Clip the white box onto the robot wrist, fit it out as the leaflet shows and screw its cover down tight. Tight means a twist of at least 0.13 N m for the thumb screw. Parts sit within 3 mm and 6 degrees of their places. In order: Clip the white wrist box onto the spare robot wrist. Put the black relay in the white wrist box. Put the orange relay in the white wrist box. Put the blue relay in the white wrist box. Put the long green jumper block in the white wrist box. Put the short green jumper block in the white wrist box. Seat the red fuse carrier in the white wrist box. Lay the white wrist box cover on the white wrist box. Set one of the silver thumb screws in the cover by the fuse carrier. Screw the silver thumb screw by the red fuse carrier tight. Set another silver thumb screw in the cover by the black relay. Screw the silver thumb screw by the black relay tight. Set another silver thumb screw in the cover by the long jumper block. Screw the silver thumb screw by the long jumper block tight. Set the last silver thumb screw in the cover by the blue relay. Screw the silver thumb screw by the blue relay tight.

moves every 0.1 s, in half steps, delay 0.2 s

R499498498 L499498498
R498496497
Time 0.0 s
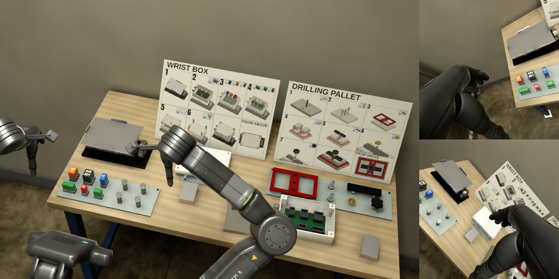C548 R483755457500600500492500600096t515488623i521606624m504606625r487607622l472604602e546745401 L388767471500600500508500400096t515512623i521394624m504394625r487393622l472396602e330753408

R499492496 L499500498
R499486496e497502510 Le498496497
R499480496e498500514 Le496490495
R499478496e497492512 Le495488494
R499474496e497486505 Le495488494
R500472497e495482504 L500502497e495486494
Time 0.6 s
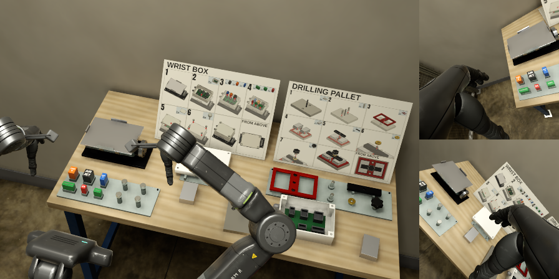C548 R483752457500600500492500600096t515488623i521606624m504606625r487607622l472604602e546745402 L388767471500600500508500400096t515512623i521394624m504394625r487393622l472396602e330752408

R499466498502500499500e495476504 L499502498e495482491
R499460498e497470502 Le494478489
R498460497e496468501 Le493478491
R498456497e496466501 Le495478491
R499456498e496464501 Le495476491
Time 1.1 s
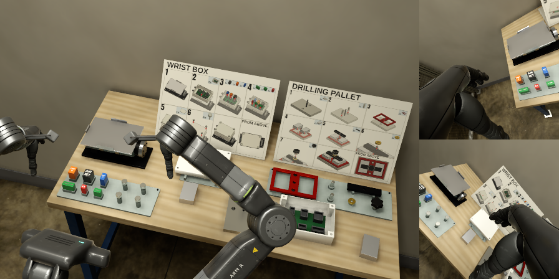C548 R483745456500600500492500600096t515488623i521606624m504606625r487607622l472604602e545739403 L388767471500600500508500400096t515512623i521394624m504394625r487393622l472396602e329748406

R499452498e494460499 Le495474491
R499454498e494462499 Le495476491
R499452498e492464503 Le495478494
R499450498e494462502 Le495476494
R499450498e496460501 Le495474494
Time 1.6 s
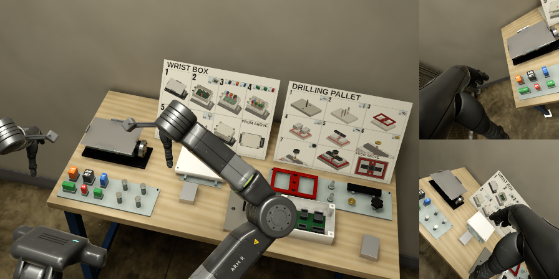C548 R483734456500600500492500600096t515488623i521606624m504606625r487607622l472604602e543730403 L388767471500600499508500400096t515512623i521394624m504394625r487393622l472396602e327742404

R499452498e497458500 L499498496e495474494
R499454498e497458500 Le495472494
R499456498e497460500 L499498498e496472495
R500458497e497464502 Le496474495
R500460497e498464501 L499496498e496474495
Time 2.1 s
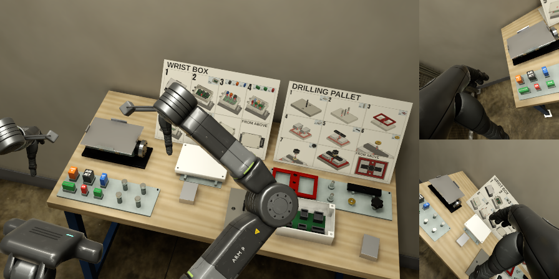C548 R483722456500600500492500600096t515488623i521606624m504606625r487607622l472604602e542719403 L388767471500600500508500400096t515512623i521394624m504394625r487393622l472396602e326735402

R499464498e500466503 Le498476497
R499468498e500470503 Le498478497
R499470498e498476504 Le499482498
R499476498498500501500e498482504 Le499488498
R500478497
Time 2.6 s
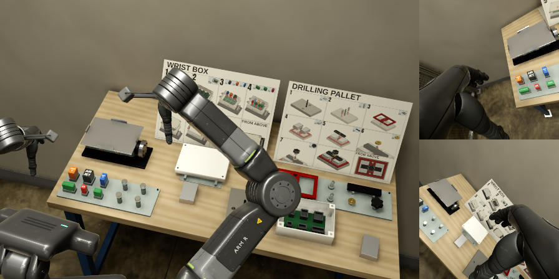C548 R483712457500600500492500600096t515488623i521606624m504606625r487607622l472604602e542711404 L388767471500600500508500400096t515512623i521394624m504394625r487393622l472396602e326729401

R500482497500500500500e497490505 L500494497e500492500
R499488496 Le500494500
L500494497
hold
hold
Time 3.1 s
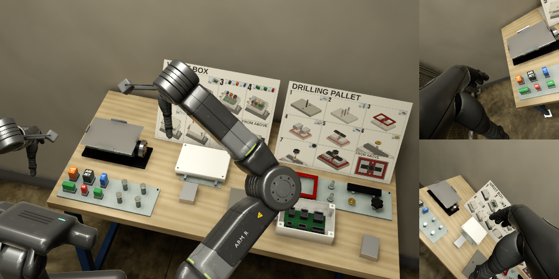C548 R483708457500600500492500600096t515488623i521606624m504606625r487607622l472604602e541707405 L388766471500600500508500400096t515512623i521394624m504394625r487393622l472396602e325726401

hold
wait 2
B501496497
B504488492
B506478486
B508470480
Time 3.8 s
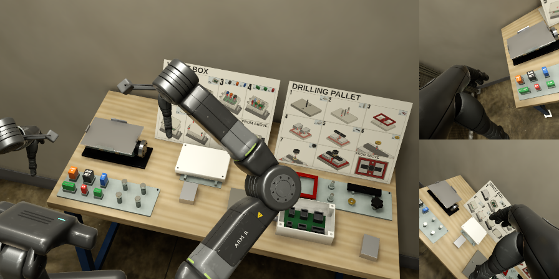C548 R483708457500600500492500600096t515488623i521606624m504606625r487607622l472604602e541708405 L389767471500600500508500400096t515512623i521394624m504394625r487393622l472396602e326726401

B511462474
B513454469
B514448466
B515444463
B516439459
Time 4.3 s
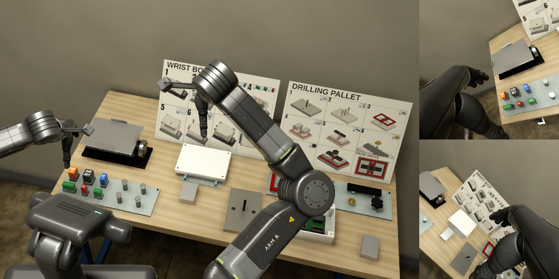C548 R508708458500600500500500600096t515488623i521606624m504606625r487607622l472604602e563708402 L415767480500600500500500400096t515512623i521394624m504394625r487393622l472396602e347726415

R502498496 B516437457
B517434456
B517434456
B517435457
B516437458
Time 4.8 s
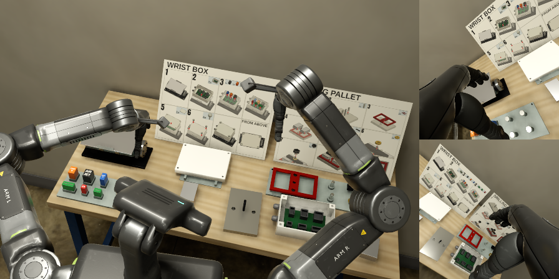C548 R555708456500600500514500599096t515488623i521606624m504606625r487607622l472604602e600708392 L466767491500600500486500401096t515512623i521394624m504394625r487393622l472396602e389726436

B515441461
B514445463
B513452467
B512459472
B510467478
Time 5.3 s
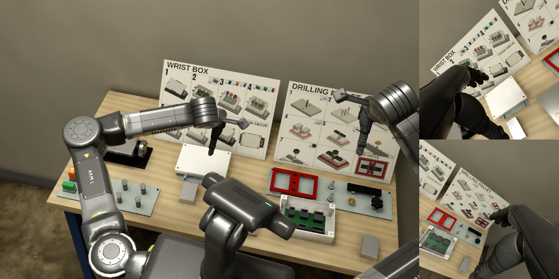C548 R603708446499600500529500596096t515488623i521606624m504606625r487607622l472604602e637708377 L520767494500600500472500404096t515512623i521394624m504394625r487393622l472396602e435726451

B507475484
B504484489
hold
hold
hold
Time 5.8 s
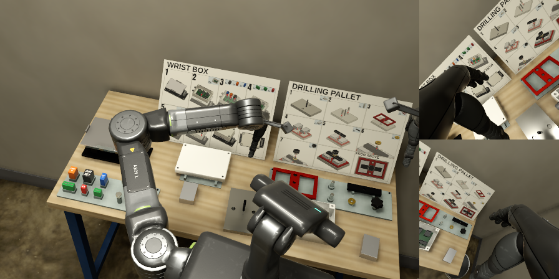C548 R626708439499600500536500593096t515488623i521606624m504606625r487607622l472604602e655707367 L546767493499600500465499407096t515512623i521394624m504394625r487393622l472396602e458726456

hold
hold
hold
hold
hold
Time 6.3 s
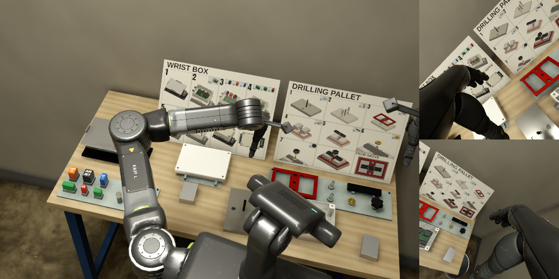C548 R625708439500600500536500593096t515488623i521606624m504606625r487607622l472604602e655708367 L546767493500600500464500407096t515512623i521394624m504394625r487393622l472396602e459726457

hold
hold
hold
L530520489502498499500t500495501i500505501m500505500r500505500l500503502
L562544479503496498500t500490501i500510501m500511500r500511500l500508504
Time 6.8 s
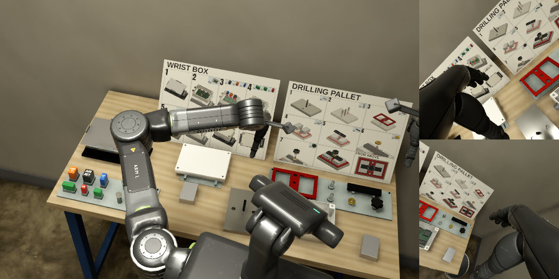C548 R625708439500600500536500593096t515488623i521606624m504606625r487607622l472604602e655708367 L546767493500600500464500407096t515512623i521394624m504394625r487393622l472396602e459726457

L586562470504494499500t500489501i500512501m500512500r500512500l500509504
L589564470506492498500t500488500i500511500m500512500r500512500l501508504
L592566468506492498500t500494501i500502500m500501500r500506500e593526508
L592566468509492498500t500480500i500509500m500505500r500505500l500504502
L590564469509490498500t500498500i500502500r500502500
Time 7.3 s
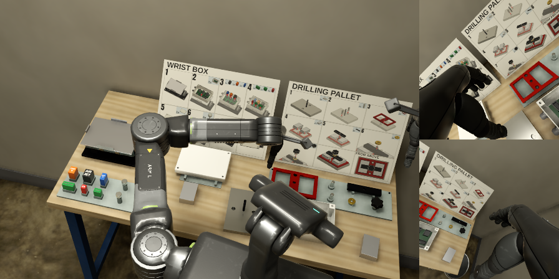C548 R626708439500600500536500593096t515488623i521606624m504606625r487607622l472604602e655708367 L561777488501600502468502405078t515500624i521407626m504406625r488406622l472405607e473731459

L588568469508490497500t500487499i500507500m500505500l500502501
L582574471508490497500t500507499i500498500m500501500
L571582474508492497500e588546476
L552592482506492498500e567550475
L530598489506494498500t500504500e545554477
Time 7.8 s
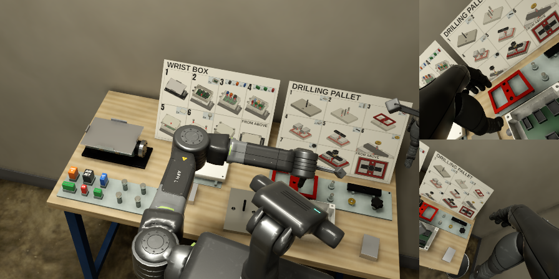C548 R626708439500600500536500593096t515488623i521606624m504606625r487607622l472604602e655708367 L584795481502600508476509403059t515487625i521414626m504411625r488411622l472409609e498741458

L511592494e531554481
L500570497
L496540498
L496514498
hold
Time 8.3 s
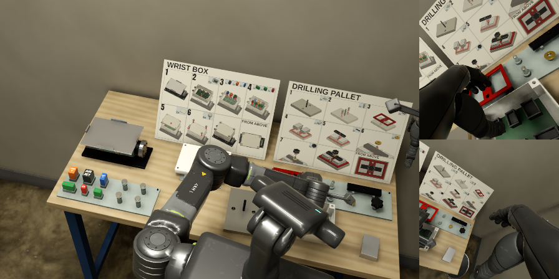C548 R626708439500600500536500593096t515488623i521606624m504606625r487607622l472604602e655707367 L593818479502599512480512403069t515495624i521411626m504411625r488411622l472409609e509753452

hold
hold
hold
L494496499
hold
hold
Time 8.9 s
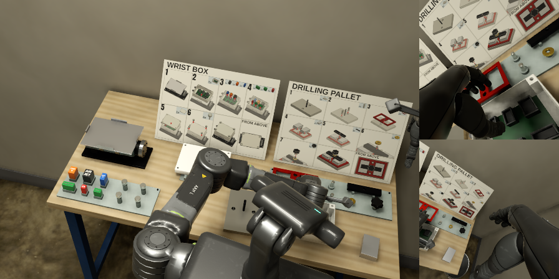C548 R626708439500600500536500593096t515488623i521606624m504606625r487607622l472604602e655707367 L593820479502599512480512403069t515495624i521411626m504411625r488411622l472409609e509754452

hold
L499524498
L502550499
L500564497
L499552498500500500500
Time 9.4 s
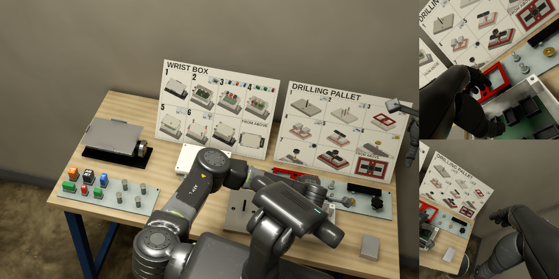C548 R626708439500600500536500593096t515488623i521606624m504606625r487607622l472604602e655707367 L592821479503599512480513403069t515495624i521411626m504411625r488411622l472409609e509755452

L496542498e510518490
L497530500
L497516500
hold
hold
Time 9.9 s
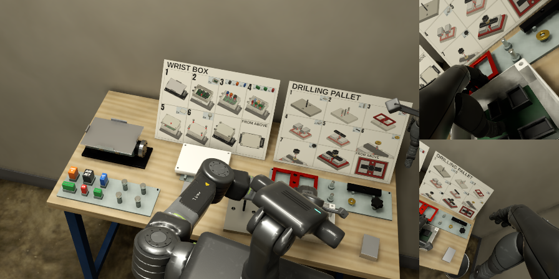C548 R626708439500600500536500593096t515488623i521606624m504606625r487607622l472604602e655707367 L593834479502599512480512403069t515495624i521411626m504411625r488411622l472409609e511762449

Lt500497500i500502500m500503500r500503500l500503501
Lt500491500i500507500m500508500r500508500l500508501
Lt500487500i500511500m500512500r500512500l500512500
Lt500488500i500511500m500512500r500512500l500510500
Lt500498500i500500499m500500499r500504500l500498499
Lt501483498i500504499m500501499l500501500
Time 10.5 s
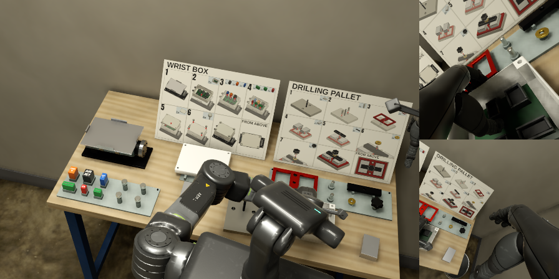C548 R626708439500600500536500593096t515488623i521606624m504606625r487607622l472604602e655707367 L593835479502599512480512403055t515488624i521418626m504418625r488418622l473417610e511762449

Lt502468493i500511498m500504498r500503499
Lt503462490i499517497m500508498l500502500
L499494498t502465491r500505499l500503500
L499474498t502463490i500521497m500513498
L499448498t502463489
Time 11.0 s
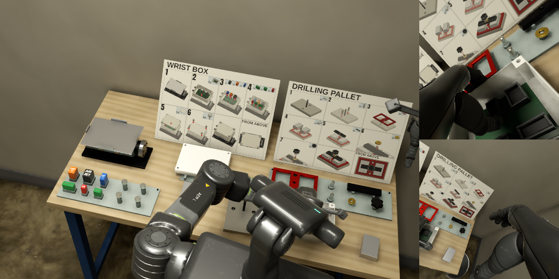C548 R626708439500600500536500593096t515488623i521606624m504606625r487607622l472604602e655707367 L593835479502599512480512403050t516485624i521420625m504419625r487420622l472419609e511762449

L497422500r501505500l501503500
L497404500m501511498e492448519
L497394500e492440519
L497392500e492440516
L497400500t499464490i499519497r500505499e492450512
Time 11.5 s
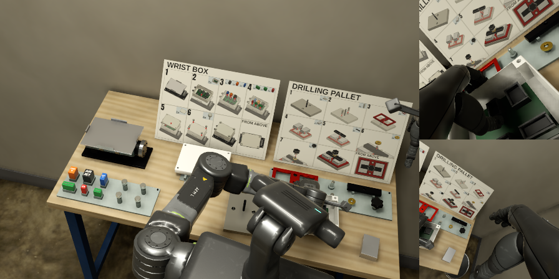C548 R626708439500600500536500593096t515488623i521606624m504606625r487607622l472604602e655707367 L593822479502599512480512403050t517485625i521421625m504421625r487421622l473421609e509756452

L499408498e496454508
L499444498t499466491i499518497m500510498e498470504
Lt499467491i500517497m500509498
L496496498t498468492i500516497r501504500
Lt498469492l500502500
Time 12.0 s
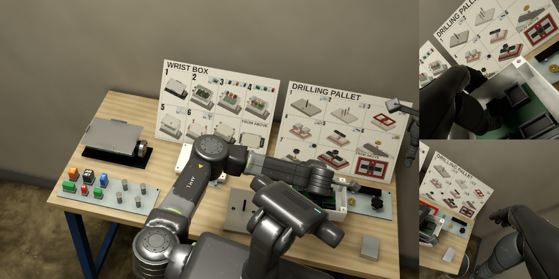C548 R626708439500600500536500593096t515488623i521606624m504606625r487607622l472604602e655707367 L593800479503599512480513403050t517485625i520421625m504421625r487421621l473421609e508743455

hold
Li500515498 B500502500
Lm501508499 B500509500
B499520500
B499532500
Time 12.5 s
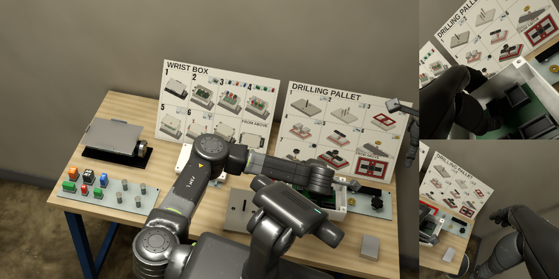C548 R626708439500600500536500593096t515488623i521606624m504606625r487607622l472604602e655708367 L593800479502599512480512403050t516486625i521421625m504421625r488421622l472421609e507743455

B499542500
B499550500
B498557500
B498563501
B498567501
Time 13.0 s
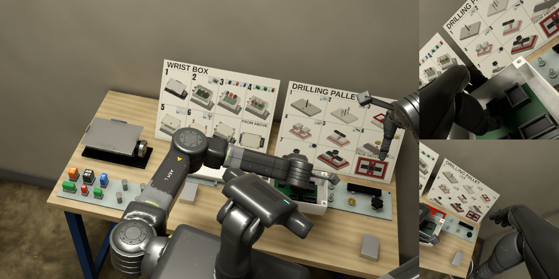C548 R609708445500600500536500593096t515488623i521606624m504606625r487607622l472604602e638707373 L576800485502599512480512403050t516486625i521421625m504421625r488421622l473421609e490743461

Lt497469492 B498570500
B498570500
B498569500
L497496500 B499565501
B499560500
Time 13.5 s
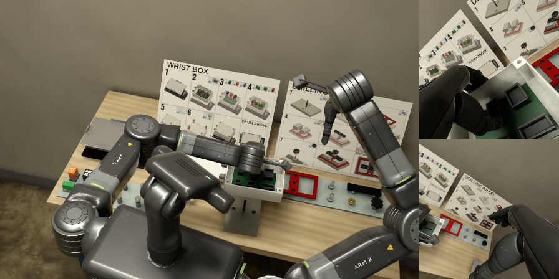C548 R577708456500600500536500593096t515488623i521606624m504606625r487607622l472604602e607707384 L544800496502599512480512403050t515486625i521421625m504421625r488421622l473421609e459743472

B499553500
B498546500
B499537501
B499526500
B500515500
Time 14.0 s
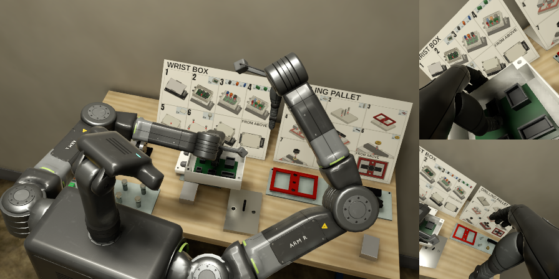C548 R548708466500600500536500593096t515488623i521606624m504606625r487607622l472604602e579708394 L515800506502599512480512403050t515486625i521421625m504421625r488421622l473421609e431743481

hold
hold
hold
hold
hold
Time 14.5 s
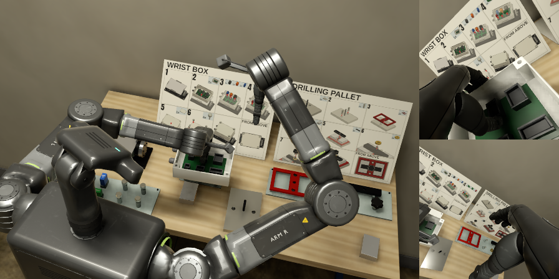C548 R542708469500600500536500593096t515488623i521606624m504606625r487607622l472604602e572708396 L508800508502599512480512403050t515486625i521421625m504421625r488421622l473420609e424743484

hold
hold
hold
hold
hold
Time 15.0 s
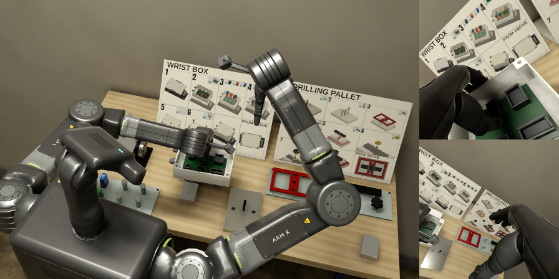C548 R541708469500600500536500593096t515488623i521606624m504606625r487607622l472604602e571707397 L508800508502599512480512403050t515486625i521421625m504421625r488421622l473420609e423743484

L472496512
L443494528
L414494543499502498500
L404494546e407494521
L399496550497502500500e403488516
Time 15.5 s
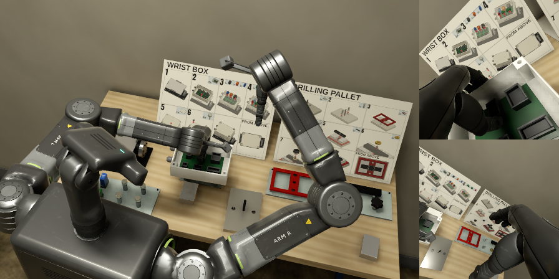C548 R542708468499600500536500593096t515488623i521606624m504606625r487607622l472604602e572708397 L504800511502599512480512403050t515486625i521421625m504421625r488421622l473420609e419743486

L402496550497504500500e405488509
L400494551e403490503
L399494552497504500500e403490497
L397496551e410494492
L397496551497504500500e413494487
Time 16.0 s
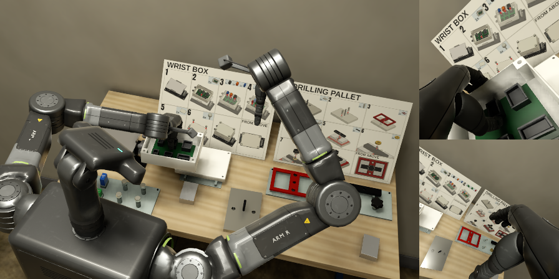C548 R542708468500600500536500593096t515488623i521606624m504606625r487607622l472604602e572707396 L480800523503599511478511403050t515486625i521421625m504421625r488421622l473420609e394741489

L399494550e414494482
L397494551497504500500e416492478
L397496551t499469492l500503501e425496476
L399494552e430496473
L400496551500502500500e438496473
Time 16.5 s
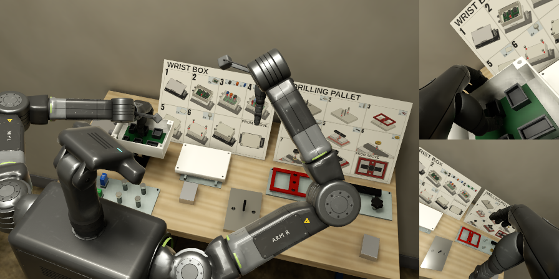C548 R542708469500600500536500593096t515488623i521606624m504606625r487607622l472604602e572708396 L454800536504600509475510404050t515486625i521421625m504421625r488421622l473420609e371740485

L405504547t500469492l500501500e447494475
L425518537
L449526525
L473518511
L490506503500500500500
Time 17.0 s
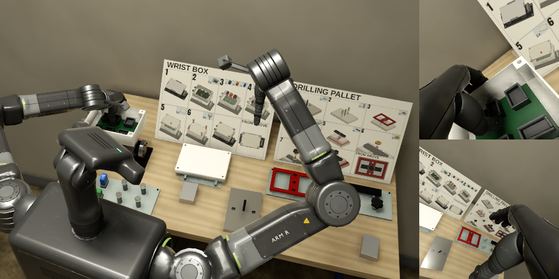C548 R541708469500600500536500593096t515488623i521606624m504606625r487607622l472604602e572708397 L431802549504600509473509404050t515486625i521421625m504421625r488421622l472420609e357739479

L500496497
hold
hold
hold
hold
L503496498
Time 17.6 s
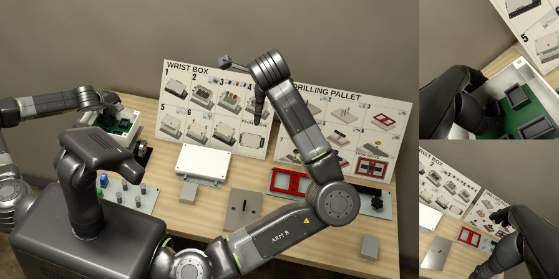C548 R541708469500600500536500593096t515488623i521606624m504606625r487607622l472604602e572708397 L427805551504600509473510404050t515486625i521421625m504421625r488421622l472420609e355741478

hold
L502494496
hold
hold
L500496497
L500502497
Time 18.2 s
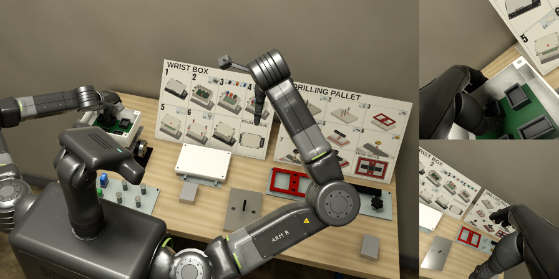C548 R541708469500600500536500593096t515488623i521606624m504606625r487607622l472604602e572708397 L427804551504600509473510404050t515486625i521421625m504421625r488421622l472420609e355741478

L502510499498496501500
L503516498500494503500
L502516496
L499516496
L499514498
L499512498
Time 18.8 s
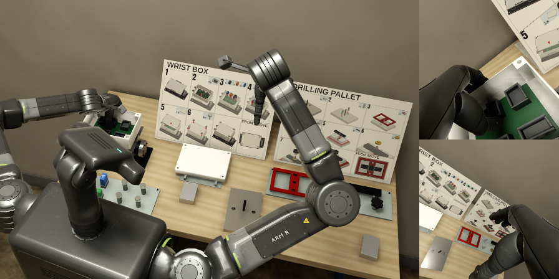C548 R541708469500600500536500593096t515488623i521606624m504606625r487607622l472604602e572708397 L428808551503600509475509404050t515486625i521421625m504421625r488421622l472420609e357742479

L500512497t500468492i500516497m500509498r500505499l501502500
L498512497t500467491
hold
hold
L499508496504500499500t500464490i500517497m500509498
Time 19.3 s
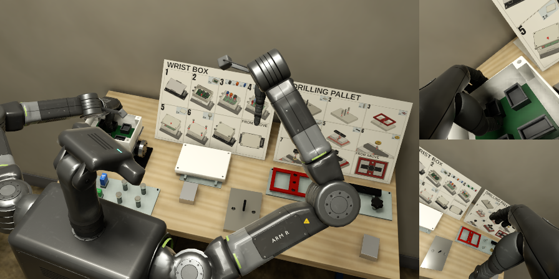C548 R541708468500600500536500593096t515488623i521606624m504606625r487607622l472604602e572708397 L428811551503600509475510404050t515486625i521421625m504421625r487421622l473420609e357744479

L498514494509500498500
L498518491510500497500
L498524491509500498500i499518497m500510498
L497526492507500499500t501463489i499519497
L497528492507500499500t504462489m501511497r500505499l500503500
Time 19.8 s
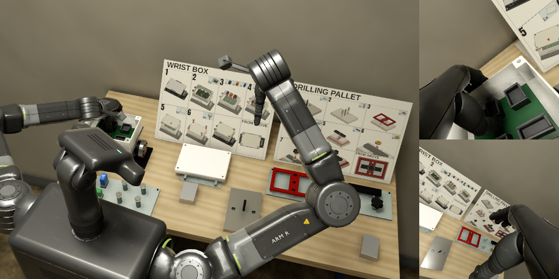C548 R541708468500600500536500593096t515488623i521606624m504606625r487607622l472604602e572708397 L428812551504599514476515404050t515486624i521421625m504421625r487420622l473419609e356745478

L498528494m501512497
L496526495
L497518500498498504500i500521496r501505499
L498506501492498503500e511490507
L500496503491498505500
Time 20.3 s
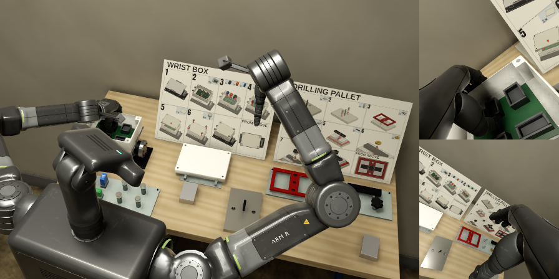C548 R541708468500600500536500593096t515488623i521606624m504606625r487607622l472604602e572708397 L428812550506599516475517405050t515484624i520419626m504419626r487419622l472417609e355746478

L500486503492500503500
L500486500
hold
Lt502463489i499517497m500509498l500502500
L500486497500498500500t502464490
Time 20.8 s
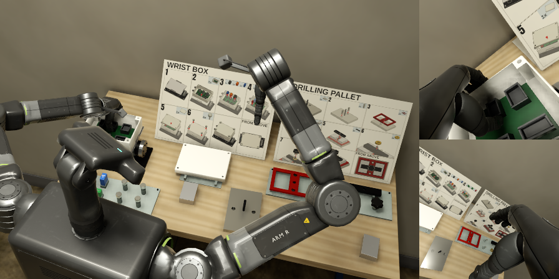C548 R542708469500600500536500593096t515488623i521606624m504606625r487607622l472604602e572708397 L428812551503600508475508404050t516486624i521421625m504421625r488420621l473420609e357743479

Lt501465491r500503500
hold
L499490498t501481497i500508499m500505499r500502500l500501500
L499490498t501500500i501500500m501500500r500500499l500499500
Lt500501500i500499500m500499500r500499500
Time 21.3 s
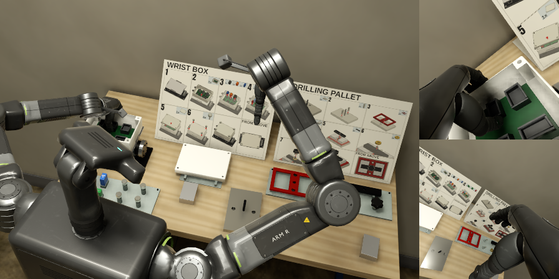C548 R541708469500600500536500593096t515488623i521606624m504606625r487607622l472604602e572708396 L428811551503600508475509404050t515486624i521421625m504421625r487420622l473420609e357743479

Li500498500m500498500r500498500l500498500
Lt500500499i499497500m500497500r500497500l500497500
Lt500501499i500497500m500497500r500497500l500497500
Lt500509499i500492500m500492500r500492500l500492500
Lt500509500i500492500m500492500r500492500l500494500
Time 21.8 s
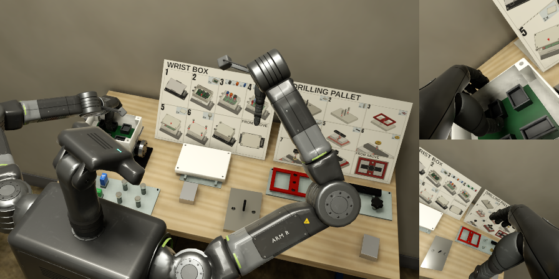C548 R541708468500600500536500593096t515488623i521606624m504606625r487607622l472604602e572708396 L428810551503600509476509403056t516489624i521418625m504418625r487418621l473417609e357743479

Lt499506500i500495500m500495500r500495500
Lt499501501i500499500m500499500
L500484497i500501500
L500458497t500499500
L500430497t500499500
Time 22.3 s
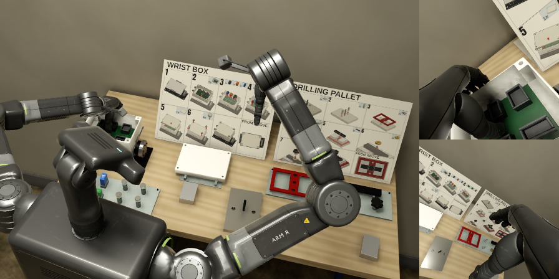C548 R541708469500600500536500593096t515488623i521606624m504606625r487607622l472604602e572708397 L428810551503600508476509403071t515497624i521410625m504411625r487411621l473411609e357743479

L500412497e489462496
L499424498e492468496
L499456498e496478498
Le500492500
hold
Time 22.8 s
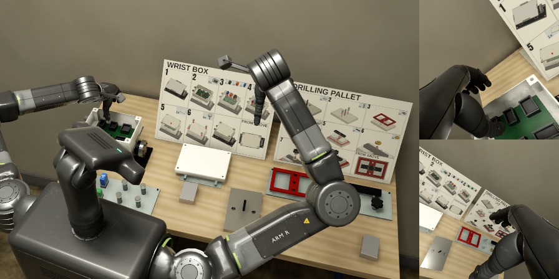C548 R541708468500600500536500593096t515488623i521606624m504606625r487607622l472604602e572708397 L428794551503600509476509403069t515495624i521411625m504411625r487411621l473411609e355736478

hold
hold
Lt500502500i501498500m500499500r500502500
Lt500507501i501492501m500495501r500516497l501505502
Lt500512500i502486500m501489501r501541478l503528499
Lt500514499i502487499m502485500r502544459l507550479
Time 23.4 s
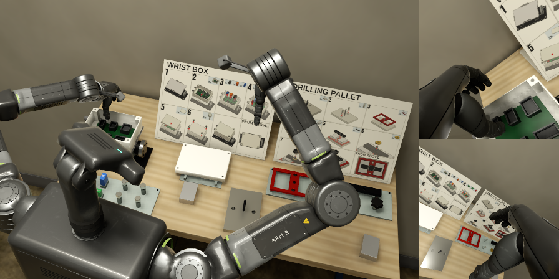C548 R541708469500600500536500593096t515488623i521606624m504606625r487607622l472604602e572708397 L428794551503600508476509403071t515496624i521410625m504411625r487412621l473411609e355735478

Lt500510498i502492498m502488499r503531454l505544456
Lr502511469l503521456
Lr501502487l499502472
Ll500497490
L498498494t500497501i500501500m500503500r500499496l500499495
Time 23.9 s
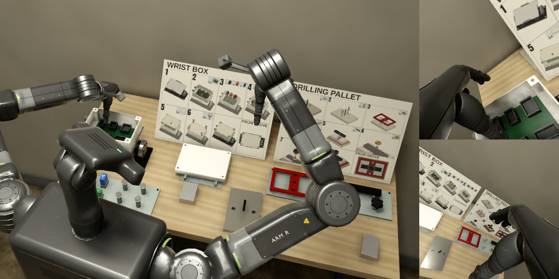C548 R541708469500600500536500593096t515488623i521606624m504606625r487607622l472604602e572708397 L428794551503600508476509403096t515512623i524398625m506394625r490460571l479463567e355735478

L488498469t500492501i500506500m500509500
L476498440t500489501i500509499m500512500
L466498415497500500500t500488500m500512500
L459498403496500501500t500489500i500508499m500512500
L459498397496498501500t500488500i500511500m500512500
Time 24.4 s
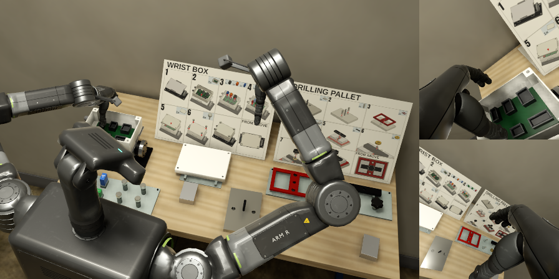C548 R542708469500600500536500593096t515488623i521606624m504606625r487607622l472604602e572708397 L425794543503600508476509403082t515503624i523407626m506404625r490460567l478461559e351736476

L459500397496498501500t500486500i500513500m500512500
L459506397494500502500t500494500i500502500m500501500r500500499e445498447
L460514401494500502500t501482499i500507500m500507499r500500497l501499498e453498448
L466538412494498502500t500499500i500503500m500504500r500500499l501500500
L474566431494498502500t501495500m500504500
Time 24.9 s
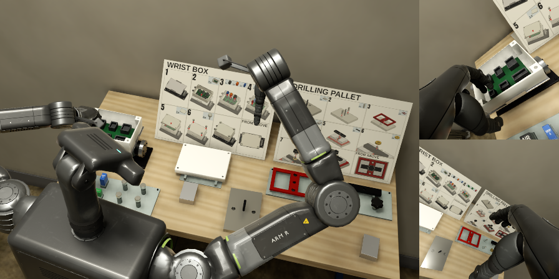C548 R541708469500600500536500593096t515488623i521606624m504606625r487607622l472604602e572708397 L414795518502600505476505403054t515487624i523418625m506418625r490460566l478461559e336736463

L483590460494500502500t500504500m500501500r500500501
L495598484496500501500t500502500r500500501l500500501
L500590497496500501500
L502572499
L500540500
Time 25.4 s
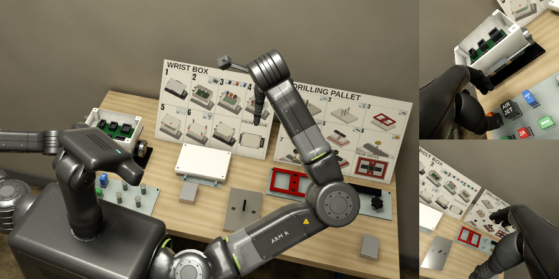C548 R541708468500600500536500593096t515488623i521606624m504606625r487607622l472604602e572708397 L409814506500600501477501403045t515483624i523423625m506422625r490460566l479461560e331740457

L500516497
hold
hold
hold
L500512497500498500500
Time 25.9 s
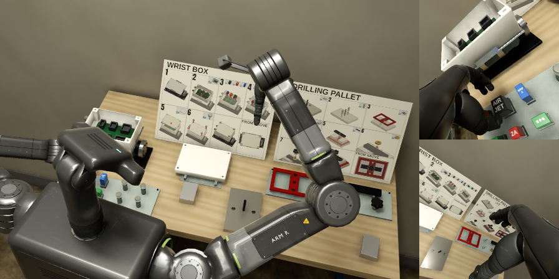C548 R541708468500600500536500593096t515488623i521606624m504606625r487607622l472604602e572708397 L410822506500600500477500403046t515483624i523423625m506422625r490460566l479461560e333744460

L500528497
L500536497498498501500
L502530499e509506511
L502516499e507498509
Le502498503
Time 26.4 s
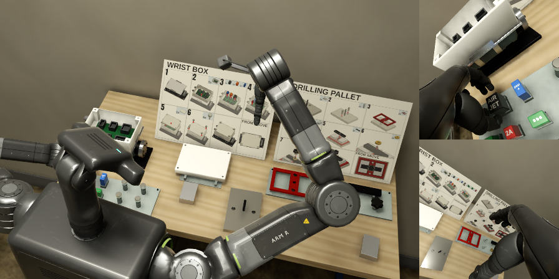C548 R541708469500600500536500593096t515488623i521606624m504606625r487607622l472604602e572708397 L410827506500600500478500402046t515483624i523423625m506422625r490460566l479461560e335745461

hold
Lt500497500i500502500m500502500
Lt500492500i500508500m500508500
Lt500488500i500512500m500511500
Lt500493500i500508500m500508500
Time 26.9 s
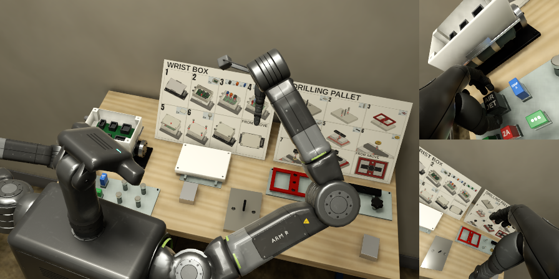C548 R541708469500600500536500593096t515488623i521606624m504606625r487607622l472604602e572708397 L410829506500600500478500402044t515482624i523424625m506423625r490460566l479461560e336746462

Lt500495499i500502500m500502500r500500499l500500499
Lt501487496i499504498m500504498r500500497l500500498
Lt502479493i499508497m500507496l501500497
Lt502480494i499510497m500509496r500500497
L500496497t502481495i499512498m500511497r500500497l501499497
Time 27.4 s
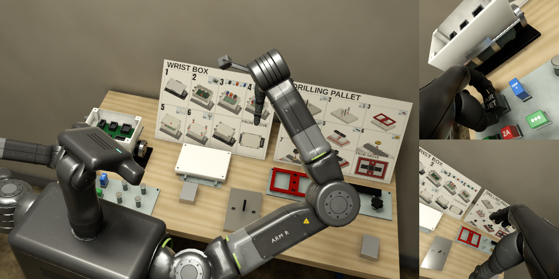C548 R541708469500600500536500593096t515488623i521606624m504606625r487607622l472604602e572708397 L410829506500600500478500402028t515474624i523431625m506431625r490460564l479461558e336745462

L500480497t501481495i499512497
L502458499m499510497r500500497l500500498
L500432500i499510497r500500497l500500498
L502412499
L500396497t502479494r500499497l500499498
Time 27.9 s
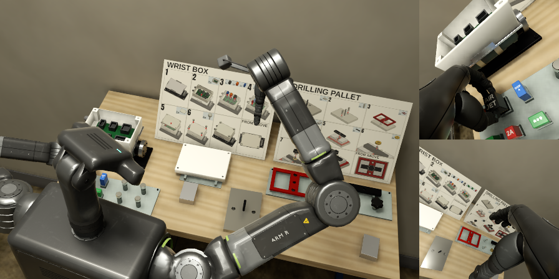C548 R541708469500600500536500593096t515488623i521606624m504606625r487607622l472604602e572708397 L410824506500600500478500402027t515474624i524432625m506432625r491460560l479461555e335744461

L503386500
L507384509
L519392523r499499499l500499499e507470512
Re500498497 L537418550e531472539
L556448573e554478562
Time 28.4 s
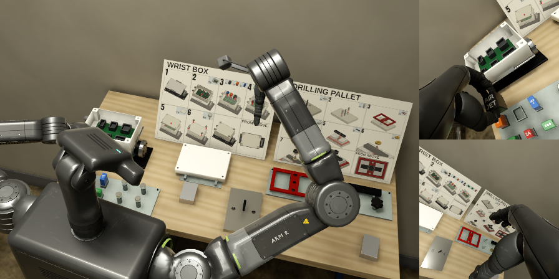C548 R541708468500600500536500593096t515488623i521606624m504606625r487607622l472604602e572708397 L411797507500600500478500402027t515473624i524432625m506432625r491459557l479460552e331738457

L567476587501500502500r500499499l500499499e569486571
L568490592
L569498593
L568502592
L564512584
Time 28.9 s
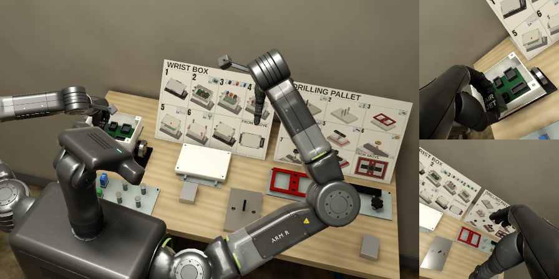C548 R542708469500600500536500593096t515488623i521606624m504606625r487607622l472604602e572707396 L425788527499600500478500402027t515473624i524432625m506432625r490458556l478458551e344733471

L556528573e571512538
L536544548e550514524
L517550525e527518512
L502536506
hold
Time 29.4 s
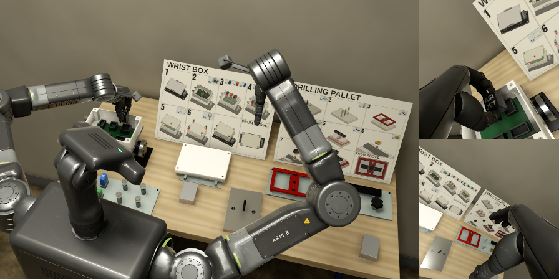C548 R542708469500600500536500593096t515488623i521606624m504606625r487607622l472604602e572707396 L438794545499600500478499402027t515473624i524432625m506432625r490458556l478458551e363735482

hold
L499498498502500499500
hold
hold
L499506496502502499500t503477493i499511497m500510496r500499500
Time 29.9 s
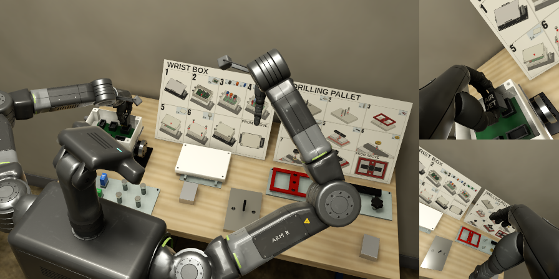C548 R541708468500600500536500593096t515488623i521606624m504606625r487607622l472604602e572707396 L438798545500600501478501402027t515473624i524432625m506432625r490458556l478458551e364737483

L499514496503504500500
L499520496m500511496
L499520498t502477492
L499520498
L499520498
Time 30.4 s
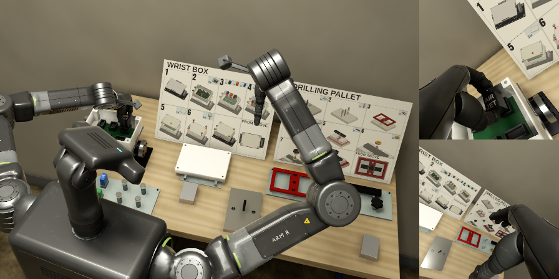C548 R541708469500600500536500593096t515488623i521606624m504606625r487607622l472604602e572707396 L438801545500600502477502403026t516473624i524432625m507432625r490457556l478458551e364738482

L499526498
L499530498
L497532500
L497532500
hold
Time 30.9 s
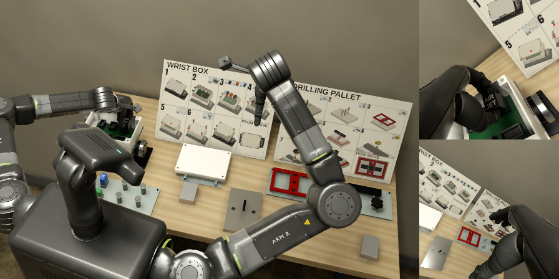C548 R542708468500600500536500593096t515488623i521606624m504606625r487607622l472604602e572707396 L438804545500600503477503403026t515473623i524432625m507432624r490457556l478458551e364740483

hold
L497516500
L497506500
L499500498
L499494498
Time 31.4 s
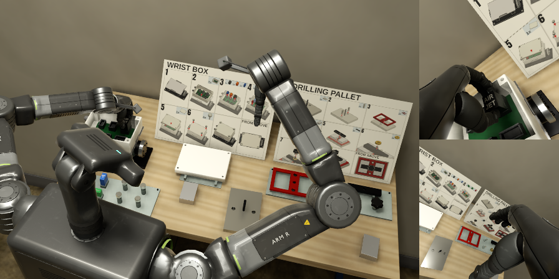C548 R541708468500600500536500593096t515488623i521606624m504606625r487607622l472604602e572707396 L438804545500600503477503403026t515474623i524433625m507432624r490457556l478458551e364741483

L499494498
L499494498
hold
hold
hold
Lt501488497i499505499m499505498
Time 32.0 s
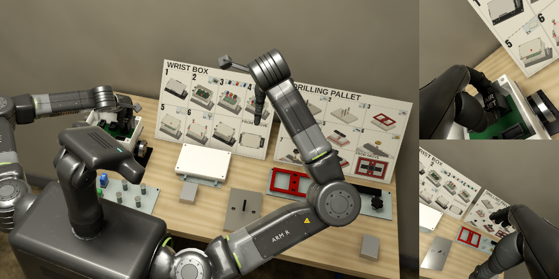C548 R542708469500600500536500593096t515488623i521606624m504606625r487607622l472604602e572707396 L438804545499600502477502403027t515474623i524432625m507432624r490457556l478458551e364740483

Lt499500500i500501500m500501500
Lt500501500i500499500m500499500
Lt500501500i500498500m500498500
Lt500501500i500498500m500498500
Lt500502500i500497500m500497500
Lt500503500
Lt500503500m500498500
Li500498500m500498500r500500503l500501501
Lt500502500r500502506l501502505
L496482495r500504505l500502504e497486500
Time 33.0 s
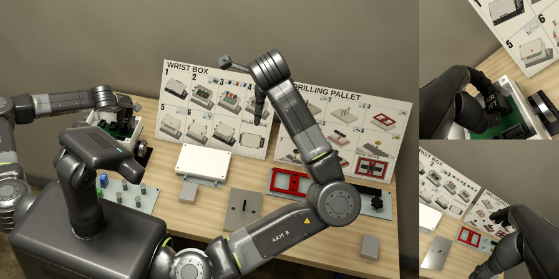C548 R542708469500600500536500593096t515488623i521606624m504606625r487607622l472604602e572707396 L438803545500600502477502403036t515479624i524428625m507428625r490457556l478458551e364740482

L488454489i500499500r500502505l501502506
L470442472t500502500i500498500m500498500r500499503
L442458449r500499503l501500504
L421480433497500500500r500500502l500500502
L410492426
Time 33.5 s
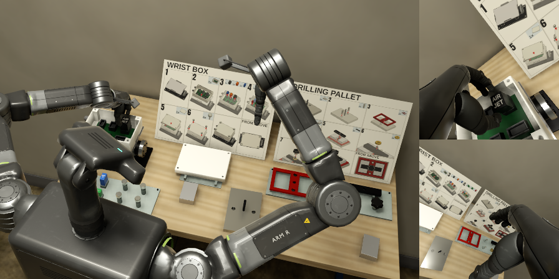C548 R542708469500600500536500593096t515488623i521606624m504606625r487607622l472604602e572707396 L436797543500600502477502403040t515481624i524426625m507426625r490459563l479461557e360736481

L412498424r500501501
L412500424
L415502425
L416504426
L422522431
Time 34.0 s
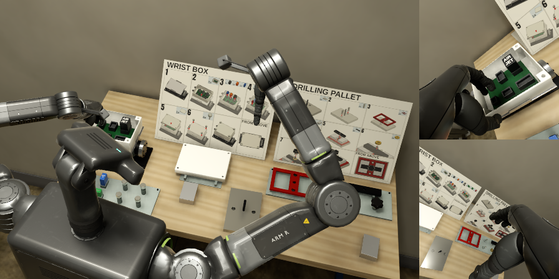C548 R541708469500600500536500593096t515488623i521606624m504606625r487607622l472604602e572707396 L415794525500600501477501403043t515482624i524425625m507424625r490460566l479461559e338736465

L433548441497498500500
L454578458
L475596479
L492598493
L500588500
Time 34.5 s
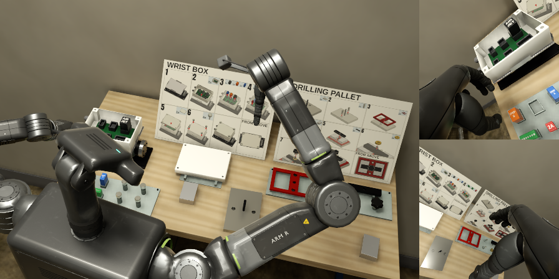C548 R541708468500600500536500593096t515488623i521606624m504606625r487607622l472604602e572707396 L397804510500600501478501403043t515482624i524425625m507424625r490460566l479461559e324738447

L503558500e513508523
L503526498
L502502499
hold
hold
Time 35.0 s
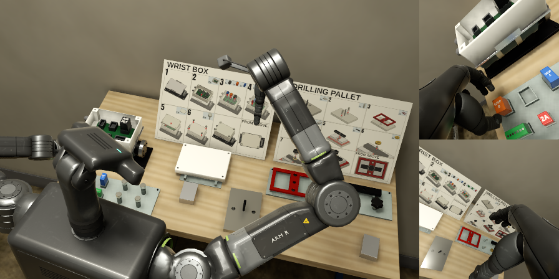C548 R541708469500600500536500593096t515488623i521606624m504606625r487607622l472604602e572707396 L396822509500600500478500403043t515482624i524425625m507424625r490460566l479461559e327741451

hold
hold
L500498500
L501500502
hold
L502498499
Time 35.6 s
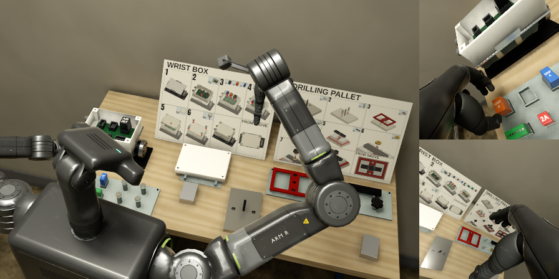C548 R541708469500600500536500593096t515488623i521606624m504606625r487607622l472604602e572707396 L396822509500600500478500403043t515482624i524425625m507424625r490460566l479461559e327741451

hold
hold
L500512497
L501526494
L501534494
L502530499
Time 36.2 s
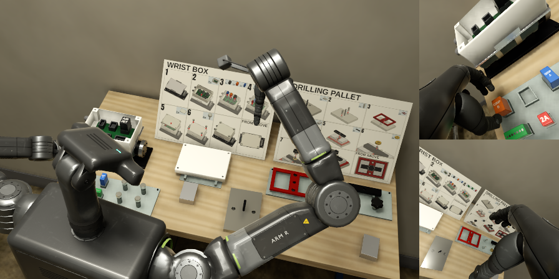C548 R541708468500600500536500593096t515488623i521606624m504606625r487607622l472604602e572707396 L396824509500600500478500403043t515482624i524425625m507424625r490460566l479461559e327741451

L502518499
L502506499
hold
Lt500498500i500502500m500502500
Lt500492500i500508500m500508500
Lt500489500i500511500m500511500
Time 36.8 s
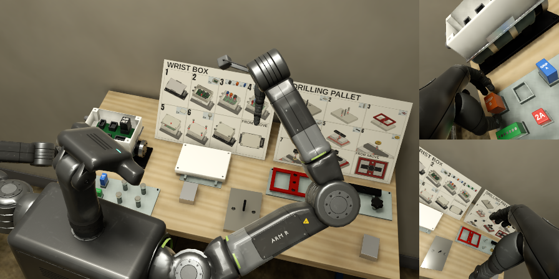C548 R541708469500600500536500593096t515488623i521606624m504606625r487607622l472604602e572707396 L396829509500600500478500403043t515482624i524425625m507424625r490460566l479461559e328743453

Lt500490500i500510500m500511500
Lt500498500i499501500m500501500
Lt501491498i499503499m499502499r500500498l500499498
Lt502482494i499507497m499506496r500500497l501500497
Lt502480494i499509497m499509496l501499497
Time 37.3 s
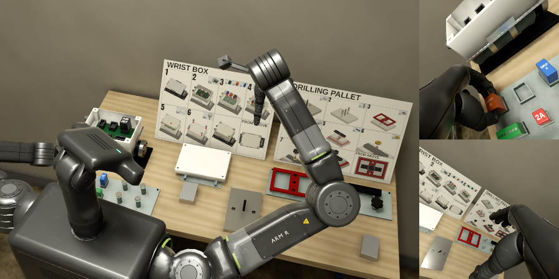C548 R541708469500600500536500593096t515488623i521606624m504606625r487607622l472604602e572707396 L396829509500600500478500403027t515475624i524433626m507433625r490460566l479461559e328743453

L502494499t502479494i499512497m500511496r500500497l501499498
L502478499t502480494r500500497l500500498
L502456499l500500498
L500432497r500500497l500500498
L500412497
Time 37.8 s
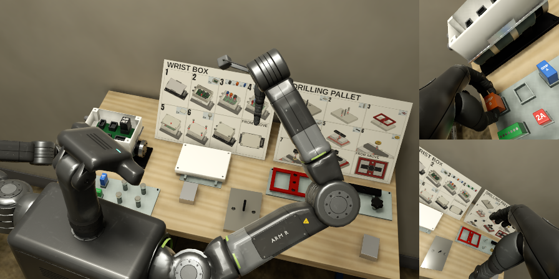C548 R541708469500600500536500593096t515488623i521606624m504606625r487607622l472604602e572707396 L396827509500600500478500403024t515472624i524434625m507433625r490460561l479460555e328742453

L502396499r500499497l500499498
L503386500
L510384510
L521392524r499499499l500499498
L541420549
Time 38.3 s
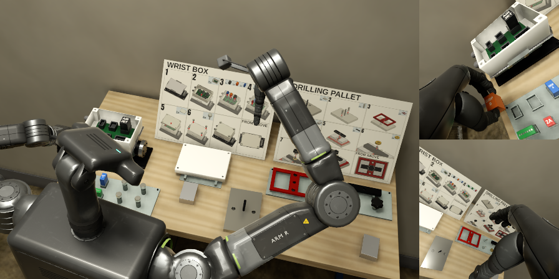C548 R541708468500600500536500593096t515488623i521606624m504606625r487607622l472604602e572707396 L396803509500600501478501403024t515472624i524434625m507434625r491459558l479459552e324738446

Re500500500 L557452572e551482577
L571478586501500502500r500499499
L573488592
L575498591
L574500590
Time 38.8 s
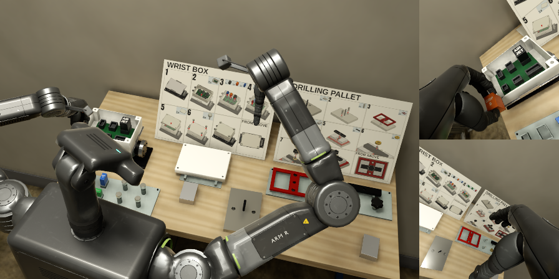C548 R541708469500600500536500593096t515488623i521606624m504606625r487607622l472604602e572707396 L409788525500600500477500403024t515472624i524434625m507434625r490458556l478458551e332734459

L569514581e581500561
L560528572e578506553
L539544549e550512531
L520550525
L504536505
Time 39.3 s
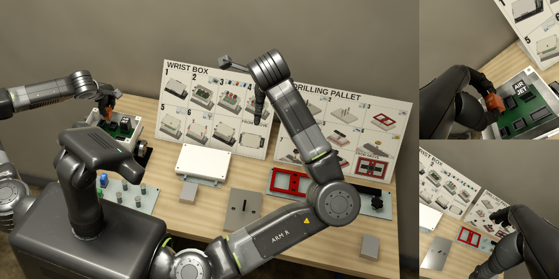C548 R542708469500600500536500593096t515488623i521606624m504606625r487607622l472604602e572707396 L426792546499600500477500403024t515472624i524434625m507434625r490458556l478458551e353734477

hold
L498500497
hold
hold
hold
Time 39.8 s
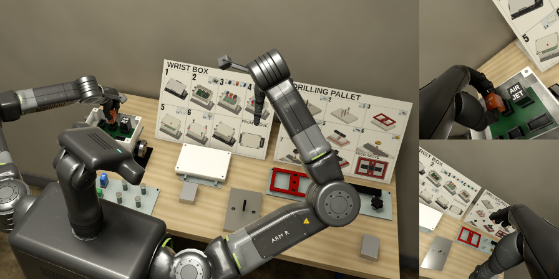C548 R541708468500600500536500593096t515488623i521606624m504606625r487607622l472604602e572707396 L427798548500600501477501403024t515472624i524434625m507434625r490458556l478458551e357737479

L499506498500500497500t502478493r500499500
L497514500t502477492i498512496m499511496
L497520500
L499518498
L500520497
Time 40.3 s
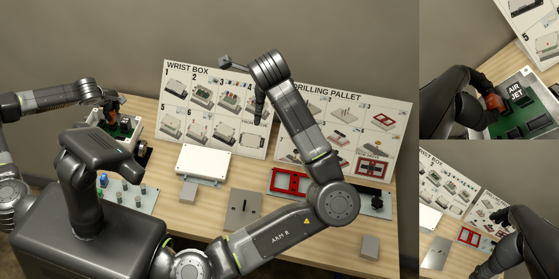C548 R541708469500600500536500593096t515488623i521606624m504606625r487607622l472604602e572707396 L427800548501600501478501403023t515472624i524434625m507434625r490457556l478458551e356737479

L500520497
L499524498
L497528500
L497532500
L497534500
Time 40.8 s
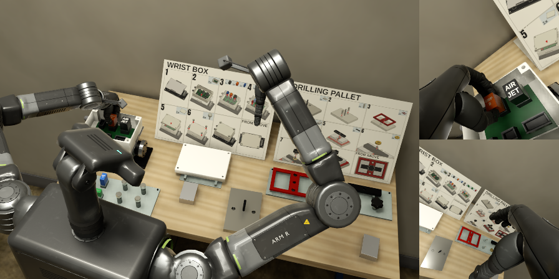C548 R542708468500600500536500593096t515488623i521606624m504606625r487607622l472604602e572707396 L427803548501600502477502403023t514472623i524434625m506434624r490457556l478458551e357739479

L499528498
L499526498
L497516500
L497504500
L499498498
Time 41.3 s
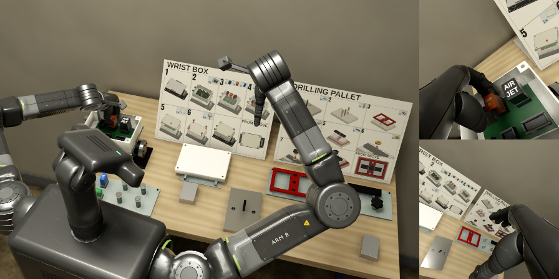C548 R541708468500600500536500593096t515488623i521606624m504606625r487607622l472604602e572707396 L427805548501600502478502403023t514473623i524435624m506434624r490457556l478458551e357740479

L499492498
hold
hold
hold
Lt501488497i499506499m500505498
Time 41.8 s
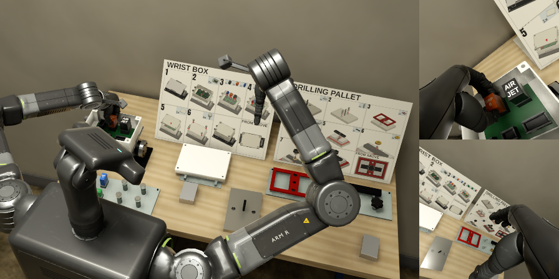C548 R542708469500600500536500593096t515488623i521606624m504606625r487607622l472604602e572707396 L427804548501600501478501403024t514473623i524435625m506434625r490457556l478458551e357740479

L499494498t500501500i500501500m500501500
Li500499500m500499500
Lt500501500i500499500m500499500
Lt500501500i500498500m500498500
Lt500502500i500497500m500497500
Lt500503500i500497500m500497500
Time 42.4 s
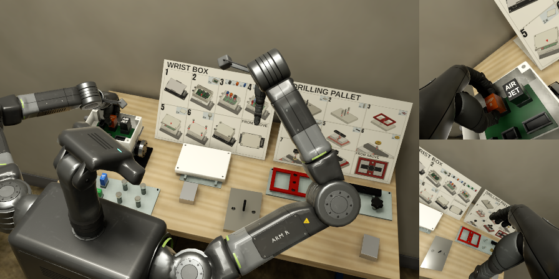C548 R541708469500600500536500593096t515488623i521606624m504606625r487607622l472604602e572707396 L427804548501600501478501403028t514476624i524433625m506433625r490457556l478458551e357740479

Lm500497500r500500501l500500501
Li500498500r500502503l500501504
Lt501501500i500498500m500498500r500503504l501503504
L499482493i500498500r500502506l500501504
L499452483r500500504
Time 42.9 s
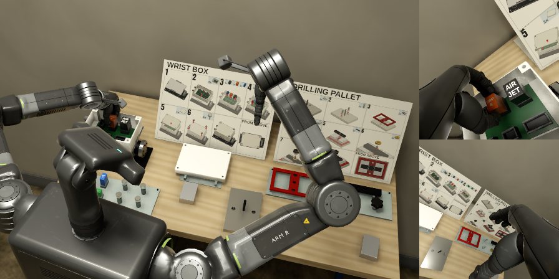C548 R541708469500600500536500593096t515488623i521606624m504606625r487607622l472604602e572707396 L427804548501600501478501403034t514478624i524429625m506429625r490458558l478459553e357740479

L495440458t500504500i500496500m500496500r500500503l500500502e473472486
L493456424r500500502e461474477
L491480395r500500502l500500502
L489492383r500500502l500500502
L489498383r500500502
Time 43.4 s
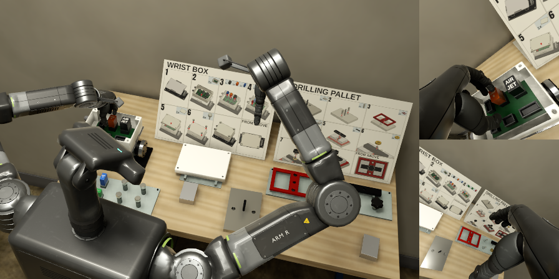C548 R541708469500600500536500593096t515488623i521606624m504606625r487607622l472604602e572707396 L426795538501600501478502403042t515482624i524425625m507424625r490460564l478460557e352735476

L490504385
L491522392l501500501
L493550404497500502500
L494578431e496524495
L497598464l500501501e507528505
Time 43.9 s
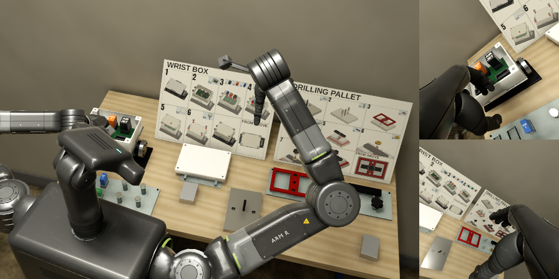C548 R541708469500600500536500593096t515488623i521606624m504606625r487607622l472604602e572707396 L423797510501600502478502403043t515483624i524424625m507424625r490460566l479460559e341737468

L500600487
L500588497
L500560497
L500528497
hold
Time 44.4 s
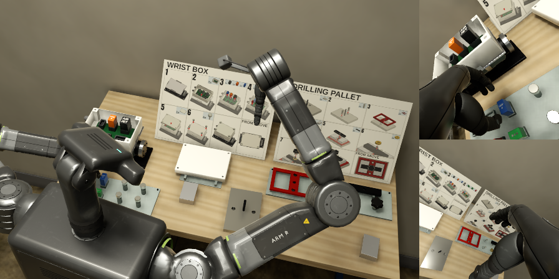C548 R541708469500600500536500593096t515488623i521606624m504606625r487607622l472604602e572707396 L423820503500600500478500403043t515483624i524424625m507424625r490460566l479461560e343745469

hold
hold
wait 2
L499514498
L499528498
L499536498
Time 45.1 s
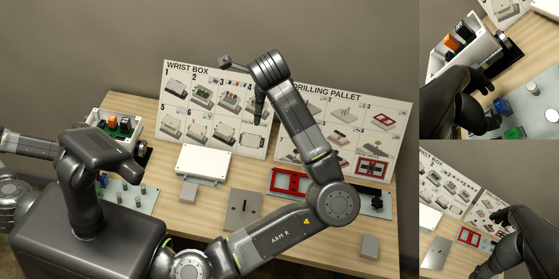C548 R541708469500600500536500593096t515488623i521606624m504606625r487607622l472604602e572707396 L423822503500600500478500403043t515483624i524424625m507424625r490460566l479461560e343746469

L500530497
L500518497
hold
hold
Lt500498500i500502500m500502500
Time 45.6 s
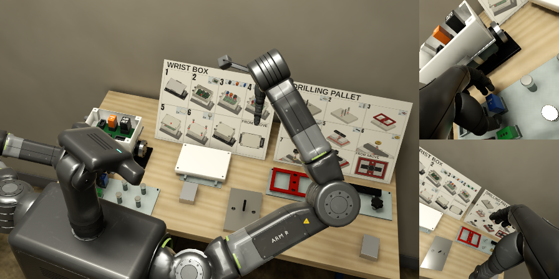C548 R541708469500600500536500593096t515488623i521606624m504606625r487607622l472604602e572707396 L423829503500600500478500403043t515483624i524424625m507424625r490460566l479461560e345750470

Lt500492500i500508500m500508500
Lt500489500i500511500m500512500
Lt500490500i500510500m500511500
Lt500496501i500505500m500505500
Lt501500500i499501500m500501500
Lt501493498i499502499m500502498r500500498l500499498
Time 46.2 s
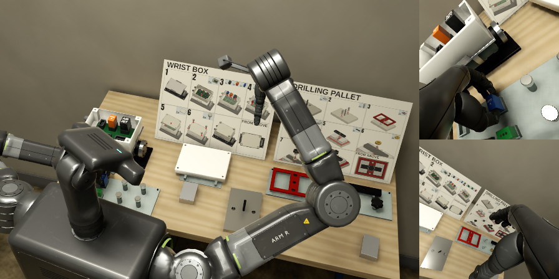C548 R541708469500600500536500593096t515488623i521606624m504606625r487607622l472604602e572707396 L423829503500600500478500403026t515475624i524433625m507433626r490460566l479461560e345750470

Lt501487496i499505498m499505497r500500497l501500497
L499496498t501487496i499506498l501499497
L500480500t501487497i499508498m499508498r500500497l501499497
L500458500r500500497e493480498
L502432499l500500498e490466497
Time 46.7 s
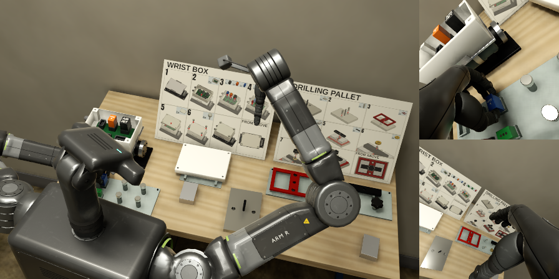C548 R541708469500600500536500593096t515488623i521606624m504606625r487607622l472604602e572707396 L423829503500600500478500403025t515473624i524434625m506434625r490460564l479461557e345750469

L500414497m500506498r500500497l500500498
L500396497
L497388500t501486497r500499497l500499498
L497386510
L497394525r499499498l500499498
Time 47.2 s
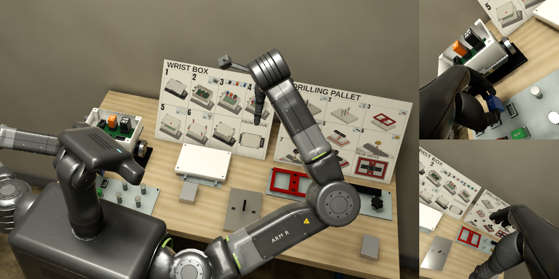C548 R541708469500600500536500593096t515488623i521606624m504606625r487607622l472604602e572707396 L423812503500600501478501403024t515474624i523435625m506435625r490460559l479460554e341742468

L494418556e500468503
L490444587e507476505
L488472607r500499499l500499499e516484513
L486488614
L484498615503500500500
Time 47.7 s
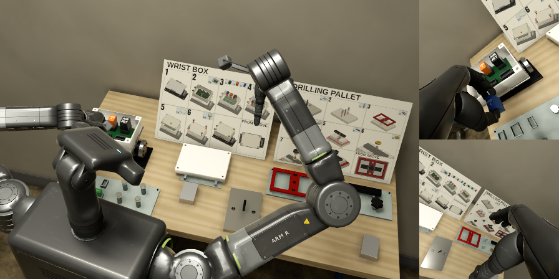C548 R541708468500600500536500593096t515488623i521606624m504606625r487607622l472604602e572707396 L422789513500600500478500403024t515474624i524435625m506435625r490459557l478459552e340734467

L484502612
L485514604
L488528591
L492544557
L496550527t500486497r500499499e517514512
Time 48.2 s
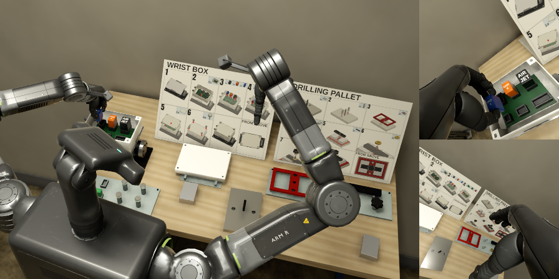C548 R541708469500600500536500593096t515488623i521606624m504606625r487607622l472604602e572707396 L418789542500600500478500403024t515474624i524435625m506435625r490458556l478458551e347734473

L498536507
hold
hold
hold
hold
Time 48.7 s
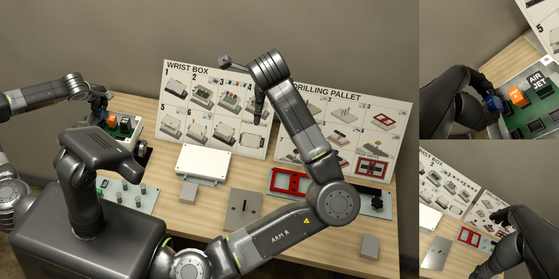C548 R541708469500600500536500593096t515488623i521606624m504606625r487607622l472604602e572707396 L417798550500600501478501403024t514474624i524435625m506435625r490457556l478458551e351737476

hold
L500506497
L500516497498500501500
L502522499
L502520499
L500512497
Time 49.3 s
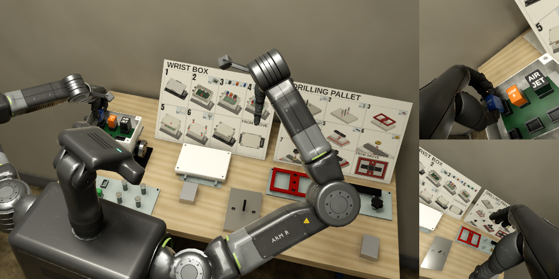C548 R541708469500600500536500593096t515488623i521606624m504606625r487607622l472604602e572707396 L417800550500600501478501403024t514474624i524435625m506435625r490457556l478458551e351737476

hold
hold
hold
L499506498t501483495m500508497
L500508497t502478493i499510497m500510496
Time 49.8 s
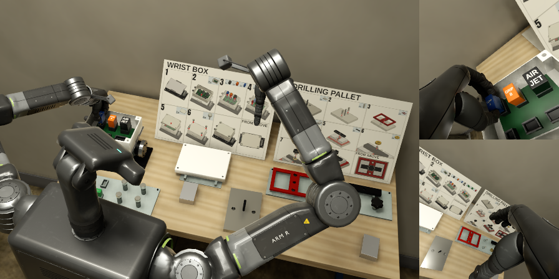C548 R541708468500600500536500593096t515488623i521606624m504606625r487607622l472604602e572707396 L417802550499600501478500403024t514474624i524435625m506435625r490457556l478458551e352738476

L499514496
L498518497t502478493
L498524497
L497528500
L496530498
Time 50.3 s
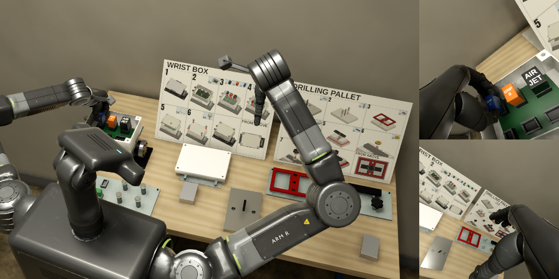C548 R542708468500600500536500593096t515488623i521606624m504606625r487607622l472604602e572707396 L417803550500600501478501403023t514474624i524435625m506435625r490457556l478458551e352739476

L496532498
L498528497
L498526497
L498516497
L498504497
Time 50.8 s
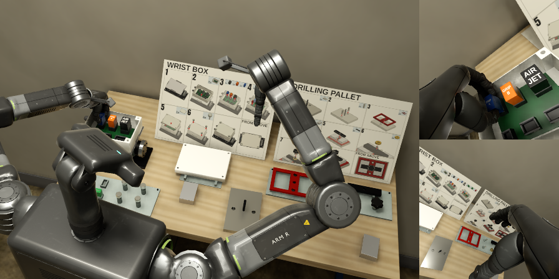C548 R541708468500600500536500593096t515488623i521606624m504606625r487607622l472604602e572707396 L417805550500600502478502403023t513473624i524436625m506435624r490457556l478458551e352740476

L499498498
L499492498
hold
hold
Lt502484496i499508498m500508497
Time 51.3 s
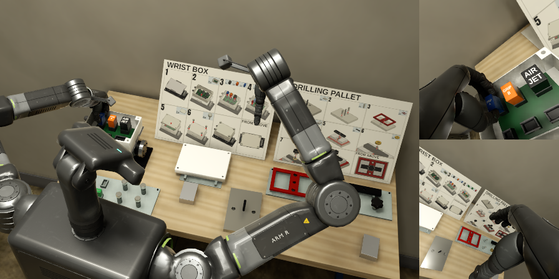C548 R541708469500600500536500593096t515488623i521606624m504606625r487607622l472604602e572707396 L417804550499600500478500403024t514473624i524435625m506435625r490457556l478458551e352740476

Lt501495499i500503499m500503499
Lt500501500i500499500m500499500
L500494497t500501500
Lt500501500i500498500m500498500
Lt500502500i500498500m500498500
Lt500504500i500495500m500495500r500501501l500501501
Lr500501502l500500503
Lt501502500i500496500r500501505l500501504
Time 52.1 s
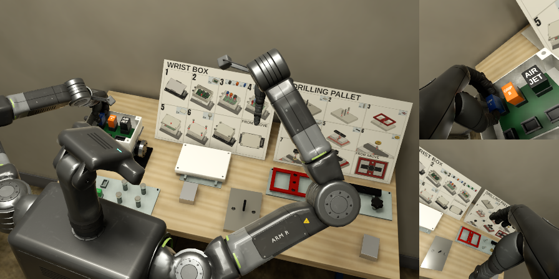C548 R541708469500600500536500593096t515488623i521606624m504606625r487607622l472604602e572707396 L417804550499600500478500403029t514476624i524433625m506432625r490457556l478458551e352739476

Lr500501504l501502506
L500494497m500499500r500501507
L500474497l500501502
L499448498t500503500i499497500m500497500r500501504l500500502e496480498
L499430498t500508500i499492500m500492500r500500502e496472498
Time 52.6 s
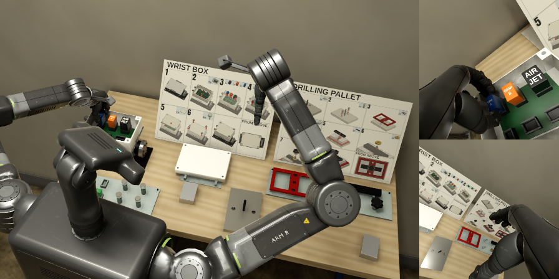C548 R541708469500600500536500593096t515488623i521606624m504606625r487607622l472604602e572707396 L417803550499600500478500403037t515479624i524427625m507428625r490459561l478460557e352739476

L500430497t500513500i500487500m500487500e496472498
L502454496t500517500i500483500m500483500
L500480497t500518500i500483500m500482500l501501501
Lt501518500i500484500m500482500
Lt501515499i500486499m500485500
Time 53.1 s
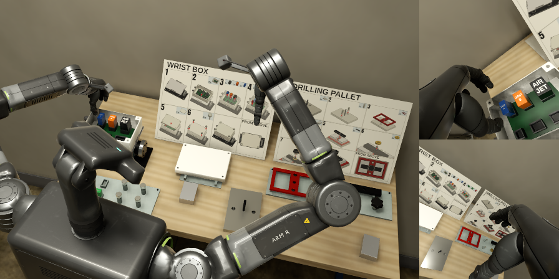C548 R541708469500600500536500593096t515488623i521606624m504606625r487607622l472604602e572707396 L417790550500600501478500403062t515491624i524414625m507414626r490459566l478460559e351734475

hold
hold
hold
L499498496
hold
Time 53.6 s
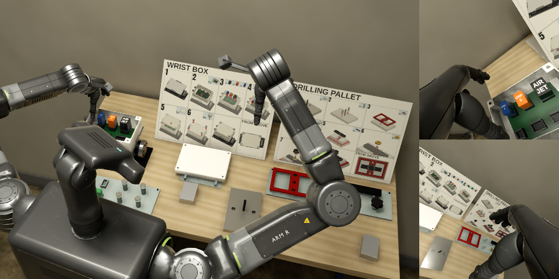C548 R541708469500600500536500593096t515488623i521606624m504606625r487607622l472604602e572707396 L417790550499600500478500403096t516512623i524394624m507394626r490459566l479461560e351734476

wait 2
Lm500501500
Li497500500m499518499
Li494500500m498546486
Li493500500m499557462
Li494500499m500541455
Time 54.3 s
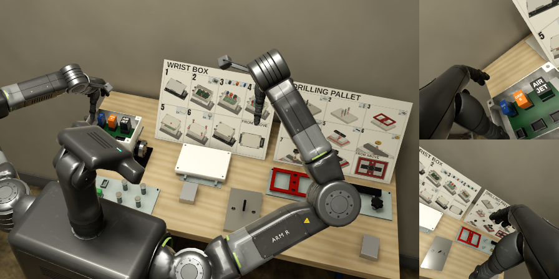C548 R541708469500600500536500593096t515488623i521606624m504606625r487607622l472604602e572707396 L417790550499600500478500403096t516512623i522394624m506404625r490459566l479461560e351734475

Lm501518467
hold
Lm501502493
Lm501500495
L492498481t500495501i500505500
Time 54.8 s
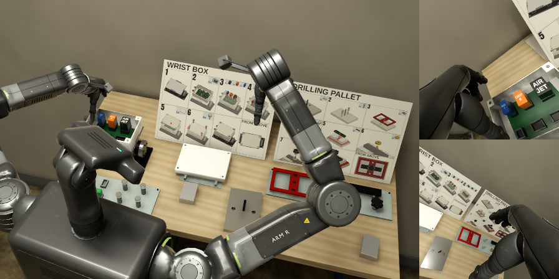C548 R541708469500600500536500593096t515488623i521606624m504606625r487607622l472604602e572707396 L417790550499600500478500403070t515512623i515399625m506456579r490459566l479461560e351734475

L479502451t500489501i500510500m500500499
L464506419t500488501i500509500
L453508399t500487500
L451508390t499488500i500506499
L450508389t499487500i500511500
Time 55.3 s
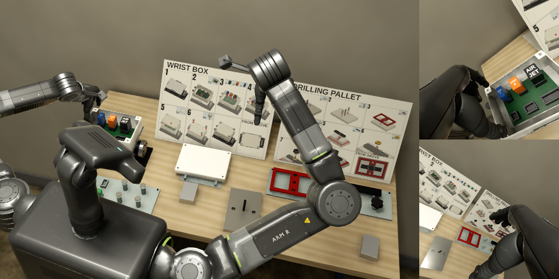C548 R542708469500600500536500593096t515488623i521606624m504606625r487607622l472604602e572707396 L412791539499600501478500403053t516501624i515409626m506457574r490459566l479461560e344735471

L453514389t500488500i500511500
L454522391t500489500i500512500
L459540400t500490500i500512500
L466564412t500491500i500505500
L477586429t500498500i500505500
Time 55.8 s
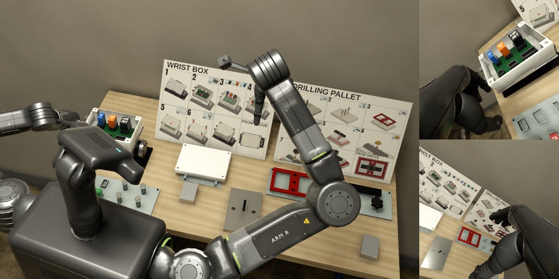C548 R541708469500600500536500593096t515488623i521606624m504606625r487607622l472604602e572707396 L400795512500600501478501403028t515483624i515424626m506457574r490459566l479461560e327736451

L485602446t500497500
L490600459t500498499i500507499
L494588467499500498500t501487497i501515496m500500497r500500498l500500498
L497560477t500498500i500503500m500499500r500501500l500499500
L497528487t500502501i500495501m500500501r500500501l500500501
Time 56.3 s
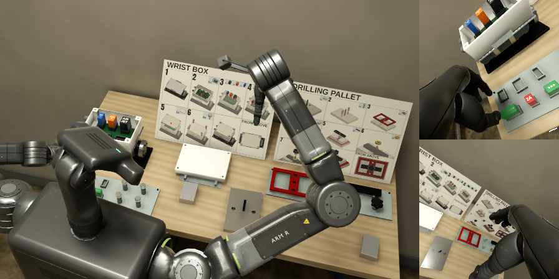C548 R541708468500600500536500593096t515488623i521606624m504606625r487607622l472604602e572707396 L395818497500600500478500403016t515476624i515433625m506457574r490459566l479461560e322739443

Ll500500501
hold
L502498499
L503502500
L504516502
L502530503
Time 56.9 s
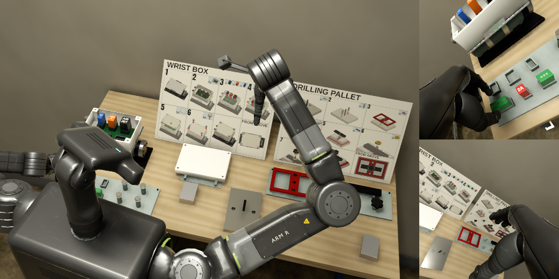C548 R541708468500600500536500593096t515488623i521606624m504606625r487607622l472604602e572707396 L395824495500600500478500402017t515476625i516431625m506457575r490460566l479461560e323740444

L502536503
L501530502
L502518499
hold
hold
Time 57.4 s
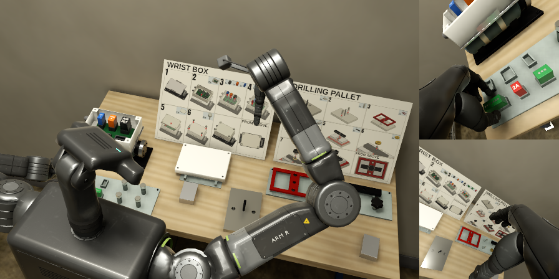C548 R541708468500600500536500593096t515488623i521606624m504606625r487607622l472604602e572707396 L395830495500600500478500403017t515476625i516431626m506457575r490460566l479461560e325742448

Lt500496500i499503500
Lt500494500i499505500
Lt500494500i500505500
Lt500495500i501506500
Lt500499500i500502500
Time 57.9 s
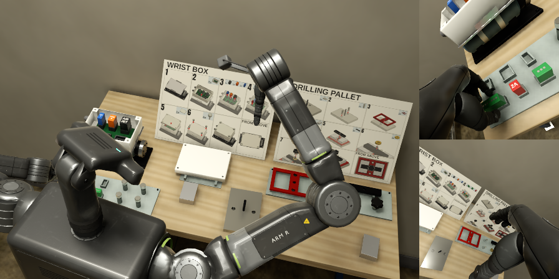C548 R541708468500600500536500593096t515488623i521606624m504606625r487607622l472604602e572707396 L395831495500600500478500402013t515473625i515433626m506457575r490460566l479461560e325743448

Lt500495498i500507498m500500499r500500499l500500499
Lt500498500i500503500l501500500
Lt500496499i501505499
Lt501491498i502509498m500500498r500500498l500500498
Lt501485495i502514495m500500497r500500497l500500497
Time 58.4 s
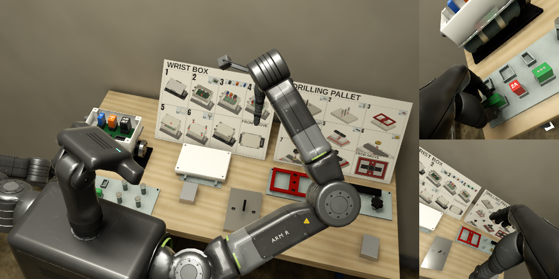C548 R541708468500600500536500593096t515488623i521606624m504606625r487607622l472604602e572707396 L395831495500600500478500403005t515468624i515439625m506457574r490460566l479461559e325743448

L502494499m500500497
L502478499t501485495i502514495m500500497r500500497l501499497
L500458500m500500497r500500497
L501434507t502486496m500500497l501499498
L504414515m500500497r500500497l500500498
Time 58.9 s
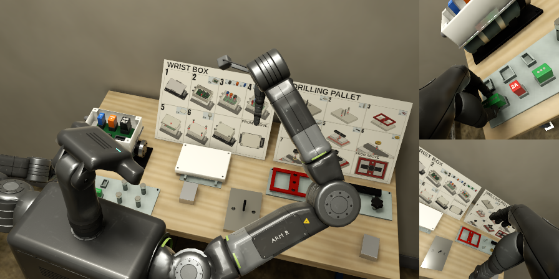C548 R541708469500600500536500593096t515488623i521606624m504606625r487607622l472604602e572707396 L395830495500600500478500403003t515466624i516440625m507457570r490460563l479461556e325742447

L509398524t502487496i502513495m500500497l500500498
L510392533t502488496i502512496m500500497r499499497l500500498
L517390540t501490497i501510497m500500497l500499498
L528396544t501491497i501509497
L549418553m500499498r500499499l500499499
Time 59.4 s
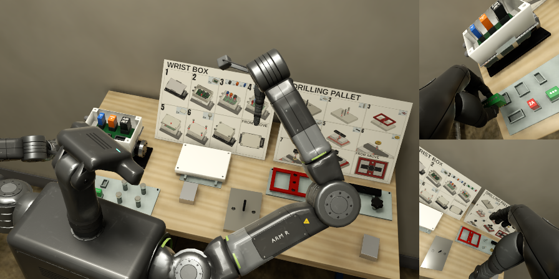C548 R541708468500600500536500593096t515488623i521606624m504606625r487607622l472604602e572707396 L396809500500600500478500402003t515466624i516440625m507456566r490460558l479460553e322738442

L570444562t501492498i501508498r500499499e552498584
L588470568501500502500e568498599
L596488569503500500500t501490497i501510497r500499499e580498597
L598498565t501491498i501509497r500499499
L595500562t501494498i501507497
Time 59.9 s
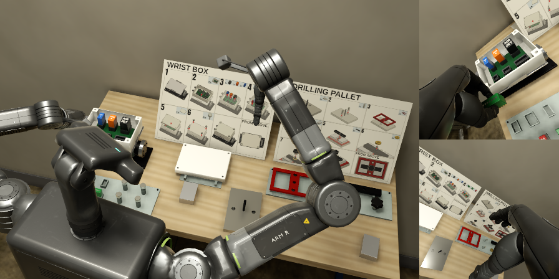C548 R541708468500600500536500593096t515488623i521606624m504606625r487607622l472604602e572707396 L409790514500600500478500403004t515466624i516440626m507455563r490458557l478458551e332737458

L589514557t501495499i501505498m500500501r500500501
L577530549t501496499i501504499m500500502l500500501
L552544533t501492498i501507498r500500502
L525548516t501487496i502512496
L505536503i502513496m500500499r500499500
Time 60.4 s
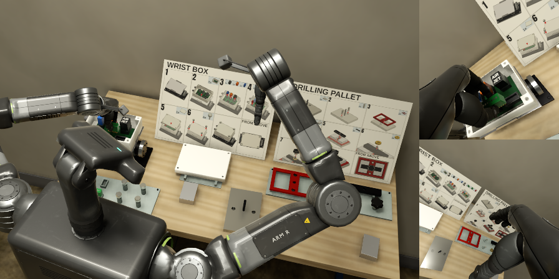C548 R542708469500600500536500593096t515488623i521606624m504606625r487607622l472604602e572707396 L433794530500600500478500403004t516467624i516440625m507455564r490458557l478458551e353739477

Lr500499499l500500499
Lt501489496i502512496r500499498
Lt501490497i501511497m500500499
Lt501491497i501509497
L498502497502500499500t501492498i501508497e497492500
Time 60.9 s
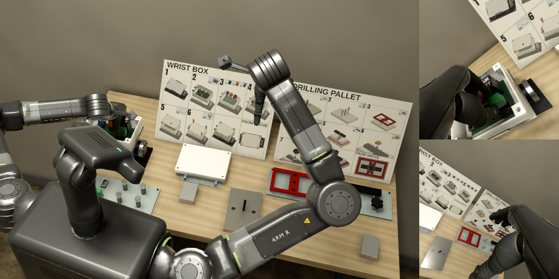C548 R541708468500600500536500593096t515488623i521606624m504606625r487607622l472604602e572707396 L436801532500600501478501403003t516466624i516440625m507455564r490457557l478458552e357743479

L496508495t500493498e496498498
L495514497502502499500t501494498i501507498
L498518497t501490497i501510497
L498516497t501486496i502513496
L500508497t501485495i502514495
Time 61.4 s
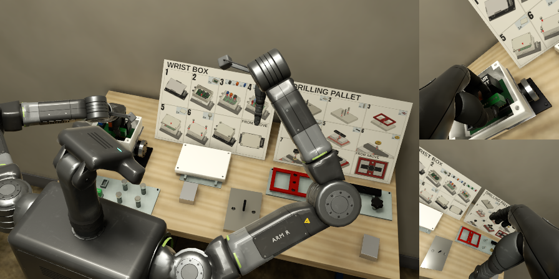C548 R542708469500600500536500593096t515488623i521606624m504606625r487607622l472604602e572707396 L436802532501600502477502403004t515467624i516440625m507455563r490457556l478458551e356742478

Lt501486496
L499498498t501488497i502513496
Lt501489497i502511496
Lt501490497i502510497
Lt501492498i501508498
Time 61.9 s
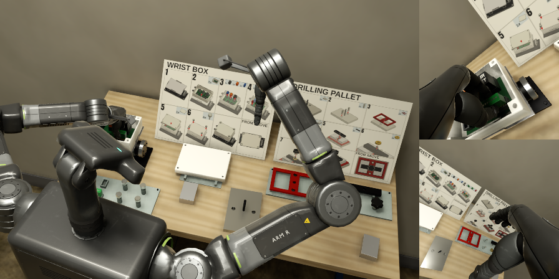C548 R542708469500600500536500593096t515488623i521606624m504606625r487607622l472604602e572707396 L435805532501600502477502403003t515466624i516440625m507455563r490457556l478458551e356744478

Lt501488496i502512496m500500501
L499502498t502482493i503519492
L500508497t502481493
L500512497t502481493i503520492m500499499
L499512498
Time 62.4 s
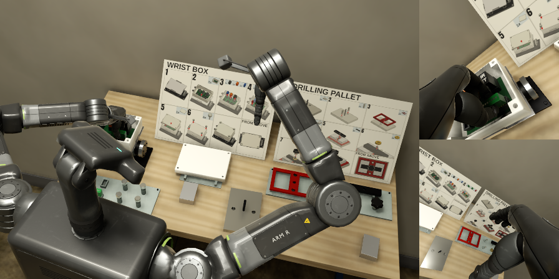C548 R542708469500600500536500593096t515488623i521606624m504606625r487607622l472604602e572707396 L435805532501600502477502403003t516466624i516440625m507456564r490457556l478458551e356744478

L499516498
L499522498
L499526498
L499528498
hold
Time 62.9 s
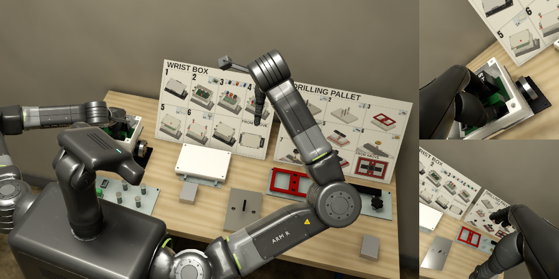C548 R541708468500600500536500593096t515488623i521606624m504606625r487607622l472604602e572707396 L436806532501600503477503403003t515466624i516441625m507455563r490457556l478458551e356745478

L496520498
L496510498
L499500498
L499494498
L499492498
hold
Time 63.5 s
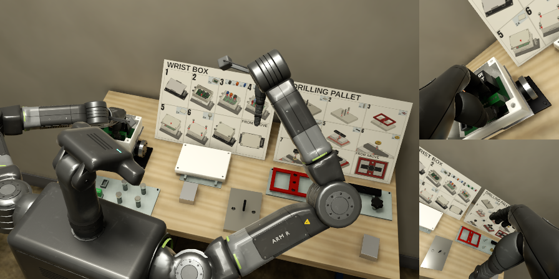C548 R542708468500600500536500593096t515488623i521606624m504606625r487607622l472604602e572707396 L436806532501600502477502403003t515466624i516441625m507455563r490457556l478458551e356745478

hold
Lt501485495i503514495
Lt500495499i501505499
Lt500501500i500499500
Lt500501500
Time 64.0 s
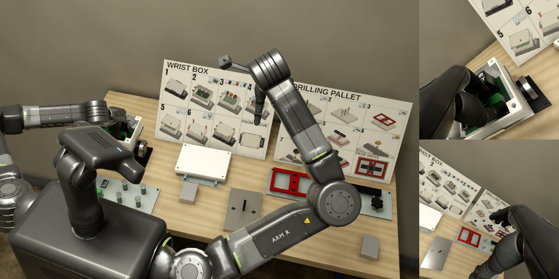C548 R542708469500600500536500593096t515488623i521606624m504606625r487607622l472604602e572707396 L436806532501600502477502403004t516466624i516441625m507455563r490457556l478458551e356745478

Lt500502500i499499500
Lt500502500i499498500
Lt500504500i500496500
Lt500503500
Lm500500502r500500503l500500502
Lt500501500m500502507r500502506l500501503
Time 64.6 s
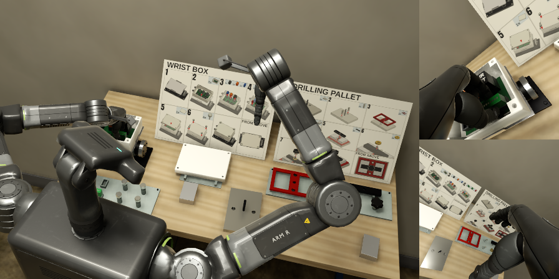C548 R541708469500600500536500593096t515488623i521606624m504606625r487607622l472604602e572707396 L435806532501600502477502403009t515470624i515437625m507455563r490457556l478458551e356744478

L499492496i500499500m499501506r500501504
L498466494m499501507r500502505l501502505
L494440487t500502500i500497500m499500505r500502503l501501503e486470496
L482440458t500503500i500497500m500500505r500502503l500500503
L469456425m500500502r500500502l500500502
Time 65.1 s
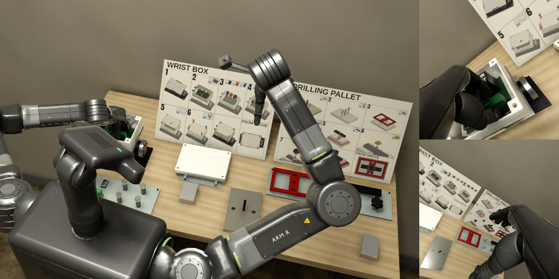C548 R542708469500600500536500593096t515488623i521606624m504606625r487607622l472604602e572707396 L435804532501600502477502403012t515472624i516434625m506456569r490458561l478460555e356744478

L460478404t500502500m500500502r500500502
L458494398i499500500
L458514396497498500500l501500501
L461530403e460502463
L470556417497500502500e469514471
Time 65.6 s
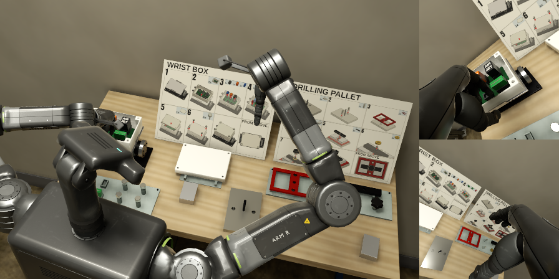C548 R541708468500600500536500593096t515488623i521606624m504606625r487607622l472604602e572707396 L428794514501600503477503403016t515475624i516431625m506457574r490460565l478461559e344740471

L478576431e481526479
L485592446e494534489
L489596457e505536496
L494586467e506532501
L494570474
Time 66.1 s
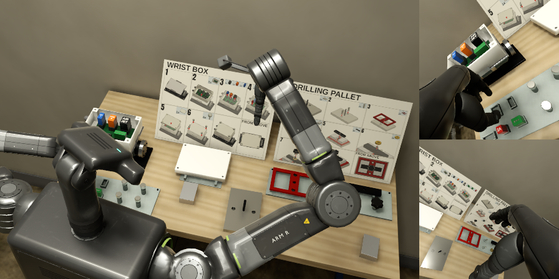C548 R541708468500600500536500593096t515488623i521606624m504606625r487607622l472604602e572707396 L421809495500600501477501403017t515475624i515431626m506457574r490460566l479460559e338744464

L498538484
hold
L500498497
hold
hold
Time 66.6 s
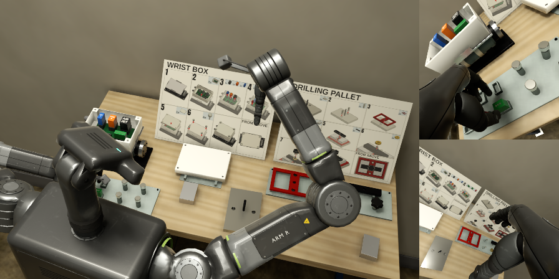C548 R541708469500600500536500593096t515488623i521606624m504606625r487607622l472604602e572707396 L420824490500600501477501403017t515475624i515431626m506457574r490460566l479460559e339750464

hold
hold
L498498501
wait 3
L502514496498498501500
L503528495
L502536496498498501500
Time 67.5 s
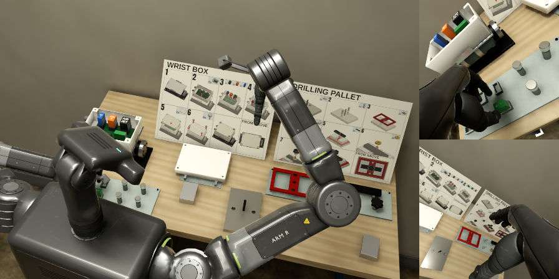C548 R541708468500600500536500593096t515488623i521606624m504606625r487607622l472604602e572707396 L420824490500600501477501403017t515475624i515431626m506457574r490460566l479460559e339750464

L502530499
L499518498
hold
hold
L502498499t500497500i500503500
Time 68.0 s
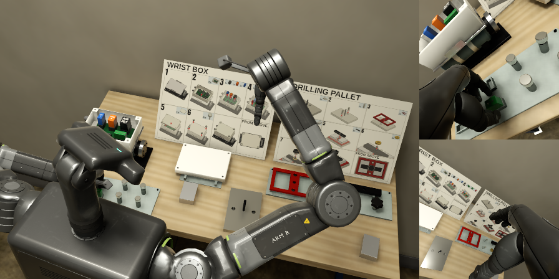C548 R541708469500600500536500593096t515488623i521606624m504606625r487607622l472604602e572707396 L420831489500600500479500402017t515475624i515431626m506457574r490460566l479460559e341753465

Lt500495500i500506500
hold
Lt500496500i501506500
Lt500496500i501505500
Lt500496500
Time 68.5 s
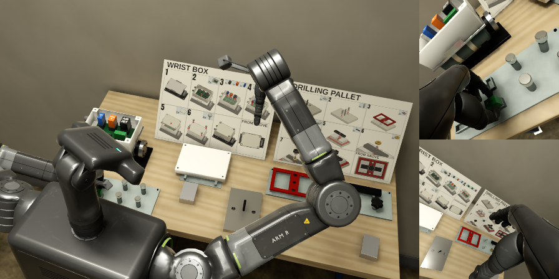C548 R541708469500600500536500593096t515488623i521606624m504606625r487607622l472604602e572707396 L420831489500600500479500402010t515471624i515436626m506457574r490460566l479460559e341754465

Lt500497499i500504499
Lt500492498i501510497m500500498r500500498l500500499
L499496498t501487496i502515495m500500497r500500497l500500497
L499478498t501486496i502514495m500500497
L500458500m500500497r500500497
L502432506t501488496i502511496m500500497r500500497l501499498
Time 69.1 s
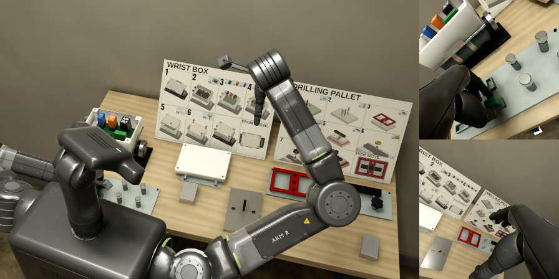C548 R541708469500600500536500593096t515488623i521606624m504606625r487607622l472604602e572707396 L420831489500600500479500402004t515468624i516441625m506456573r490460564l479460558e341754465

L504414515t501490497i502509497m500500497l501499498e489462499
L507396525t501491497m500500497r500500497l500499498e488452502
L509390534t501492497i501508497m500500497l500500498
L508392542t501492498m500500497r500499497l500500498
L508400555t501491497m500500497l500500498
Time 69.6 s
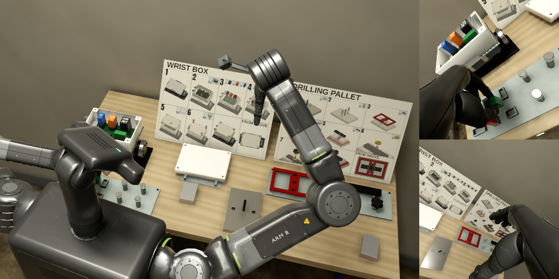C548 R541708468500600500536500593096t515488623i521606624m504606625r487607622l472604602e572707396 L421814492500600500479500402004t515467624i516441625m506456568r491460560l479459555e338746464

L507420576t502487496i502512496m500500497l500499498
L506442595502502499500t501486495i502513495r499499499
L505470609t501486495i502514495m500499498e522486521
L502490616t501486496r499499499e527494524
L501512611r500499499e532500528
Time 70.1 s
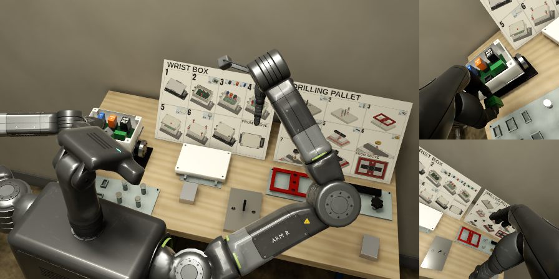C548 R541708468500600500536500593096t515488623i521606624m504606625r487607622l472604602e572707396 L423792509500600500478500402003t515467624i516441625m506456564r490459557l479459552e340738467

L499530595
L499546562r500499499
L498550530
L499536506
hold
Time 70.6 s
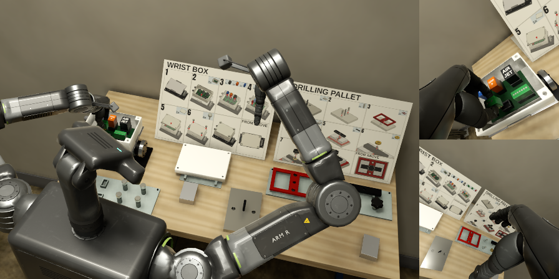C548 R542708469500600500536500593096t515488623i521606624m504606625r487607622l472604602e572707396 L423796534500600500478500403004t515467624i516441625m506455563r490458556l478458551e347739473

Lt501487496i502513496
L500498497502500499500
Lt502488496
Lt502489497i502511496
L500504497502498499500t501492498i501509497
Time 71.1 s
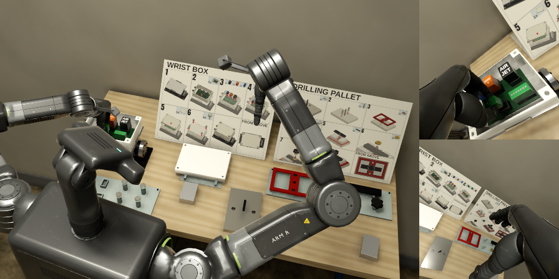C548 R541708468500600500536500593096t515488623i521606624m504606625r487607622l472604602e572707396 L423800535500600501478501403004t515467624i516441625m506455563r490457556l478458551e348741473

L502512499502496499500t501493498i501508497
L502518499502496499500i501507498
L502520499t501493498
L499516498t501491498i501508498
hold
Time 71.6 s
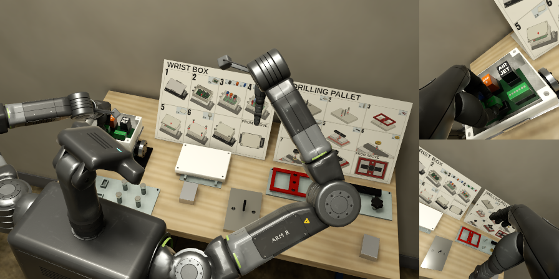C548 R541708469500600500536500593096t515488623i521606624m504606625r487607622l472604602e572707396 L423803535501600501480502402004t515468624i516441625m506455563r490457556l478458551e348742473

Lt501492498
Lt501494498i501507497
Lt501496499i501505498m500500501r500500501
L502498499m500501503r500500502l500501502
L502500499t501488497i502511497r500501503
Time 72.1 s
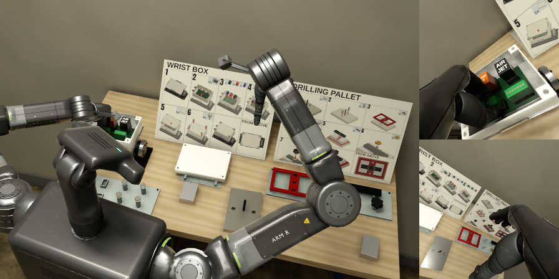C548 R541708469500600500536500593096t515488623i521606624m504606625r487607622l472604602e572707396 L423805535501600502480502402004t515467624i516441626m506455563r490457556l478458551e348743473

L500504497t502481494i503517494m500500501r500500501
L500508497t502481493i503518493m500499499r500500499l500499499
L499512498t502480493i503519492m500499498r500499498
L499516498
L499522498
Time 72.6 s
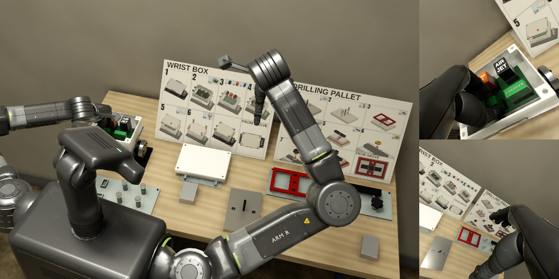C548 R541708469500600500536500593096t515488623i521606624m504606625r487607622l472604602e572707396 L423806535501600502480502402003t515467624i516442625m506456565r490458558l478459553e348744473

L499528498m500500499l501500499
L499530498
L499530498
L499528498
L497518500
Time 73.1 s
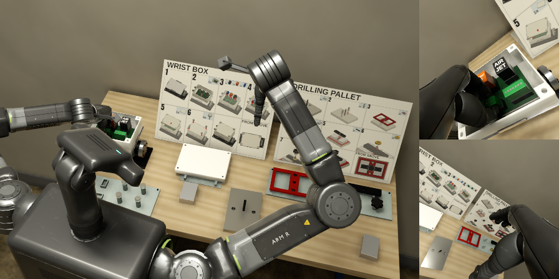C548 R541708468500600500536500593096t515488623i521606624m504606625r487607622l472604602e572707396 L423807535502600503480503402003t515467624i516442625m506455563r490457556l478458551e349744473

L499506498
L499500498
L499494498
Le501492502
hold
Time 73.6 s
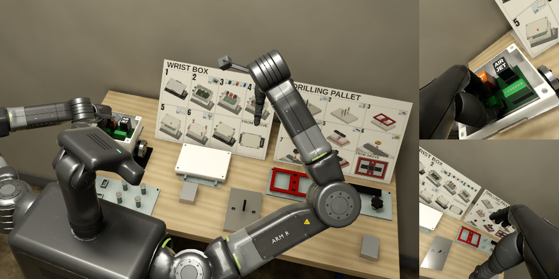C548 R541708468500600500536500593096t515488623i521606624m504606625r487607622l472604602e572707396 L423806535502600502480502402004t515467624i516442625m506455563r490457556l479458551e349744473

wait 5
L500494497
hold
hold
Lt500490497i501510497
Lt500501500i500501500
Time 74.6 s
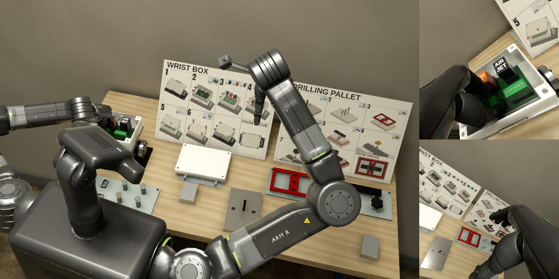C548 R541708469500600500536500593096t515488623i521606624m504606625r487607622l472604602e572707396 L423806535501600502480502402004t515467624i516442625m506455563r490457556l479458551e348743473

Li500499500
Lt500501500i500499500
Lt500501500i500498500
Lt500502500i500498500
Lt500504499i500496499
Lt500503500m500500502r500501501l500501501
Li499497500r500502504l501503503
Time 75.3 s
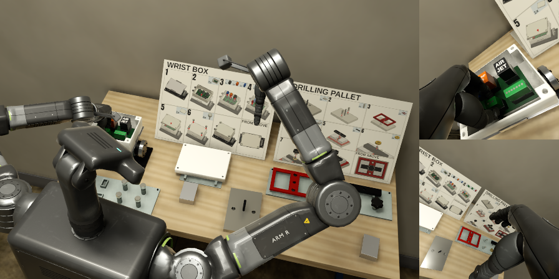C548 R541708469500600500536500593096t515488623i521606624m504606625r487607622l472604602e572707396 L423806535501600502480502402009t515471624i516439625m506455563r490457556l479458551e348743473

Li499498501m500502507r500501504l500502505
L499482496m500501507r500501503
L498452494i499499500m500500505r500501506l500500502
L490436475t500503500i500497500m500499504l500500502
L477444442
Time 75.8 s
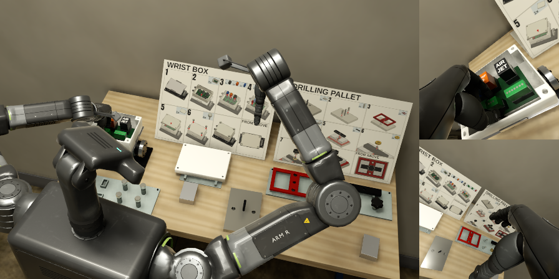C548 R541708469500600500536500593096t515488623i521606624m504606625r487607622l472604602e572707396 L423804535501600502480502402013t515473624i515434626m507457570r490459561l478461556e348743473

L466466412498502501500t500502500l500500502
L460484399i500499500m500500502
L461502396l501500502
L462518400
L468540408
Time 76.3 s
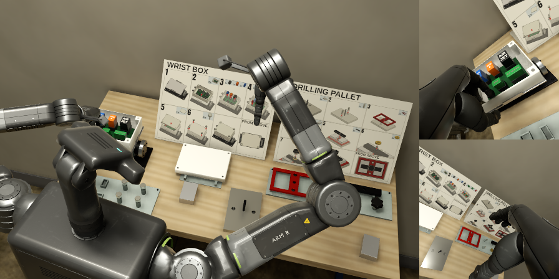C548 R541708468500600500536500593096t515488623i521606624m504606625r487607622l472604602e572707396 L416794518501600502479502402017t515476624i515431626m507456573r490460566l478461558e338739465

L475562420498502501500
L482582435e485510478
L486594450
L490590462498500501500
L494578469
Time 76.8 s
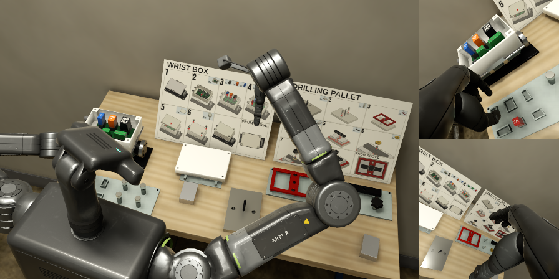C548 R541708468500600500536500593096t515488623i521606624m504606625r487607622l472604602e572707396 L410809498501600501478502402017t515476624i515431626m507456574r490460566l479461559e329741454

L497554480
L498526488
hold
hold
L502512499498500501500
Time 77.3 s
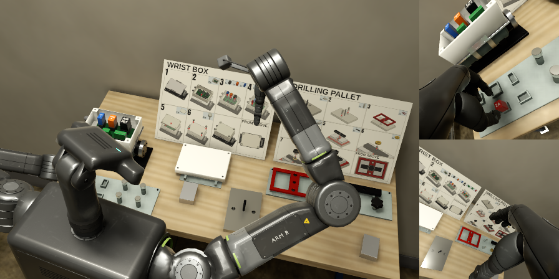C548 R541708469500600500536500593096t515488623i521606624m504606625r487607622l472604602e572707396 L408823492500600501478501402017t515476624i515431626m507456574r490460566l479461559e330745455

L502526499
L502534499
L500530500
L502518499
hold
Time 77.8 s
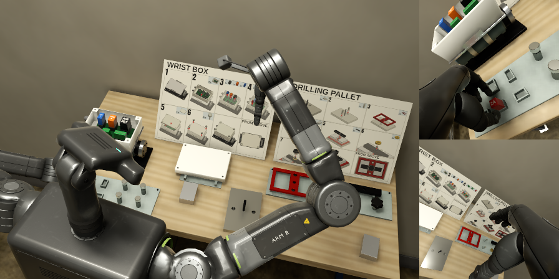C548 R541708468500600500536500593096t515488623i521606624m504606625r487607622l472604602e572707396 L408828492500600500478500402017t515476624i515431626m507456574r490460566l479461559e331747456

hold
Lt501497500i500504500
Lt501495500i500506500
Lt500495500i500506500
Lt500496500i500506500
Lt500496500
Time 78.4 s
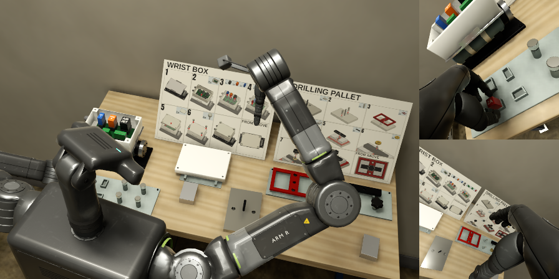C548 R541708468500600500536500593096t515488623i521606624m504606625r487607622l472604602e572707396 L408830492500600500478500402013t515473624i515434626m507456574r490460566l479461559e332748457

Lt500496500
Lt500496499i501506498
Lt501491497i502512496m500500497r500499498l500500498
L500496500t501488496i502515495r500500497
L500480500t501486496m500500497l501500497
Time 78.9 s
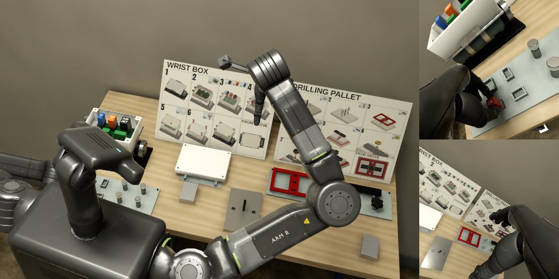C548 R541708468500600500536500593096t515488623i521606624m504606625r487607622l472604602e572707396 L409830492500600500478500402005t515468624i515439626m507456574r490460566l479461559e332748456

L500458500t501485495i502514495m500500497r500500497
L502432506m500500497r500500497l501500498
L503414513t501488496i502512496m500500497l500500498
L507398525t501489497i502511496m500500497r500500497l500500498
L509390534t501490497i502510497m500500497l500500498
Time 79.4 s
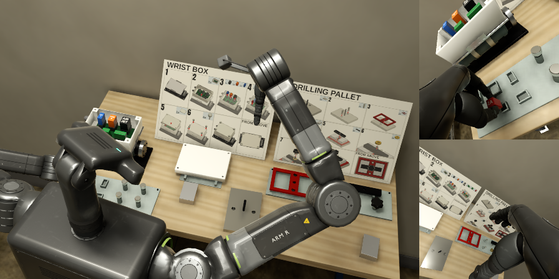C548 R541708469500600500536500593096t515488623i521606624m504606625r487607622l472604602e572707396 L409822493500600500478500402003t515467624i516442625m507456569r491460562l480461556e330746455

L511390543m500500497r499499497l500499498e499470506
L509398554t501491497i501509497m500500497l500499498e506470513
L510420574500502500500t501492498m500500497
L509444595i501508497m500499498r500499499l500499499
L509470611502500499500t501493498l500499499
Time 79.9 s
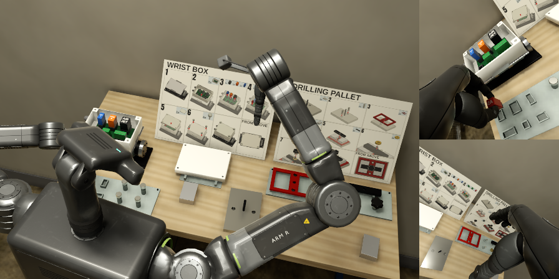C548 R541708468500600500536500593096t515488623i521606624m504606625r487607622l472604602e572707396 L410797502500600500478500402004t515467624i516441625m507456565r490459558l479460552e329738455

L510490615t501491498i501507498r500499499
L507514609502500499500t501489497i501509497r500499499l500499499
L506530595t502487496i502511496e538504539
L503544562t501489497r500498499
L501548530t501490497i501510497
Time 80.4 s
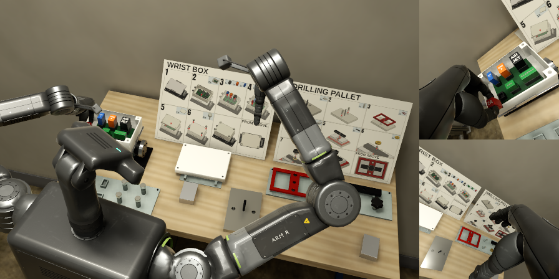C548 R541708469500600500536500593096t515488623i521606624m504606625r487607622l472604602e572707396 L413790529500600500478500403005t515467624i516441625m507455563r490458556l478459551e338738465

L499538506t501491497i501510497
Lt501490497
Lt501491498
Lt501492498i501509497
Li501508497
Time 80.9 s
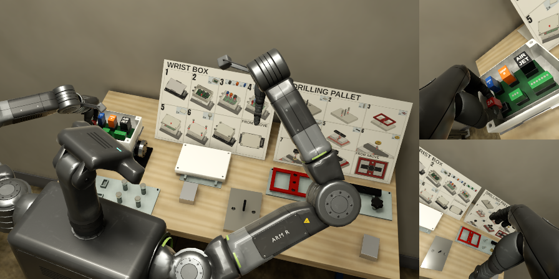C548 R541708469500600500536500593096t515488623i521606624m504606625r487607622l472604602e572707396 L413799537501600500478500403004t516467624i516441625m507455563r490457556l478458551e342740469

Lt501493498i501507498
Lt501494498i501506498
L502498499t501493498r500501501l500500501
Li501507498m500501501
Lt501491497i501509497
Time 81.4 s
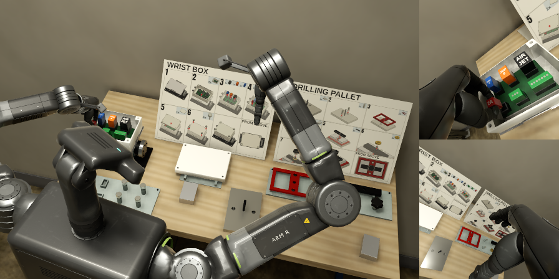C548 R541708469500600500536500593096t515488623i521606624m504606625r487607622l472604602e572707396 L413799538501600501478501403005t516468624i516441625m507455563r490457556l478458551e342740469

Lt501489497i502511497
Lm500500499r499499499
Lt501489497i502512496l501500499
L500502497t501490497i501511496
L499510498502500499500t501493498i501508497
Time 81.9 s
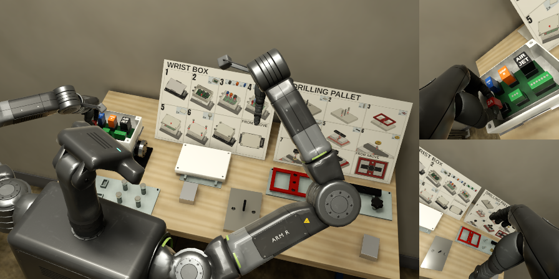C548 R541708469500600500536500593096t515488623i521606624m504606625r487607622l472604602e572707396 L413799538501600501478501403004t516467624i516441626m507456563r490457556l478458551e342740469

L499518498t501494498i501506498
L498522497m500500501r500500501l500501501
L499516498t501492498i501508498
L499508498t501490497i502510497
Lt501487496i502513495
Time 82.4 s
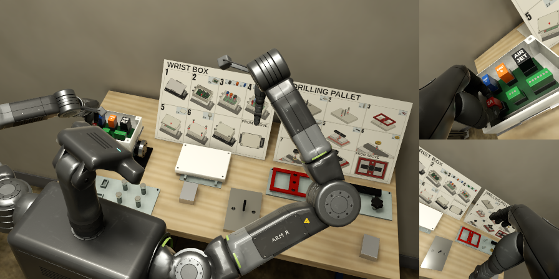C548 R541708469500600500536500593096t515488623i521606624m504606625r487607622l472604602e572707396 L413803538501600501478502403004t516468624i516441625m507455563r490457556l478458551e342741469

L499504496m500499499r500500499l500499499
Lt501489497i502512496
Lt501485496i502515495
L499506496t501482494i503518493l501500500
L499510496t502482494
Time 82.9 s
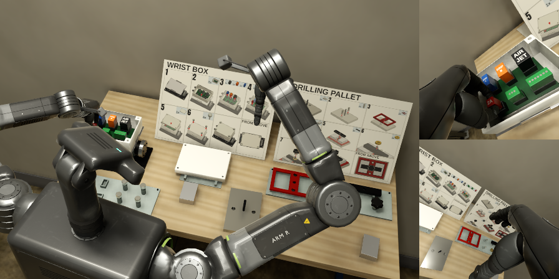C548 R541708469500600500536500593096t515488623i521606624m504606625r487607622l472604602e572707396 L413803538501600502478502403004t516467624i516441625m507455563r490457556l478458551e342741469

L499514498i504519492
L499520498
L498524497
L498528497
L498532497
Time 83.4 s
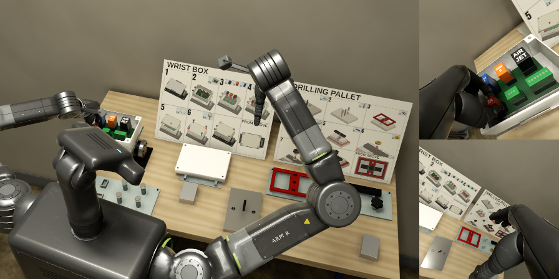C548 R541708468500600500536500593096t515488623i521606624m504606625r487607622l472604602e572707396 L413804538502600502478502403003t517466623i519441625m507455562r490457556l478458551e343742469

L496536498498502501500
L496536498
L495532497497500502500
L495520497
L495510497
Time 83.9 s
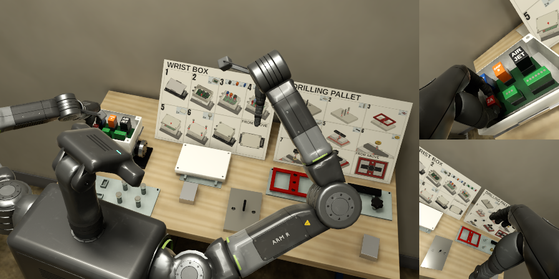C548 R542708467500600500536500593096t515488623i521606624m504606625r487607622l472604602e572707396 L414805538502600503477504403004t517467623i519442625m507455562r490457556l478458551e343743469

L494502499
L496498498
L496498498
hold
hold
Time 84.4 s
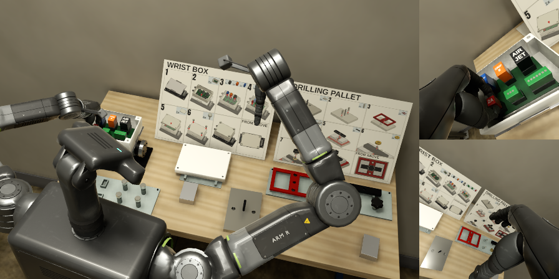C548 R542708469500600500536500593096t515488623i521606624m504606625r487607622l472604602e572707396 L413805538501600502477502403004t517467624i519442625m507455562r490457556l478458551e342742469

hold
hold
L499512496
L498524497
L498532497
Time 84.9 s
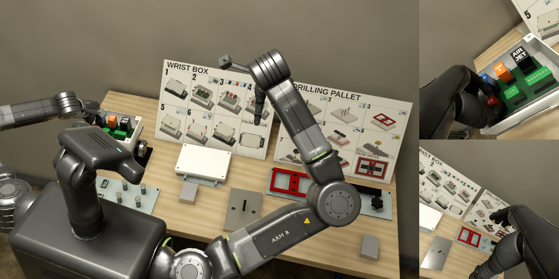C548 R542708469500600500536500593096t515488623i521606624m504606625r487607622l472604602e572707396 L413805538501600502477502403004t517467624i519442625m507455562r490457556l478458551e342742469

L498538497
L496538498
L494534499
L494516499
L494502499
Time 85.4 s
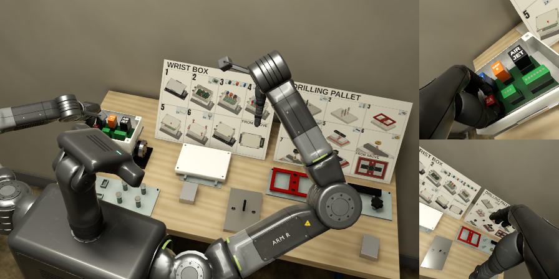C548 R542708467500600501536500593096t515488623i521606624m504606625r487607622l472604602e572707396 L414806538502600503477503403004t517468624i519443625m507455562r490457556l478458551e343743469

L494494499
L496490498
hold
hold
hold
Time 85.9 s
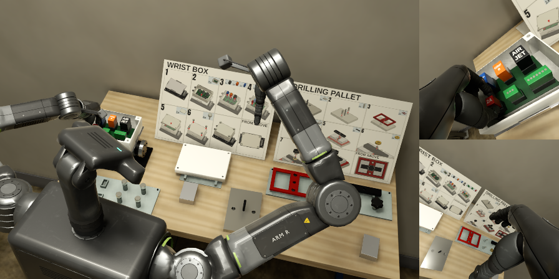C548 R542708469500600500536500593096t515488623i521606624m504606625r487607622l472604602e572707396 L413805538501600501477502403004t517467624i519442625m507455562r490457556l478458551e342743469

hold
hold
Lt500491497i499510496
Lt501500500i500501500
Lt500501500i500499500
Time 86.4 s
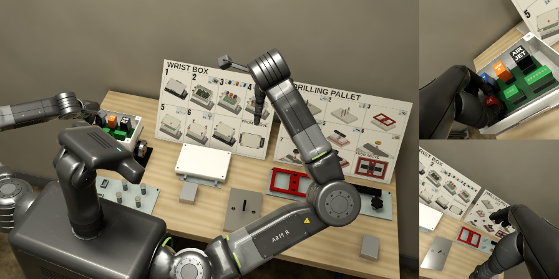C548 R541708469500600500536500593096t515488623i521606624m504606625r487607622l472604602e572707396 L413805538501600502477502403004t517467624i519442625m507455562r490457556l478458551e342743469

Lt501501500i501498500
Lt500501500i500498500
Lt500502500i500498500
Lt500503500i501497500
Lt500502500i500497500m500501502r500501502l500501501
Lt499501500i498497500m500502506r500503503l500502504
L500496497t499501500i497497500m499502507r500502506l501503504
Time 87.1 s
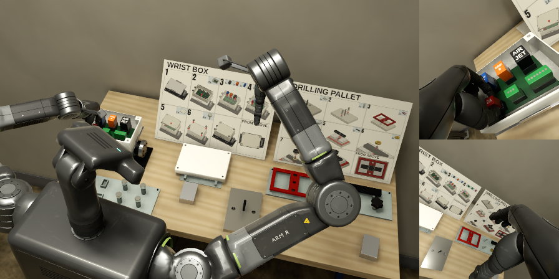C548 R541708469500600500536500593096t515488623i521606624m504606625r487607622l472604602e572707396 L413805538501600502477502403010t516471624i519438625m507455562r490457556l478458551e342742469

L500484497i497498500m499501507r500500504l501501505e497486500
L500460497i497499500m499500506r500500503
L500438497t499506500i498494500m500500502r500500502l500500503
L500428497t499511500i499488500m500500502r500500502
L499440498t500516500i500484500m500500502r500500502l500500502
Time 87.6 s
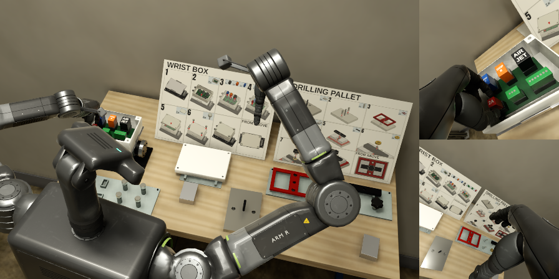C548 R541708469500600500536500593096t515488623i521606624m504606625r487607622l472604602e572707396 L413802538501600502477502403012t516473624i516434625m506457571r490459562l478461556e342740469

L499466498t500518500i500482500r500500502
Lt500519500i500482500r500500502l501500501
L500498497t500519500i500482500
Lt500518499i500483498r500501501
Li500489498
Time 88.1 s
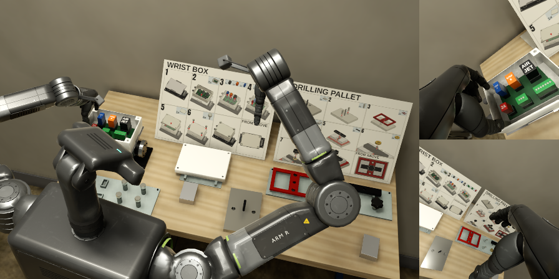C548 R541708469500600500536500593096t515488623i521606624m504606625r487607622l472604602e572707396 L413791538501600502477502403044t515494624i515412626m506457574r490459565l478461559e341738468

Lt500506499
hold
Lt500504498i501495498m500498506r500500502
Lt500512494i503487493m499485526r499499514l500501507
Lt500519489i505482489m498450540r497473543l498492531
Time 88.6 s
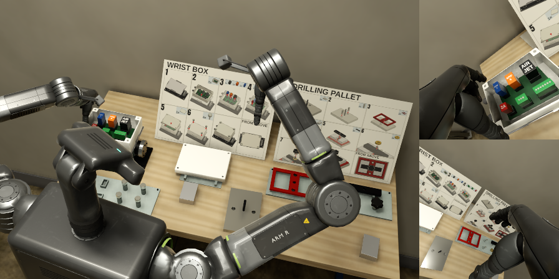C548 R541708469500600500536500593096t515488623i521606624m504606625r487607622l472604602e572707396 L413791538501600502477502403072t515512623i515394624m506457574r490460566l479461559e341738468

Lt498519487i505481487m498428530r496431544l494457545
Lt499513489i503486488m499432509r499417524l488421522
Lt500507493l491424495
Lm500480493l497457483
Lr500488493l502486488
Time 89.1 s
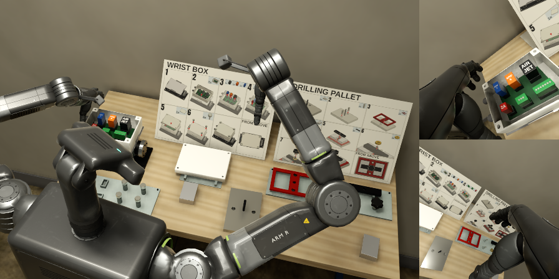C548 R541708469500600500536500593096t515488623i521606624m504606625r487607622l472604602e572707396 L413791538501600501477502403096t514534609i521372609m504382613r487389614l470404604e341738468

Ll502497496
Lt500498502i499504503m500508503r499497498l501498497
Lt502491509i497511510m500542506r499526509l500508507
Lt502484513i495519514m501574488r500570500l504544516
Lt498480513i496518512m502571469r502581474l507574497
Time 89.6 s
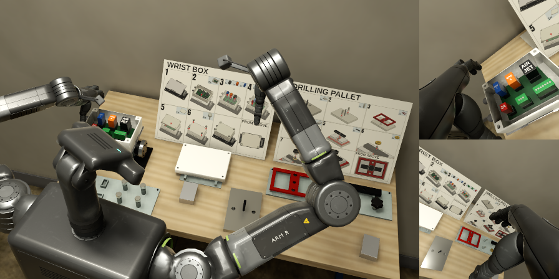C548 R541708469500600500536500593096t515488623i521606624m504606625r487607622l472604602e572707396 L413791538501600502477502403096t515535608i520372609m504375611r487371605l471379588e341738468

Lt499484508i497515507m502544463r503559456l507571465
Li499508503r502523465l503537457
Lr501505481l502509474
Lm501501495r501502493
Lr501501496l501500496
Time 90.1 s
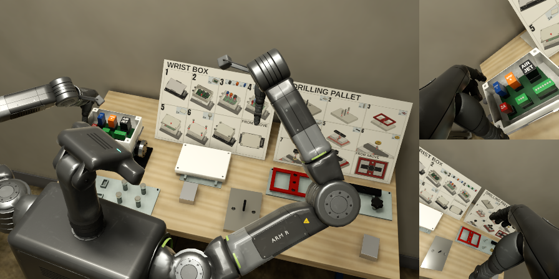C548 R541708469500600500536500593096t515488623i521606624m504606625r487607622l472604602e572707396 L413791538501600502477502403073t515513623i515394623m506456578r489459572l478461566e341738468

Lr500500498l500499497
L500500497t500489502i500511502l500500497
L500506497500504500500t500484502i500517502l500500499
L500514497t500483501i500517501
L500518497498506501500t500488500i500513500
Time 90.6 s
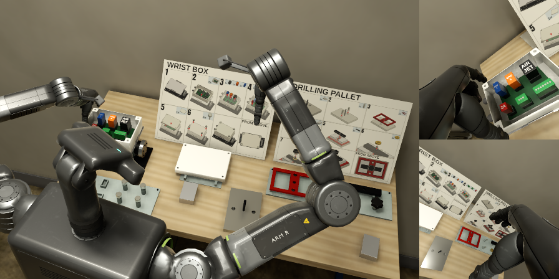C548 R541708469500600500536500593096t515488623i521606624m504606625r487607622l472604602e572707396 L413791538501600502477502403064t515507624i515400625m507456574r490460566l478461560e341738468

L500518497498506501500t500489500i500513500
L500516497498506501500t500487500i500513500
L500516497500506500500t500486500i500512500
L502516499500506500500i500512500
L500514497t500491500i500504500
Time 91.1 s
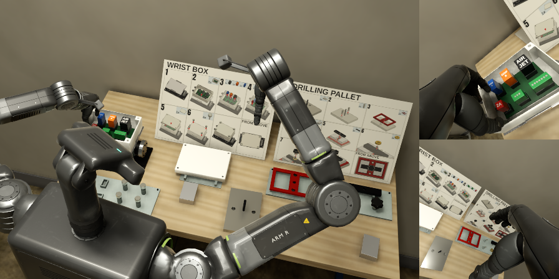C548 R541708469500600500536500593096t515488623i521606624m504606625r487607622l472604602e572707396 L413796538500600500472500404031t515486624i515424625m507456574r490460566l478461560e341739468

L500506497500502500500t500493500i500504500
Lt500497500i500502500
hold
Lt501489497i502513497m500500498r500500498l501500498
Lt500497499i500503499m499500500r501500500l501500500
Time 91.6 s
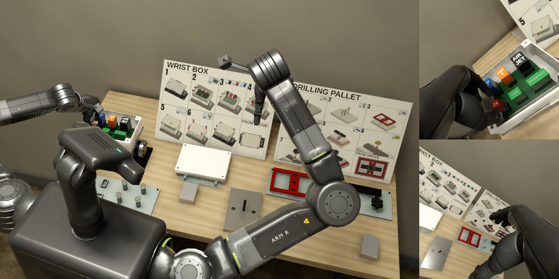C548 R541708469500600500536500593096t515488623i521606624m504606625r487607622l472604602e572707396 L413799538500600500469500405015t515474624i515432625m507456574r490460566l478461560e342740468

Lt501489497i501510497m500500498r500500498l500500498
Lt499505502i498493502m500500501r500500501l500500501
L502506499498500501500i499494502
L502516499494502502500t499507502
L500522497494502502500
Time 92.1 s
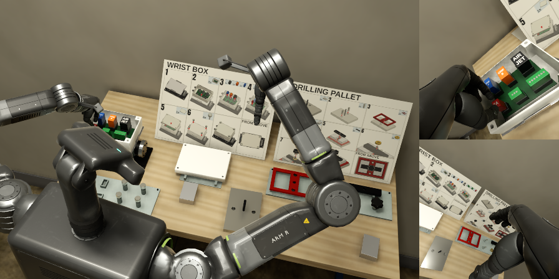C548 R541708469500600500536500593096t515488623i521606624m504606625r487607622l472604602e572707396 L413799538500600500470500405007t516469623i516438624m507456573r490460565l479461559e341740468

L500520497
L500514497
hold
hold
Lt500497500i500502500
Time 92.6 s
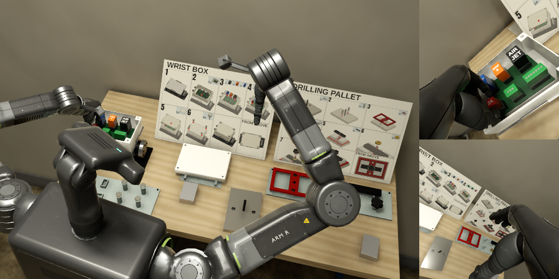C548 R541708469500600500536500593096t515488623i521606624m504606625r487607622l472604602e572707396 L413804538499600497469497405014t515473625i515433626m507456574r490460566l479461560e343741469

Lt500494500i500506500
Lt500494500
Lt500496499i500504499
Lt501492498i501508498m500501499r500500499l500500499
L500494497t501487496i502512496m500500497r500500497l501500497
L500492497t501485495i502514495
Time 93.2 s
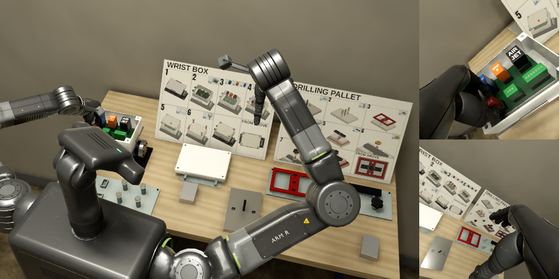C548 R541708469500600500536500593096t515488623i521606624m504606625r487607622l472604602e572707396 L413804538499600497469497405006t515468625i515439626m507456574r490460566l479461560e343741469

L500480497502496499500i502514495m500500497r500500497
L500470497504492499500t501486495m500500497r500500497l501500497
L499476496506488498500m500500497
L498490497506486498500m500500497r500500497
L498498497504490499500m500500497r500500497l500500498
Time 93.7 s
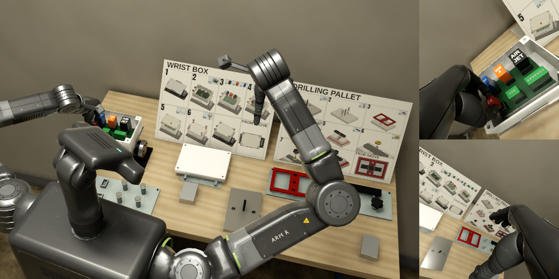C548 R541708469500600500536500593096t515488623i521606624m504606625r487607622l472604602e572707396 L413801538500600498471498404003t515466624i516440625m507456570r490460562l479461556e342741469

hold
Lm500500497r500499497l500499498
hold
Lm500500497l500499499
hold
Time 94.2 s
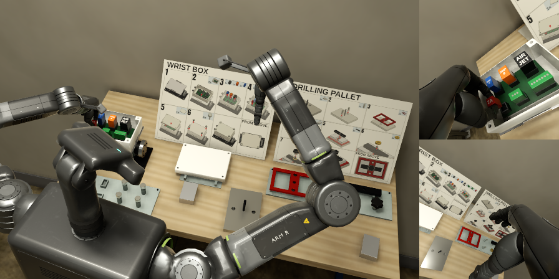C548 R541708469500600500536500593096t515488623i521606624m504606625r487607622l472604602e572707396 L413800538501600501478502403003t515466624i516440625m507456566r491460558l479460553e342741469

Lm500499498r499499499l500499499
L500504497500502497500
L499512496500504497500
L499516496t502486496i503514495r500498499
L498516497500502500500e500498500
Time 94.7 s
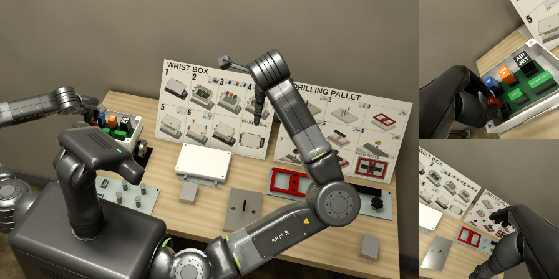C548 R541708469500600500536500593096t515488623i521606624m504606625r487607622l472604602e572707396 L413800538501600501477502403003t515466624i516440625m507455563r490459556l479459551e342741468

L500514497
L499512498
L500516497t502487496i501513495l500499500
L499520498
L499522498
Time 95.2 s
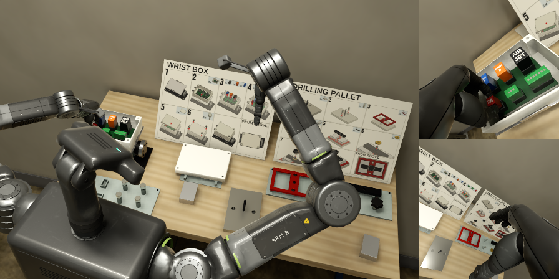C548 R541708469500600500536500593096t515488623i521606624m504606625r487607622l472604602e572707396 L413804537502600501475502403003t515466624i517440625m507455562r490457556l478459551e342741468

L498526497
L498528497
L496530498
L499522498
Lt502485496i502513496
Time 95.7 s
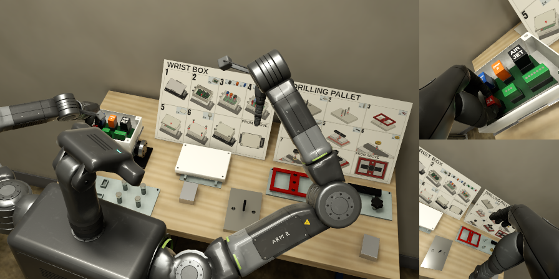C548 R542708468500600500536500593096t515488623i521606624m504606625r487607622l472604602e572707396 L413806537502600502475502403003t515466624i516440625m507455562r490457556l478458551e342742468

L500512497
L500502497
L499494498
L499490498
L500490497t501488496i502512496
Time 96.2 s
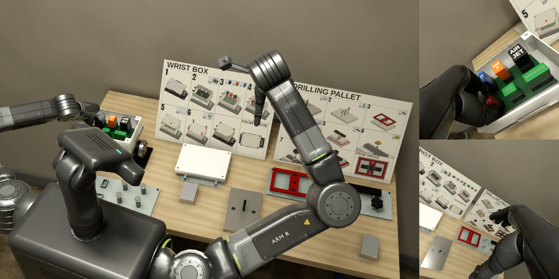C548 R541708468500600500536500593096t515488623i521606624m504606625r487607622l472604602e572707396 L413806537502600502475502403003t515466624i516440625m507455562r490457556l478458551e342742468

L500490497t500490497i501509497
Lt500493498i501507498
Lt500494498i500506498m500500501
Lt501495498i501505498r500500501l500501501
Lt500497499i500503499
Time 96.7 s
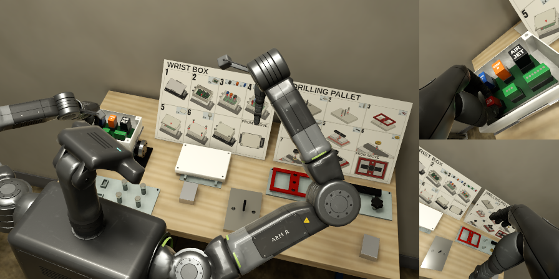C548 R541708469500600500536500593096t515488623i521606624m504606625r487607622l472604602e572707396 L413805537502600501475501403004t515467625i516440625m507455562r490457556l478458551e342742468

Lt500499500i500501500m500500499r500500499l501500500
Lt500501500i500499500m500500499r500500499l500499499
Lt500501500i500499500
Lt500502500i500498500
Lt500502500i500498500
Lt500505500i500496500m500501503r500501502l500500501
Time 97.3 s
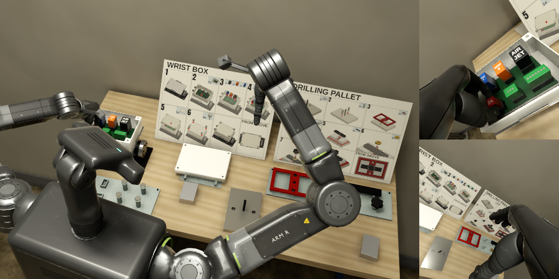C548 R541708469500600500536500593096t515488623i521606624m504606625r487607622l472604602e572707396 L413805537502600501475502403007t515468625i515438625m507455562r490457556l478458551e342742468

Lt500504500m500501504r500501503l501502505
Lm499501508r500502507l501504505
Lm499501507r500500505l501502504
L500490497r500501503
L500466497m500500504r500500502l501500502
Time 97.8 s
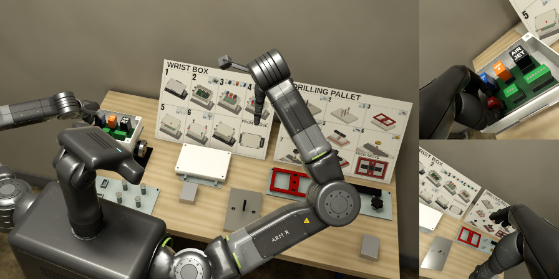C548 R541708469500600500536500593096t515488623i521606624m504606625r487607622l472604602e572707396 L413805537502600501475502403013t515473625i516434625m506456568r490459561l478461555e342742468

L499442498t500504500i499496500l500500502
L499428498t500510500i499490500r500500502
L500436497t500515500i499486500m500500501r500500502l500500502
L502460496t500517500i500483500m500500501
L500486497t500518500i500483500r500500502
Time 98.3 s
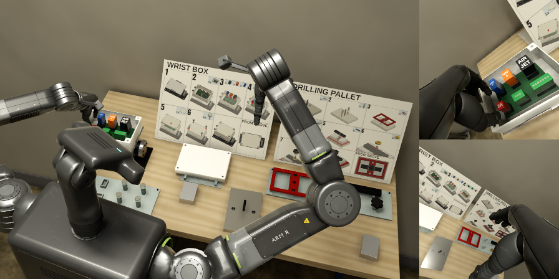C548 R541708469500600500536500593096t515488623i521606624m504606625r487607622l472604602e572707396 L413794537502600501475502403022t515479625i515427625m506457573r490459564l478461558e341739468

Lt500518500i500482500r500501501
Lt500518499i500485499
Lt501514498i501487498
hold
hold
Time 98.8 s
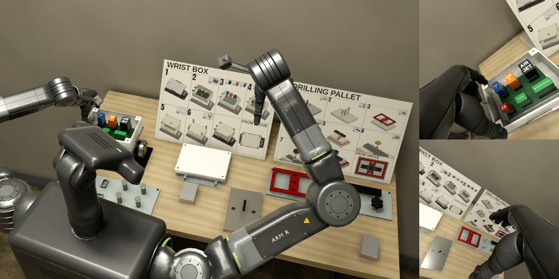C548 R541708469500600500536500593096t515488623i521606624m504606625r487607622l472604602e572707396 L413791537502600501475502403064t515507624i515400625m506457574r490460566l479461559e341738467

Lt500504499i500495499m500499504r500500501
Lt500510495i502488494m499490521r499499513l501501504
Lt499517490i504483490m497458539r497481538l500497525
Lt500519486i505480485m498427532r495440546l495465545
Lt502515488i503485489m501428514r496419527l490424529
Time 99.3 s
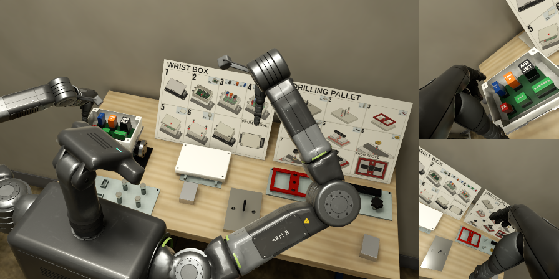C548 R541708469500600500536500593096t515488623i521606624m504606625r487607622l472604602e572707396 L413791537502600501475502403083t515519620i516389621m505453587r490460573l479462562e341738467

Lt501508492i502490490m499454496r500432504l490419499
Lt498503497i501496496m500479493r502462490l496450483
Lt499501499i500499498m499491496r502485492l501485488
L505498496r501493495l500494493
L536498494r500497498e519492518
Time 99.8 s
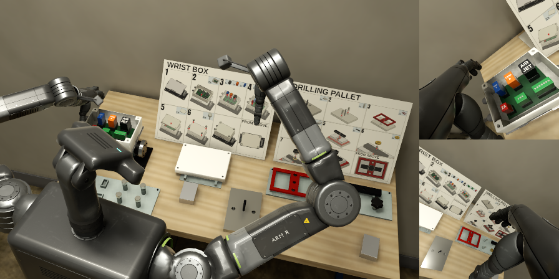C548 R541708469500600500536500593096t515488623i521606624m504606625r487607622l472604602e572707396 L413791537502600501475502403096t515536607i521370608m504373610r487374608l469379589e341738468

L575498489
L607496487
L618496485
L621496485
L620498484500498500500
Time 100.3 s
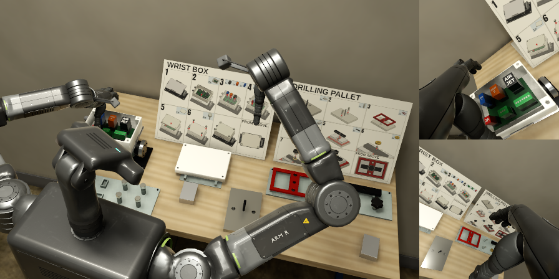C548 R541708469500600500536500593096t515488623i521606624m504606625r487607622l472604602e572707396 L428791536502600501475502403096t516536607i521370607m504370608r488369604l469375583e348738474

L619498482e598498543
L617498484
L617496484501498502500
L620496484
L620498484e614500514
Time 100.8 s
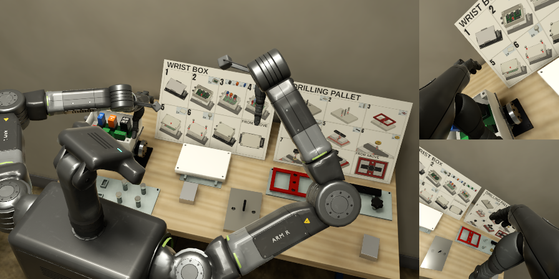C548 R542708469500600500536500593096t515488623i521606624m504606625r487607622l472604602e572707396 L459791532501600501476501403096t516536607i521370607m504370608r488369604l469375583e372738486

L616500485e612498506
L616508485500498500500e618504498
L611520486e617512489
L606544485
L591560486
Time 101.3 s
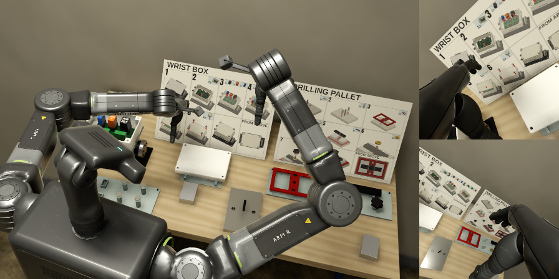C548 R542708469500600500536500593096t515488623i521606624m504606625r487607622l472604602e572707396 L489792529500600500478500402096t516536607i521370607m504370608r488369604l469375583e401739489

L569586491500498500500
L549598494
L526596497
L510582497e527540479
L499550498
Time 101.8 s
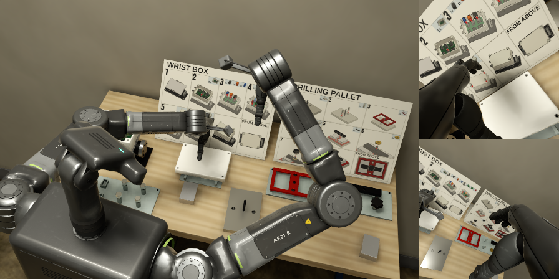C548 R542708468500600500536500593096t515488623i521606624m504606625r487607622l472604602e572707396 L509811527500600499479499402096t516536607i521370607m504370608r488369604l469375583e426749482

L497518500
hold
L497498500
hold
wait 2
L494496499
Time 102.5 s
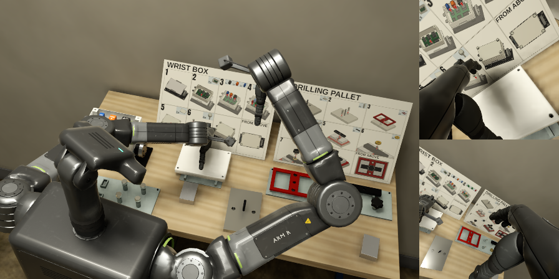C548 R542708468500600500536500593096t515488623i521606624m504606625r487607622l472604602e572707396 L509821527500600500479500402096t516536607i521370607m504370608r488369604l469375583e429754480

L494496499
hold
hold
L497524500
L496552501
L496564501
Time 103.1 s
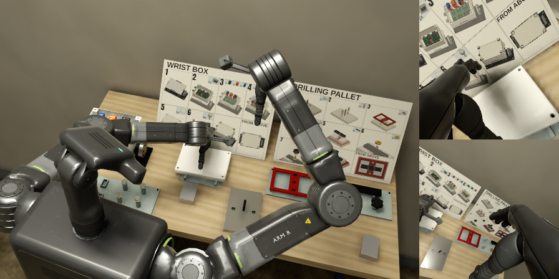C548 R542708468500600500536500593096t515488623i521606624m504606625r487607622l472604602e572707396 L509820527500600500479500402096t516536607i521370607m504370608r488369604l469375583e429754480

L497552500e512542480
L499540498
L496532498
L497514500
hold
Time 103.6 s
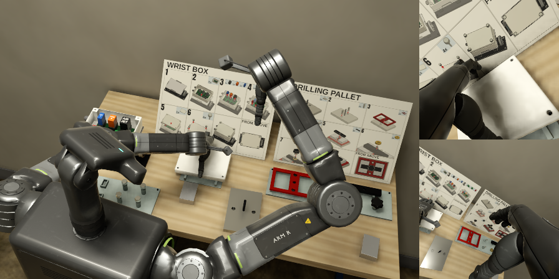C548 R542708469500600500536500593096t515488623i521606624m504606625r487607622l472604602e572707396 L509833527500600500479500402096t516536607i521370607m504370608r488369604l469375583e431763476

hold
Lt500497502i500504503m500503502r500503503l501502502
Lt500492507i500510508m500509507r500509507l502506507
Lt500488509i500513510m500512510r500512510l503509510
Lt500490508i500512509m500511509r500512509
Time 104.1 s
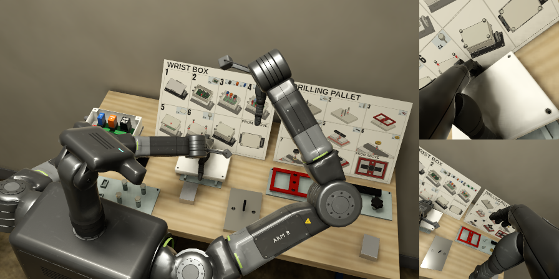C548 R542708468500600500536500593096t515488623i521606624m504606625r487607622l472604602e572707396 L509836527500600500479500402096t516535607i521372609m504371609r488371606l470376585e432764475

L496498498t500500501m500512508r500512508l501509508
L496500498t500503497i500503501m500502501r500504503
Lt499497501i500505502m500500499r500501500
Lt498488506i500507503m500499498r500501500
Lt499483509i500509504m500504500r500501500
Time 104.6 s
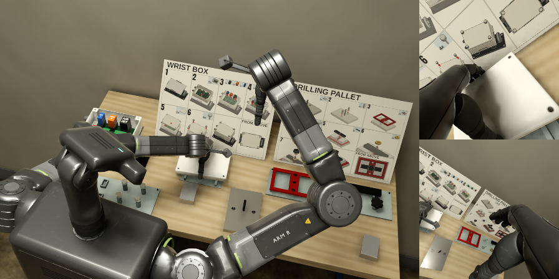C548 R542708469500600500536500593096t515488623i521606624m504606625r487607622l472604602e572707396 L509835528500600501479501402096t516532611i521382617m504383620r488384617l472389597e432764475

Lt499486506i500510504r500501500
Lt499484506i500517507m500510504r500502501l500504503
hold
Lm500510504
L497496500t499486505
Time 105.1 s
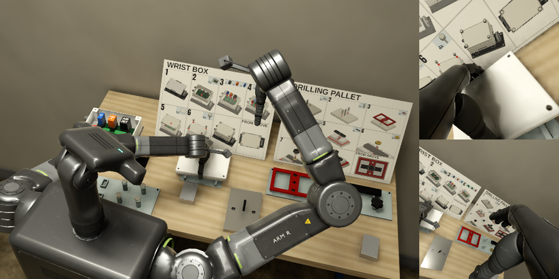C548 R542708468500600500536500593096t515488623i521606624m504606625r487607622l472604602e572707396 L509835527500600500479500402096t516524616i521381616m504383619r487382616l472391599e432764475

L497490500
L497482500
L497472500t497488504i500518507m500510503r501503501
L497456500
L496438498
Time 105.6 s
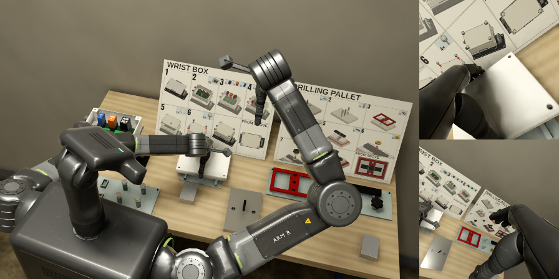C548 R542708469500600500536500593096t515488623i521606624m504606625r487607622l472604602e572707396 L509833527500600500479500402096t517523617i521381617m504383620r487383616l472393600e431763476

L497414500
L497398500e486448521
L494386499t496489504m500511503e485440522
L484384500e477438523
L463390504
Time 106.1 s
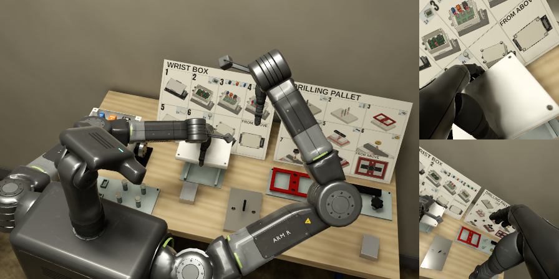C548 R542708468500600500536500593096t515488623i521606624m504606625r487607622l472604602e572707396 L509815527500600501479501402096t516523617i521381617m504383620r488383616l472393600e428756480

L439404510
L412432514
L394458518
L384482518e390492516
L382494519498502501500t498489504e392494509
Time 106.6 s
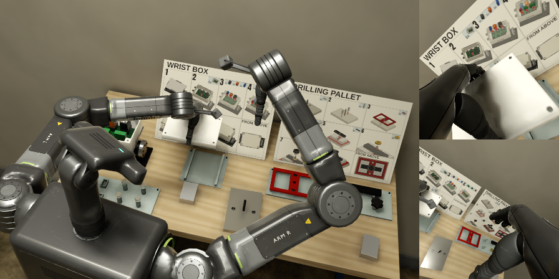C548 R542708468500600500536500593096t515488623i521606624m504606625r487607622l472604602e572707396 L495792529500600501479501402096t515524617i521382617m504383620r488383616l472393600e414743487

L382500519e390498500
L382498519e395500494
L381498518e395500486
L382498519e397498480
L382498519500502500500t499490503m501511502r500502501e403498475
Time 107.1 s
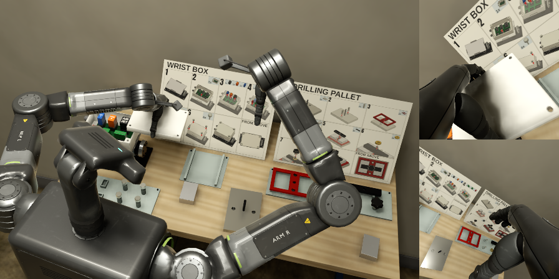C548 R542708469500600500536500593096t515488623i521606624m504606625r487607622l472604602e572707396 L466791534500600500478500402096t515524617i521382617m504383620r488383616l472393600e387742488

L384498521e407498469
L384504518e410500464
L394510515e423502464
L419522511e444502471
L445532508
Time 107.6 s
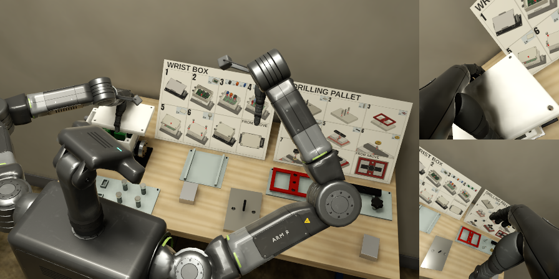C548 R541708469500600500536500593096t515488623i521606624m504606625r487607622l472604602e572707396 L437792539500600500477500403096t517524617i521382617m505383620r488383616l472393600e362742481

L477524503t496492503i499519507m500511503r500503501
L493508501
hold
hold
hold
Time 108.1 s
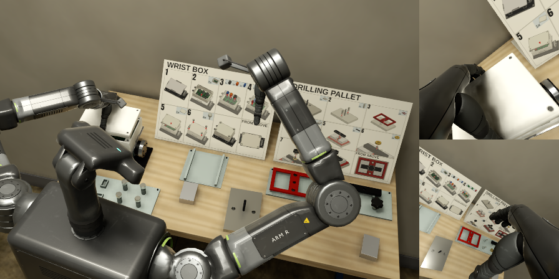C548 R541708469500600500536500593096t515488623i521606624m504606625r487607622l472604602e572707396 L427797541500600500477500403096t516524617i521382617m504384620r488383616l472393600e353743477

hold
hold
L502498496
hold
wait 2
L499502498499504493500
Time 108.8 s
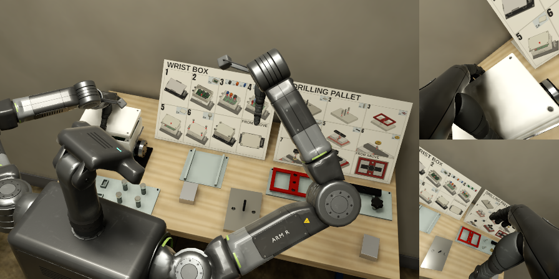C548 R541708469500600500536500593096t515488623i521606624m504606625r487607622l472604602e572707396 L428797541500600500477500403096t515525617i521382618m504384620r488383616l472393600e353743477

L497508502497506487500
L496512501
L497512500499502496500
L500514497
L502512499
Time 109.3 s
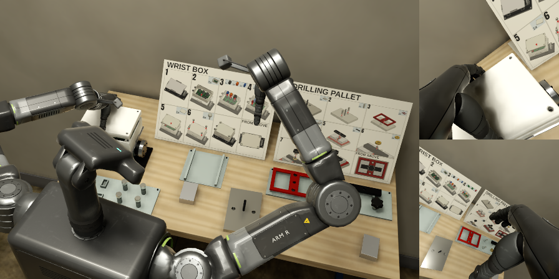C548 R541708469500600500536500593096t515488623i521606624m504606625r487607622l472604602e572707396 L428799541506600499475500403096t515525617i521382618m504384620r488383616l472393600e352744475

L502510499t498491503m501512503
L500508497
hold
hold
hold
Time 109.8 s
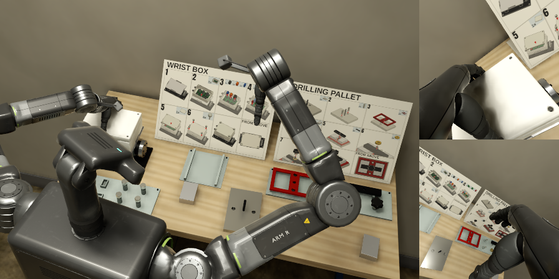C548 R541708468500600500536500593096t515488623i521606624m504606625r487607622l472604602e572707396 L428802541506600499475501403096t516524617i521382617m504384620r488383616l472393600e352746475

L500504497t499495502i499509504m500506502r500501500
Lt499500500i500500501m500500501r499500500
Lt497501499i500499499m500499499r500499499l500499499
Lt502502498i500500499m500499498r500498499l500498499
Lt502503498i500500499m500499498r500498498l500497498
Lt498502498i500498498m500498498r500497498l500497498
Lt497507493i500493493m500492493r500492494l500491492
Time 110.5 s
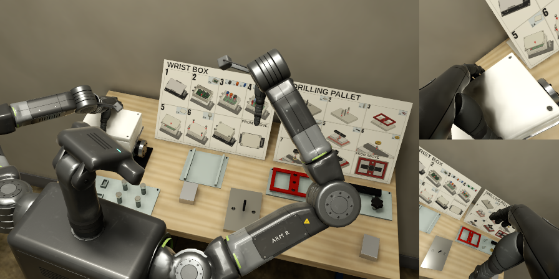C548 R541708468500600500536500593096t515488623i521606624m504606625r487607622l472604602e572707396 L428803541506600499475501403096t516526616i521379616m504381619r488382615l472392600e352746475

L499498498t497510488i500490490m500490491r500492493l498487487
Lt499508489i500492493m500491492r500492493
Lt501503496i500496497r500495495
Lt502501500
Li500501500l499496496
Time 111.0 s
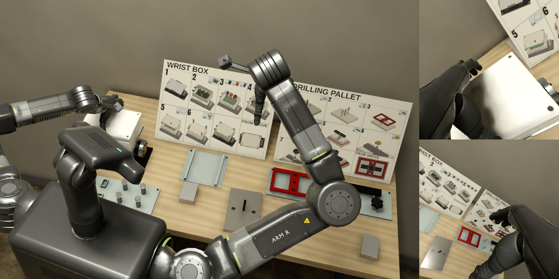C548 R541708469500600500536500593096t515488623i521606624m504606625r487607622l472604602e572707396 L428803541506600499475500403096t513536606i521370607m504372610r488373607l471381591e352746475

L500486497
L500468497l499496496
L500446500l499497496
L499434498
L499442498
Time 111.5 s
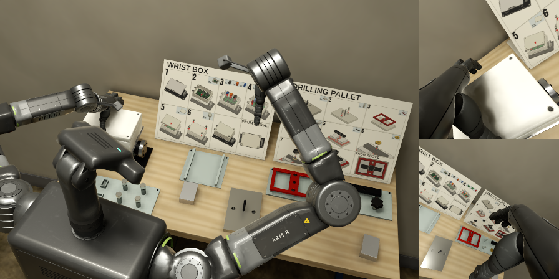C548 R541708469500600500536500593096t515488623i521606624m504606625r487607622l472604602e572707396 L428801541506600499475500403096t515537606i521370607m504370608r487370604l470377586e352745475

L500468497l500499499
hold
hold
hold
Li500500501
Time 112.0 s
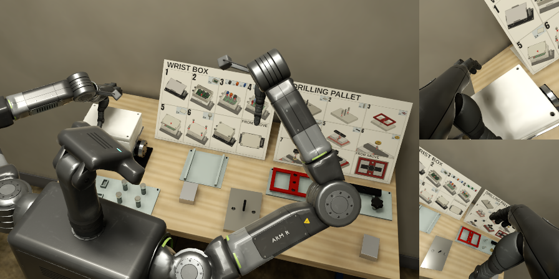C548 R541708468500600500536500593096t515488623i521606624m504606625r487607622l472604602e572707396 L428791541506600499475500403096t515537606i521370606m504370608r487370604l469375583e351742475

Lt500498503i500503504m500501501r500501501
Lt502491509i501511510m501507506r499519508l501508508
Lt502484513i502518514m501514511r500566503l503538522
Lt500480514i502519513m502516513r502582477l507574509
Lt501484509i502512507m501518511r503565453l509576472
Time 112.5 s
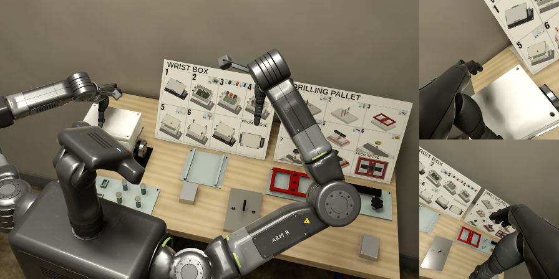C548 R541708469500600500536500593096t515488623i521606624m504606625r487607622l472604602e572707396 L428791541506600499475500403096t516532611i522376613m505373612r487381610l470379588e351742476

Li501509504r503528459l507547458
Lt499496502l502513468
Ll501501491
Lr500500498l501500498
L501496494t500497501i500501500m500503500r500500499l501500497
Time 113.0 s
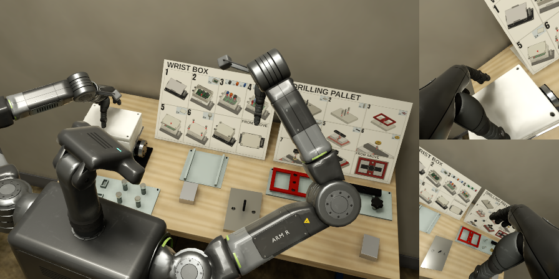C548 R541708469500600500536500593096t515488623i521606624m504606625r487607622l472604602e572707396 L428791541506600499475500403096t516513623i524397625m506394625r490459567l478461563e351742475

L505490478t500492501i500506500m500509500
L512482454t500487501i500509499m500513500
L520486425500502500500t500489500i500507499m500513500l500500499e485490491
L525496406500504500500t500488500i500508499m500512500
L528502396500506503500t500487500i500511500m500512500
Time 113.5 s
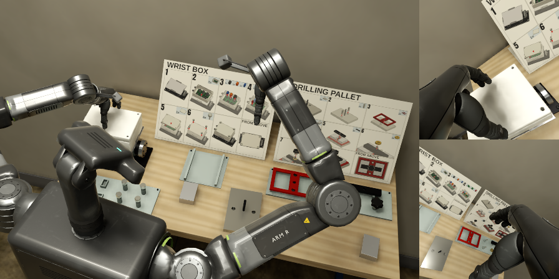C548 R541708469500600500536500593096t515488623i521606624m504606625r487607622l472604602e572707396 L429789536506600499475501403082t515502624i523407626m506404625r490460566l479461560e350741475

L529504395500508503500t500486500i500512500m500512500
L530504397501508504500t500488500i500512500m500512500
L528510396501510504500t500489500i500512500m500511500
L524526402501510504500t500499500i500501500m500501500e511508507
L518546407498510504500t500490499i500505499m500505499r500500498l500500498
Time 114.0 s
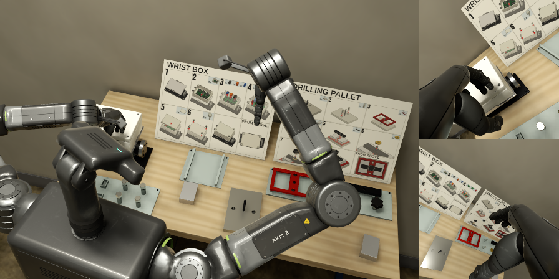C548 R541708469500600500536500593096t515488623i521606624m504606625r487607622l472604602e572707396 L436790510504600500469501405047t515484624i523422625m506423625r490460566l479461560e348741473

L509564424500508503500t500499500i500502500m501502500r500501500l500500499
L501582438500508503500t500497500i500504500r500500501
L495592453t500493499i500504500m500503500r500499500
L493592459t500499500i500501500m500501500r500499500l500500501
L492582468500502500500t500493499i500504499m500504499r500500499l501500500e504536492
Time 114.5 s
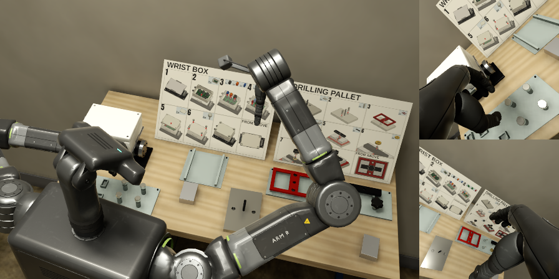C548 R542708468500600500536500593096t515488623i521606624m504606625r487607622l472604602e572707396 L439805491501600500462500408035t515478624i523428625m507428625r490460566l478461559e350748474

L494564474t500504500i500499500m500499500r500501500l500500501
L496536485t500503501
Lm500498501
L499500498
hold
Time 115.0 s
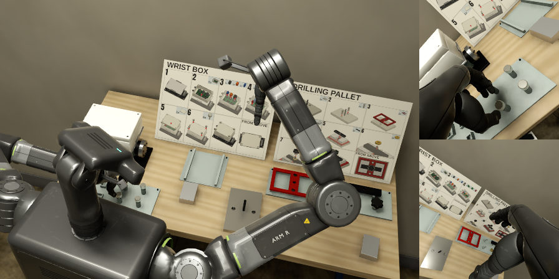C548 R541708469500600500536500593096t515488623i521606624m504606625r487607622l472604602e572707396 L438821485501600500461500408032t515477624i523430625m506429625r490460566l478461560e351756472

hold
L502514499
L502530499501498502500
L502538499
L500530500t500496500i500502500m500503500
L499518498t500490500i500507500m500509500
Lt500488500i500511500m500512500
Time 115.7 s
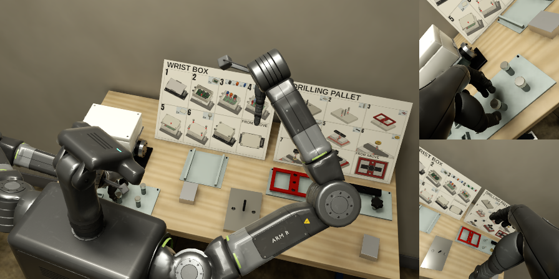C548 R542708468500600500536500593096t515488623i521606624m504606625r487607622l472604602e572707396 L439826485500600500462500408033t515478625i523429625m506429625r490460566l478461560e352759472

Lt500494500i500510501m500506500
Lt500495499i500504500m500505499
Lt500495498l501500499
Lt501484495i499505498m499508497r500499498l501500498
Lt502479493i499508497m499510496r500500497l501500497
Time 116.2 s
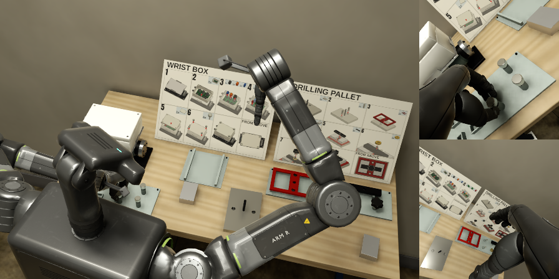C548 R542708468500600500536500593096t515488623i521606624m504606625r487607622l472604602e572707396 L438829485500600500462500408015t515468625i524439626m507438626r490460566l478461560e352761472

L499494498m499510495r500500497
L499474498t501481493i498510496m500511495r500500497l501500497
L500450500r500500497
L501420502500498500500i498509497r500500497l501500498e496460511
L501402507500492500500r500500497l500500498
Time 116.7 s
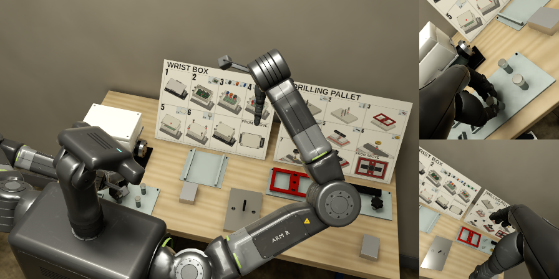C548 R542708469500600500536500593096t515488623i521606624m504606625r487607622l472604602e572707396 L438827485500600500462500408011t516465624i524439625m506439625r490460562l479461557e352760472

L505390519500476500500t501480492m499511495l500500498
L507392528500460500500t501477491i498511496m499513495r500499497l500500498
L507398535503448500500t502475490i498513496m499514494l500499498
L503406539503440500500t502474489i498514495m499515493e563468537
L492416545503436500500i498513495r499499499e553462532
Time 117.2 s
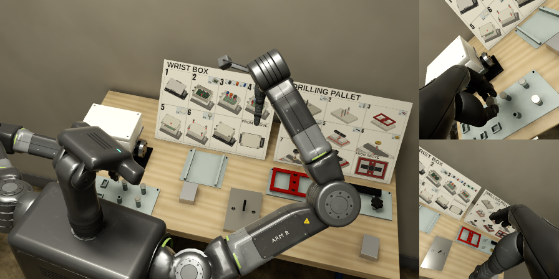C548 R541708468500600500536500593096t515488623i521606624m504606625r487607622l472604602e572707396 L439804488500600500476501403011t516465624i523439625m506439625r491460558l479461553e355751476

L478428553501434502500t501475490i498512495m500513494l500499499e540444525
L460450560501436502500t501477491r499498499e516434513
L447466565504436502500t501480492i499509496m501511495l500499499e505428506
Re500502503 L437484565504434502500t500483494i499508497m500509496l500499499e499436498
L434490568504434502500t500484494i499507498e500438497
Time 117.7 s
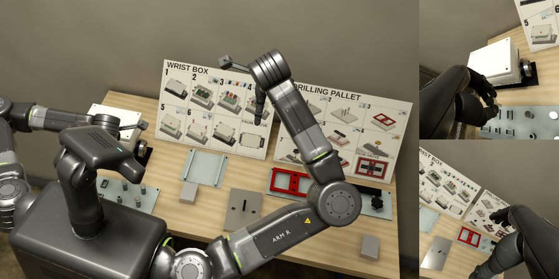C548 R542708469500600500536500593096t515488623i521606624m504606625r487607622l472604602e572707396 L436785501499600502529502404011t515466624i523440625m506440625r490459556l478459551e365739483

L431498568501438502500t500481493i498508498m499510496e502446496
L429498569501440502500t501478492i498510497m499512495r500499500e501450494
L426496574501444502500t501477491i498511496m499513494e503454495
L426500574502450503500e506474498
L436508561501466502500t501478491i498510496m499512494e499494498
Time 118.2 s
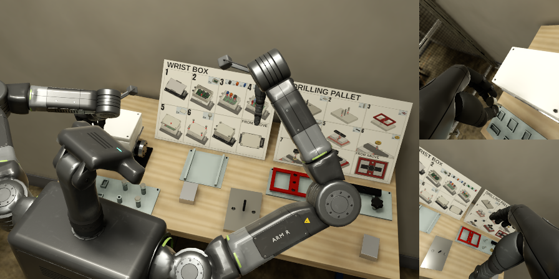C548 R542708469500600500536500593096t515488623i521606624m504606625r487607622l472604602e572707396 L419783518497600503575504434011t515466624i524440625m506439626r490457556l478458551e364724482

L451518544501484502500t501478492
L473514524
Lt500484494i499507497m500509496
L500498497
hold
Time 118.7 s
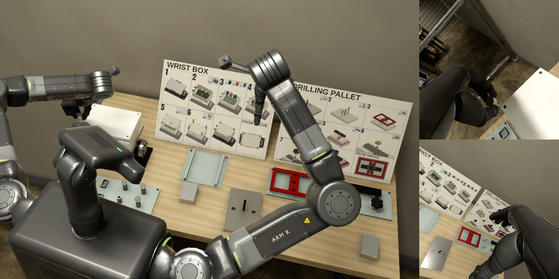C548 R541708469500600500536500593096t515488623i521606624m504606625r487607622l472604602e572707396 L405786532495600502589506456011t515466624i524440625m505440625r490457556l478458551e364722481

Lt501482494i498508498m500510496
L499502498t501481494
L499512498499498498500t501481493
L499518498i499509497
L500520500499500498500t500482494
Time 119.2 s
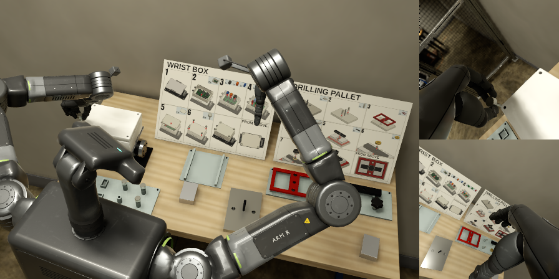C548 R542708469500600500536500593096t515488623i521606624m504606625r487607622l472604602e572707396 L405786532495600503589506455011t515466624i523440625m506440625r490457556l478458551e364723481

L500522500
L499526498t500484494i498508497
L500526497m500509496
L500524497t500484495i498507498
L500518497
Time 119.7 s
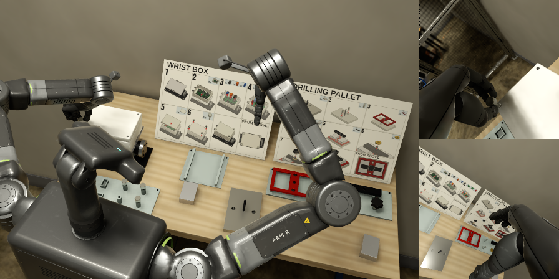C548 R542708469500600500536500593096t515488623i521606624m504606625r487607622l472604602e572707396 L405792532495600501590505456011t515466624i524440625m506440626r490457556l478458551e364725482

Lt501483494i499507497
Lt502481494i499509497m500512495
Lt502479492i499510496m500513494
Lt502477491i498512496m499514494
L500500497500508500500t502478492i498511496m499513494
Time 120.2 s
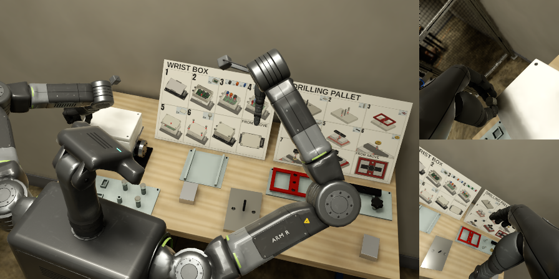C548 R541708468500600500536500593096t515488623i521606624m504606625r487607622l472604602e572707396 L405796532495600502590505456011t514466624i524440625m506439626r490457556l478458551e364727482

L500500497500550500500t502480492i498510496
L499502496500596500500t502482494i498509497m500512495e422490460
L498500494500624500500m500511495
L498500494500628500500t502483494i498508497
L496502495500624500500e402514425
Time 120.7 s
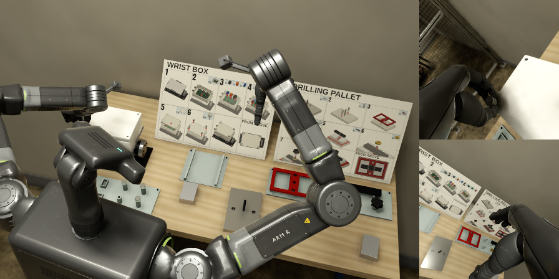C548 R542708469500600500536500593096t515488623i521606624m504606625r487607622l472604602e572707397 L405796532496600503571505430011t514466624i524440625m506439625r490457556l478458551e357726479

L498502494500616500500
L499500496502600499500m499510496
L499502496502586499500t500484495
L498502497500574500500
L498502497500570500500
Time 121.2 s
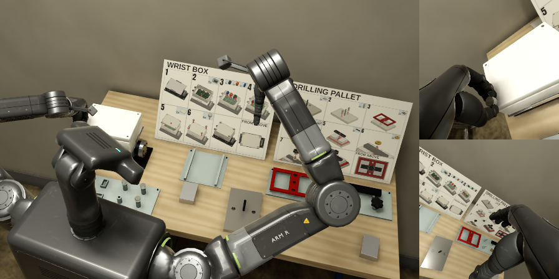C548 R541708469500600500536500593096t515488623i521606624m504606625r487607622l472604602e572707396 L404796532499600504479504402011t515466624i523439625m506439625r490457556l478458551e336729462

L498502497500568500500
L496500498500566500500
L496500498500564500500
L497502500500566500500e511526517
Re500502503 L497502500500576500500e520542525
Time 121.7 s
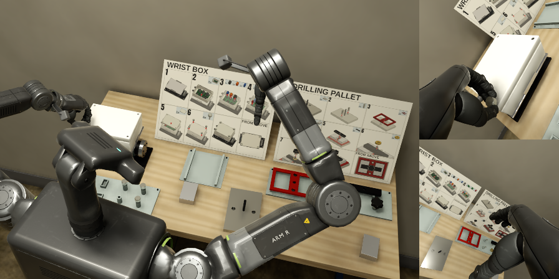C548 R541708469500600500536500593096t515488623i521606624m504606625r487607622l472604602e572707396 L404796532502600504427504432011t515466624i523439625m506439625r490457556l478458551e333730459

Re500502503 L497500500499588498500e534550537
L497502500499598498500
L497502500499610498500
L498502501500622500500
L498502501500630500500e633508584
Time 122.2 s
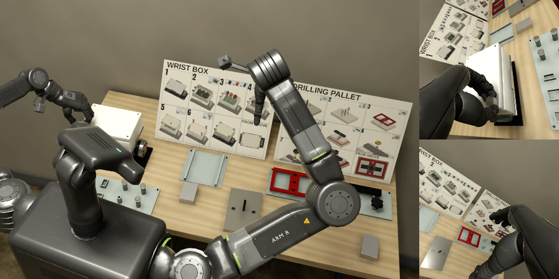C548 R541708469500600500536500593096t515488623i521606624m504606625r487607622l472604602e572708397 L404796532504600502400504493011t515466624i523439625m506439626r490457556l478458551e340738467

L498502501498620501500t500489497i499506498m500507497
L500500500498574501500t500497499i500502499m500502499
L499500498500516503500t500501500i500499500m500499500
L498500497502450503500t499501500i500499500m500498500e443494479
Re498494497 L498500494502404506500t499502500i500498500m500498500
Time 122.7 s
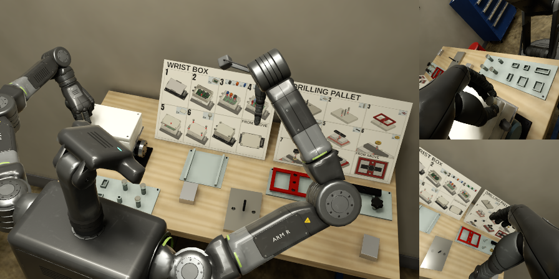C548 R542708469500600500536500593096t515488623i521606624m504606625r487607622l472604602e572707397 L404796533504600497436505577012t516466624i523439625m506439625r490457556l478458551e367741484

L498496494501378504500t499502500i500498500m500498500
L501492494502374503500t500504500i499497500m500496500
L502494496501382502500t500503500m500497500
L505494496502396499500e434478443
L504496499500406497500t500501500i501500500r500502503l500501503
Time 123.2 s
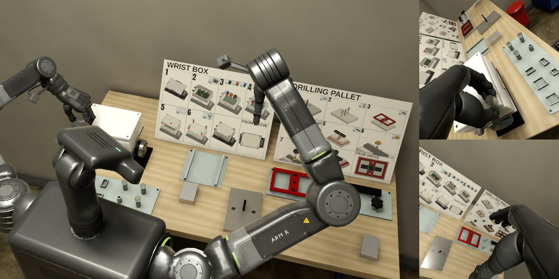C548 R541708468500600500536500593096t515488623i521606624m504606625r487607622l472604602e572707396 L403796532499600500401499512019t515469625i523435625m506435626r490457556l478458551e345738471

L503494498503416498500t500501500i501501500r500501503
L502498496502422499500r500502506l501502506
L502496496502426499500m500501500l501501503
L502498496499426498500
L503496498500424500500r500500502l501501503
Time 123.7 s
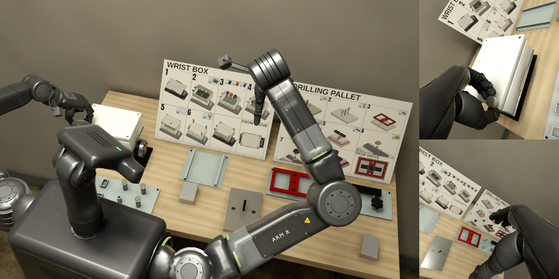C548 R541708469500600500536500593096t515488623i521606624m504606625r487607622l472604602e572707396 L404796532499600500422500438023t515472625i524435625m506433626r490458560l478460554e334734461

Re499500498 L502496499500422500500r500500502e509514511
Re499500498 L503496500500414500500r500500502e520530522
L500500500500396500500r500500502l500500502
L502496499500382500500
L503496500501374502500r500501501
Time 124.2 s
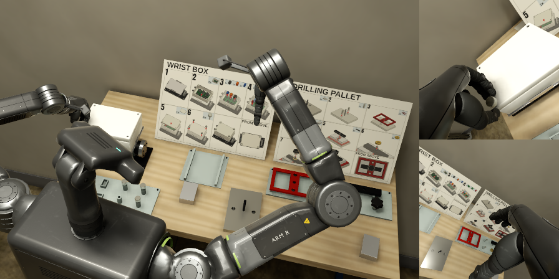C548 R541708469500600500536500593096t515488623i521606624m504606625r487607622l472604602e572707396 L404796532500600499478499403022t515472625i524435625m506434626r490459564l479461558e335737462

L503498500501370502500t500495500i500504501m500506500e593504572
L502500499498370501500
L500496497498394501500t500495500i500505500m500506500
L500498497497440502500t501497499i500502499m500501499
L499498496498480501500t502491497i499504498m500505497r500499499l500500498
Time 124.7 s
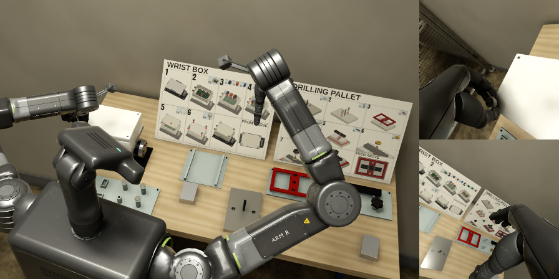C548 R542708469500600500536500593096t515488623i521606624m504606625r487607622l472604602e572707396 L404796533501600501575500434017t515469625i524437626m506439626r490460566l479461560e354740477

Lt502485495i499507497m500508495r500500497l501500497
Lt501489497i499505499m500507497
L499496498498504501500i499505499r500500497l501499497
L499496498498544501500r500500497
L499498498500592500500l500500498e432484462
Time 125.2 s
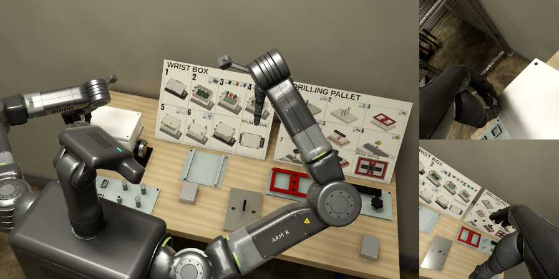C548 R541708469500600500536500593096t515488623i521606624m504606625r487607622l472604602e572707396 L404796532501600501590500455012t515467624i524440625m506439625r490460563l479461557e360741480

L498498497502622499500r500500497l500500498
L498498497502628499500t501487496i499505498l500500498
L498498497500622500500t501485495i499506498m500507497r500499497l500499498
L498498497500618500500t500484495i499507498m500508497l500499498e434486440
L499496498502608499500r500499498
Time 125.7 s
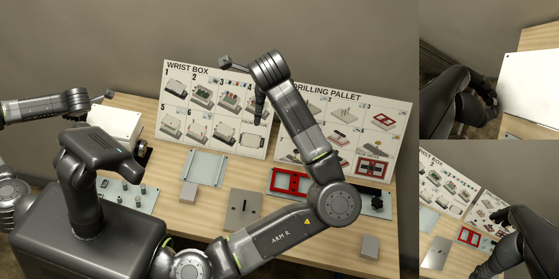C548 R541708468500600500536500593096t515488623i521606624m504606625r487607622l472604602e572707396 L404796532500600500537500407012t516467624i523440625m506440625r490460559l479460554e344739471

L499496498502594499500r500499498l500499498
L499498498502584499500i499507497
L499498498502580499500
L499496498500578497500r499498499l500499500
L500496500499578498500
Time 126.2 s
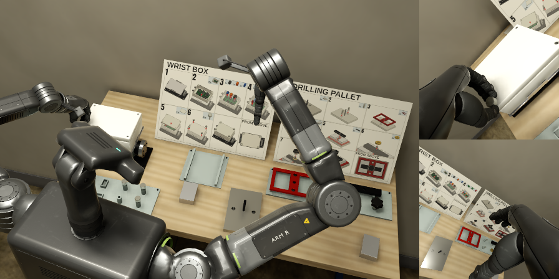C548 R541708469500600500536500593096t515488623i521606624m504606625r487607622l472604602e572707396 L404796532499600500450500413012t516467624i524440625m506440625r490458556l478459551e333737460

L500498500499580498500e520502522
Re499504506 L500496500500584500500
L500496500500588500500e543502545
L500498500500598500500
L500498500498612501500t499486495
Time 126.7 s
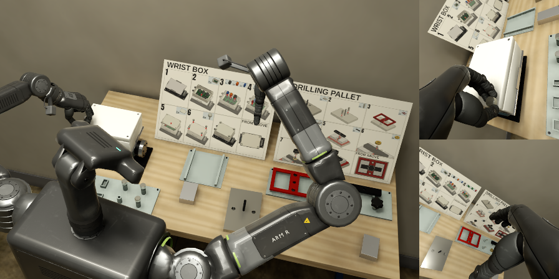C548 R541708469500600500536500593096t515488623i521606624m504606625r487607622l472604602e572707396 L404796532499600501406500465012t516466624i524440625m506440625r490457556l478458551e337738464

L500498500497624500500
L502498499497628500500e624504573
L502496499497612500500t499492498i499505499m500505498
L500496497498562501500t500499500i500501500m500501500
L500496497498502501500t500501500i500499500m500499500
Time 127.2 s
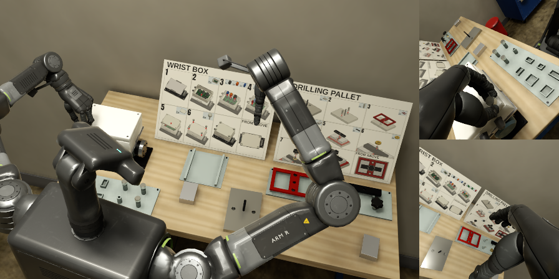C548 R541708469500600500536500593096t515488623i521606624m504606625r487607622l472604602e572707396 L404796533500600501418500558011t516466624i524440625m506439625r490457556l478458551e358740479

L499498496501440502500t500501500i500499500m500498500
L499498496500396500500t500502500i500498500m500498500e400498452
L496498495499376498500t500502500i500498500m500497500
L499496496499374498500t500503500i500497500m500497500
L502494496500386497500e418482435
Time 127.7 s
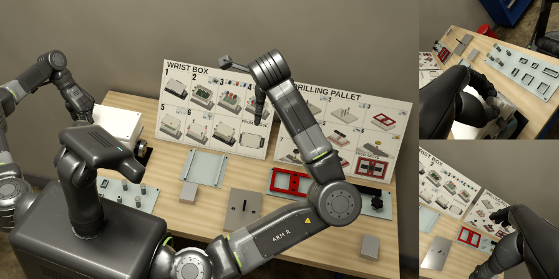C548 R542708469500600500536500593096t515488623i521606624m504606625r487607622l472604602e572707396 L404796533499600501413499550016t516468624i525438625m506437626r490457556l478458551e355740478

L505494496500398497500
L503496498500406497500t499501500r500501502l500500502
L505498496502416499500i499500500r500502506l501502505
L503498498502422499500r500502504l501504505
L502498496500424500500r500501507l501502505
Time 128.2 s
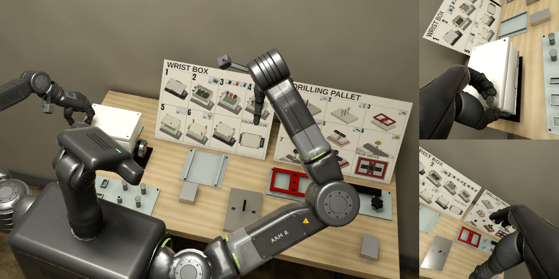C548 R541708469500600500536500593096t515488623i521606624m504606625r487607622l472604602e572707397 L404796532499600499409499458022t516471624i525435625m506434626r490457556l478458551e336737463

L500496497500422500500r500501505l500500503
Re501500502 L503496498500422500500l500499503e504510505
L503496500502420499500l500500502e512524511
L502500499500410500500r500500501
L502500499500396500500
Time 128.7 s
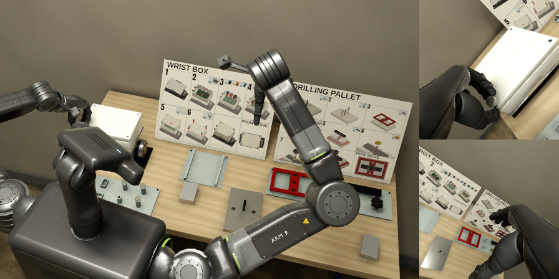C548 R541708469500600500536500593096t515488623i521606624m504606625r487607622l472604602e572708397 L404796532500600500455499411022t515472624i524435625m506434626r490460565l478460558e333736460

L503496500501384502500
L503498500501376502500t500499500m500502500l501500500
L500498500500372500500t500495500i500505500m500506500e593510569
L500498500498372501500
L500496497497402502500t500495500i500505500m500505499
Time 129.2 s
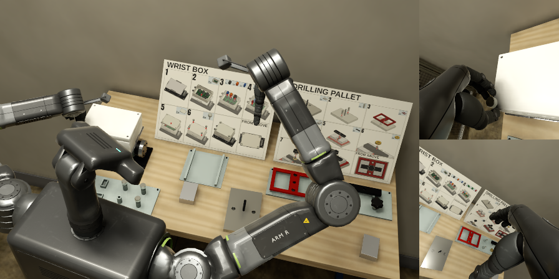C548 R541708469500600500536500593096t515488623i521606624m504606625r487607622l472604602e572708397 L404796532501600501543500410022t515472624i524435625m506434626r490460566l478461559e345741471

L502498496497448502500t500496499i500501500
L499498496t501491497i499503499m500506497r500500498l500500498
Lt502486495i499505498m499509496r500500497
Lt502489496i499504498m499507496l501500497
L500498497500512500500t501489497i499505498m499508497r500500497
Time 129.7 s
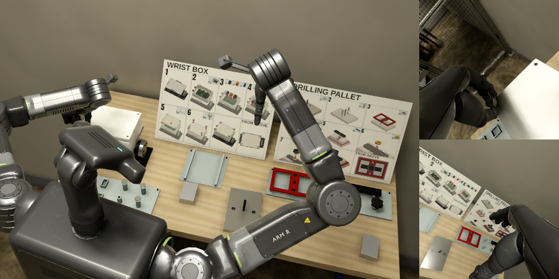C548 R542708469500600500536500593096t515488623i521606624m504606625r487607622l472604602e572708397 L405796533500600500590500456014t515468624i524440625m507438626r490460566l479461559e360743480

L499498498500554500500r500500497l501499498
L498496497500600500500t500489497l500500498e426482459
L498496497500624500500r500500497l500500498
L498498497500628500500t499487496i500506498l500500498
L498498497502622499500t499485495m500508496r500499497l500499498
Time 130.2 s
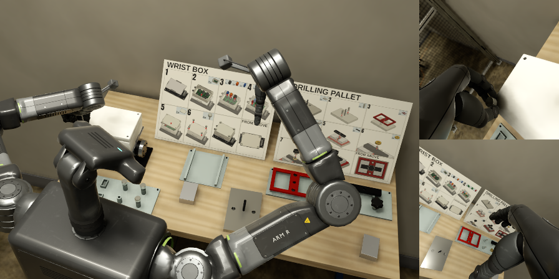C548 R542708469500600500536500593096t515488623i521606624m504606625r487607622l472604602e572708397 L404796532500600500570500428012t516467624i523440625m506440625r490460561l479460555e352742476

L498496497502616499500t499484495i499507498l500499498e433482438
L499496498502602499500m500509496r500499498l500499498
L499496498502590499500r500499498
L499498498502582499500t498485495l500499499
L499496498500580497500
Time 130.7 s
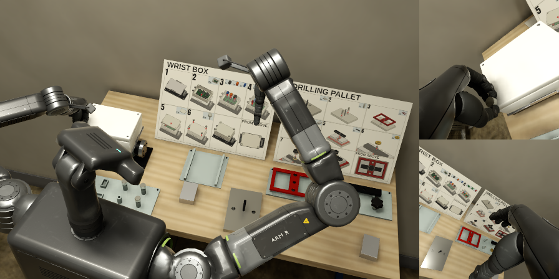C548 R541708469500600500536500593096t515488623i521606624m504606625r487607622l472604602e572708397 L404796532499600500475500403011t517466624i524440625m506440625r490459558l478459552e335738462

L499496498499578498500r500498499
L497496500500578500500
L499498498500580500500e523502525
L499498498500590500500
L500496500499596498500
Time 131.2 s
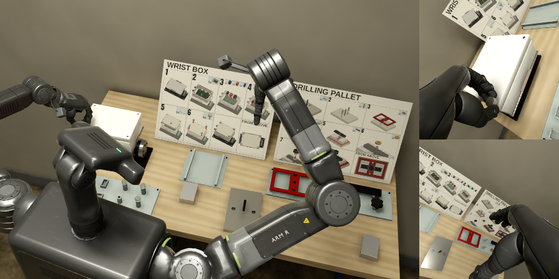C548 R541708469500600500536500593096t515488623i521606624m504606625r487607622l472604602e572708397 L404796532499600500418500442011t516466624i524440625m506440625r490457556l478458551e334739461

L498498501499608498500e571510564
L500498500498620501500
L500498500498626501500
L500498500498628501500t497487496m500509497
L502496499498592501500t499494498i500503499m500504498
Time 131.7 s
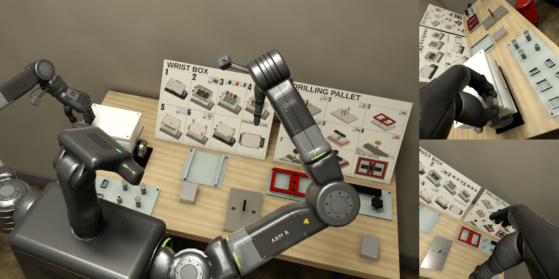C548 R541708469500600500536500593096t515488623i521606624m504606625r487607622l472604602e572708397 L404796532500600501403499525011t516466624i524440625m506440625r490457556l478458551e348741473

L500496497498542501500t500501500i500499500m500499500
L499498498500476500500e480494491
L498498497500420500500t500501500i500498500m500498500
L498496497500384500500t500502500i500498500m500498500
L499498496499372498500t500503500i500497500m500497500e388492430
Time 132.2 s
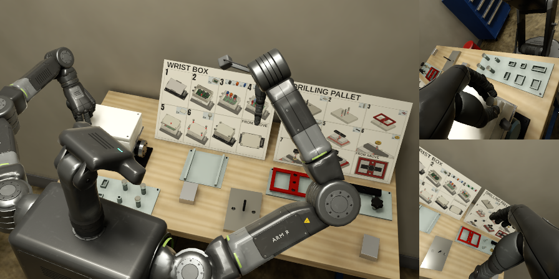C548 R542708469500600500536500593096t515488623i521606624m504606625r487607622l472604602e572708397 L404796533500600501432500573015t517468624i524438625m506438626r490457556l478458551e363742482

L500496497500378497500i499497500
L502496496500388497500
L505494496500398497500
L505496496500408497500r500502504l501502502
L503496498500418497500t499501500l500501503
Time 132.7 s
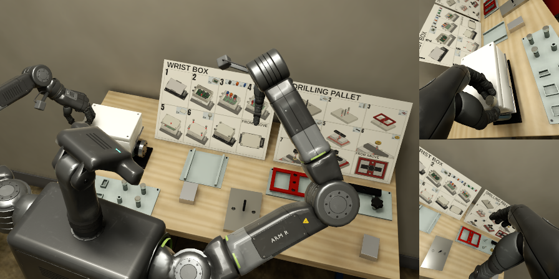C548 R541708468500600500536500593096t515488623i521606624m504606625r487607622l472604602e572708397 L403796532499600500402499482021t516471624i523434625m506435626r490457556l478458551e339739466

L502496496502422499500r500502507l501502506
L502496496500420500500i501500500r500500504
L502498496500420500500r500500503l500501502
L502498499500418500500r500500502l500500502
L503498500500412500500
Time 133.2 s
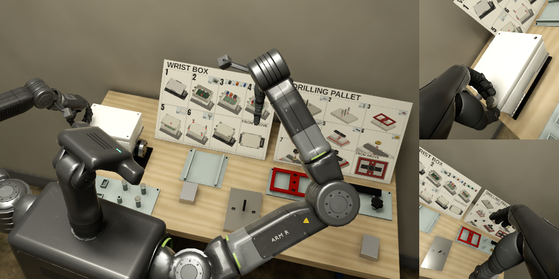C548 R541708469500600500536500593096t515488623i521606624m504606625r487607622l472604602e572708397 L404796532500600500439500421022t515472624i523434625m506435626r490459562l479460556e333737459

L503498500500400500500r500500502
L501498502500388500500r500500502l500500501
L500498500501378502500l500500501
L502496499501374502500t500496500i500504500m500506499r500501501
L502498499498370501500i500505500
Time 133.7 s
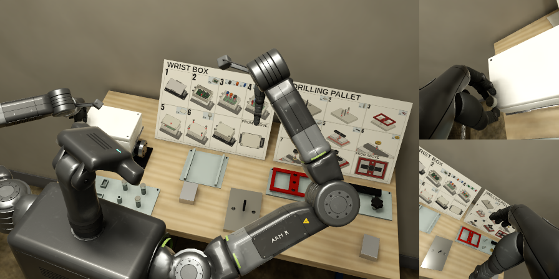C548 R541708469500600500536500593096t515488623i521606624m504606625r487607622l472604602e572708397 L404796532501600500516500401022t515472624i524434625m506435626r490459565l478461558e340739467

L502498499498388501500t500496500i500505500m500506500
L502500496497436502500t500499500i499501500m500501500
L501500494497476502500t501493498i499502499m500504498r500500499l501500499
Lt501487496i499505498m499508496r500500497l501500497
L499498496t502484495i499507498m499509496
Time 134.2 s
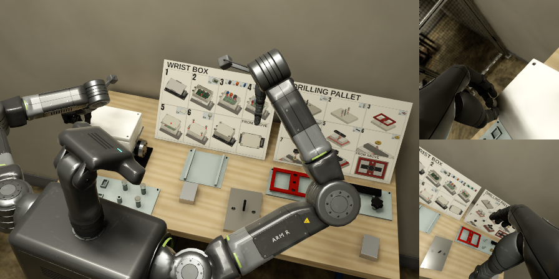C548 R542708469500600500536500593096t515488623i521606624m504606625r487607622l472604602e572708397 L405796533500600501589500454016t515469625i524439625m506438626r490460566l478461559e359743480

L499498496500504500500t501488496i499505498m499508496r500500497
L499498498500540500500t500490497i499505499m500507497r500500497l500500498
L498498497500588500500t500491497l500500498
L498496497500620500500i499504499r500500497l500499498e410484444
L498498497500628500500t500489496i499504498r500500497l501499498
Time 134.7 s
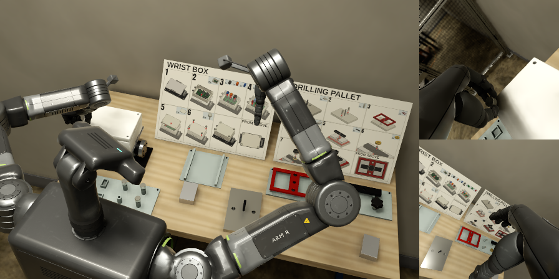C548 R542708469500600500536500593096t515488623i521606624m504606625r487607622l472604602e572708397 L405796533500600500585500448012t516467624i523440625m506440625r491460562l479460556e358743479

L498498497500624500500t499487496i499506498m500508497l500499498
L498498497502618499500t499485496r499499498l500499498e429480436
L498496497502606499500
L499496498500594497500r500499499l500499498
L499498498499584498500i499507498m500509496r500499499
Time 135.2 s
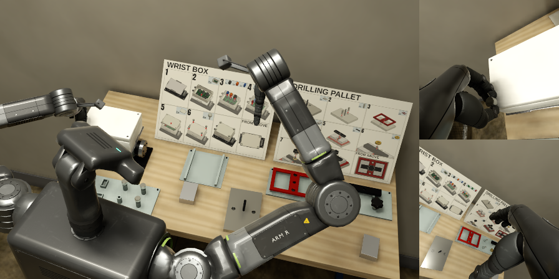C548 R541708468500600500536500593096t515488623i521606624m504606625r487607622l472604602e572708397 L404796532499600500497500400012t516467624i523440625m506440625r490460558l479459553e338739464

L499498498500580500500
L499498498502580499500
L499498498502580499500t498486495r500499499
L500498500500578500500
L500498500500586500500e532506534
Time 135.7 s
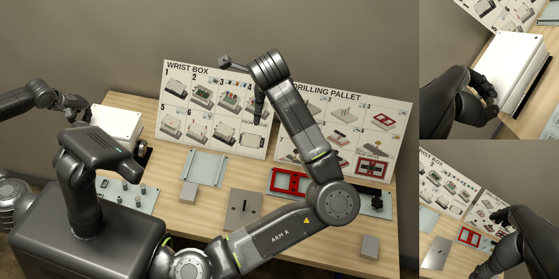C548 R541708469500600500536500593096t515488623i521606624m504606625r487607622l472604602e572708397 L404796532499600500429500429011t516466624i524440625m507439625r490459557l478458551e333738460

L500498500499594498500
L498498501498604501500
L500498500498616501500e588508573
L500498500500626500500
L500498500500630500500
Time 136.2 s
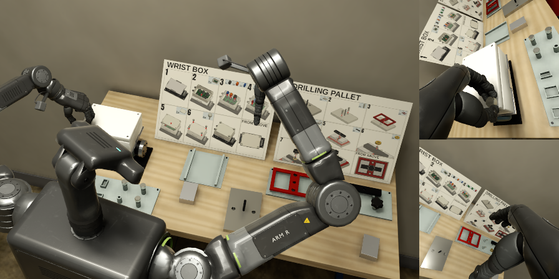C548 R541708469500600500536500593096t515488623i521606624m504606625r487607622l472604602e572707397 L404796532500600501400500498011t516466624i524440625m507439625r490458556l478458551e342741469

L502498499498608501500t499493498i499504499m500505498
L502498499498556501500t500499500i500501500m500501500
L500498497500494503500t500501500i500499500m500499500
L498498497500434503500t499501500i500498500m500498500e438494473
L498498497498394501500t499502500i500498500m500498500
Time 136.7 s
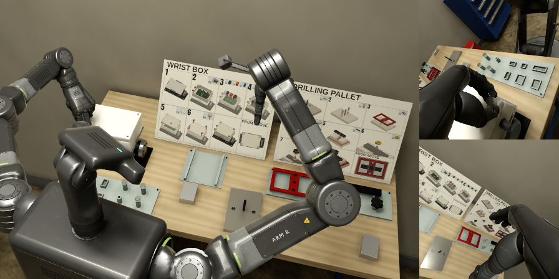C548 R542708469500600500536500593096t515488623i521606624m504606625r487607622l472604602e572708397 L404796533501600500437500577013t517467624i524440625m507439625r490458556l478458551e365742483

L498498497500374500500t500502500i500498500m500497500
L499496496500374497500t500503500i500497500m500497500
L501496494500386497500e417486431
L502496496500396497500
L503496498502408499500r500501502l501502502
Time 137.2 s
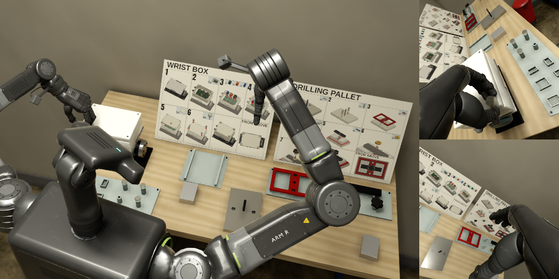C548 R541708469500600500536500593096t515488623i521606624m504606625r487607622l472604602e572708397 L404796533499600500400499506019t516470624i524436625m507435626r490458556l478458551e344741470

L503498498502416499500r500502506l500502505
L503496498502420499500t499501500i499500500r500501505l500501504
L502496496500420500500l500501503
L502498496499420498500r500500502l500500503
L502498499500420500500r500500502
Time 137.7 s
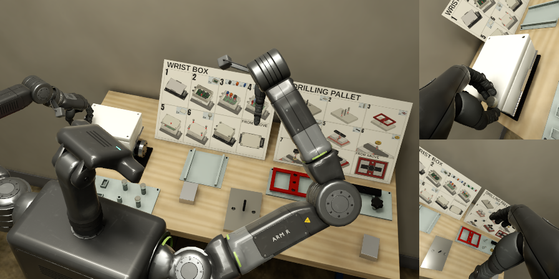C548 R541708469500600500536500593096t515488623i521606624m504606625r487607622l472604602e572707396 L404796532500600500426500433022t516472624i524435625m507434626r490460561l478460555e333738460

L503498500500414500500l500500503
L504498499500402500500r500500502
L502498499500392500500r500500502
L502498499501380502500r500500502l501500501
L500496500501374502500t500497500i500503500m500504500r500500502
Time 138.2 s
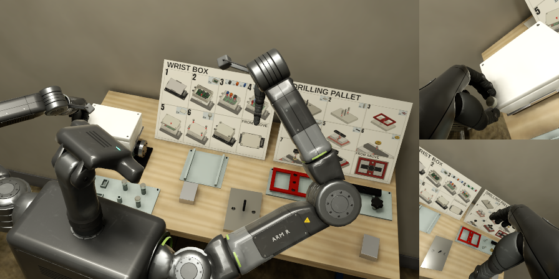C548 R541708469500600500536500593096t515488623i521606624m504606625r487607622l472604602e572707396 L404796532500600499491499400023t515472624i523435625m507434626r490460564l478460558e336738463

L503498500498370501500t500495500i500505500m500506500e599516570
L502498499498380501500t500495500i500505500m500506500
L502498496500420503500t500498500i500505500m499504500
Lt501496498i500501499m499503498r500500499
Lt502490497i499504498m499507496r500500497l500500498
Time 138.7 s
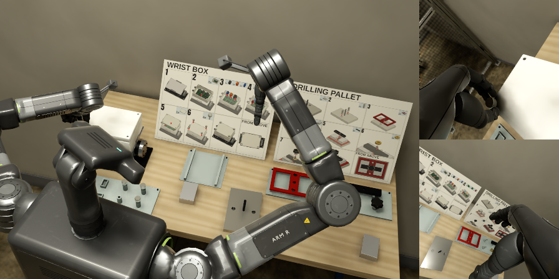C548 R542709469500600500536500593096t515488623i521606624m504606625r487607622l472604602e572708397 L404796533501600501582500443016t514469625i523439626m507438626r490460566l479461559e356743479

L499498496497500500500t502486496i499505498m500508496
Lt501490497i499504498m500506497r500500497l500500497
Lt500489496m500506497r500500497
L500496497500526500500t500490497l501500498
L498496497500574500500t500491497i499504499r500500497l501499498
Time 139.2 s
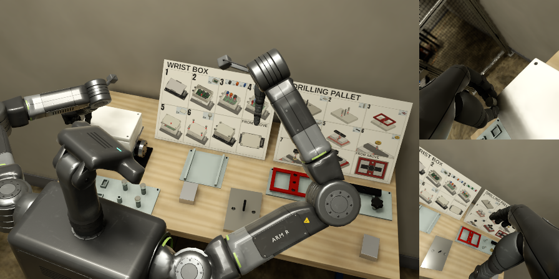C548 R541708469500600500536500593096t515488623i521606624m504606625r487607622l472604602e572708397 L405796533500600500590500456013t516467624i523441625m506439625r490460563l479460557e360743480

L498496497500612500500t500492498l501499498e415478450
L498496497500628500500t500491497r499500497l500500498
L498496497500626500500t499488497i499505499l500500498
L498496497502622499500t499487496i499506498m500507497r500499498l500500498
L499496498502610499500t499486496i499507498r500499498e445486447
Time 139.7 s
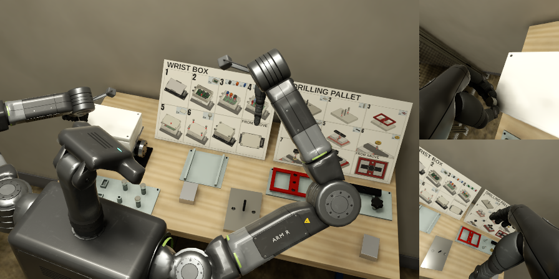C548 R541708468500600500536500593096t515488623i521606624m504606625r487607622l472604602e572708397 L404796532500600499545500411013t516467624i523440625m506439625r490460559l479460554e346740472

L499496498502598499500t498487496m499508497l500499499
L499496498502588499500r499499499l500499499
L499496498502582499500
L497496500500580497500
L497496500500578497500r500498499
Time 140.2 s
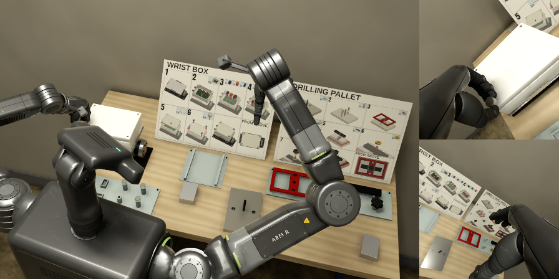C548 R541708469500600500536500593096t515488623i521606624m504606625r487607622l472604602e572707397 L404796532499600500455499410012t516467624i523440625m506439625r490459557l478459552e334738460

L498496501500578500500
L500496500500584500500e529500533
L498498501500592500500
L498496501500600500500
L498498501500612500500t497487495
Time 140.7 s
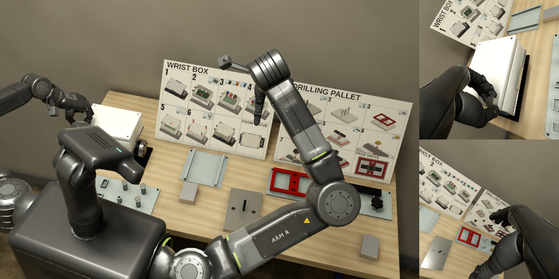C548 R541708469500600500536500593096t515488623i521606624m504606625r487607622l472604602e572708397 L404796532499600500409499460012t516467624i523440625m506440625r490457556l478459551e336739463

L500498500499624498500
L500498500497628500500e623500578
L501496502498618501500t498491497i499505498m500506497
L503496500498574501500t500497500i500501500m500502500
L502496499500516500500t501501500i500499500m500499500
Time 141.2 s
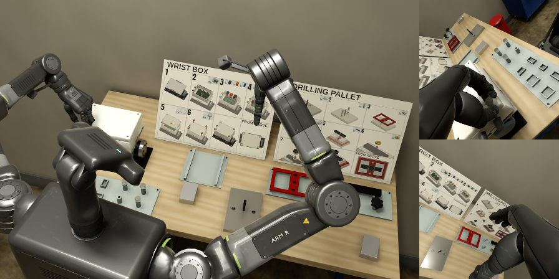C548 R541708469500600500536500593096t515488623i521606624m504606625r487607622l472604602e572708397 L404797532500600501416500554012t515466623i523440625m506439625r490457556l478459551e356742479

L500496497500450500500t500501500i500499500
L498498497500402500500t500502500i500498500m500498500
L498496497500378500500t500502500i500498500m500497500e388494436
L499496496500374500500t500502500i500498500
L502494496500382497500t500501500
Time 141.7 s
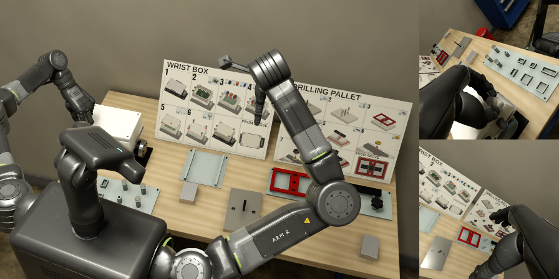C548 R542708469500600500536500593096t515488623i521606624m504606625r487607622l472604602e572708397 L404797533500600501415499553016t516469624i524437625m506438625r490457556l478459551e356742479

L502498496500392497500
L503498498500402497500i500499500m500499500r500502502l500501502
L503496498500412497500t500501500r500501504
L503496498502420499500r500501503l500502505e480486478
L502496496502422499500m501500500r500501506l500501504
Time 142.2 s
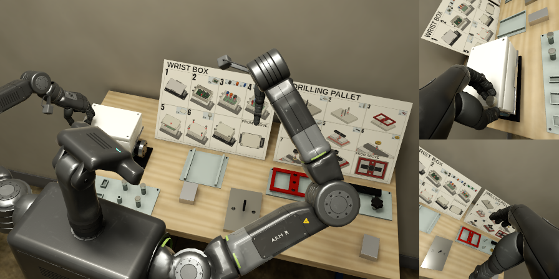C548 R541708469500600500536500593096t515488623i521606624m504606625r487607622l472604602e572708397 L404797532499600500409499459020t516470624i524435625m506435626r490457556l478459552e336739463

L502498496500420500500t499501501
L502498496500420500500r500500504l501500502e502508503
L503496500502416499500r500500502l501500502
L502498499500406500500r500500502
L503496500500394500500l500500502
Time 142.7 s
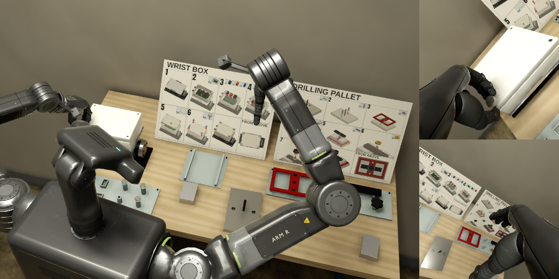C548 R541708469500600500536500593096t515488623i521606624m504606625r487607622l472604602e572708397 L404796532500600500456500410022t515472625i524434625m507435626r490459563l478461557e333737460

L503498500500384500500
L503498500500376500500t500497500i500501500m500502500r500501501
L500498500498372501500t500493500i500505500m500506500
L502500499497372502500
L500498497498404504500t500498500i500505500m500505500e579508545
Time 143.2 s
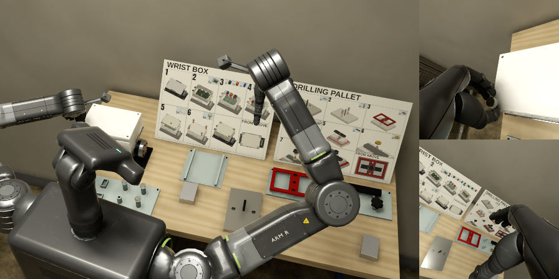C548 R541708469500600500536500593096t515488623i521606624m504606625r487607622l472604602e572708397 L404796532502600501545500411022t515471625i524435625m507435626r490459566l478461559e345741471

L500498497500454503500t502493498i500501499m500502499
Lt503488496i499503499m499506497r500499498l501500498
Lt503483494i499505498m499508496r500500497
Lt502487496i499504499m499507497r500500497l501499497
Lr500500497
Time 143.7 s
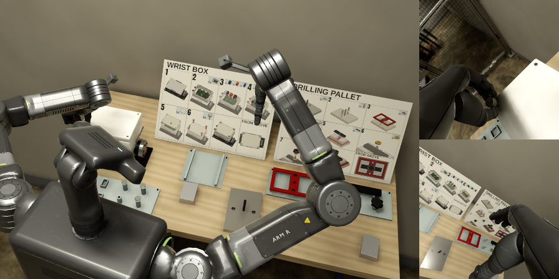C548 R542708469500600500536500593096t515488623i521606624m504606625r487607622l472604602e572708397 L405796533500600501590501456014t514468625i524440625m507438626r490460566l478461559e360743480

Lt501487496i499504498m500507497r500500497l501500498
Lt500488496r500500497l500500498
Lr500500497l500500498
Li500504499l500500498
Lr500499497l500499498
hold
L498496497500502500500
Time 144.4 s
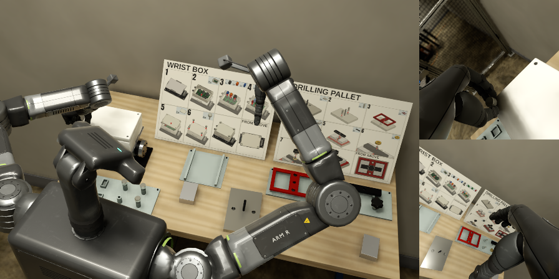C548 R542708469500600500536500593096t515488623i521606624m504606625r487607622l472604602e572708397 L405796533500600501590500456013t515467624i523440624m506439625r490460560l479460554e360743480

L498498497500536500500i499503499r500499498l500499498
L498498497500584500500
L498498497500618500500t500486496i499504499m499508497r499499499
L498498497500628500500t500484495i499505498m499508496r499498499
L498498497500624500500t499483494i499506498m500508496e417482433
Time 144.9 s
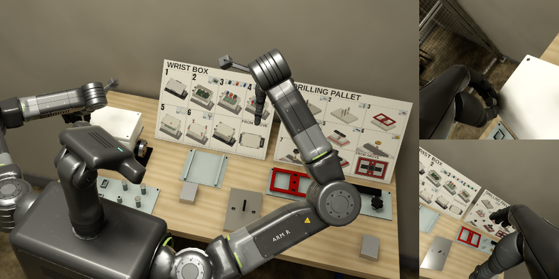C548 R542708469500600500536500593096t515488623i521606624m504606625r487607622l472604602e572708397 L405796532500600500575500434013t515467624i523440625m506439625r490459556l478458551e354742477

L498498497500620500500m500508496
L499496498502610499500
L499496498502596499500e466490463
L497496500502584499500
L497496500502578499500
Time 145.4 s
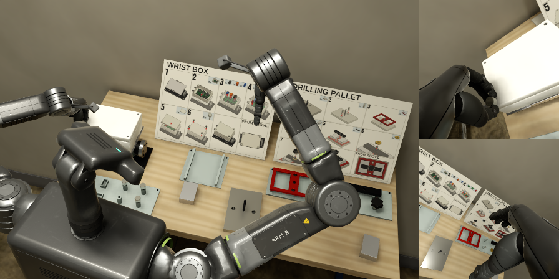C548 R541708469500600500536500593096t515488623i521606624m504606625r487607622l472604602e572708397 L404796532499600499482499402012t516466624i523440625m506439625r490457556l478458551e336739463

L500496500500578497500t497484495
L500496500500578497500
L500496500502580499500
L498496501502586499500e529502533
L500498500500594500500
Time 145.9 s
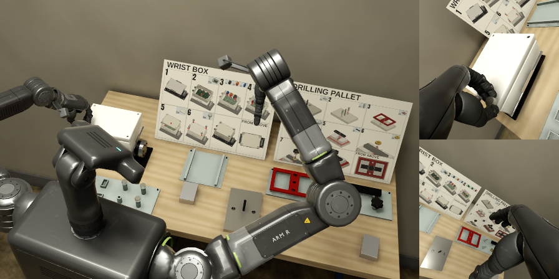C548 R541708469500600500536500593096t515488623i521606624m504606625r487607622l472604602e572707397 L404796532499600500423499436012t515466624i523440625m506439625r490457556l478458551e334739460

L500496500500602500500
L501498502500614500500
L501498502500624500500
L503498500500628500500e621504572
L503496500500614500500t498490497i499505499m500507498
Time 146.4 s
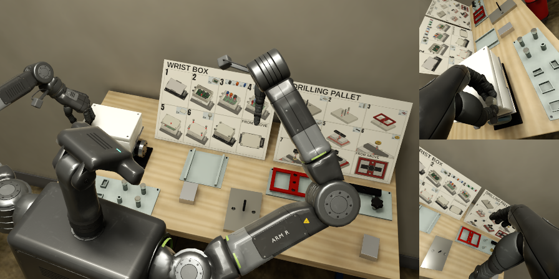C548 R541708469500600500536500593096t515488623i521606624m504606625r487607622l472604602e572708397 L404797532499600500401499515012t515465624i524439625m506438625r490457556l478458551e346741472

L503496498498568501500t500498500i500501500m500502500
L503498498498510501500t500501500i500499500m500499500
L500498497500446500500t500501500i500499500e447498475
L498498497500400500500t499501499i500498499m500497499
L496496495500378500500t500502500i500498500m500497500
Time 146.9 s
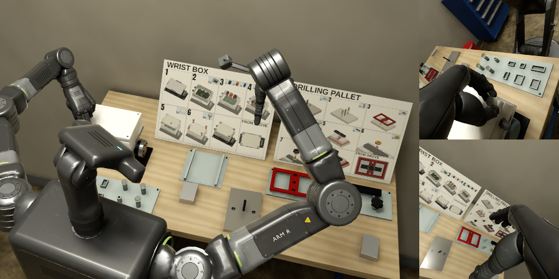C548 R542708469500600500536500593096t515488623i521606624m504606625r487607622l472604602e572707397 L404796533500600500435500576014t516467625i524439625m506438626r490457556l478458551e365742483

L499496496500374497500t500503500i500497500m500496500e393490427
L502496496500382497500t500502500m500499500
L505496496500394497500
L506496498502406499500t500502500r500501502l500501501
L503498498502414499500i500501500r500502506l501502505
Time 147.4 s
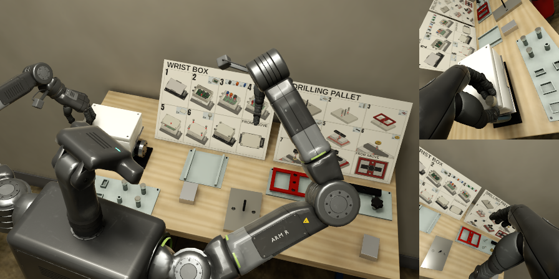C548 R541708468500600500536500593096t515488623i521606624m504606625r487607622l472604602e572708397 L403796532499600500401499490021t515470625i524435625m506434625r490457556l478458551e341740468

L502498496502420499500r500502505l500502504
L502498496502422499500i500500501r500502504l501502506
L502496496500422500500i500499500r500501505
L502496499500418500500l501500504
L503496500502414499500r500499503l500500502
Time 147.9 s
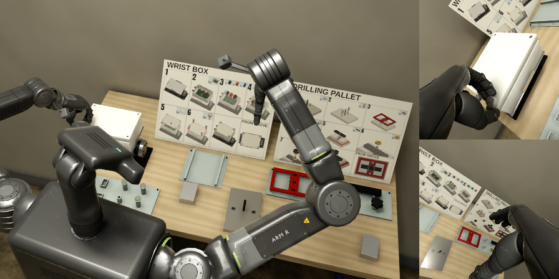C548 R541708469500600500536500593096t515488623i521606624m504606625r487607622l472604602e572708397 L404797532500600500434500425022t515472625i524435625m506435625r490459561l478461556e333738460

L503498500502406499500r500500502
L502498499500396500500
L503498500498382501500
L503498500498374501500t500497499i500501500m500501500
L502498499498370501500t500494499i500504500m500504500
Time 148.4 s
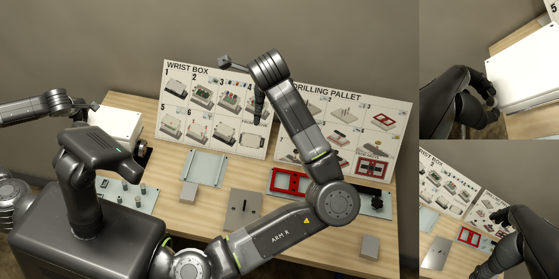C548 R541708469500600500536500593096t515488623i521606624m504606625r487607622l472604602e572708397 L404796532501600500506500400023t515472625i524434625m506435625r490460566l478461559e338739465

L500500497500374503500t500495500
L500498497500410503500t500499500i500504500m500504500
Lt501502500i500504500m500504500
L499498496498490501500t501498499i499500500m500501499
L499498496t501492498i499502499m500503498r500499498l501500499
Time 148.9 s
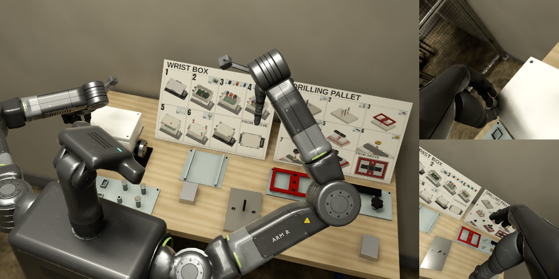C548 R542708469500600500536500593096t515488623i521606624m504606625r487607622l472604602e572708397 L405796533500600501588500452016t514469624i524438625m506437625r490460566l478461559e359744480

Lt501491498r500500497l501499497
L499498498499520498500t501490498i500503499m500504499
L499500498500564500500t501489497i500504499m500505499r500500497e449482474
L498498497500606500500m500505498r500500497l500500498
L498498497500626500500t501488496i499505498l500500498
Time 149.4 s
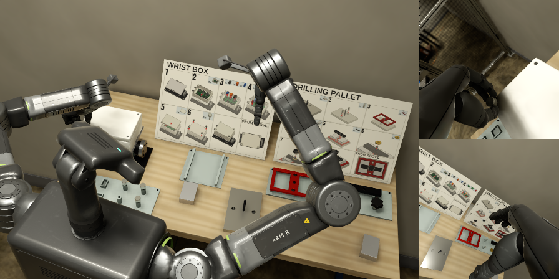C548 R542708469500600500536500593096t515488623i521606624m504606625r487607622l472604602e572708397 L405796532500600500588500452013t515467624i523439625m506439625r490460564l479460557e359744480

L498500497500626500500t500486496i499506498m500506497r500500497l500500498
L499498498500620500500t500485495i499507498l501499498
L499498498500614500500r500499497l500499498e440484443
L499498498502602499500l500499498
L499498498502588499500r500499498l500499498
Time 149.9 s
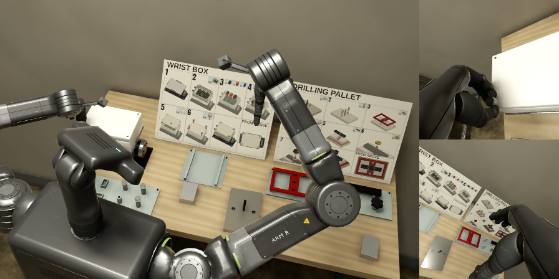C548 R541708468500600500536500593096t515488623i521606624m504606625r487607622l472604602e572708397 L404796532499600499508500400012t516466624i524439625m506439624r490460560l479460554e339740466

L499498498502580499500
L500498500500576497500
L500498500499578498500m500507497r500499499
L500498500500578500500
L500498500500582500500e524502527
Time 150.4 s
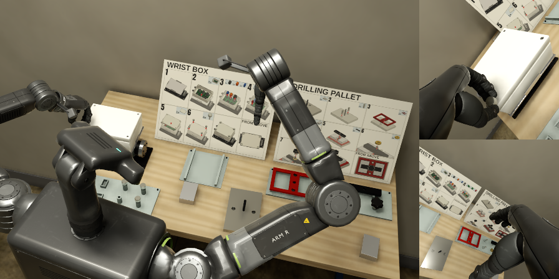C548 R541708469500600500536500593096t515488623i521606624m504606625r487607622l472604602e572708397 L404796532500600500436500423011t516466624i524439625m506439624r490459557l478458552e333739459

L500498500500590500500t499486495r499499499
L500498500500600500500
L500498500500610500500e574510564
L502498499501620502500
L502498499501628502500
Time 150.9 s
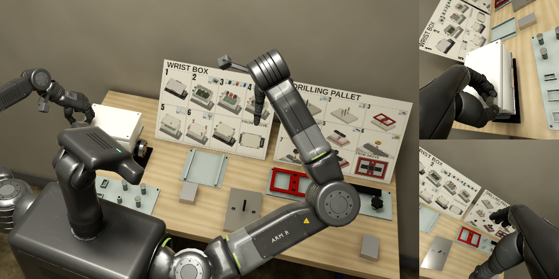C548 R541708469500600500536500593096t515488623i521606624m504606625r487607622l472604602e572708397 L404796532500600500401500487011t516466624i524439625m506439624r490458556l478458551e340740467

L502498499500626500500t499488496i498506498m500506498
L502498499498588501500t500495498i499502499m500502499
L500498497500536503500t500501500i500499500m500499500
L499498496500470503500e470496485
L499498496500416503500t499501500i500498500m500498500
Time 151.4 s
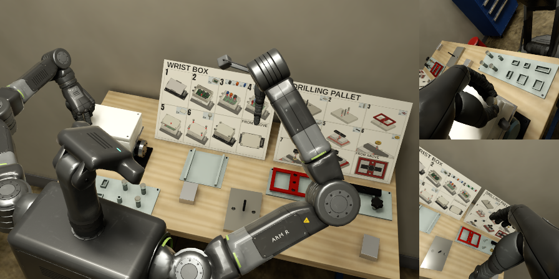C548 R541708469500600500536500593096t515488623i521606624m504606625r487607622l472604602e572708397 L404796533501600500434501575012t516466624i524439625m507439625r490458556l478458551e365742483

L496498495498382501500t499501500i500498500m500497500e389490440
L496498495500372500500t500502500i500498500
L499498496502378499500m500499500
L502496496502390499500i500499500m500499500r500501502l500501502
L503496498502400499500t500501500r500502502
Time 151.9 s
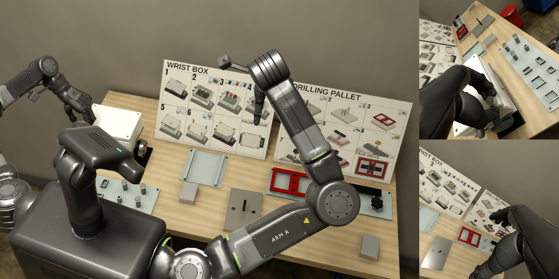C548 R541708469500600500536500593096t515488623i521606624m504606625r487607622l472604602e572708397 L404797533499600500402499519018t516469624i524436625m506436625r490458556l478458551e347741473

L503496498502410499500t500501500i500499500r501503503l500501504
L503498498502418499500t499502500r500501505
L502498496500422500500r500500504l500500503
L502496496500422500500r500500503
L502498496502420499500r500500502l500500502
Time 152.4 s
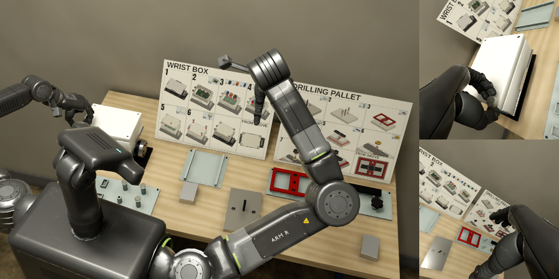C548 R541708469500600500536500593096t515488623i521606624m504606625r487607622l472604602e572708397 L404797532499600500421499438021t516471624i524435625m506435625r490460560l478460555e334738461

L502498499502420499500m500499501r500500502
L503498500500410500500r500500502
L503496500500398500500r500500502l501500501e543502545
L503496500500386500500r500500502
L503498500500378500500
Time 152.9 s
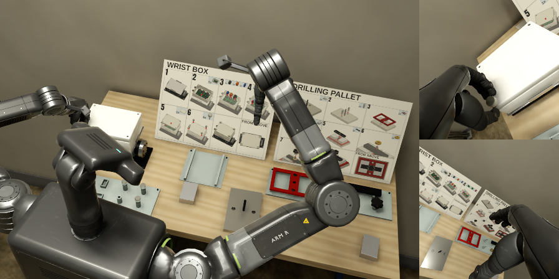C548 R541708469500600500536500593096t515488623i521606624m504606625r487607622l472604602e572708397 L404797532500600500480500402022t515472624i524435625m507434625r490460564l478460558e335738462

L502500499498372501500l500501501e592508570
L504496499498370501500
L504492499500392503500
L503496495500438503500
hold
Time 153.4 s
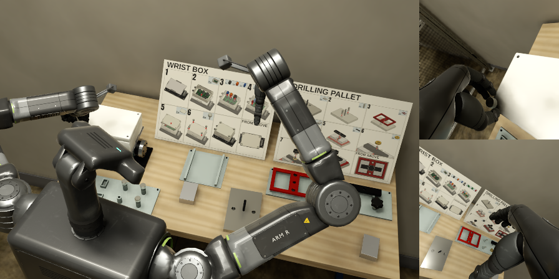C548 R541708469500600500536500593096t515488623i521606624m504606625r487607622l472604602e572708397 L405796533501600501574499433023t515472624i524435625m506434626r490460566l478460559e354740477

Ll501500501
hold
Lt500499501i500501501m500503500
Lt500497501i500504501m500506500
Lt500496500i500505500
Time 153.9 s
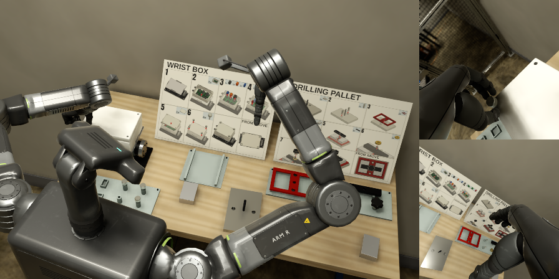C548 R541708468500600500536500593096t515488623i521606624m504606625r487607622l472604602e572708397 L405796532500600501590500456023t515472624i524435625m506434626r490460566l479461560e360741481

Lt500494500i500506500m500501500
Lt500497499i499503499m500503499
Lt501490497i499506498m499506497r500499498l500500498
Lt502484494i498509496m499510495r500500497
Lt502483494m499510496l501500497
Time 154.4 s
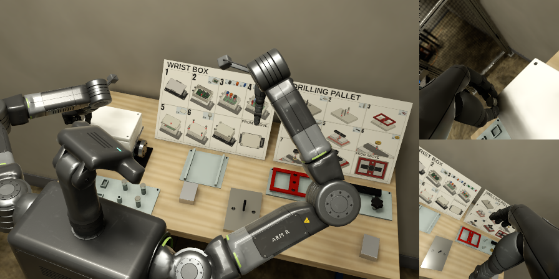C548 R541708469500600500536500593096t515488623i521606624m504606625r487607622l472604602e572708397 L405796532500600501590500456014t515467624i524440626m506437626r490460566l479461559e360741481

Li498509497m500510496r500500497
Lt501484494r500500497l501500498
L500496497500506500500m500510496r500500497l500500498
L500496497500544500500r500500497l500500498e466490483
L499496496500592500500
L498496494500620500500r500499497l500499498
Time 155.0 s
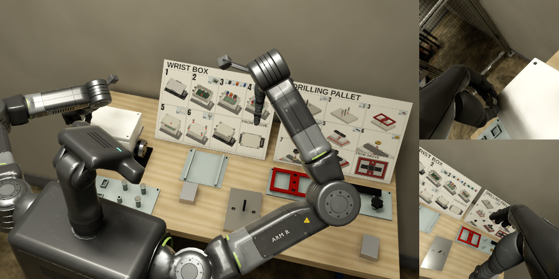C548 R541708469500600500536500593096t515488623i521606624m504606625r487607622l472604602e572708397 L405796532500600501589500455011t516465624i524440625m506438625r490460561l479460556e360741481

L498496494500628500500e405486432
L498496494500622500500t501482493i498510496m500511495l500499498
L498496494500618500500t501479492i498512496m500512495r500499498l500499498
L498496497502606499500t501477491i498513495m499514494e450490450
L498496497500592497500m499514494r499499499
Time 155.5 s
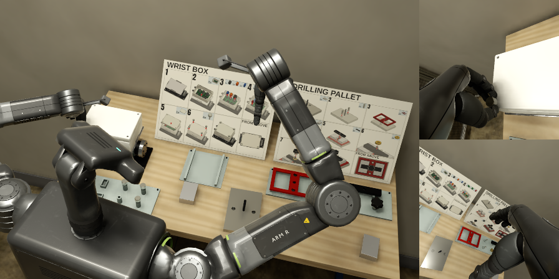C548 R541708469500600500536500593096t515488623i521606624m504606625r487607622l472604602e572708397 L405796532499600500516500401011t516465623i524440625m506438625r490459558l479459553e340738467

L496496495499584498500r499499499
L498496497500574500500r499498499
L499496498502558499500
L499496498500546497500
L498496497499542498500t500483494i498509497m500510496
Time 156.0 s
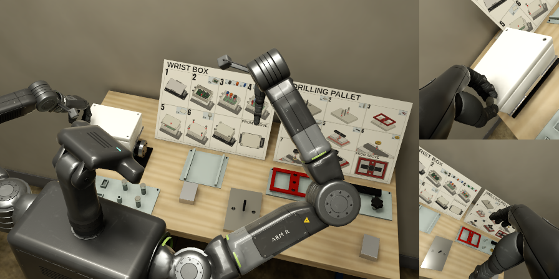C548 R541708469500600500536500593096t515488623i521606624m504606625r487607622l472604602e572707397 L404796532499600500440500420010t515465624i524441625m505439625r490458556l478459551e333737459

L499496498500542500500
L499496498500540500500t500481493i497510496m500511495
L499496498500540500500t500479491i497512495m500513494
L499496498498540501500t500478491
L497496500500540500500t500477491i498513495e518498519
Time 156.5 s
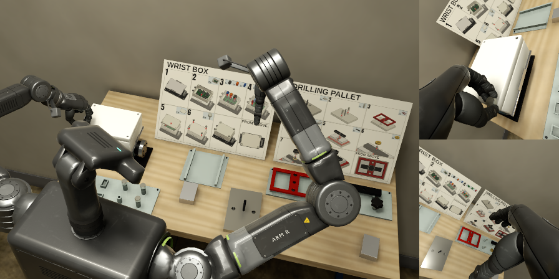C548 R541708469500600500536500593096t515488623i521606624m504606625r487607622l472604602e572707397 L404796532500600501414501448011t516465624i524441625m505439625r490457556l478459551e334738461

L497496500500542500500
L499496498501542502500
L499496498501540502500
L499496498500540500500t497478490
L499496498500542500500
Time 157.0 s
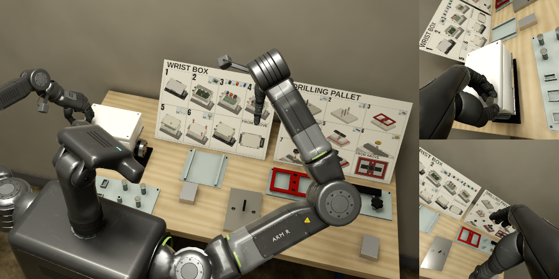C548 R541708469500600500536500593096t515488623i521606624m504606625r487607622l472604602e572707396 L404796532500600500402500481010t517465624i524440625m506439625r490457556l478459551e339739466

L499496498498542501500
L499496498500542503500
L499496498500542500500t495478491
L499496498500542500500
L499496498500540500500
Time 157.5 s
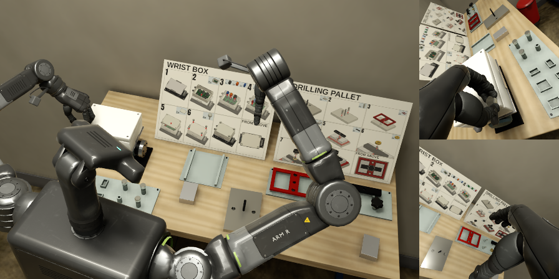C548 R541708469500600500536500593096t515488623i521606624m504606625r487607622l472604602e572707396 L404796532500600500401500517009t518464623i524440625m505440625r490457556l478459551e346741472

L499496498501540502500t493479491e540494527
L500496497501540502500
L499494498501542502500t491480491
L499496498498542501500
L499496498498542501500e550492524
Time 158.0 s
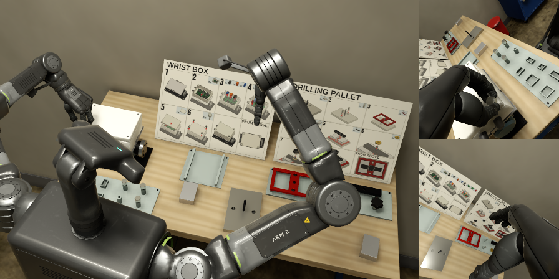C548 R541708469500600500536500593096t515488623i521606624m504606625r487607622l472604602e572708397 L404796533501600500413500550009t519464623i524440625m505440625r490457556l478459551e355741478

L499496498501534502500t490480491m501510495
L499494498501520502500
L498494497t488481492
hold
hold
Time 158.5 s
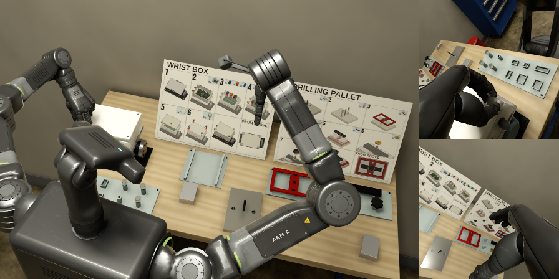C548 R542708469500600500536500593096t515488623i521606624m504606625r487607622l472604602e572708397 L404796533500600500431500573008t520464623i524440625m505441625r490457556l478459551e364740482

L498496497500500500500t494490496i499508497m501505498
L498496497500490500500t499499500i500501500m500501500
L499498496500450500500t500501500i500499500m500499500
L498498494501408502500t499501500i499499500m500498500
L498500494502384499500t499501499i499498499m500498499e390494432
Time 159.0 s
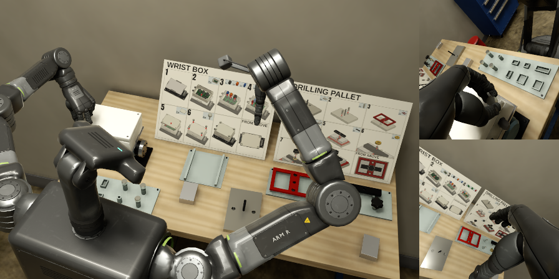C548 R542708469500600500536500593096t515488623i521606624m504606625r487607622l472604602e572708397 L404796533500600500428500569011t521465624i525438626m505440625r490457556l478459551e363740482

L501500494502376499500t500502499i499498499m500498499
L502498496500386497500t500503500i500496500m500498499
L502496496500396497500
L502494496502416496500t495499501i500503500m501499500r500503510l501502508
L503492495502452496500m501499501
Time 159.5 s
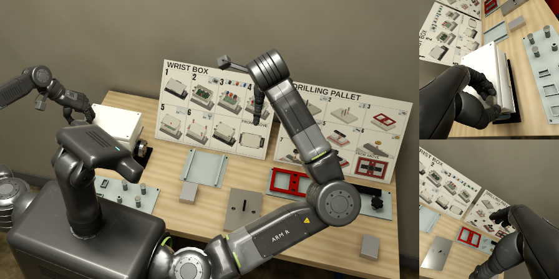C548 R541708468500600500536500593096t515488623i521606624m504606625r487607622l472604602e572707396 L403797532499600500402499481018t520468623i524435625m505435625r490457556l478459551e341739467

Li500505500
Lt499501500i499501500
Lt500494498i499503499m500504499
Lt501487495i498506497m500507497r500500497l500500497
L500498497t501490497i499505498m500505498
Lt501489497i499506498m500504498l501500497
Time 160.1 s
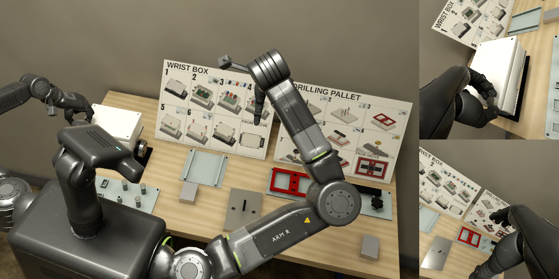C548 R541708469500600500536500593096t515488623i521606624m504606625r487607622l472604602e572707396 L404796532500600500412500453016t515467624i524437625m506435625r490460566l479461559e335737462

L500496497500506500500t501487496i499508498m500505498r500500497l501499498
L500496497500522500500t501486495m500506498l501499498
L502498499500536500500t501485495i499509497m500507497r500500497l500500498e514496517
Re499500498 L502498499500542500500i499510497r500499497l500500498
L500496497501542502500t500484494l500500498
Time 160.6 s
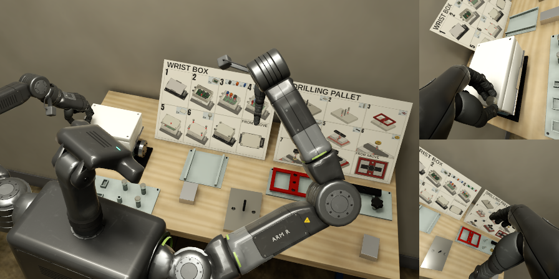C548 R541708469500600500536500593096t515488623i521606624m504606625r487607622l472604602e572707396 L403796532500600500409500458012t516464623i524438625m506437624r490460561l479460555e335738462

L500496497500542500500t499482493i498511497m500508497r500499497l500499498
L500498497500542500500t498479492i497512496m500509497r500499498l500499498
L500496497500544500500t497478491i497513495m500509496
L500498497501544502500r500499499l500499499
L500498497498542501500t495479491r500499499
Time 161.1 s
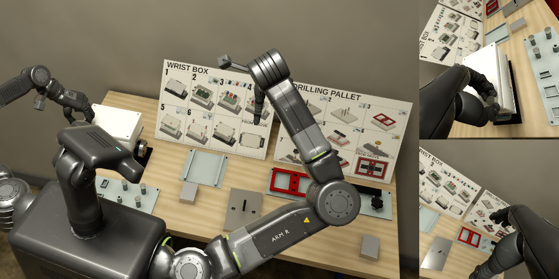C548 R541708469500600500536500593096t515488623i521606624m504606625r487607622l472604602e572707396 L403796532501600500400501493011t519464623i524438625m506438624r490459557l478459552e341737468

L500498497498542501500
L500498497500544500500
L501498494501544502500t491480491i498515495m501507497r500499500
L501496494500542503500
L499496496500544503500t488481491
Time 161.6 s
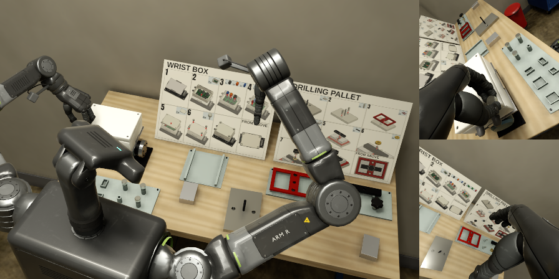C548 R541708469500600500536500593096t515488623i521606624m504606625r487607622l472604602e572707396 L403796533501600500405501530009t522462623i523437625m505440624r490458556l478458551e349739474

L498496494498544501500
L498496494498538501500t485481492
L498496494498522501500t484481492
hold
L497496492
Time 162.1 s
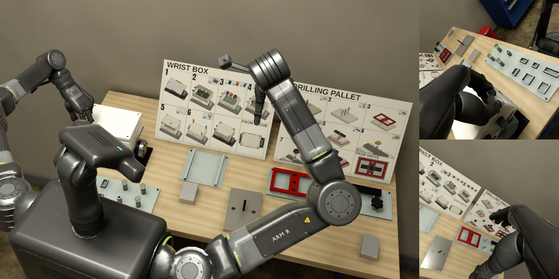C548 R542708469500600500536500593096t515488623i521606624m504606625r487607622l472604602e572707396 L404796533501600500421501561007t525461622i523437625m505442623r490457556l478458551e359740480

L497496492500502503500
Lt489484493i499514495m501503498
Lt494494497i500506498m501501499
Lt500501500i500499500m500499500
hold
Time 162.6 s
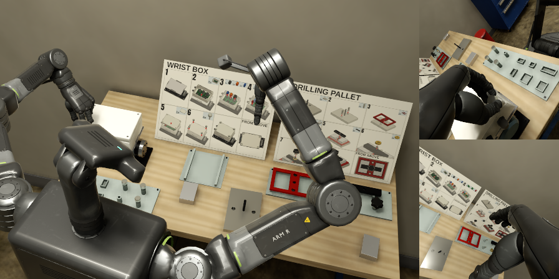C548 R541708469500600500536500593096t515488623i521606624m504606625r487607622l472604602e572707396 L404796533501600501423500563007t526461623i524437625m505442623r490457556l478458551e360740481

Lt499502500i499498500m500497500
Lt499502500i499498500m500497500
L498498497t499503500i500497500m500498500
Li500499500m500499500
Lm500499500
L499486498t496507501i500498500m501494500r500502504l500500502
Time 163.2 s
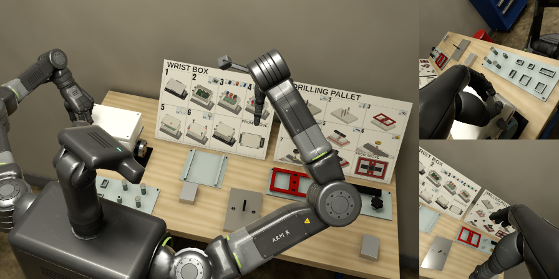C548 R541708468500600500536500593096t515488623i521606624m504606625r487607622l472604602e572707396 L403796532500600500423500564014t526464623i523434625m504437624r490457556l478458551e360740481

L500470497t493506501i501500500m501494501r500501504l500500503
L505462493t492510501i501496500m502491501r500503505l500501503
L514464489t494507501m501496501r500501505l501502505
L539474472500486500500r500501505e476488486
L567486452500468500500t498503500e457492475
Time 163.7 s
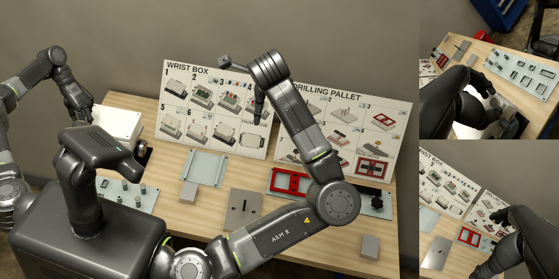C548 R541708469500600500536500593096t515488623i521606624m504606625r487607622l472604602e572707396 L404792532500600500423500564026t519472624i524432625m506430625r490459560l478458554e360739480

L580496439500452500500r500500502l500500502e445494469
L580498439502442499500e450498469
L572502443500434497500r500500501e452496469
L569494448500430497500l500501501
L565504451499430498500
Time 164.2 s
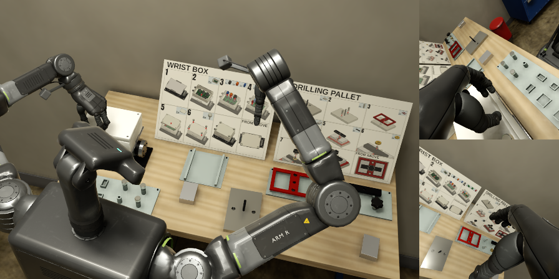C548 R542709469500600500536500593096t515488623i521606624m504606625r487607622l472604602e572708396 L419790522499600500408499539034t516478624i524429625m506428625r490460565l478460558e350737475

L567500452500430497500
L562500456502432499500
L558498457502436499500l501500500
L555500456500438497500
L555502456499440498500
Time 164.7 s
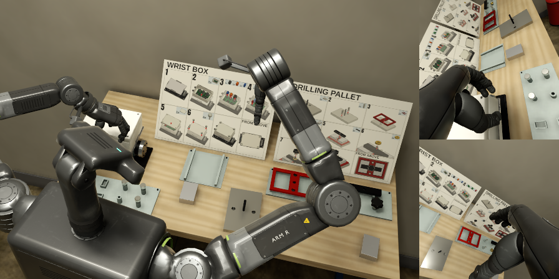C548 R541708469500600500536500593096t515488623i521606624m504606625r487607622l472604602e572707396 L435790510499600500402499481034t516478624i524429625m506428625r490460566l478461559e344734470

Re500500500 L556504458499438498500e543510532
L560514457500434500500
L559530458502432499500
L549554466502434499500
L536578474502442499500
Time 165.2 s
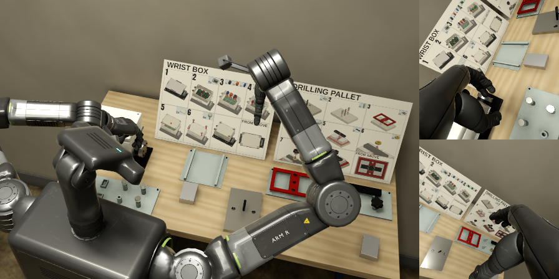C548 R541708469500600500536500593096t515488623i521606624m504606625r487607622l472604602e572707396 L449791500499600499426499433034t516478624i524429625m506428625r490460566l479461559e353734477

L519596485502458499500
L505602493502474499500e539558507
L498594497500488500500e523548500
L496574498e513536497
L498538497
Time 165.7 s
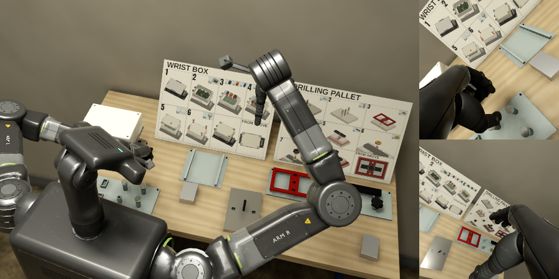C548 R542708469500600500536500593096t515488623i521606624m504606625r487607622l472604602e572707396 L457811495500600500460500408034t516478624i524429625m506428625r490460566l479461559e370747484

L499512498
hold
hold
L497514500
L497530500
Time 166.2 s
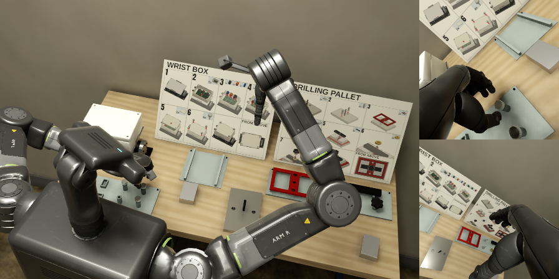C548 R542708468500600500536500593096t515488623i521606624m504606625r487607622l472604602e572707396 L457821495500600500461500408034t516478624i524429625m506428625r490460566l479461559e372752484

L499538498
L499530498t499498500i500503500m500503500
L499518498t499492500i500508500m500508500
Lt500489500i500512500m500512500
Lt500489500i500505500m500510500
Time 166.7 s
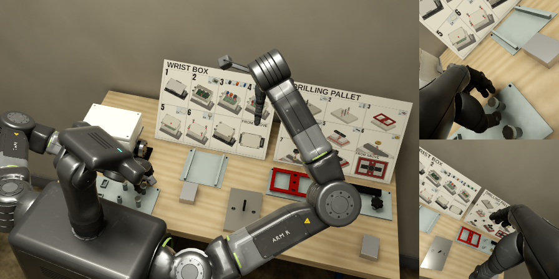C548 R542708469500600500536500593096t515488623i521606624m504606625r487607622l472604602e572707396 L457828495500600500461500408032t515477624i524430625m506430625r490460566l479461559e372756483

Lt500496500i500506500m500505500
L499498498t500501500i500502500m500500499
Lt501491497i499507498m500505497r500500499l500500499
Lt502479492i498510496m499510495r500500497l500500497
L499494498t502480493m500509497
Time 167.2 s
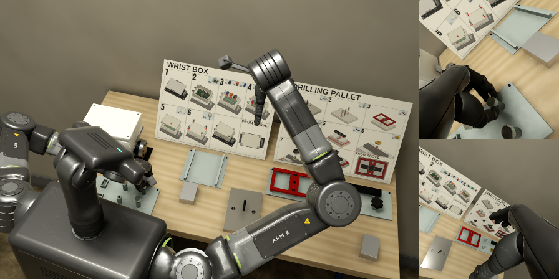C548 R542708468500600500536500593096t515488623i521606624m504606625r487607622l472604602e572707396 L457829495500600500461500408015t515470625i524440626m506439625r490460566l479461559e372756483

L499476498i498509497r500500497
L499450498i498510497r500500497l501499498
L499420498500496500500m499509496l501499498e493458508
L499400498500492500500r500500497l501499498e497448510
L499386498502478499500t502481493r500500497l500500498e510444513
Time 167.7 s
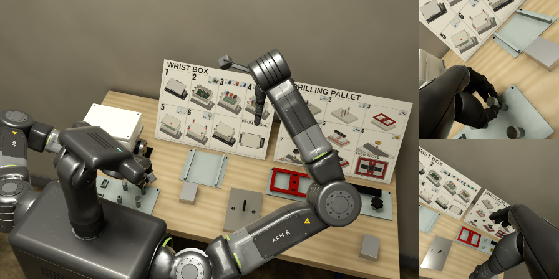C548 R542708469500600500536500593096t515488623i521606624m504606625r487607622l472604602e572707396 L457823495500600500461500408011t515467624i524441625m507441625r490460562l479460556e372754483

L499388498502462499500t502478492i498512496m500510496l500500498e527450514
L500390503500450500500t503476490i497513495m500511495r500499497l500500498e541456516
L498394514501444502500t503475489i497514494m500512494l500499498e548456515
L495412535501440502500t503475490i497513495e548460513
L492430557503438500500r499499499e546454510
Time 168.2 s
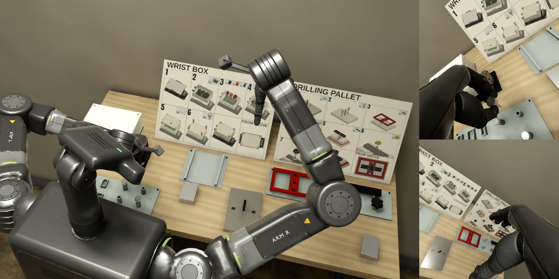C548 R542708468500600500536500593096t515488623i521606624m504606625r487607622l472604602e572707396 L457795495501600501489501401011t515467624i524441626m506441625r491460558l479460552e375742486

L488458576503436500500e541444506
L487476587503436500500t502476491m499511495r499499499l500499499e544444504
L485490594501436502500t502478491i498512495r500498499e550448501
L485498594501438502500t502478492m499510496e554464501
L486496598504440502500t502479493i498511496e558476500
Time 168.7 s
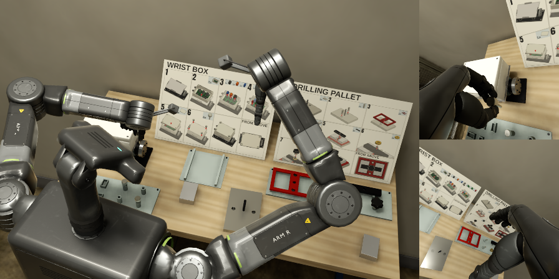C548 R542708469500600500536500593096t515488623i521606624m504606625r487607622l472604602e572707396 L455783513499600503542503409011t515467624i524441625m507441625r490458556l478458551e386729488

L484496602504442502500t502479492e567496501
L485496604504448502500m499510495e567508498
L485500604501456502500e576520496
L487510587501470502500t502481493e569524494
L488520566503484500500t502480493
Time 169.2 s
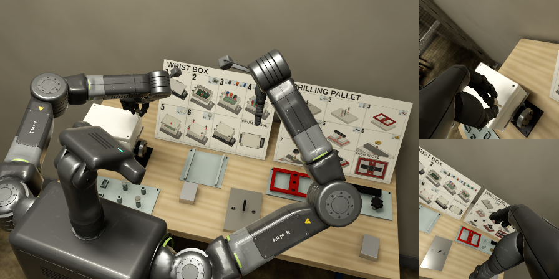C548 R542708469500600500536500593096t515488623i521606624m504606625r487607622l472604602e572707396 L452783538496600503580505441011t515467624i524441625m506441625r490457556l478458551e401725488

L491516533503496500500t502479492
L493506511
hold
hold
L499500498
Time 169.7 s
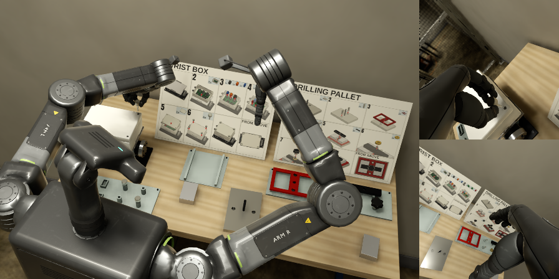C548 R542708469500600500536500593096t515488623i521606624m504606625r487607622l472604602e572707396 L450786550495600503586506450011t515467624i524441625m506441625r490457556l478458551e411729487

L499506498503500500500
L499514498504502499500
L498520497504502499500
L496520498
L496522498
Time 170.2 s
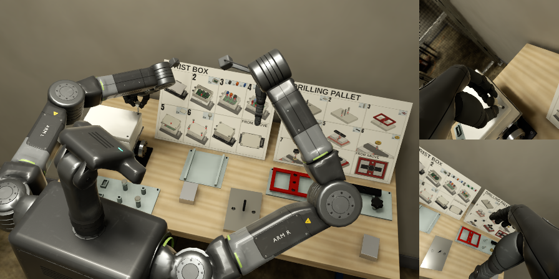C548 R542708469500600500536500593096t515488623i521606624m504606625r487607622l472604602e572707396 L450788550496600505586506449011t515467624i524441625m506441625r490457556l478458551e411730488

L496524498
L499526498
L499524498
L498518497
Li497512495
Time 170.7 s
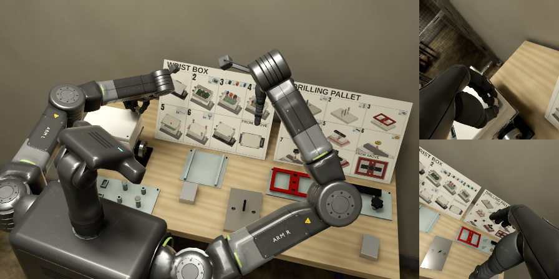C548 R542708468500600500536500593096t515488623i521606624m504606625r487607622l472604602e572707396 L450794550496600505586507449011t515467624i524441625m506441625r490457556l478458551e411733488

L499502498
hold
Lt503477491i497514495m500511495
L499502498500506500500
L499502498500540500500t502480493i498512496e455486508
L496502498500578500500t502482494m500509496
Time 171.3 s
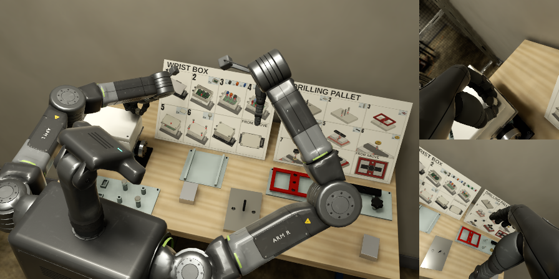C548 R542708468500600500536500593096t515488623i521606624m504606625r487607622l472604602e572707396 L450796550495600506586507449010t515466624i524441625m506441625r490457556l478458551e411735488

L496502498500604500500t502483494i498511496e381472505
L496502498500618500500t502484494i498510496m500508496
L496502498500626500500t502484495i498509497e369488486
L496502498499628498500m500508497
L496502498500616500500t501485495m500507497e411488478
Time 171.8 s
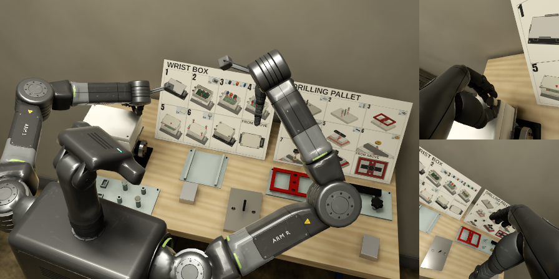C548 R542708468500600500536500593096t515488623i521606624m504606625r487607622l472604602e572707396 L449796550500600508527507404011t515467624i524441625m506441625r490457556l478458551e390730489

L496502495502592499500
L496502495500574500500
L498502497500566500500
L498502497500564500500
L496502498502562499500
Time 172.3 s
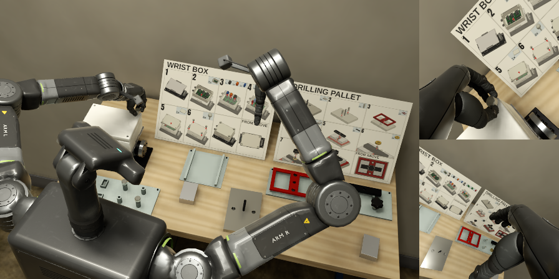C548 R542708469500600500536500593096t515488623i521606624m504606625r487607622l472604602e572707396 L449796550505600504447506415011t515467624i524441625m506441625r490457556l478458551e371728485

L497502500500562500500e500556500
L497502500500562500500e514568504
L497502500500564500500e527570504
L497502500500568500500e550564509
L497502500500572500500e574552513
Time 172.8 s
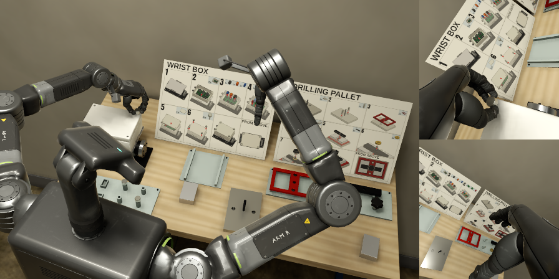C548 R542708468500600500536500593096t515488623i521606624m504606625r487607622l472604602e572707396 L449796550507600502411507454011t515467624i524441625m506441625r490457556l478458551e370738485

L496502501499572498500
L496502498499556498500t500493498i499505498m500504498
L498502497t500501500i500501500m500500501
L498502497500492503500t500501500i500499500m500499500
L495502497501458504500t500501500i500498500m500498500
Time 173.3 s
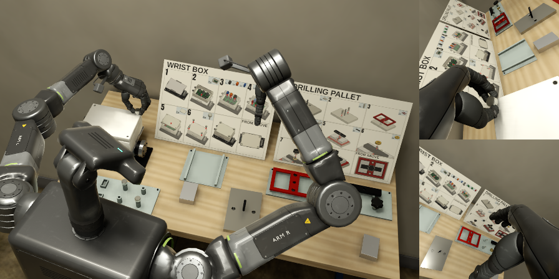C548 R542708469500600500536500593096t515488623i521606624m504606625r487607622l472604602e572707396 L449796551507600497400507506012t515467624i525440625m506441625r490457556l478458551e387748488

L496500495502436506500t500501500i500498500m500497500
L498496494502428506500t500503500i500497500m500497500
L502496496501424504500t500502500
L503496498498424504500t500501500i499498499m500498499e468466495
L505496496498422504500m500500499e483470498
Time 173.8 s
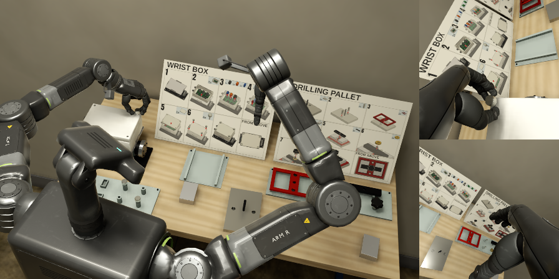C548 R541708468500600500536500593096t515488623i521606624m504606625r487607622l472604602e572707396 L449796550503600500407503464019t515470624i525436626m506436625r490457556l478458551e375747485

L503496498498418504500i499498500m500499500r500501502l500501501e496496498
L502498496500414503500t500501500r500502506l501502505e509530498
L500496497500410500500t500501501m500499501r500502504l500502504e526550500
L500496500500398500500r500503504l501502506
L500500500500386500500m500499500r500502504l500501504
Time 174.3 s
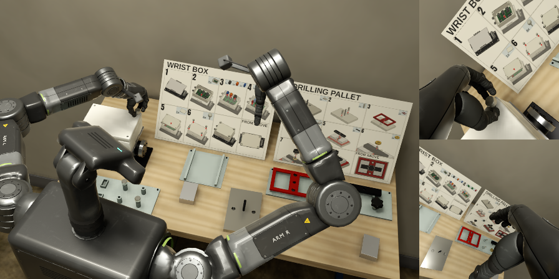C548 R542708469500600500536500593096t515488623i521606624m504606625r487607622l472604602e572707396 L449796550500600500452500412021t515471624i524434626m506435625r490459559l479460553e371745485

L502498499500376500500l500500504
L502498499500372500500t500498500i500502500m500502500r500499504e616498515
L502496499498372501500t500494500i500506500m500505500
L499496498500378503500l501500501
L498498494498408504500t500499500i500506500m500505500
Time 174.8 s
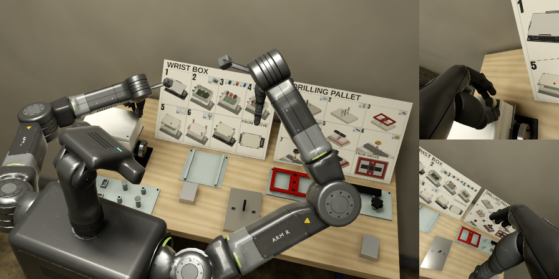C548 R542708469500600500536500593096t515488623i521606624m504606625r487607622l472604602e572707396 L450796551501600500549500413021t515471625i524435626m506435625r490460565l478461559e389751487

L497498492498454501500t501495498i500502499m500501499
Lt502489496i499503498m500505497r500500497l500500498
L496500495t502484495i499505497m499507496
L496498498498500501500t501486496l501500497
L496498498i499506498m499507497r500500497l501500497
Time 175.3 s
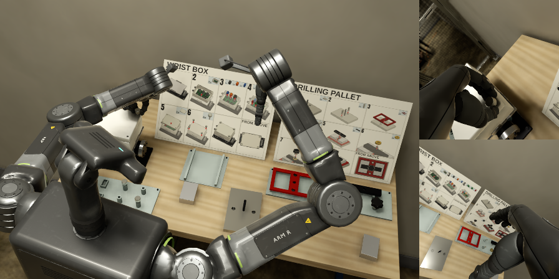C548 R542708469500600500536500593096t515488623i521606624m504606625r487607622l472604602e572707396 L450796550501600501586500449013t515467624i524440625m507438625r490460565l479461559e409750487

Lt501485495i499507498m500508497
L496498498500510500500r500500497l500500498
L496498498500548500500r500500497l500500498e441500506
L496498498500590500500l500500498
L494498499500618500500r500499497l500499498
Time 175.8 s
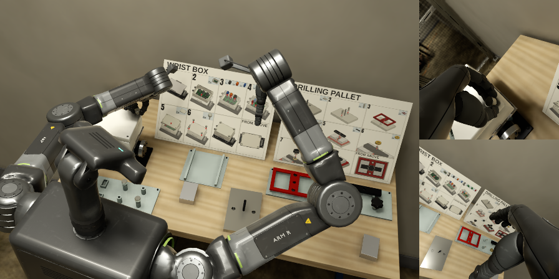C548 R542708468500600500536500593096t515488623i521606624m504606625r487607622l472604602e572707396 L450796550500600500583500444012t516466624i524440625m506439625r491460561l479461555e409750487

L494498499499626498500e375498494
L496498498499628498500
L496498498500624500500t499485495i498506498m500506497r499499499l500499498
L496498498502612499500e429490485
L496498498500602497500
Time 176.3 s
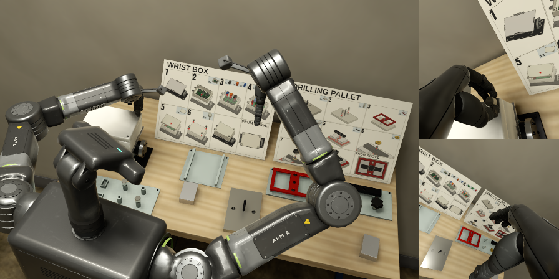C548 R542708468500600500536500593096t515488623i521606624m504606625r487607622l472604602e572707396 L450796550499600499497499400011t517466624i524440625m506440625r491459557l479460553e382749487

L497498500500592497500t498485495r500499499
L497498500500588497500
L497498500502588499500
L497498502502588499500
L497498502499586498500
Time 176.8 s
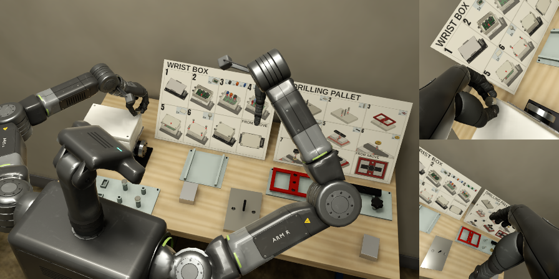C548 R542708468500600500536500593096t515488623i521606624m504606625r487607622l472604602e572707396 L449796550499600500423499436012t516466624i523440625m506439625r490458556l478459551e371749484

L498498501499588498500
L498498501500584500500t499490497i499506498m500506498r500499500
L500498500502554499500t499497499i500502499m500502499
L500498500502514499500t500501500i500499500m500499500r500501500
L497498500500466500500t500501500m500498500r500501500e457504494
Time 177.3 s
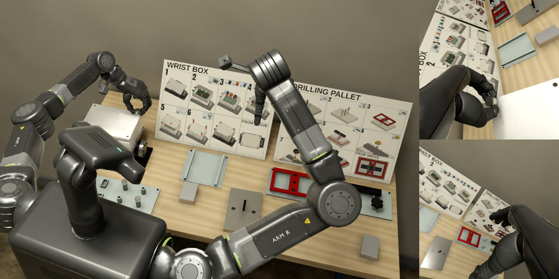C548 R542708469500600500536500593096t515488623i521606624m504606625r487607622l472604602e572707396 L449796550499600500400499504012t516466624i524440625m507439625r490457556l478459551e386750487

L497498500499430498500t499501500i500498500m500498500
L498498497499412498500t499502500i500498500m500497500
L499496496500412497500i500498500
L502498496500412500500i499499500m500499500
L502498496500414500500
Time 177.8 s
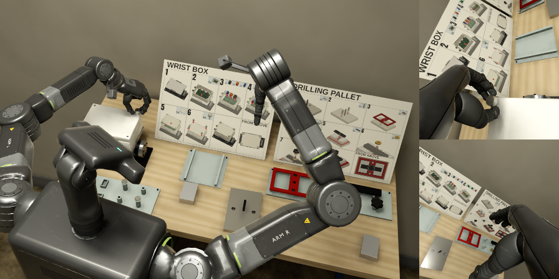C548 R541708468500600500536500593096t515488623i521606624m504606625r487607622l472604602e572707396 L449796550499600500408499462018t516469624i524436625m507436625r490458556l478459551e377750485

L503496498500412497500
L502496499500410497500t500501500r500502502l501502502
L502498499500406500500t500502500i500499500m500499500r500501506l500502505
L502498499498394501500t499502500r500501506
L502498499500380500500
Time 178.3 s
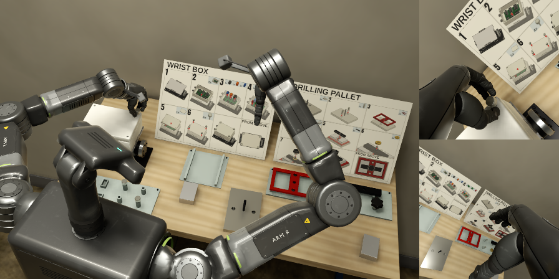C548 R542708469500600500536500593096t515488623i521606624m504606625r487607622l472604602e572707396 L449796550500600500459500409020t516470624i523435625m507435625r490459557l479460552e371748484

L500498500500372500500r500500502l500499503e609496518
L500498500501372502500t500496500i501504500m500503500r500500504l501500504
L499496498500376503500t500495500
L499498496498390501500t500498500i500504500m500504500
L498498494498430501500t500501500i500504500m500504501
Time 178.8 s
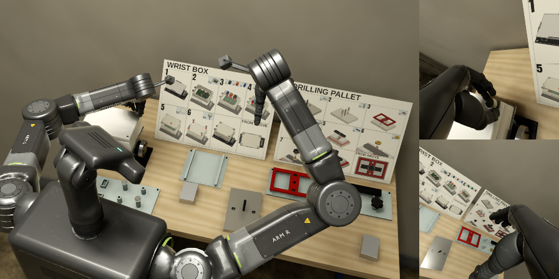C548 R542708469500600500536500593096t515488623i521606624m504606625r487607622l472604602e572707396 L449796551501600501558500419020t515471624i524436625m507436625r490460565l479461558e392748488

L498500494498472501500m500504501
Lt501497499i500500499m500501499
Lt501489498i499503499m499503498r500500498l500500498
Lt502483495i498505498m499505496r500500497l500500497
Lt501484495i499507498m499506497
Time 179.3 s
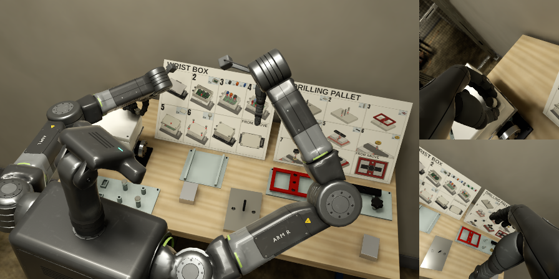C548 R542708469500600500536500593096t515488623i521606624m504606625r487607622l472604602e572707396 L449796550500600500586500449015t515470624i524440625m507439625r490460566l479461560e409748487

Lt501485495i499509497m500507497r500500497l501500497
L494498499r500500497
Ll501499498
Lr500500497l500500498
hold
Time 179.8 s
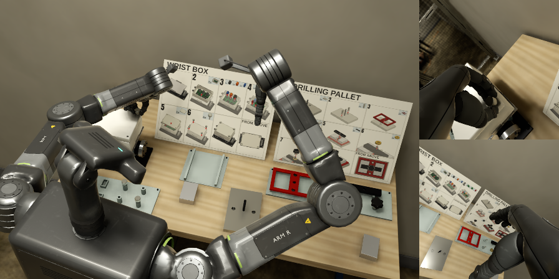C548 R542708468500600500536500593096t515488623i521606624m504606625r487607622l472604602e572707396 L450796550500600500586500449012t515467624i524440625m506440624r490460561l479461555e409748487

L497498500r500500497l500500498
hold
L497498500500526500500
L497498500500568500500m500506498r499499499l500499499e419498508
L494498499500604500500
L494498499499620498500
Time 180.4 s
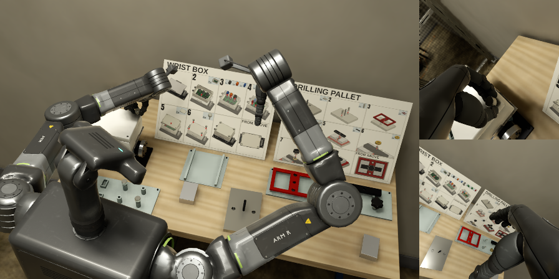C548 R542708468500600500536500593096t515488623i521606624m504606625r487607622l472604602e572707396 L450796550500600500579500439012t515467624i524441625m506440624r491460558l479460552e408748487

L496498498499626498500r500499499l500499499
L496498498500626500500e392498483
L496498498502622499500e409490482
L496498498502608499500r500498499
L496498498500596497500e461494490
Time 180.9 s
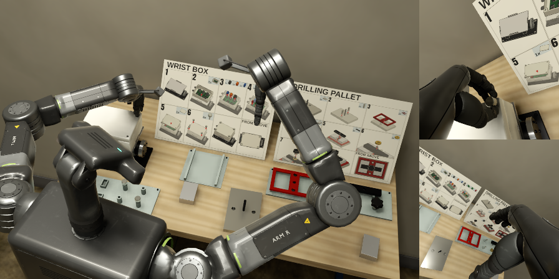C548 R542708469500600500536500593096t515488623i521606624m504606625r487607622l472604602e572707396 L449796550499600499488499401012t515467624i524441625m507440625r490459556l478459551e380748486

L497498500500590497500
L497498500500588497500
L497498500502588499500
L497498500500588500500
L497498500500588500500
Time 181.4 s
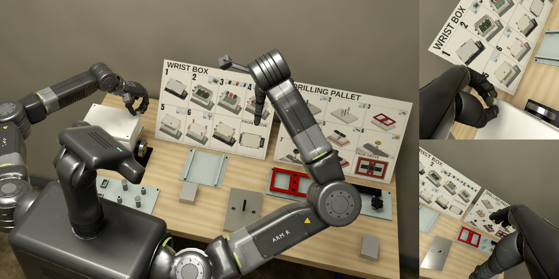C548 R542708469500600500536500593096t515488623i521606624m504606625r487607622l472604602e572707396 L449796550500600500420500441012t515467624i524440625m507440625r490457556l478459551e371748484

L497498500500586500500
L497498500500574500500t500491498i499505499m500503499
L497498500499542498500t500499500i500501500m500501500
L496498498500500500500t500501500i500499500m500499500
L496498498500454500500t499501500i500499500m500498500
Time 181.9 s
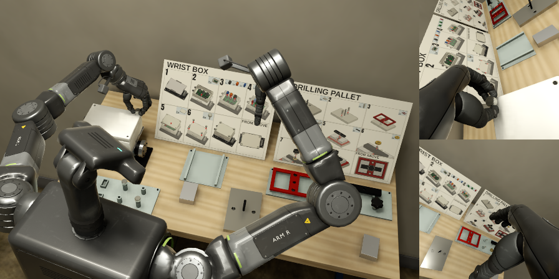C548 R542708469500600500536500593096t515488623i521606624m504606625r487607622l472604602e572707396 L449796550500600500400500505012t516467624i525440625m507439625r490457556l478459551e387749487

L496500498500424500500t499502500i500498500m500498500e415502486
L498498497500412497500t500502500i500498500m500498500
L499496496502412499500i500498499m500498499
L502498496502414499500i499499499m500499500
L503498498500414500500m500499500e488510494
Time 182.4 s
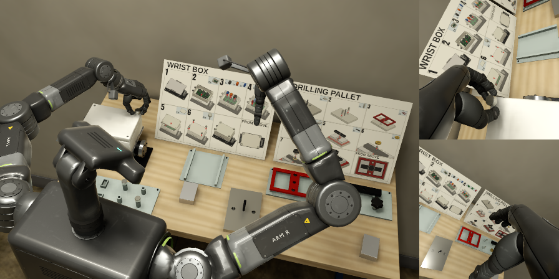C548 R541708468500600500536500593096t515488623i521606624m504606625r487607622l472604602e572707396 L449796550500600500409500458018t515470624i525436626m507437625r490457556l478459551e376749485

L502498499499412498500
L502498499499408498500t500501500r500501501l500501501
L502496499500398500500i500499501m500499500r500501502l501502503
L502496499500386500500t500502500r500502506l501502505
L502496499501378502500r500501504
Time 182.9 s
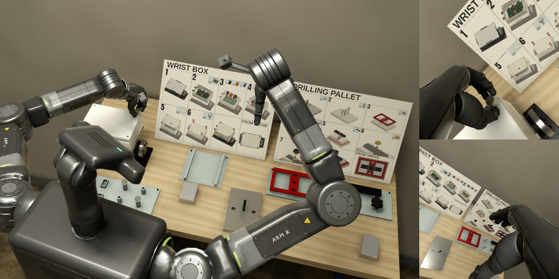C548 R542708469500600500536500593096t515488623i521606624m504606625r487607622l472604602e572707396 L449797550500600499464500407020t516470624i524436625m507435625r490457556l478459551e372749484

L502498499501374502500t499500500i500501500r500501506l500501506e615500516
L502498499498374501500t500495500i500506500m500504500r500501505
L499498498498376501500l500500503
L498498494498400501500t500501500i499506500m500504500
L498498494500444503500t500499500i499501500
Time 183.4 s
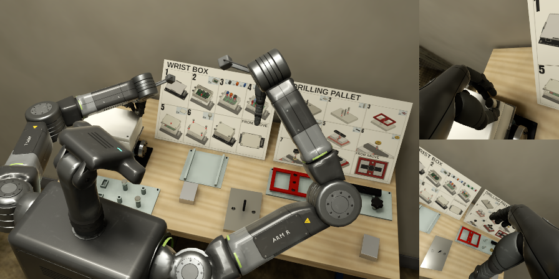C548 R542708469500600500536500593096t515488623i521606624m504606625r487607622l472604602e572707396 L449796551501600500563499423019t515471624i524438626m507436625r490460565l479462559e394750488

L496498495t501495499i499502499
Lt501488497i499505498m499504498r500500498l501499498
Lt502483495i499508497m499507497r500500497
L498498497498506501500l501500497
L496498498500540500500t501484495i499509497m500507497r500500497l500500497e452498507
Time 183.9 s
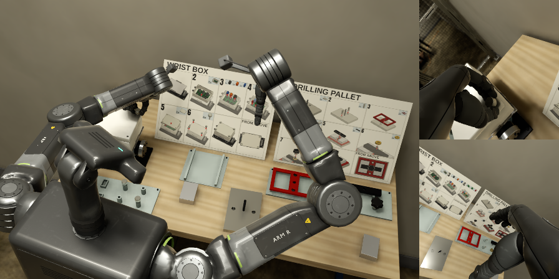C548 R542708469500600500536500593096t515488623i521606624m504606625r487607622l472604602e572707396 L450796550500600501586500449013t515468624i523441625m506439625r490460565l479461558e410750487

L496498498499584498500r500500497
L493498498499614498500i498509497r500500497l500500498
L494498499500626500500r500500497l500499498
L496498498500628500500e382496486
L496498498500624500500r500499497l500499498
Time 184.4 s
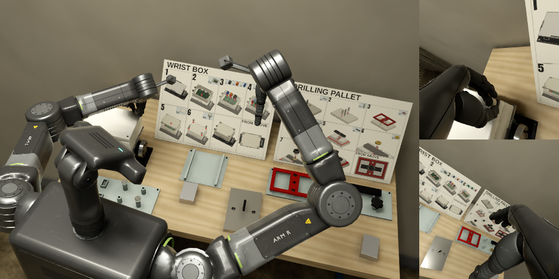C548 R542708468500600500536500593096t515488623i521606624m504606625r487607622l472604602e572707396 L450796550500600500543500410011t516467624i524441625m506440624r490460560l479460555e394750488

L496498498500616500500e421484484
L496498498500604497500
L494498499500594497500t499484495m500506498r499499499l500499498
L494498499500588497500
L494498499502586499500
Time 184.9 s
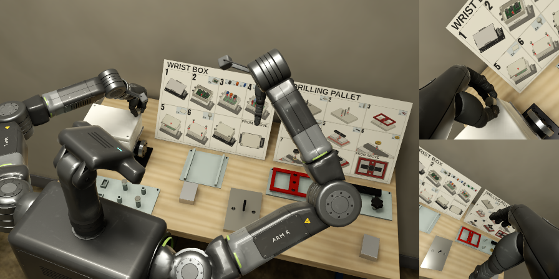C548 R542708469500600500536500593096t515488623i521606624m504606625r487607622l472604602e572707396 L449797550499600500448499415011t516467624i524441625m506440624r491459557l478459552e372748485

L496498501500586500500t499485495r500498499
L496498501500586500500
L496498501500586500500
L497498502500586500500t499487496
L497498500499562498500t500494498i499504499m500503499
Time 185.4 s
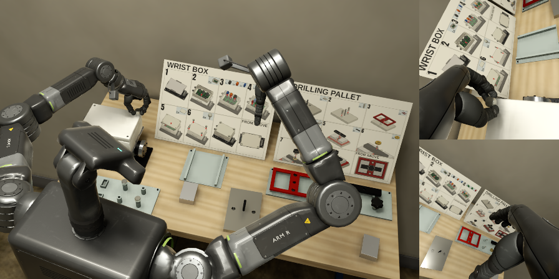C548 R542708468500600500536500593096t515488623i521606624m504606625r487607622l472604602e572707396 L449796550499600500404499473011t516466624i524441625m507439625r490457556l478458551e376750485

L497498500t500501500i500499500m500499500
L496498501500480500500t500501500
L496498501500440500500t500501500i500498500m500498500e426506487
L495498497502416499500t499502500i500498500m500497500
L498498497502412499500t499503500i500497500m500496500
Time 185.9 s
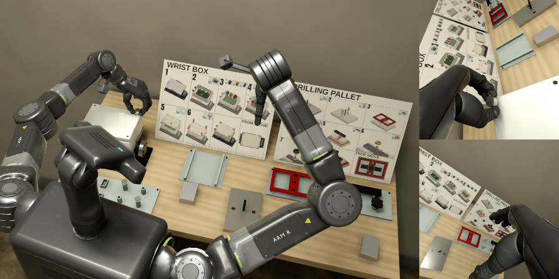C548 R542708469500600500536500593096t515488623i521606624m504606625r487607622l472604602e572707396 L449796551499600500400499496015t516468624i524438626m507438625r490457556l478458551e387750487

L500498497502412499500i499498499
L503498498499412498500t500502500m500499500e475502491
L503496498499410498500e493512495
L503498498500406500500i500499500r500501501l500500501
L500498497500402500500r500500503l500501504
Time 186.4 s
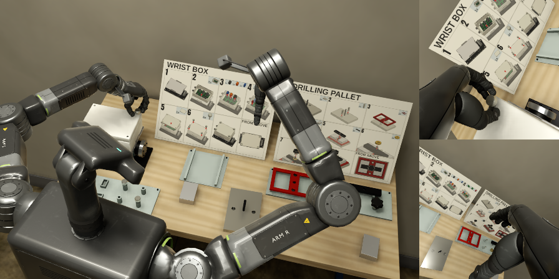C548 R541708469500600500536500593096t515488623i521606624m504606625r487607622l472604602e572707396 L449797550500600500431499428022t515471624i523435625m507434625r490457556l478458551e371749484

L500496497500390500500r500501504l500501503
L502498499500380500500r500501503l501502505
L503498500501374502500t499501500r500502506l500500503
L502498499500372503500t499496500i500503500m500504500r500502507l501501505e627498512
L500498497498376501500i500504500m500505500
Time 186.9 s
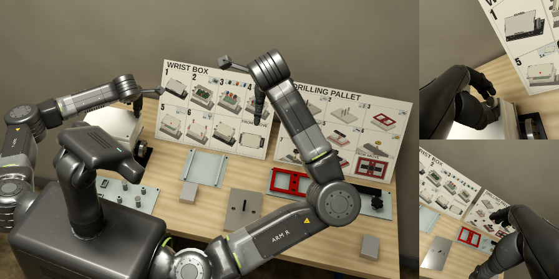C548 R541708468500600500536500593096t515488623i521606624m504606625r487607622l472604602e572707396 L449797550501600500516500401022t516472624i524434625m507434625r490458560l478460555e381751486

L499496496498386501500t500495500i500504500
L498498494500426503500t501500500i500504500m500504500
L498498494500468503500t501498500i500501500m500501500
L495500497498494501500t501493498i500502499m499504498r500500499
Lt501489497i499502499m499505498r500500497l500500497
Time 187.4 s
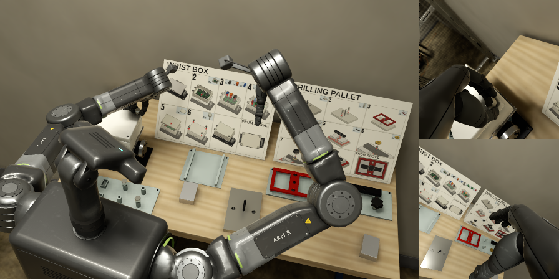C548 R542708469500600500536500593096t515488623i521606624m504606625r487607622l472604602e572707396 L450796551500600501585500448016t515469625i524439625m507438626r490460566l479461559e409751487

Lt501492497m500503498
L497498500500524500500t500491497m500504498r500500497l501500497
L497498500500568500500t500490497i500503499r500500497l501499498e422506508
L496498498500604500500t501489497i500505499m500506498r500500497l501499498
L493498498499622498500t501487496i500505498r500500497l500500498e369498499
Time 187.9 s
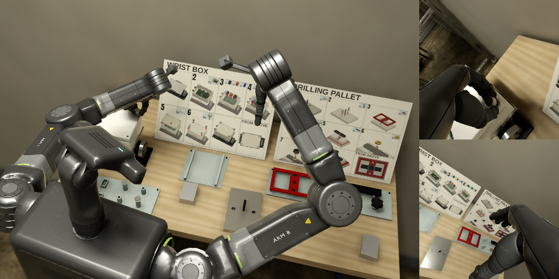C548 R542708468500600500536500593096t515488623i521606624m504606625r487607622l472604602e572707396 L450797550500600500580500440013t515467624i523439625m506439625r490460563l479461556e408751487

L496498498499626498500t501485495i499506498m500507497r500500497l500500498
L496498498499626498500l500500498
L496496498502620499500r500499497l500499498e414492484
L496496498502610499500t499485495m499506498l500499498
L496496498500596497500
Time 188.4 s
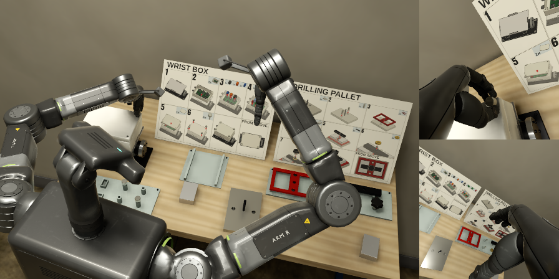C548 R542708468500600500536500593096t515488623i521606624m504606625r487607622l472604602e572707396 L449797550499600499488499401012t516467624i524440625m507440625r490460559l479460553e380751486

L497496500500590497500r499499499l500499499
L497496500500588497500
L497496500502586499500
L496496501500588500500t499486496i499507498m500507497r500498499
L497498500500588500500
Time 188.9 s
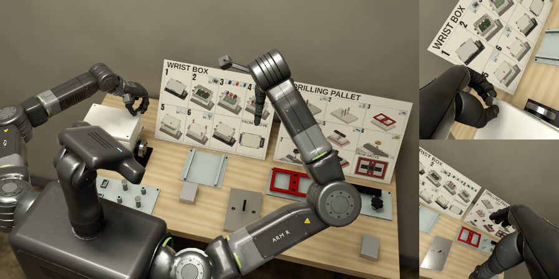C548 R542708468500600500536500593096t515488623i521606624m504606625r487607622l472604602e572707396 L449797550499600500419499441012t516466624i523439625m506440625r490459557l478458551e372751484

L497498502499588498500
L497498500500574497500t499492497i499505498m500504498
L499496498500540497500t500499500i500501500m500501500r500501500
L499498498500500500500t500501500i500499500m500499500e501492502
L497498500500456500500t500501500i500498500m500498500
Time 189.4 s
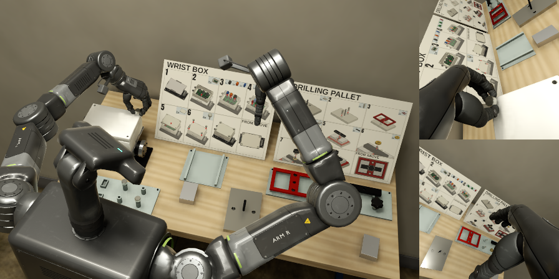C548 R542708468500600500536500593096t515488623i521606624m504606625r487607622l472604602e572707396 L449797550500600500400500506012t516466624i524439625m506439625r490457556l478458551e387751487

L496498498500426500500t500501499i500497500m500497500
L496498495500414500500t500502500i500497500m500497500
L499496496500412500500t500502500
L502496496500412497500
L503496498500414497500
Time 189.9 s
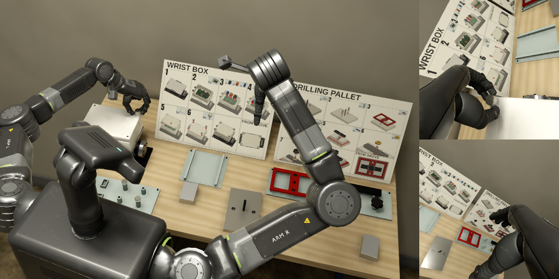C548 R541708468500600500536500593096t515488623i521606624m504606625r487607622l472604602e572707396 L448797550499600500409499459019t516469624i524435625m506436625r490458556l478458551e376751485

L502498499500414500500m500499500r500501502l500501501
L502498499500412500500t499502500r500503503l500502504
L502498499500402500500r500501506l501503504
L502498499500388500500l501501505
L502498499500378500500r500500503
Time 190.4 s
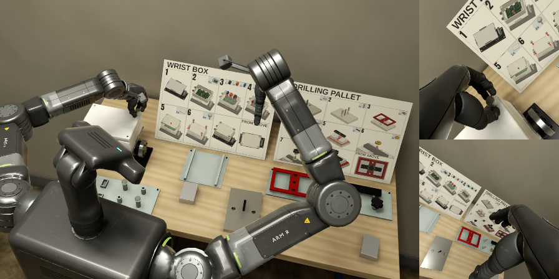C548 R542708469500600500536500593096t515488623i521606624m504606625r487607622l472604602e572707396 L449797550500600500462500407021t516471624i524435625m506435625r490460558l478460553e372749484

L502498499500372500500r500500502l500500503e612500516
L502496499498374501500t500496500i500504500m500505500r500500504l500500503
L499496498500376503500
L499498496500396503500t500499500i500504500m500505500
L498500494498438501500t500501500i500504500m500504500
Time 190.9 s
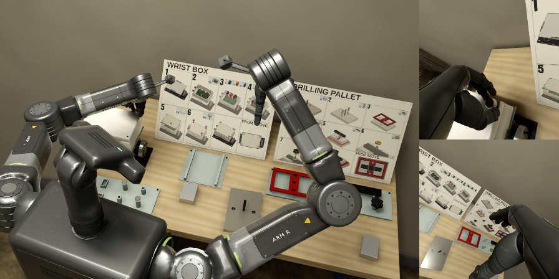C548 R542708469500600500536500593096t515488623i521606624m504606625r487607622l472604602e572707396 L449796551501600500561500421019t515471624i524436625m506437625r490460565l478461559e394750488

Lt501495499i499501500m500502499
Lt501488497i499504499m500505497r500500497l500500498
Lt501485496i499504498m500506497l501500497
L498498497500504500500t501490497i499503498m500505498r500500497
L496498498500536500500t500490497i499504498m500506498r500500497l501499497
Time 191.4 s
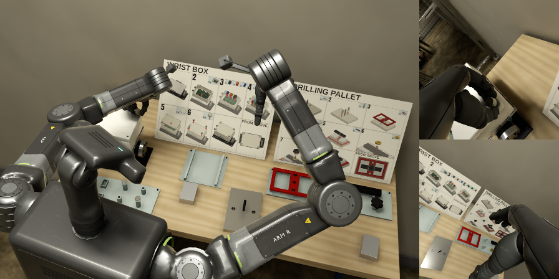C548 R542708468500600500536500593096t515488623i521606624m504606625r487607622l472604602e572707396 L450797550500600500586500449013t515468624i523440625m506440625r490460565l478461558e410750487

L496498498500580500500i499505499r500500497e408504509
L496498498500610500500l500500498
L496498498500622500500t500489497m500507498r500500497l500500498e378494497
L496498498500628500500t500487496i499506498m500507497l500500498
L496498498500626500500t500485495i499507497m499508496r500499497l500499498
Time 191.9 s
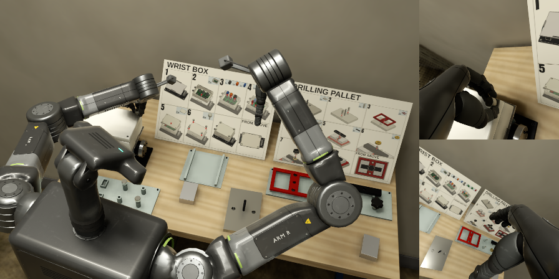C548 R542708468500600500536500593096t515488623i521606624m504606625r487607622l472604602e572707396 L450797550500600500545500411012t516467624i523440625m506440625r490460560l479460555e395750488

L496498498499618498500l500499498e417492482
L496498498499604498500i499507498m499507497
L496496498500594497500r499499499
L494496499502590499500
L496498501502586499500
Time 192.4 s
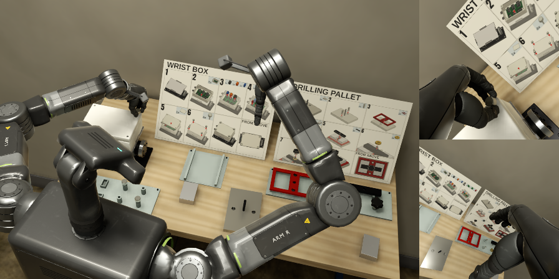C548 R542708469500600500536500593096t515488623i521606624m504606625r487607622l472604602e572707396 L449797550499600500449499414012t516467624i523440625m505440625r490459557l478459552e373748485

L496498501500586500500t498486496i499508497r500499499l500499499
L496498501499586498500
L496498501499588498500
L496498501499586498500t498487496r500499500
L497498500500564500500t499494498i499504499m500504499
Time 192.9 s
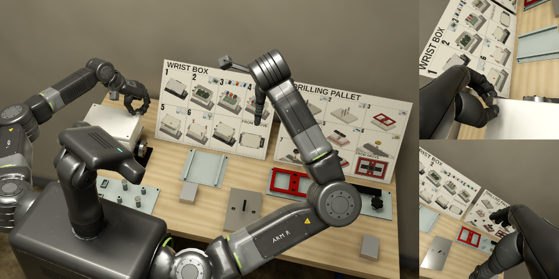C548 R542708468500600500536500593096t515488623i521606624m504606625r487607622l472604602e572707396 L449797550499600500404499472011t516466624i524440625m505440625r490458556l478458551e376751485

Lt500501500i499500500m500501500r500501500
L497498500500486500500t500501500i500499500m500499500r500501500e484496500
L497498500500444500500t500501500i500498500m500498500
L496498498499420498500t499501500i500498500m500497500
L498498497500412497500t499503500i500497500m500497500
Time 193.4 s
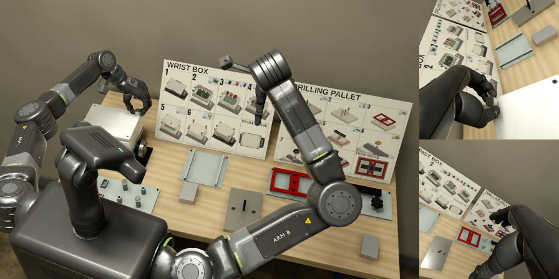C548 R542708469500600500536500593096t515488623i521606624m504606625r487607622l472604602e572707396 L449797550499600500400499498015t517468624i524438625m505439626r490458556l478458551e387749487

L499498496500414497500m500497500
L502498496500414500500e470500491
L502498496500410500500e492510496
L503498498500406500500
L502498499500402500500t501500500i500501500
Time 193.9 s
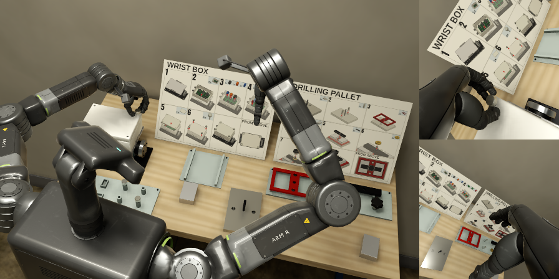C548 R541708469500600500536500593096t515488623i521606624m504606625r487607622l472604602e572707396 L449797550499600500428500431021t516471624i524435625m505435626r490458556l478458551e371749484

L502498499500392500500m500501500
L500498500500382500500
L502498499500374500500
L502498499500370500500t499498500i500503500m501503500r500502510l501503509e621496514
L500498497498372501500t499500500i500505500m501502499
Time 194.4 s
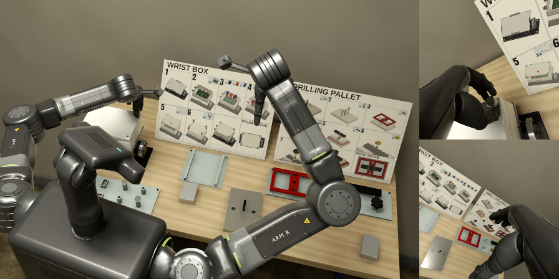C548 R541708469500600500536500593096t515488623i521606624m504606625r487607622l472604602e572707396 L449797550501600500511500401021t516471624i524436625m506435626r490458556l478458551e380752486

L496500495497380502500
L494502489497416502500t500497499i499500499m498506497
Lt500491498i499502499m499506498r500499499l500500499
L493500495498490501500t501485496i499505498m499508498r500500497l500500497
L495500497498498501500t501486496m500507498l501500497
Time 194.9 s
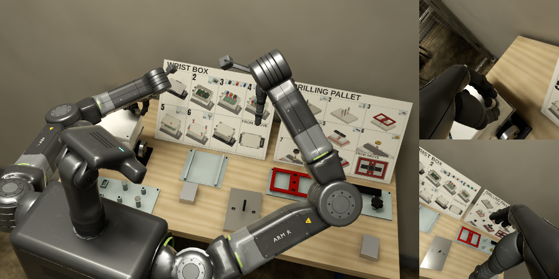C548 R542708468500600500536500593096t515488623i521606624m504606625r487607622l472604602e572707396 L450797551501600501585500448017t516470624i524440625m506437625r490460566l479461560e408751487

Lm500505498r500500497
L496498498498516501500t501486496i499506498m500505498r500500497l501499498
L496498498498558501500t500485496i499507498m500506498l500500498
L496498498500598500500r500500497l500500498e391506507
L493500498499620498500t500486495m500507497r500500497l500500498
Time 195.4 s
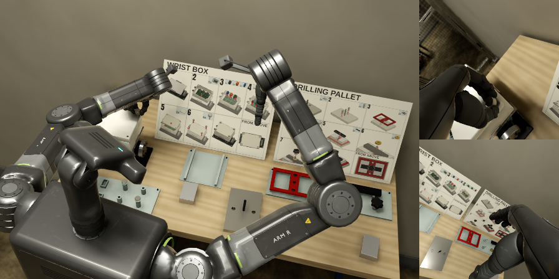C548 R542708468500600500536500593096t515488623i521606624m504606625r487607622l472604602e572707396 L450797550500600500582500443012t516467624i524441625m506439624r490460561l479460556e409751487

L493500498499626498500
L494500499500626500500t500485495r500499498l500499498e389496486
L496500498500624500500
L494498499500612500500e429484485
L494498499500600497500t499486495i498507498r499499499l500499499
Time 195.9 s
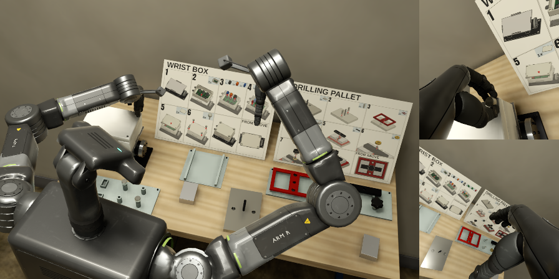C548 R542708468500600500536500593096t515488623i521606624m504606625r487607622l472604602e572707396 L450797550499600500493500400011t517466624i524441625m506440624r490460558l479460553e381751486

L496498501500590497500
L496498501500588497500
L496498501500586500500r500499499l500499499
L496498501500586500500
L496498501499586498500
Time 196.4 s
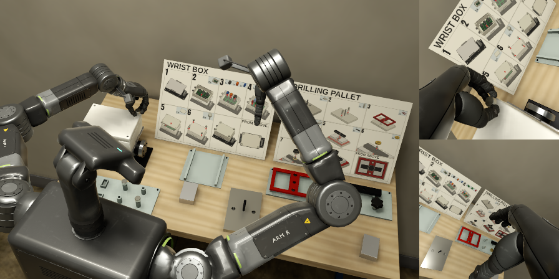C548 R542708468500600500536500593096t515488623i521606624m504606625r487607622l472604602e572707396 L449797550499600500421500439011t517466624i524440625m506439624r490459557l478459552e371750484

L497500502499588498500
L497500502502580499500t499491497i499506498m500505498r500499500
L497498500502548499500t499497499i500502499m500501499r500499500
L497498500500508500500t500501500i500499500m500499500r500501500
L497498500500464500500t500501500i500498500m500498500r500501500
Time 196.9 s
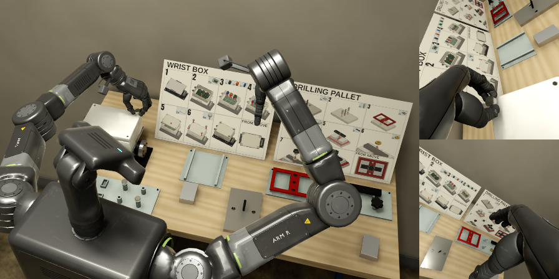C548 R542708468500600500536500593096t515488623i521606624m504606625r487607622l472604602e572707396 L449797550500600500400500505011t517466624i524440625m506439624r490458556l478458551e387751487

L497498500500432500500t500502500i499498500m500498500e423508487
L496498498499414498500t499502500i499498500m500497500
L499498496500412497500
L500498497502412499500m500499500
L502498496500414500500
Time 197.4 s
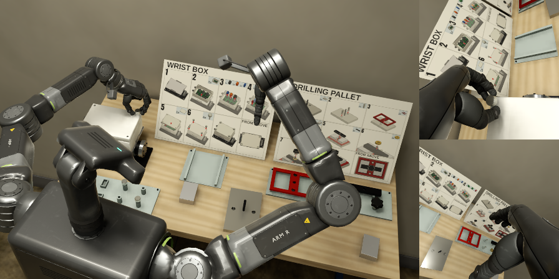C548 R541708469500600500536500593096t515488623i521606624m504606625r487607622l472604602e572707396 L449797550499600500408499462018t517469624i524436626m506436624r490458556l478458551e377751485

L503498498499412498500
L502498499500412497500
L502498499500404500500t501500500
L502498499500390500500
L502498499500380500500
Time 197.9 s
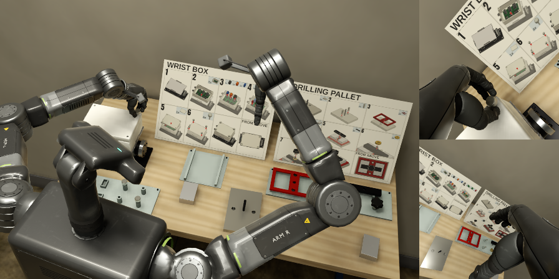C548 R542708469500600500536500593096t515488623i521606624m504606625r487607622l472604602e572707396 L449797550500600500459500409019t516470624i524436625m506435625r490458556l478458551e372749484

L502498499500374500500
L502498499498374501500t498502501i500504500m500503501r500501510l501503509e624498511
L502498499498374501500i500505500
L498498497500388503500i500505500m500504501r500501508
L498498494500430503500t500498500i500501500m500501500
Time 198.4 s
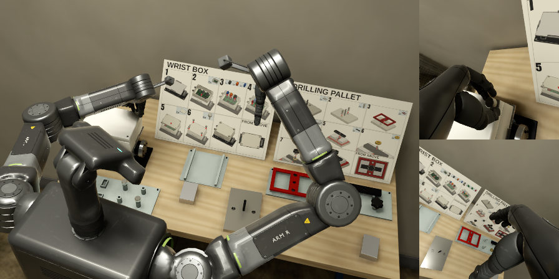C548 R542708469500600500536500593096t515488623i521606624m504606625r487607622l472604602e572707396 L449797551501600500558499418019t516471624i524438625m506437625r490460561l479460555e392751488

L498498494498472501500t501490498i499503499m500503499r500500499l500500499
Lt501484496i499506498m500506497r500500497l500500497
Lt501482494i499508497m500508496l501500497
Lt501484495i499508497r500500497
L496498498500528500500i498509497m499508497r500500497l501499498
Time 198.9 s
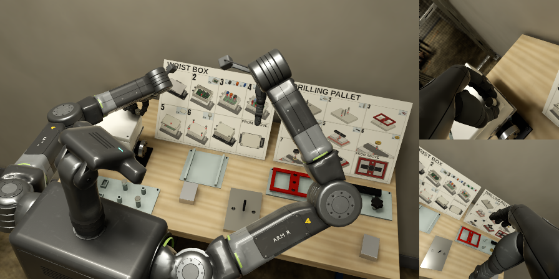C548 R542708469500600500536500593096t515488623i521606624m504606625r487607622l472604602e572707396 L450797551500600501586500449012t516468624i524441625m506439625r490460564l479461558e410750487

L496498498500572500500i498508497l500500498e415500509
L496498498500608500500r500500497l500500498
L495498497500622500500r500500497l500500498
L495498497500628500500
L495498497500626500500r500499497l500499498e395498484
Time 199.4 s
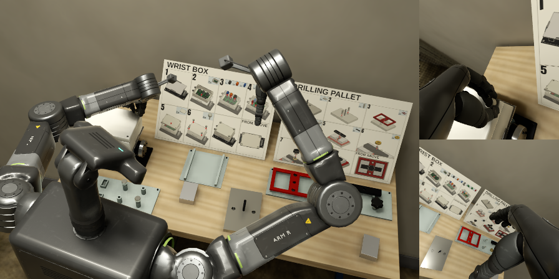C548 R542708468500600500536500593096t515488623i521606624m504606625r487607622l472604602e572707396 L450797550500600500549500413011t516467624i523442625m506440625r490460560l479461555e396750488

L495498497500620500500e416488485
L494498499500606500500t498485495l500499498
L494498499499594498500
L494498499499590498500i498509497r499499499l500499499
L496498501500588497500
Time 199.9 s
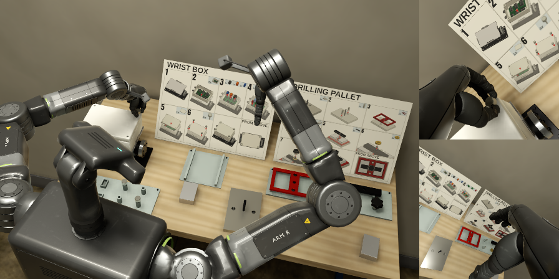C548 R542708469500600500536500593096t515488623i521606624m504606625r487607622l472604602e572707396 L450797550499600500452499412011t517467624i524441625m506440625r490459557l479459552e373749485

L496498501500586497500
L494498502502586499500t498486495r500498499
L494498502500586500500
L495498504500586500500
L497498502499570498500t498492497i499505498m500505498r499500500
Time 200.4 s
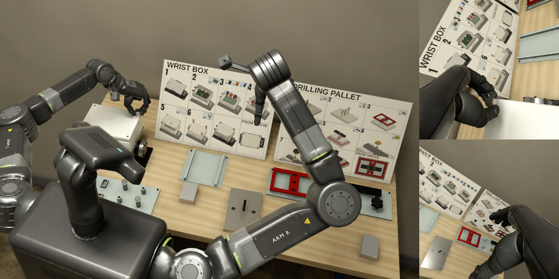C548 R542708468500600500536500593096t515488623i521606624m504606625r487607622l472604602e572707396 L449797550500600500405500469011t517466624i523441625m506440625r490457556l478458551e375751485

Lt500499500i500501500m500501500r500501500
L496498501500494500500t500501500i500499500m500499500e493492501
L496498501500452500500t499501500i500498500m500498500
L494500499500424500500t499502500i500498500m500497500
L496500498500412500500t499502500i499498500m500497500
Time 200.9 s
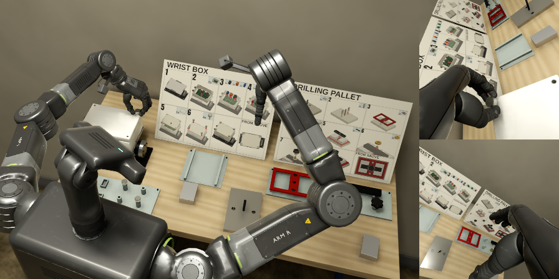C548 R542708469500600500536500593096t515488623i521606624m504606625r487607622l472604602e572707396 L449797550500600500400500500014t518468624i524439626m506438625r490458556l478458551e388750487

L499498496502412499500t500504500i499498500m500496500
L500498497502414499500i499499499m500498500
L503500498500412497500t501503500e488514494
L502498499499408498500
L502498499499404498500
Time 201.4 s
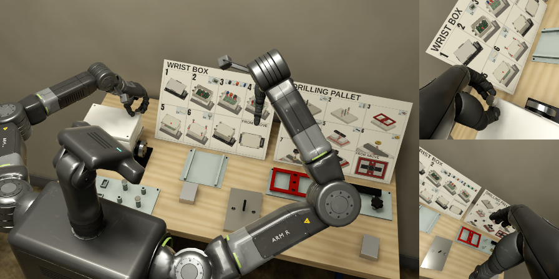C548 R541708468500600500536500593096t515488623i521606624m504606625r487607622l472604602e572707396 L449797550499600500426500433022t516472624i523435625m506434625r490458556l478458551e371749484

L502498499500396500500
L502498499500384500500t501500500
L502498499501376502500t500499500
L502498499501372502500t498500501i501500501m501502500r500502507l501502506e619498515
L500498497498372501500t498497501i501503501m501500500r500502510l501502509
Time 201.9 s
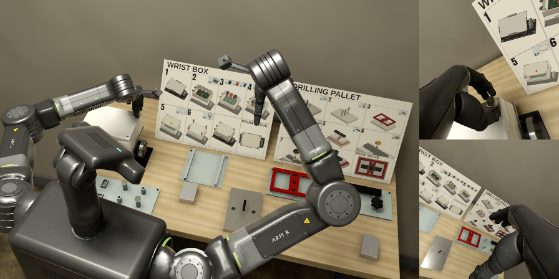C548 R541708469500600500536500593096t515488623i521606624m504606625r487607622l472604602e572707396 L449797550501600500507500400022t517472624i523436625m506434625r490458556l478458551e379752486

L499500496498378501500t498496500i501504500
L495500491497408502500t499494500i500506500
L492500486497452502500t500498499i500502499l500500501
Lt501493498i499504499m497511497r500500499l500500499
Lt501487496i499506498m496515496r500500497l500500497
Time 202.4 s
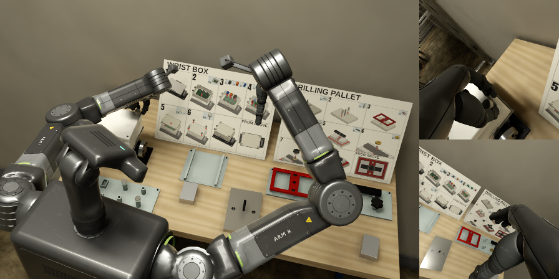C548 R543709469500600500536500593096t515488623i521606624m504606625r487607622l472604602e572707396 L451796552501600502584500446019t515468625i524440626m510427627r490460566l479461560e408751487

L489502483494496502500t502484495i499508498m495516495l501500497
Lm495516494r500500497
Lr500500497l501499498
Lm495517494l500500498
Lt499489496r500500497l500500498
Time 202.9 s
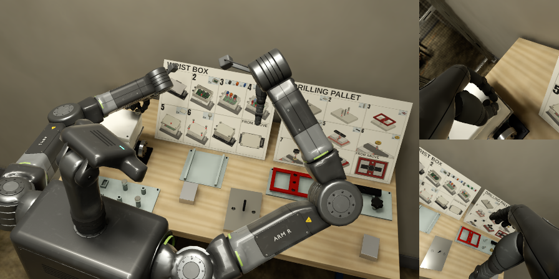C548 R542708469500600500536500593096t515488623i521606624m504606625r487607622l472604602e572707396 L451796552501600503585501447009t518461623i523448623m511427628r490460562l479461557e409751487

L488502484494506502500r500499497l500500498
L488502484494546502500l500499498
L488502484494586502500i499502499r500499498l500499498e404506507
L486502486494614502500t497490496m497517494r500499498l500499498e377500503
L488502489494624502500l500499498e377498493
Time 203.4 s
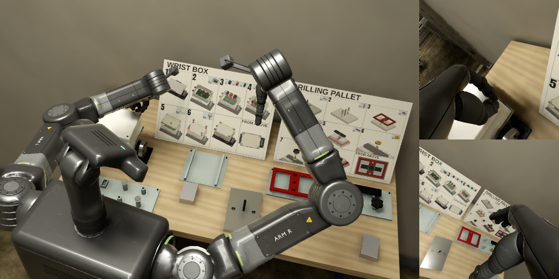C548 R542708469500600500536500593096t515488623i521606624m504606625r487607622l472604602e572707396 L451796552500600503572502431006t521459622i523447623m508429627r490459558l479460553e405751487

L487502493496626501500e390500487
L486502496497624502500r499499499e408498484
L485502497498612501500e426488484
L484500500500600500500r499499499
L484500502499590498500
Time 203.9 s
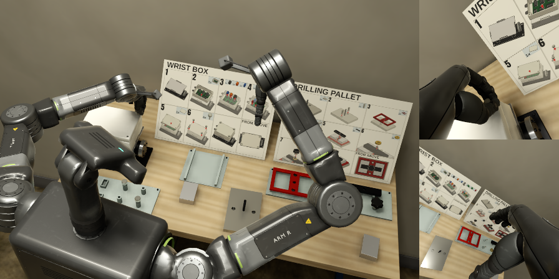C548 R542708468500600500536500593096t515488623i521606624m504606625r487607622l472604602e572707396 L451797550499600500475500403000t523457622i523446624m506438624r490458556l478458551e378751485

L485500504499586498500
L485500507500586500500t494492497
L485500507500588500500
L486500508500586500500
L489500509502586499500i499505498
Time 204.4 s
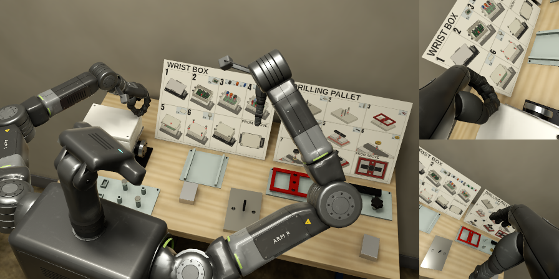C548 R542708468500600500536500593096t515488623i521606624m504606625r487607622l472604602e572707396 L450797549499600500414499448000t523457622i523446624m506438624r489457556l478458551e372751484

L490500510500584497500
L492500509500556497500t493497499i500502500m500505499r500500502l500500501
L493500508502518499500t492507501i500495500m500499500r500501504l501502503
L493500508500472500500t492515503i501490501m500496501r501502508l501502507
L492500506500436500500t491516503i500490501m500495501r500501505l500501504e423506487
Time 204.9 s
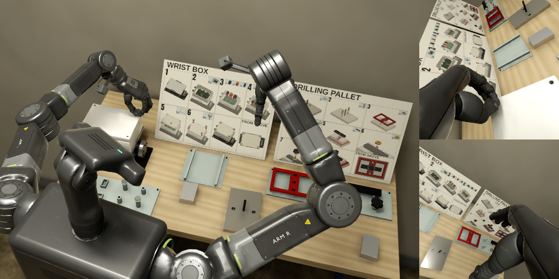C548 R542708468500600500536500593096t515488623i521606624m504606625r487607622l472604602e572707397 L450797549500600500400500507000t523457622i523445625m506439624r490458557l478458552e389750487

L494498505502416499500t490514502i500492501m500496501l500500502
L498498497500412497500t493509500i500497500r500500502l500500502
L501500494500412497500t495508500i500499500
L501500494500414497500i500501500m500501500r500500502
L502500496499412498500t500503501m500501500r500500502l501500501
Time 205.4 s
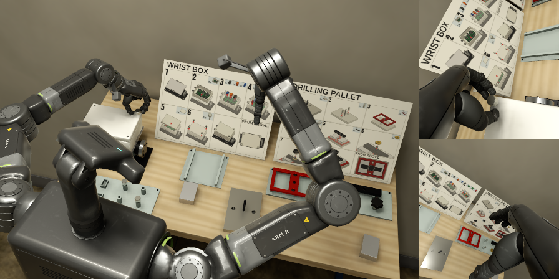C548 R541708469500600500536500593096t515488623i521606624m504606625r487607622l472604602e572707396 L449797551499600500413499451025t513474624i523433625m506433625r490459563l478460558e375751485

L500500497499412498500
L503500498500406500500t503500501r500501501
L502500499500394500500t504498501
L503500498500382500500t505497501
L502502499500374500500t505497500
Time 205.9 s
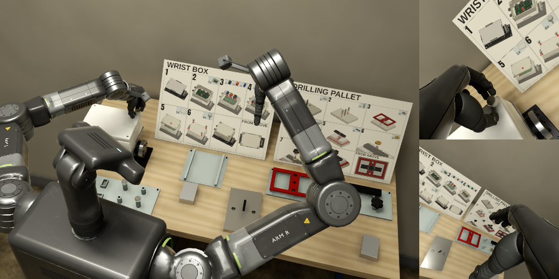C548 R541708468500600500536500593096t515488623i521606624m504606625r487607622l472604602e572707396 L449797550500600500473500404027t511477625i523434625m506434625r490460566l479461559e373749485

L502502499500372503500t503494500i500503500m500504500
L502502499500374503500t502492499i500505500m500505500
L500500497498384501500m500505500e634490496
L498500494498422501500t500499499i500505500m500504500
L497500492498466501500t501493498i500501499m500502499
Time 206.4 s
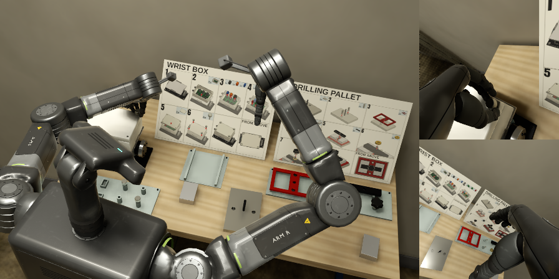C548 R542708469500600500536500593096t515488623i521606624m504606625r487607622l472604602e572707396 L449797551501600501571500429017t515470625i523438625m506438625r490460566l479461559e398751488

L496500495498492501500t501487496i499504498m499505497r500500497l500500498
L496500495t502482494i499505497m499507496
Lt501484495r500500497l501500497
L496498498500520500500m500507497r500500497
L496498498500564500500i499506498r500500497l501500498
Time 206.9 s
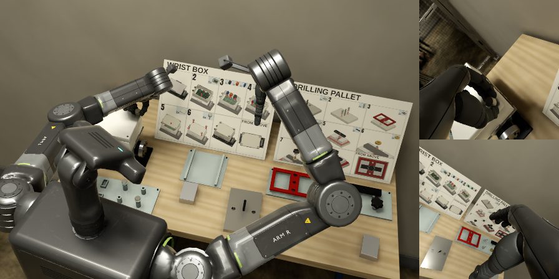C548 R542708468500600500536500593096t515488623i521606624m504606625r487607622l472604602e572707396 L450797550500600500586500449012t516467624i523440624m506439625r490460563l479460557e410749487

L496498498500602500500t500488497i499505499r500500497l500500498
L493498498499620498500t500486496r500500497l500500498e372500500
L494498499499624498500l500500498
L494500499500626500500i499506498m500507497r500499497l500499498
L496500498500624500500t498486495l500499498e411492484
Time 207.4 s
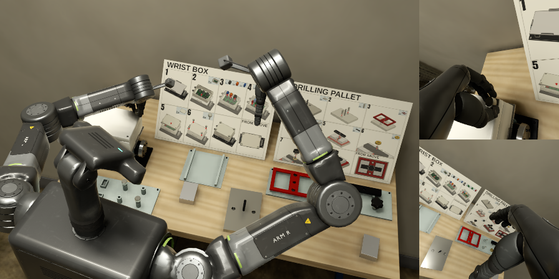C548 R542708468500600500536500593096t515488623i521606624m504606625r487607622l472604602e572707396 L450797550500600500533500406012t517467624i523440625m506440624r490460559l479460554e391750487

L494500499502610499500
L496500501500596497500
L496500501500590497500t496487496r500498499l500499499e479498493
L497500500500588500500
L497500500500586500500
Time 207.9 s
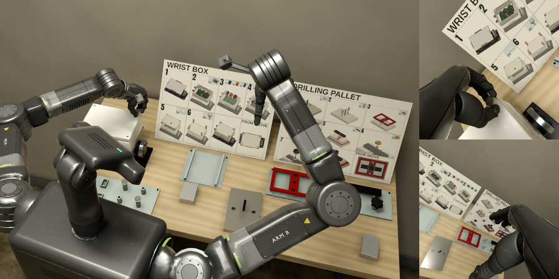C548 R542708469500600500536500593096t515488623i521606624m504606625r487607622l472604602e572707396 L449797550500600500442499419012t518466624i523439625m506440625r490459557l479459552e372749484

L497500500502586499500
L496500501500586497500
L497500502500588500500
L498500501500578500500t497492497i499505498m500505498
L499500498502546499500t499498500i500502500m500501500
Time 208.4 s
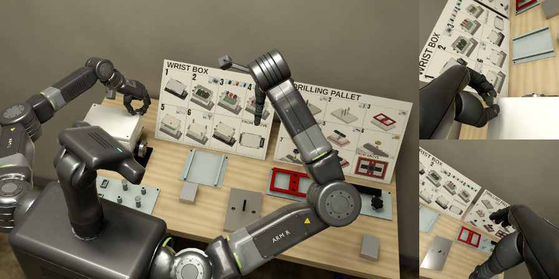C548 R542708468500600500536500593096t515488623i521606624m504606625r487607622l472604602e572707396 L449797550500600500402500480012t517466624i523439625m506439625r490458556l478458551e377750485

L499500498502504499500t500501500i500499500m500499500
L497500500500460500500t499502500m500498500
L496500498500428500500t499502500i500498500m500498500e420506487
L498500497499414498500t500502500i500498500m500497500
L499500496500412497500t500502500m500498500
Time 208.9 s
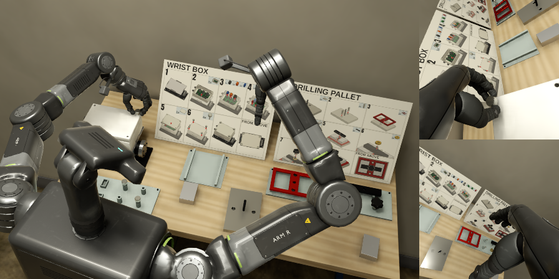C548 R542708469500600500536500593096t515488623i521606624m504606625r487607622l472604602e572707396 L449797551499600500401499490016t517468624i524437625m506437625r490458556l478458551e385750487

L502500496500412497500t501502500
L502500496502412499500t501502500
L502500499500412500500
L502500499500410500500
L502500499500400500500
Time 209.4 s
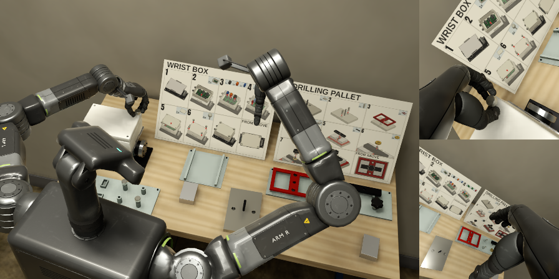C548 R541708469500600500536500593096t515488623i521606624m504606625r487607622l472604602e572707396 L449797550500600500435500424020t517470624i524435625m506435625r490458556l478458551e371748484

L503500498500390500500
L503500500500384500500
L503500500501384502500t502501501
L504496499501382502500
L503496495500394503500t502500500m500503499e615496503
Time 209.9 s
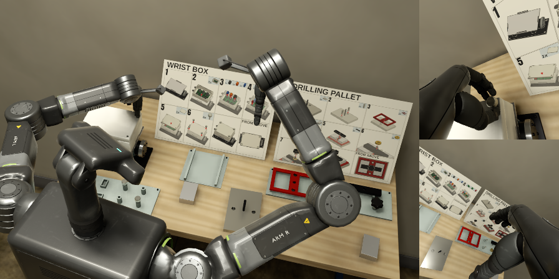C548 R541708469500600500536500593096t515488623i521606624m504606625r487607622l472604602e572707396 L449797550501600500519499402021t517471624i524435625m506434625r490458556l478458551e381749487

L501496492500434503500t501499500
Lt499499499m498509497
Lm497511496
Lm497513496
Lt497502500m497510496r500501505l500502504
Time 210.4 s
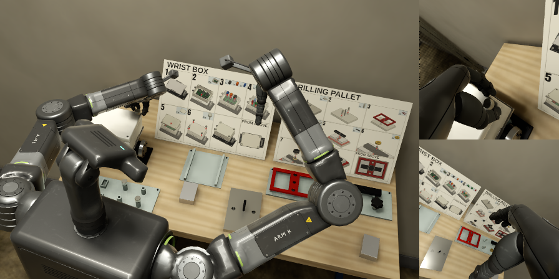C548 R542708469500600500536500593096t515488623i521606624m504606625r487607622l472604602e572707396 L451797551501600502570501429024t518470624i524435625m509428627r490458556l478458551e401749488

Lt497498501i500504500m498506498r500502510l501503509
Lt498498501m498505498
Li500505500
Lt500496500i500504500
Lt500496499i500501500
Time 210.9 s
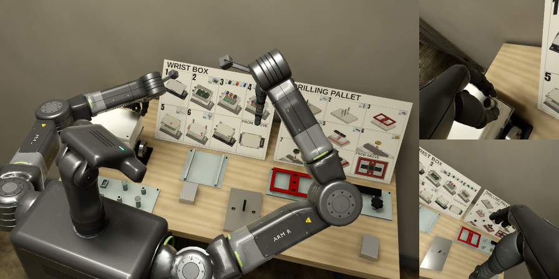C548 R542708469500600500536500593096t515488623i521606624m504606625r487607622l472604602e572707396 L451796551501600502570501428022t515469625i524439625m509426627r491460565l479462559e401749488

Lt501488496i499504498m497512496r500500498l500499498
Lt502481492i498508496m497516494r500500497l501500497
Lt503477490i498510496m497519493l501500497
Lr500500497l501500497
Lr500500497
Li499505498l500500497
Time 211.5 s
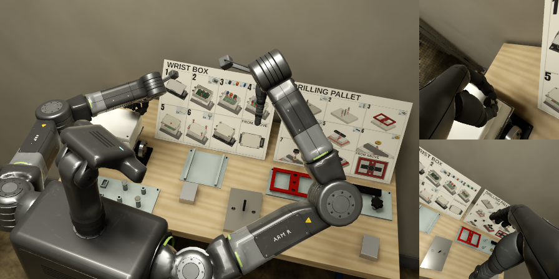C548 R542708469500600500536500593096t515488623i521606624m504606625r487607622l472604602e572707396 L451796551501600502570501428013t516463623i523445623m509426627r491460563l479461557e401749488

L488498492496498501500i499506498m497520493r499500497
L487498493496532501500
L487498493496580501500r500499497l500499498
L485498491497592502500
L484496492498568501500t499482493i499506498r500499498e432496495
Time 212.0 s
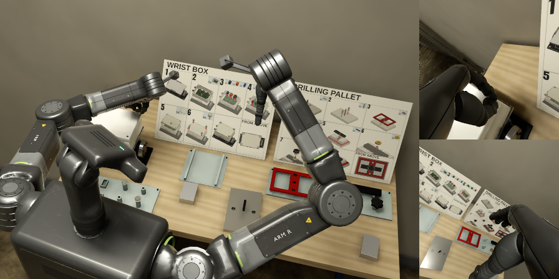C548 R542708469500600500536500593096t515488623i521606624m504606625r487607622l472604602e572707396 L451797551501600502564501424006t518459622i522447623m509429627r490460559l479461554e399749488

L486496496498546501500t497484493m499512495r499499498l500499499e456492496
L486496496498538501500t497484493
L486496498498538501500t496484492i498509496m499513495r500499499l500499499
L486496498498538501500r500498499l500499499
L486496498498540501500t496484493i498509497
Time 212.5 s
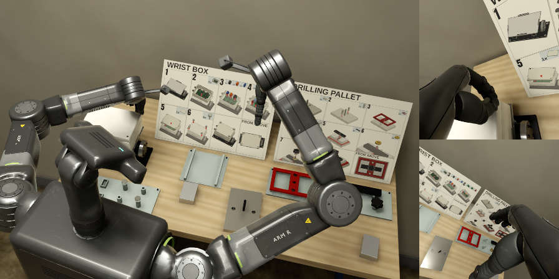C548 R542708469500600500536500593096t515488623i521606624m504606625r487607622l472604602e572707396 L451797550501600501512501401001t522456621i523446624m507435625r490459557l479459552e382748487

L484496500501538502500m499512495
L484496500501538502500t496485494
L486498501500538500500t496486494m499512496
L484498502498538501500t496488495i499508497m500511496
L484498502498540501500t495490496i499507498m500509497e481494495
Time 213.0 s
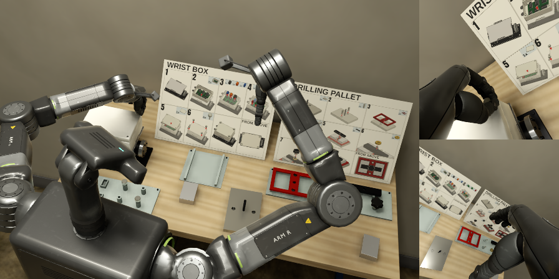C548 R542708468500600500536500593096t515488623i521606624m504606625r487607622l472604602e572707396 L451797549500600501478501402000t522456622i523446624m506436625r490457556l478458551e375749485

L486498501501540502500t495493497i500506498m500508497e485492497
L484498502501538502500t494496499i499504499m500507498
L485498504500538500500t494498499i499503499m500505498
L487498503500540500500t494500500i499502499m500504498
L487500503500540500500t493502501i500501500m500503499r500500501l500500501
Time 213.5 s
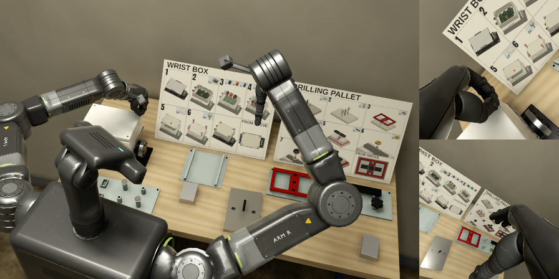C548 R542708468500600500536500593096t515488623i521606624m504606625r487607622l472604602e572707396 L450796549500600501446501416000t522456622i524445625m506436625r490457556l478458551e371748484

L487500506501540502500t493503501r500501502l501500502
L487500506501540502500i500502499l501501502
L487500506501540502500t493504501i500502499r500501502l501501502
L487500506498540501500r500501502l500501502
L487500506498538501500t492504501r500501503l500501502
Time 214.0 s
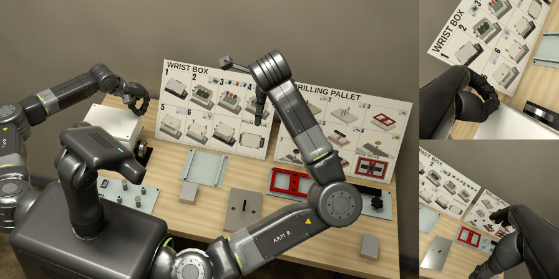C548 R542708468500600500536500593096t515488623i521606624m504606625r487607622l472604602e572707396 L450796549501600500421501438001t523456622i524444626m506437626r490458557l479459552e371749484

L488500507500540500500t492502501l500501502
L489500506503540500500
L489500506500540500500t492502501
L488500507500538500500t492503501
L488500507500528500500t492504501
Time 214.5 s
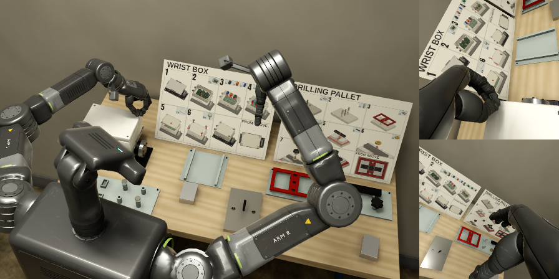C548 R542708468500600500536500593096t515488623i521606624m504606625r487607622l472604602e572707396 L450796549500600500405500469001t524457622i524444625m506437625r490459561l478460555e376751485

Lt492505502m500501500r500500501l501500501
L489500506501504502500i499501500
Lr500500502l501500502
hold
Lt491507501l500500501
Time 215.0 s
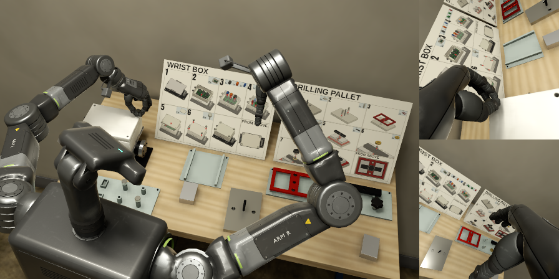C548 R542708468500600500536500593096t515488623i521606624m504606625r487607622l472604602e572707396 L449796549500600499401500487001t524456623i524444625m506437626r490459562l479461556e381751486

L492500506502498499500t491510502i500498500m501500500r500501501l500500501
L492500506502486499500t491514502i500494500m501498500r500500502l500500502
L491500507500456500500t491515502i500491500m500497500e462492494
L489502506501428502500t490516502r500500502
L489502506501414502500t488518502l500500501
L498500501500414497500t491511501r500501501e471496492
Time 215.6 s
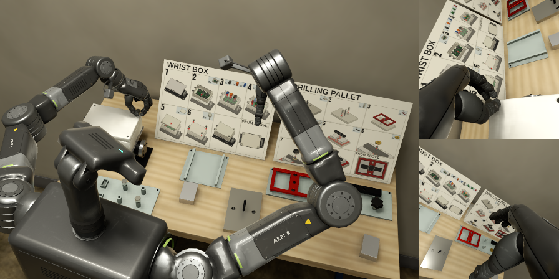C548 R542708468500600500536500593096t515488623i521606624m504606625r487607622l472604602e572707396 L450796549500600500403500475007t524459622i523438626m506435626r490459565l479461559e378751486

L503500498500414497500e493520495
L503498495500408500500e513544494
L504496492500404500500t502498500i500503499m500503499
L503496495502432499500t504493500i500506500m500506500
L502496499502468499500t504492500
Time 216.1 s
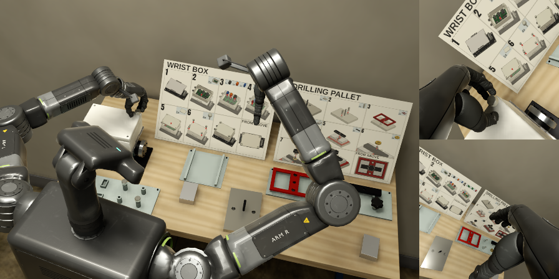C548 R541708469500600500536500593096t515488623i521606624m504606625r487607622l472604602e572707396 L449797550500600500446500416027t510476624i523434626m506434626r490460566l479461560e372752484

Lt502494500i500505500m500505500
L498498497t501495500i500500499m500499499
Lt501497499i500503499m500503498
Lt502487496i499508498m500508497r500500498l500500498
Lt502479492i498514496m500514495r500500497
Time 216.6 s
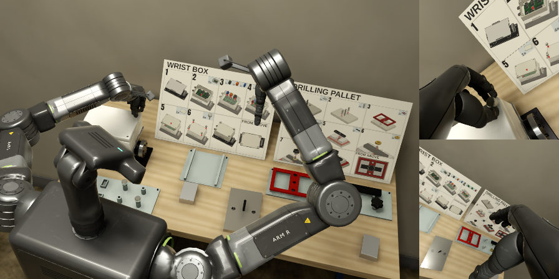C548 R542708469500600500536500593096t515488623i521606624m504606625r487607622l472604602e572707396 L449796550501600500474501403015t515469625i524439626m506439626r490460566l479461560e375755484

Lt503476490i497516494m499515493l501500497
Lt503476490m499515493r500500497
L499498496500502500500r500500497l501499497
L498498497500514500500
L498498497498530501500m500513494r500500497l500500498
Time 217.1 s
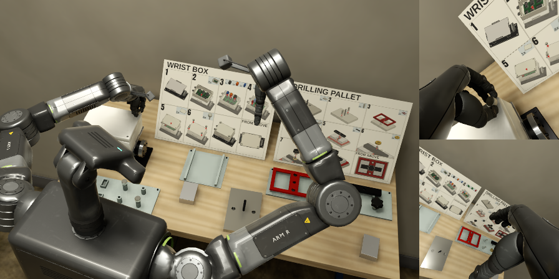C548 R542708469500600500536500593096t515488623i521606624m504606625r487607622l472604602e572707396 L449797550500600500474501403010t515466624i524441625m505441625r490460562l479461557e375755484

L498498497498540501500t502478492l500500498
L498498497500544500500t501479492m500512495r500499497l500500498
L499498496500544500500t499480493i497514495m500511496l500499498
L498498494500544500500t498481493m500510496l500499498
L498498494500544500500t497482493i498514495m500509496r499499498
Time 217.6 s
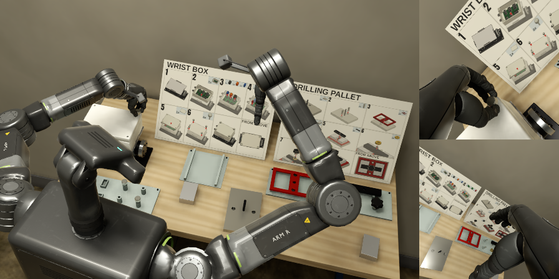C548 R542708469500600500536500593096t515488623i521606624m504606625r487607622l472604602e572707396 L449797550500600500449500414010t518466624i524440626m506442625r490460558l479460553e372754483

L498498494500544500500t496483494i498512496l500499499
L498498494500544500500t496485494m500508496r500499499
L498498494500544500500t495485495i498513496r500498499
L498498494500544500500t494486495
L498498494500544500500t494485494i498514495
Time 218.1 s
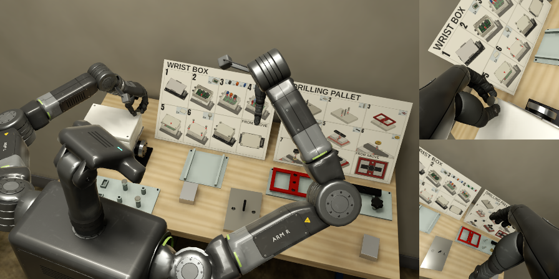C548 R542708469500600500536500593096t515488623i521606624m504606625r487607622l472604602e572707396 L449796550500600501421500439011t519466624i523439626m506441625r490458556l478458551e372754483

L498498494500544500500
L496498495498544501500t492486495m500507497
L496498495498544501500t492484494i498515495m500508497
L496498495500542500500t491482493i497516494m500509496
L498498494500530500500i497516494
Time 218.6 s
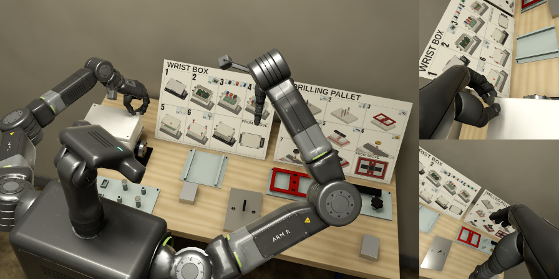C548 R542708469500600500536500593096t515488623i521606624m504606625r487607622l472604602e572707396 L449797550500600500404500471010t520465624i524438626m506442625r490457556l478458551e377755484

Lt490483493m500508496
Lt489484494i498515495m500507497
L495498494
hold
Lt493491497i498508497m500504498
L495496494498500501500t499499500i499500500m500501500
L496496495498482501500t500501500i499499500m500499500
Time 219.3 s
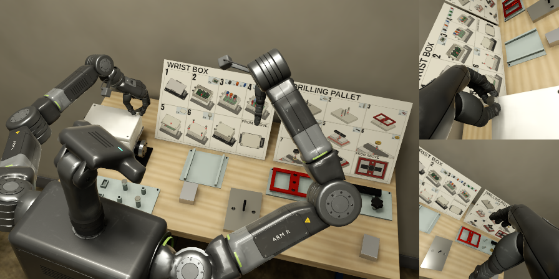C548 R542708469500600500536500593096t515488623i521606624m504606625r487607622l472604602e572707396 L449796551500600501401500486009t520465624i525440626m505443625r490457556l478458551e382754486

L498496494500448500500t500502500i499499500m501499500e458502492
L501498494500422500500t500502499i499499499m500498499
L501500494499412498500t500503499i500498499m500498499e459508487
L502500496499410498500t498505500i499495499m500495499r500501502l500501501e487534487
L502500499502402499500t496504501i499496500m501494500r500502506l500501503e511550488
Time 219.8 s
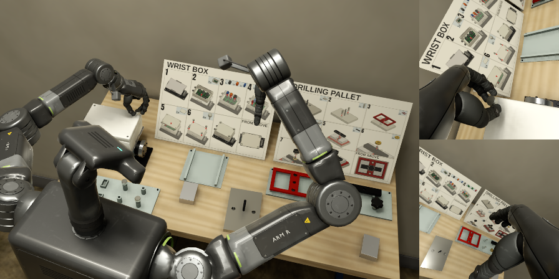C548 R541708468500600500536500593096t515488623i521606624m504606625r487607622l472604602e572707396 L449796550499600500413499451015t520467623i524436626m505439626r490457556l478458551e375754484

L503498498503396500500t496503501i499498500m501495500r500501504l500501503
L503494498503414500500t497502501i500501500m501498500r500503504l501502506
L500494497502452499500t498501500m500501500r500502504l500501503
L499496498l500500503
Lt499500500l500500502
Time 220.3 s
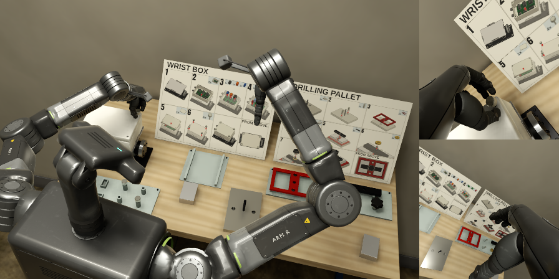C548 R542708469500600500536500593096t515488623i521606624m504606625r487607622l472604602e572707396 L449796550500600500471500404025t516473624i524433626m506432625r490460561l478461556e376762482

Lr500500502
Lt500498500i500503500m500502500r500499502l501501502
L500496497500500503500t500495500i500505500m500505500
Li500506500
Lt500496500i500506500m500505500
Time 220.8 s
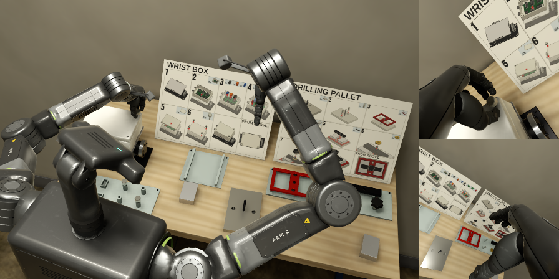C548 R541708469500600500536500593096t515488623i521606624m504606625r487607622l472604602e572707396 L449796550500600500474500403022t515472624i524435626m506435625r490460565l479461559e377762482

L499496498500502500500t500496500i500501500m501500500
L499496498500516500500t500494498i499504498m500503498
L498498497500532500500t501485495i498508497m500508496r500500497l500500498
L498498497500540500500t502476490i498513495m499513494l501500497
L498496497499544498500i498513495m499513494r500500497
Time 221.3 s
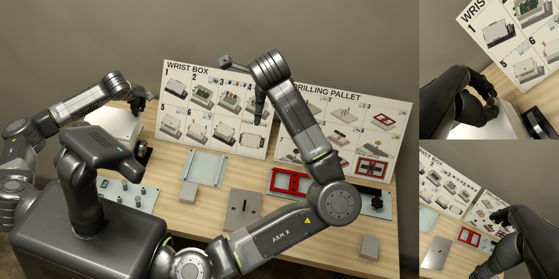C548 R542708469500600500536500593096t515488623i521606624m504606625r487607622l472604602e572707396 L449796550499600500468500405014t515467624i524439625m506437625r490460566l479461560e378761483

L499496498499544498500t501477491i498514495r500500497l501499497
L499496498500542500500m500512495r500500497
L498496497500542500500r500500497l500500498
L498496497500542500500r500500497l500500498
L498496497500542500500t496478491l500500498
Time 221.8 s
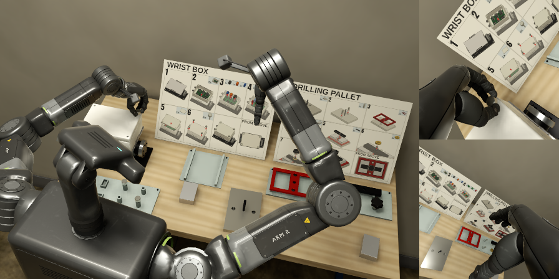C548 R541708469500600500536500593096t515488623i521606624m504606625r487607622l472604602e572707396 L449796550499600500436499423009t519464624i524440625m505440624r490460561l479460555e374761482

L499496496500544500500
L499496496499544498500t493479491i497515495m500509496r500499498l500499498
L499496496499544498500
L501496494500544500500t490480491m500507497
L501496494500544500500t488481492i497516494r499499499l500499499
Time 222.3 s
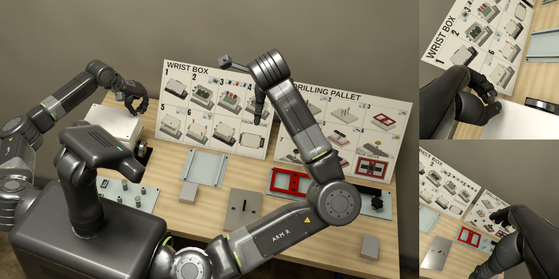C548 R541708469500600500536500593096t515488623i521606624m504606625r487607622l472604602e572707396 L449796550500600499412499452008t523463623i524438626m505442624r491460558l479460552e376760483

L501496494500544500500t486482492m501505497
L499496493500542500500
L499496493500528500500t484483493i497515495m501504498r500498499
Lt484484493
Li498514495m501504498
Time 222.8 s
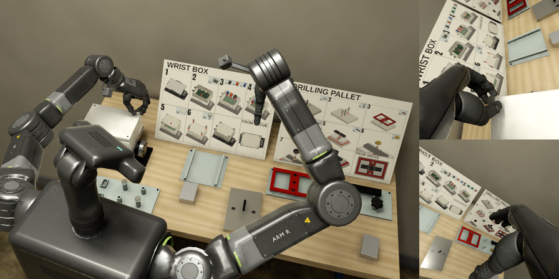C548 R542708469500600500536500593096t515488623i521606624m504606625r487607622l472604602e572707396 L449796551500600500401500485007t524463623i524438626m505443624r490459556l478459551e383758485

Li498514495
hold
L498496497t486485493i498510496
Lt494490496i498507497m500505497
Lt496496499i499502499m500502499
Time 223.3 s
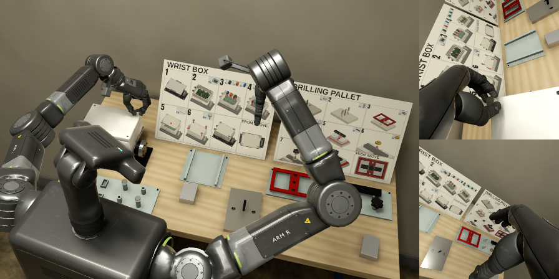C548 R542708468500600500536500593096t515488623i521606624m504606625r487607622l472604602e572707396 L449796550500600500401500487007t522463623i524441625m505441625r490457556l478459551e384758485

Lt500501500i500499500m500499500
Li500499500
Lt499502500i500499500m500498500
Lt499503500i500498500m500498500
Lt499504500i500497500m500496500
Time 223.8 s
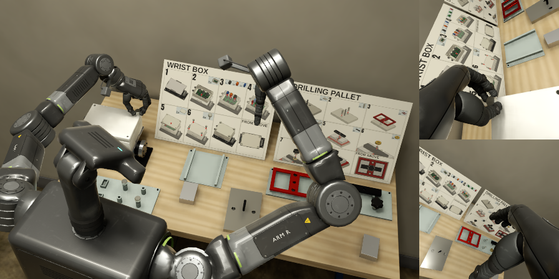C548 R542708469500600500536500593096t515488623i521606624m504606625r487607622l472604602e572707396 L449796550500600500401500487011t524464623i525438625m505439625r490457556l478459551e384758485

Li500497500
Li500498500
Lt498502500m501500500r500501502l500501501
L499496498t496505501i499498500m501498500r500502504l500501503
L499482498t495506501i499496500m501497500r500501503
L500468497t495505501i499497500r500501506l501501505
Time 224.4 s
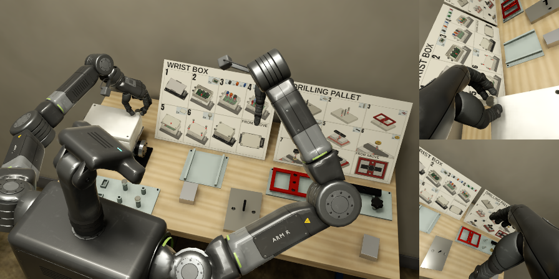C548 R542708469500600500536500593096t515488623i521606624m504606625r487607622l472604602e572707396 L449796550500600500401500487019t522469623i525434625m505434625r490457556l478459551e384758485

L501462492t496505500i500496500m501496500
L501468479r500500504l500500503
L503478449501490502500t499503500i500498500r500500502l500500502
L507488418500480500500r500500502l500500502e427520479
L510498397498468501500
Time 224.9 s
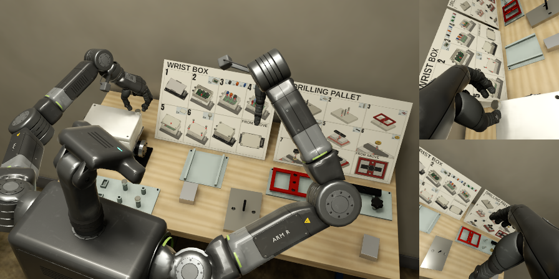C548 R542708469500600500536500593096t515488623i521606624m504606625r487607622l472604602e572707396 L449790548500600500401500487032t516476624i524429625m506430625r490459563l479460557e383756485

L513500390499460498500
L514502386499452498500r500501501
L514502389499448498500
L517502392500446500500
L515504394500444500500
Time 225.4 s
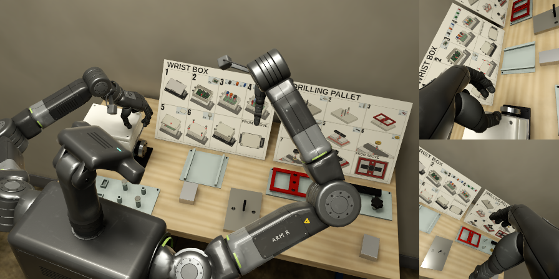C548 R541708468500600500536500593096t515488623i521606624m504606625r487607622l472604602e572707396 L452789525499600500408500460034t515478624i524429625m507429625r490459565l478460559e365761479

L512512396497444500500
L509528399497446500500
L505550409498450501500
L501572420500454500500
L496590437500464500500l501501501
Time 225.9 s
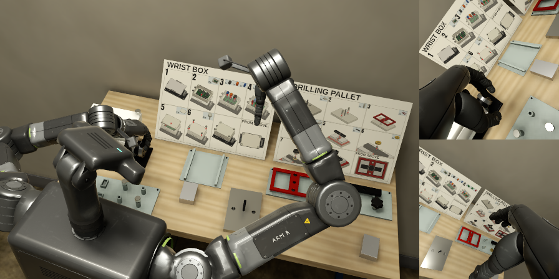C548 R542708468500600500536500593096t515488623i521606624m504606625r487607622l472604602e572707396 L455792499500600500437500422034t515478624i524429625m507429625r490460566l478460559e363766476

L491600451500476500500e504552469
L489596460498488501500e494542469
L490582467e488532472
L494552479
hold
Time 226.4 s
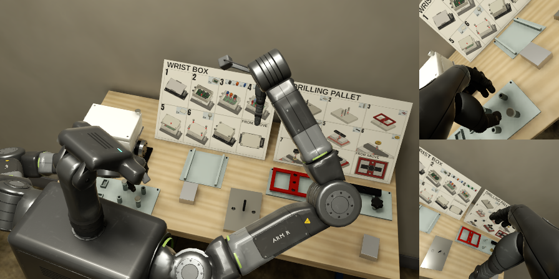C548 R542708469500600500536500593096t515488623i521606624m504606625r487607622l472604602e572707396 L454814484500600500461500408034t515478624i524429625m507429625r490460566l479461560e367779470

L498504497
L499498498
hold
L500502500
L501518502502498499500
L503532500
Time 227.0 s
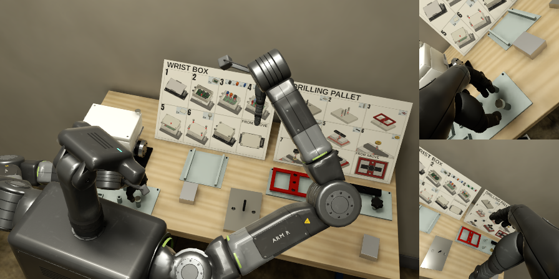C548 R542708469500600500536500593096t515488623i521606624m504606625r487607622l472604602e572707396 L454821481499600500461499408034t515478624i524429625m507429625r490460566l479461560e365782467

L502536499
L499528498t500496500i500504500m500504500
L499516498t500490500i500510500m500509500
Lt500488500i500512500m500512500
Lt500496499i500502499m500502499
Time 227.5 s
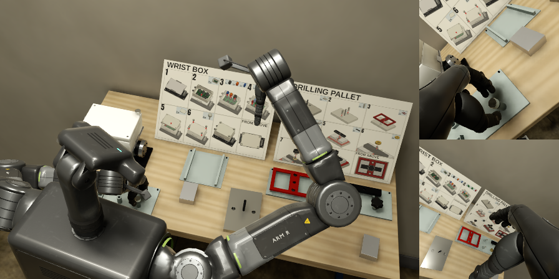C548 R542708468500600500536500593096t515488623i521606624m504606625r487607622l472604602e572707396 L454828481500600500462500408032t515477624i524429625m507430625r490460566l479461560e365785465

Lt501487496i499506498m499506498r500499498l500499498
Lt502478491i498510496m499510495r500500497l500500497
L499492498t502474490i498514496m499513495l501500497
L499472498r500500497l501500497
L498448501500498500500t502477491r500500497
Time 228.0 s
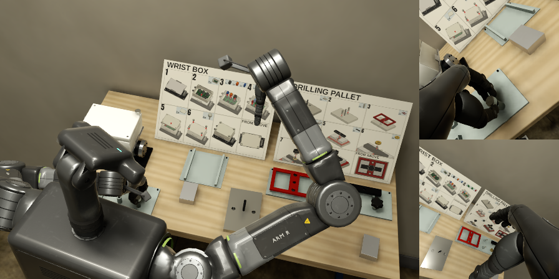C548 R542708468500600500536500593096t515488623i521606624m504606625r487607622l472604602e572707396 L454829481500600500462500408012t516466623i524439625m506439624r490460564l479461558e365785465

L498424501500494500500r500500497l500500498e513478526
L502408506502486499500r500500497l500500498e528476532
L504400515502470499500e551480536
L506404523502456499500r500499497l500499498e569486535
L506420523500454500500e570472539
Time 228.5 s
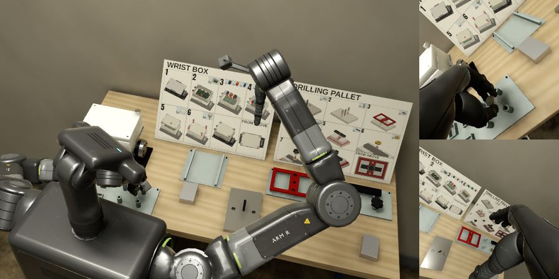C548 R542708468500600500536500593096t515488623i521606624m504606625r487607622l472604602e572707396 L454815482500600501466501406011t516465623i524439625m506439624r490460560l479461555e368781469

L507432522500456500500e556418560
L503438526501456502500i497513495r499499499l500499499e543356576
L497434535504448502500e536324571
L489432547503440500500e534332547
L485440558503438500500r500499499l500499499e527366524
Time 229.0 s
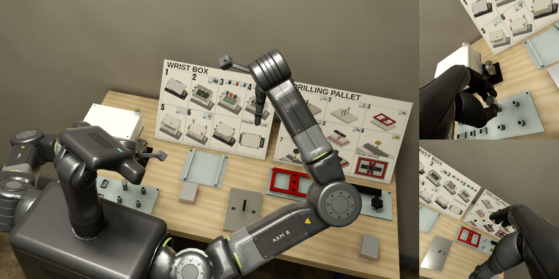C548 R542708469500600500536500593096t515488623i521606624m504606625r487607622l472604602e572707396 L456796488501600502502502400011t516465623i524439625m506439624r490459557l479460552e382765482

L478456569501438502500e523404510
L473472578501438502500e514432504
L466486583501442502500e510452500
L463494588503448500500e509450498
L462502584503456500500e510452497
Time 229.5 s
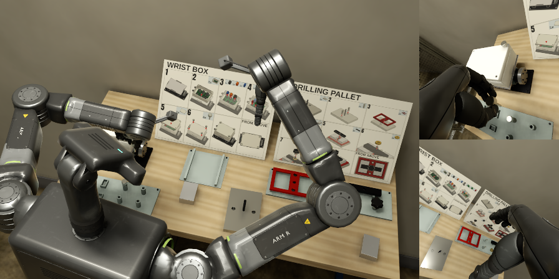C548 R542708468500600500536500593096t515488623i521606624m504606625r487607622l472604602e572708396 L452784503498600503553504415011t516465623i523439625m506439624r490458556l478458551e388734489

L468510569503472500500e508462497
L478518546501486502500e503480498
L487510523t501477491r500499499
hold
hold
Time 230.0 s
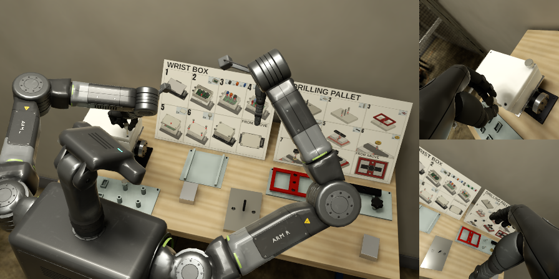C548 R542708469500600500536500593096t515488623i521606624m504606625r487607622l472604602e572708396 L444786522496600503577506436011t516465623i523439625m506439624r490458556l478458551e390725488

hold
L500508497500500497500
L502516496e503500500
L500522497502502499500e504492499
L499520498e507492499
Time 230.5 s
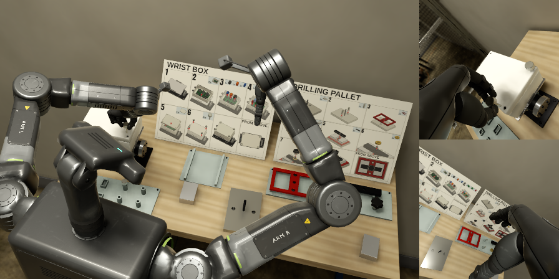C548 R542708468500600500536500593096t515488623i521606624m504606625r487607622l472604602e572707396 L444786523496600504577506437011t515465623i523439625m506439624r490457556l478458551e390725488

L499524498
L499522498
L499526498
L499522498
L499514498
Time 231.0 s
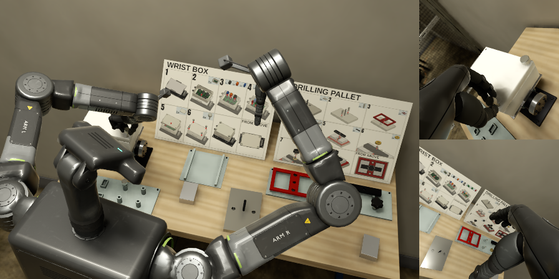C548 R542708468500600500536500593096t515488623i521606624m504606625r487607622l472604602e572707396 L444793523496600504577506436011t515465623i523439625m506439624r490457556l478458551e391725488

hold
hold
hold
L499500498499550498500t501480492i499513495
L498500497500600500500t501482493i499512496m500510496e413478487
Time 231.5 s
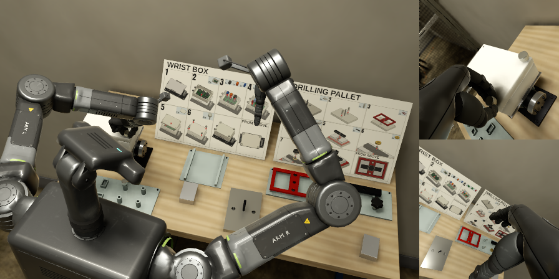C548 R542708468500600500536500593096t515488623i521606624m504606625r487607622l472604602e572707396 L444796523496600505577506436011t515465623i523439625m506439625r490457556l478458551e392727489

L496500495500626500500t501484494i499510496m500509496
L495502494500628500500t501485495i498509497e380488468
L495502497500628500500t501486495i498508497m500508497e378494459
L495500497502624499500
L495500497502602499500t501487495m500507497e426494464
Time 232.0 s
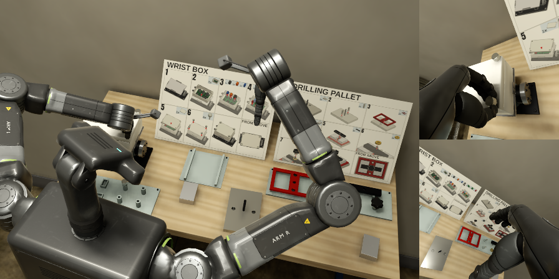C548 R541708468500600500536500593096t515488623i521606624m504606625r487607622l472604602e572707396 L444796523500600505512505401011t514465623i524440625m506439624r490457556l478458551e372724485

L496502495500580497500t501487496
L498502497500566500500
L498502497500562500500t501488496i499508497e490484490
L496500498500558500500
L496500498500556500500e490516497
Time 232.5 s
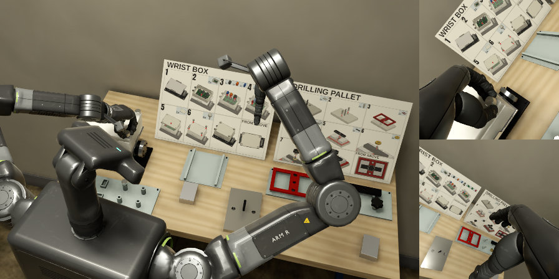C548 R541708469500600500536500593096t515488623i521606624m504606625r487607622l472604602e572707396 L443796523504600504434506425011t514466623i523440625m506439624r490457556l478458551e355722477

L497500500500554500500e484546500
L497500500499552498500e491566505
L497500500499554498500e497566505
Re500500500 L497500500500566500500e513576513
L497500500500582500500e537582521
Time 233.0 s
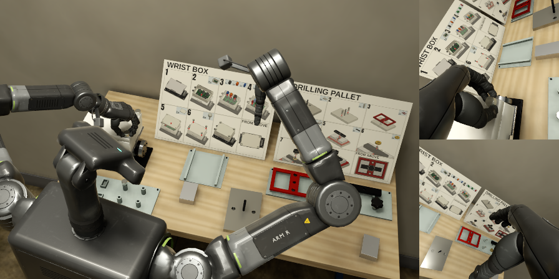C548 R542708469500600500536500593096t515488623i521606624m504606625r487607622l472604602e572707396 L443796523505600502407505464011t514466623i524440625m506439624r490457556l478458551e353727477

L496500501500596500500
L497502502500610500500
L500502503501622502500
L500502503501630502500e654500543
L501500502500618503500t501492498i499506498m500505498
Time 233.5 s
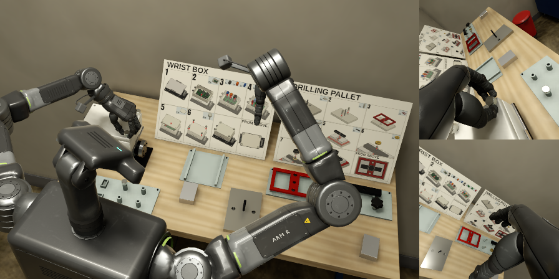C548 R542708469500600500536500593096t515488623i521606624m504606625r487607622l472604602e572707396 L443796524505600498407506535011t515465623i524439625m506439624r490457556l478458551e364742482

L500500500500572503500t500498500i500502500m500501500
L499500498500516503500t500501500i500499500m500499500
L496500498504452505500i500498500m500498500e437492491
L496498495507404505500t499501500i500498500m500497500
L495494494507378505500
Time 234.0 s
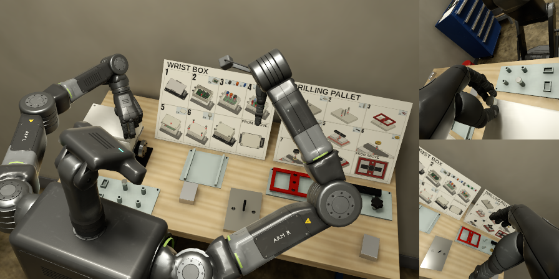C548 R542708469500600500536500593096t515488623i521606624m504606625r487607622l472604602e572707396 L443796524503600495455506589013t516467624i524438625m506439624r490457556l478458551e390743489

L498494494504374505500t500501500m500499500e374482460
L502494496501384502500e405468463
L505494496502398499500
L503496498502408499500
L502496496500416497500t500501500i500499500r500501502l500501501e467464481
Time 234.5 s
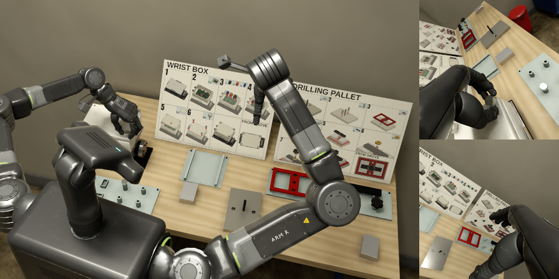C548 R541708468500600500536500593096t515488623i521606624m504606625r487607622l472604602e572707396 L443796524499600500401499517017t515468624i524436625m506436624r490457556l478458551e362738481

L500496497500424497500t500501500
L501496494500428500500
L501498494500426500500m500499500r500500502l500500501e497506500
L500496497500424500500t501502500r500501504l501502503e504526505
L500498500502418499500t501502501i500499501m500499501l501501505
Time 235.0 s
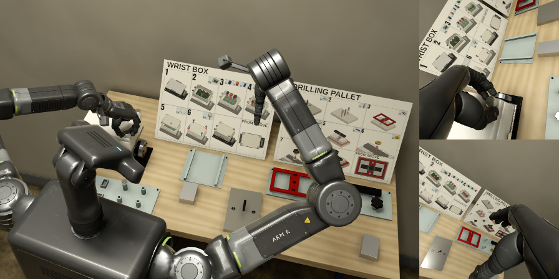C548 R541708469500600500536500593096t515488623i521606624m504606625r487607622l472604602e572707396 L443796523500600500415500448019t514469624i524436625m506436624r490458557l478459552e354730477

L501496502500412500500
L503496500500398500500i500499500r500500502l500500503
L503498500500384500500t500501500r500500502e581502538
L502500499500376500500l500500502
L502496499501370502500t500495500i500505500m500505500r500501504l501500502
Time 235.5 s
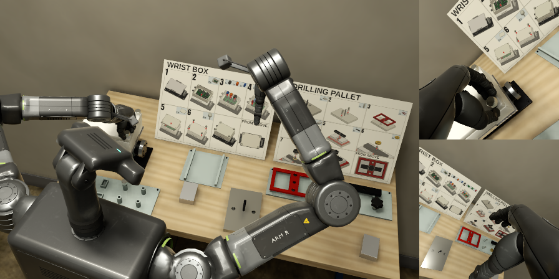C548 R541708469500600500536500593096t515488623i521606624m504606625r487607622l472604602e572707396 L443796523501600499472500404022t515472624i524434626m506435625r490459562l479460557e359735480

L500498497498370501500t500495500e615510529
L499498496497390502500t500495500m500505500e603488520
L499498496500436503500t500498500i499501500m500501500
L498498497500476503500t501492498i499503499m500504498r500499498l500500499
L498496497t501487496i499506498m500507497r500500497l500500497
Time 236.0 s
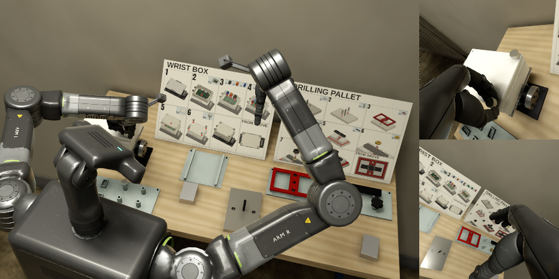C548 R542708469500600500536500593096t515488623i521606624m504606625r487607622l472604602e572707396 L444796524502600500570499428015t515469625i524439625m506438626r490460566l479461559e384735488

Lt501489496
L499498498498504501500t501489496i499506498m500507497r500500497
L497498500500540500500r500500497l501500498
L499498498500588500500l501499498e430484489
L496496498502620499500r500500497l501499498
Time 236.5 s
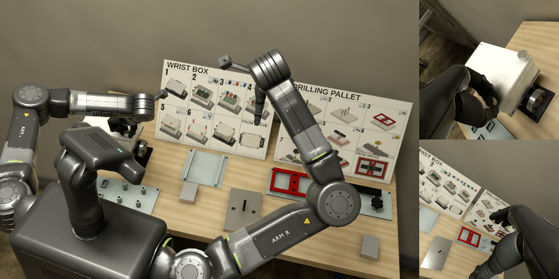C548 R542708469500600500536500593096t515488623i521606624m504606625r487607622l472604602e572707396 L444796523500600500576500435012t515467624i524440625m506439625r491460563l479461557e387735489

L496496498500628500500t501488497l500500498e385486468
L496498498500628500500t501486496i499506498m500508497r500500497l500500498
L498498497500624500500t500484495i499507498l500500498e411488461
L499496498500612497500m500508497r499499498l500499498
L499496498500592497500i498508498e454486475
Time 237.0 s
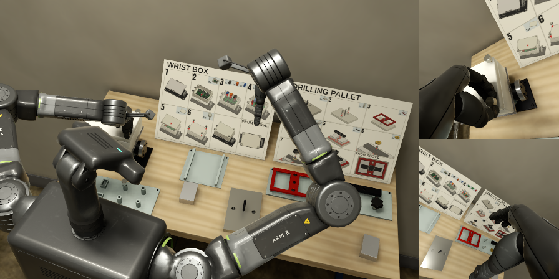C548 R541708468500600500536500593096t515488623i521606624m504606625r487607622l472604602e572707396 L443796523499600500494500400012t516467624i524440625m506440625r491460559l479460554e365732483

L499498498500580497500
L499498498500574500500r500499499l500499499
L499498498500572500500
L500496500502572499500
Re501500502 L500496500502572499500t500484495r500498499e508536507
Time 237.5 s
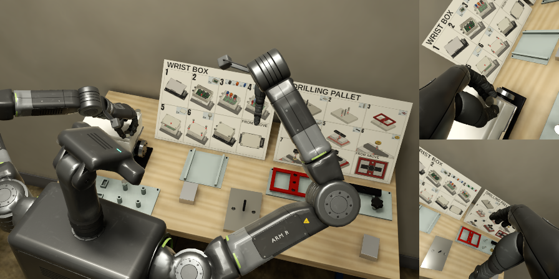C548 R541708469500600500536500593096t515488623i521606624m504606625r487607622l472604602e572708396 L443796523500600500423500436011t516466624i524440625m506439625r490459557l479459552e354730477

L499498498500578500500
L499498498500586500500
L500498500500594500500
L500498500500606500500
L500498500501620502500e608514539
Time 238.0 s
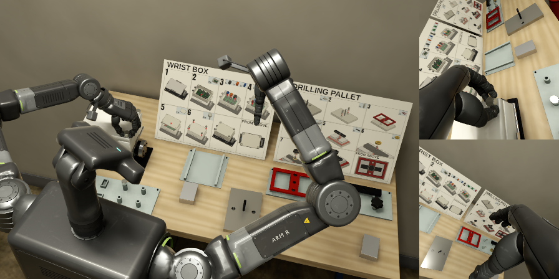C548 R541708469500600500536500593096t515488623i521606624m504606625r487607622l472604602e572707397 L443796523500600500400500497011t516466624i524440625m506440625r490457556l478458551e358737479

L500498500501630502500t498485495i499508497
L502498499501624502500t499488496i499506498m500507497
L500498497500584500500t499495499i499503499m500503499
L500496497500530503500t500501500i499500500m500499500
L498498497500464503500i500499500e465494495
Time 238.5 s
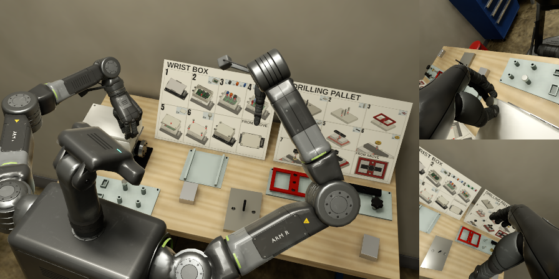C548 R542708469500600500536500593096t515488623i521606624m504606625r487607622l472604602e572708397 L443796524501600500444500583011t516466624i524440625m506440625r490457556l478458551e383742488

L498498497500412503500t499501500i500498500m500498500
L495498497501380502500t499501500i500498500m500497500
L496498495500374500500t500504500i500496500m500495500e375490461
L498496497499384498500i499496500m500496500
L499498496499398498500i500497500m500498500r500502502l500501502e425464467
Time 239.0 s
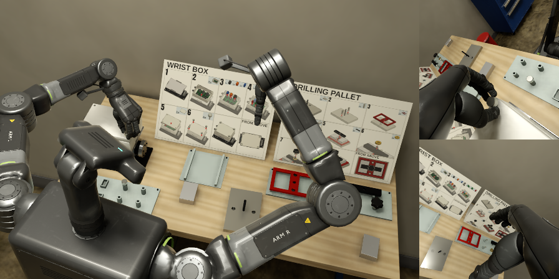C548 R542708469500600500536500593096t515488623i521606624m504606625r487607622l472604602e572707396 L443796524500600501419499558017t516469625i524437626m506437626r490457556l478458551e373741485

L502498496500408500500i500499500r500501504l500501503
L502498496502416499500t499500500r500503505l501502506
L502498496502424499500r500501506l500501504
L500498497500428500500l500500503
L500498497500428500500r500500504l500500502e497502500
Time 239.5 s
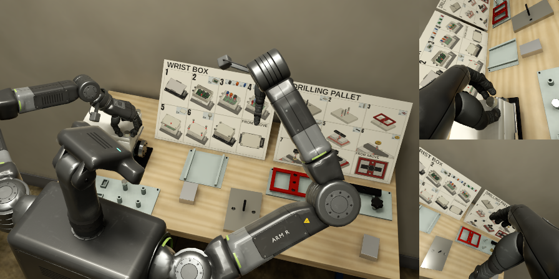C548 R541708469500600500536500593096t515488623i521606624m504606625r487607622l472604602e572707397 L443796523500600500404500473024t516473625i524434626m506434626r490459559l478459554e355733478

Re500498497 L500498497500424500500e502524503
L499498498500420497500r500500502
L500498500500412500500l500500501
L502496499500400500500
L504498499500388500500e581504538
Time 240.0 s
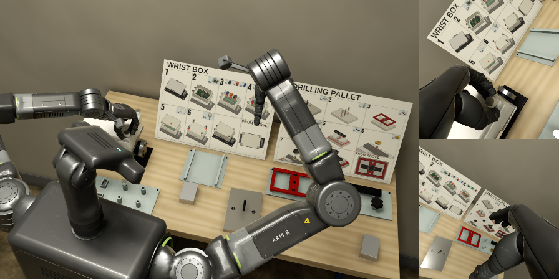C548 R542708469500600500536500593096t515488623i521606624m504606625r487607622l472604602e572707396 L443796523500600500439500421024t515473625i524434626m506434626r490460565l478460558e354734478

L502498499500378500500l500501501
L502496499500374503500t500496500i500504500m500504500l501501501e608506537
L500498497498370501500t500494500i500506500m500506500
L500498497498382501500i500506500e607494522
L499502496498424504500t500498499i500502499m500501499
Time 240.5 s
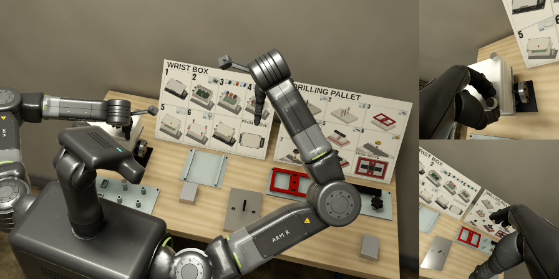C548 R542708469500600500536500593096t515488623i521606624m504606625r487607622l472604602e572707396 L443796523501600500531500405022t515472625i524435626m506435626r490460566l478461559e373736486

Lt501493498i499503499m500503498r500500499l500500499
L496496495498494501500t502486496i499505498m499507497r500500497l500500497
Lt501489496m499507497
Lt501489496i499506498m499508497r500500497l501500497
L497498500500532500500t501487496i499507498m500508497r500500497l501499497
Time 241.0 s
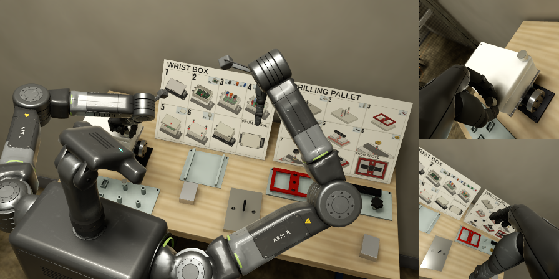C548 R542708469500600500536500593096t515488623i521606624m504606625r487607622l472604602e572707396 L444796523500600500577500436013t515467624i524440625m506438625r490460565l479461558e387736489

L497498500500580500500t501485496i499508498m500508497e437480491
L496498498500616500500t500487496i499506498m500507497r500500497l500500498
L496498498500626500500t500488496i499505498m500505498r500500497l500500498
L496498498500626500500t500487496m500506498l500500498e392494463
L496498498500626500500t500485495i499507498m500507497r499499498l500499498
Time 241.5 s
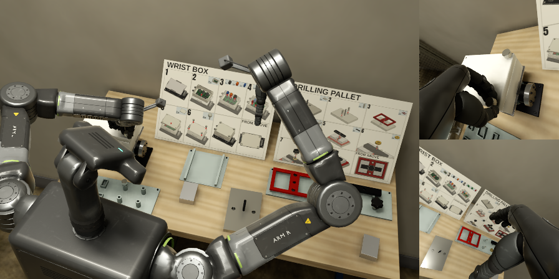C548 R542708468500600500536500593096t515488623i521606624m504606625r487607622l472604602e572707396 L444796523500600500540500408012t516467624i524441625m506439625r491460560l479460554e376733487

Re500500500 L496498498502614499500t500484495m500508497e426486464
L497498500500598497500r500499499
L497498500500582497500i498508497r500499499l500499499
L499498498499576498500
L500498500500574500500
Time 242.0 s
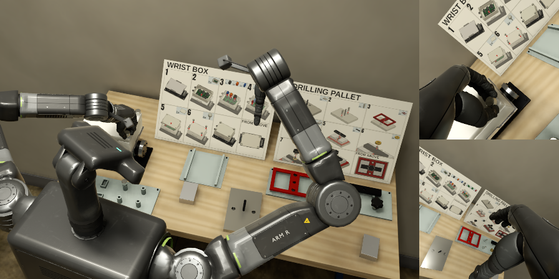C548 R541708469500600500536500593096t515488623i521606624m504606625r487607622l472604602e572707396 L443796523499600500444500417011t516466624i524440625m506439625r490459557l479459552e356731478

L498498501502574499500t499485495r500499499
L498498501502572499500
L498498501500576500500e519540511
L500498500500584500500
L500498500499592498500
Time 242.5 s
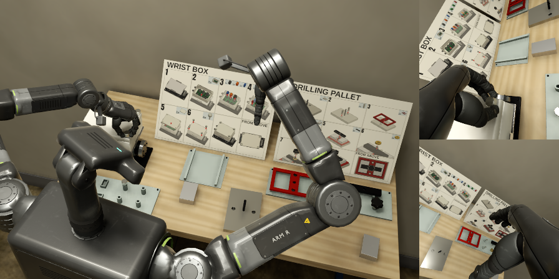C548 R541708469500600500536500593096t515488623i521606624m504606625r487607622l472604602e572707396 L443796523500600501405500468012t516466624i524440625m506439625r490458556l478459551e354733478

L500498500500604500500
L500498500500618500500e605514539
L500498500500628500500
L502498499500626503500t499487496i499507498m500506497r499499500
L502498499500588503500t499495499i499503499m500503499r500499500
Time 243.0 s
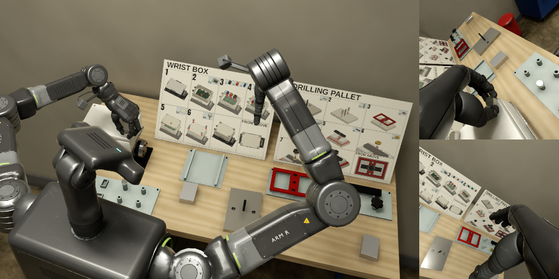C548 R541708469500600500536500593096t515488623i521606624m504606625r487607622l472604602e572707396 L443796523501600501413500549011t516466624i524440625m506439625r490458556l478459551e369741484

L500498497500536503500t500501500i500499500m500499500r500501500
L499498498500468500500t499501500r500501500e470494498
L498498497500414500500t499501500i500498500m500498500
L495498497498384501500t499501500i500498500m500497500
L496498495498374501500t500503500i500497500m500496500e379492463
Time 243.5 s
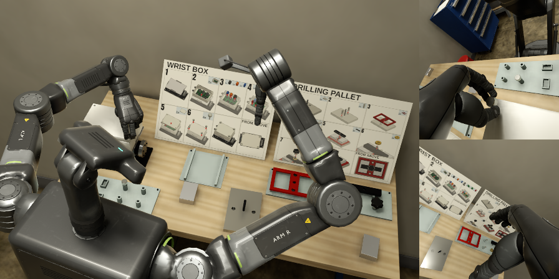C548 R542708469500600500536500593096t515488623i521606624m504606625r487607622l472604602e572707396 L443796524501600501449500586015t516468625i524438625m506438625r490458556l478459551e385741488

L499496496499382498500
L502496496500396497500r500500502l500501501e424466468
L502498496500406497500r500502503l501502503
L502496496500416497500t500501500r500501506l500502505
L500496497500422497500r500501504l500501503
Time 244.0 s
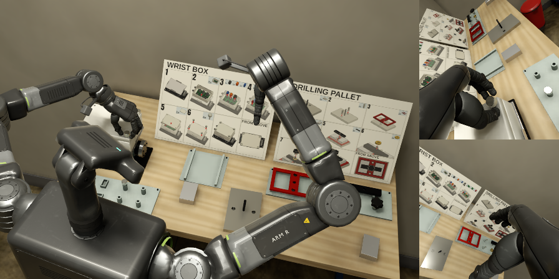C548 R541708468500600500536500593096t515488623i521606624m504606625r487607622l472604602e572707396 L443796524500600500400500505022t515471625i524435625m506434625r490458557l478459551e359738480

L500498497500426500500l500500502
L500500497498426501500r500500502l501500502e496494498
Re500502503 L500498497500422500500r500500502e502520503
L502496499500418500500r500500502
L500496500502412499500r500500502l500500502
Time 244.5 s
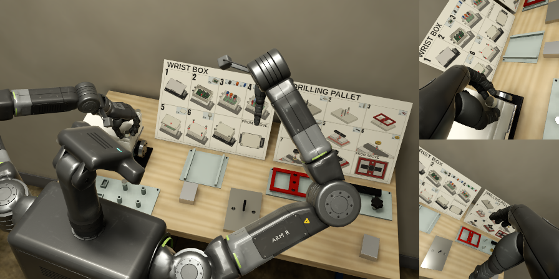C548 R541708469500600500536500593096t515488623i521606624m504606625r487607622l472604602e572707396 L443796523500600500419500441023t515472625i524435625m506434625r490460562l478461556e354731477

L502498499500400500500r500500502
L502498499500388500500r500500502l500500502
L503498500500378500500e602504542
L500498500498372501500t500496500i500504500m500504500
L499498498500370503500t500494500i500505500m500505500
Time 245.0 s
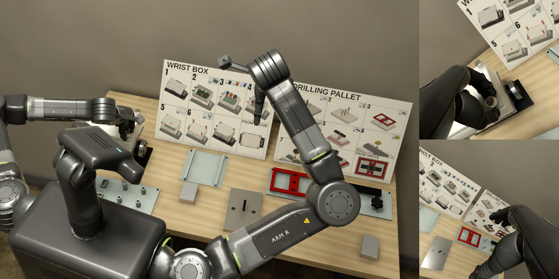C548 R541708469500600500536500593096t515488623i521606624m504606625r487607622l472604602e572707397 L443796523501600500488500401023t515472625i524435625m506434625r490460565l479461559e362736482

L500496497498382504500i500505500m500505500e606498521
L499500496498424504500t500499500i499501500m500501500
L499496498498468501500t501494498i499502499m500502498r500500499
Lt501489496i499505498m500506497r500500497l500500497
L498498497500500500500t501486495i499506498m500507497l501500497
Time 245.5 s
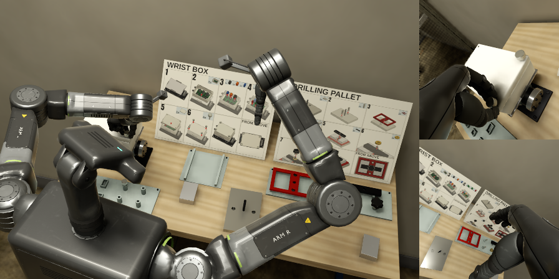C548 R542708469500600500536500593096t515488623i521606624m504606625r487607622l472604602e572707396 L444795524501600501575500434015t515468625i524439626m506437626r490460566l479461559e386736488

Lt501486496i499507498r500500497
Re497500500 L498498497500532500500m499507497r500500497l501499498e478486497
L498498497500580500500l501500498
L496498498500614500500t500486495m500508497r500500497l500500498
L496498498500626500500t500486495i499507498m500508497r500500497l500500498e392488471
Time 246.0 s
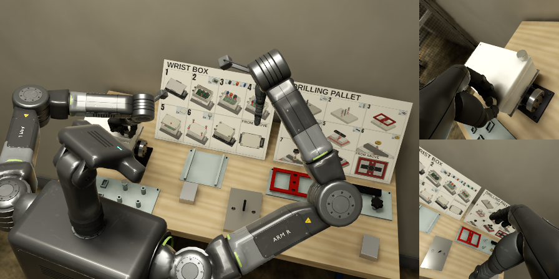C548 R542708469500600500536500593096t515488623i521606624m504606625r487607622l472604602e572707396 L444796523500600500572500431012t516466624i524440625m506439625r490460562l479461556e386735488

L496498498500626500500l500500498
L496498498502628499500r500499497l500499498e401488459
L497498500502616499500
L497498500502596499500e450486473
L497498500499582498500t499486495r499499499l500499499
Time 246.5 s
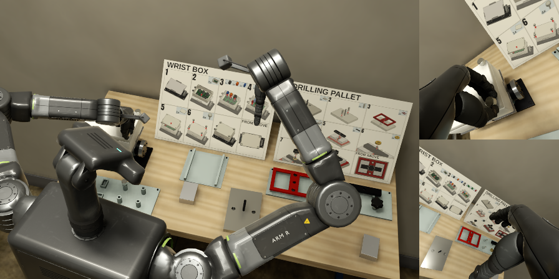C548 R541708468500600500536500593096t515488623i521606624m504606625r487607622l472604602e572707396 L443796523499600500476499403011t516466624i524441625m506439625r490460558l479460553e361732481

L497498500499578498500
L498498501500574497500
L498496501502572499500r500498499l500499499
L498496501502572499500
L498498501500578500500e519542511
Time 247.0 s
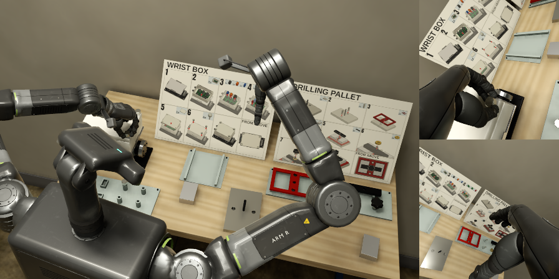C548 R542708469500600500536500593096t515488623i521606624m504606625r487607622l472604602e572707396 L443796523500600500416500446011t516466624i524441625m506439625r490459557l478459551e354731477

L498498501499584498500
L498498501499592498500
L501498502500604500500
L501498502500616500500e605512539
L501498502500626500500
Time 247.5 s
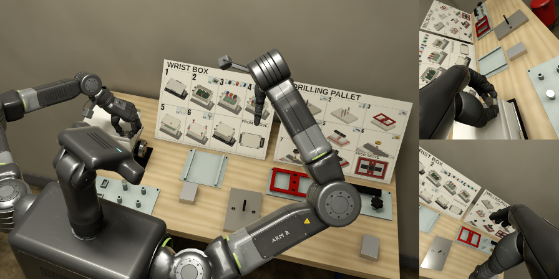C548 R541708469500600500536500593096t515488623i521606624m504606625r487607622l472604602e572707396 L443796523500600500401500512011t516466624i524441625m506439625r490457556l478458551e360739481

L503498500500626500500t498488497i498506498m500506498
L502496499498588501500t499495499i499503499m500503499
L500496497498536501500t500501500i500500499m500500499
L500498497500468503500i500499500m500499500e472494497
L500498497500414500500t499502500i500498500m500498500
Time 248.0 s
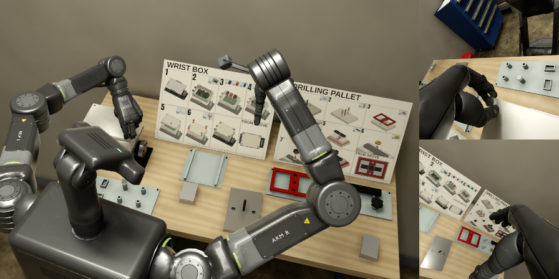C548 R542708469500600500536500593096t515488623i521606624m504606625r487607622l472604602e572707396 L443796524501600500454500589012t516466624i524440625m506439625r490457556l478458551e387742488

L498498497500384500500i500498500m500497500
L496498495499374498500t500502500i500498500m500497500e376494463
L499496496499382498500i500498500
L500494497500394497500e419466465
L502496496500406497500t499502500i500498500r500501502l500501501
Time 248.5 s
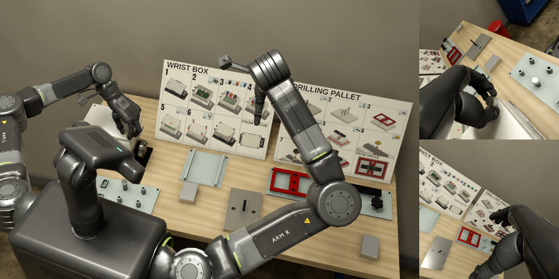C548 R541708468500600500536500593096t515488623i521606624m504606625r487607622l472604602e572707396 L443797524499600501409499542018t516469624i524437625m506436625r490457556l478458551e368741484

L502498496500416497500r500502506l501502505
L502498496499424498500m501499500r500502504l500502504
L500498497499428498500r500502507l501502506
L500498497500426500500r500501505e496492498
Re500500500 L500498497500420500500t500501500l501501504e502516503
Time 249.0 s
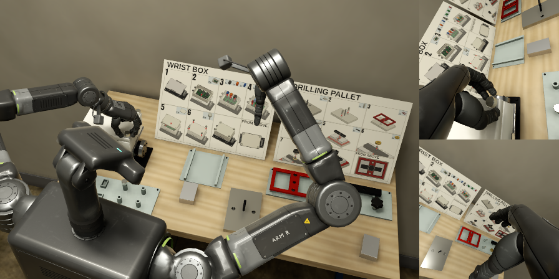C548 R542708469500600500536500593096t515488623i521606624m504606625r487607622l472604602e572707396 L443796523500600500407500463022t515471624i524435625m506435625r490459560l478460554e354733477

L502498499500418500500r500500502
L500496500500412500500
L501496502500400500500r500500501
L502498499500386500500
L502498499500378500500e598508540
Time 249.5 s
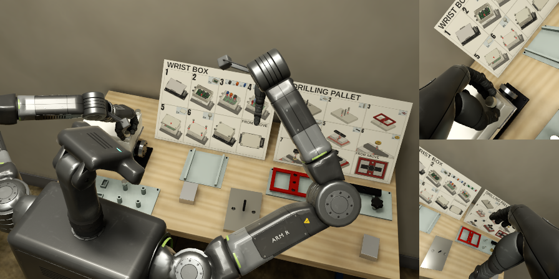C548 R541708469500600500536500593096t515488623i521606624m504606625r487607622l472604602e572707396 L443796523500600499451500413023t515472624i524434625m507434625r490460566l479461559e356735479

L502498499501372502500t500497500i499503500m500502500
L500498500500370503500t500495500i499505500m500504500e620510532
L500500497497380502500e613498523
L499498496498424501500t500496500i500505500m500504500
L498494497500470503500t500501500m500504500
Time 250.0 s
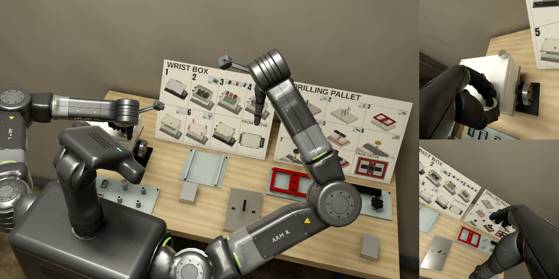C548 R542708469500600500536500593096t515488623i521606624m504606625r487607622l472604602e572707396 L444796524502600501552500414019t515470624i524437625m507436625r490460566l479461559e379737487

Lt500496499i500502499m499502499
Lt501489497i499504498m499504498r500500497l500499498
Lt501482494i499506497m499506496l501500497
L498498497500530500500m500507497r500500497e478490497
L496498498500578500500i499508498m500508497r500500497l501499497
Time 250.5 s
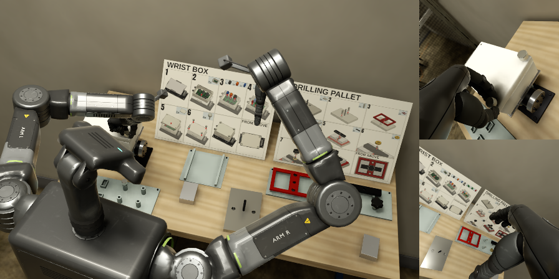C548 R542708469500600500536500593096t515488623i521606624m504606625r487607622l472604602e572707396 L444796523500600500577500436014t515468624i524440625m506438625r490460566l479461559e387737489

L496496498500614500500t500488496i499507498m500507498r500500497l501500497e401478482
L496496498500628500500t500486496i498507498r500500497
L496498498500628500500t500485495m500508497r500500497l500500498e392490463
L496498498502626499500l500500498
L497498500502616499500r500499497l500499498e422484463
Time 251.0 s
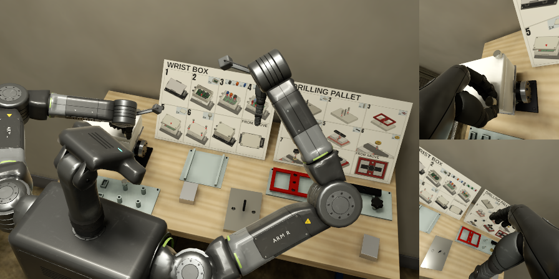C548 R542708468500600500536500593096t515488623i521606624m504606625r487607622l472604602e572707396 L444796523500600500520500402012t516466624i524441625m506438625r490460560l480461554e371733485

L497498500500596497500
L497498500499584498500
L497498500499578498500r499499499l500499499
L498498501502576499500
L498496501502572499500
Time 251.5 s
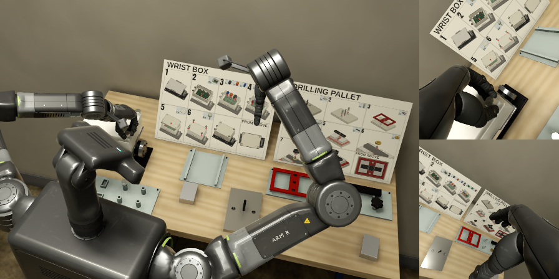C548 R541708469500600500536500593096t515488623i521606624m504606625r487607622l472604602e572707396 L443796523500600500433500426012t516466624i523441625m506438625r491459557l479460552e355731478

L498496501502572499500r500498499l500499500
L498498501500576500500e519540511
L498498501499584498500
L498498501499590498500
L501498502500604500500
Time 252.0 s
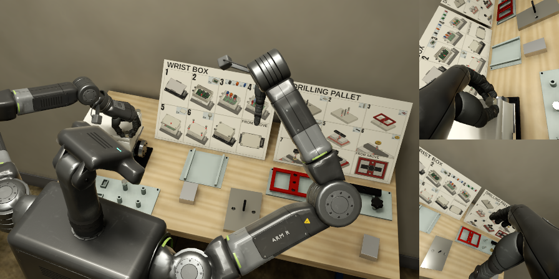C548 R542708469500600500536500593096t515488623i521606624m504606625r487607622l472604602e572707396 L443796523500600501402500481012t516466624i523440625m507438625r490457556l478458551e355735478

L501498502501620502500e609514541
L501498502500628500500
L503498500498624501500t499487496i499507498m500506498
L502498499498588501500t499495498i500503499m500503499
L500496497498536501500t500501500i499500500m500499500
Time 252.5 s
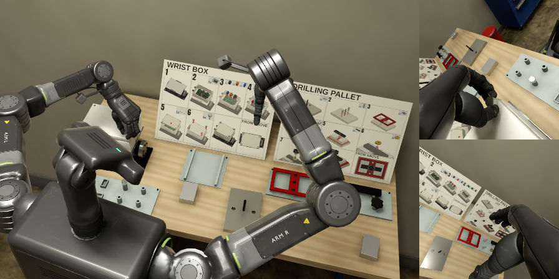C548 R541708469500600500536500593096t515488623i521606624m504606625r487607622l472604602e572707396 L443796524501600501426500568012t516466624i523440625m507438625r490457556l478458551e376742486

L500498497501468502500i500499500e470496498
L498498497501414502500t499501500i499498500m500498500
L498498497500382500500t499502500i500498500m500497500e376494473
L496498495499374498500t500502500i500498500
L499496496499382498500t500502500e395478461
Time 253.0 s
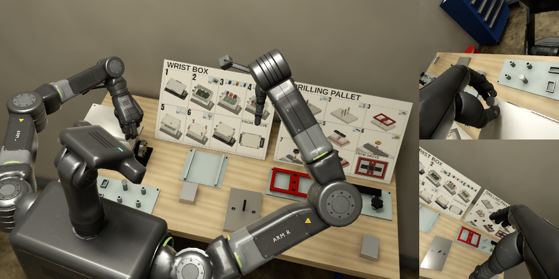C548 R542708469500600500536500593096t515488623i521606624m504606625r487607622l472604602e572707396 L443796524500600501435499576016t517468624i524438626m507437625r490457556l478458551e380742487

L500496497499392498500
L503496498500404497500t499501500i500499500r500501502l500500502e443462474
L502496496500416497500t499501500i500499500r500502506l500501503
L500496497500424497500t499501500r500501504
L500496497499426498500i500499500r500501503l501502505
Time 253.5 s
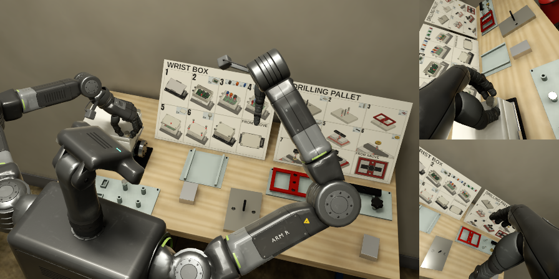C548 R541708469500600500536500593096t515488623i521606624m504606625r487607622l472604602e572707396 L443796524499600500401499489021t516471624i524436626m507435625r490457556l478458551e357736479

L499500496500426500500r500502504l500501503e496498498
Re501500502 L500500497500422500500t500501500l500500503e502524503
L500498500500418500500r500501503l500500502
L501496502500412500500r500500502
L502498499500398500500
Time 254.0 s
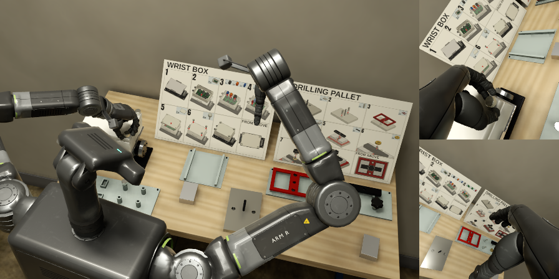C548 R541708469500600500536500593096t515488623i521606624m504606625r487607622l472604602e572707396 L443797523500600500428500430022t515472624i524434626m507435625r490461564l478460557e353733477

L502498499500388500500r500499501l500500501
L502496499500376500500e595506539
L502498499498372501500t500497500i500504500m500503500l501501501
L502498499500370503500t500496500i500506500m500505500e623510533
L500502497498380504500t500496500i500506500e610500523
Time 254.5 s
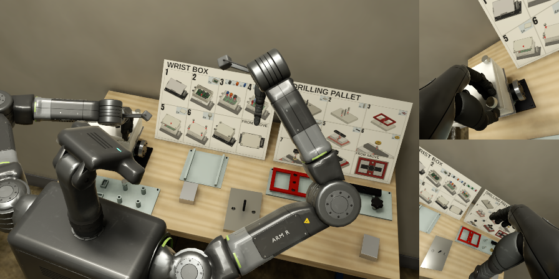C548 R541708469500600500536500593096t515488623i521606624m504606625r487607622l472604602e572707396 L443796523502600500509499400023t515472624i524434626m507435625r490460566l478460559e367737484

L500498497500424503500t500496500i500504500m500505500
Lt500499500m499500500
L496498495t500495498i499504498m499504498l500500499
L496498495498500501500t501489496i499507497m499507496r500500497l500500498
Lm500507497l501500497
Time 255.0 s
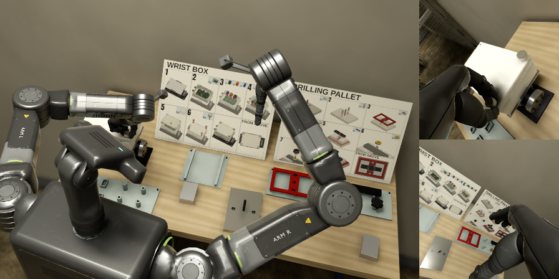C548 R542708469500600500536500593096t515488623i521606624m504606625r487607622l472604602e572707396 L444796524501600501577500436015t515468624i524440626m507438626r490460566l479461560e387737489

L498498497500530500500t501488497i499507498r500500497e478490497
L498496497500578500500t501486496i498508498m500507498r500500497l501499497
L498496497500616500500t500491497i498506498m500505498r500500497e404476482
L496498498500628500500t500491497r500500497l500500498
L496498498500628500500t500490497i499507498r500500497l500500498
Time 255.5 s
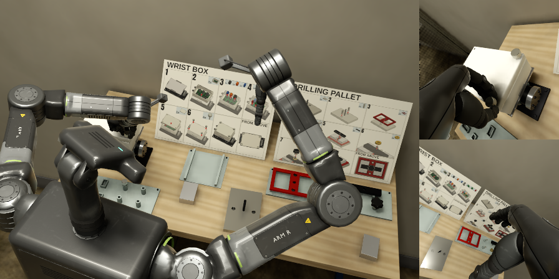C548 R542708469500600500536500593096t515488623i521606624m504606625r487607622l472604602e572707396 L444796523500600500560500420012t516467624i524441625m506439625r490460562l479461556e382735488

L498498497500626500500t500487496i499508497m500506497l500500498e404492459
L498496497502614499500t500486495i498509497m500507497r500499497l500499498e426484464
L497496500500598497500l500499498
L497498500499584498500i498509497
L497498500499578498500r499499499l500499499
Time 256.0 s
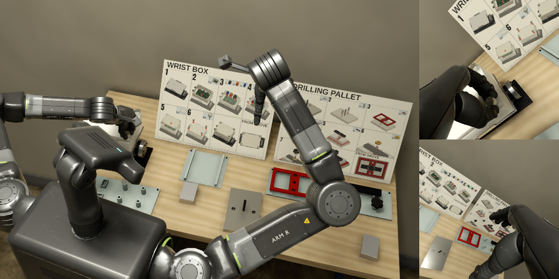C548 R541708469500600500536500593096t515488623i521606624m504606625r487607622l472604602e572707396 L443797523499600500458500409011t516466624i524441625m506439625r491460558l479460553e358732480

L497496500502574499500
L497496500500572497500
L498496501500572497500t499487496r500498499
L498496501500576500500e524536514
L498496501500584500500
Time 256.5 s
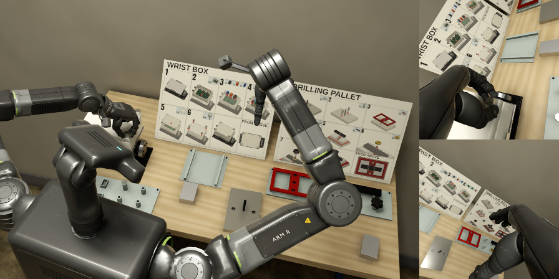C548 R542708469500600500536500593096t515488623i521606624m504606625r487607622l472604602e572707396 L443797523500600500410500457011t516466623i524441625m506439625r490459556l478459551e354733477

L498496501500590500500
L498498501500604500500
L500498500500618500500
L500498500498628501500e631504539
L500496500498626501500t499489496i498508497m500506498
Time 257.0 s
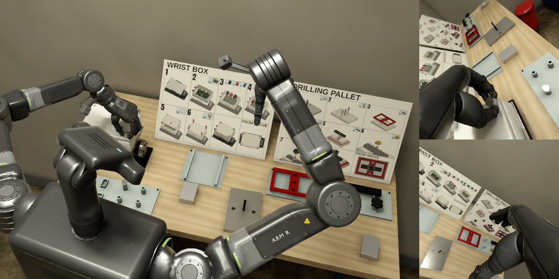C548 R542708468500600500536500593096t515488623i521606624m504606625r487607622l472604602e572707396 L443797523500600501404499529011t516466624i524441625m506439625r490457556l478459551e364741482

L502496499498588501500t500495499i499503499m500502499
L502496499498536501500t500501500i500499500m500499500
L499496498500468500500i500499500
L499498498500414500500t499501500i500498500m500498500e412502486
L495498497498382501500t499502500i500498500m500497500
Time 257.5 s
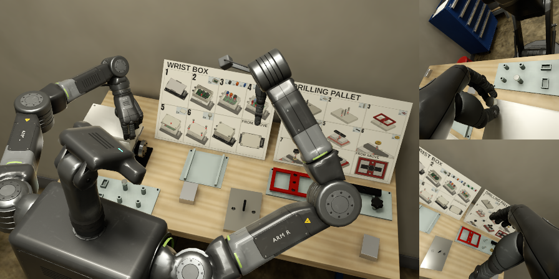C548 R542708469500600500536500593096t515488623i521606624m504606625r487607622l472604602e572707396 L443797524501600500456500590013t516468624i524440626m506439625r490457556l478459551e388742488

L496498495497372500500t500503500i500498500m500497500e376488463
L499496496499380498500t500502500
L502496496500394497500t501500500e419470465
L503494498500404497500i500498500r500501502l500501502
L500498497500414497500t500501500r500502504l500501503
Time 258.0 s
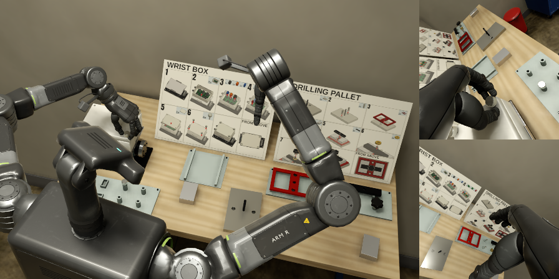C548 R541708469500600500536500593096t515488623i521606624m504606625r487607622l472604602e572708396 L443797523499600500403499522020t515471624i524436626m506435625r490457556l478459551e363740482

L500496497500424497500r500503505e480466488
L500498497499428498500m500499500r500501506l501501505
L502498496499426498500e497498500
Re500500500 L500500497500422500500r500500504l500500503e502526503
L500496500500418500500l500500502
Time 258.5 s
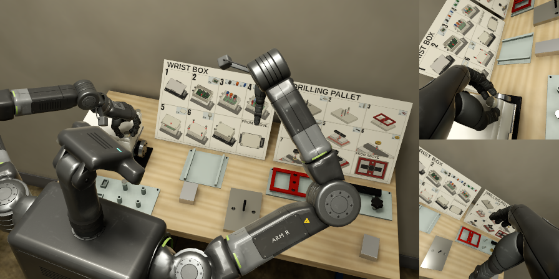C548 R541708469500600500536500593096t515488623i521606624m504606625r487607622l472604602e572707396 L443796523500600500412500452022t516472624i524435626m506435625r490460561l478460555e354731477

L500496500500412500500r500500502
L502498499500398500500
L503498500501386502500r500500501l500500501
L503498500501376502500e602506542
L502498499498374501500t500498501i499505500m500503500
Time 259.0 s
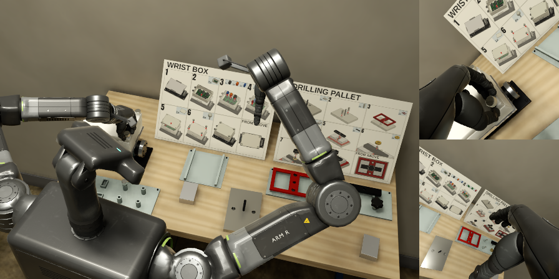C548 R541708469500600500536500593096t515488623i521606624m504606625r487607622l472604602e572707396 L443797523501600499468500405022t515472624i524435626m506434625r490459565l479460559e358736480

L500496497498370501500t500497501i499506500m500505500
L499498496498382501500t500496500i500506499m500505500e610498523
L499498496500424503500t499494500m500505500
L498496497500468503500t500496499i500503499m500501499
Lt501491497i499505498m500505497r500500498l501500498
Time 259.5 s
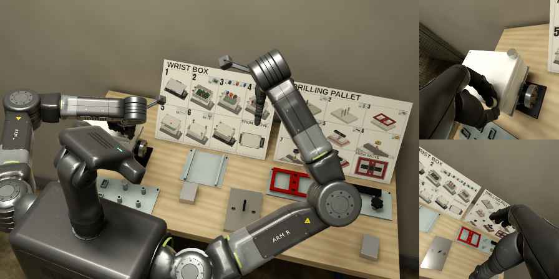C548 R542708469500600500536500593096t515488623i521606624m504606625r487607622l472604602e572707396 L444797523502600500567499426016t516469625i524439626m506437626r490460566l478460559e383738488

L498498497498500501500t501485495i498508498m499508496r500500497
L498498497t501484494i498509497l501500497
Lm499508497r500500497
L498498497500532500500i498509497r500500497l500500498
L496498498500580500500l500500498e436480490
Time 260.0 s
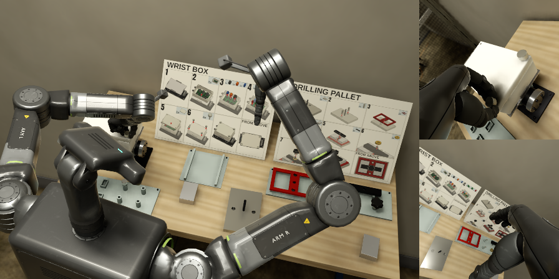C548 R542708469500600500536500593096t515488623i521606624m504606625r487607622l472604602e572707396 L444796524500600500577500436011t516466624i524441625m506438625r490460563l479460557e387737489

L496498498500614500500t501488497i499508498m500506498r500500497l500500498
L495498497500626500500t500489497i499506498l500499498
L496498498500628500500t500487496i499507498r500499497l500499498e390492465
L496498498500626500500t500485495i498508497m500507497l500499498
L496498498502616499500r500499498l500499498e423484461
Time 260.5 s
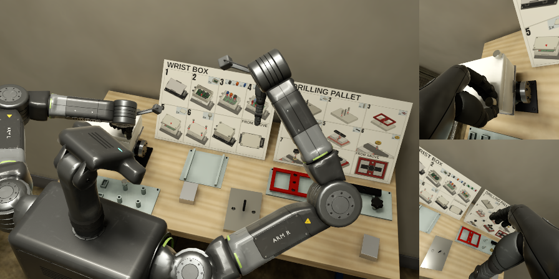C548 R542708468500600500536500593096t515488623i521606624m504606625r487607622l472604602e572707396 L444797523500600500520500402011t516466624i524442625m506439625r490460560l479460554e371734485

L496498498502598499500
L497498500499586498500r499499499l500499499
L496498501499578498500
L496498501500574497500
L498498501502572499500r500499499
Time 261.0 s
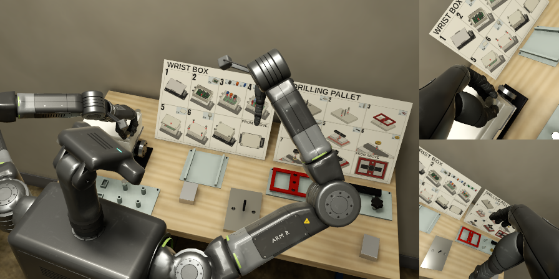C548 R542708469500600500536500593096t515488623i521606624m504606625r487607622l472604602e572707396 L443797523499600500433499426011t515466624i524442625m506439625r490459557l478458551e355732478

L498496501502572499500
L498496501500576500500
L498498501499584498500
L500498503500592500500
L500498503500604500500
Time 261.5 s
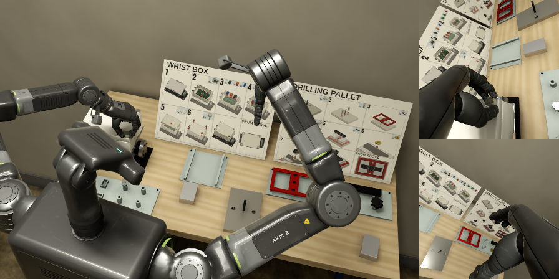C548 R541708468500600500536500593096t515488623i521606624m504606625r487607622l472604602e572707396 L443797523500600500402500481011t515466624i524442625m506439625r490458556l478458551e355736478

L500498503500618500500
L501498502499626498500
L501498502499626498500t500487496m500506498e638502529
L502496499500588500500t500495498i499503499m500502499
L502496499500536500500t500501500i500499500m500499500
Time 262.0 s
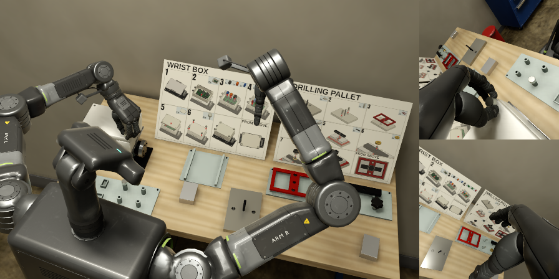C548 R541708469500600500536500593096t515488623i521606624m504606625r487607622l472604602e572707396 L443797523500600501426500567011t516466624i524441625m506439625r490458556l478458551e376742486

L500498497500468500500i500499500
L499498498500416500500t499501500i500498500m500498500e411500484
L498498497500384500500t499502500i500498500m500497500
L498498497499374498500t500503500i500497500m500496500
L500496497499380498500t500503500m500499500e399480463
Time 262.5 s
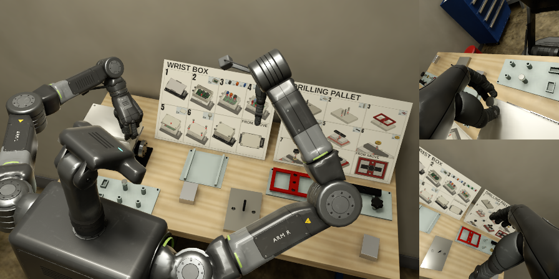C548 R542708469500600500536500593096t515488623i521606624m504606625r487607622l472604602e572707396 L443797524500600501435499576015t516468624i524439626m506437625r490458556l478458551e380742487

L500496497499390498500t500503500e419460465
Re500502503 L503496498500400497500i500499500r500500501l500500501e446438474
L502500496500416497500t500501500i500498500m500499500r500500503l501502503e471432482
L500496497500428497500r500501503l500501502
L499500498499434498500i499499500r500502507l501502505
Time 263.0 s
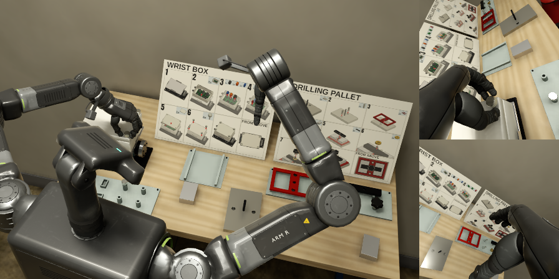C548 R541708469500600500536500593096t515488623i521606624m504606625r487607622l472604602e572708396 L443797524499600500401499487021t515472624i524436626m506435625r490458556l478458551e357735479

L500498497500432500500
L500498497500430500500m501500500l500500503
L500496497500428500500r500500502l500500502
L502496499502426499500r500500502l500500502
L502496499500414500500
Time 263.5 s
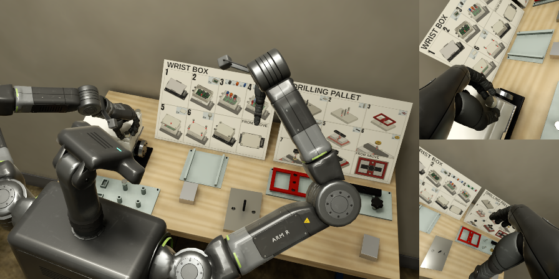C548 R541708469500600500536500593096t515488623i521606624m504606625r487607622l472604602e572707396 L443797523500600500426500433023t515472624i523434626m506434625r490460564l479460557e356724478

L502498499500398500500
L503498500500384500500l500501501e587496536
L503498500500376500500
L502496499498372501500e615502532
L503496498498370501500
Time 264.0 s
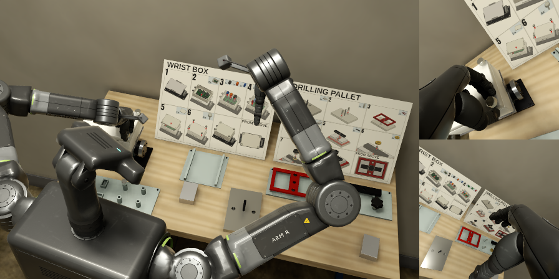C548 R541708469500600500536500593096t515488623i521606624m504606625r487607622l472604602e572707396 L443797523501600500497500400023t515472624i523434626m507434625r490460566l478461559e367725483

L505494496500396503500
L501498494498446501500
L496498495498482501500
L495498497
hold
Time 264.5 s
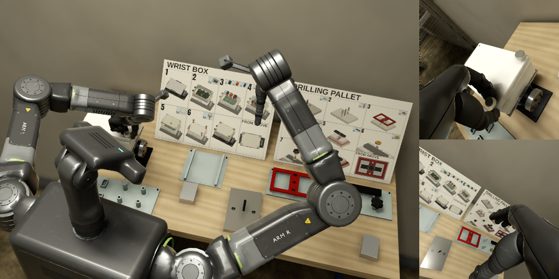C548 R542708469500600500536500593096t515488623i521606624m504606625r487607622l472604602e572707396 L444796523501600501576500435023t515472624i523434626m507434625r490460566l478461560e389728488

Lt500498500i500504500m500503500
Lt500496500i500506500m500505500
Lt500496500i500506500
Lt500496500i500502500m499500500
Lt500496500
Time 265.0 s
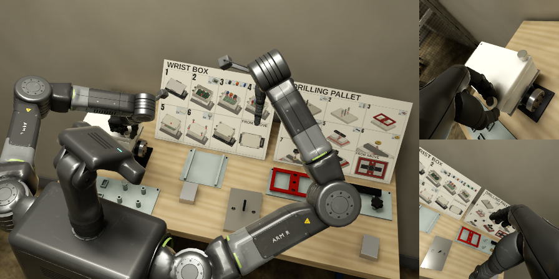C548 R542708468500600500536500593096t515488623i521606624m504606625r487607622l472604602e572707396 L444796523500600500577500436019t515471624i523437626m507436625r490460566l478461560e389728488

Lt500501500i500503499m500501499
Lt500492498i499508498m500506498r500500499l501499499
Lt501485495i498511497m500510497r500500497l501499497
hold
Lt502484494i498511496m500509496r500500497l501500497
L500498497500508500500t502482493i498512496m499510496r500500497l500500498
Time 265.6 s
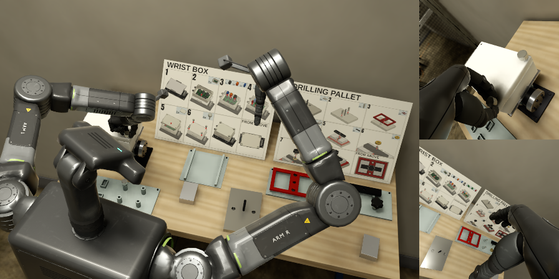C548 R542708469500600500536500593096t515488623i521606624m504606625r487607622l472604602e572707396 L444796523500600500577500436012t515466624i524440626m506437625r490460565l479461558e389728488

L499498496500550500500t502479492i498513495m499511495l500500498e462484494
L499498496500596500500t502477490i498514494m499512494r500500497l500500498
L496498495500624500500l500499498e396482478
L495498494500628500500m500512495r500499497l500499498
L493498495502626499500t502478491i497512496l500499498e389498463
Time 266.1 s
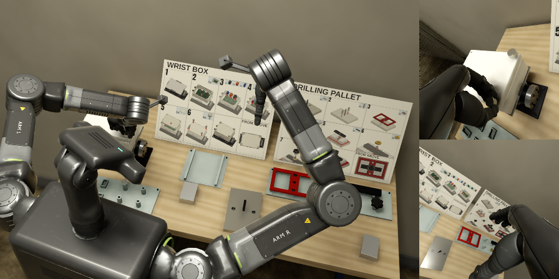C548 R542708469500600500536500593096t515488623i521606624m504606625r487607622l472604602e572707396 L444796523500600500553500415010t516465624i524441625m505438625r490460560l479460555e382726487

L495498497500620497500e406500462
L495496497502602499500r500499498l500499498e434490468
L496498498500586500500
L496498498500574500500t501477491i497514495m500515494
L496498501499568498500t501478491r499498499
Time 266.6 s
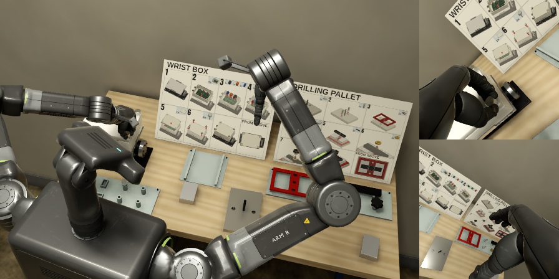C548 R541708469500600500536500593096t515488623i521606624m504606625r487607622l472604602e572707396 L443796523500600500454500411010t516464623i524442626m505438625r490459557l478459552e359724479

L496496501500558497500
L497498500502546499500t501479491i497512495m500513494
L497498500500540500500t500480493i497511496m500512495
L497498500500540500500t500481493m500511495
L497498500500542500500t499482493i497510496
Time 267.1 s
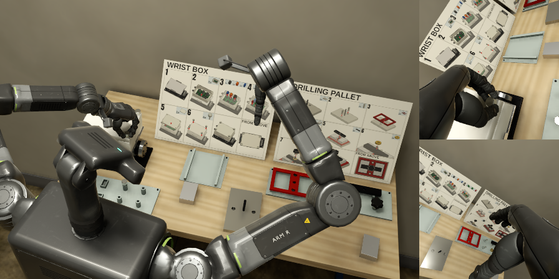C548 R542708469500600500536500593096t515488623i521606624m504606625r487607622l472604602e572707396 L443796523500600500414501449009t516465624i525443626m506439625r490457556l478458551e355725477

L497498500500542500500t499483494m500510496
L497498500500542500500i498510496e511516507
L497498500500540500500i498511496
L497498500501540502500t497486495i498510497m501508497
L497498500501542502500t496488496i498509497m501507497
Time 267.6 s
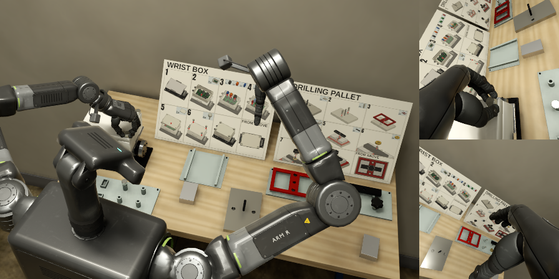C548 R542708469500600500536500593096t515488623i521606624m504606625r487607622l472604602e572707396 L443796523501600500402501481010t517465624i524441626m505439625r490457556l478458551e356730478

L497498500500542500500t495486495i498510496
L496498498500542500500t495485495i497511496m500508497
L498498497500542500500t495484494
L498498497500542500500i497512496m500508496
L499498498500542500500t494484494e536502513
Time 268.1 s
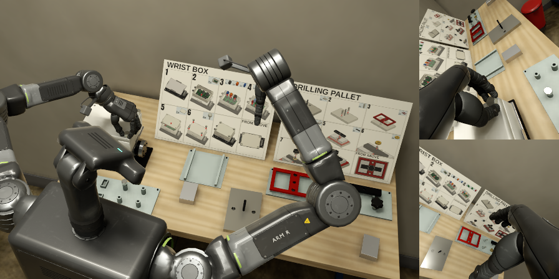C548 R542708469500600500536500593096t515488623i521606624m504606625r487607622l472604602e572707396 L443796523500600500401500517010t518465624i525441626m506440625r490457556l478458551e361734481

L497498500501540502500t493485494
L496498498501540502500t492485494m500507497
L498498497500542500500
L496498498500542500500t490485494
L497498500500542500500
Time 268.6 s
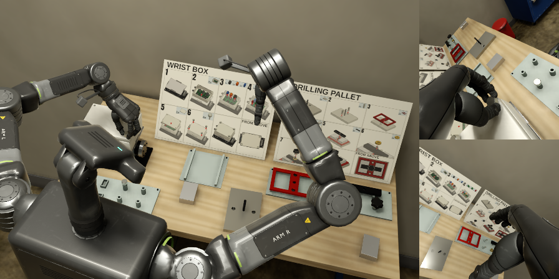C548 R542708469500600500536500593096t515488623i521606624m504606625r487607622l472604602e572707396 L443796524500600500413500549009t520464624i524440626m505441625r490457556l478458551e370736485

L496498498501542502500
L498498497501542502500
L497498500501542502500
L497498500500540500500e553496509
L498498501500526500500
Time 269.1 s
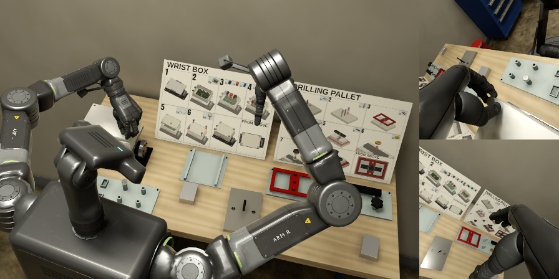C548 R542708468500600500536500593096t515488623i521606624m504606625r487607622l472604602e572707396 L443796524501600500436500576008t521464624i524440626m505441625r490457556l478458551e380738488

hold
Lt488487495i498510497
hold
Lt491489496i498509497
Lt494495498i499505498m501504498
L500498500503496500500t499500500i500500499m500499500
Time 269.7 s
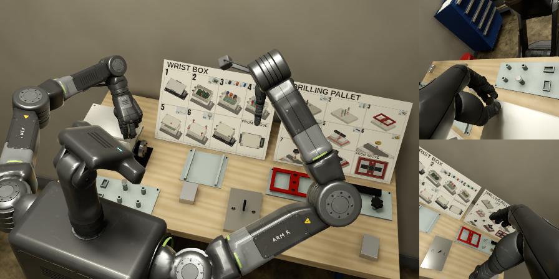C548 R542708468500600500536500593096t515488623i521606624m504606625r487607622l472604602e572707396 L443796524501600499451501587007t522463623i524442626m505440625r490457556l478458551e387737488

L500498500503468500500t499501500i500499500
L499500498501424502500t499502500i500499500m500498500
L499500498500390500500t498502500i499498500m500498500e388490474
L500502497500376497500t499503500i499497500m500497500
L500498497500380497500t496506500i499494499m500496500r500501502l500501501
L501494494500394497500t495506501i499495499m501497500r500502506l501502505e423468464
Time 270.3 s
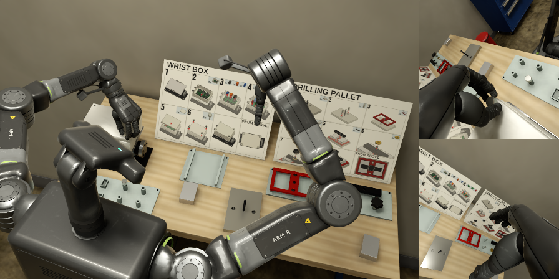C548 R542708469500600500536500593096t515488623i521606624m504606625r487607622l472604602e572707396 L443796524499600500419499559013t522466624i524439626m505437625r490457556l478458551e373737486

L501492494500406497500t494501501i500501499m502501500r500503510l501503509e450450473
L501492494500436497500t496497501i501500500m501505500e474454483
L501494494500472497500t498495500i500499500
Lt499495500i500498500m500505500
Lt500495498i499503499m500502498l500499500
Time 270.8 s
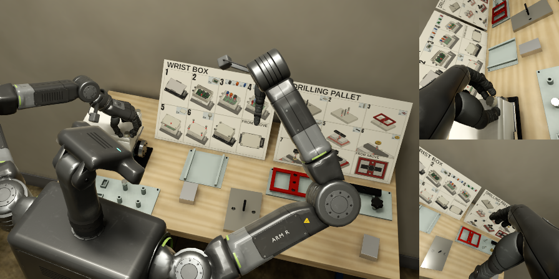C548 R541708469500600500536500593096t515488623i521606624m504606625r487607622l472604602e572707396 L443796523500600500403500477019t516470625i524435625m506436625r490460565l479461559e356728478

Lt501488496i499508498m500505497r500500497l501499498
Lt502482493i499511498m499508496l501500497
Lt501486495i499507499l501500497
L500496497502502499500r500500497l501500497
L499496498500514500500t501485495i499506498
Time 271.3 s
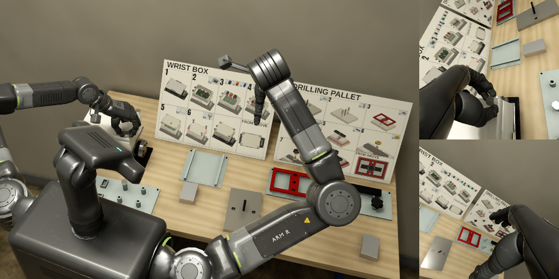C548 R541708469500600500536500593096t515488623i521606624m504606625r487607622l472604602e572707396 L443796523500600500403500475012t515465624i523438624m506437625r490460564l479461558e356727478

L499498498500528500500t502484494i499507497m500509496r500500497l500500498
L500498500500540500500r500499497l500500498
L499498498500542500500i499508498l500500498
L499496498500542500500t499485495r500499497l500499498
L500496497500542500500
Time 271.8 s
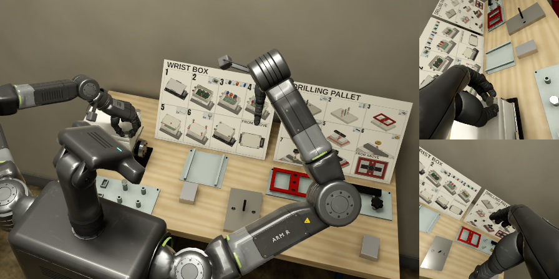C548 R542708469500600500536500593096t515488623i521606624m504606625r487607622l472604602e572707396 L442796523501600500400501491011t517464623i523438625m505438625r490460560l479461554e357730479

L500496497500544500500t497484494i499509497m501509497r500499498l500499498e531508516
L500496497500544500500t496482493i499511496m501509496l500499499
L500498497501542502500t495479491i499512495m501510496r500499499l500499499
L499498496501542502500t493478491r500499499l500499499
L498496497500544500500i498512496
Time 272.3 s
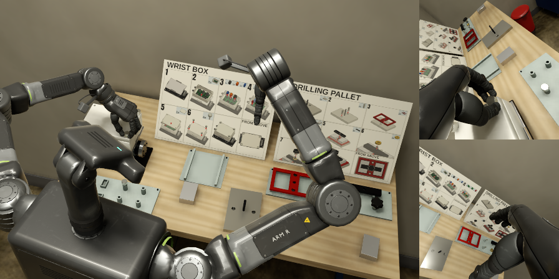C548 R542708469500600500536500593096t515488623i521606624m504606625r487607622l472604602e572707396 L443796524501600500404501528010t521464624i523438625m506440624r490459557l478459552e364734483

L498496497500544500500t491479491r500499499
L499498498500544500500
L499498496501544502500t488480491e548498513
L499496496501544502500
L498496497501542502500t485480490i498513495
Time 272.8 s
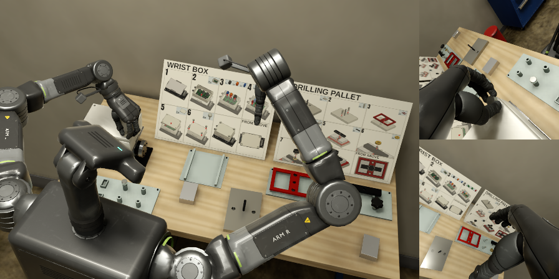C548 R542708469500600500536500593096t515488623i521606624m504606625r487607622l472604602e572707396 L443796524501600500420501560008t524462623i524438625m506441624r490457556l478458551e373737486

L496496495498530501500
L496496495
hold
L496496495501502502500t483481491m501505497
hold
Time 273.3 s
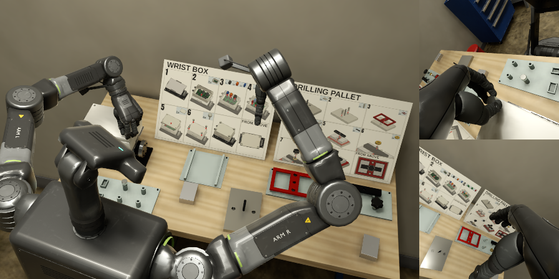C548 R542708469500600500536500593096t515488623i521606624m504606625r487607622l472604602e572707396 L443796524501600500440501580006t525461623i524438625m505443624r490457556l478458551e382737488

Lt493489496i499508497m500503498
Lt498498500i500501500m500501500
Lt500501500i500499500m500499500
Lt499502500i500498500m500498500
Lt498502500i500498500m500496500
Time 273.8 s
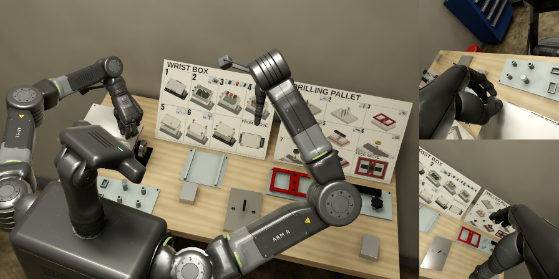C548 R542708469500600500536500593096t515488623i521606624m504606625r487607622l472604602e572707396 L443796524501600500440500580007t527462623i524438625m505443624r490457556l478458551e383737488

Lt498502500i500498500m500496500
Lt498502500i500498500m501496500
Li499500500
L497498500t500501500i500502500
Li500502500
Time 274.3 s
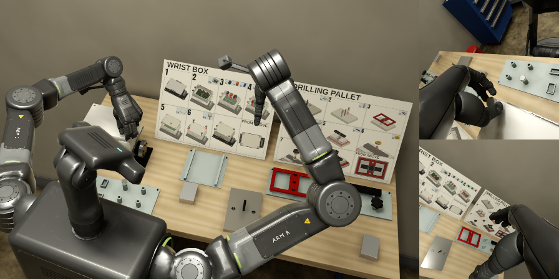C548 R541708468500600500536500593096t515488623i521606624m504606625r487607622l472604602e572707396 L443796524500600500440500580014t525465623i524435625m505438624r490457556l478458551e383737488

L499492498t498506500i500497500m500495500r500501502l500501501
L499478498t494508501i500495500m501493501r500502506l501502505
L498466494500498500500t493508501
L497464487500492500500t493507501i500496501m501496501r500501503
L497472477500480500500r500500502l501501503
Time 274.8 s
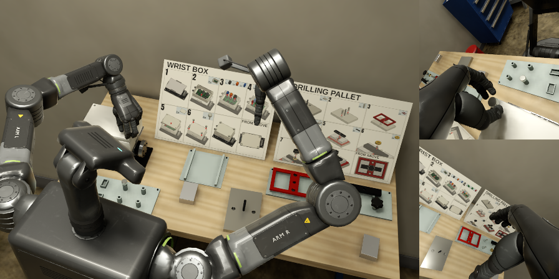C548 R542708469500600500536500593096t515488623i521606624m504606625r487607622l472604602e572707396 L443793524500600500440500580025t522472624i524432625m506432625r490459559l478460553e382736488

L496482460502456499500t497503500i500498500r500500502e423482480
L494492444500438500500l500501502e397482467
L493498439499428498500t499501500r500500502l500500502e398486461
L496504444499424498500r500500502e407486457
L497506451499424498500
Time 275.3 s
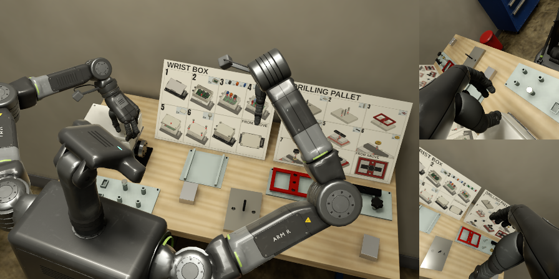C548 R542708469500600500536500593096t515488623i521606624m504606625r487607622l472604602e572707396 L442789515499600501418499557033t516477624i524429625m507429625r490459563l479462557e368732484

L498508456499426498500r500500502l500500501
L498514458500428500500
L499518463500428500500
L498522468500432497500
L499526473499436498500
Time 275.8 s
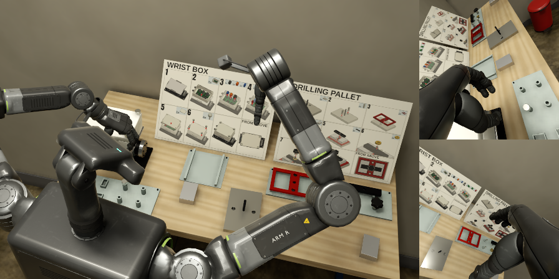C548 R541708469500600500536500593096t515488623i521606624m504606625r487607622l472604602e572707396 L441792504499600500400499495034t516478624i524429625m507429625r490459566l479461559e350728474

L500530477499436498500e492526496
L501536482500432500500e498544504
L498542488500428500500e510546513
L501546494502424499500e528540519
L502554499502426499500e540544527
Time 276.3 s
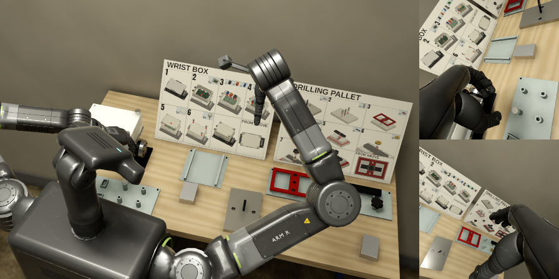C548 R541708469500600500536500593096t515488623i521606624m504606625r487607622l472604602e572707397 L441800498500600499419500442034t516478624i524429625m507429625r490459566l479461559e346731472

L500564500502430499500e552550530
L500572500500450500500e546546525
L500576500500476500500
L499554498501494502500
hold
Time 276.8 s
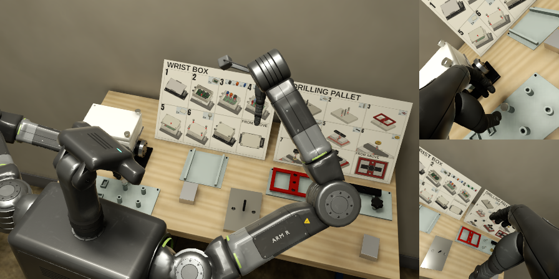C548 R542708469500600500536500593096t515488623i521606624m504606625r487607622l472604602e572708397 L441816498501600500460500408034t516478624i524429625m507429625r490459566l479461559e355742478

L499502498
hold
hold
hold
hold
hold
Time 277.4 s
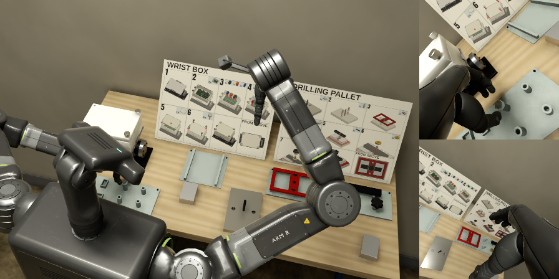C548 R542708469500600500536500593096t515488623i521606624m504606625r487607622l472604602e572707397 L441821498500600500461500408034t516478624i524429625m507429625r490459566l479461559e357746478

hold
L500512497
L500528497
L500536497
L499532498500498500500t499498500i500502500m500503500
L499518498t499492500i500507500m500508500
L499506498t500489500i500511500m500512500
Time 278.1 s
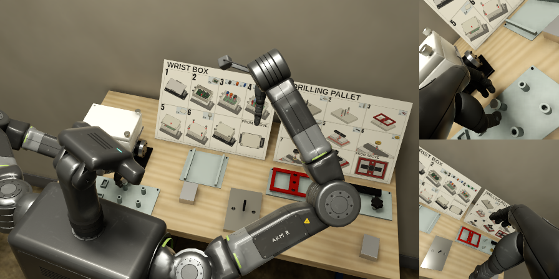C548 R542708469500600500536500593096t515488623i521606624m504606625r487607622l472604602e572707397 L442826498500600500461500408034t516478624i524429625m507429625r490459566l479461559e358748479

Lt500489500i500510500m500505500
Lt500496500i499505500m500505500
Lt500499499i499501500m500503499
Lt501490496i499504498m499508497r500500498l500499498
Lt502481493i498509497m499511495r500500497l501500497
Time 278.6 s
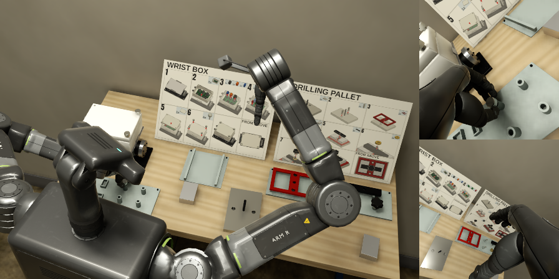C548 R542708469500600500536500593096t515488623i521606624m504606625r487607622l472604602e572707397 L442829498500600500462500408015t515468625i524439625m507438626r490459566l479461559e358750478

L499494498t502477491i498510496m499512494l501499497
L499476498t502477491i498511496m499512494r500500497l501499497
L499452498m499512494r500500497e493472501
L499426498m500513494l500500498e487458500
L499410498500498500500t502477491r499500497l500500498e486454498
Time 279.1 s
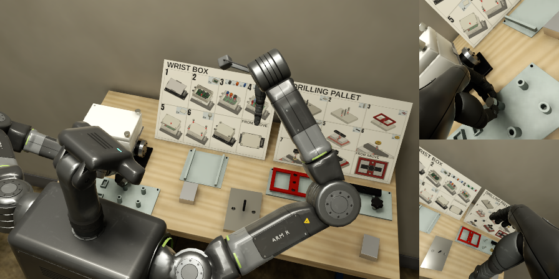C548 R542708469500600500536500593096t515488623i521606624m504606625r487607622l472604602e572707397 L441827498500600500462500408011t515466623i523440625m506440625r491459563l479460556e358749478

L500398497500486500500e494454502
L500392497500472500500t502476490i498512495r500499497l500499498e506454508
L499392498502458499500l500499498e521452514
L495396507502450499500r500499498
L487408523501446502500i498512496l500499499
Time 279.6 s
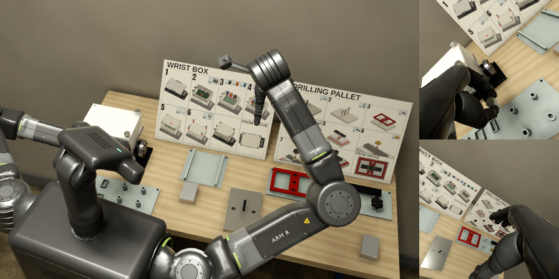C548 R541708469500600500536500593096t515488623i521606624m504606625r487607622l472604602e572707397 L441805498501600500470500405011t516466623i523441625m507440625r490459559l479460553e356738479

L478424540501442502500
L470446559501440502500t501476491r500499499
L463468570501440502500e522484508
L462486574501440502500e523494510
L460494575503440500500e529498510
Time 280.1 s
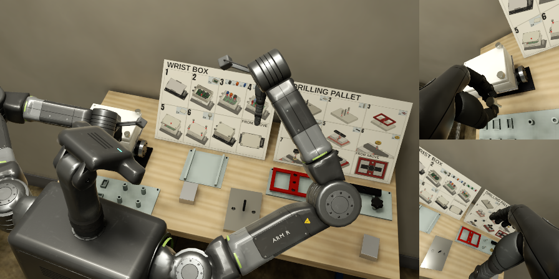C548 R542708469500600500536500593096t515488623i521606624m504606625r487607622l472604602e572707397 L437784506500600502517502401011t515466623i523441625m507440625r490458557l478458551e362730482

L461498577503440500500e529500510
L460500578501440502500
L461496577501440502500
L458496579502440503500e544494514
L458500582502444503500e548488513
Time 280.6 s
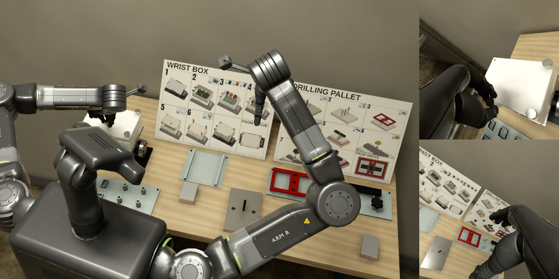C548 R542709469500600500536500593096t515488623i521606624m504606625r487607622l472604602e572708397 L428783526498600502564503423011t515467624i523441625m507440625r490458556l478458551e369729484

L457498588504448502500e554492513
L456500589501452502500e557506511
L454500587501460502500e566508512
L462510571501474502500
L471516551
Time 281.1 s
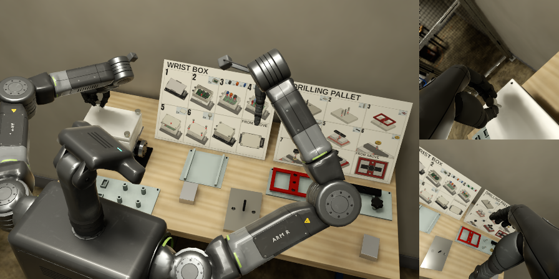C548 R542708469500600500536500593096t515488623i521606624m504606625r487607622l472604602e572707396 L417783547496600501593504462011t515467624i523441625m507440625r490458556l478458551e381728487

L483516526503498500500t501477491i499511496r499499499
hold
hold
hold
Li497509496
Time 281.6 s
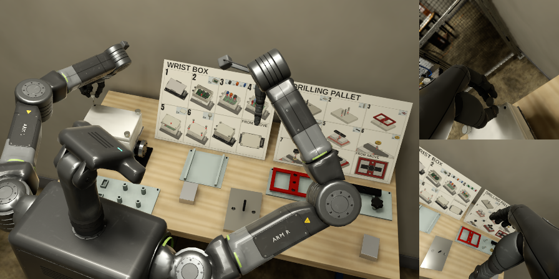C548 R542708469500600500536500593096t515488623i521606624m504606625r487607622l472604602e572707396 L411786559495600501596505474011t515467624i524441625m507440625r490457556l478458551e390731489

L500502500
L500512500498502501500t501478491
L500518500
L500520497t502476490i498511496
L500520497
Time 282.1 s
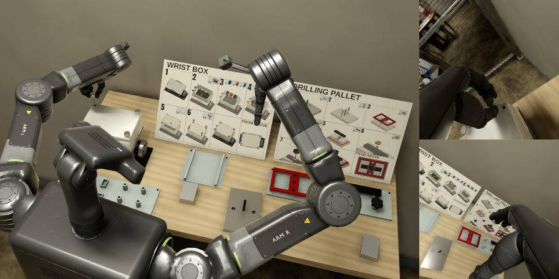C548 R542708469500600500536500593096t515488623i521606624m504606625r487607622l472604602e572707396 L411787559495600501596505473011t515467624i523441625m507440625r489457556l478458551e390732489

L499524498
L499526498499500498500
L498526497
L498518497
hold
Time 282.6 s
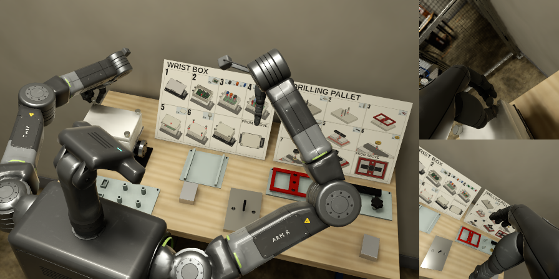C548 R542708469500600500536500593096t515488623i521606624m504606625r487607622l472604602e572707396 L411794559495600501596505473011t515466623i523441625m507440625r489457556l478458551e391735489

Lm499515493
hold
hold
L500502497500538500500t501480492i498510496m498513494
L500502497500576500500t501482494i499509497m498512495e409480488
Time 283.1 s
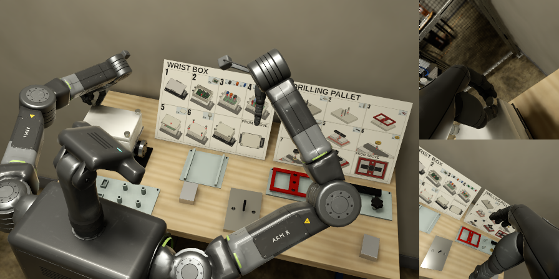C548 R542708468500600500536500593096t515488623i521606624m504606625r487607622l472604602e572707396 L411796559495600500596505473011t515466623i524441625m507440625r489457556l478458551e391736489

L499502496500604500500t501484494i499508497m498511495
L498502494499616498500t501485495i499507498
L498502494499624498500e380492458
L498502494499628498500t500486496m501510496
Re500500500 L498500494500618500500t499487496i499506498m501509496e415496458
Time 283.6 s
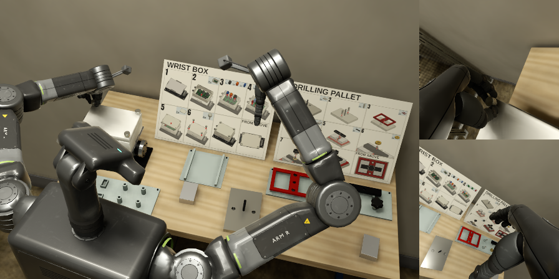C548 R542708468500600500536500593096t515488623i521606624m504606625r487607622l472604602e572707396 L411796559496600503553504415010t515466623i524441625m505440625r489457556l478458551e371733485

L498500494502598499500
L499502496502582499500
Re500500500 L499502496499574498500e479504486
L498502497500572500500
L498502497500570500500
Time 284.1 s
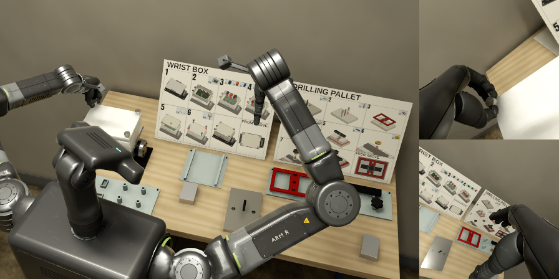C548 R541708469500600500536500593096t515488623i521606624m504606625r487607622l472604602e572707396 L411796559500600504469504405011t515466624i524441625m506440625r489457556l478458551e352733476

L498500497500570500500
L498500497500570500500e516550508
L497500500502576499500e535562518
L497500500499582498500e561556526
L497502500499582498500t499490497i498505498m500508497
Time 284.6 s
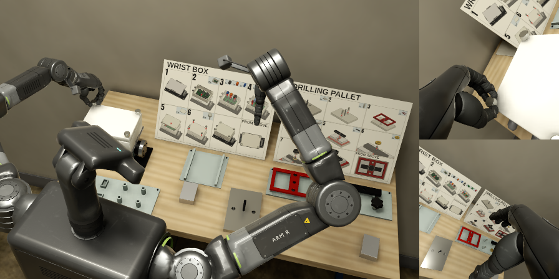C548 R541708469500600500536500593096t515488623i521606624m504606625r487607622l472604602e572707396 L410796559502600503420503440011t515466624i525441625m506440625r489457556l478458551e352738476

L499502498499554498500t499496499i499502499m500503499
L500500497500518500500t499500500i500499500m500499500
L498500497500472503500t500501500m500498500
L498500497498436504500t500501500i500498500m500497500
L499498496498416504500t500502500i500498500m500497500
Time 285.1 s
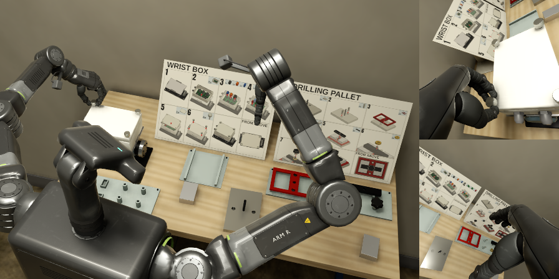C548 R542708469500600500536500593096t515488623i521606624m504606625r487607622l472604602e572707396 L410796559504600502402504479013t515468624i524440625m506439625r489457556l478458551e365746482

L503496498498414501500i500497500m500498500
L504494499498416501500e469472484
L504494499498420501500
L504496499498418501500t500501500i500499500m500499500r500501502l500500502e496490498
L503498498500416500500t500502500i499499500r500502506l501502505e508520504
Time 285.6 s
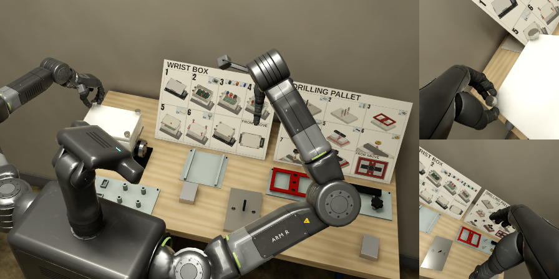C548 R541708468500600500536500593096t515488623i521606624m504606625r487607622l472604602e572707396 L410796559500600500439500421019t515470624i525436625m506435625r489457556l478458551e352742476

L502498499500412500500r500501504l500501503e523540510
L499494498500400500500i499499500r501503504l501502505
L500500497500386500500r501502504l500501504
L502496499501376502500
L503496500501372502500t500499500i500501500m500502500r500499504l500500502
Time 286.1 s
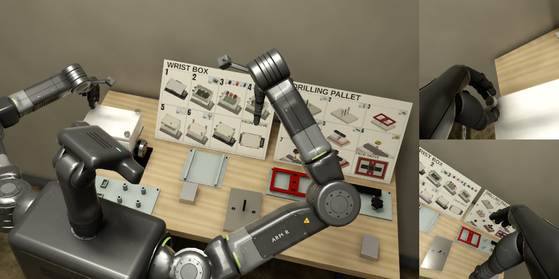C548 R541708469500600500536500593096t515488623i521606624m504606625r487607622l472604602e572707396 L410796559500600500512500401022t515472624i524435625m506435625r490460561l478460556e355746477

L502496499498374501500t500496500i500504500m500505500
L502498496498378501500m500505500
L501498494498408501500i500504500m500505500
L501498494498454501500t500502500i500504500m500501500e557488508
Lt501497500i500501500m500503499
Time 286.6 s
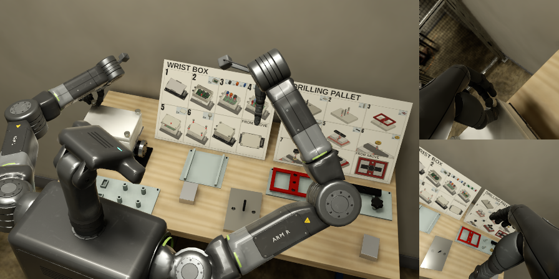C548 R542708469500600500536500593096t515488623i521606624m504606625r487607622l472604602e572707396 L411796560500600501593500462016t515469624i524438625m506438626r490460566l478461559e381748487

Lt501491498i499503499m500506497r500500497l501500498
Lt501488497i499503498m500507497
Lt501492498i499503499m500505498l501499497
Lt501491497m499506497r500500497
L500498497500528500500l500500498
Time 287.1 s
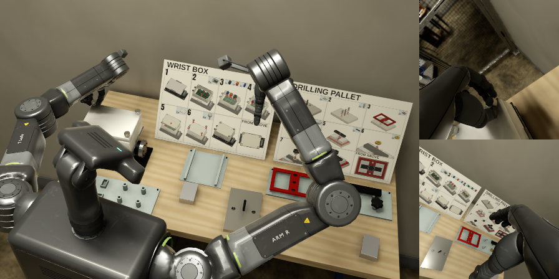C548 R541708468500600500536500593096t515488623i521606624m504606625r487607622l472604602e572707396 L411796559500600500596500473013t515467624i523440625m507439625r490460564l479461557e388747488

L500498497500572500500i500504498r500500497l500500498
L498498497500608500500t500493498r500500497l500500498
L498498497500622500500
L498498497499624498500t499491497i499504499r500499497l500499498e389494460
L498498497499624498500t499489497i499505499l500499498
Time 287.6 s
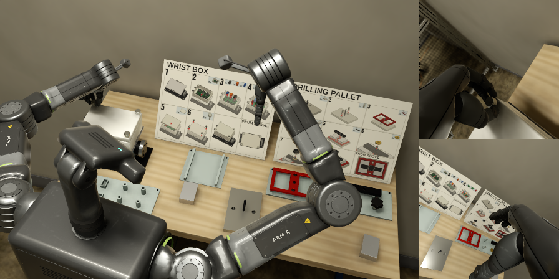C548 R542708468500600500536500593096t515488623i521606624m504606625r487607622l472604602e572707396 L411796559499600500569501428012t516467624i524440624m505440625r491460560l479460554e375747485

L498498497500620500500t499487495i499506498m500507497l500499498e422484463
L499498498502606499500t499487496r499499498l500499498
L499496498500594497500
L499496498499588498500r499499499
L499498498499586498500
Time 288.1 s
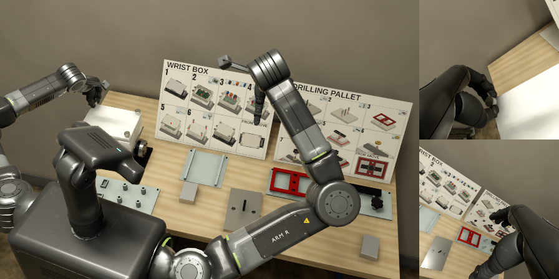C548 R541708469500600500536500593096t515488623i521606624m504606625r487607622l472604602e572707396 L411796559499600500476500403011t516466623i524440624m505440625r490458557l478458551e353745476

L498496501500584497500
L500496500500584497500
L500498500500586500500
L498498501500588500500t498488495r500499500
L500496500500572500500t499493498i499503499m500504499
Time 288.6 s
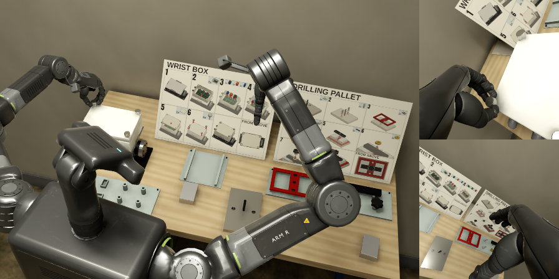C548 R541708469500600500536500593096t515488623i521606624m504606625r487607622l472604602e572707396 L410796559499600500417499444011t516466624i524440624m505440625r490458556l478458551e355748477

L502496499500540500500t500499500i500501500m500501500r500501500
L499496498500494500500t500501500i500499500m500499500r500501500
L499498498500450500500t499501500i500498500m500498500e442498475
L498498497500420500500t499501500i500497500m500497500
L501498494500412500500
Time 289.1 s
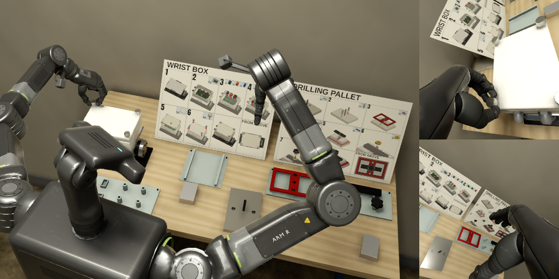C548 R542708469500600500536500593096t515488623i521606624m504606625r487607622l472604602e572707396 L410796559500600500404500474014t517469624i524439624m505439625r490458556l478458551e367748483

L502498496502414499500t500501500m500498500
L503496498502416499500
L503498498502416499500m500499500l500500501e488504492
L503498498500412500500t500501500i500499500m500498500r500502503l500501501
L502498499500406500500t499502500r500501506l501502505
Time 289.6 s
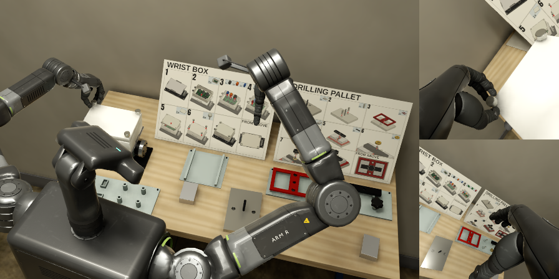C548 R541708469500600500536500593096t515488623i521606624m504606625r487607622l472604602e572707396 L410796559499600500446500416018t516470624i524437624m505436625r490458556l478458551e352746475

L502496499500396500500i500498501m501499500r500501505l500501503
L502496499500386500500l501501506
L502496499500376500500r500500502
L502496499501372502500i499501500r500500505l501501504
L502498499500374503500t500496500i499505500m500504500r500500504e621498540
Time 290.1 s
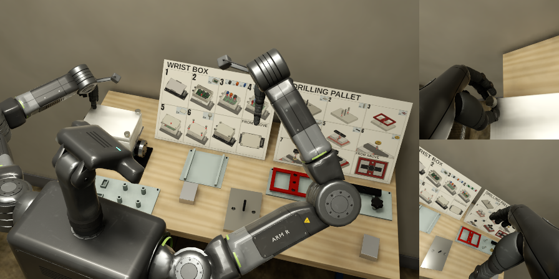C548 R541708469500600500536500593096t515488623i521606624m504606625r487607622l472604602e572707396 L410796559500600500531500405022t515471624i524434625m506435625r490460562l478460556e359748479

L500498497498378501500
L499496496498404501500i500505500m500505500
L499496493498448501500t500501500i500501500m500499500
Lt500495499i500502499m500503499r500500499
Lt501489497i499505498m499506497r500500497l500500497
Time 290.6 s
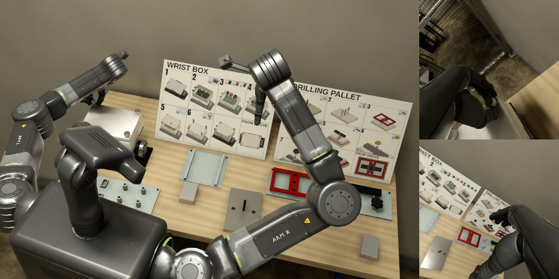C548 R542708469500600500536500593096t515488623i521606624m504606625r487607622l472604602e572707396 L411796560500600501596500471015t515469624i524440626m507437626r490460566l479461559e386748487

hold
L499498496498508501500i499506498m500506498r500500497l501500497
L499498498498544501500t501489497i499507498r500500497l501499498
L499498498500586500500t501487496i499509498m500507498l501499498
L498498497499616498500t500488496i499507498m500506498r500500497l500500498e377498470
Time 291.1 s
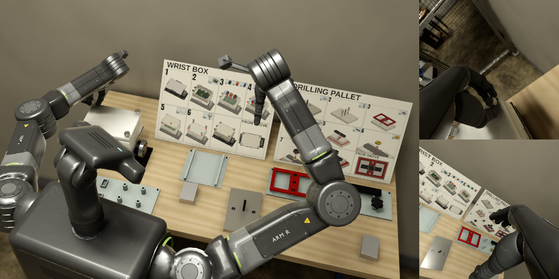C548 R542708469500600500536500593096t515488623i521606624m504606625r487607622l472604602e572707396 L411796559499600500595501469012t516467624i524440625m506439625r490460562l479461556e388748488

L498498497499624498500t501486495i498507497m500506497r500500497l500500498
L498498497499624498500t501485495i498507497m500506497l500500498
L499498496499622498500r500499498l500499498
L498498497500614500500t500486495r500499498l500499498e433486467
L499498498502602499500
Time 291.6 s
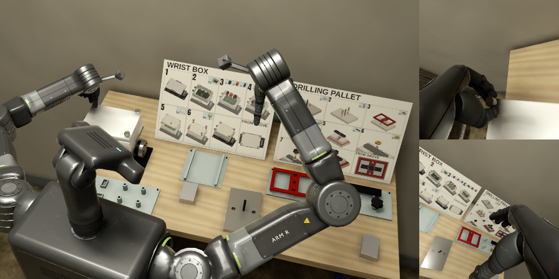C548 R541708469500600500536500593096t515488623i521606624m504606625r487607622l472604602e572707396 L411796559499600499525500403012t516466624i524440625m506439625r490460559l479460553e362748481

L499498498500592497500
L499498498500588497500r499499499l500499499
L499498498499588498500
L500498500499586498500
L500498500499586498500r500498499
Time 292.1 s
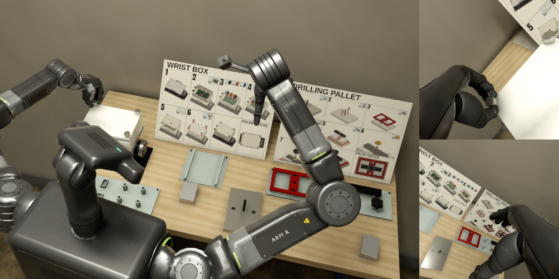C548 R541708469500600500536500593096t515488623i521606624m504606625r487607622l472604602e572707396 L410796559499600500443500418012t516466623i524440625m506439625r490459556l478458551e352747475

L498498501500588500500
L500498500500584500500t499489496i499507498m500505498r500499500
L502498499500556500500t500496499i500503499m500502499r500501500
L500498497500520500500t499500500i500499500m500499500
L499496498500470500500t500501500m500498500r500501500e463498486
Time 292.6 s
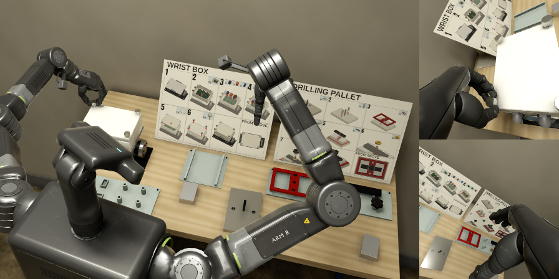C548 R541708468500600500536500593096t515488623i521606624m504606625r487607622l472604602e572707396 L410796559500600500403500477012t516467623i524440625m506439624r490457556l478458551e365749482

L499498498500432500500t500501500i499497500m500497500
L499498496500414500500t500501500m500497500
L501498494502414499500i500498500
L502496496502414499500
L503498498499416498500
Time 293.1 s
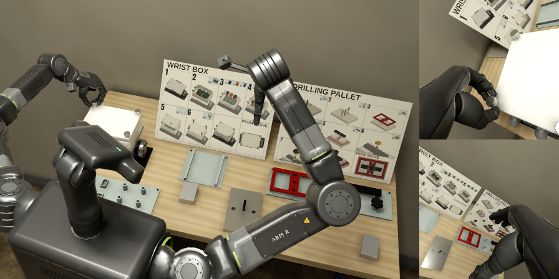C548 R541708468500600500536500593096t515488623i521606624m504606625r487607622l472604602e572707396 L410796559499600500420499440018t516469624i523437625m506436624r490458556l478458551e357748478

L504498499499412498500r500500501l500500501e498506497
L503498498500406500500t499501500i500499500r500500503l500501501
L502496499501398502500t499502500i500498500m500499500r500501503l501502505
L502496499501386502500r500501507l501503505
L502496499500376500500t499502500m500499501r500500505l501501505
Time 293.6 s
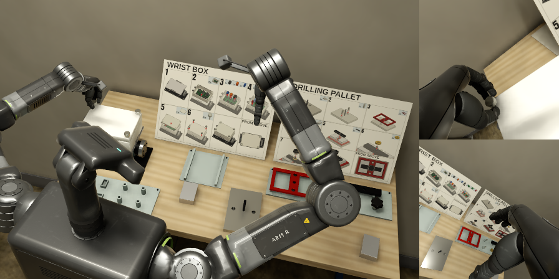C548 R541708469500600500536500593096t515488623i521606624m504606625r487607622l472604602e572707396 L410796559500600499484499401019t516470624i524436625m506435624r490459558l478459552e353748476

L502498499500370500500r500500503l500501504
L502496499500370500500t500496500i500504500m500504500r500500504l500500503
L500498497500374503500m500505500
L499496496500394503500i500505500m500505500e624490527
L499498493497436502500t500501500i500505500m500504500
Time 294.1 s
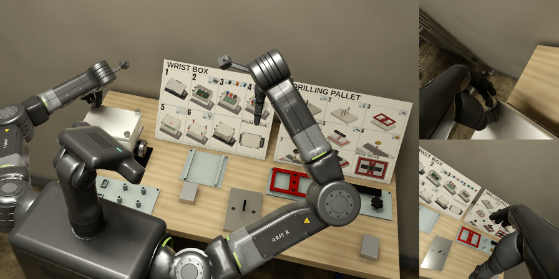C548 R542708469500600500536500593096t515488623i521606624m504606625r487607622l472604602e572707396 L411796560501600501579500438019t515470624i524436625m506436625r490460565l478461559e373751484

L499498493498474501500t500496499i499501500m500502499r500500499
Lt501490497i499503498m499505497r500500497l501499498
Lt501485495i499505497m499507496
Lt501488496m500506497r500500497l501499497
L499498498499532498500t501487496i499507498m500506497r500500497
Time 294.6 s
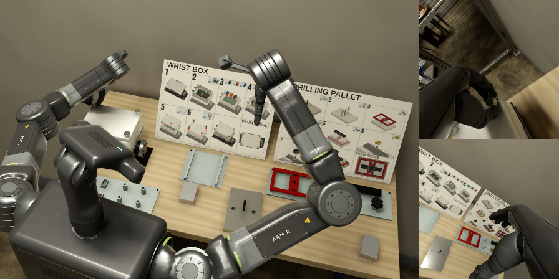C548 R541708469500600500536500593096t515488623i521606624m504606625r487607622l472604602e572707396 L411796559499600501596501473013t515467624i524439625m506439625r490460564l479460558e389749488

L499498498499576498500t500489496r500500497l500500498
L498496497500610500500t500493498i499504499m500504498r500500497l500500498e380502475
L498498497500624500500t500491498i499505499m500505499r500500497l500500498
L498498497499628498500t500489497m500505498l500499498
L498498497499628498500t500487496i498506498m500506498r500499497l500499498e402492457
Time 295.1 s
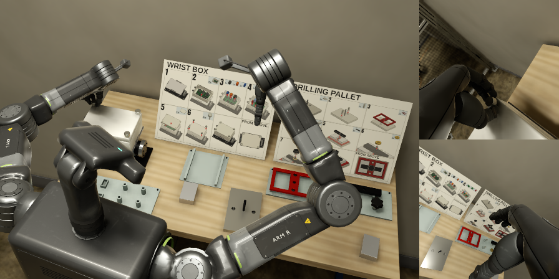C548 R542708468500600500536500593096t515488623i521606624m504606625r487607622l472604602e572707396 L411796559499600500568501427012t516466623i524440625m506439624r490460560l479460555e375750485

L499498498500620500500l500499498
L499498498502606499500t500486495i498508497m500508497l500499498e449482474
L499498498500594497500r499499499
L497498500499588498500
L498498501499586498500
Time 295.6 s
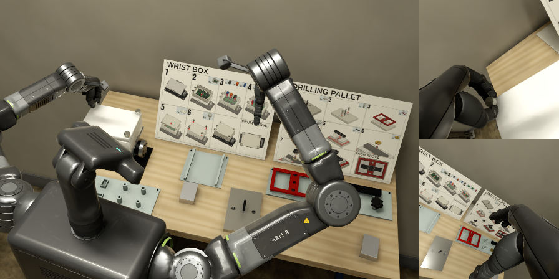C548 R541708469500600500536500593096t515488623i521606624m504606625r487607622l472604602e572707396 L411796559499600500473500404012t515466623i523440625m506439625r490459557l478458552e353748476

L500498500499586498500t500486496r500499499
L499498498500586497500
L499498498500588500500
L498498501500588500500t500487496i499507498m500506498
L500498500500564500500t500494498i500503499m500503499
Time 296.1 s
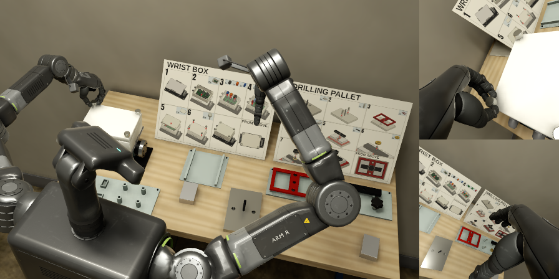C548 R541708469500600500536500593096t515488623i521606624m504606625r487607622l472604602e572707396 L410796559500600500415500448012t516466624i523440625m506439625r490458556l478458551e356749477

Lt499500500i499500500m500499500
L500498497500480500500t499501500i500499500
L500498497500438500500t499501500i500498500m500498500
L498498497500414500500t499501500i500498500m500497500e419498462
L499496496502412499500t500502500i500498500
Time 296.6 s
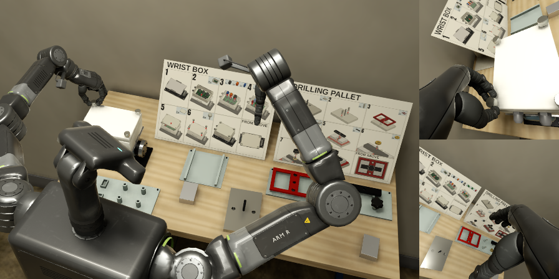C548 R542708469500600500536500593096t515488623i521606624m504606625r487607622l472604602e572707396 L410796559499600500405499470015t516469624i523439625m506438625r490457556l478458551e366749482

L502496496502414499500
L503498498502414499500i500499500
L504498499500414500500
L503496498500412500500t500501500m500499500r500501504l501502503
L502496499500406500500i500499500l500501503
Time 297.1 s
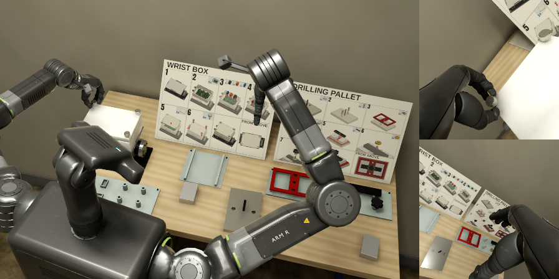C548 R541708469500600500536500593096t515488623i521606624m504606625r487607622l472604602e572707396 L410796559499600500451500413020t515470624i524436625m506436625r490457556l478458551e352747475

L502496499502396499500m500499500r500502507l501502505
L502498499500384500500t500501500l500501503
L502498499500376500500m500499500r500500504
L502498499500370500500t500498500i500502500m500502500r500500504l500501504
L502498499500374503500t500495500i500504500m500504500r500500503e628500539
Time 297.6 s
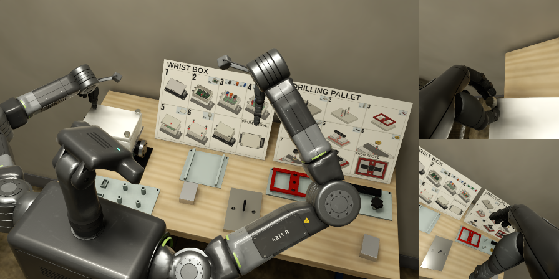C548 R541708469500600500536500593096t515488623i521606624m504606625r487607622l472604602e572707396 L410796559500600500537500407022t515471624i524435625m506435625r490460563l478460556e359748479

L500498497498380501500
L501496494498416501500t500496500i500504500m500504500
L499498493498462501500t500499500i500499500m500501500
Lt501494498i499502499m500505498r500500498l501499499
Lt501488496i499505498m499508496r500500497l501500497
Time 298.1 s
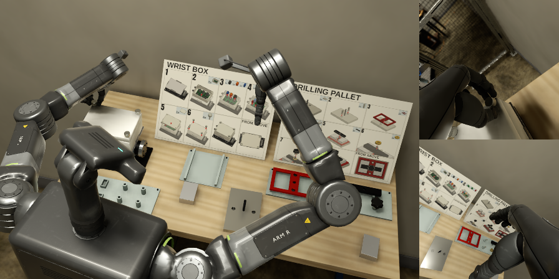C548 R542708469500600500536500593096t515488623i521606624m504606625r487607622l472604602e572707396 L411796559500600501596500472015t515468624i524439625m506437626r490460566l478461560e387749488

Lt501490496m500506497
Lt500490497r500500497l501500497
L500496497498504501500r500500497l501500497
L499496498500536500500i499505499
L499496498500580500500r500500497l500500498
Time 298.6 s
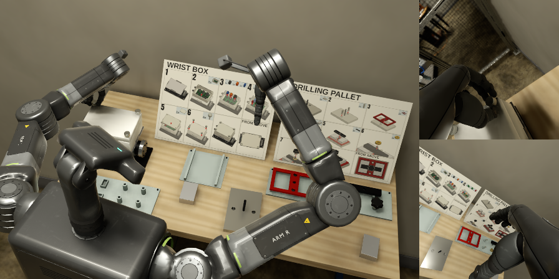C548 R542708469500600500536500593096t515488623i521606624m504606625r487607622l472604602e572707396 L411796559500600500596500473013t516467624i524439625m507439625r490460563l479461556e389749488

L498496497499612498500e379498473
L498498497499624498500t501489497m499506498r500499497l500500498
L498498497499628498500t501487496i499506498m499507498l500499498
L498498497500626500500t501485495i499507497m499507497r500499498e405492458
L498498497502616499500t500485495m500507497r500499498l500499499e427482466
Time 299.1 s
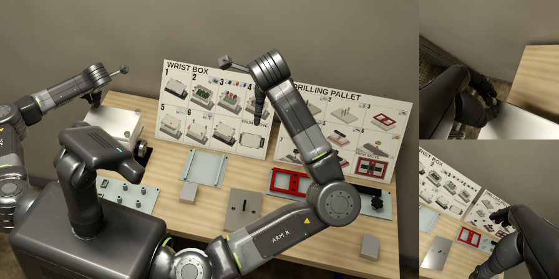C548 R541708468500600500536500593096t515488623i521606624m504606625r487607622l472604602e572707396 L411796559499600499548500412012t516467624i523440625m506439625r490459559l479461553e368749483

L499496498500602497500i499507498l500499499
L499496498500592497500m500507497r499499499
L499496498500590497500
L499496498502588499500
L499496498500586500500t499485495r500499499l500499499
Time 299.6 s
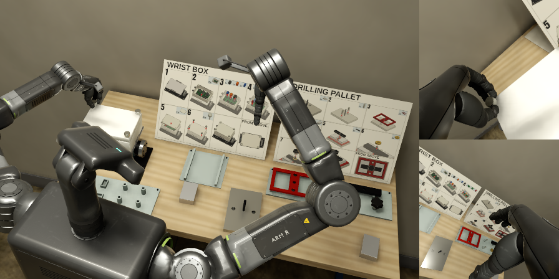C548 R541708469500600500536500593096t515488623i521606624m504606625r487607622l472604602e572707396 L410796559499600500459499409011t516466624i524440625m506440625r490458557l478459551e352747476

L500496500500586500500
L500496500499586498500
L498498501499586498500t499486496m500506498
L500496500499564498500t499494498i499503499m500503499
L502496499500528500500t500501500i500499500m500499500
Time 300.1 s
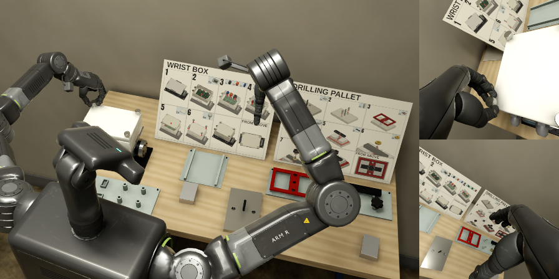C548 R541708469500600500536500593096t515488623i521606624m504606625r487607622l472604602e572707396 L410796559499600500408499461011t516466624i524440625m506440625r490457556l478458550e359749479

L500496497500480500500t500501500
L499496498500438500500t499501500i500498500m500498500e430500469
L498496497500414500500t499501500i500498500m500497500
L501496494502410499500i500497500
L503498495502414499500
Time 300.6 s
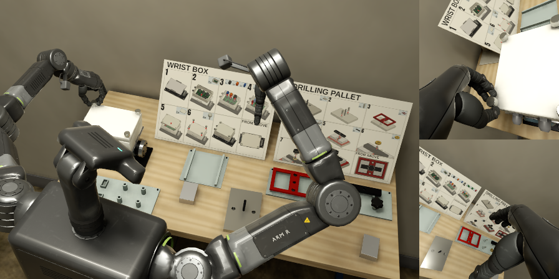C548 R541708469500600500536500593096t515488623i521606624m504606625r487607622l472604602e572707396 L410796559499600500410499456016t516469624i524438625m506438625r490457556l478458550e362749480

L505498496500414500500
L503496498500410500500t500502500m500499500r500501504l500501501e498510497
L502496499502406499500i500499500l501502505
L502498499502398499500m500499500r500502507l500502504
L502498499500386500500r500500504l501501506
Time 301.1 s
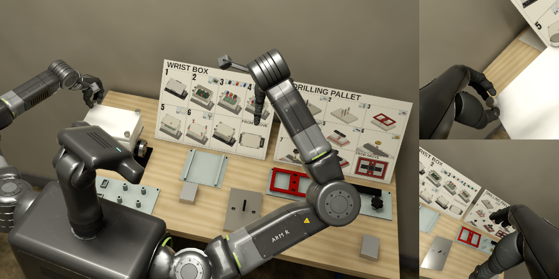C548 R541708469500600500536500593096t515488623i521606624m504606625r487607622l472604602e572707396 L410796559499600500466499406020t516471624i524435625m506436625r490458557l478459551e352747475

L502498499500374500500t499501500m501499501r500500504
L500496500500370500500r500500502l501501504e603504546
L502496499498372501500t499495500i500504500m500503500r500501503
L500496497498374501500t500495500m500505500
L501498494500388503500t500495500i500504500m500505500l500500501
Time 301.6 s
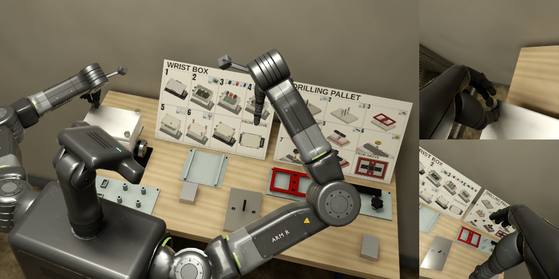C548 R541708469500600500536500593096t515488623i521606624m504606625r487607622l472604602e572707396 L411796559501600501562500421023t515472624i524434625m507434626r490459564l479461558e366750482

L499500493498430504500t501500500i500505500m500505500
L499498493497472502500t501494498i499502499m500503498l500499500
L498498494497494500500t502488496i499504498m499506497r500500497l501500498
Lt502482494i498505498m499507496
Lt501484495i499506498r500500497l501500497
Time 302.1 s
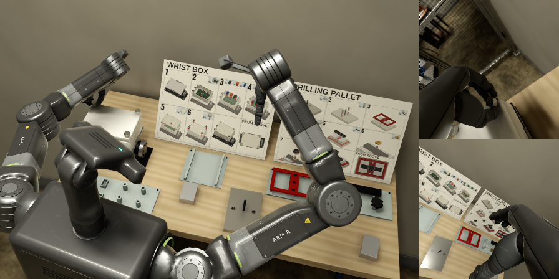C548 R542708469500600500536500593096t515488623i521606624m504606625r487607622l472604602e572707396 L411796559499600500596501473014t515468624i524440625m506438626r490460566l479461559e389750487

L498498497500528500500t501487496r500500497e466498496
L498498497500572500500t500486495i499507497m500507497l501500497
L498498497500608500500i499507498r500500497l500500498
L496498498499624498500r500500497l500500498e380500468
L496498498499626498500l500500498
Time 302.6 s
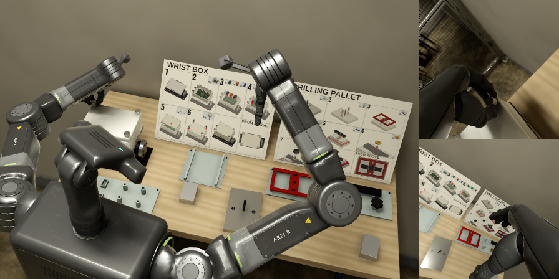C548 R542708468500600500536500593096t515488623i521606624m504606625r487607622l472604602e572707396 L411796559499600500583501445011t516465624i524440624m506438625r490460561l480461555e382750486

L498498497499628498500r500499497l500499498
L498498497500622500500e422488463
L499496498502610499500
L497496500500596497500r499499499l500499499
L497496500500590497500e487496493
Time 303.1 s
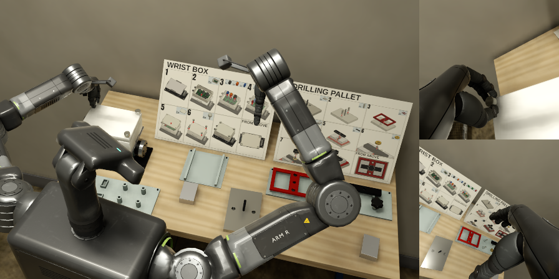C548 R541708469500600500536500593096t515488623i521606624m504606625r487607622l472604602e572707396 L411796559499600499491499400011t515466624i524440625m506439625r490459557l479460552e356749477

L498496501502588499500
L498496501502586499500t499486496r500498499l500499499
L500496500499586498500
L498498501499588498500
L498498501500588500500m500506498
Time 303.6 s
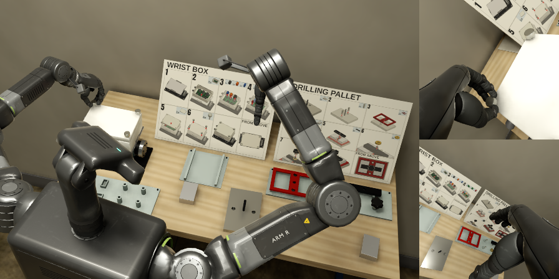C548 R541708468500600500536500593096t515488623i521606624m504606625r487607622l472604602e572707396 L410796559499600500424499434011t515466624i524440625m506439625r490458556l478459551e354749476

L500496500502568499500t499493498i499503499m500503499
Lt500501500i499500500m500500499
L502498499500486500500t500501500i500499500m500499500
L500498500500444500500t500501500i500498500m500498500
L499498498500418500500t500501500i500498500m500497501e422496463
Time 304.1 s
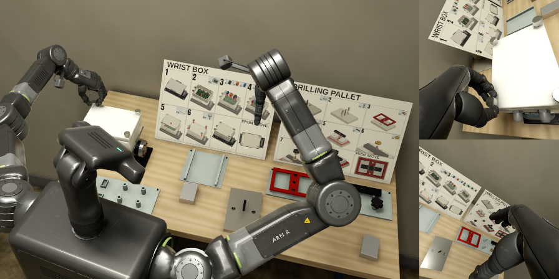C548 R542708469500600500536500593096t515488623i521606624m504606625r487607622l472604602e572707396 L410796559499600500402499480014t516467624i524439625m506438625r490457556l478458551e368749483

L499498496500410497500t500502500i500497500m500497500
L502496496500412497500
L505496496502414499500
L506496498502412499500
L503496498502412499500t500501500r500501502l500502504
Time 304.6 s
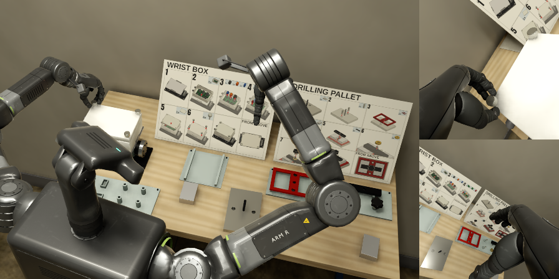C548 R541708468500600500536500593096t515488623i521606624m504606625r487607622l472604602e572707396 L410796559499600500438499422020t515470624i524435625m506435625r490457556l478458551e353748476

L502496499500408500500t500502500r500502506l500501503
L502498499500398500500i500499500r500502504l501502506
L502498499500384500500r500503504l501500503
L502498499500376500500r500502504l500500503
L503496500500370500500t500497500i500501500m501501500r500500505l500501503
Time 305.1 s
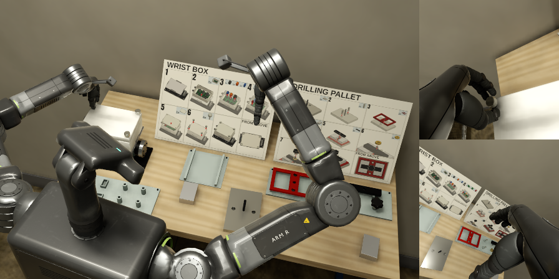C548 R541708469500600500536500593096t515488623i521606624m504606625r487607622l472604602e572707396 L410796559500600500514500401022t515472624i524435625m506435625r490459561l478460556e356747478

L502498499500374503500t500495500i500504500m501504500r500499504
L500498497498380501500t500495500l501501502
L501498494498414501500t500498500i500504500m500504500
L499498493498456501500t500501499i500504500m499500500
Lt500494499i499501500m499503499r500500499
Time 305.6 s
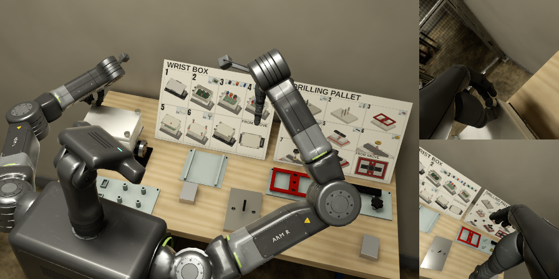C548 R542708469500600500536500593096t515488623i521606624m504606625r487607622l472604602e572707396 L411796560500600501593500464016t515469625i524438625m507437625r490460566l479461559e382750487

Lt501488496i499503498m499506497r500500497l500500498
Lt501486496i499504498m500506497l501500497
L498498497498514501500i499505498r500500497
L499498498500554500500t501487496i499506498m500506498r500500497l501499497e438498493
L496498498500594500500t500491498i499505499m500505499r500500497
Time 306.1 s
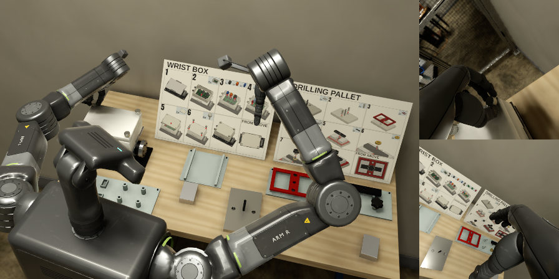C548 R542708469500600500536500593096t515488623i521606624m504606625r487607622l472604602e572707396 L411796559500600500596500473012t516466624i524439625m506438625r490460564l479461557e389749488

L496498498499618498500t500489497r500500497l500500498
L496498498499628498500t501487496i499506499m500506498r500500497l500500498e383498462
L498498497499628498500t500485495i499507498m500506497l500500498
L498498497500624500500r500499497l500499498e412488460
L499498498502612499500t500484494i498508497m500508497l500499498
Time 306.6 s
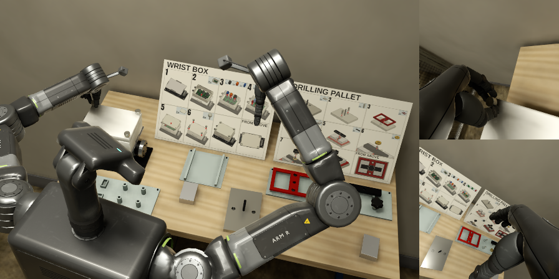C548 R541708468500600500536500593096t515488623i521606624m504606625r487607622l472604602e572707396 L411796559499600500541500409012t516466624i524440625m506439625r490460559l479461554e366749482

L499498498500600497500e460490478
L499498498500592497500
L497498500500590497500t500484495r499499499l500499499
L500498500502586499500
L500498500500586500500
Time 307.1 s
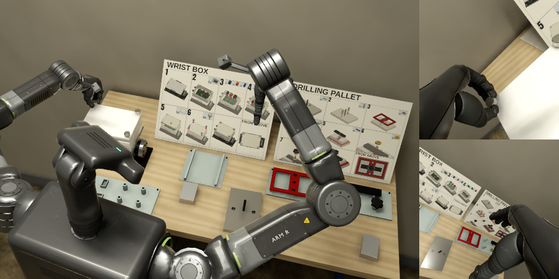C548 R541708469500600500536500593096t515488623i521606624m504606625r487607622l472604602e572707396 L410796559499600500453499412011t516466624i524440625m506439625r490459557l478459552e352747475

L500498500500588500500r500498499
L498498501499588498500
L500498500499580498500t499488496i499505498m500505498r500499500
L502498499502550499500t500497499i500502499m500502499r500501500
L502498499500510500500t500501500i500499500m500499500
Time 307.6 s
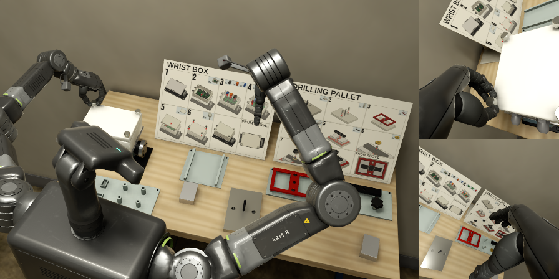C548 R541708469500600500536500593096t515488623i521606624m504606625r487607622l472604602e572707396 L410796559499600500406499467011t516466624i524440625m506439625r490457556l478458551e361749480

L499498498500462500500t500501500m500498500r500501500e453502479
L499498498500428500500t499501500i500498500m500497500
L499498496502412499500t499501500i500497500m500497500
L502496496502412499500t500502500i500497500m500497500
L502496496502414499500t500502500
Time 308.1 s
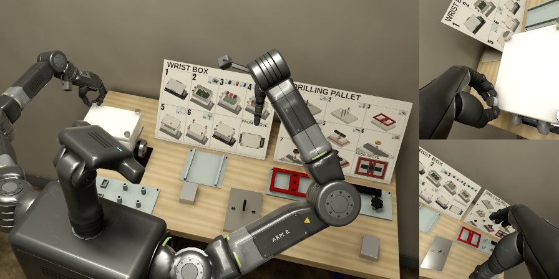C548 R541708469500600500536500593096t515488623i521606624m504606625r487607622l472604602e572707396 L410796559499600500413499451016t516469624i524438625m506437625r490458556l478458551e360749480

L505496496500412500500t500502500m500499500r500500501l500500501e484498490
L503498498499408498500r500501504l500500503
L504498499502404499500t500501500l500501503
L502496499500394500500r500501507l501502506
L502496499500380500500t499501500l500501503
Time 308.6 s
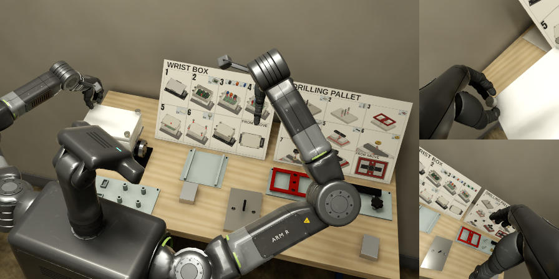C548 R541708469500600500536500593096t515488623i521606624m504606625r487607622l472604602e572707396 L410796559500600499472499404021t516471624i524435625m506435625r490459558l478459553e352748475

L500496500500372500500r500500504l500500503
L500498500501370502500t499499500r500500503l501501503
L502498499500372503500t500495500i500504500m500504500l501501503
L502498499498376501500
L501496494498404501500t500495500m500504500
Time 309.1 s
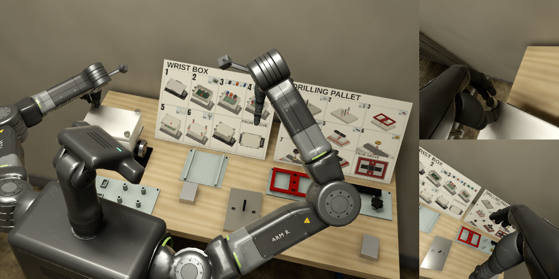C548 R541708469500600500536500593096t515488623i521606624m504606625r487607622l472604602e572707396 L410796559501600501568500427021t515471624i524435625m506435625r490460565l479461558e368750483

L499498493498450501500t500500499i500504500m500504500
L499498493498484501500t501494499i499501500m500503499r500500499
Lt501489496i499504498m500506497r500500497l500500498
L499498496t501487496l501500497
L498498497498508501500t501487496i499506498m500507497r500500497
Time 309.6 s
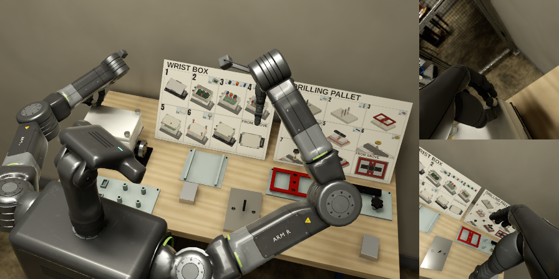C548 R542708469500600500536500593096t515488623i521606624m504606625r487607622l472604602e572707396 L411796559500600500596500473014t515468624i524439625m506438625r490460566l479461559e389750487

L499496498500546500500t500486495r500500497l501499497e447500494
L498496497500586500500r500500497
L498498497500614500500t501486495i499506498m499508496r500500497l500500498
L496498498499626498500r500500497l500500498e383496465
L498498497499630498500
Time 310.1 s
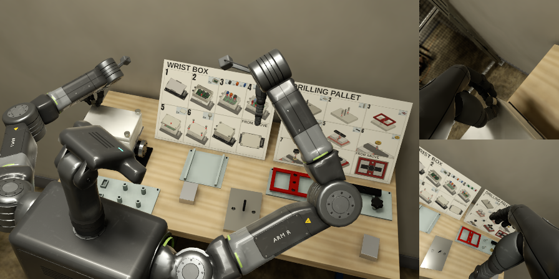C548 R542708468500600500536500593096t515488623i521606624m504606625r487607622l472604602e572707396 L411796559499600500579501439012t515466624i524439625m506438625r490460561l479460555e379751486

L498498497499630498500t500486495m500507497r500499497l500499498
L499496498502618499500e430484466
L499496498502604499500
L497496500500592497500r499499499l500499499
L497496500500588497500
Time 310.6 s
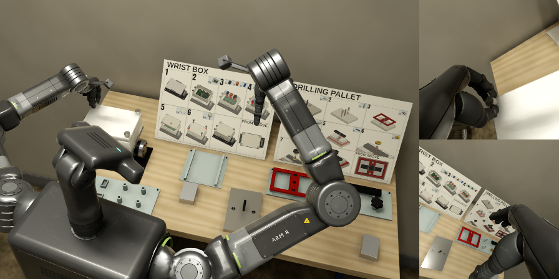C548 R541708469500600500536500593096t515488623i521606624m504606625r487607622l472604602e572707396 L411796559499600499485499401011t516466624i524440625m506439624r490459557l479460552e355749477

L500496500500586497500
L500496500502586499500t499486496r500498499l500499499
L500496500502588499500
L498496501500590500500
L500496500499584498500t499490497i499504499m500505498
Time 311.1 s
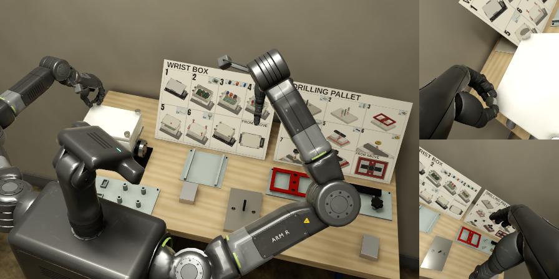C548 R541708469500600500536500593096t515488623i521606624m504606625r487607622l472604602e572707396 L410796559499600500421499439012t516466624i524440625m506439624r490457556l478458551e354749476

L502496499500554497500t499497499i500502499m500502499r500501500
L502496499502516499500t500501500i500499500m500499500
L502496499500466500500t500501500e461502483
L500496497500430500500t500501500i500498500m500498500
L499498496500414500500t499501499i500498500m500498500
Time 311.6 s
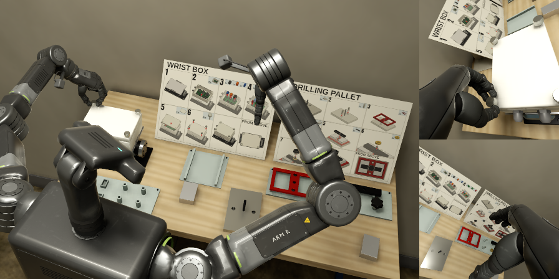C548 R542708469500600500536500593096t515488623i521606624m504606625r487607622l472604602e572707396 L410796559499600500403499478014t516468624i524439625m506438625r490458556l478458551e368749483

L502498496502412499500i500498500
L503498498502412499500
L503498498500412497500
L503496498500412497500t500502500m500499500r500502503l500500503
L502496499500412500500t500502501i500499501r500502506l501502505
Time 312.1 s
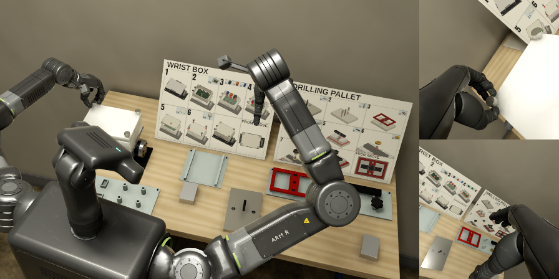C548 R541708468500600500536500593096t515488623i521606624m504606625r487607622l472604602e572707396 L410796559499600500442499418018t516469623i524436625m506436624r490458556l478458551e353749475

L502496499500406500500m500499501r500501505l501503506
L502496499500392500500t500501501m500499501r500500503l500501503
L502498499500380500500r500500502l500500502
L503498500501372502500t500501500r500500502l500500502e602502544
L502498499500372503500t500495500i500506500m500505500r500500504l501501503
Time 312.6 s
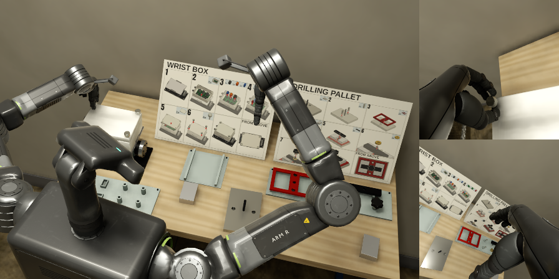C548 R541708469500600500536500593096t515488623i521606624m504606625r487607622l472604602e572707396 L410796559500600500523500403022t515472625i524435626m506435625r490459562l478460556e357749478

L502496499500376503500t500494500
L502496496498390501500i500506500m500505500
L501496494498432501500t500498499i499502499m500501499
L499498493498472501500t501492497i499504498m500504497r500500499l500500499
Lt501487495i498507497m500509495r500500497l500500497
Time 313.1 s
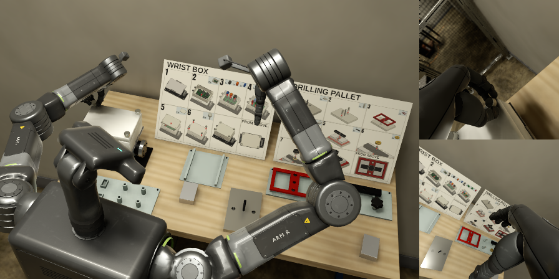C548 R542708469500600500536500593096t515488623i521606624m504606625r487607622l472604602e572707396 L411796560500600501595500468014t515468625i524441626m506437626r490460566l479461559e385750487

L498498494t501485495i498508497m500510496l501500497
Lr500500497
L499498496499528498500r500500497l501499498
L499498496497572500500l500500498e418498486
L496498495497608500500t501489496i499506498m500507497r500500497l500500498
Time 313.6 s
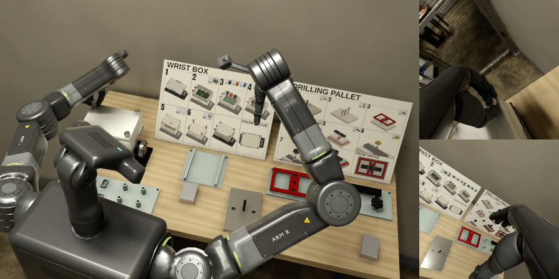C548 R541708469500600500536500593096t515488623i521606624m504606625r487607622l472604602e572707396 L411796560499600501596501472011t515466624i523441625m506438625r490460562l479461556e389749488

L496498495499622498500t500490497i500505498r500500497l500500498
L496498495499628498500t499488496i499506498l500499498
L499498496499630498500t499486496i499507498m499507497r500499498l500499498e400490457
L498498497500622500500t499485495m499508497r500499498l500499498
L498496497502608499500e444484471
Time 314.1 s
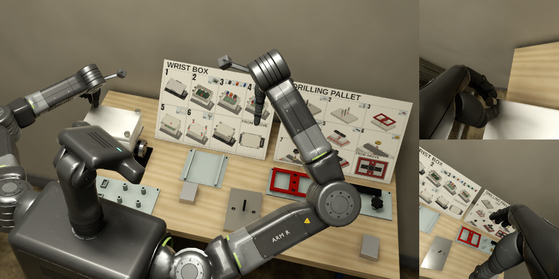C548 R541708468500600500536500593096t515488623i521606624m504606625r487607622l472604602e572707396 L411796559499600499532500405012t517466624i524441625m506439625r490460558l479460553e364750481

L496498498502594499500t499486495r499499499l500499499
L497498500499590498500
L497498500499588498500
L497496500500586497500r500498499
L497498500500586497500
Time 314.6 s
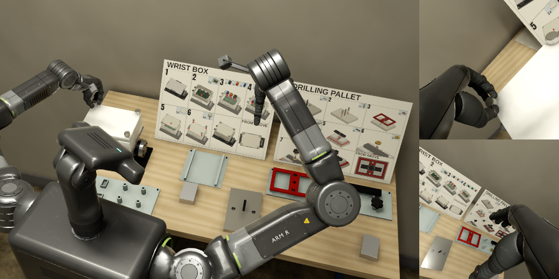C548 R541708469500600500536500593096t515488623i521606624m504606625r487607622l472604602e572708396 L411796559499600499447499415011t516466624i524441625m506439625r490458556l478459551e352747475

L498498501500588500500
L498498501500590500500t498487496
L498496501499568498500t499494498i499503499m500504498
L500496500500532497500t499500500i500499500m500499500
L500498500500484500500t500501500
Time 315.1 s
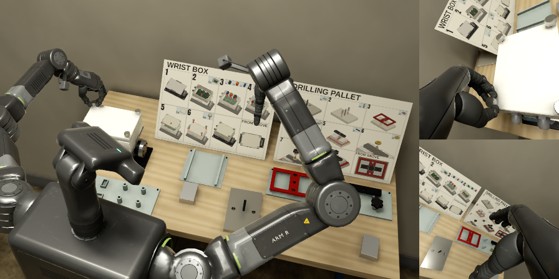C548 R541708468500600500536500593096t515488623i521606624m504606625r487607622l472604602e572707396 L410796559499600500403499474011t516466624i524441625m506439625r490457556l478458551e363749481

L499498498500442500500t499501500i500498500m500498500e435500473
L498498497500416500500t499501500i500498500m500497500
L499496496502412499500t500502500i500497500m500496500
L503498498502414499500m500498500
L503498498502414499500
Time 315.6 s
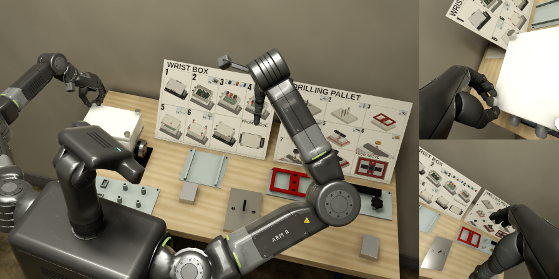C548 R541708469500600500536500593096t515488623i521606624m504606625r487607622l472604602e572707396 L410796559499600500417499444017t516469624i524438626m506436625r490457556l478458551e358748479

L503498498502410499500e492512493
L503496498502406499500t499500500i500498500r500501502l500501501
L502496499500400500500t499501500r500502505
L502496499500388500500r500501504l501502505
L502498499500376500500m501499500r500503504l500500504
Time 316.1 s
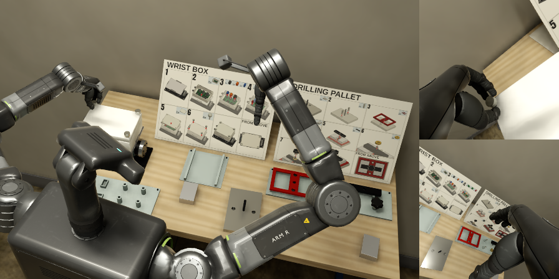C548 R541708469500600500536500593096t515488623i521606624m504606625r487607622l472604602e572708397 L410797559500600500480500402020t516471624i524435625m506435625r490457557l478459552e352749475

L503498500500370500500t499501500r500502504l500501503
L503496500500372503500t499497500i499504500m501503500r500501506l500501505e620502542
L502496499498374501500t499496500i499505500m500504500l501501504
L499496496498386501500t500496500i500505500m500504500
L499498493498426501500t500498500i500504500m500504500
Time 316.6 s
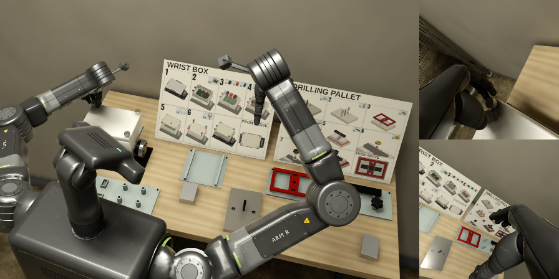C548 R541708469500600500536500593096t515488623i521606624m504606625r487607622l472604602e572707397 L411796560500600500576500435019t515470624i524436626m507436625r490460565l478461558e372751484

Lt501497499i500501499m500501499
L498498494498494501500t501491497i499504498m499504498r500500498l500500498
Lt502485495i499507497m499507496r500500497
Lt501490497i499505499m500505498l501500497
L498498497500524500500t501488496i499506498m500506498r500500497l501499497
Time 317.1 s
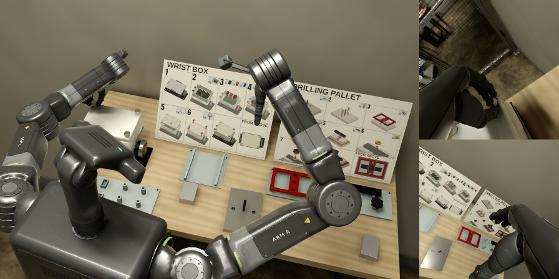C548 R542708469500600500536500593096t515488623i521606624m504606625r487607622l472604602e572707396 L411796559500600500596500473013t515467624i524440625m506438625r490460565l479461559e389750487

L498498497500568500500t501487496i498507498m500506498r500500497e423502490
L498498497500604500500t500491497i499505498m500505498r500500497l501500498
L498498497499620498500t500490497r500500497l500500498
L498498497499626498500t500488496i499506498m500505498l500500498
L498498497499630498500t500487496m500506498r500499497l500500498e398492458
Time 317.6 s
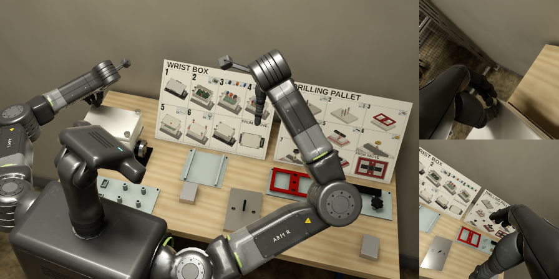C548 R542708468500600500536500593096t515488623i521606624m504606625r487607622l472604602e572707396 L411796559499600500572501430012t515467624i524440625m506438625r490460561l479460555e376751485

L498498497500626500500t500486496i498507498l500499498
L499498498502610499500r500499498e441480470
L499498498502596499500r500499498
L497498500500588497500
L497498500499586498500m499507497r499499499l500499499
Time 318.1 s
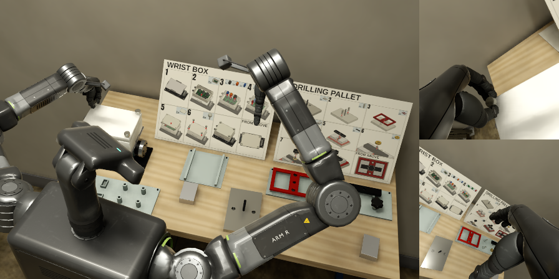C548 R541708469500600500536500593096t515488623i521606624m504606625r487607622l472604602e572707396 L411797559499600500476500403012t515466624i523440625m507438625r490459557l479459552e354749476

L498498501499586498500
L498498501500586500500
L498498501500588497500
L498498501499590498500
L500498500499570498500t499493498i500504499m500503499
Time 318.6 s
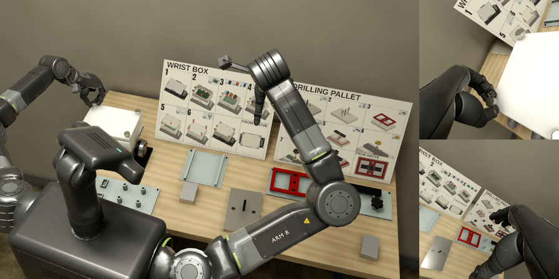C548 R541708469500600500536500593096t515488623i521606624m504606625r487607622l472604602e572707396 L410796559499600500416499445012t516466624i523440625m506439624r490458556l478458551e356749477

L502498499502536499500t499500500i500501500m500501500
L500498500502490499500t500501500i500499500m500499500
L499498498500448500500t500501500i499498500m500498500
L498498497500420500500t499501500i500497500m500497500e421498465
L499498496500412500500t499502500i500498500m500497500
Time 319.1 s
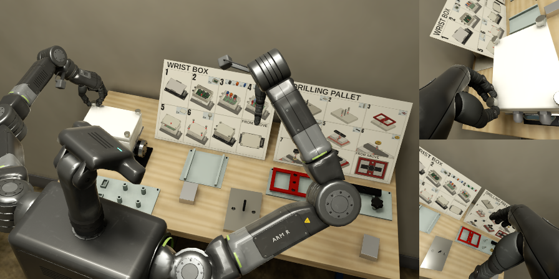C548 R542708469500600500536500593096t515488623i521606624m504606625r487607622l472604602e572707397 L410796559499600500404499473015t516469624i524439625m506438625r490458556l478458551e367750482

L502496496502414499500m500499500
L505496496502414499500
L504498499502410499500i499500499
L503498498500410497500i500499500r500500501l500500501
L502498499500402500500t500501500m500499500r500500503l501502503
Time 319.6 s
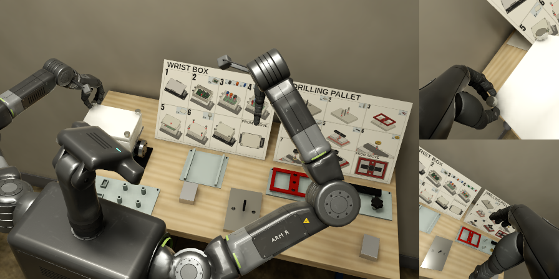C548 R541708469500600500536500593096t515488623i521606624m504606625r487607622l472604602e572707396 L410797559499600500448499415020t515471624i524436625m506436625r490458556l478458551e352748475

L502496499500396500500r500501504
L504496499500388500500r500501502l501502503
L502496499500384500500t500501500m501499501r500500502l501502503
L503496500501382502500i500499500r500500502
L504494499500382503500l500500502
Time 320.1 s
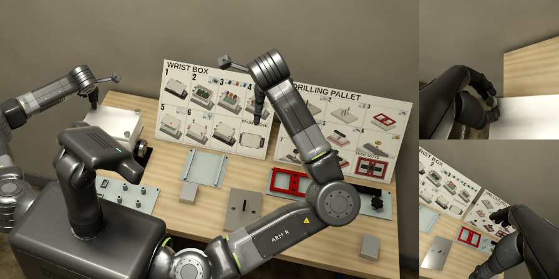C548 R541708469500600500536500593096t515488623i521606624m504606625r487607622l472604602e572707397 L411797559501600500533500406022t515471624i524435626m506435625r490459560l479461554e359748479

L505494496498410501500r500500502l500500502
L502496493498452501500r500500502
Lr500500502l500500502
Lr500500502
Lr500500502
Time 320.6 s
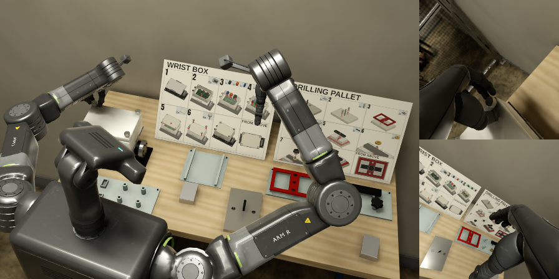C548 R542708469500600500536500593096t515488623i521606624m504606625r487607622l472604602e572707396 L411796559500600501587501450023t515472624i524434626m507434626r490459563l479462558e380750486

Lt500497500i500504500m500504500r500501502l501499501
L502498499t500495500i500505500m500506500
Li500506500m500506500
Lt500496500i500505500m500501499
Lt500498499i500502499m500503498
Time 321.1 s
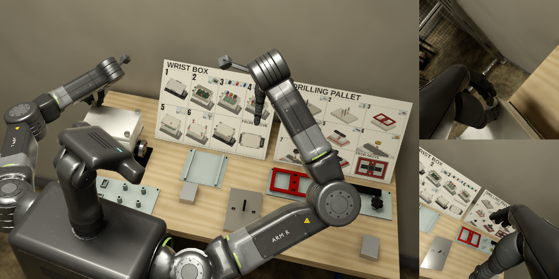C548 R542708469500600500536500593096t515488623i521606624m504606625r487607622l472604602e572707396 L411796559500600500587500451017t515469624i524437626m507437626r490460566l479461559e381750486

Lt501488496i499506497m499508496r500500498l500500498
Lt502480492i498511496m499512495r500500497
Lt501484494i498509497m499510496l500500497
Li498509497m500510496r500500497
Lt502484495i498510497m500511496r500500497l501499498
L500496497500512500500t502481493i498511496m500512495l501499498
L500496497500554500500t502479492i498512496m499513495r500500497l501499498e443496486
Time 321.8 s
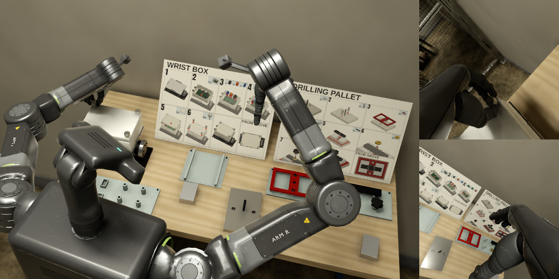C548 R541708469500600500536500593096t515488623i521606624m504606625r487607622l472604602e572707396 L411796559500600500587500450011t515465623i524439625m506438625r490460563l479460557e381750486

L499496496500592500500t502477491i498513495m499514494l500500498
L501496494500586500500r500499497l500500498
L499496496500560500500t501485495i498508497m500509496l500500498
L502496496499542498500t499484494i498509497m500509496r500499498l500499498
L502496496499540498500t498481492i498511496m500510495r500499498
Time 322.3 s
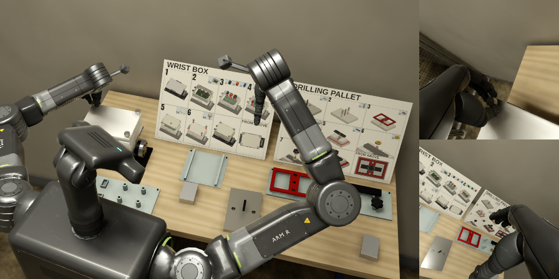C548 R541708469500600500536500593096t515488623i521606624m504606625r487607622l472604602e572707396 L411796559499600500555501416010t517465624i524440625m506440625r490460559l479460553e367750483

L502496496502540499500t498479491i498513495m500511495l500499499
L502496496502540499500t498478490m500512494r499499499
L502496496500538500500t497478491r499498499e474494487
L502496496500540500500
L502496496500540500500
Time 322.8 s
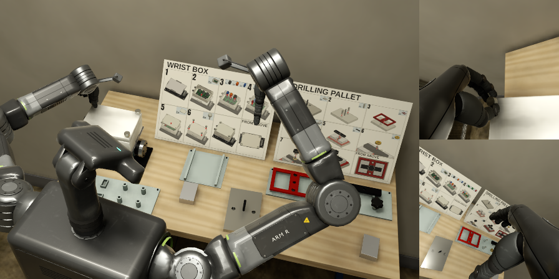C548 R541708469500600500536500593096t515488623i521606624m504606625r487607622l472604602e572707396 L411796559499600500522500402010t519465623i524440625m506440625r490458556l478458551e359750479

L502496496499540498500
L502496496499540498500t494478491m499511495
L502496496502540499500
L502496496502540499500
L502496496500540500500t492479491
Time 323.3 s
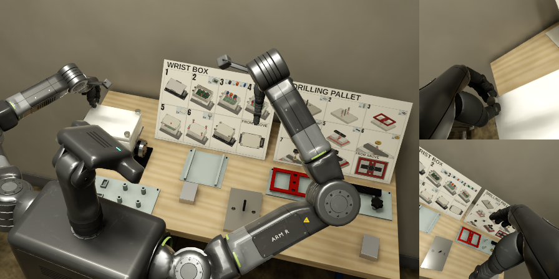C548 R541708469500600500536500593096t515488623i521606624m504606625r487607622l472604602e572707396 L410796559499600500488500401010t521464623i524439625m506441625r490457556l478458551e354749476

L502496496500540500500
L500496497500540500500t490480491
L500496497500540500500e500496500
L500496497500540500500t488480491
L500496497500540500500
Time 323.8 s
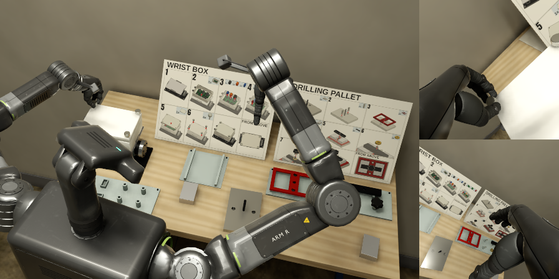C548 R541708469500600500536500593096t515488623i521606624m504606625r487607622l472604602e572707396 L410796559500600500456500410008t521463623i524439625m504441625r490457556l478458551e351749475

L502496496500542500500
L502496496500542500500t486480491i498514495m502508496
L502496496500542500500
L501496494500542500500
L502496493500542500500
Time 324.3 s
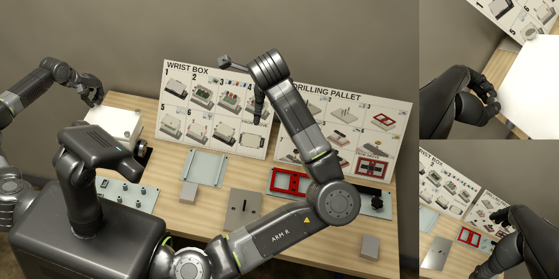C548 R541708469500600500536500593096t515488623i521606624m504606625r487607622l472604602e572707396 L410796559500600500428500430007t522463623i524439625m504443624r490457556l478458551e353749476

L502496493500542500500i497514495m501507497
L502496493500538503500
L502496493500526503500
Lt485482492m501505498
hold
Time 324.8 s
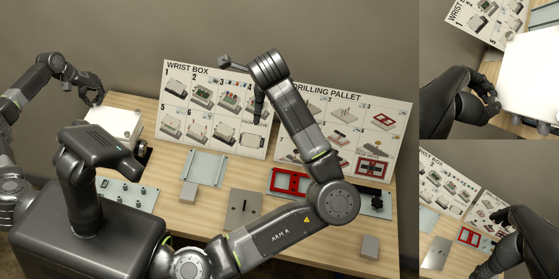C548 R541708469500600500536500593096t515488623i521606624m504606625r487607622l472604602e572707396 L410796559500600500409500458007t523463623i525438625m505443624r490457556l478458551e360750479

Lt484483492i497513495m501503498
Lt488485494i497512496
L501496492498500501500t494493498i499506498m500501499
Lt500501500i501500500m500501500
L504496492498478501500i501500500m500499500
L504498492498444501500t499502500i500499500m500498500e458492480
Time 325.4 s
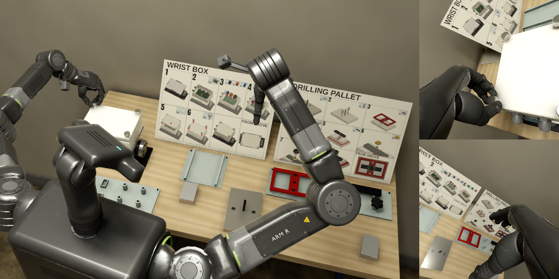C548 R541708469500600500536500593096t515488623i521606624m504606625r487607622l472604602e572707396 L410796559500600500408500461007t525463623i524437626m505444625r490457556l478458551e361750480

L504498492500418500500t498502500i500498500m500497500
L505500493500412500500t499503500i500497500m500496500
L506500495500412500500t500503500i500496500m501496500e484504490
L506500498500408500500t500502500i500498500e505530496
L505498496501400502500m501498500e525542506
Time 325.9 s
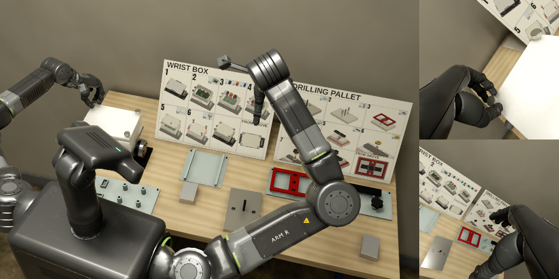C548 R541708468500600500536500593096t515488623i521606624m504606625r487607622l472604602e572707396 L410796559500600499441499419015t524467623i525434626m505439625r490457556l478458551e353748475

L502494496503414500500t491498501i499507500m501499500r500503510l501503508
L500494497503448500500t491499501
Lt492498501i499507500
Lt498500500i499502499r500500503
L498496497501500502500t500493497i499505498m500505498r500500499l500499499
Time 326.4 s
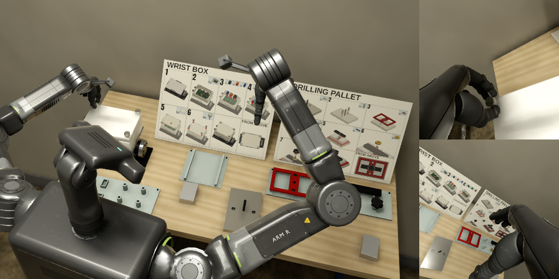C548 R542708469500600500536500593096t515488623i521606624m504606625r487607622l472604602e572707396 L411796559500600500500500400015t516467624i524438626m506435625r490460564l479461558e356754476

Lt501486495i498508497m499508497r500500497l501500497
Lt501483494i498509497m499509497
Li498509497m499509497r500500497l501500497
L498496497500508500500t502483494i499509497m500509497r500500497
L496496498500522500500t502481493i498511496m500511496l500500498
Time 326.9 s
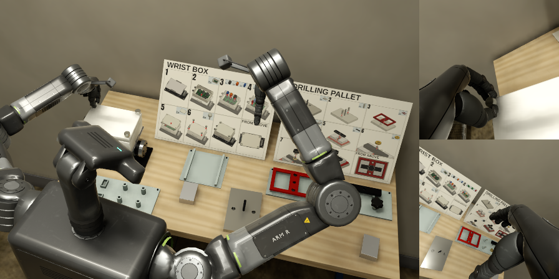C548 R542708469500600500536500593096t515488623i521606624m504606625r487607622l472604602e572707396 L411796558500600500500500400011t515465623i523440625m506437625r490460563l479461557e356754476

L496496498500536500500t502479492i498512496m500512495r500499497l500500498
L496496498500542500500t501478491l500499498
L498496497500544500500i498512495r500499497l500499498
L498496497500542500500i498513495l500499498
L499496498500542500500
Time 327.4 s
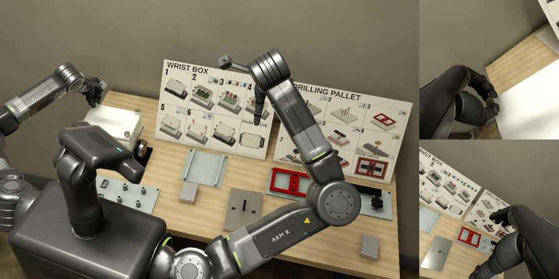C548 R541708469500600500536500593096t515488623i521606624m504606625r487607622l472604602e572707396 L411796558499600500476500403010t518464623i524440625m506438625r490459559l479460553e354754475

L499496498500544500500t496479491r500499499l500499499
L499496496502544499500
L498496497502544499500t493480492r500499499l500499499
L499496498500544500500
L499496498500544500500t491482492r500499499
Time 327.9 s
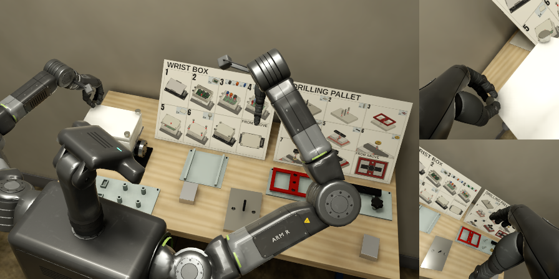C548 R541708469500600500536500593096t515488623i521606624m504606625r487607622l472604602e572707396 L410796558499600500443500418007t522462623i525441625m505439625r490458557l478459551e353754474

L500496497500544500500
L500496497500544500500t487482492i497513495
L500496497500544500500
L499496496500544500500t484483492
L499494496500536500500
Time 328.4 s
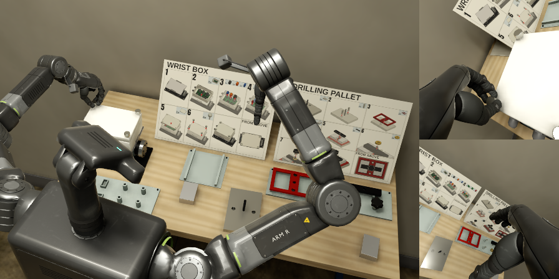C548 R541708469500600500536500593096t515488623i521606624m504606625r487607622l472604602e572707396 L410796559499600500417500444005t525460622i525440625m505441624r490458556l478458551e357754477

L501494494500522500500t492482492i497515495m501508496
hold
hold
Lt490485494i496514495m501507497
Lt492487495i496513496
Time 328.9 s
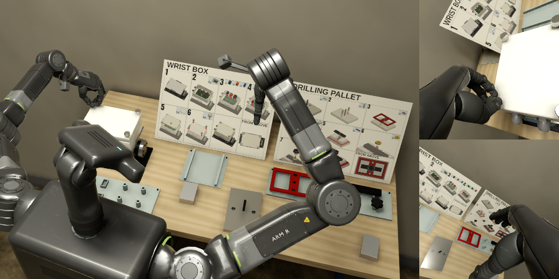C548 R541708469500600500536500593096t515488623i521606624m504606625r487607622l472604602e572707396 L410796559500600500407500462002t528458621i526440626m504443624r490458556l478458551e362754479

Lt491492497i497510497m501504498r500500501l500501501
Lt489504501i498502499m501497500r500501504l501501503
Lt488513502i499496499m501492501r500502508l500501505
Lt487514502i499495499m501491501r500501505l501501505
L503496495t489512501m501492501l500501503
Lt496506501m502496501r500500502l500500502
Lt499501500m501500500l500500502
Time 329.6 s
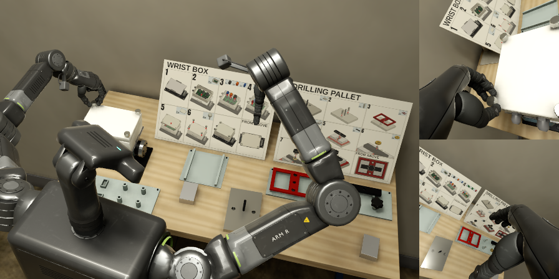C548 R541708469500600500536500593096t515488623i521606624m504606625r487607622l472604602e572707396 L410796559500600500407500463018t518468624i524436625m505436625r490459562l478460555e362754479

L502498499t501501500i500498500m501499500
L500484497t501502500i500497500m500498500r500500502
L499466496500498500500t501502500l501500501
L497440492500494500500t500507500i500493500m500493500e487474500
L493424485500488500500t500511500i500490500m500490500e472466494
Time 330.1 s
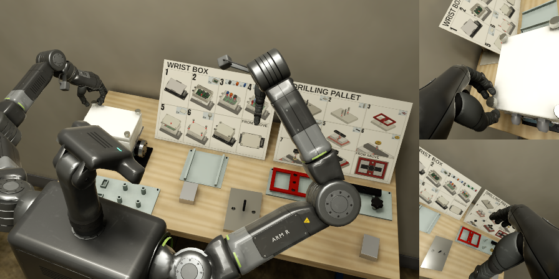C548 R541708469500600500536500593096t515488623i521606624m504606625r487607622l472604602e572707396 L410795559500600500407500463027t515474624i524432625m506432625r490459565l478460558e362754480

L484426464500472500500i500491500m500491500l500501501
L476444440500456500500
L469464425500448500500
L469474422500444500500
L470478424499442498500
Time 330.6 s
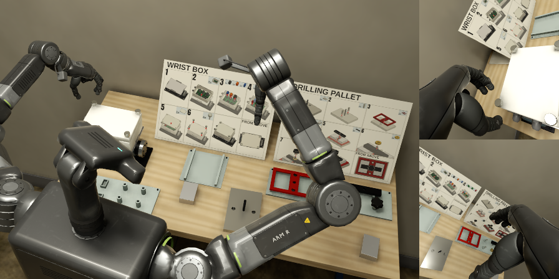C548 R542708469500600500536500593096t515488623i521606624m504606625r487607622l472604602e572707396 L407780552499600500416500446049t515485624i524421625m506421626r490459566l479461559e351748474

L473480427499442498500
L472478426499442498500
L471478421499444498500
L470478424500452500500
L472480430498462501500
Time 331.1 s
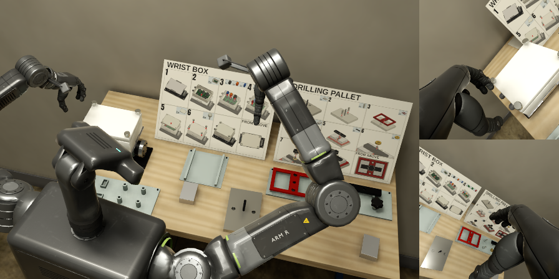C548 R541708469500600500536500593096t515488623i521606624m504606625r487607622l472604602e572707397 L399775534500600501452500412050t515486624i524421625m506421626r490459566l479461560e333743459

L482486455497478500500
L492492481
hold
hold
hold
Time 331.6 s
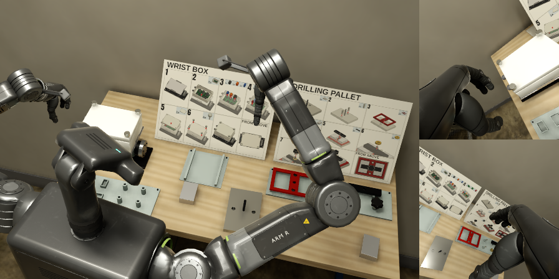C548 R541708468500600500536500593096t515488623i521606624m504606625r487607622l472604602e572707397 L394771520500600500478500403050t515486624i524421625m506421626r490459566l479461560e326739450

hold
hold
L502498496
hold
hold
hold
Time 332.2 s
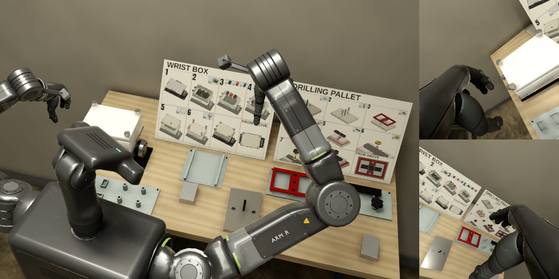C548 R541708468500600500536500593096t515488623i521606624m504606625r487607622l472604602e572707397 L394771520500600500477500403050t515486624i524421625m506421626r490459566l479461560e326739450

hold
hold
hold
hold
hold
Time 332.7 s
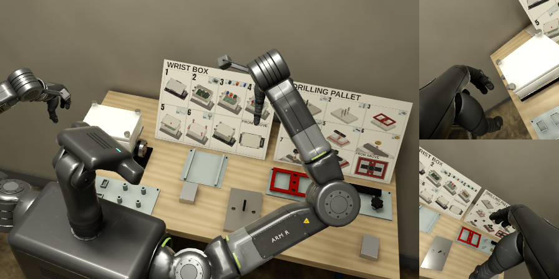C548 R541708469500600500536500593096t515488623i521606624m504606625r487607622l472604602e572707397 L394771520500600500477500403050t515486624i524421625m506421626r490459566l479461560e326739450

hold
hold
hold
hold
hold
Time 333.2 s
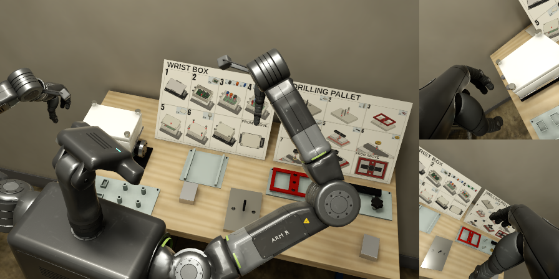C548 R541708469500600500536500593096t515488623i521606624m504606625r487607622l472604602e572707397 L394771520500600500477500403050t515486624i524421625m506421626r490459566l479461560e326739450

done
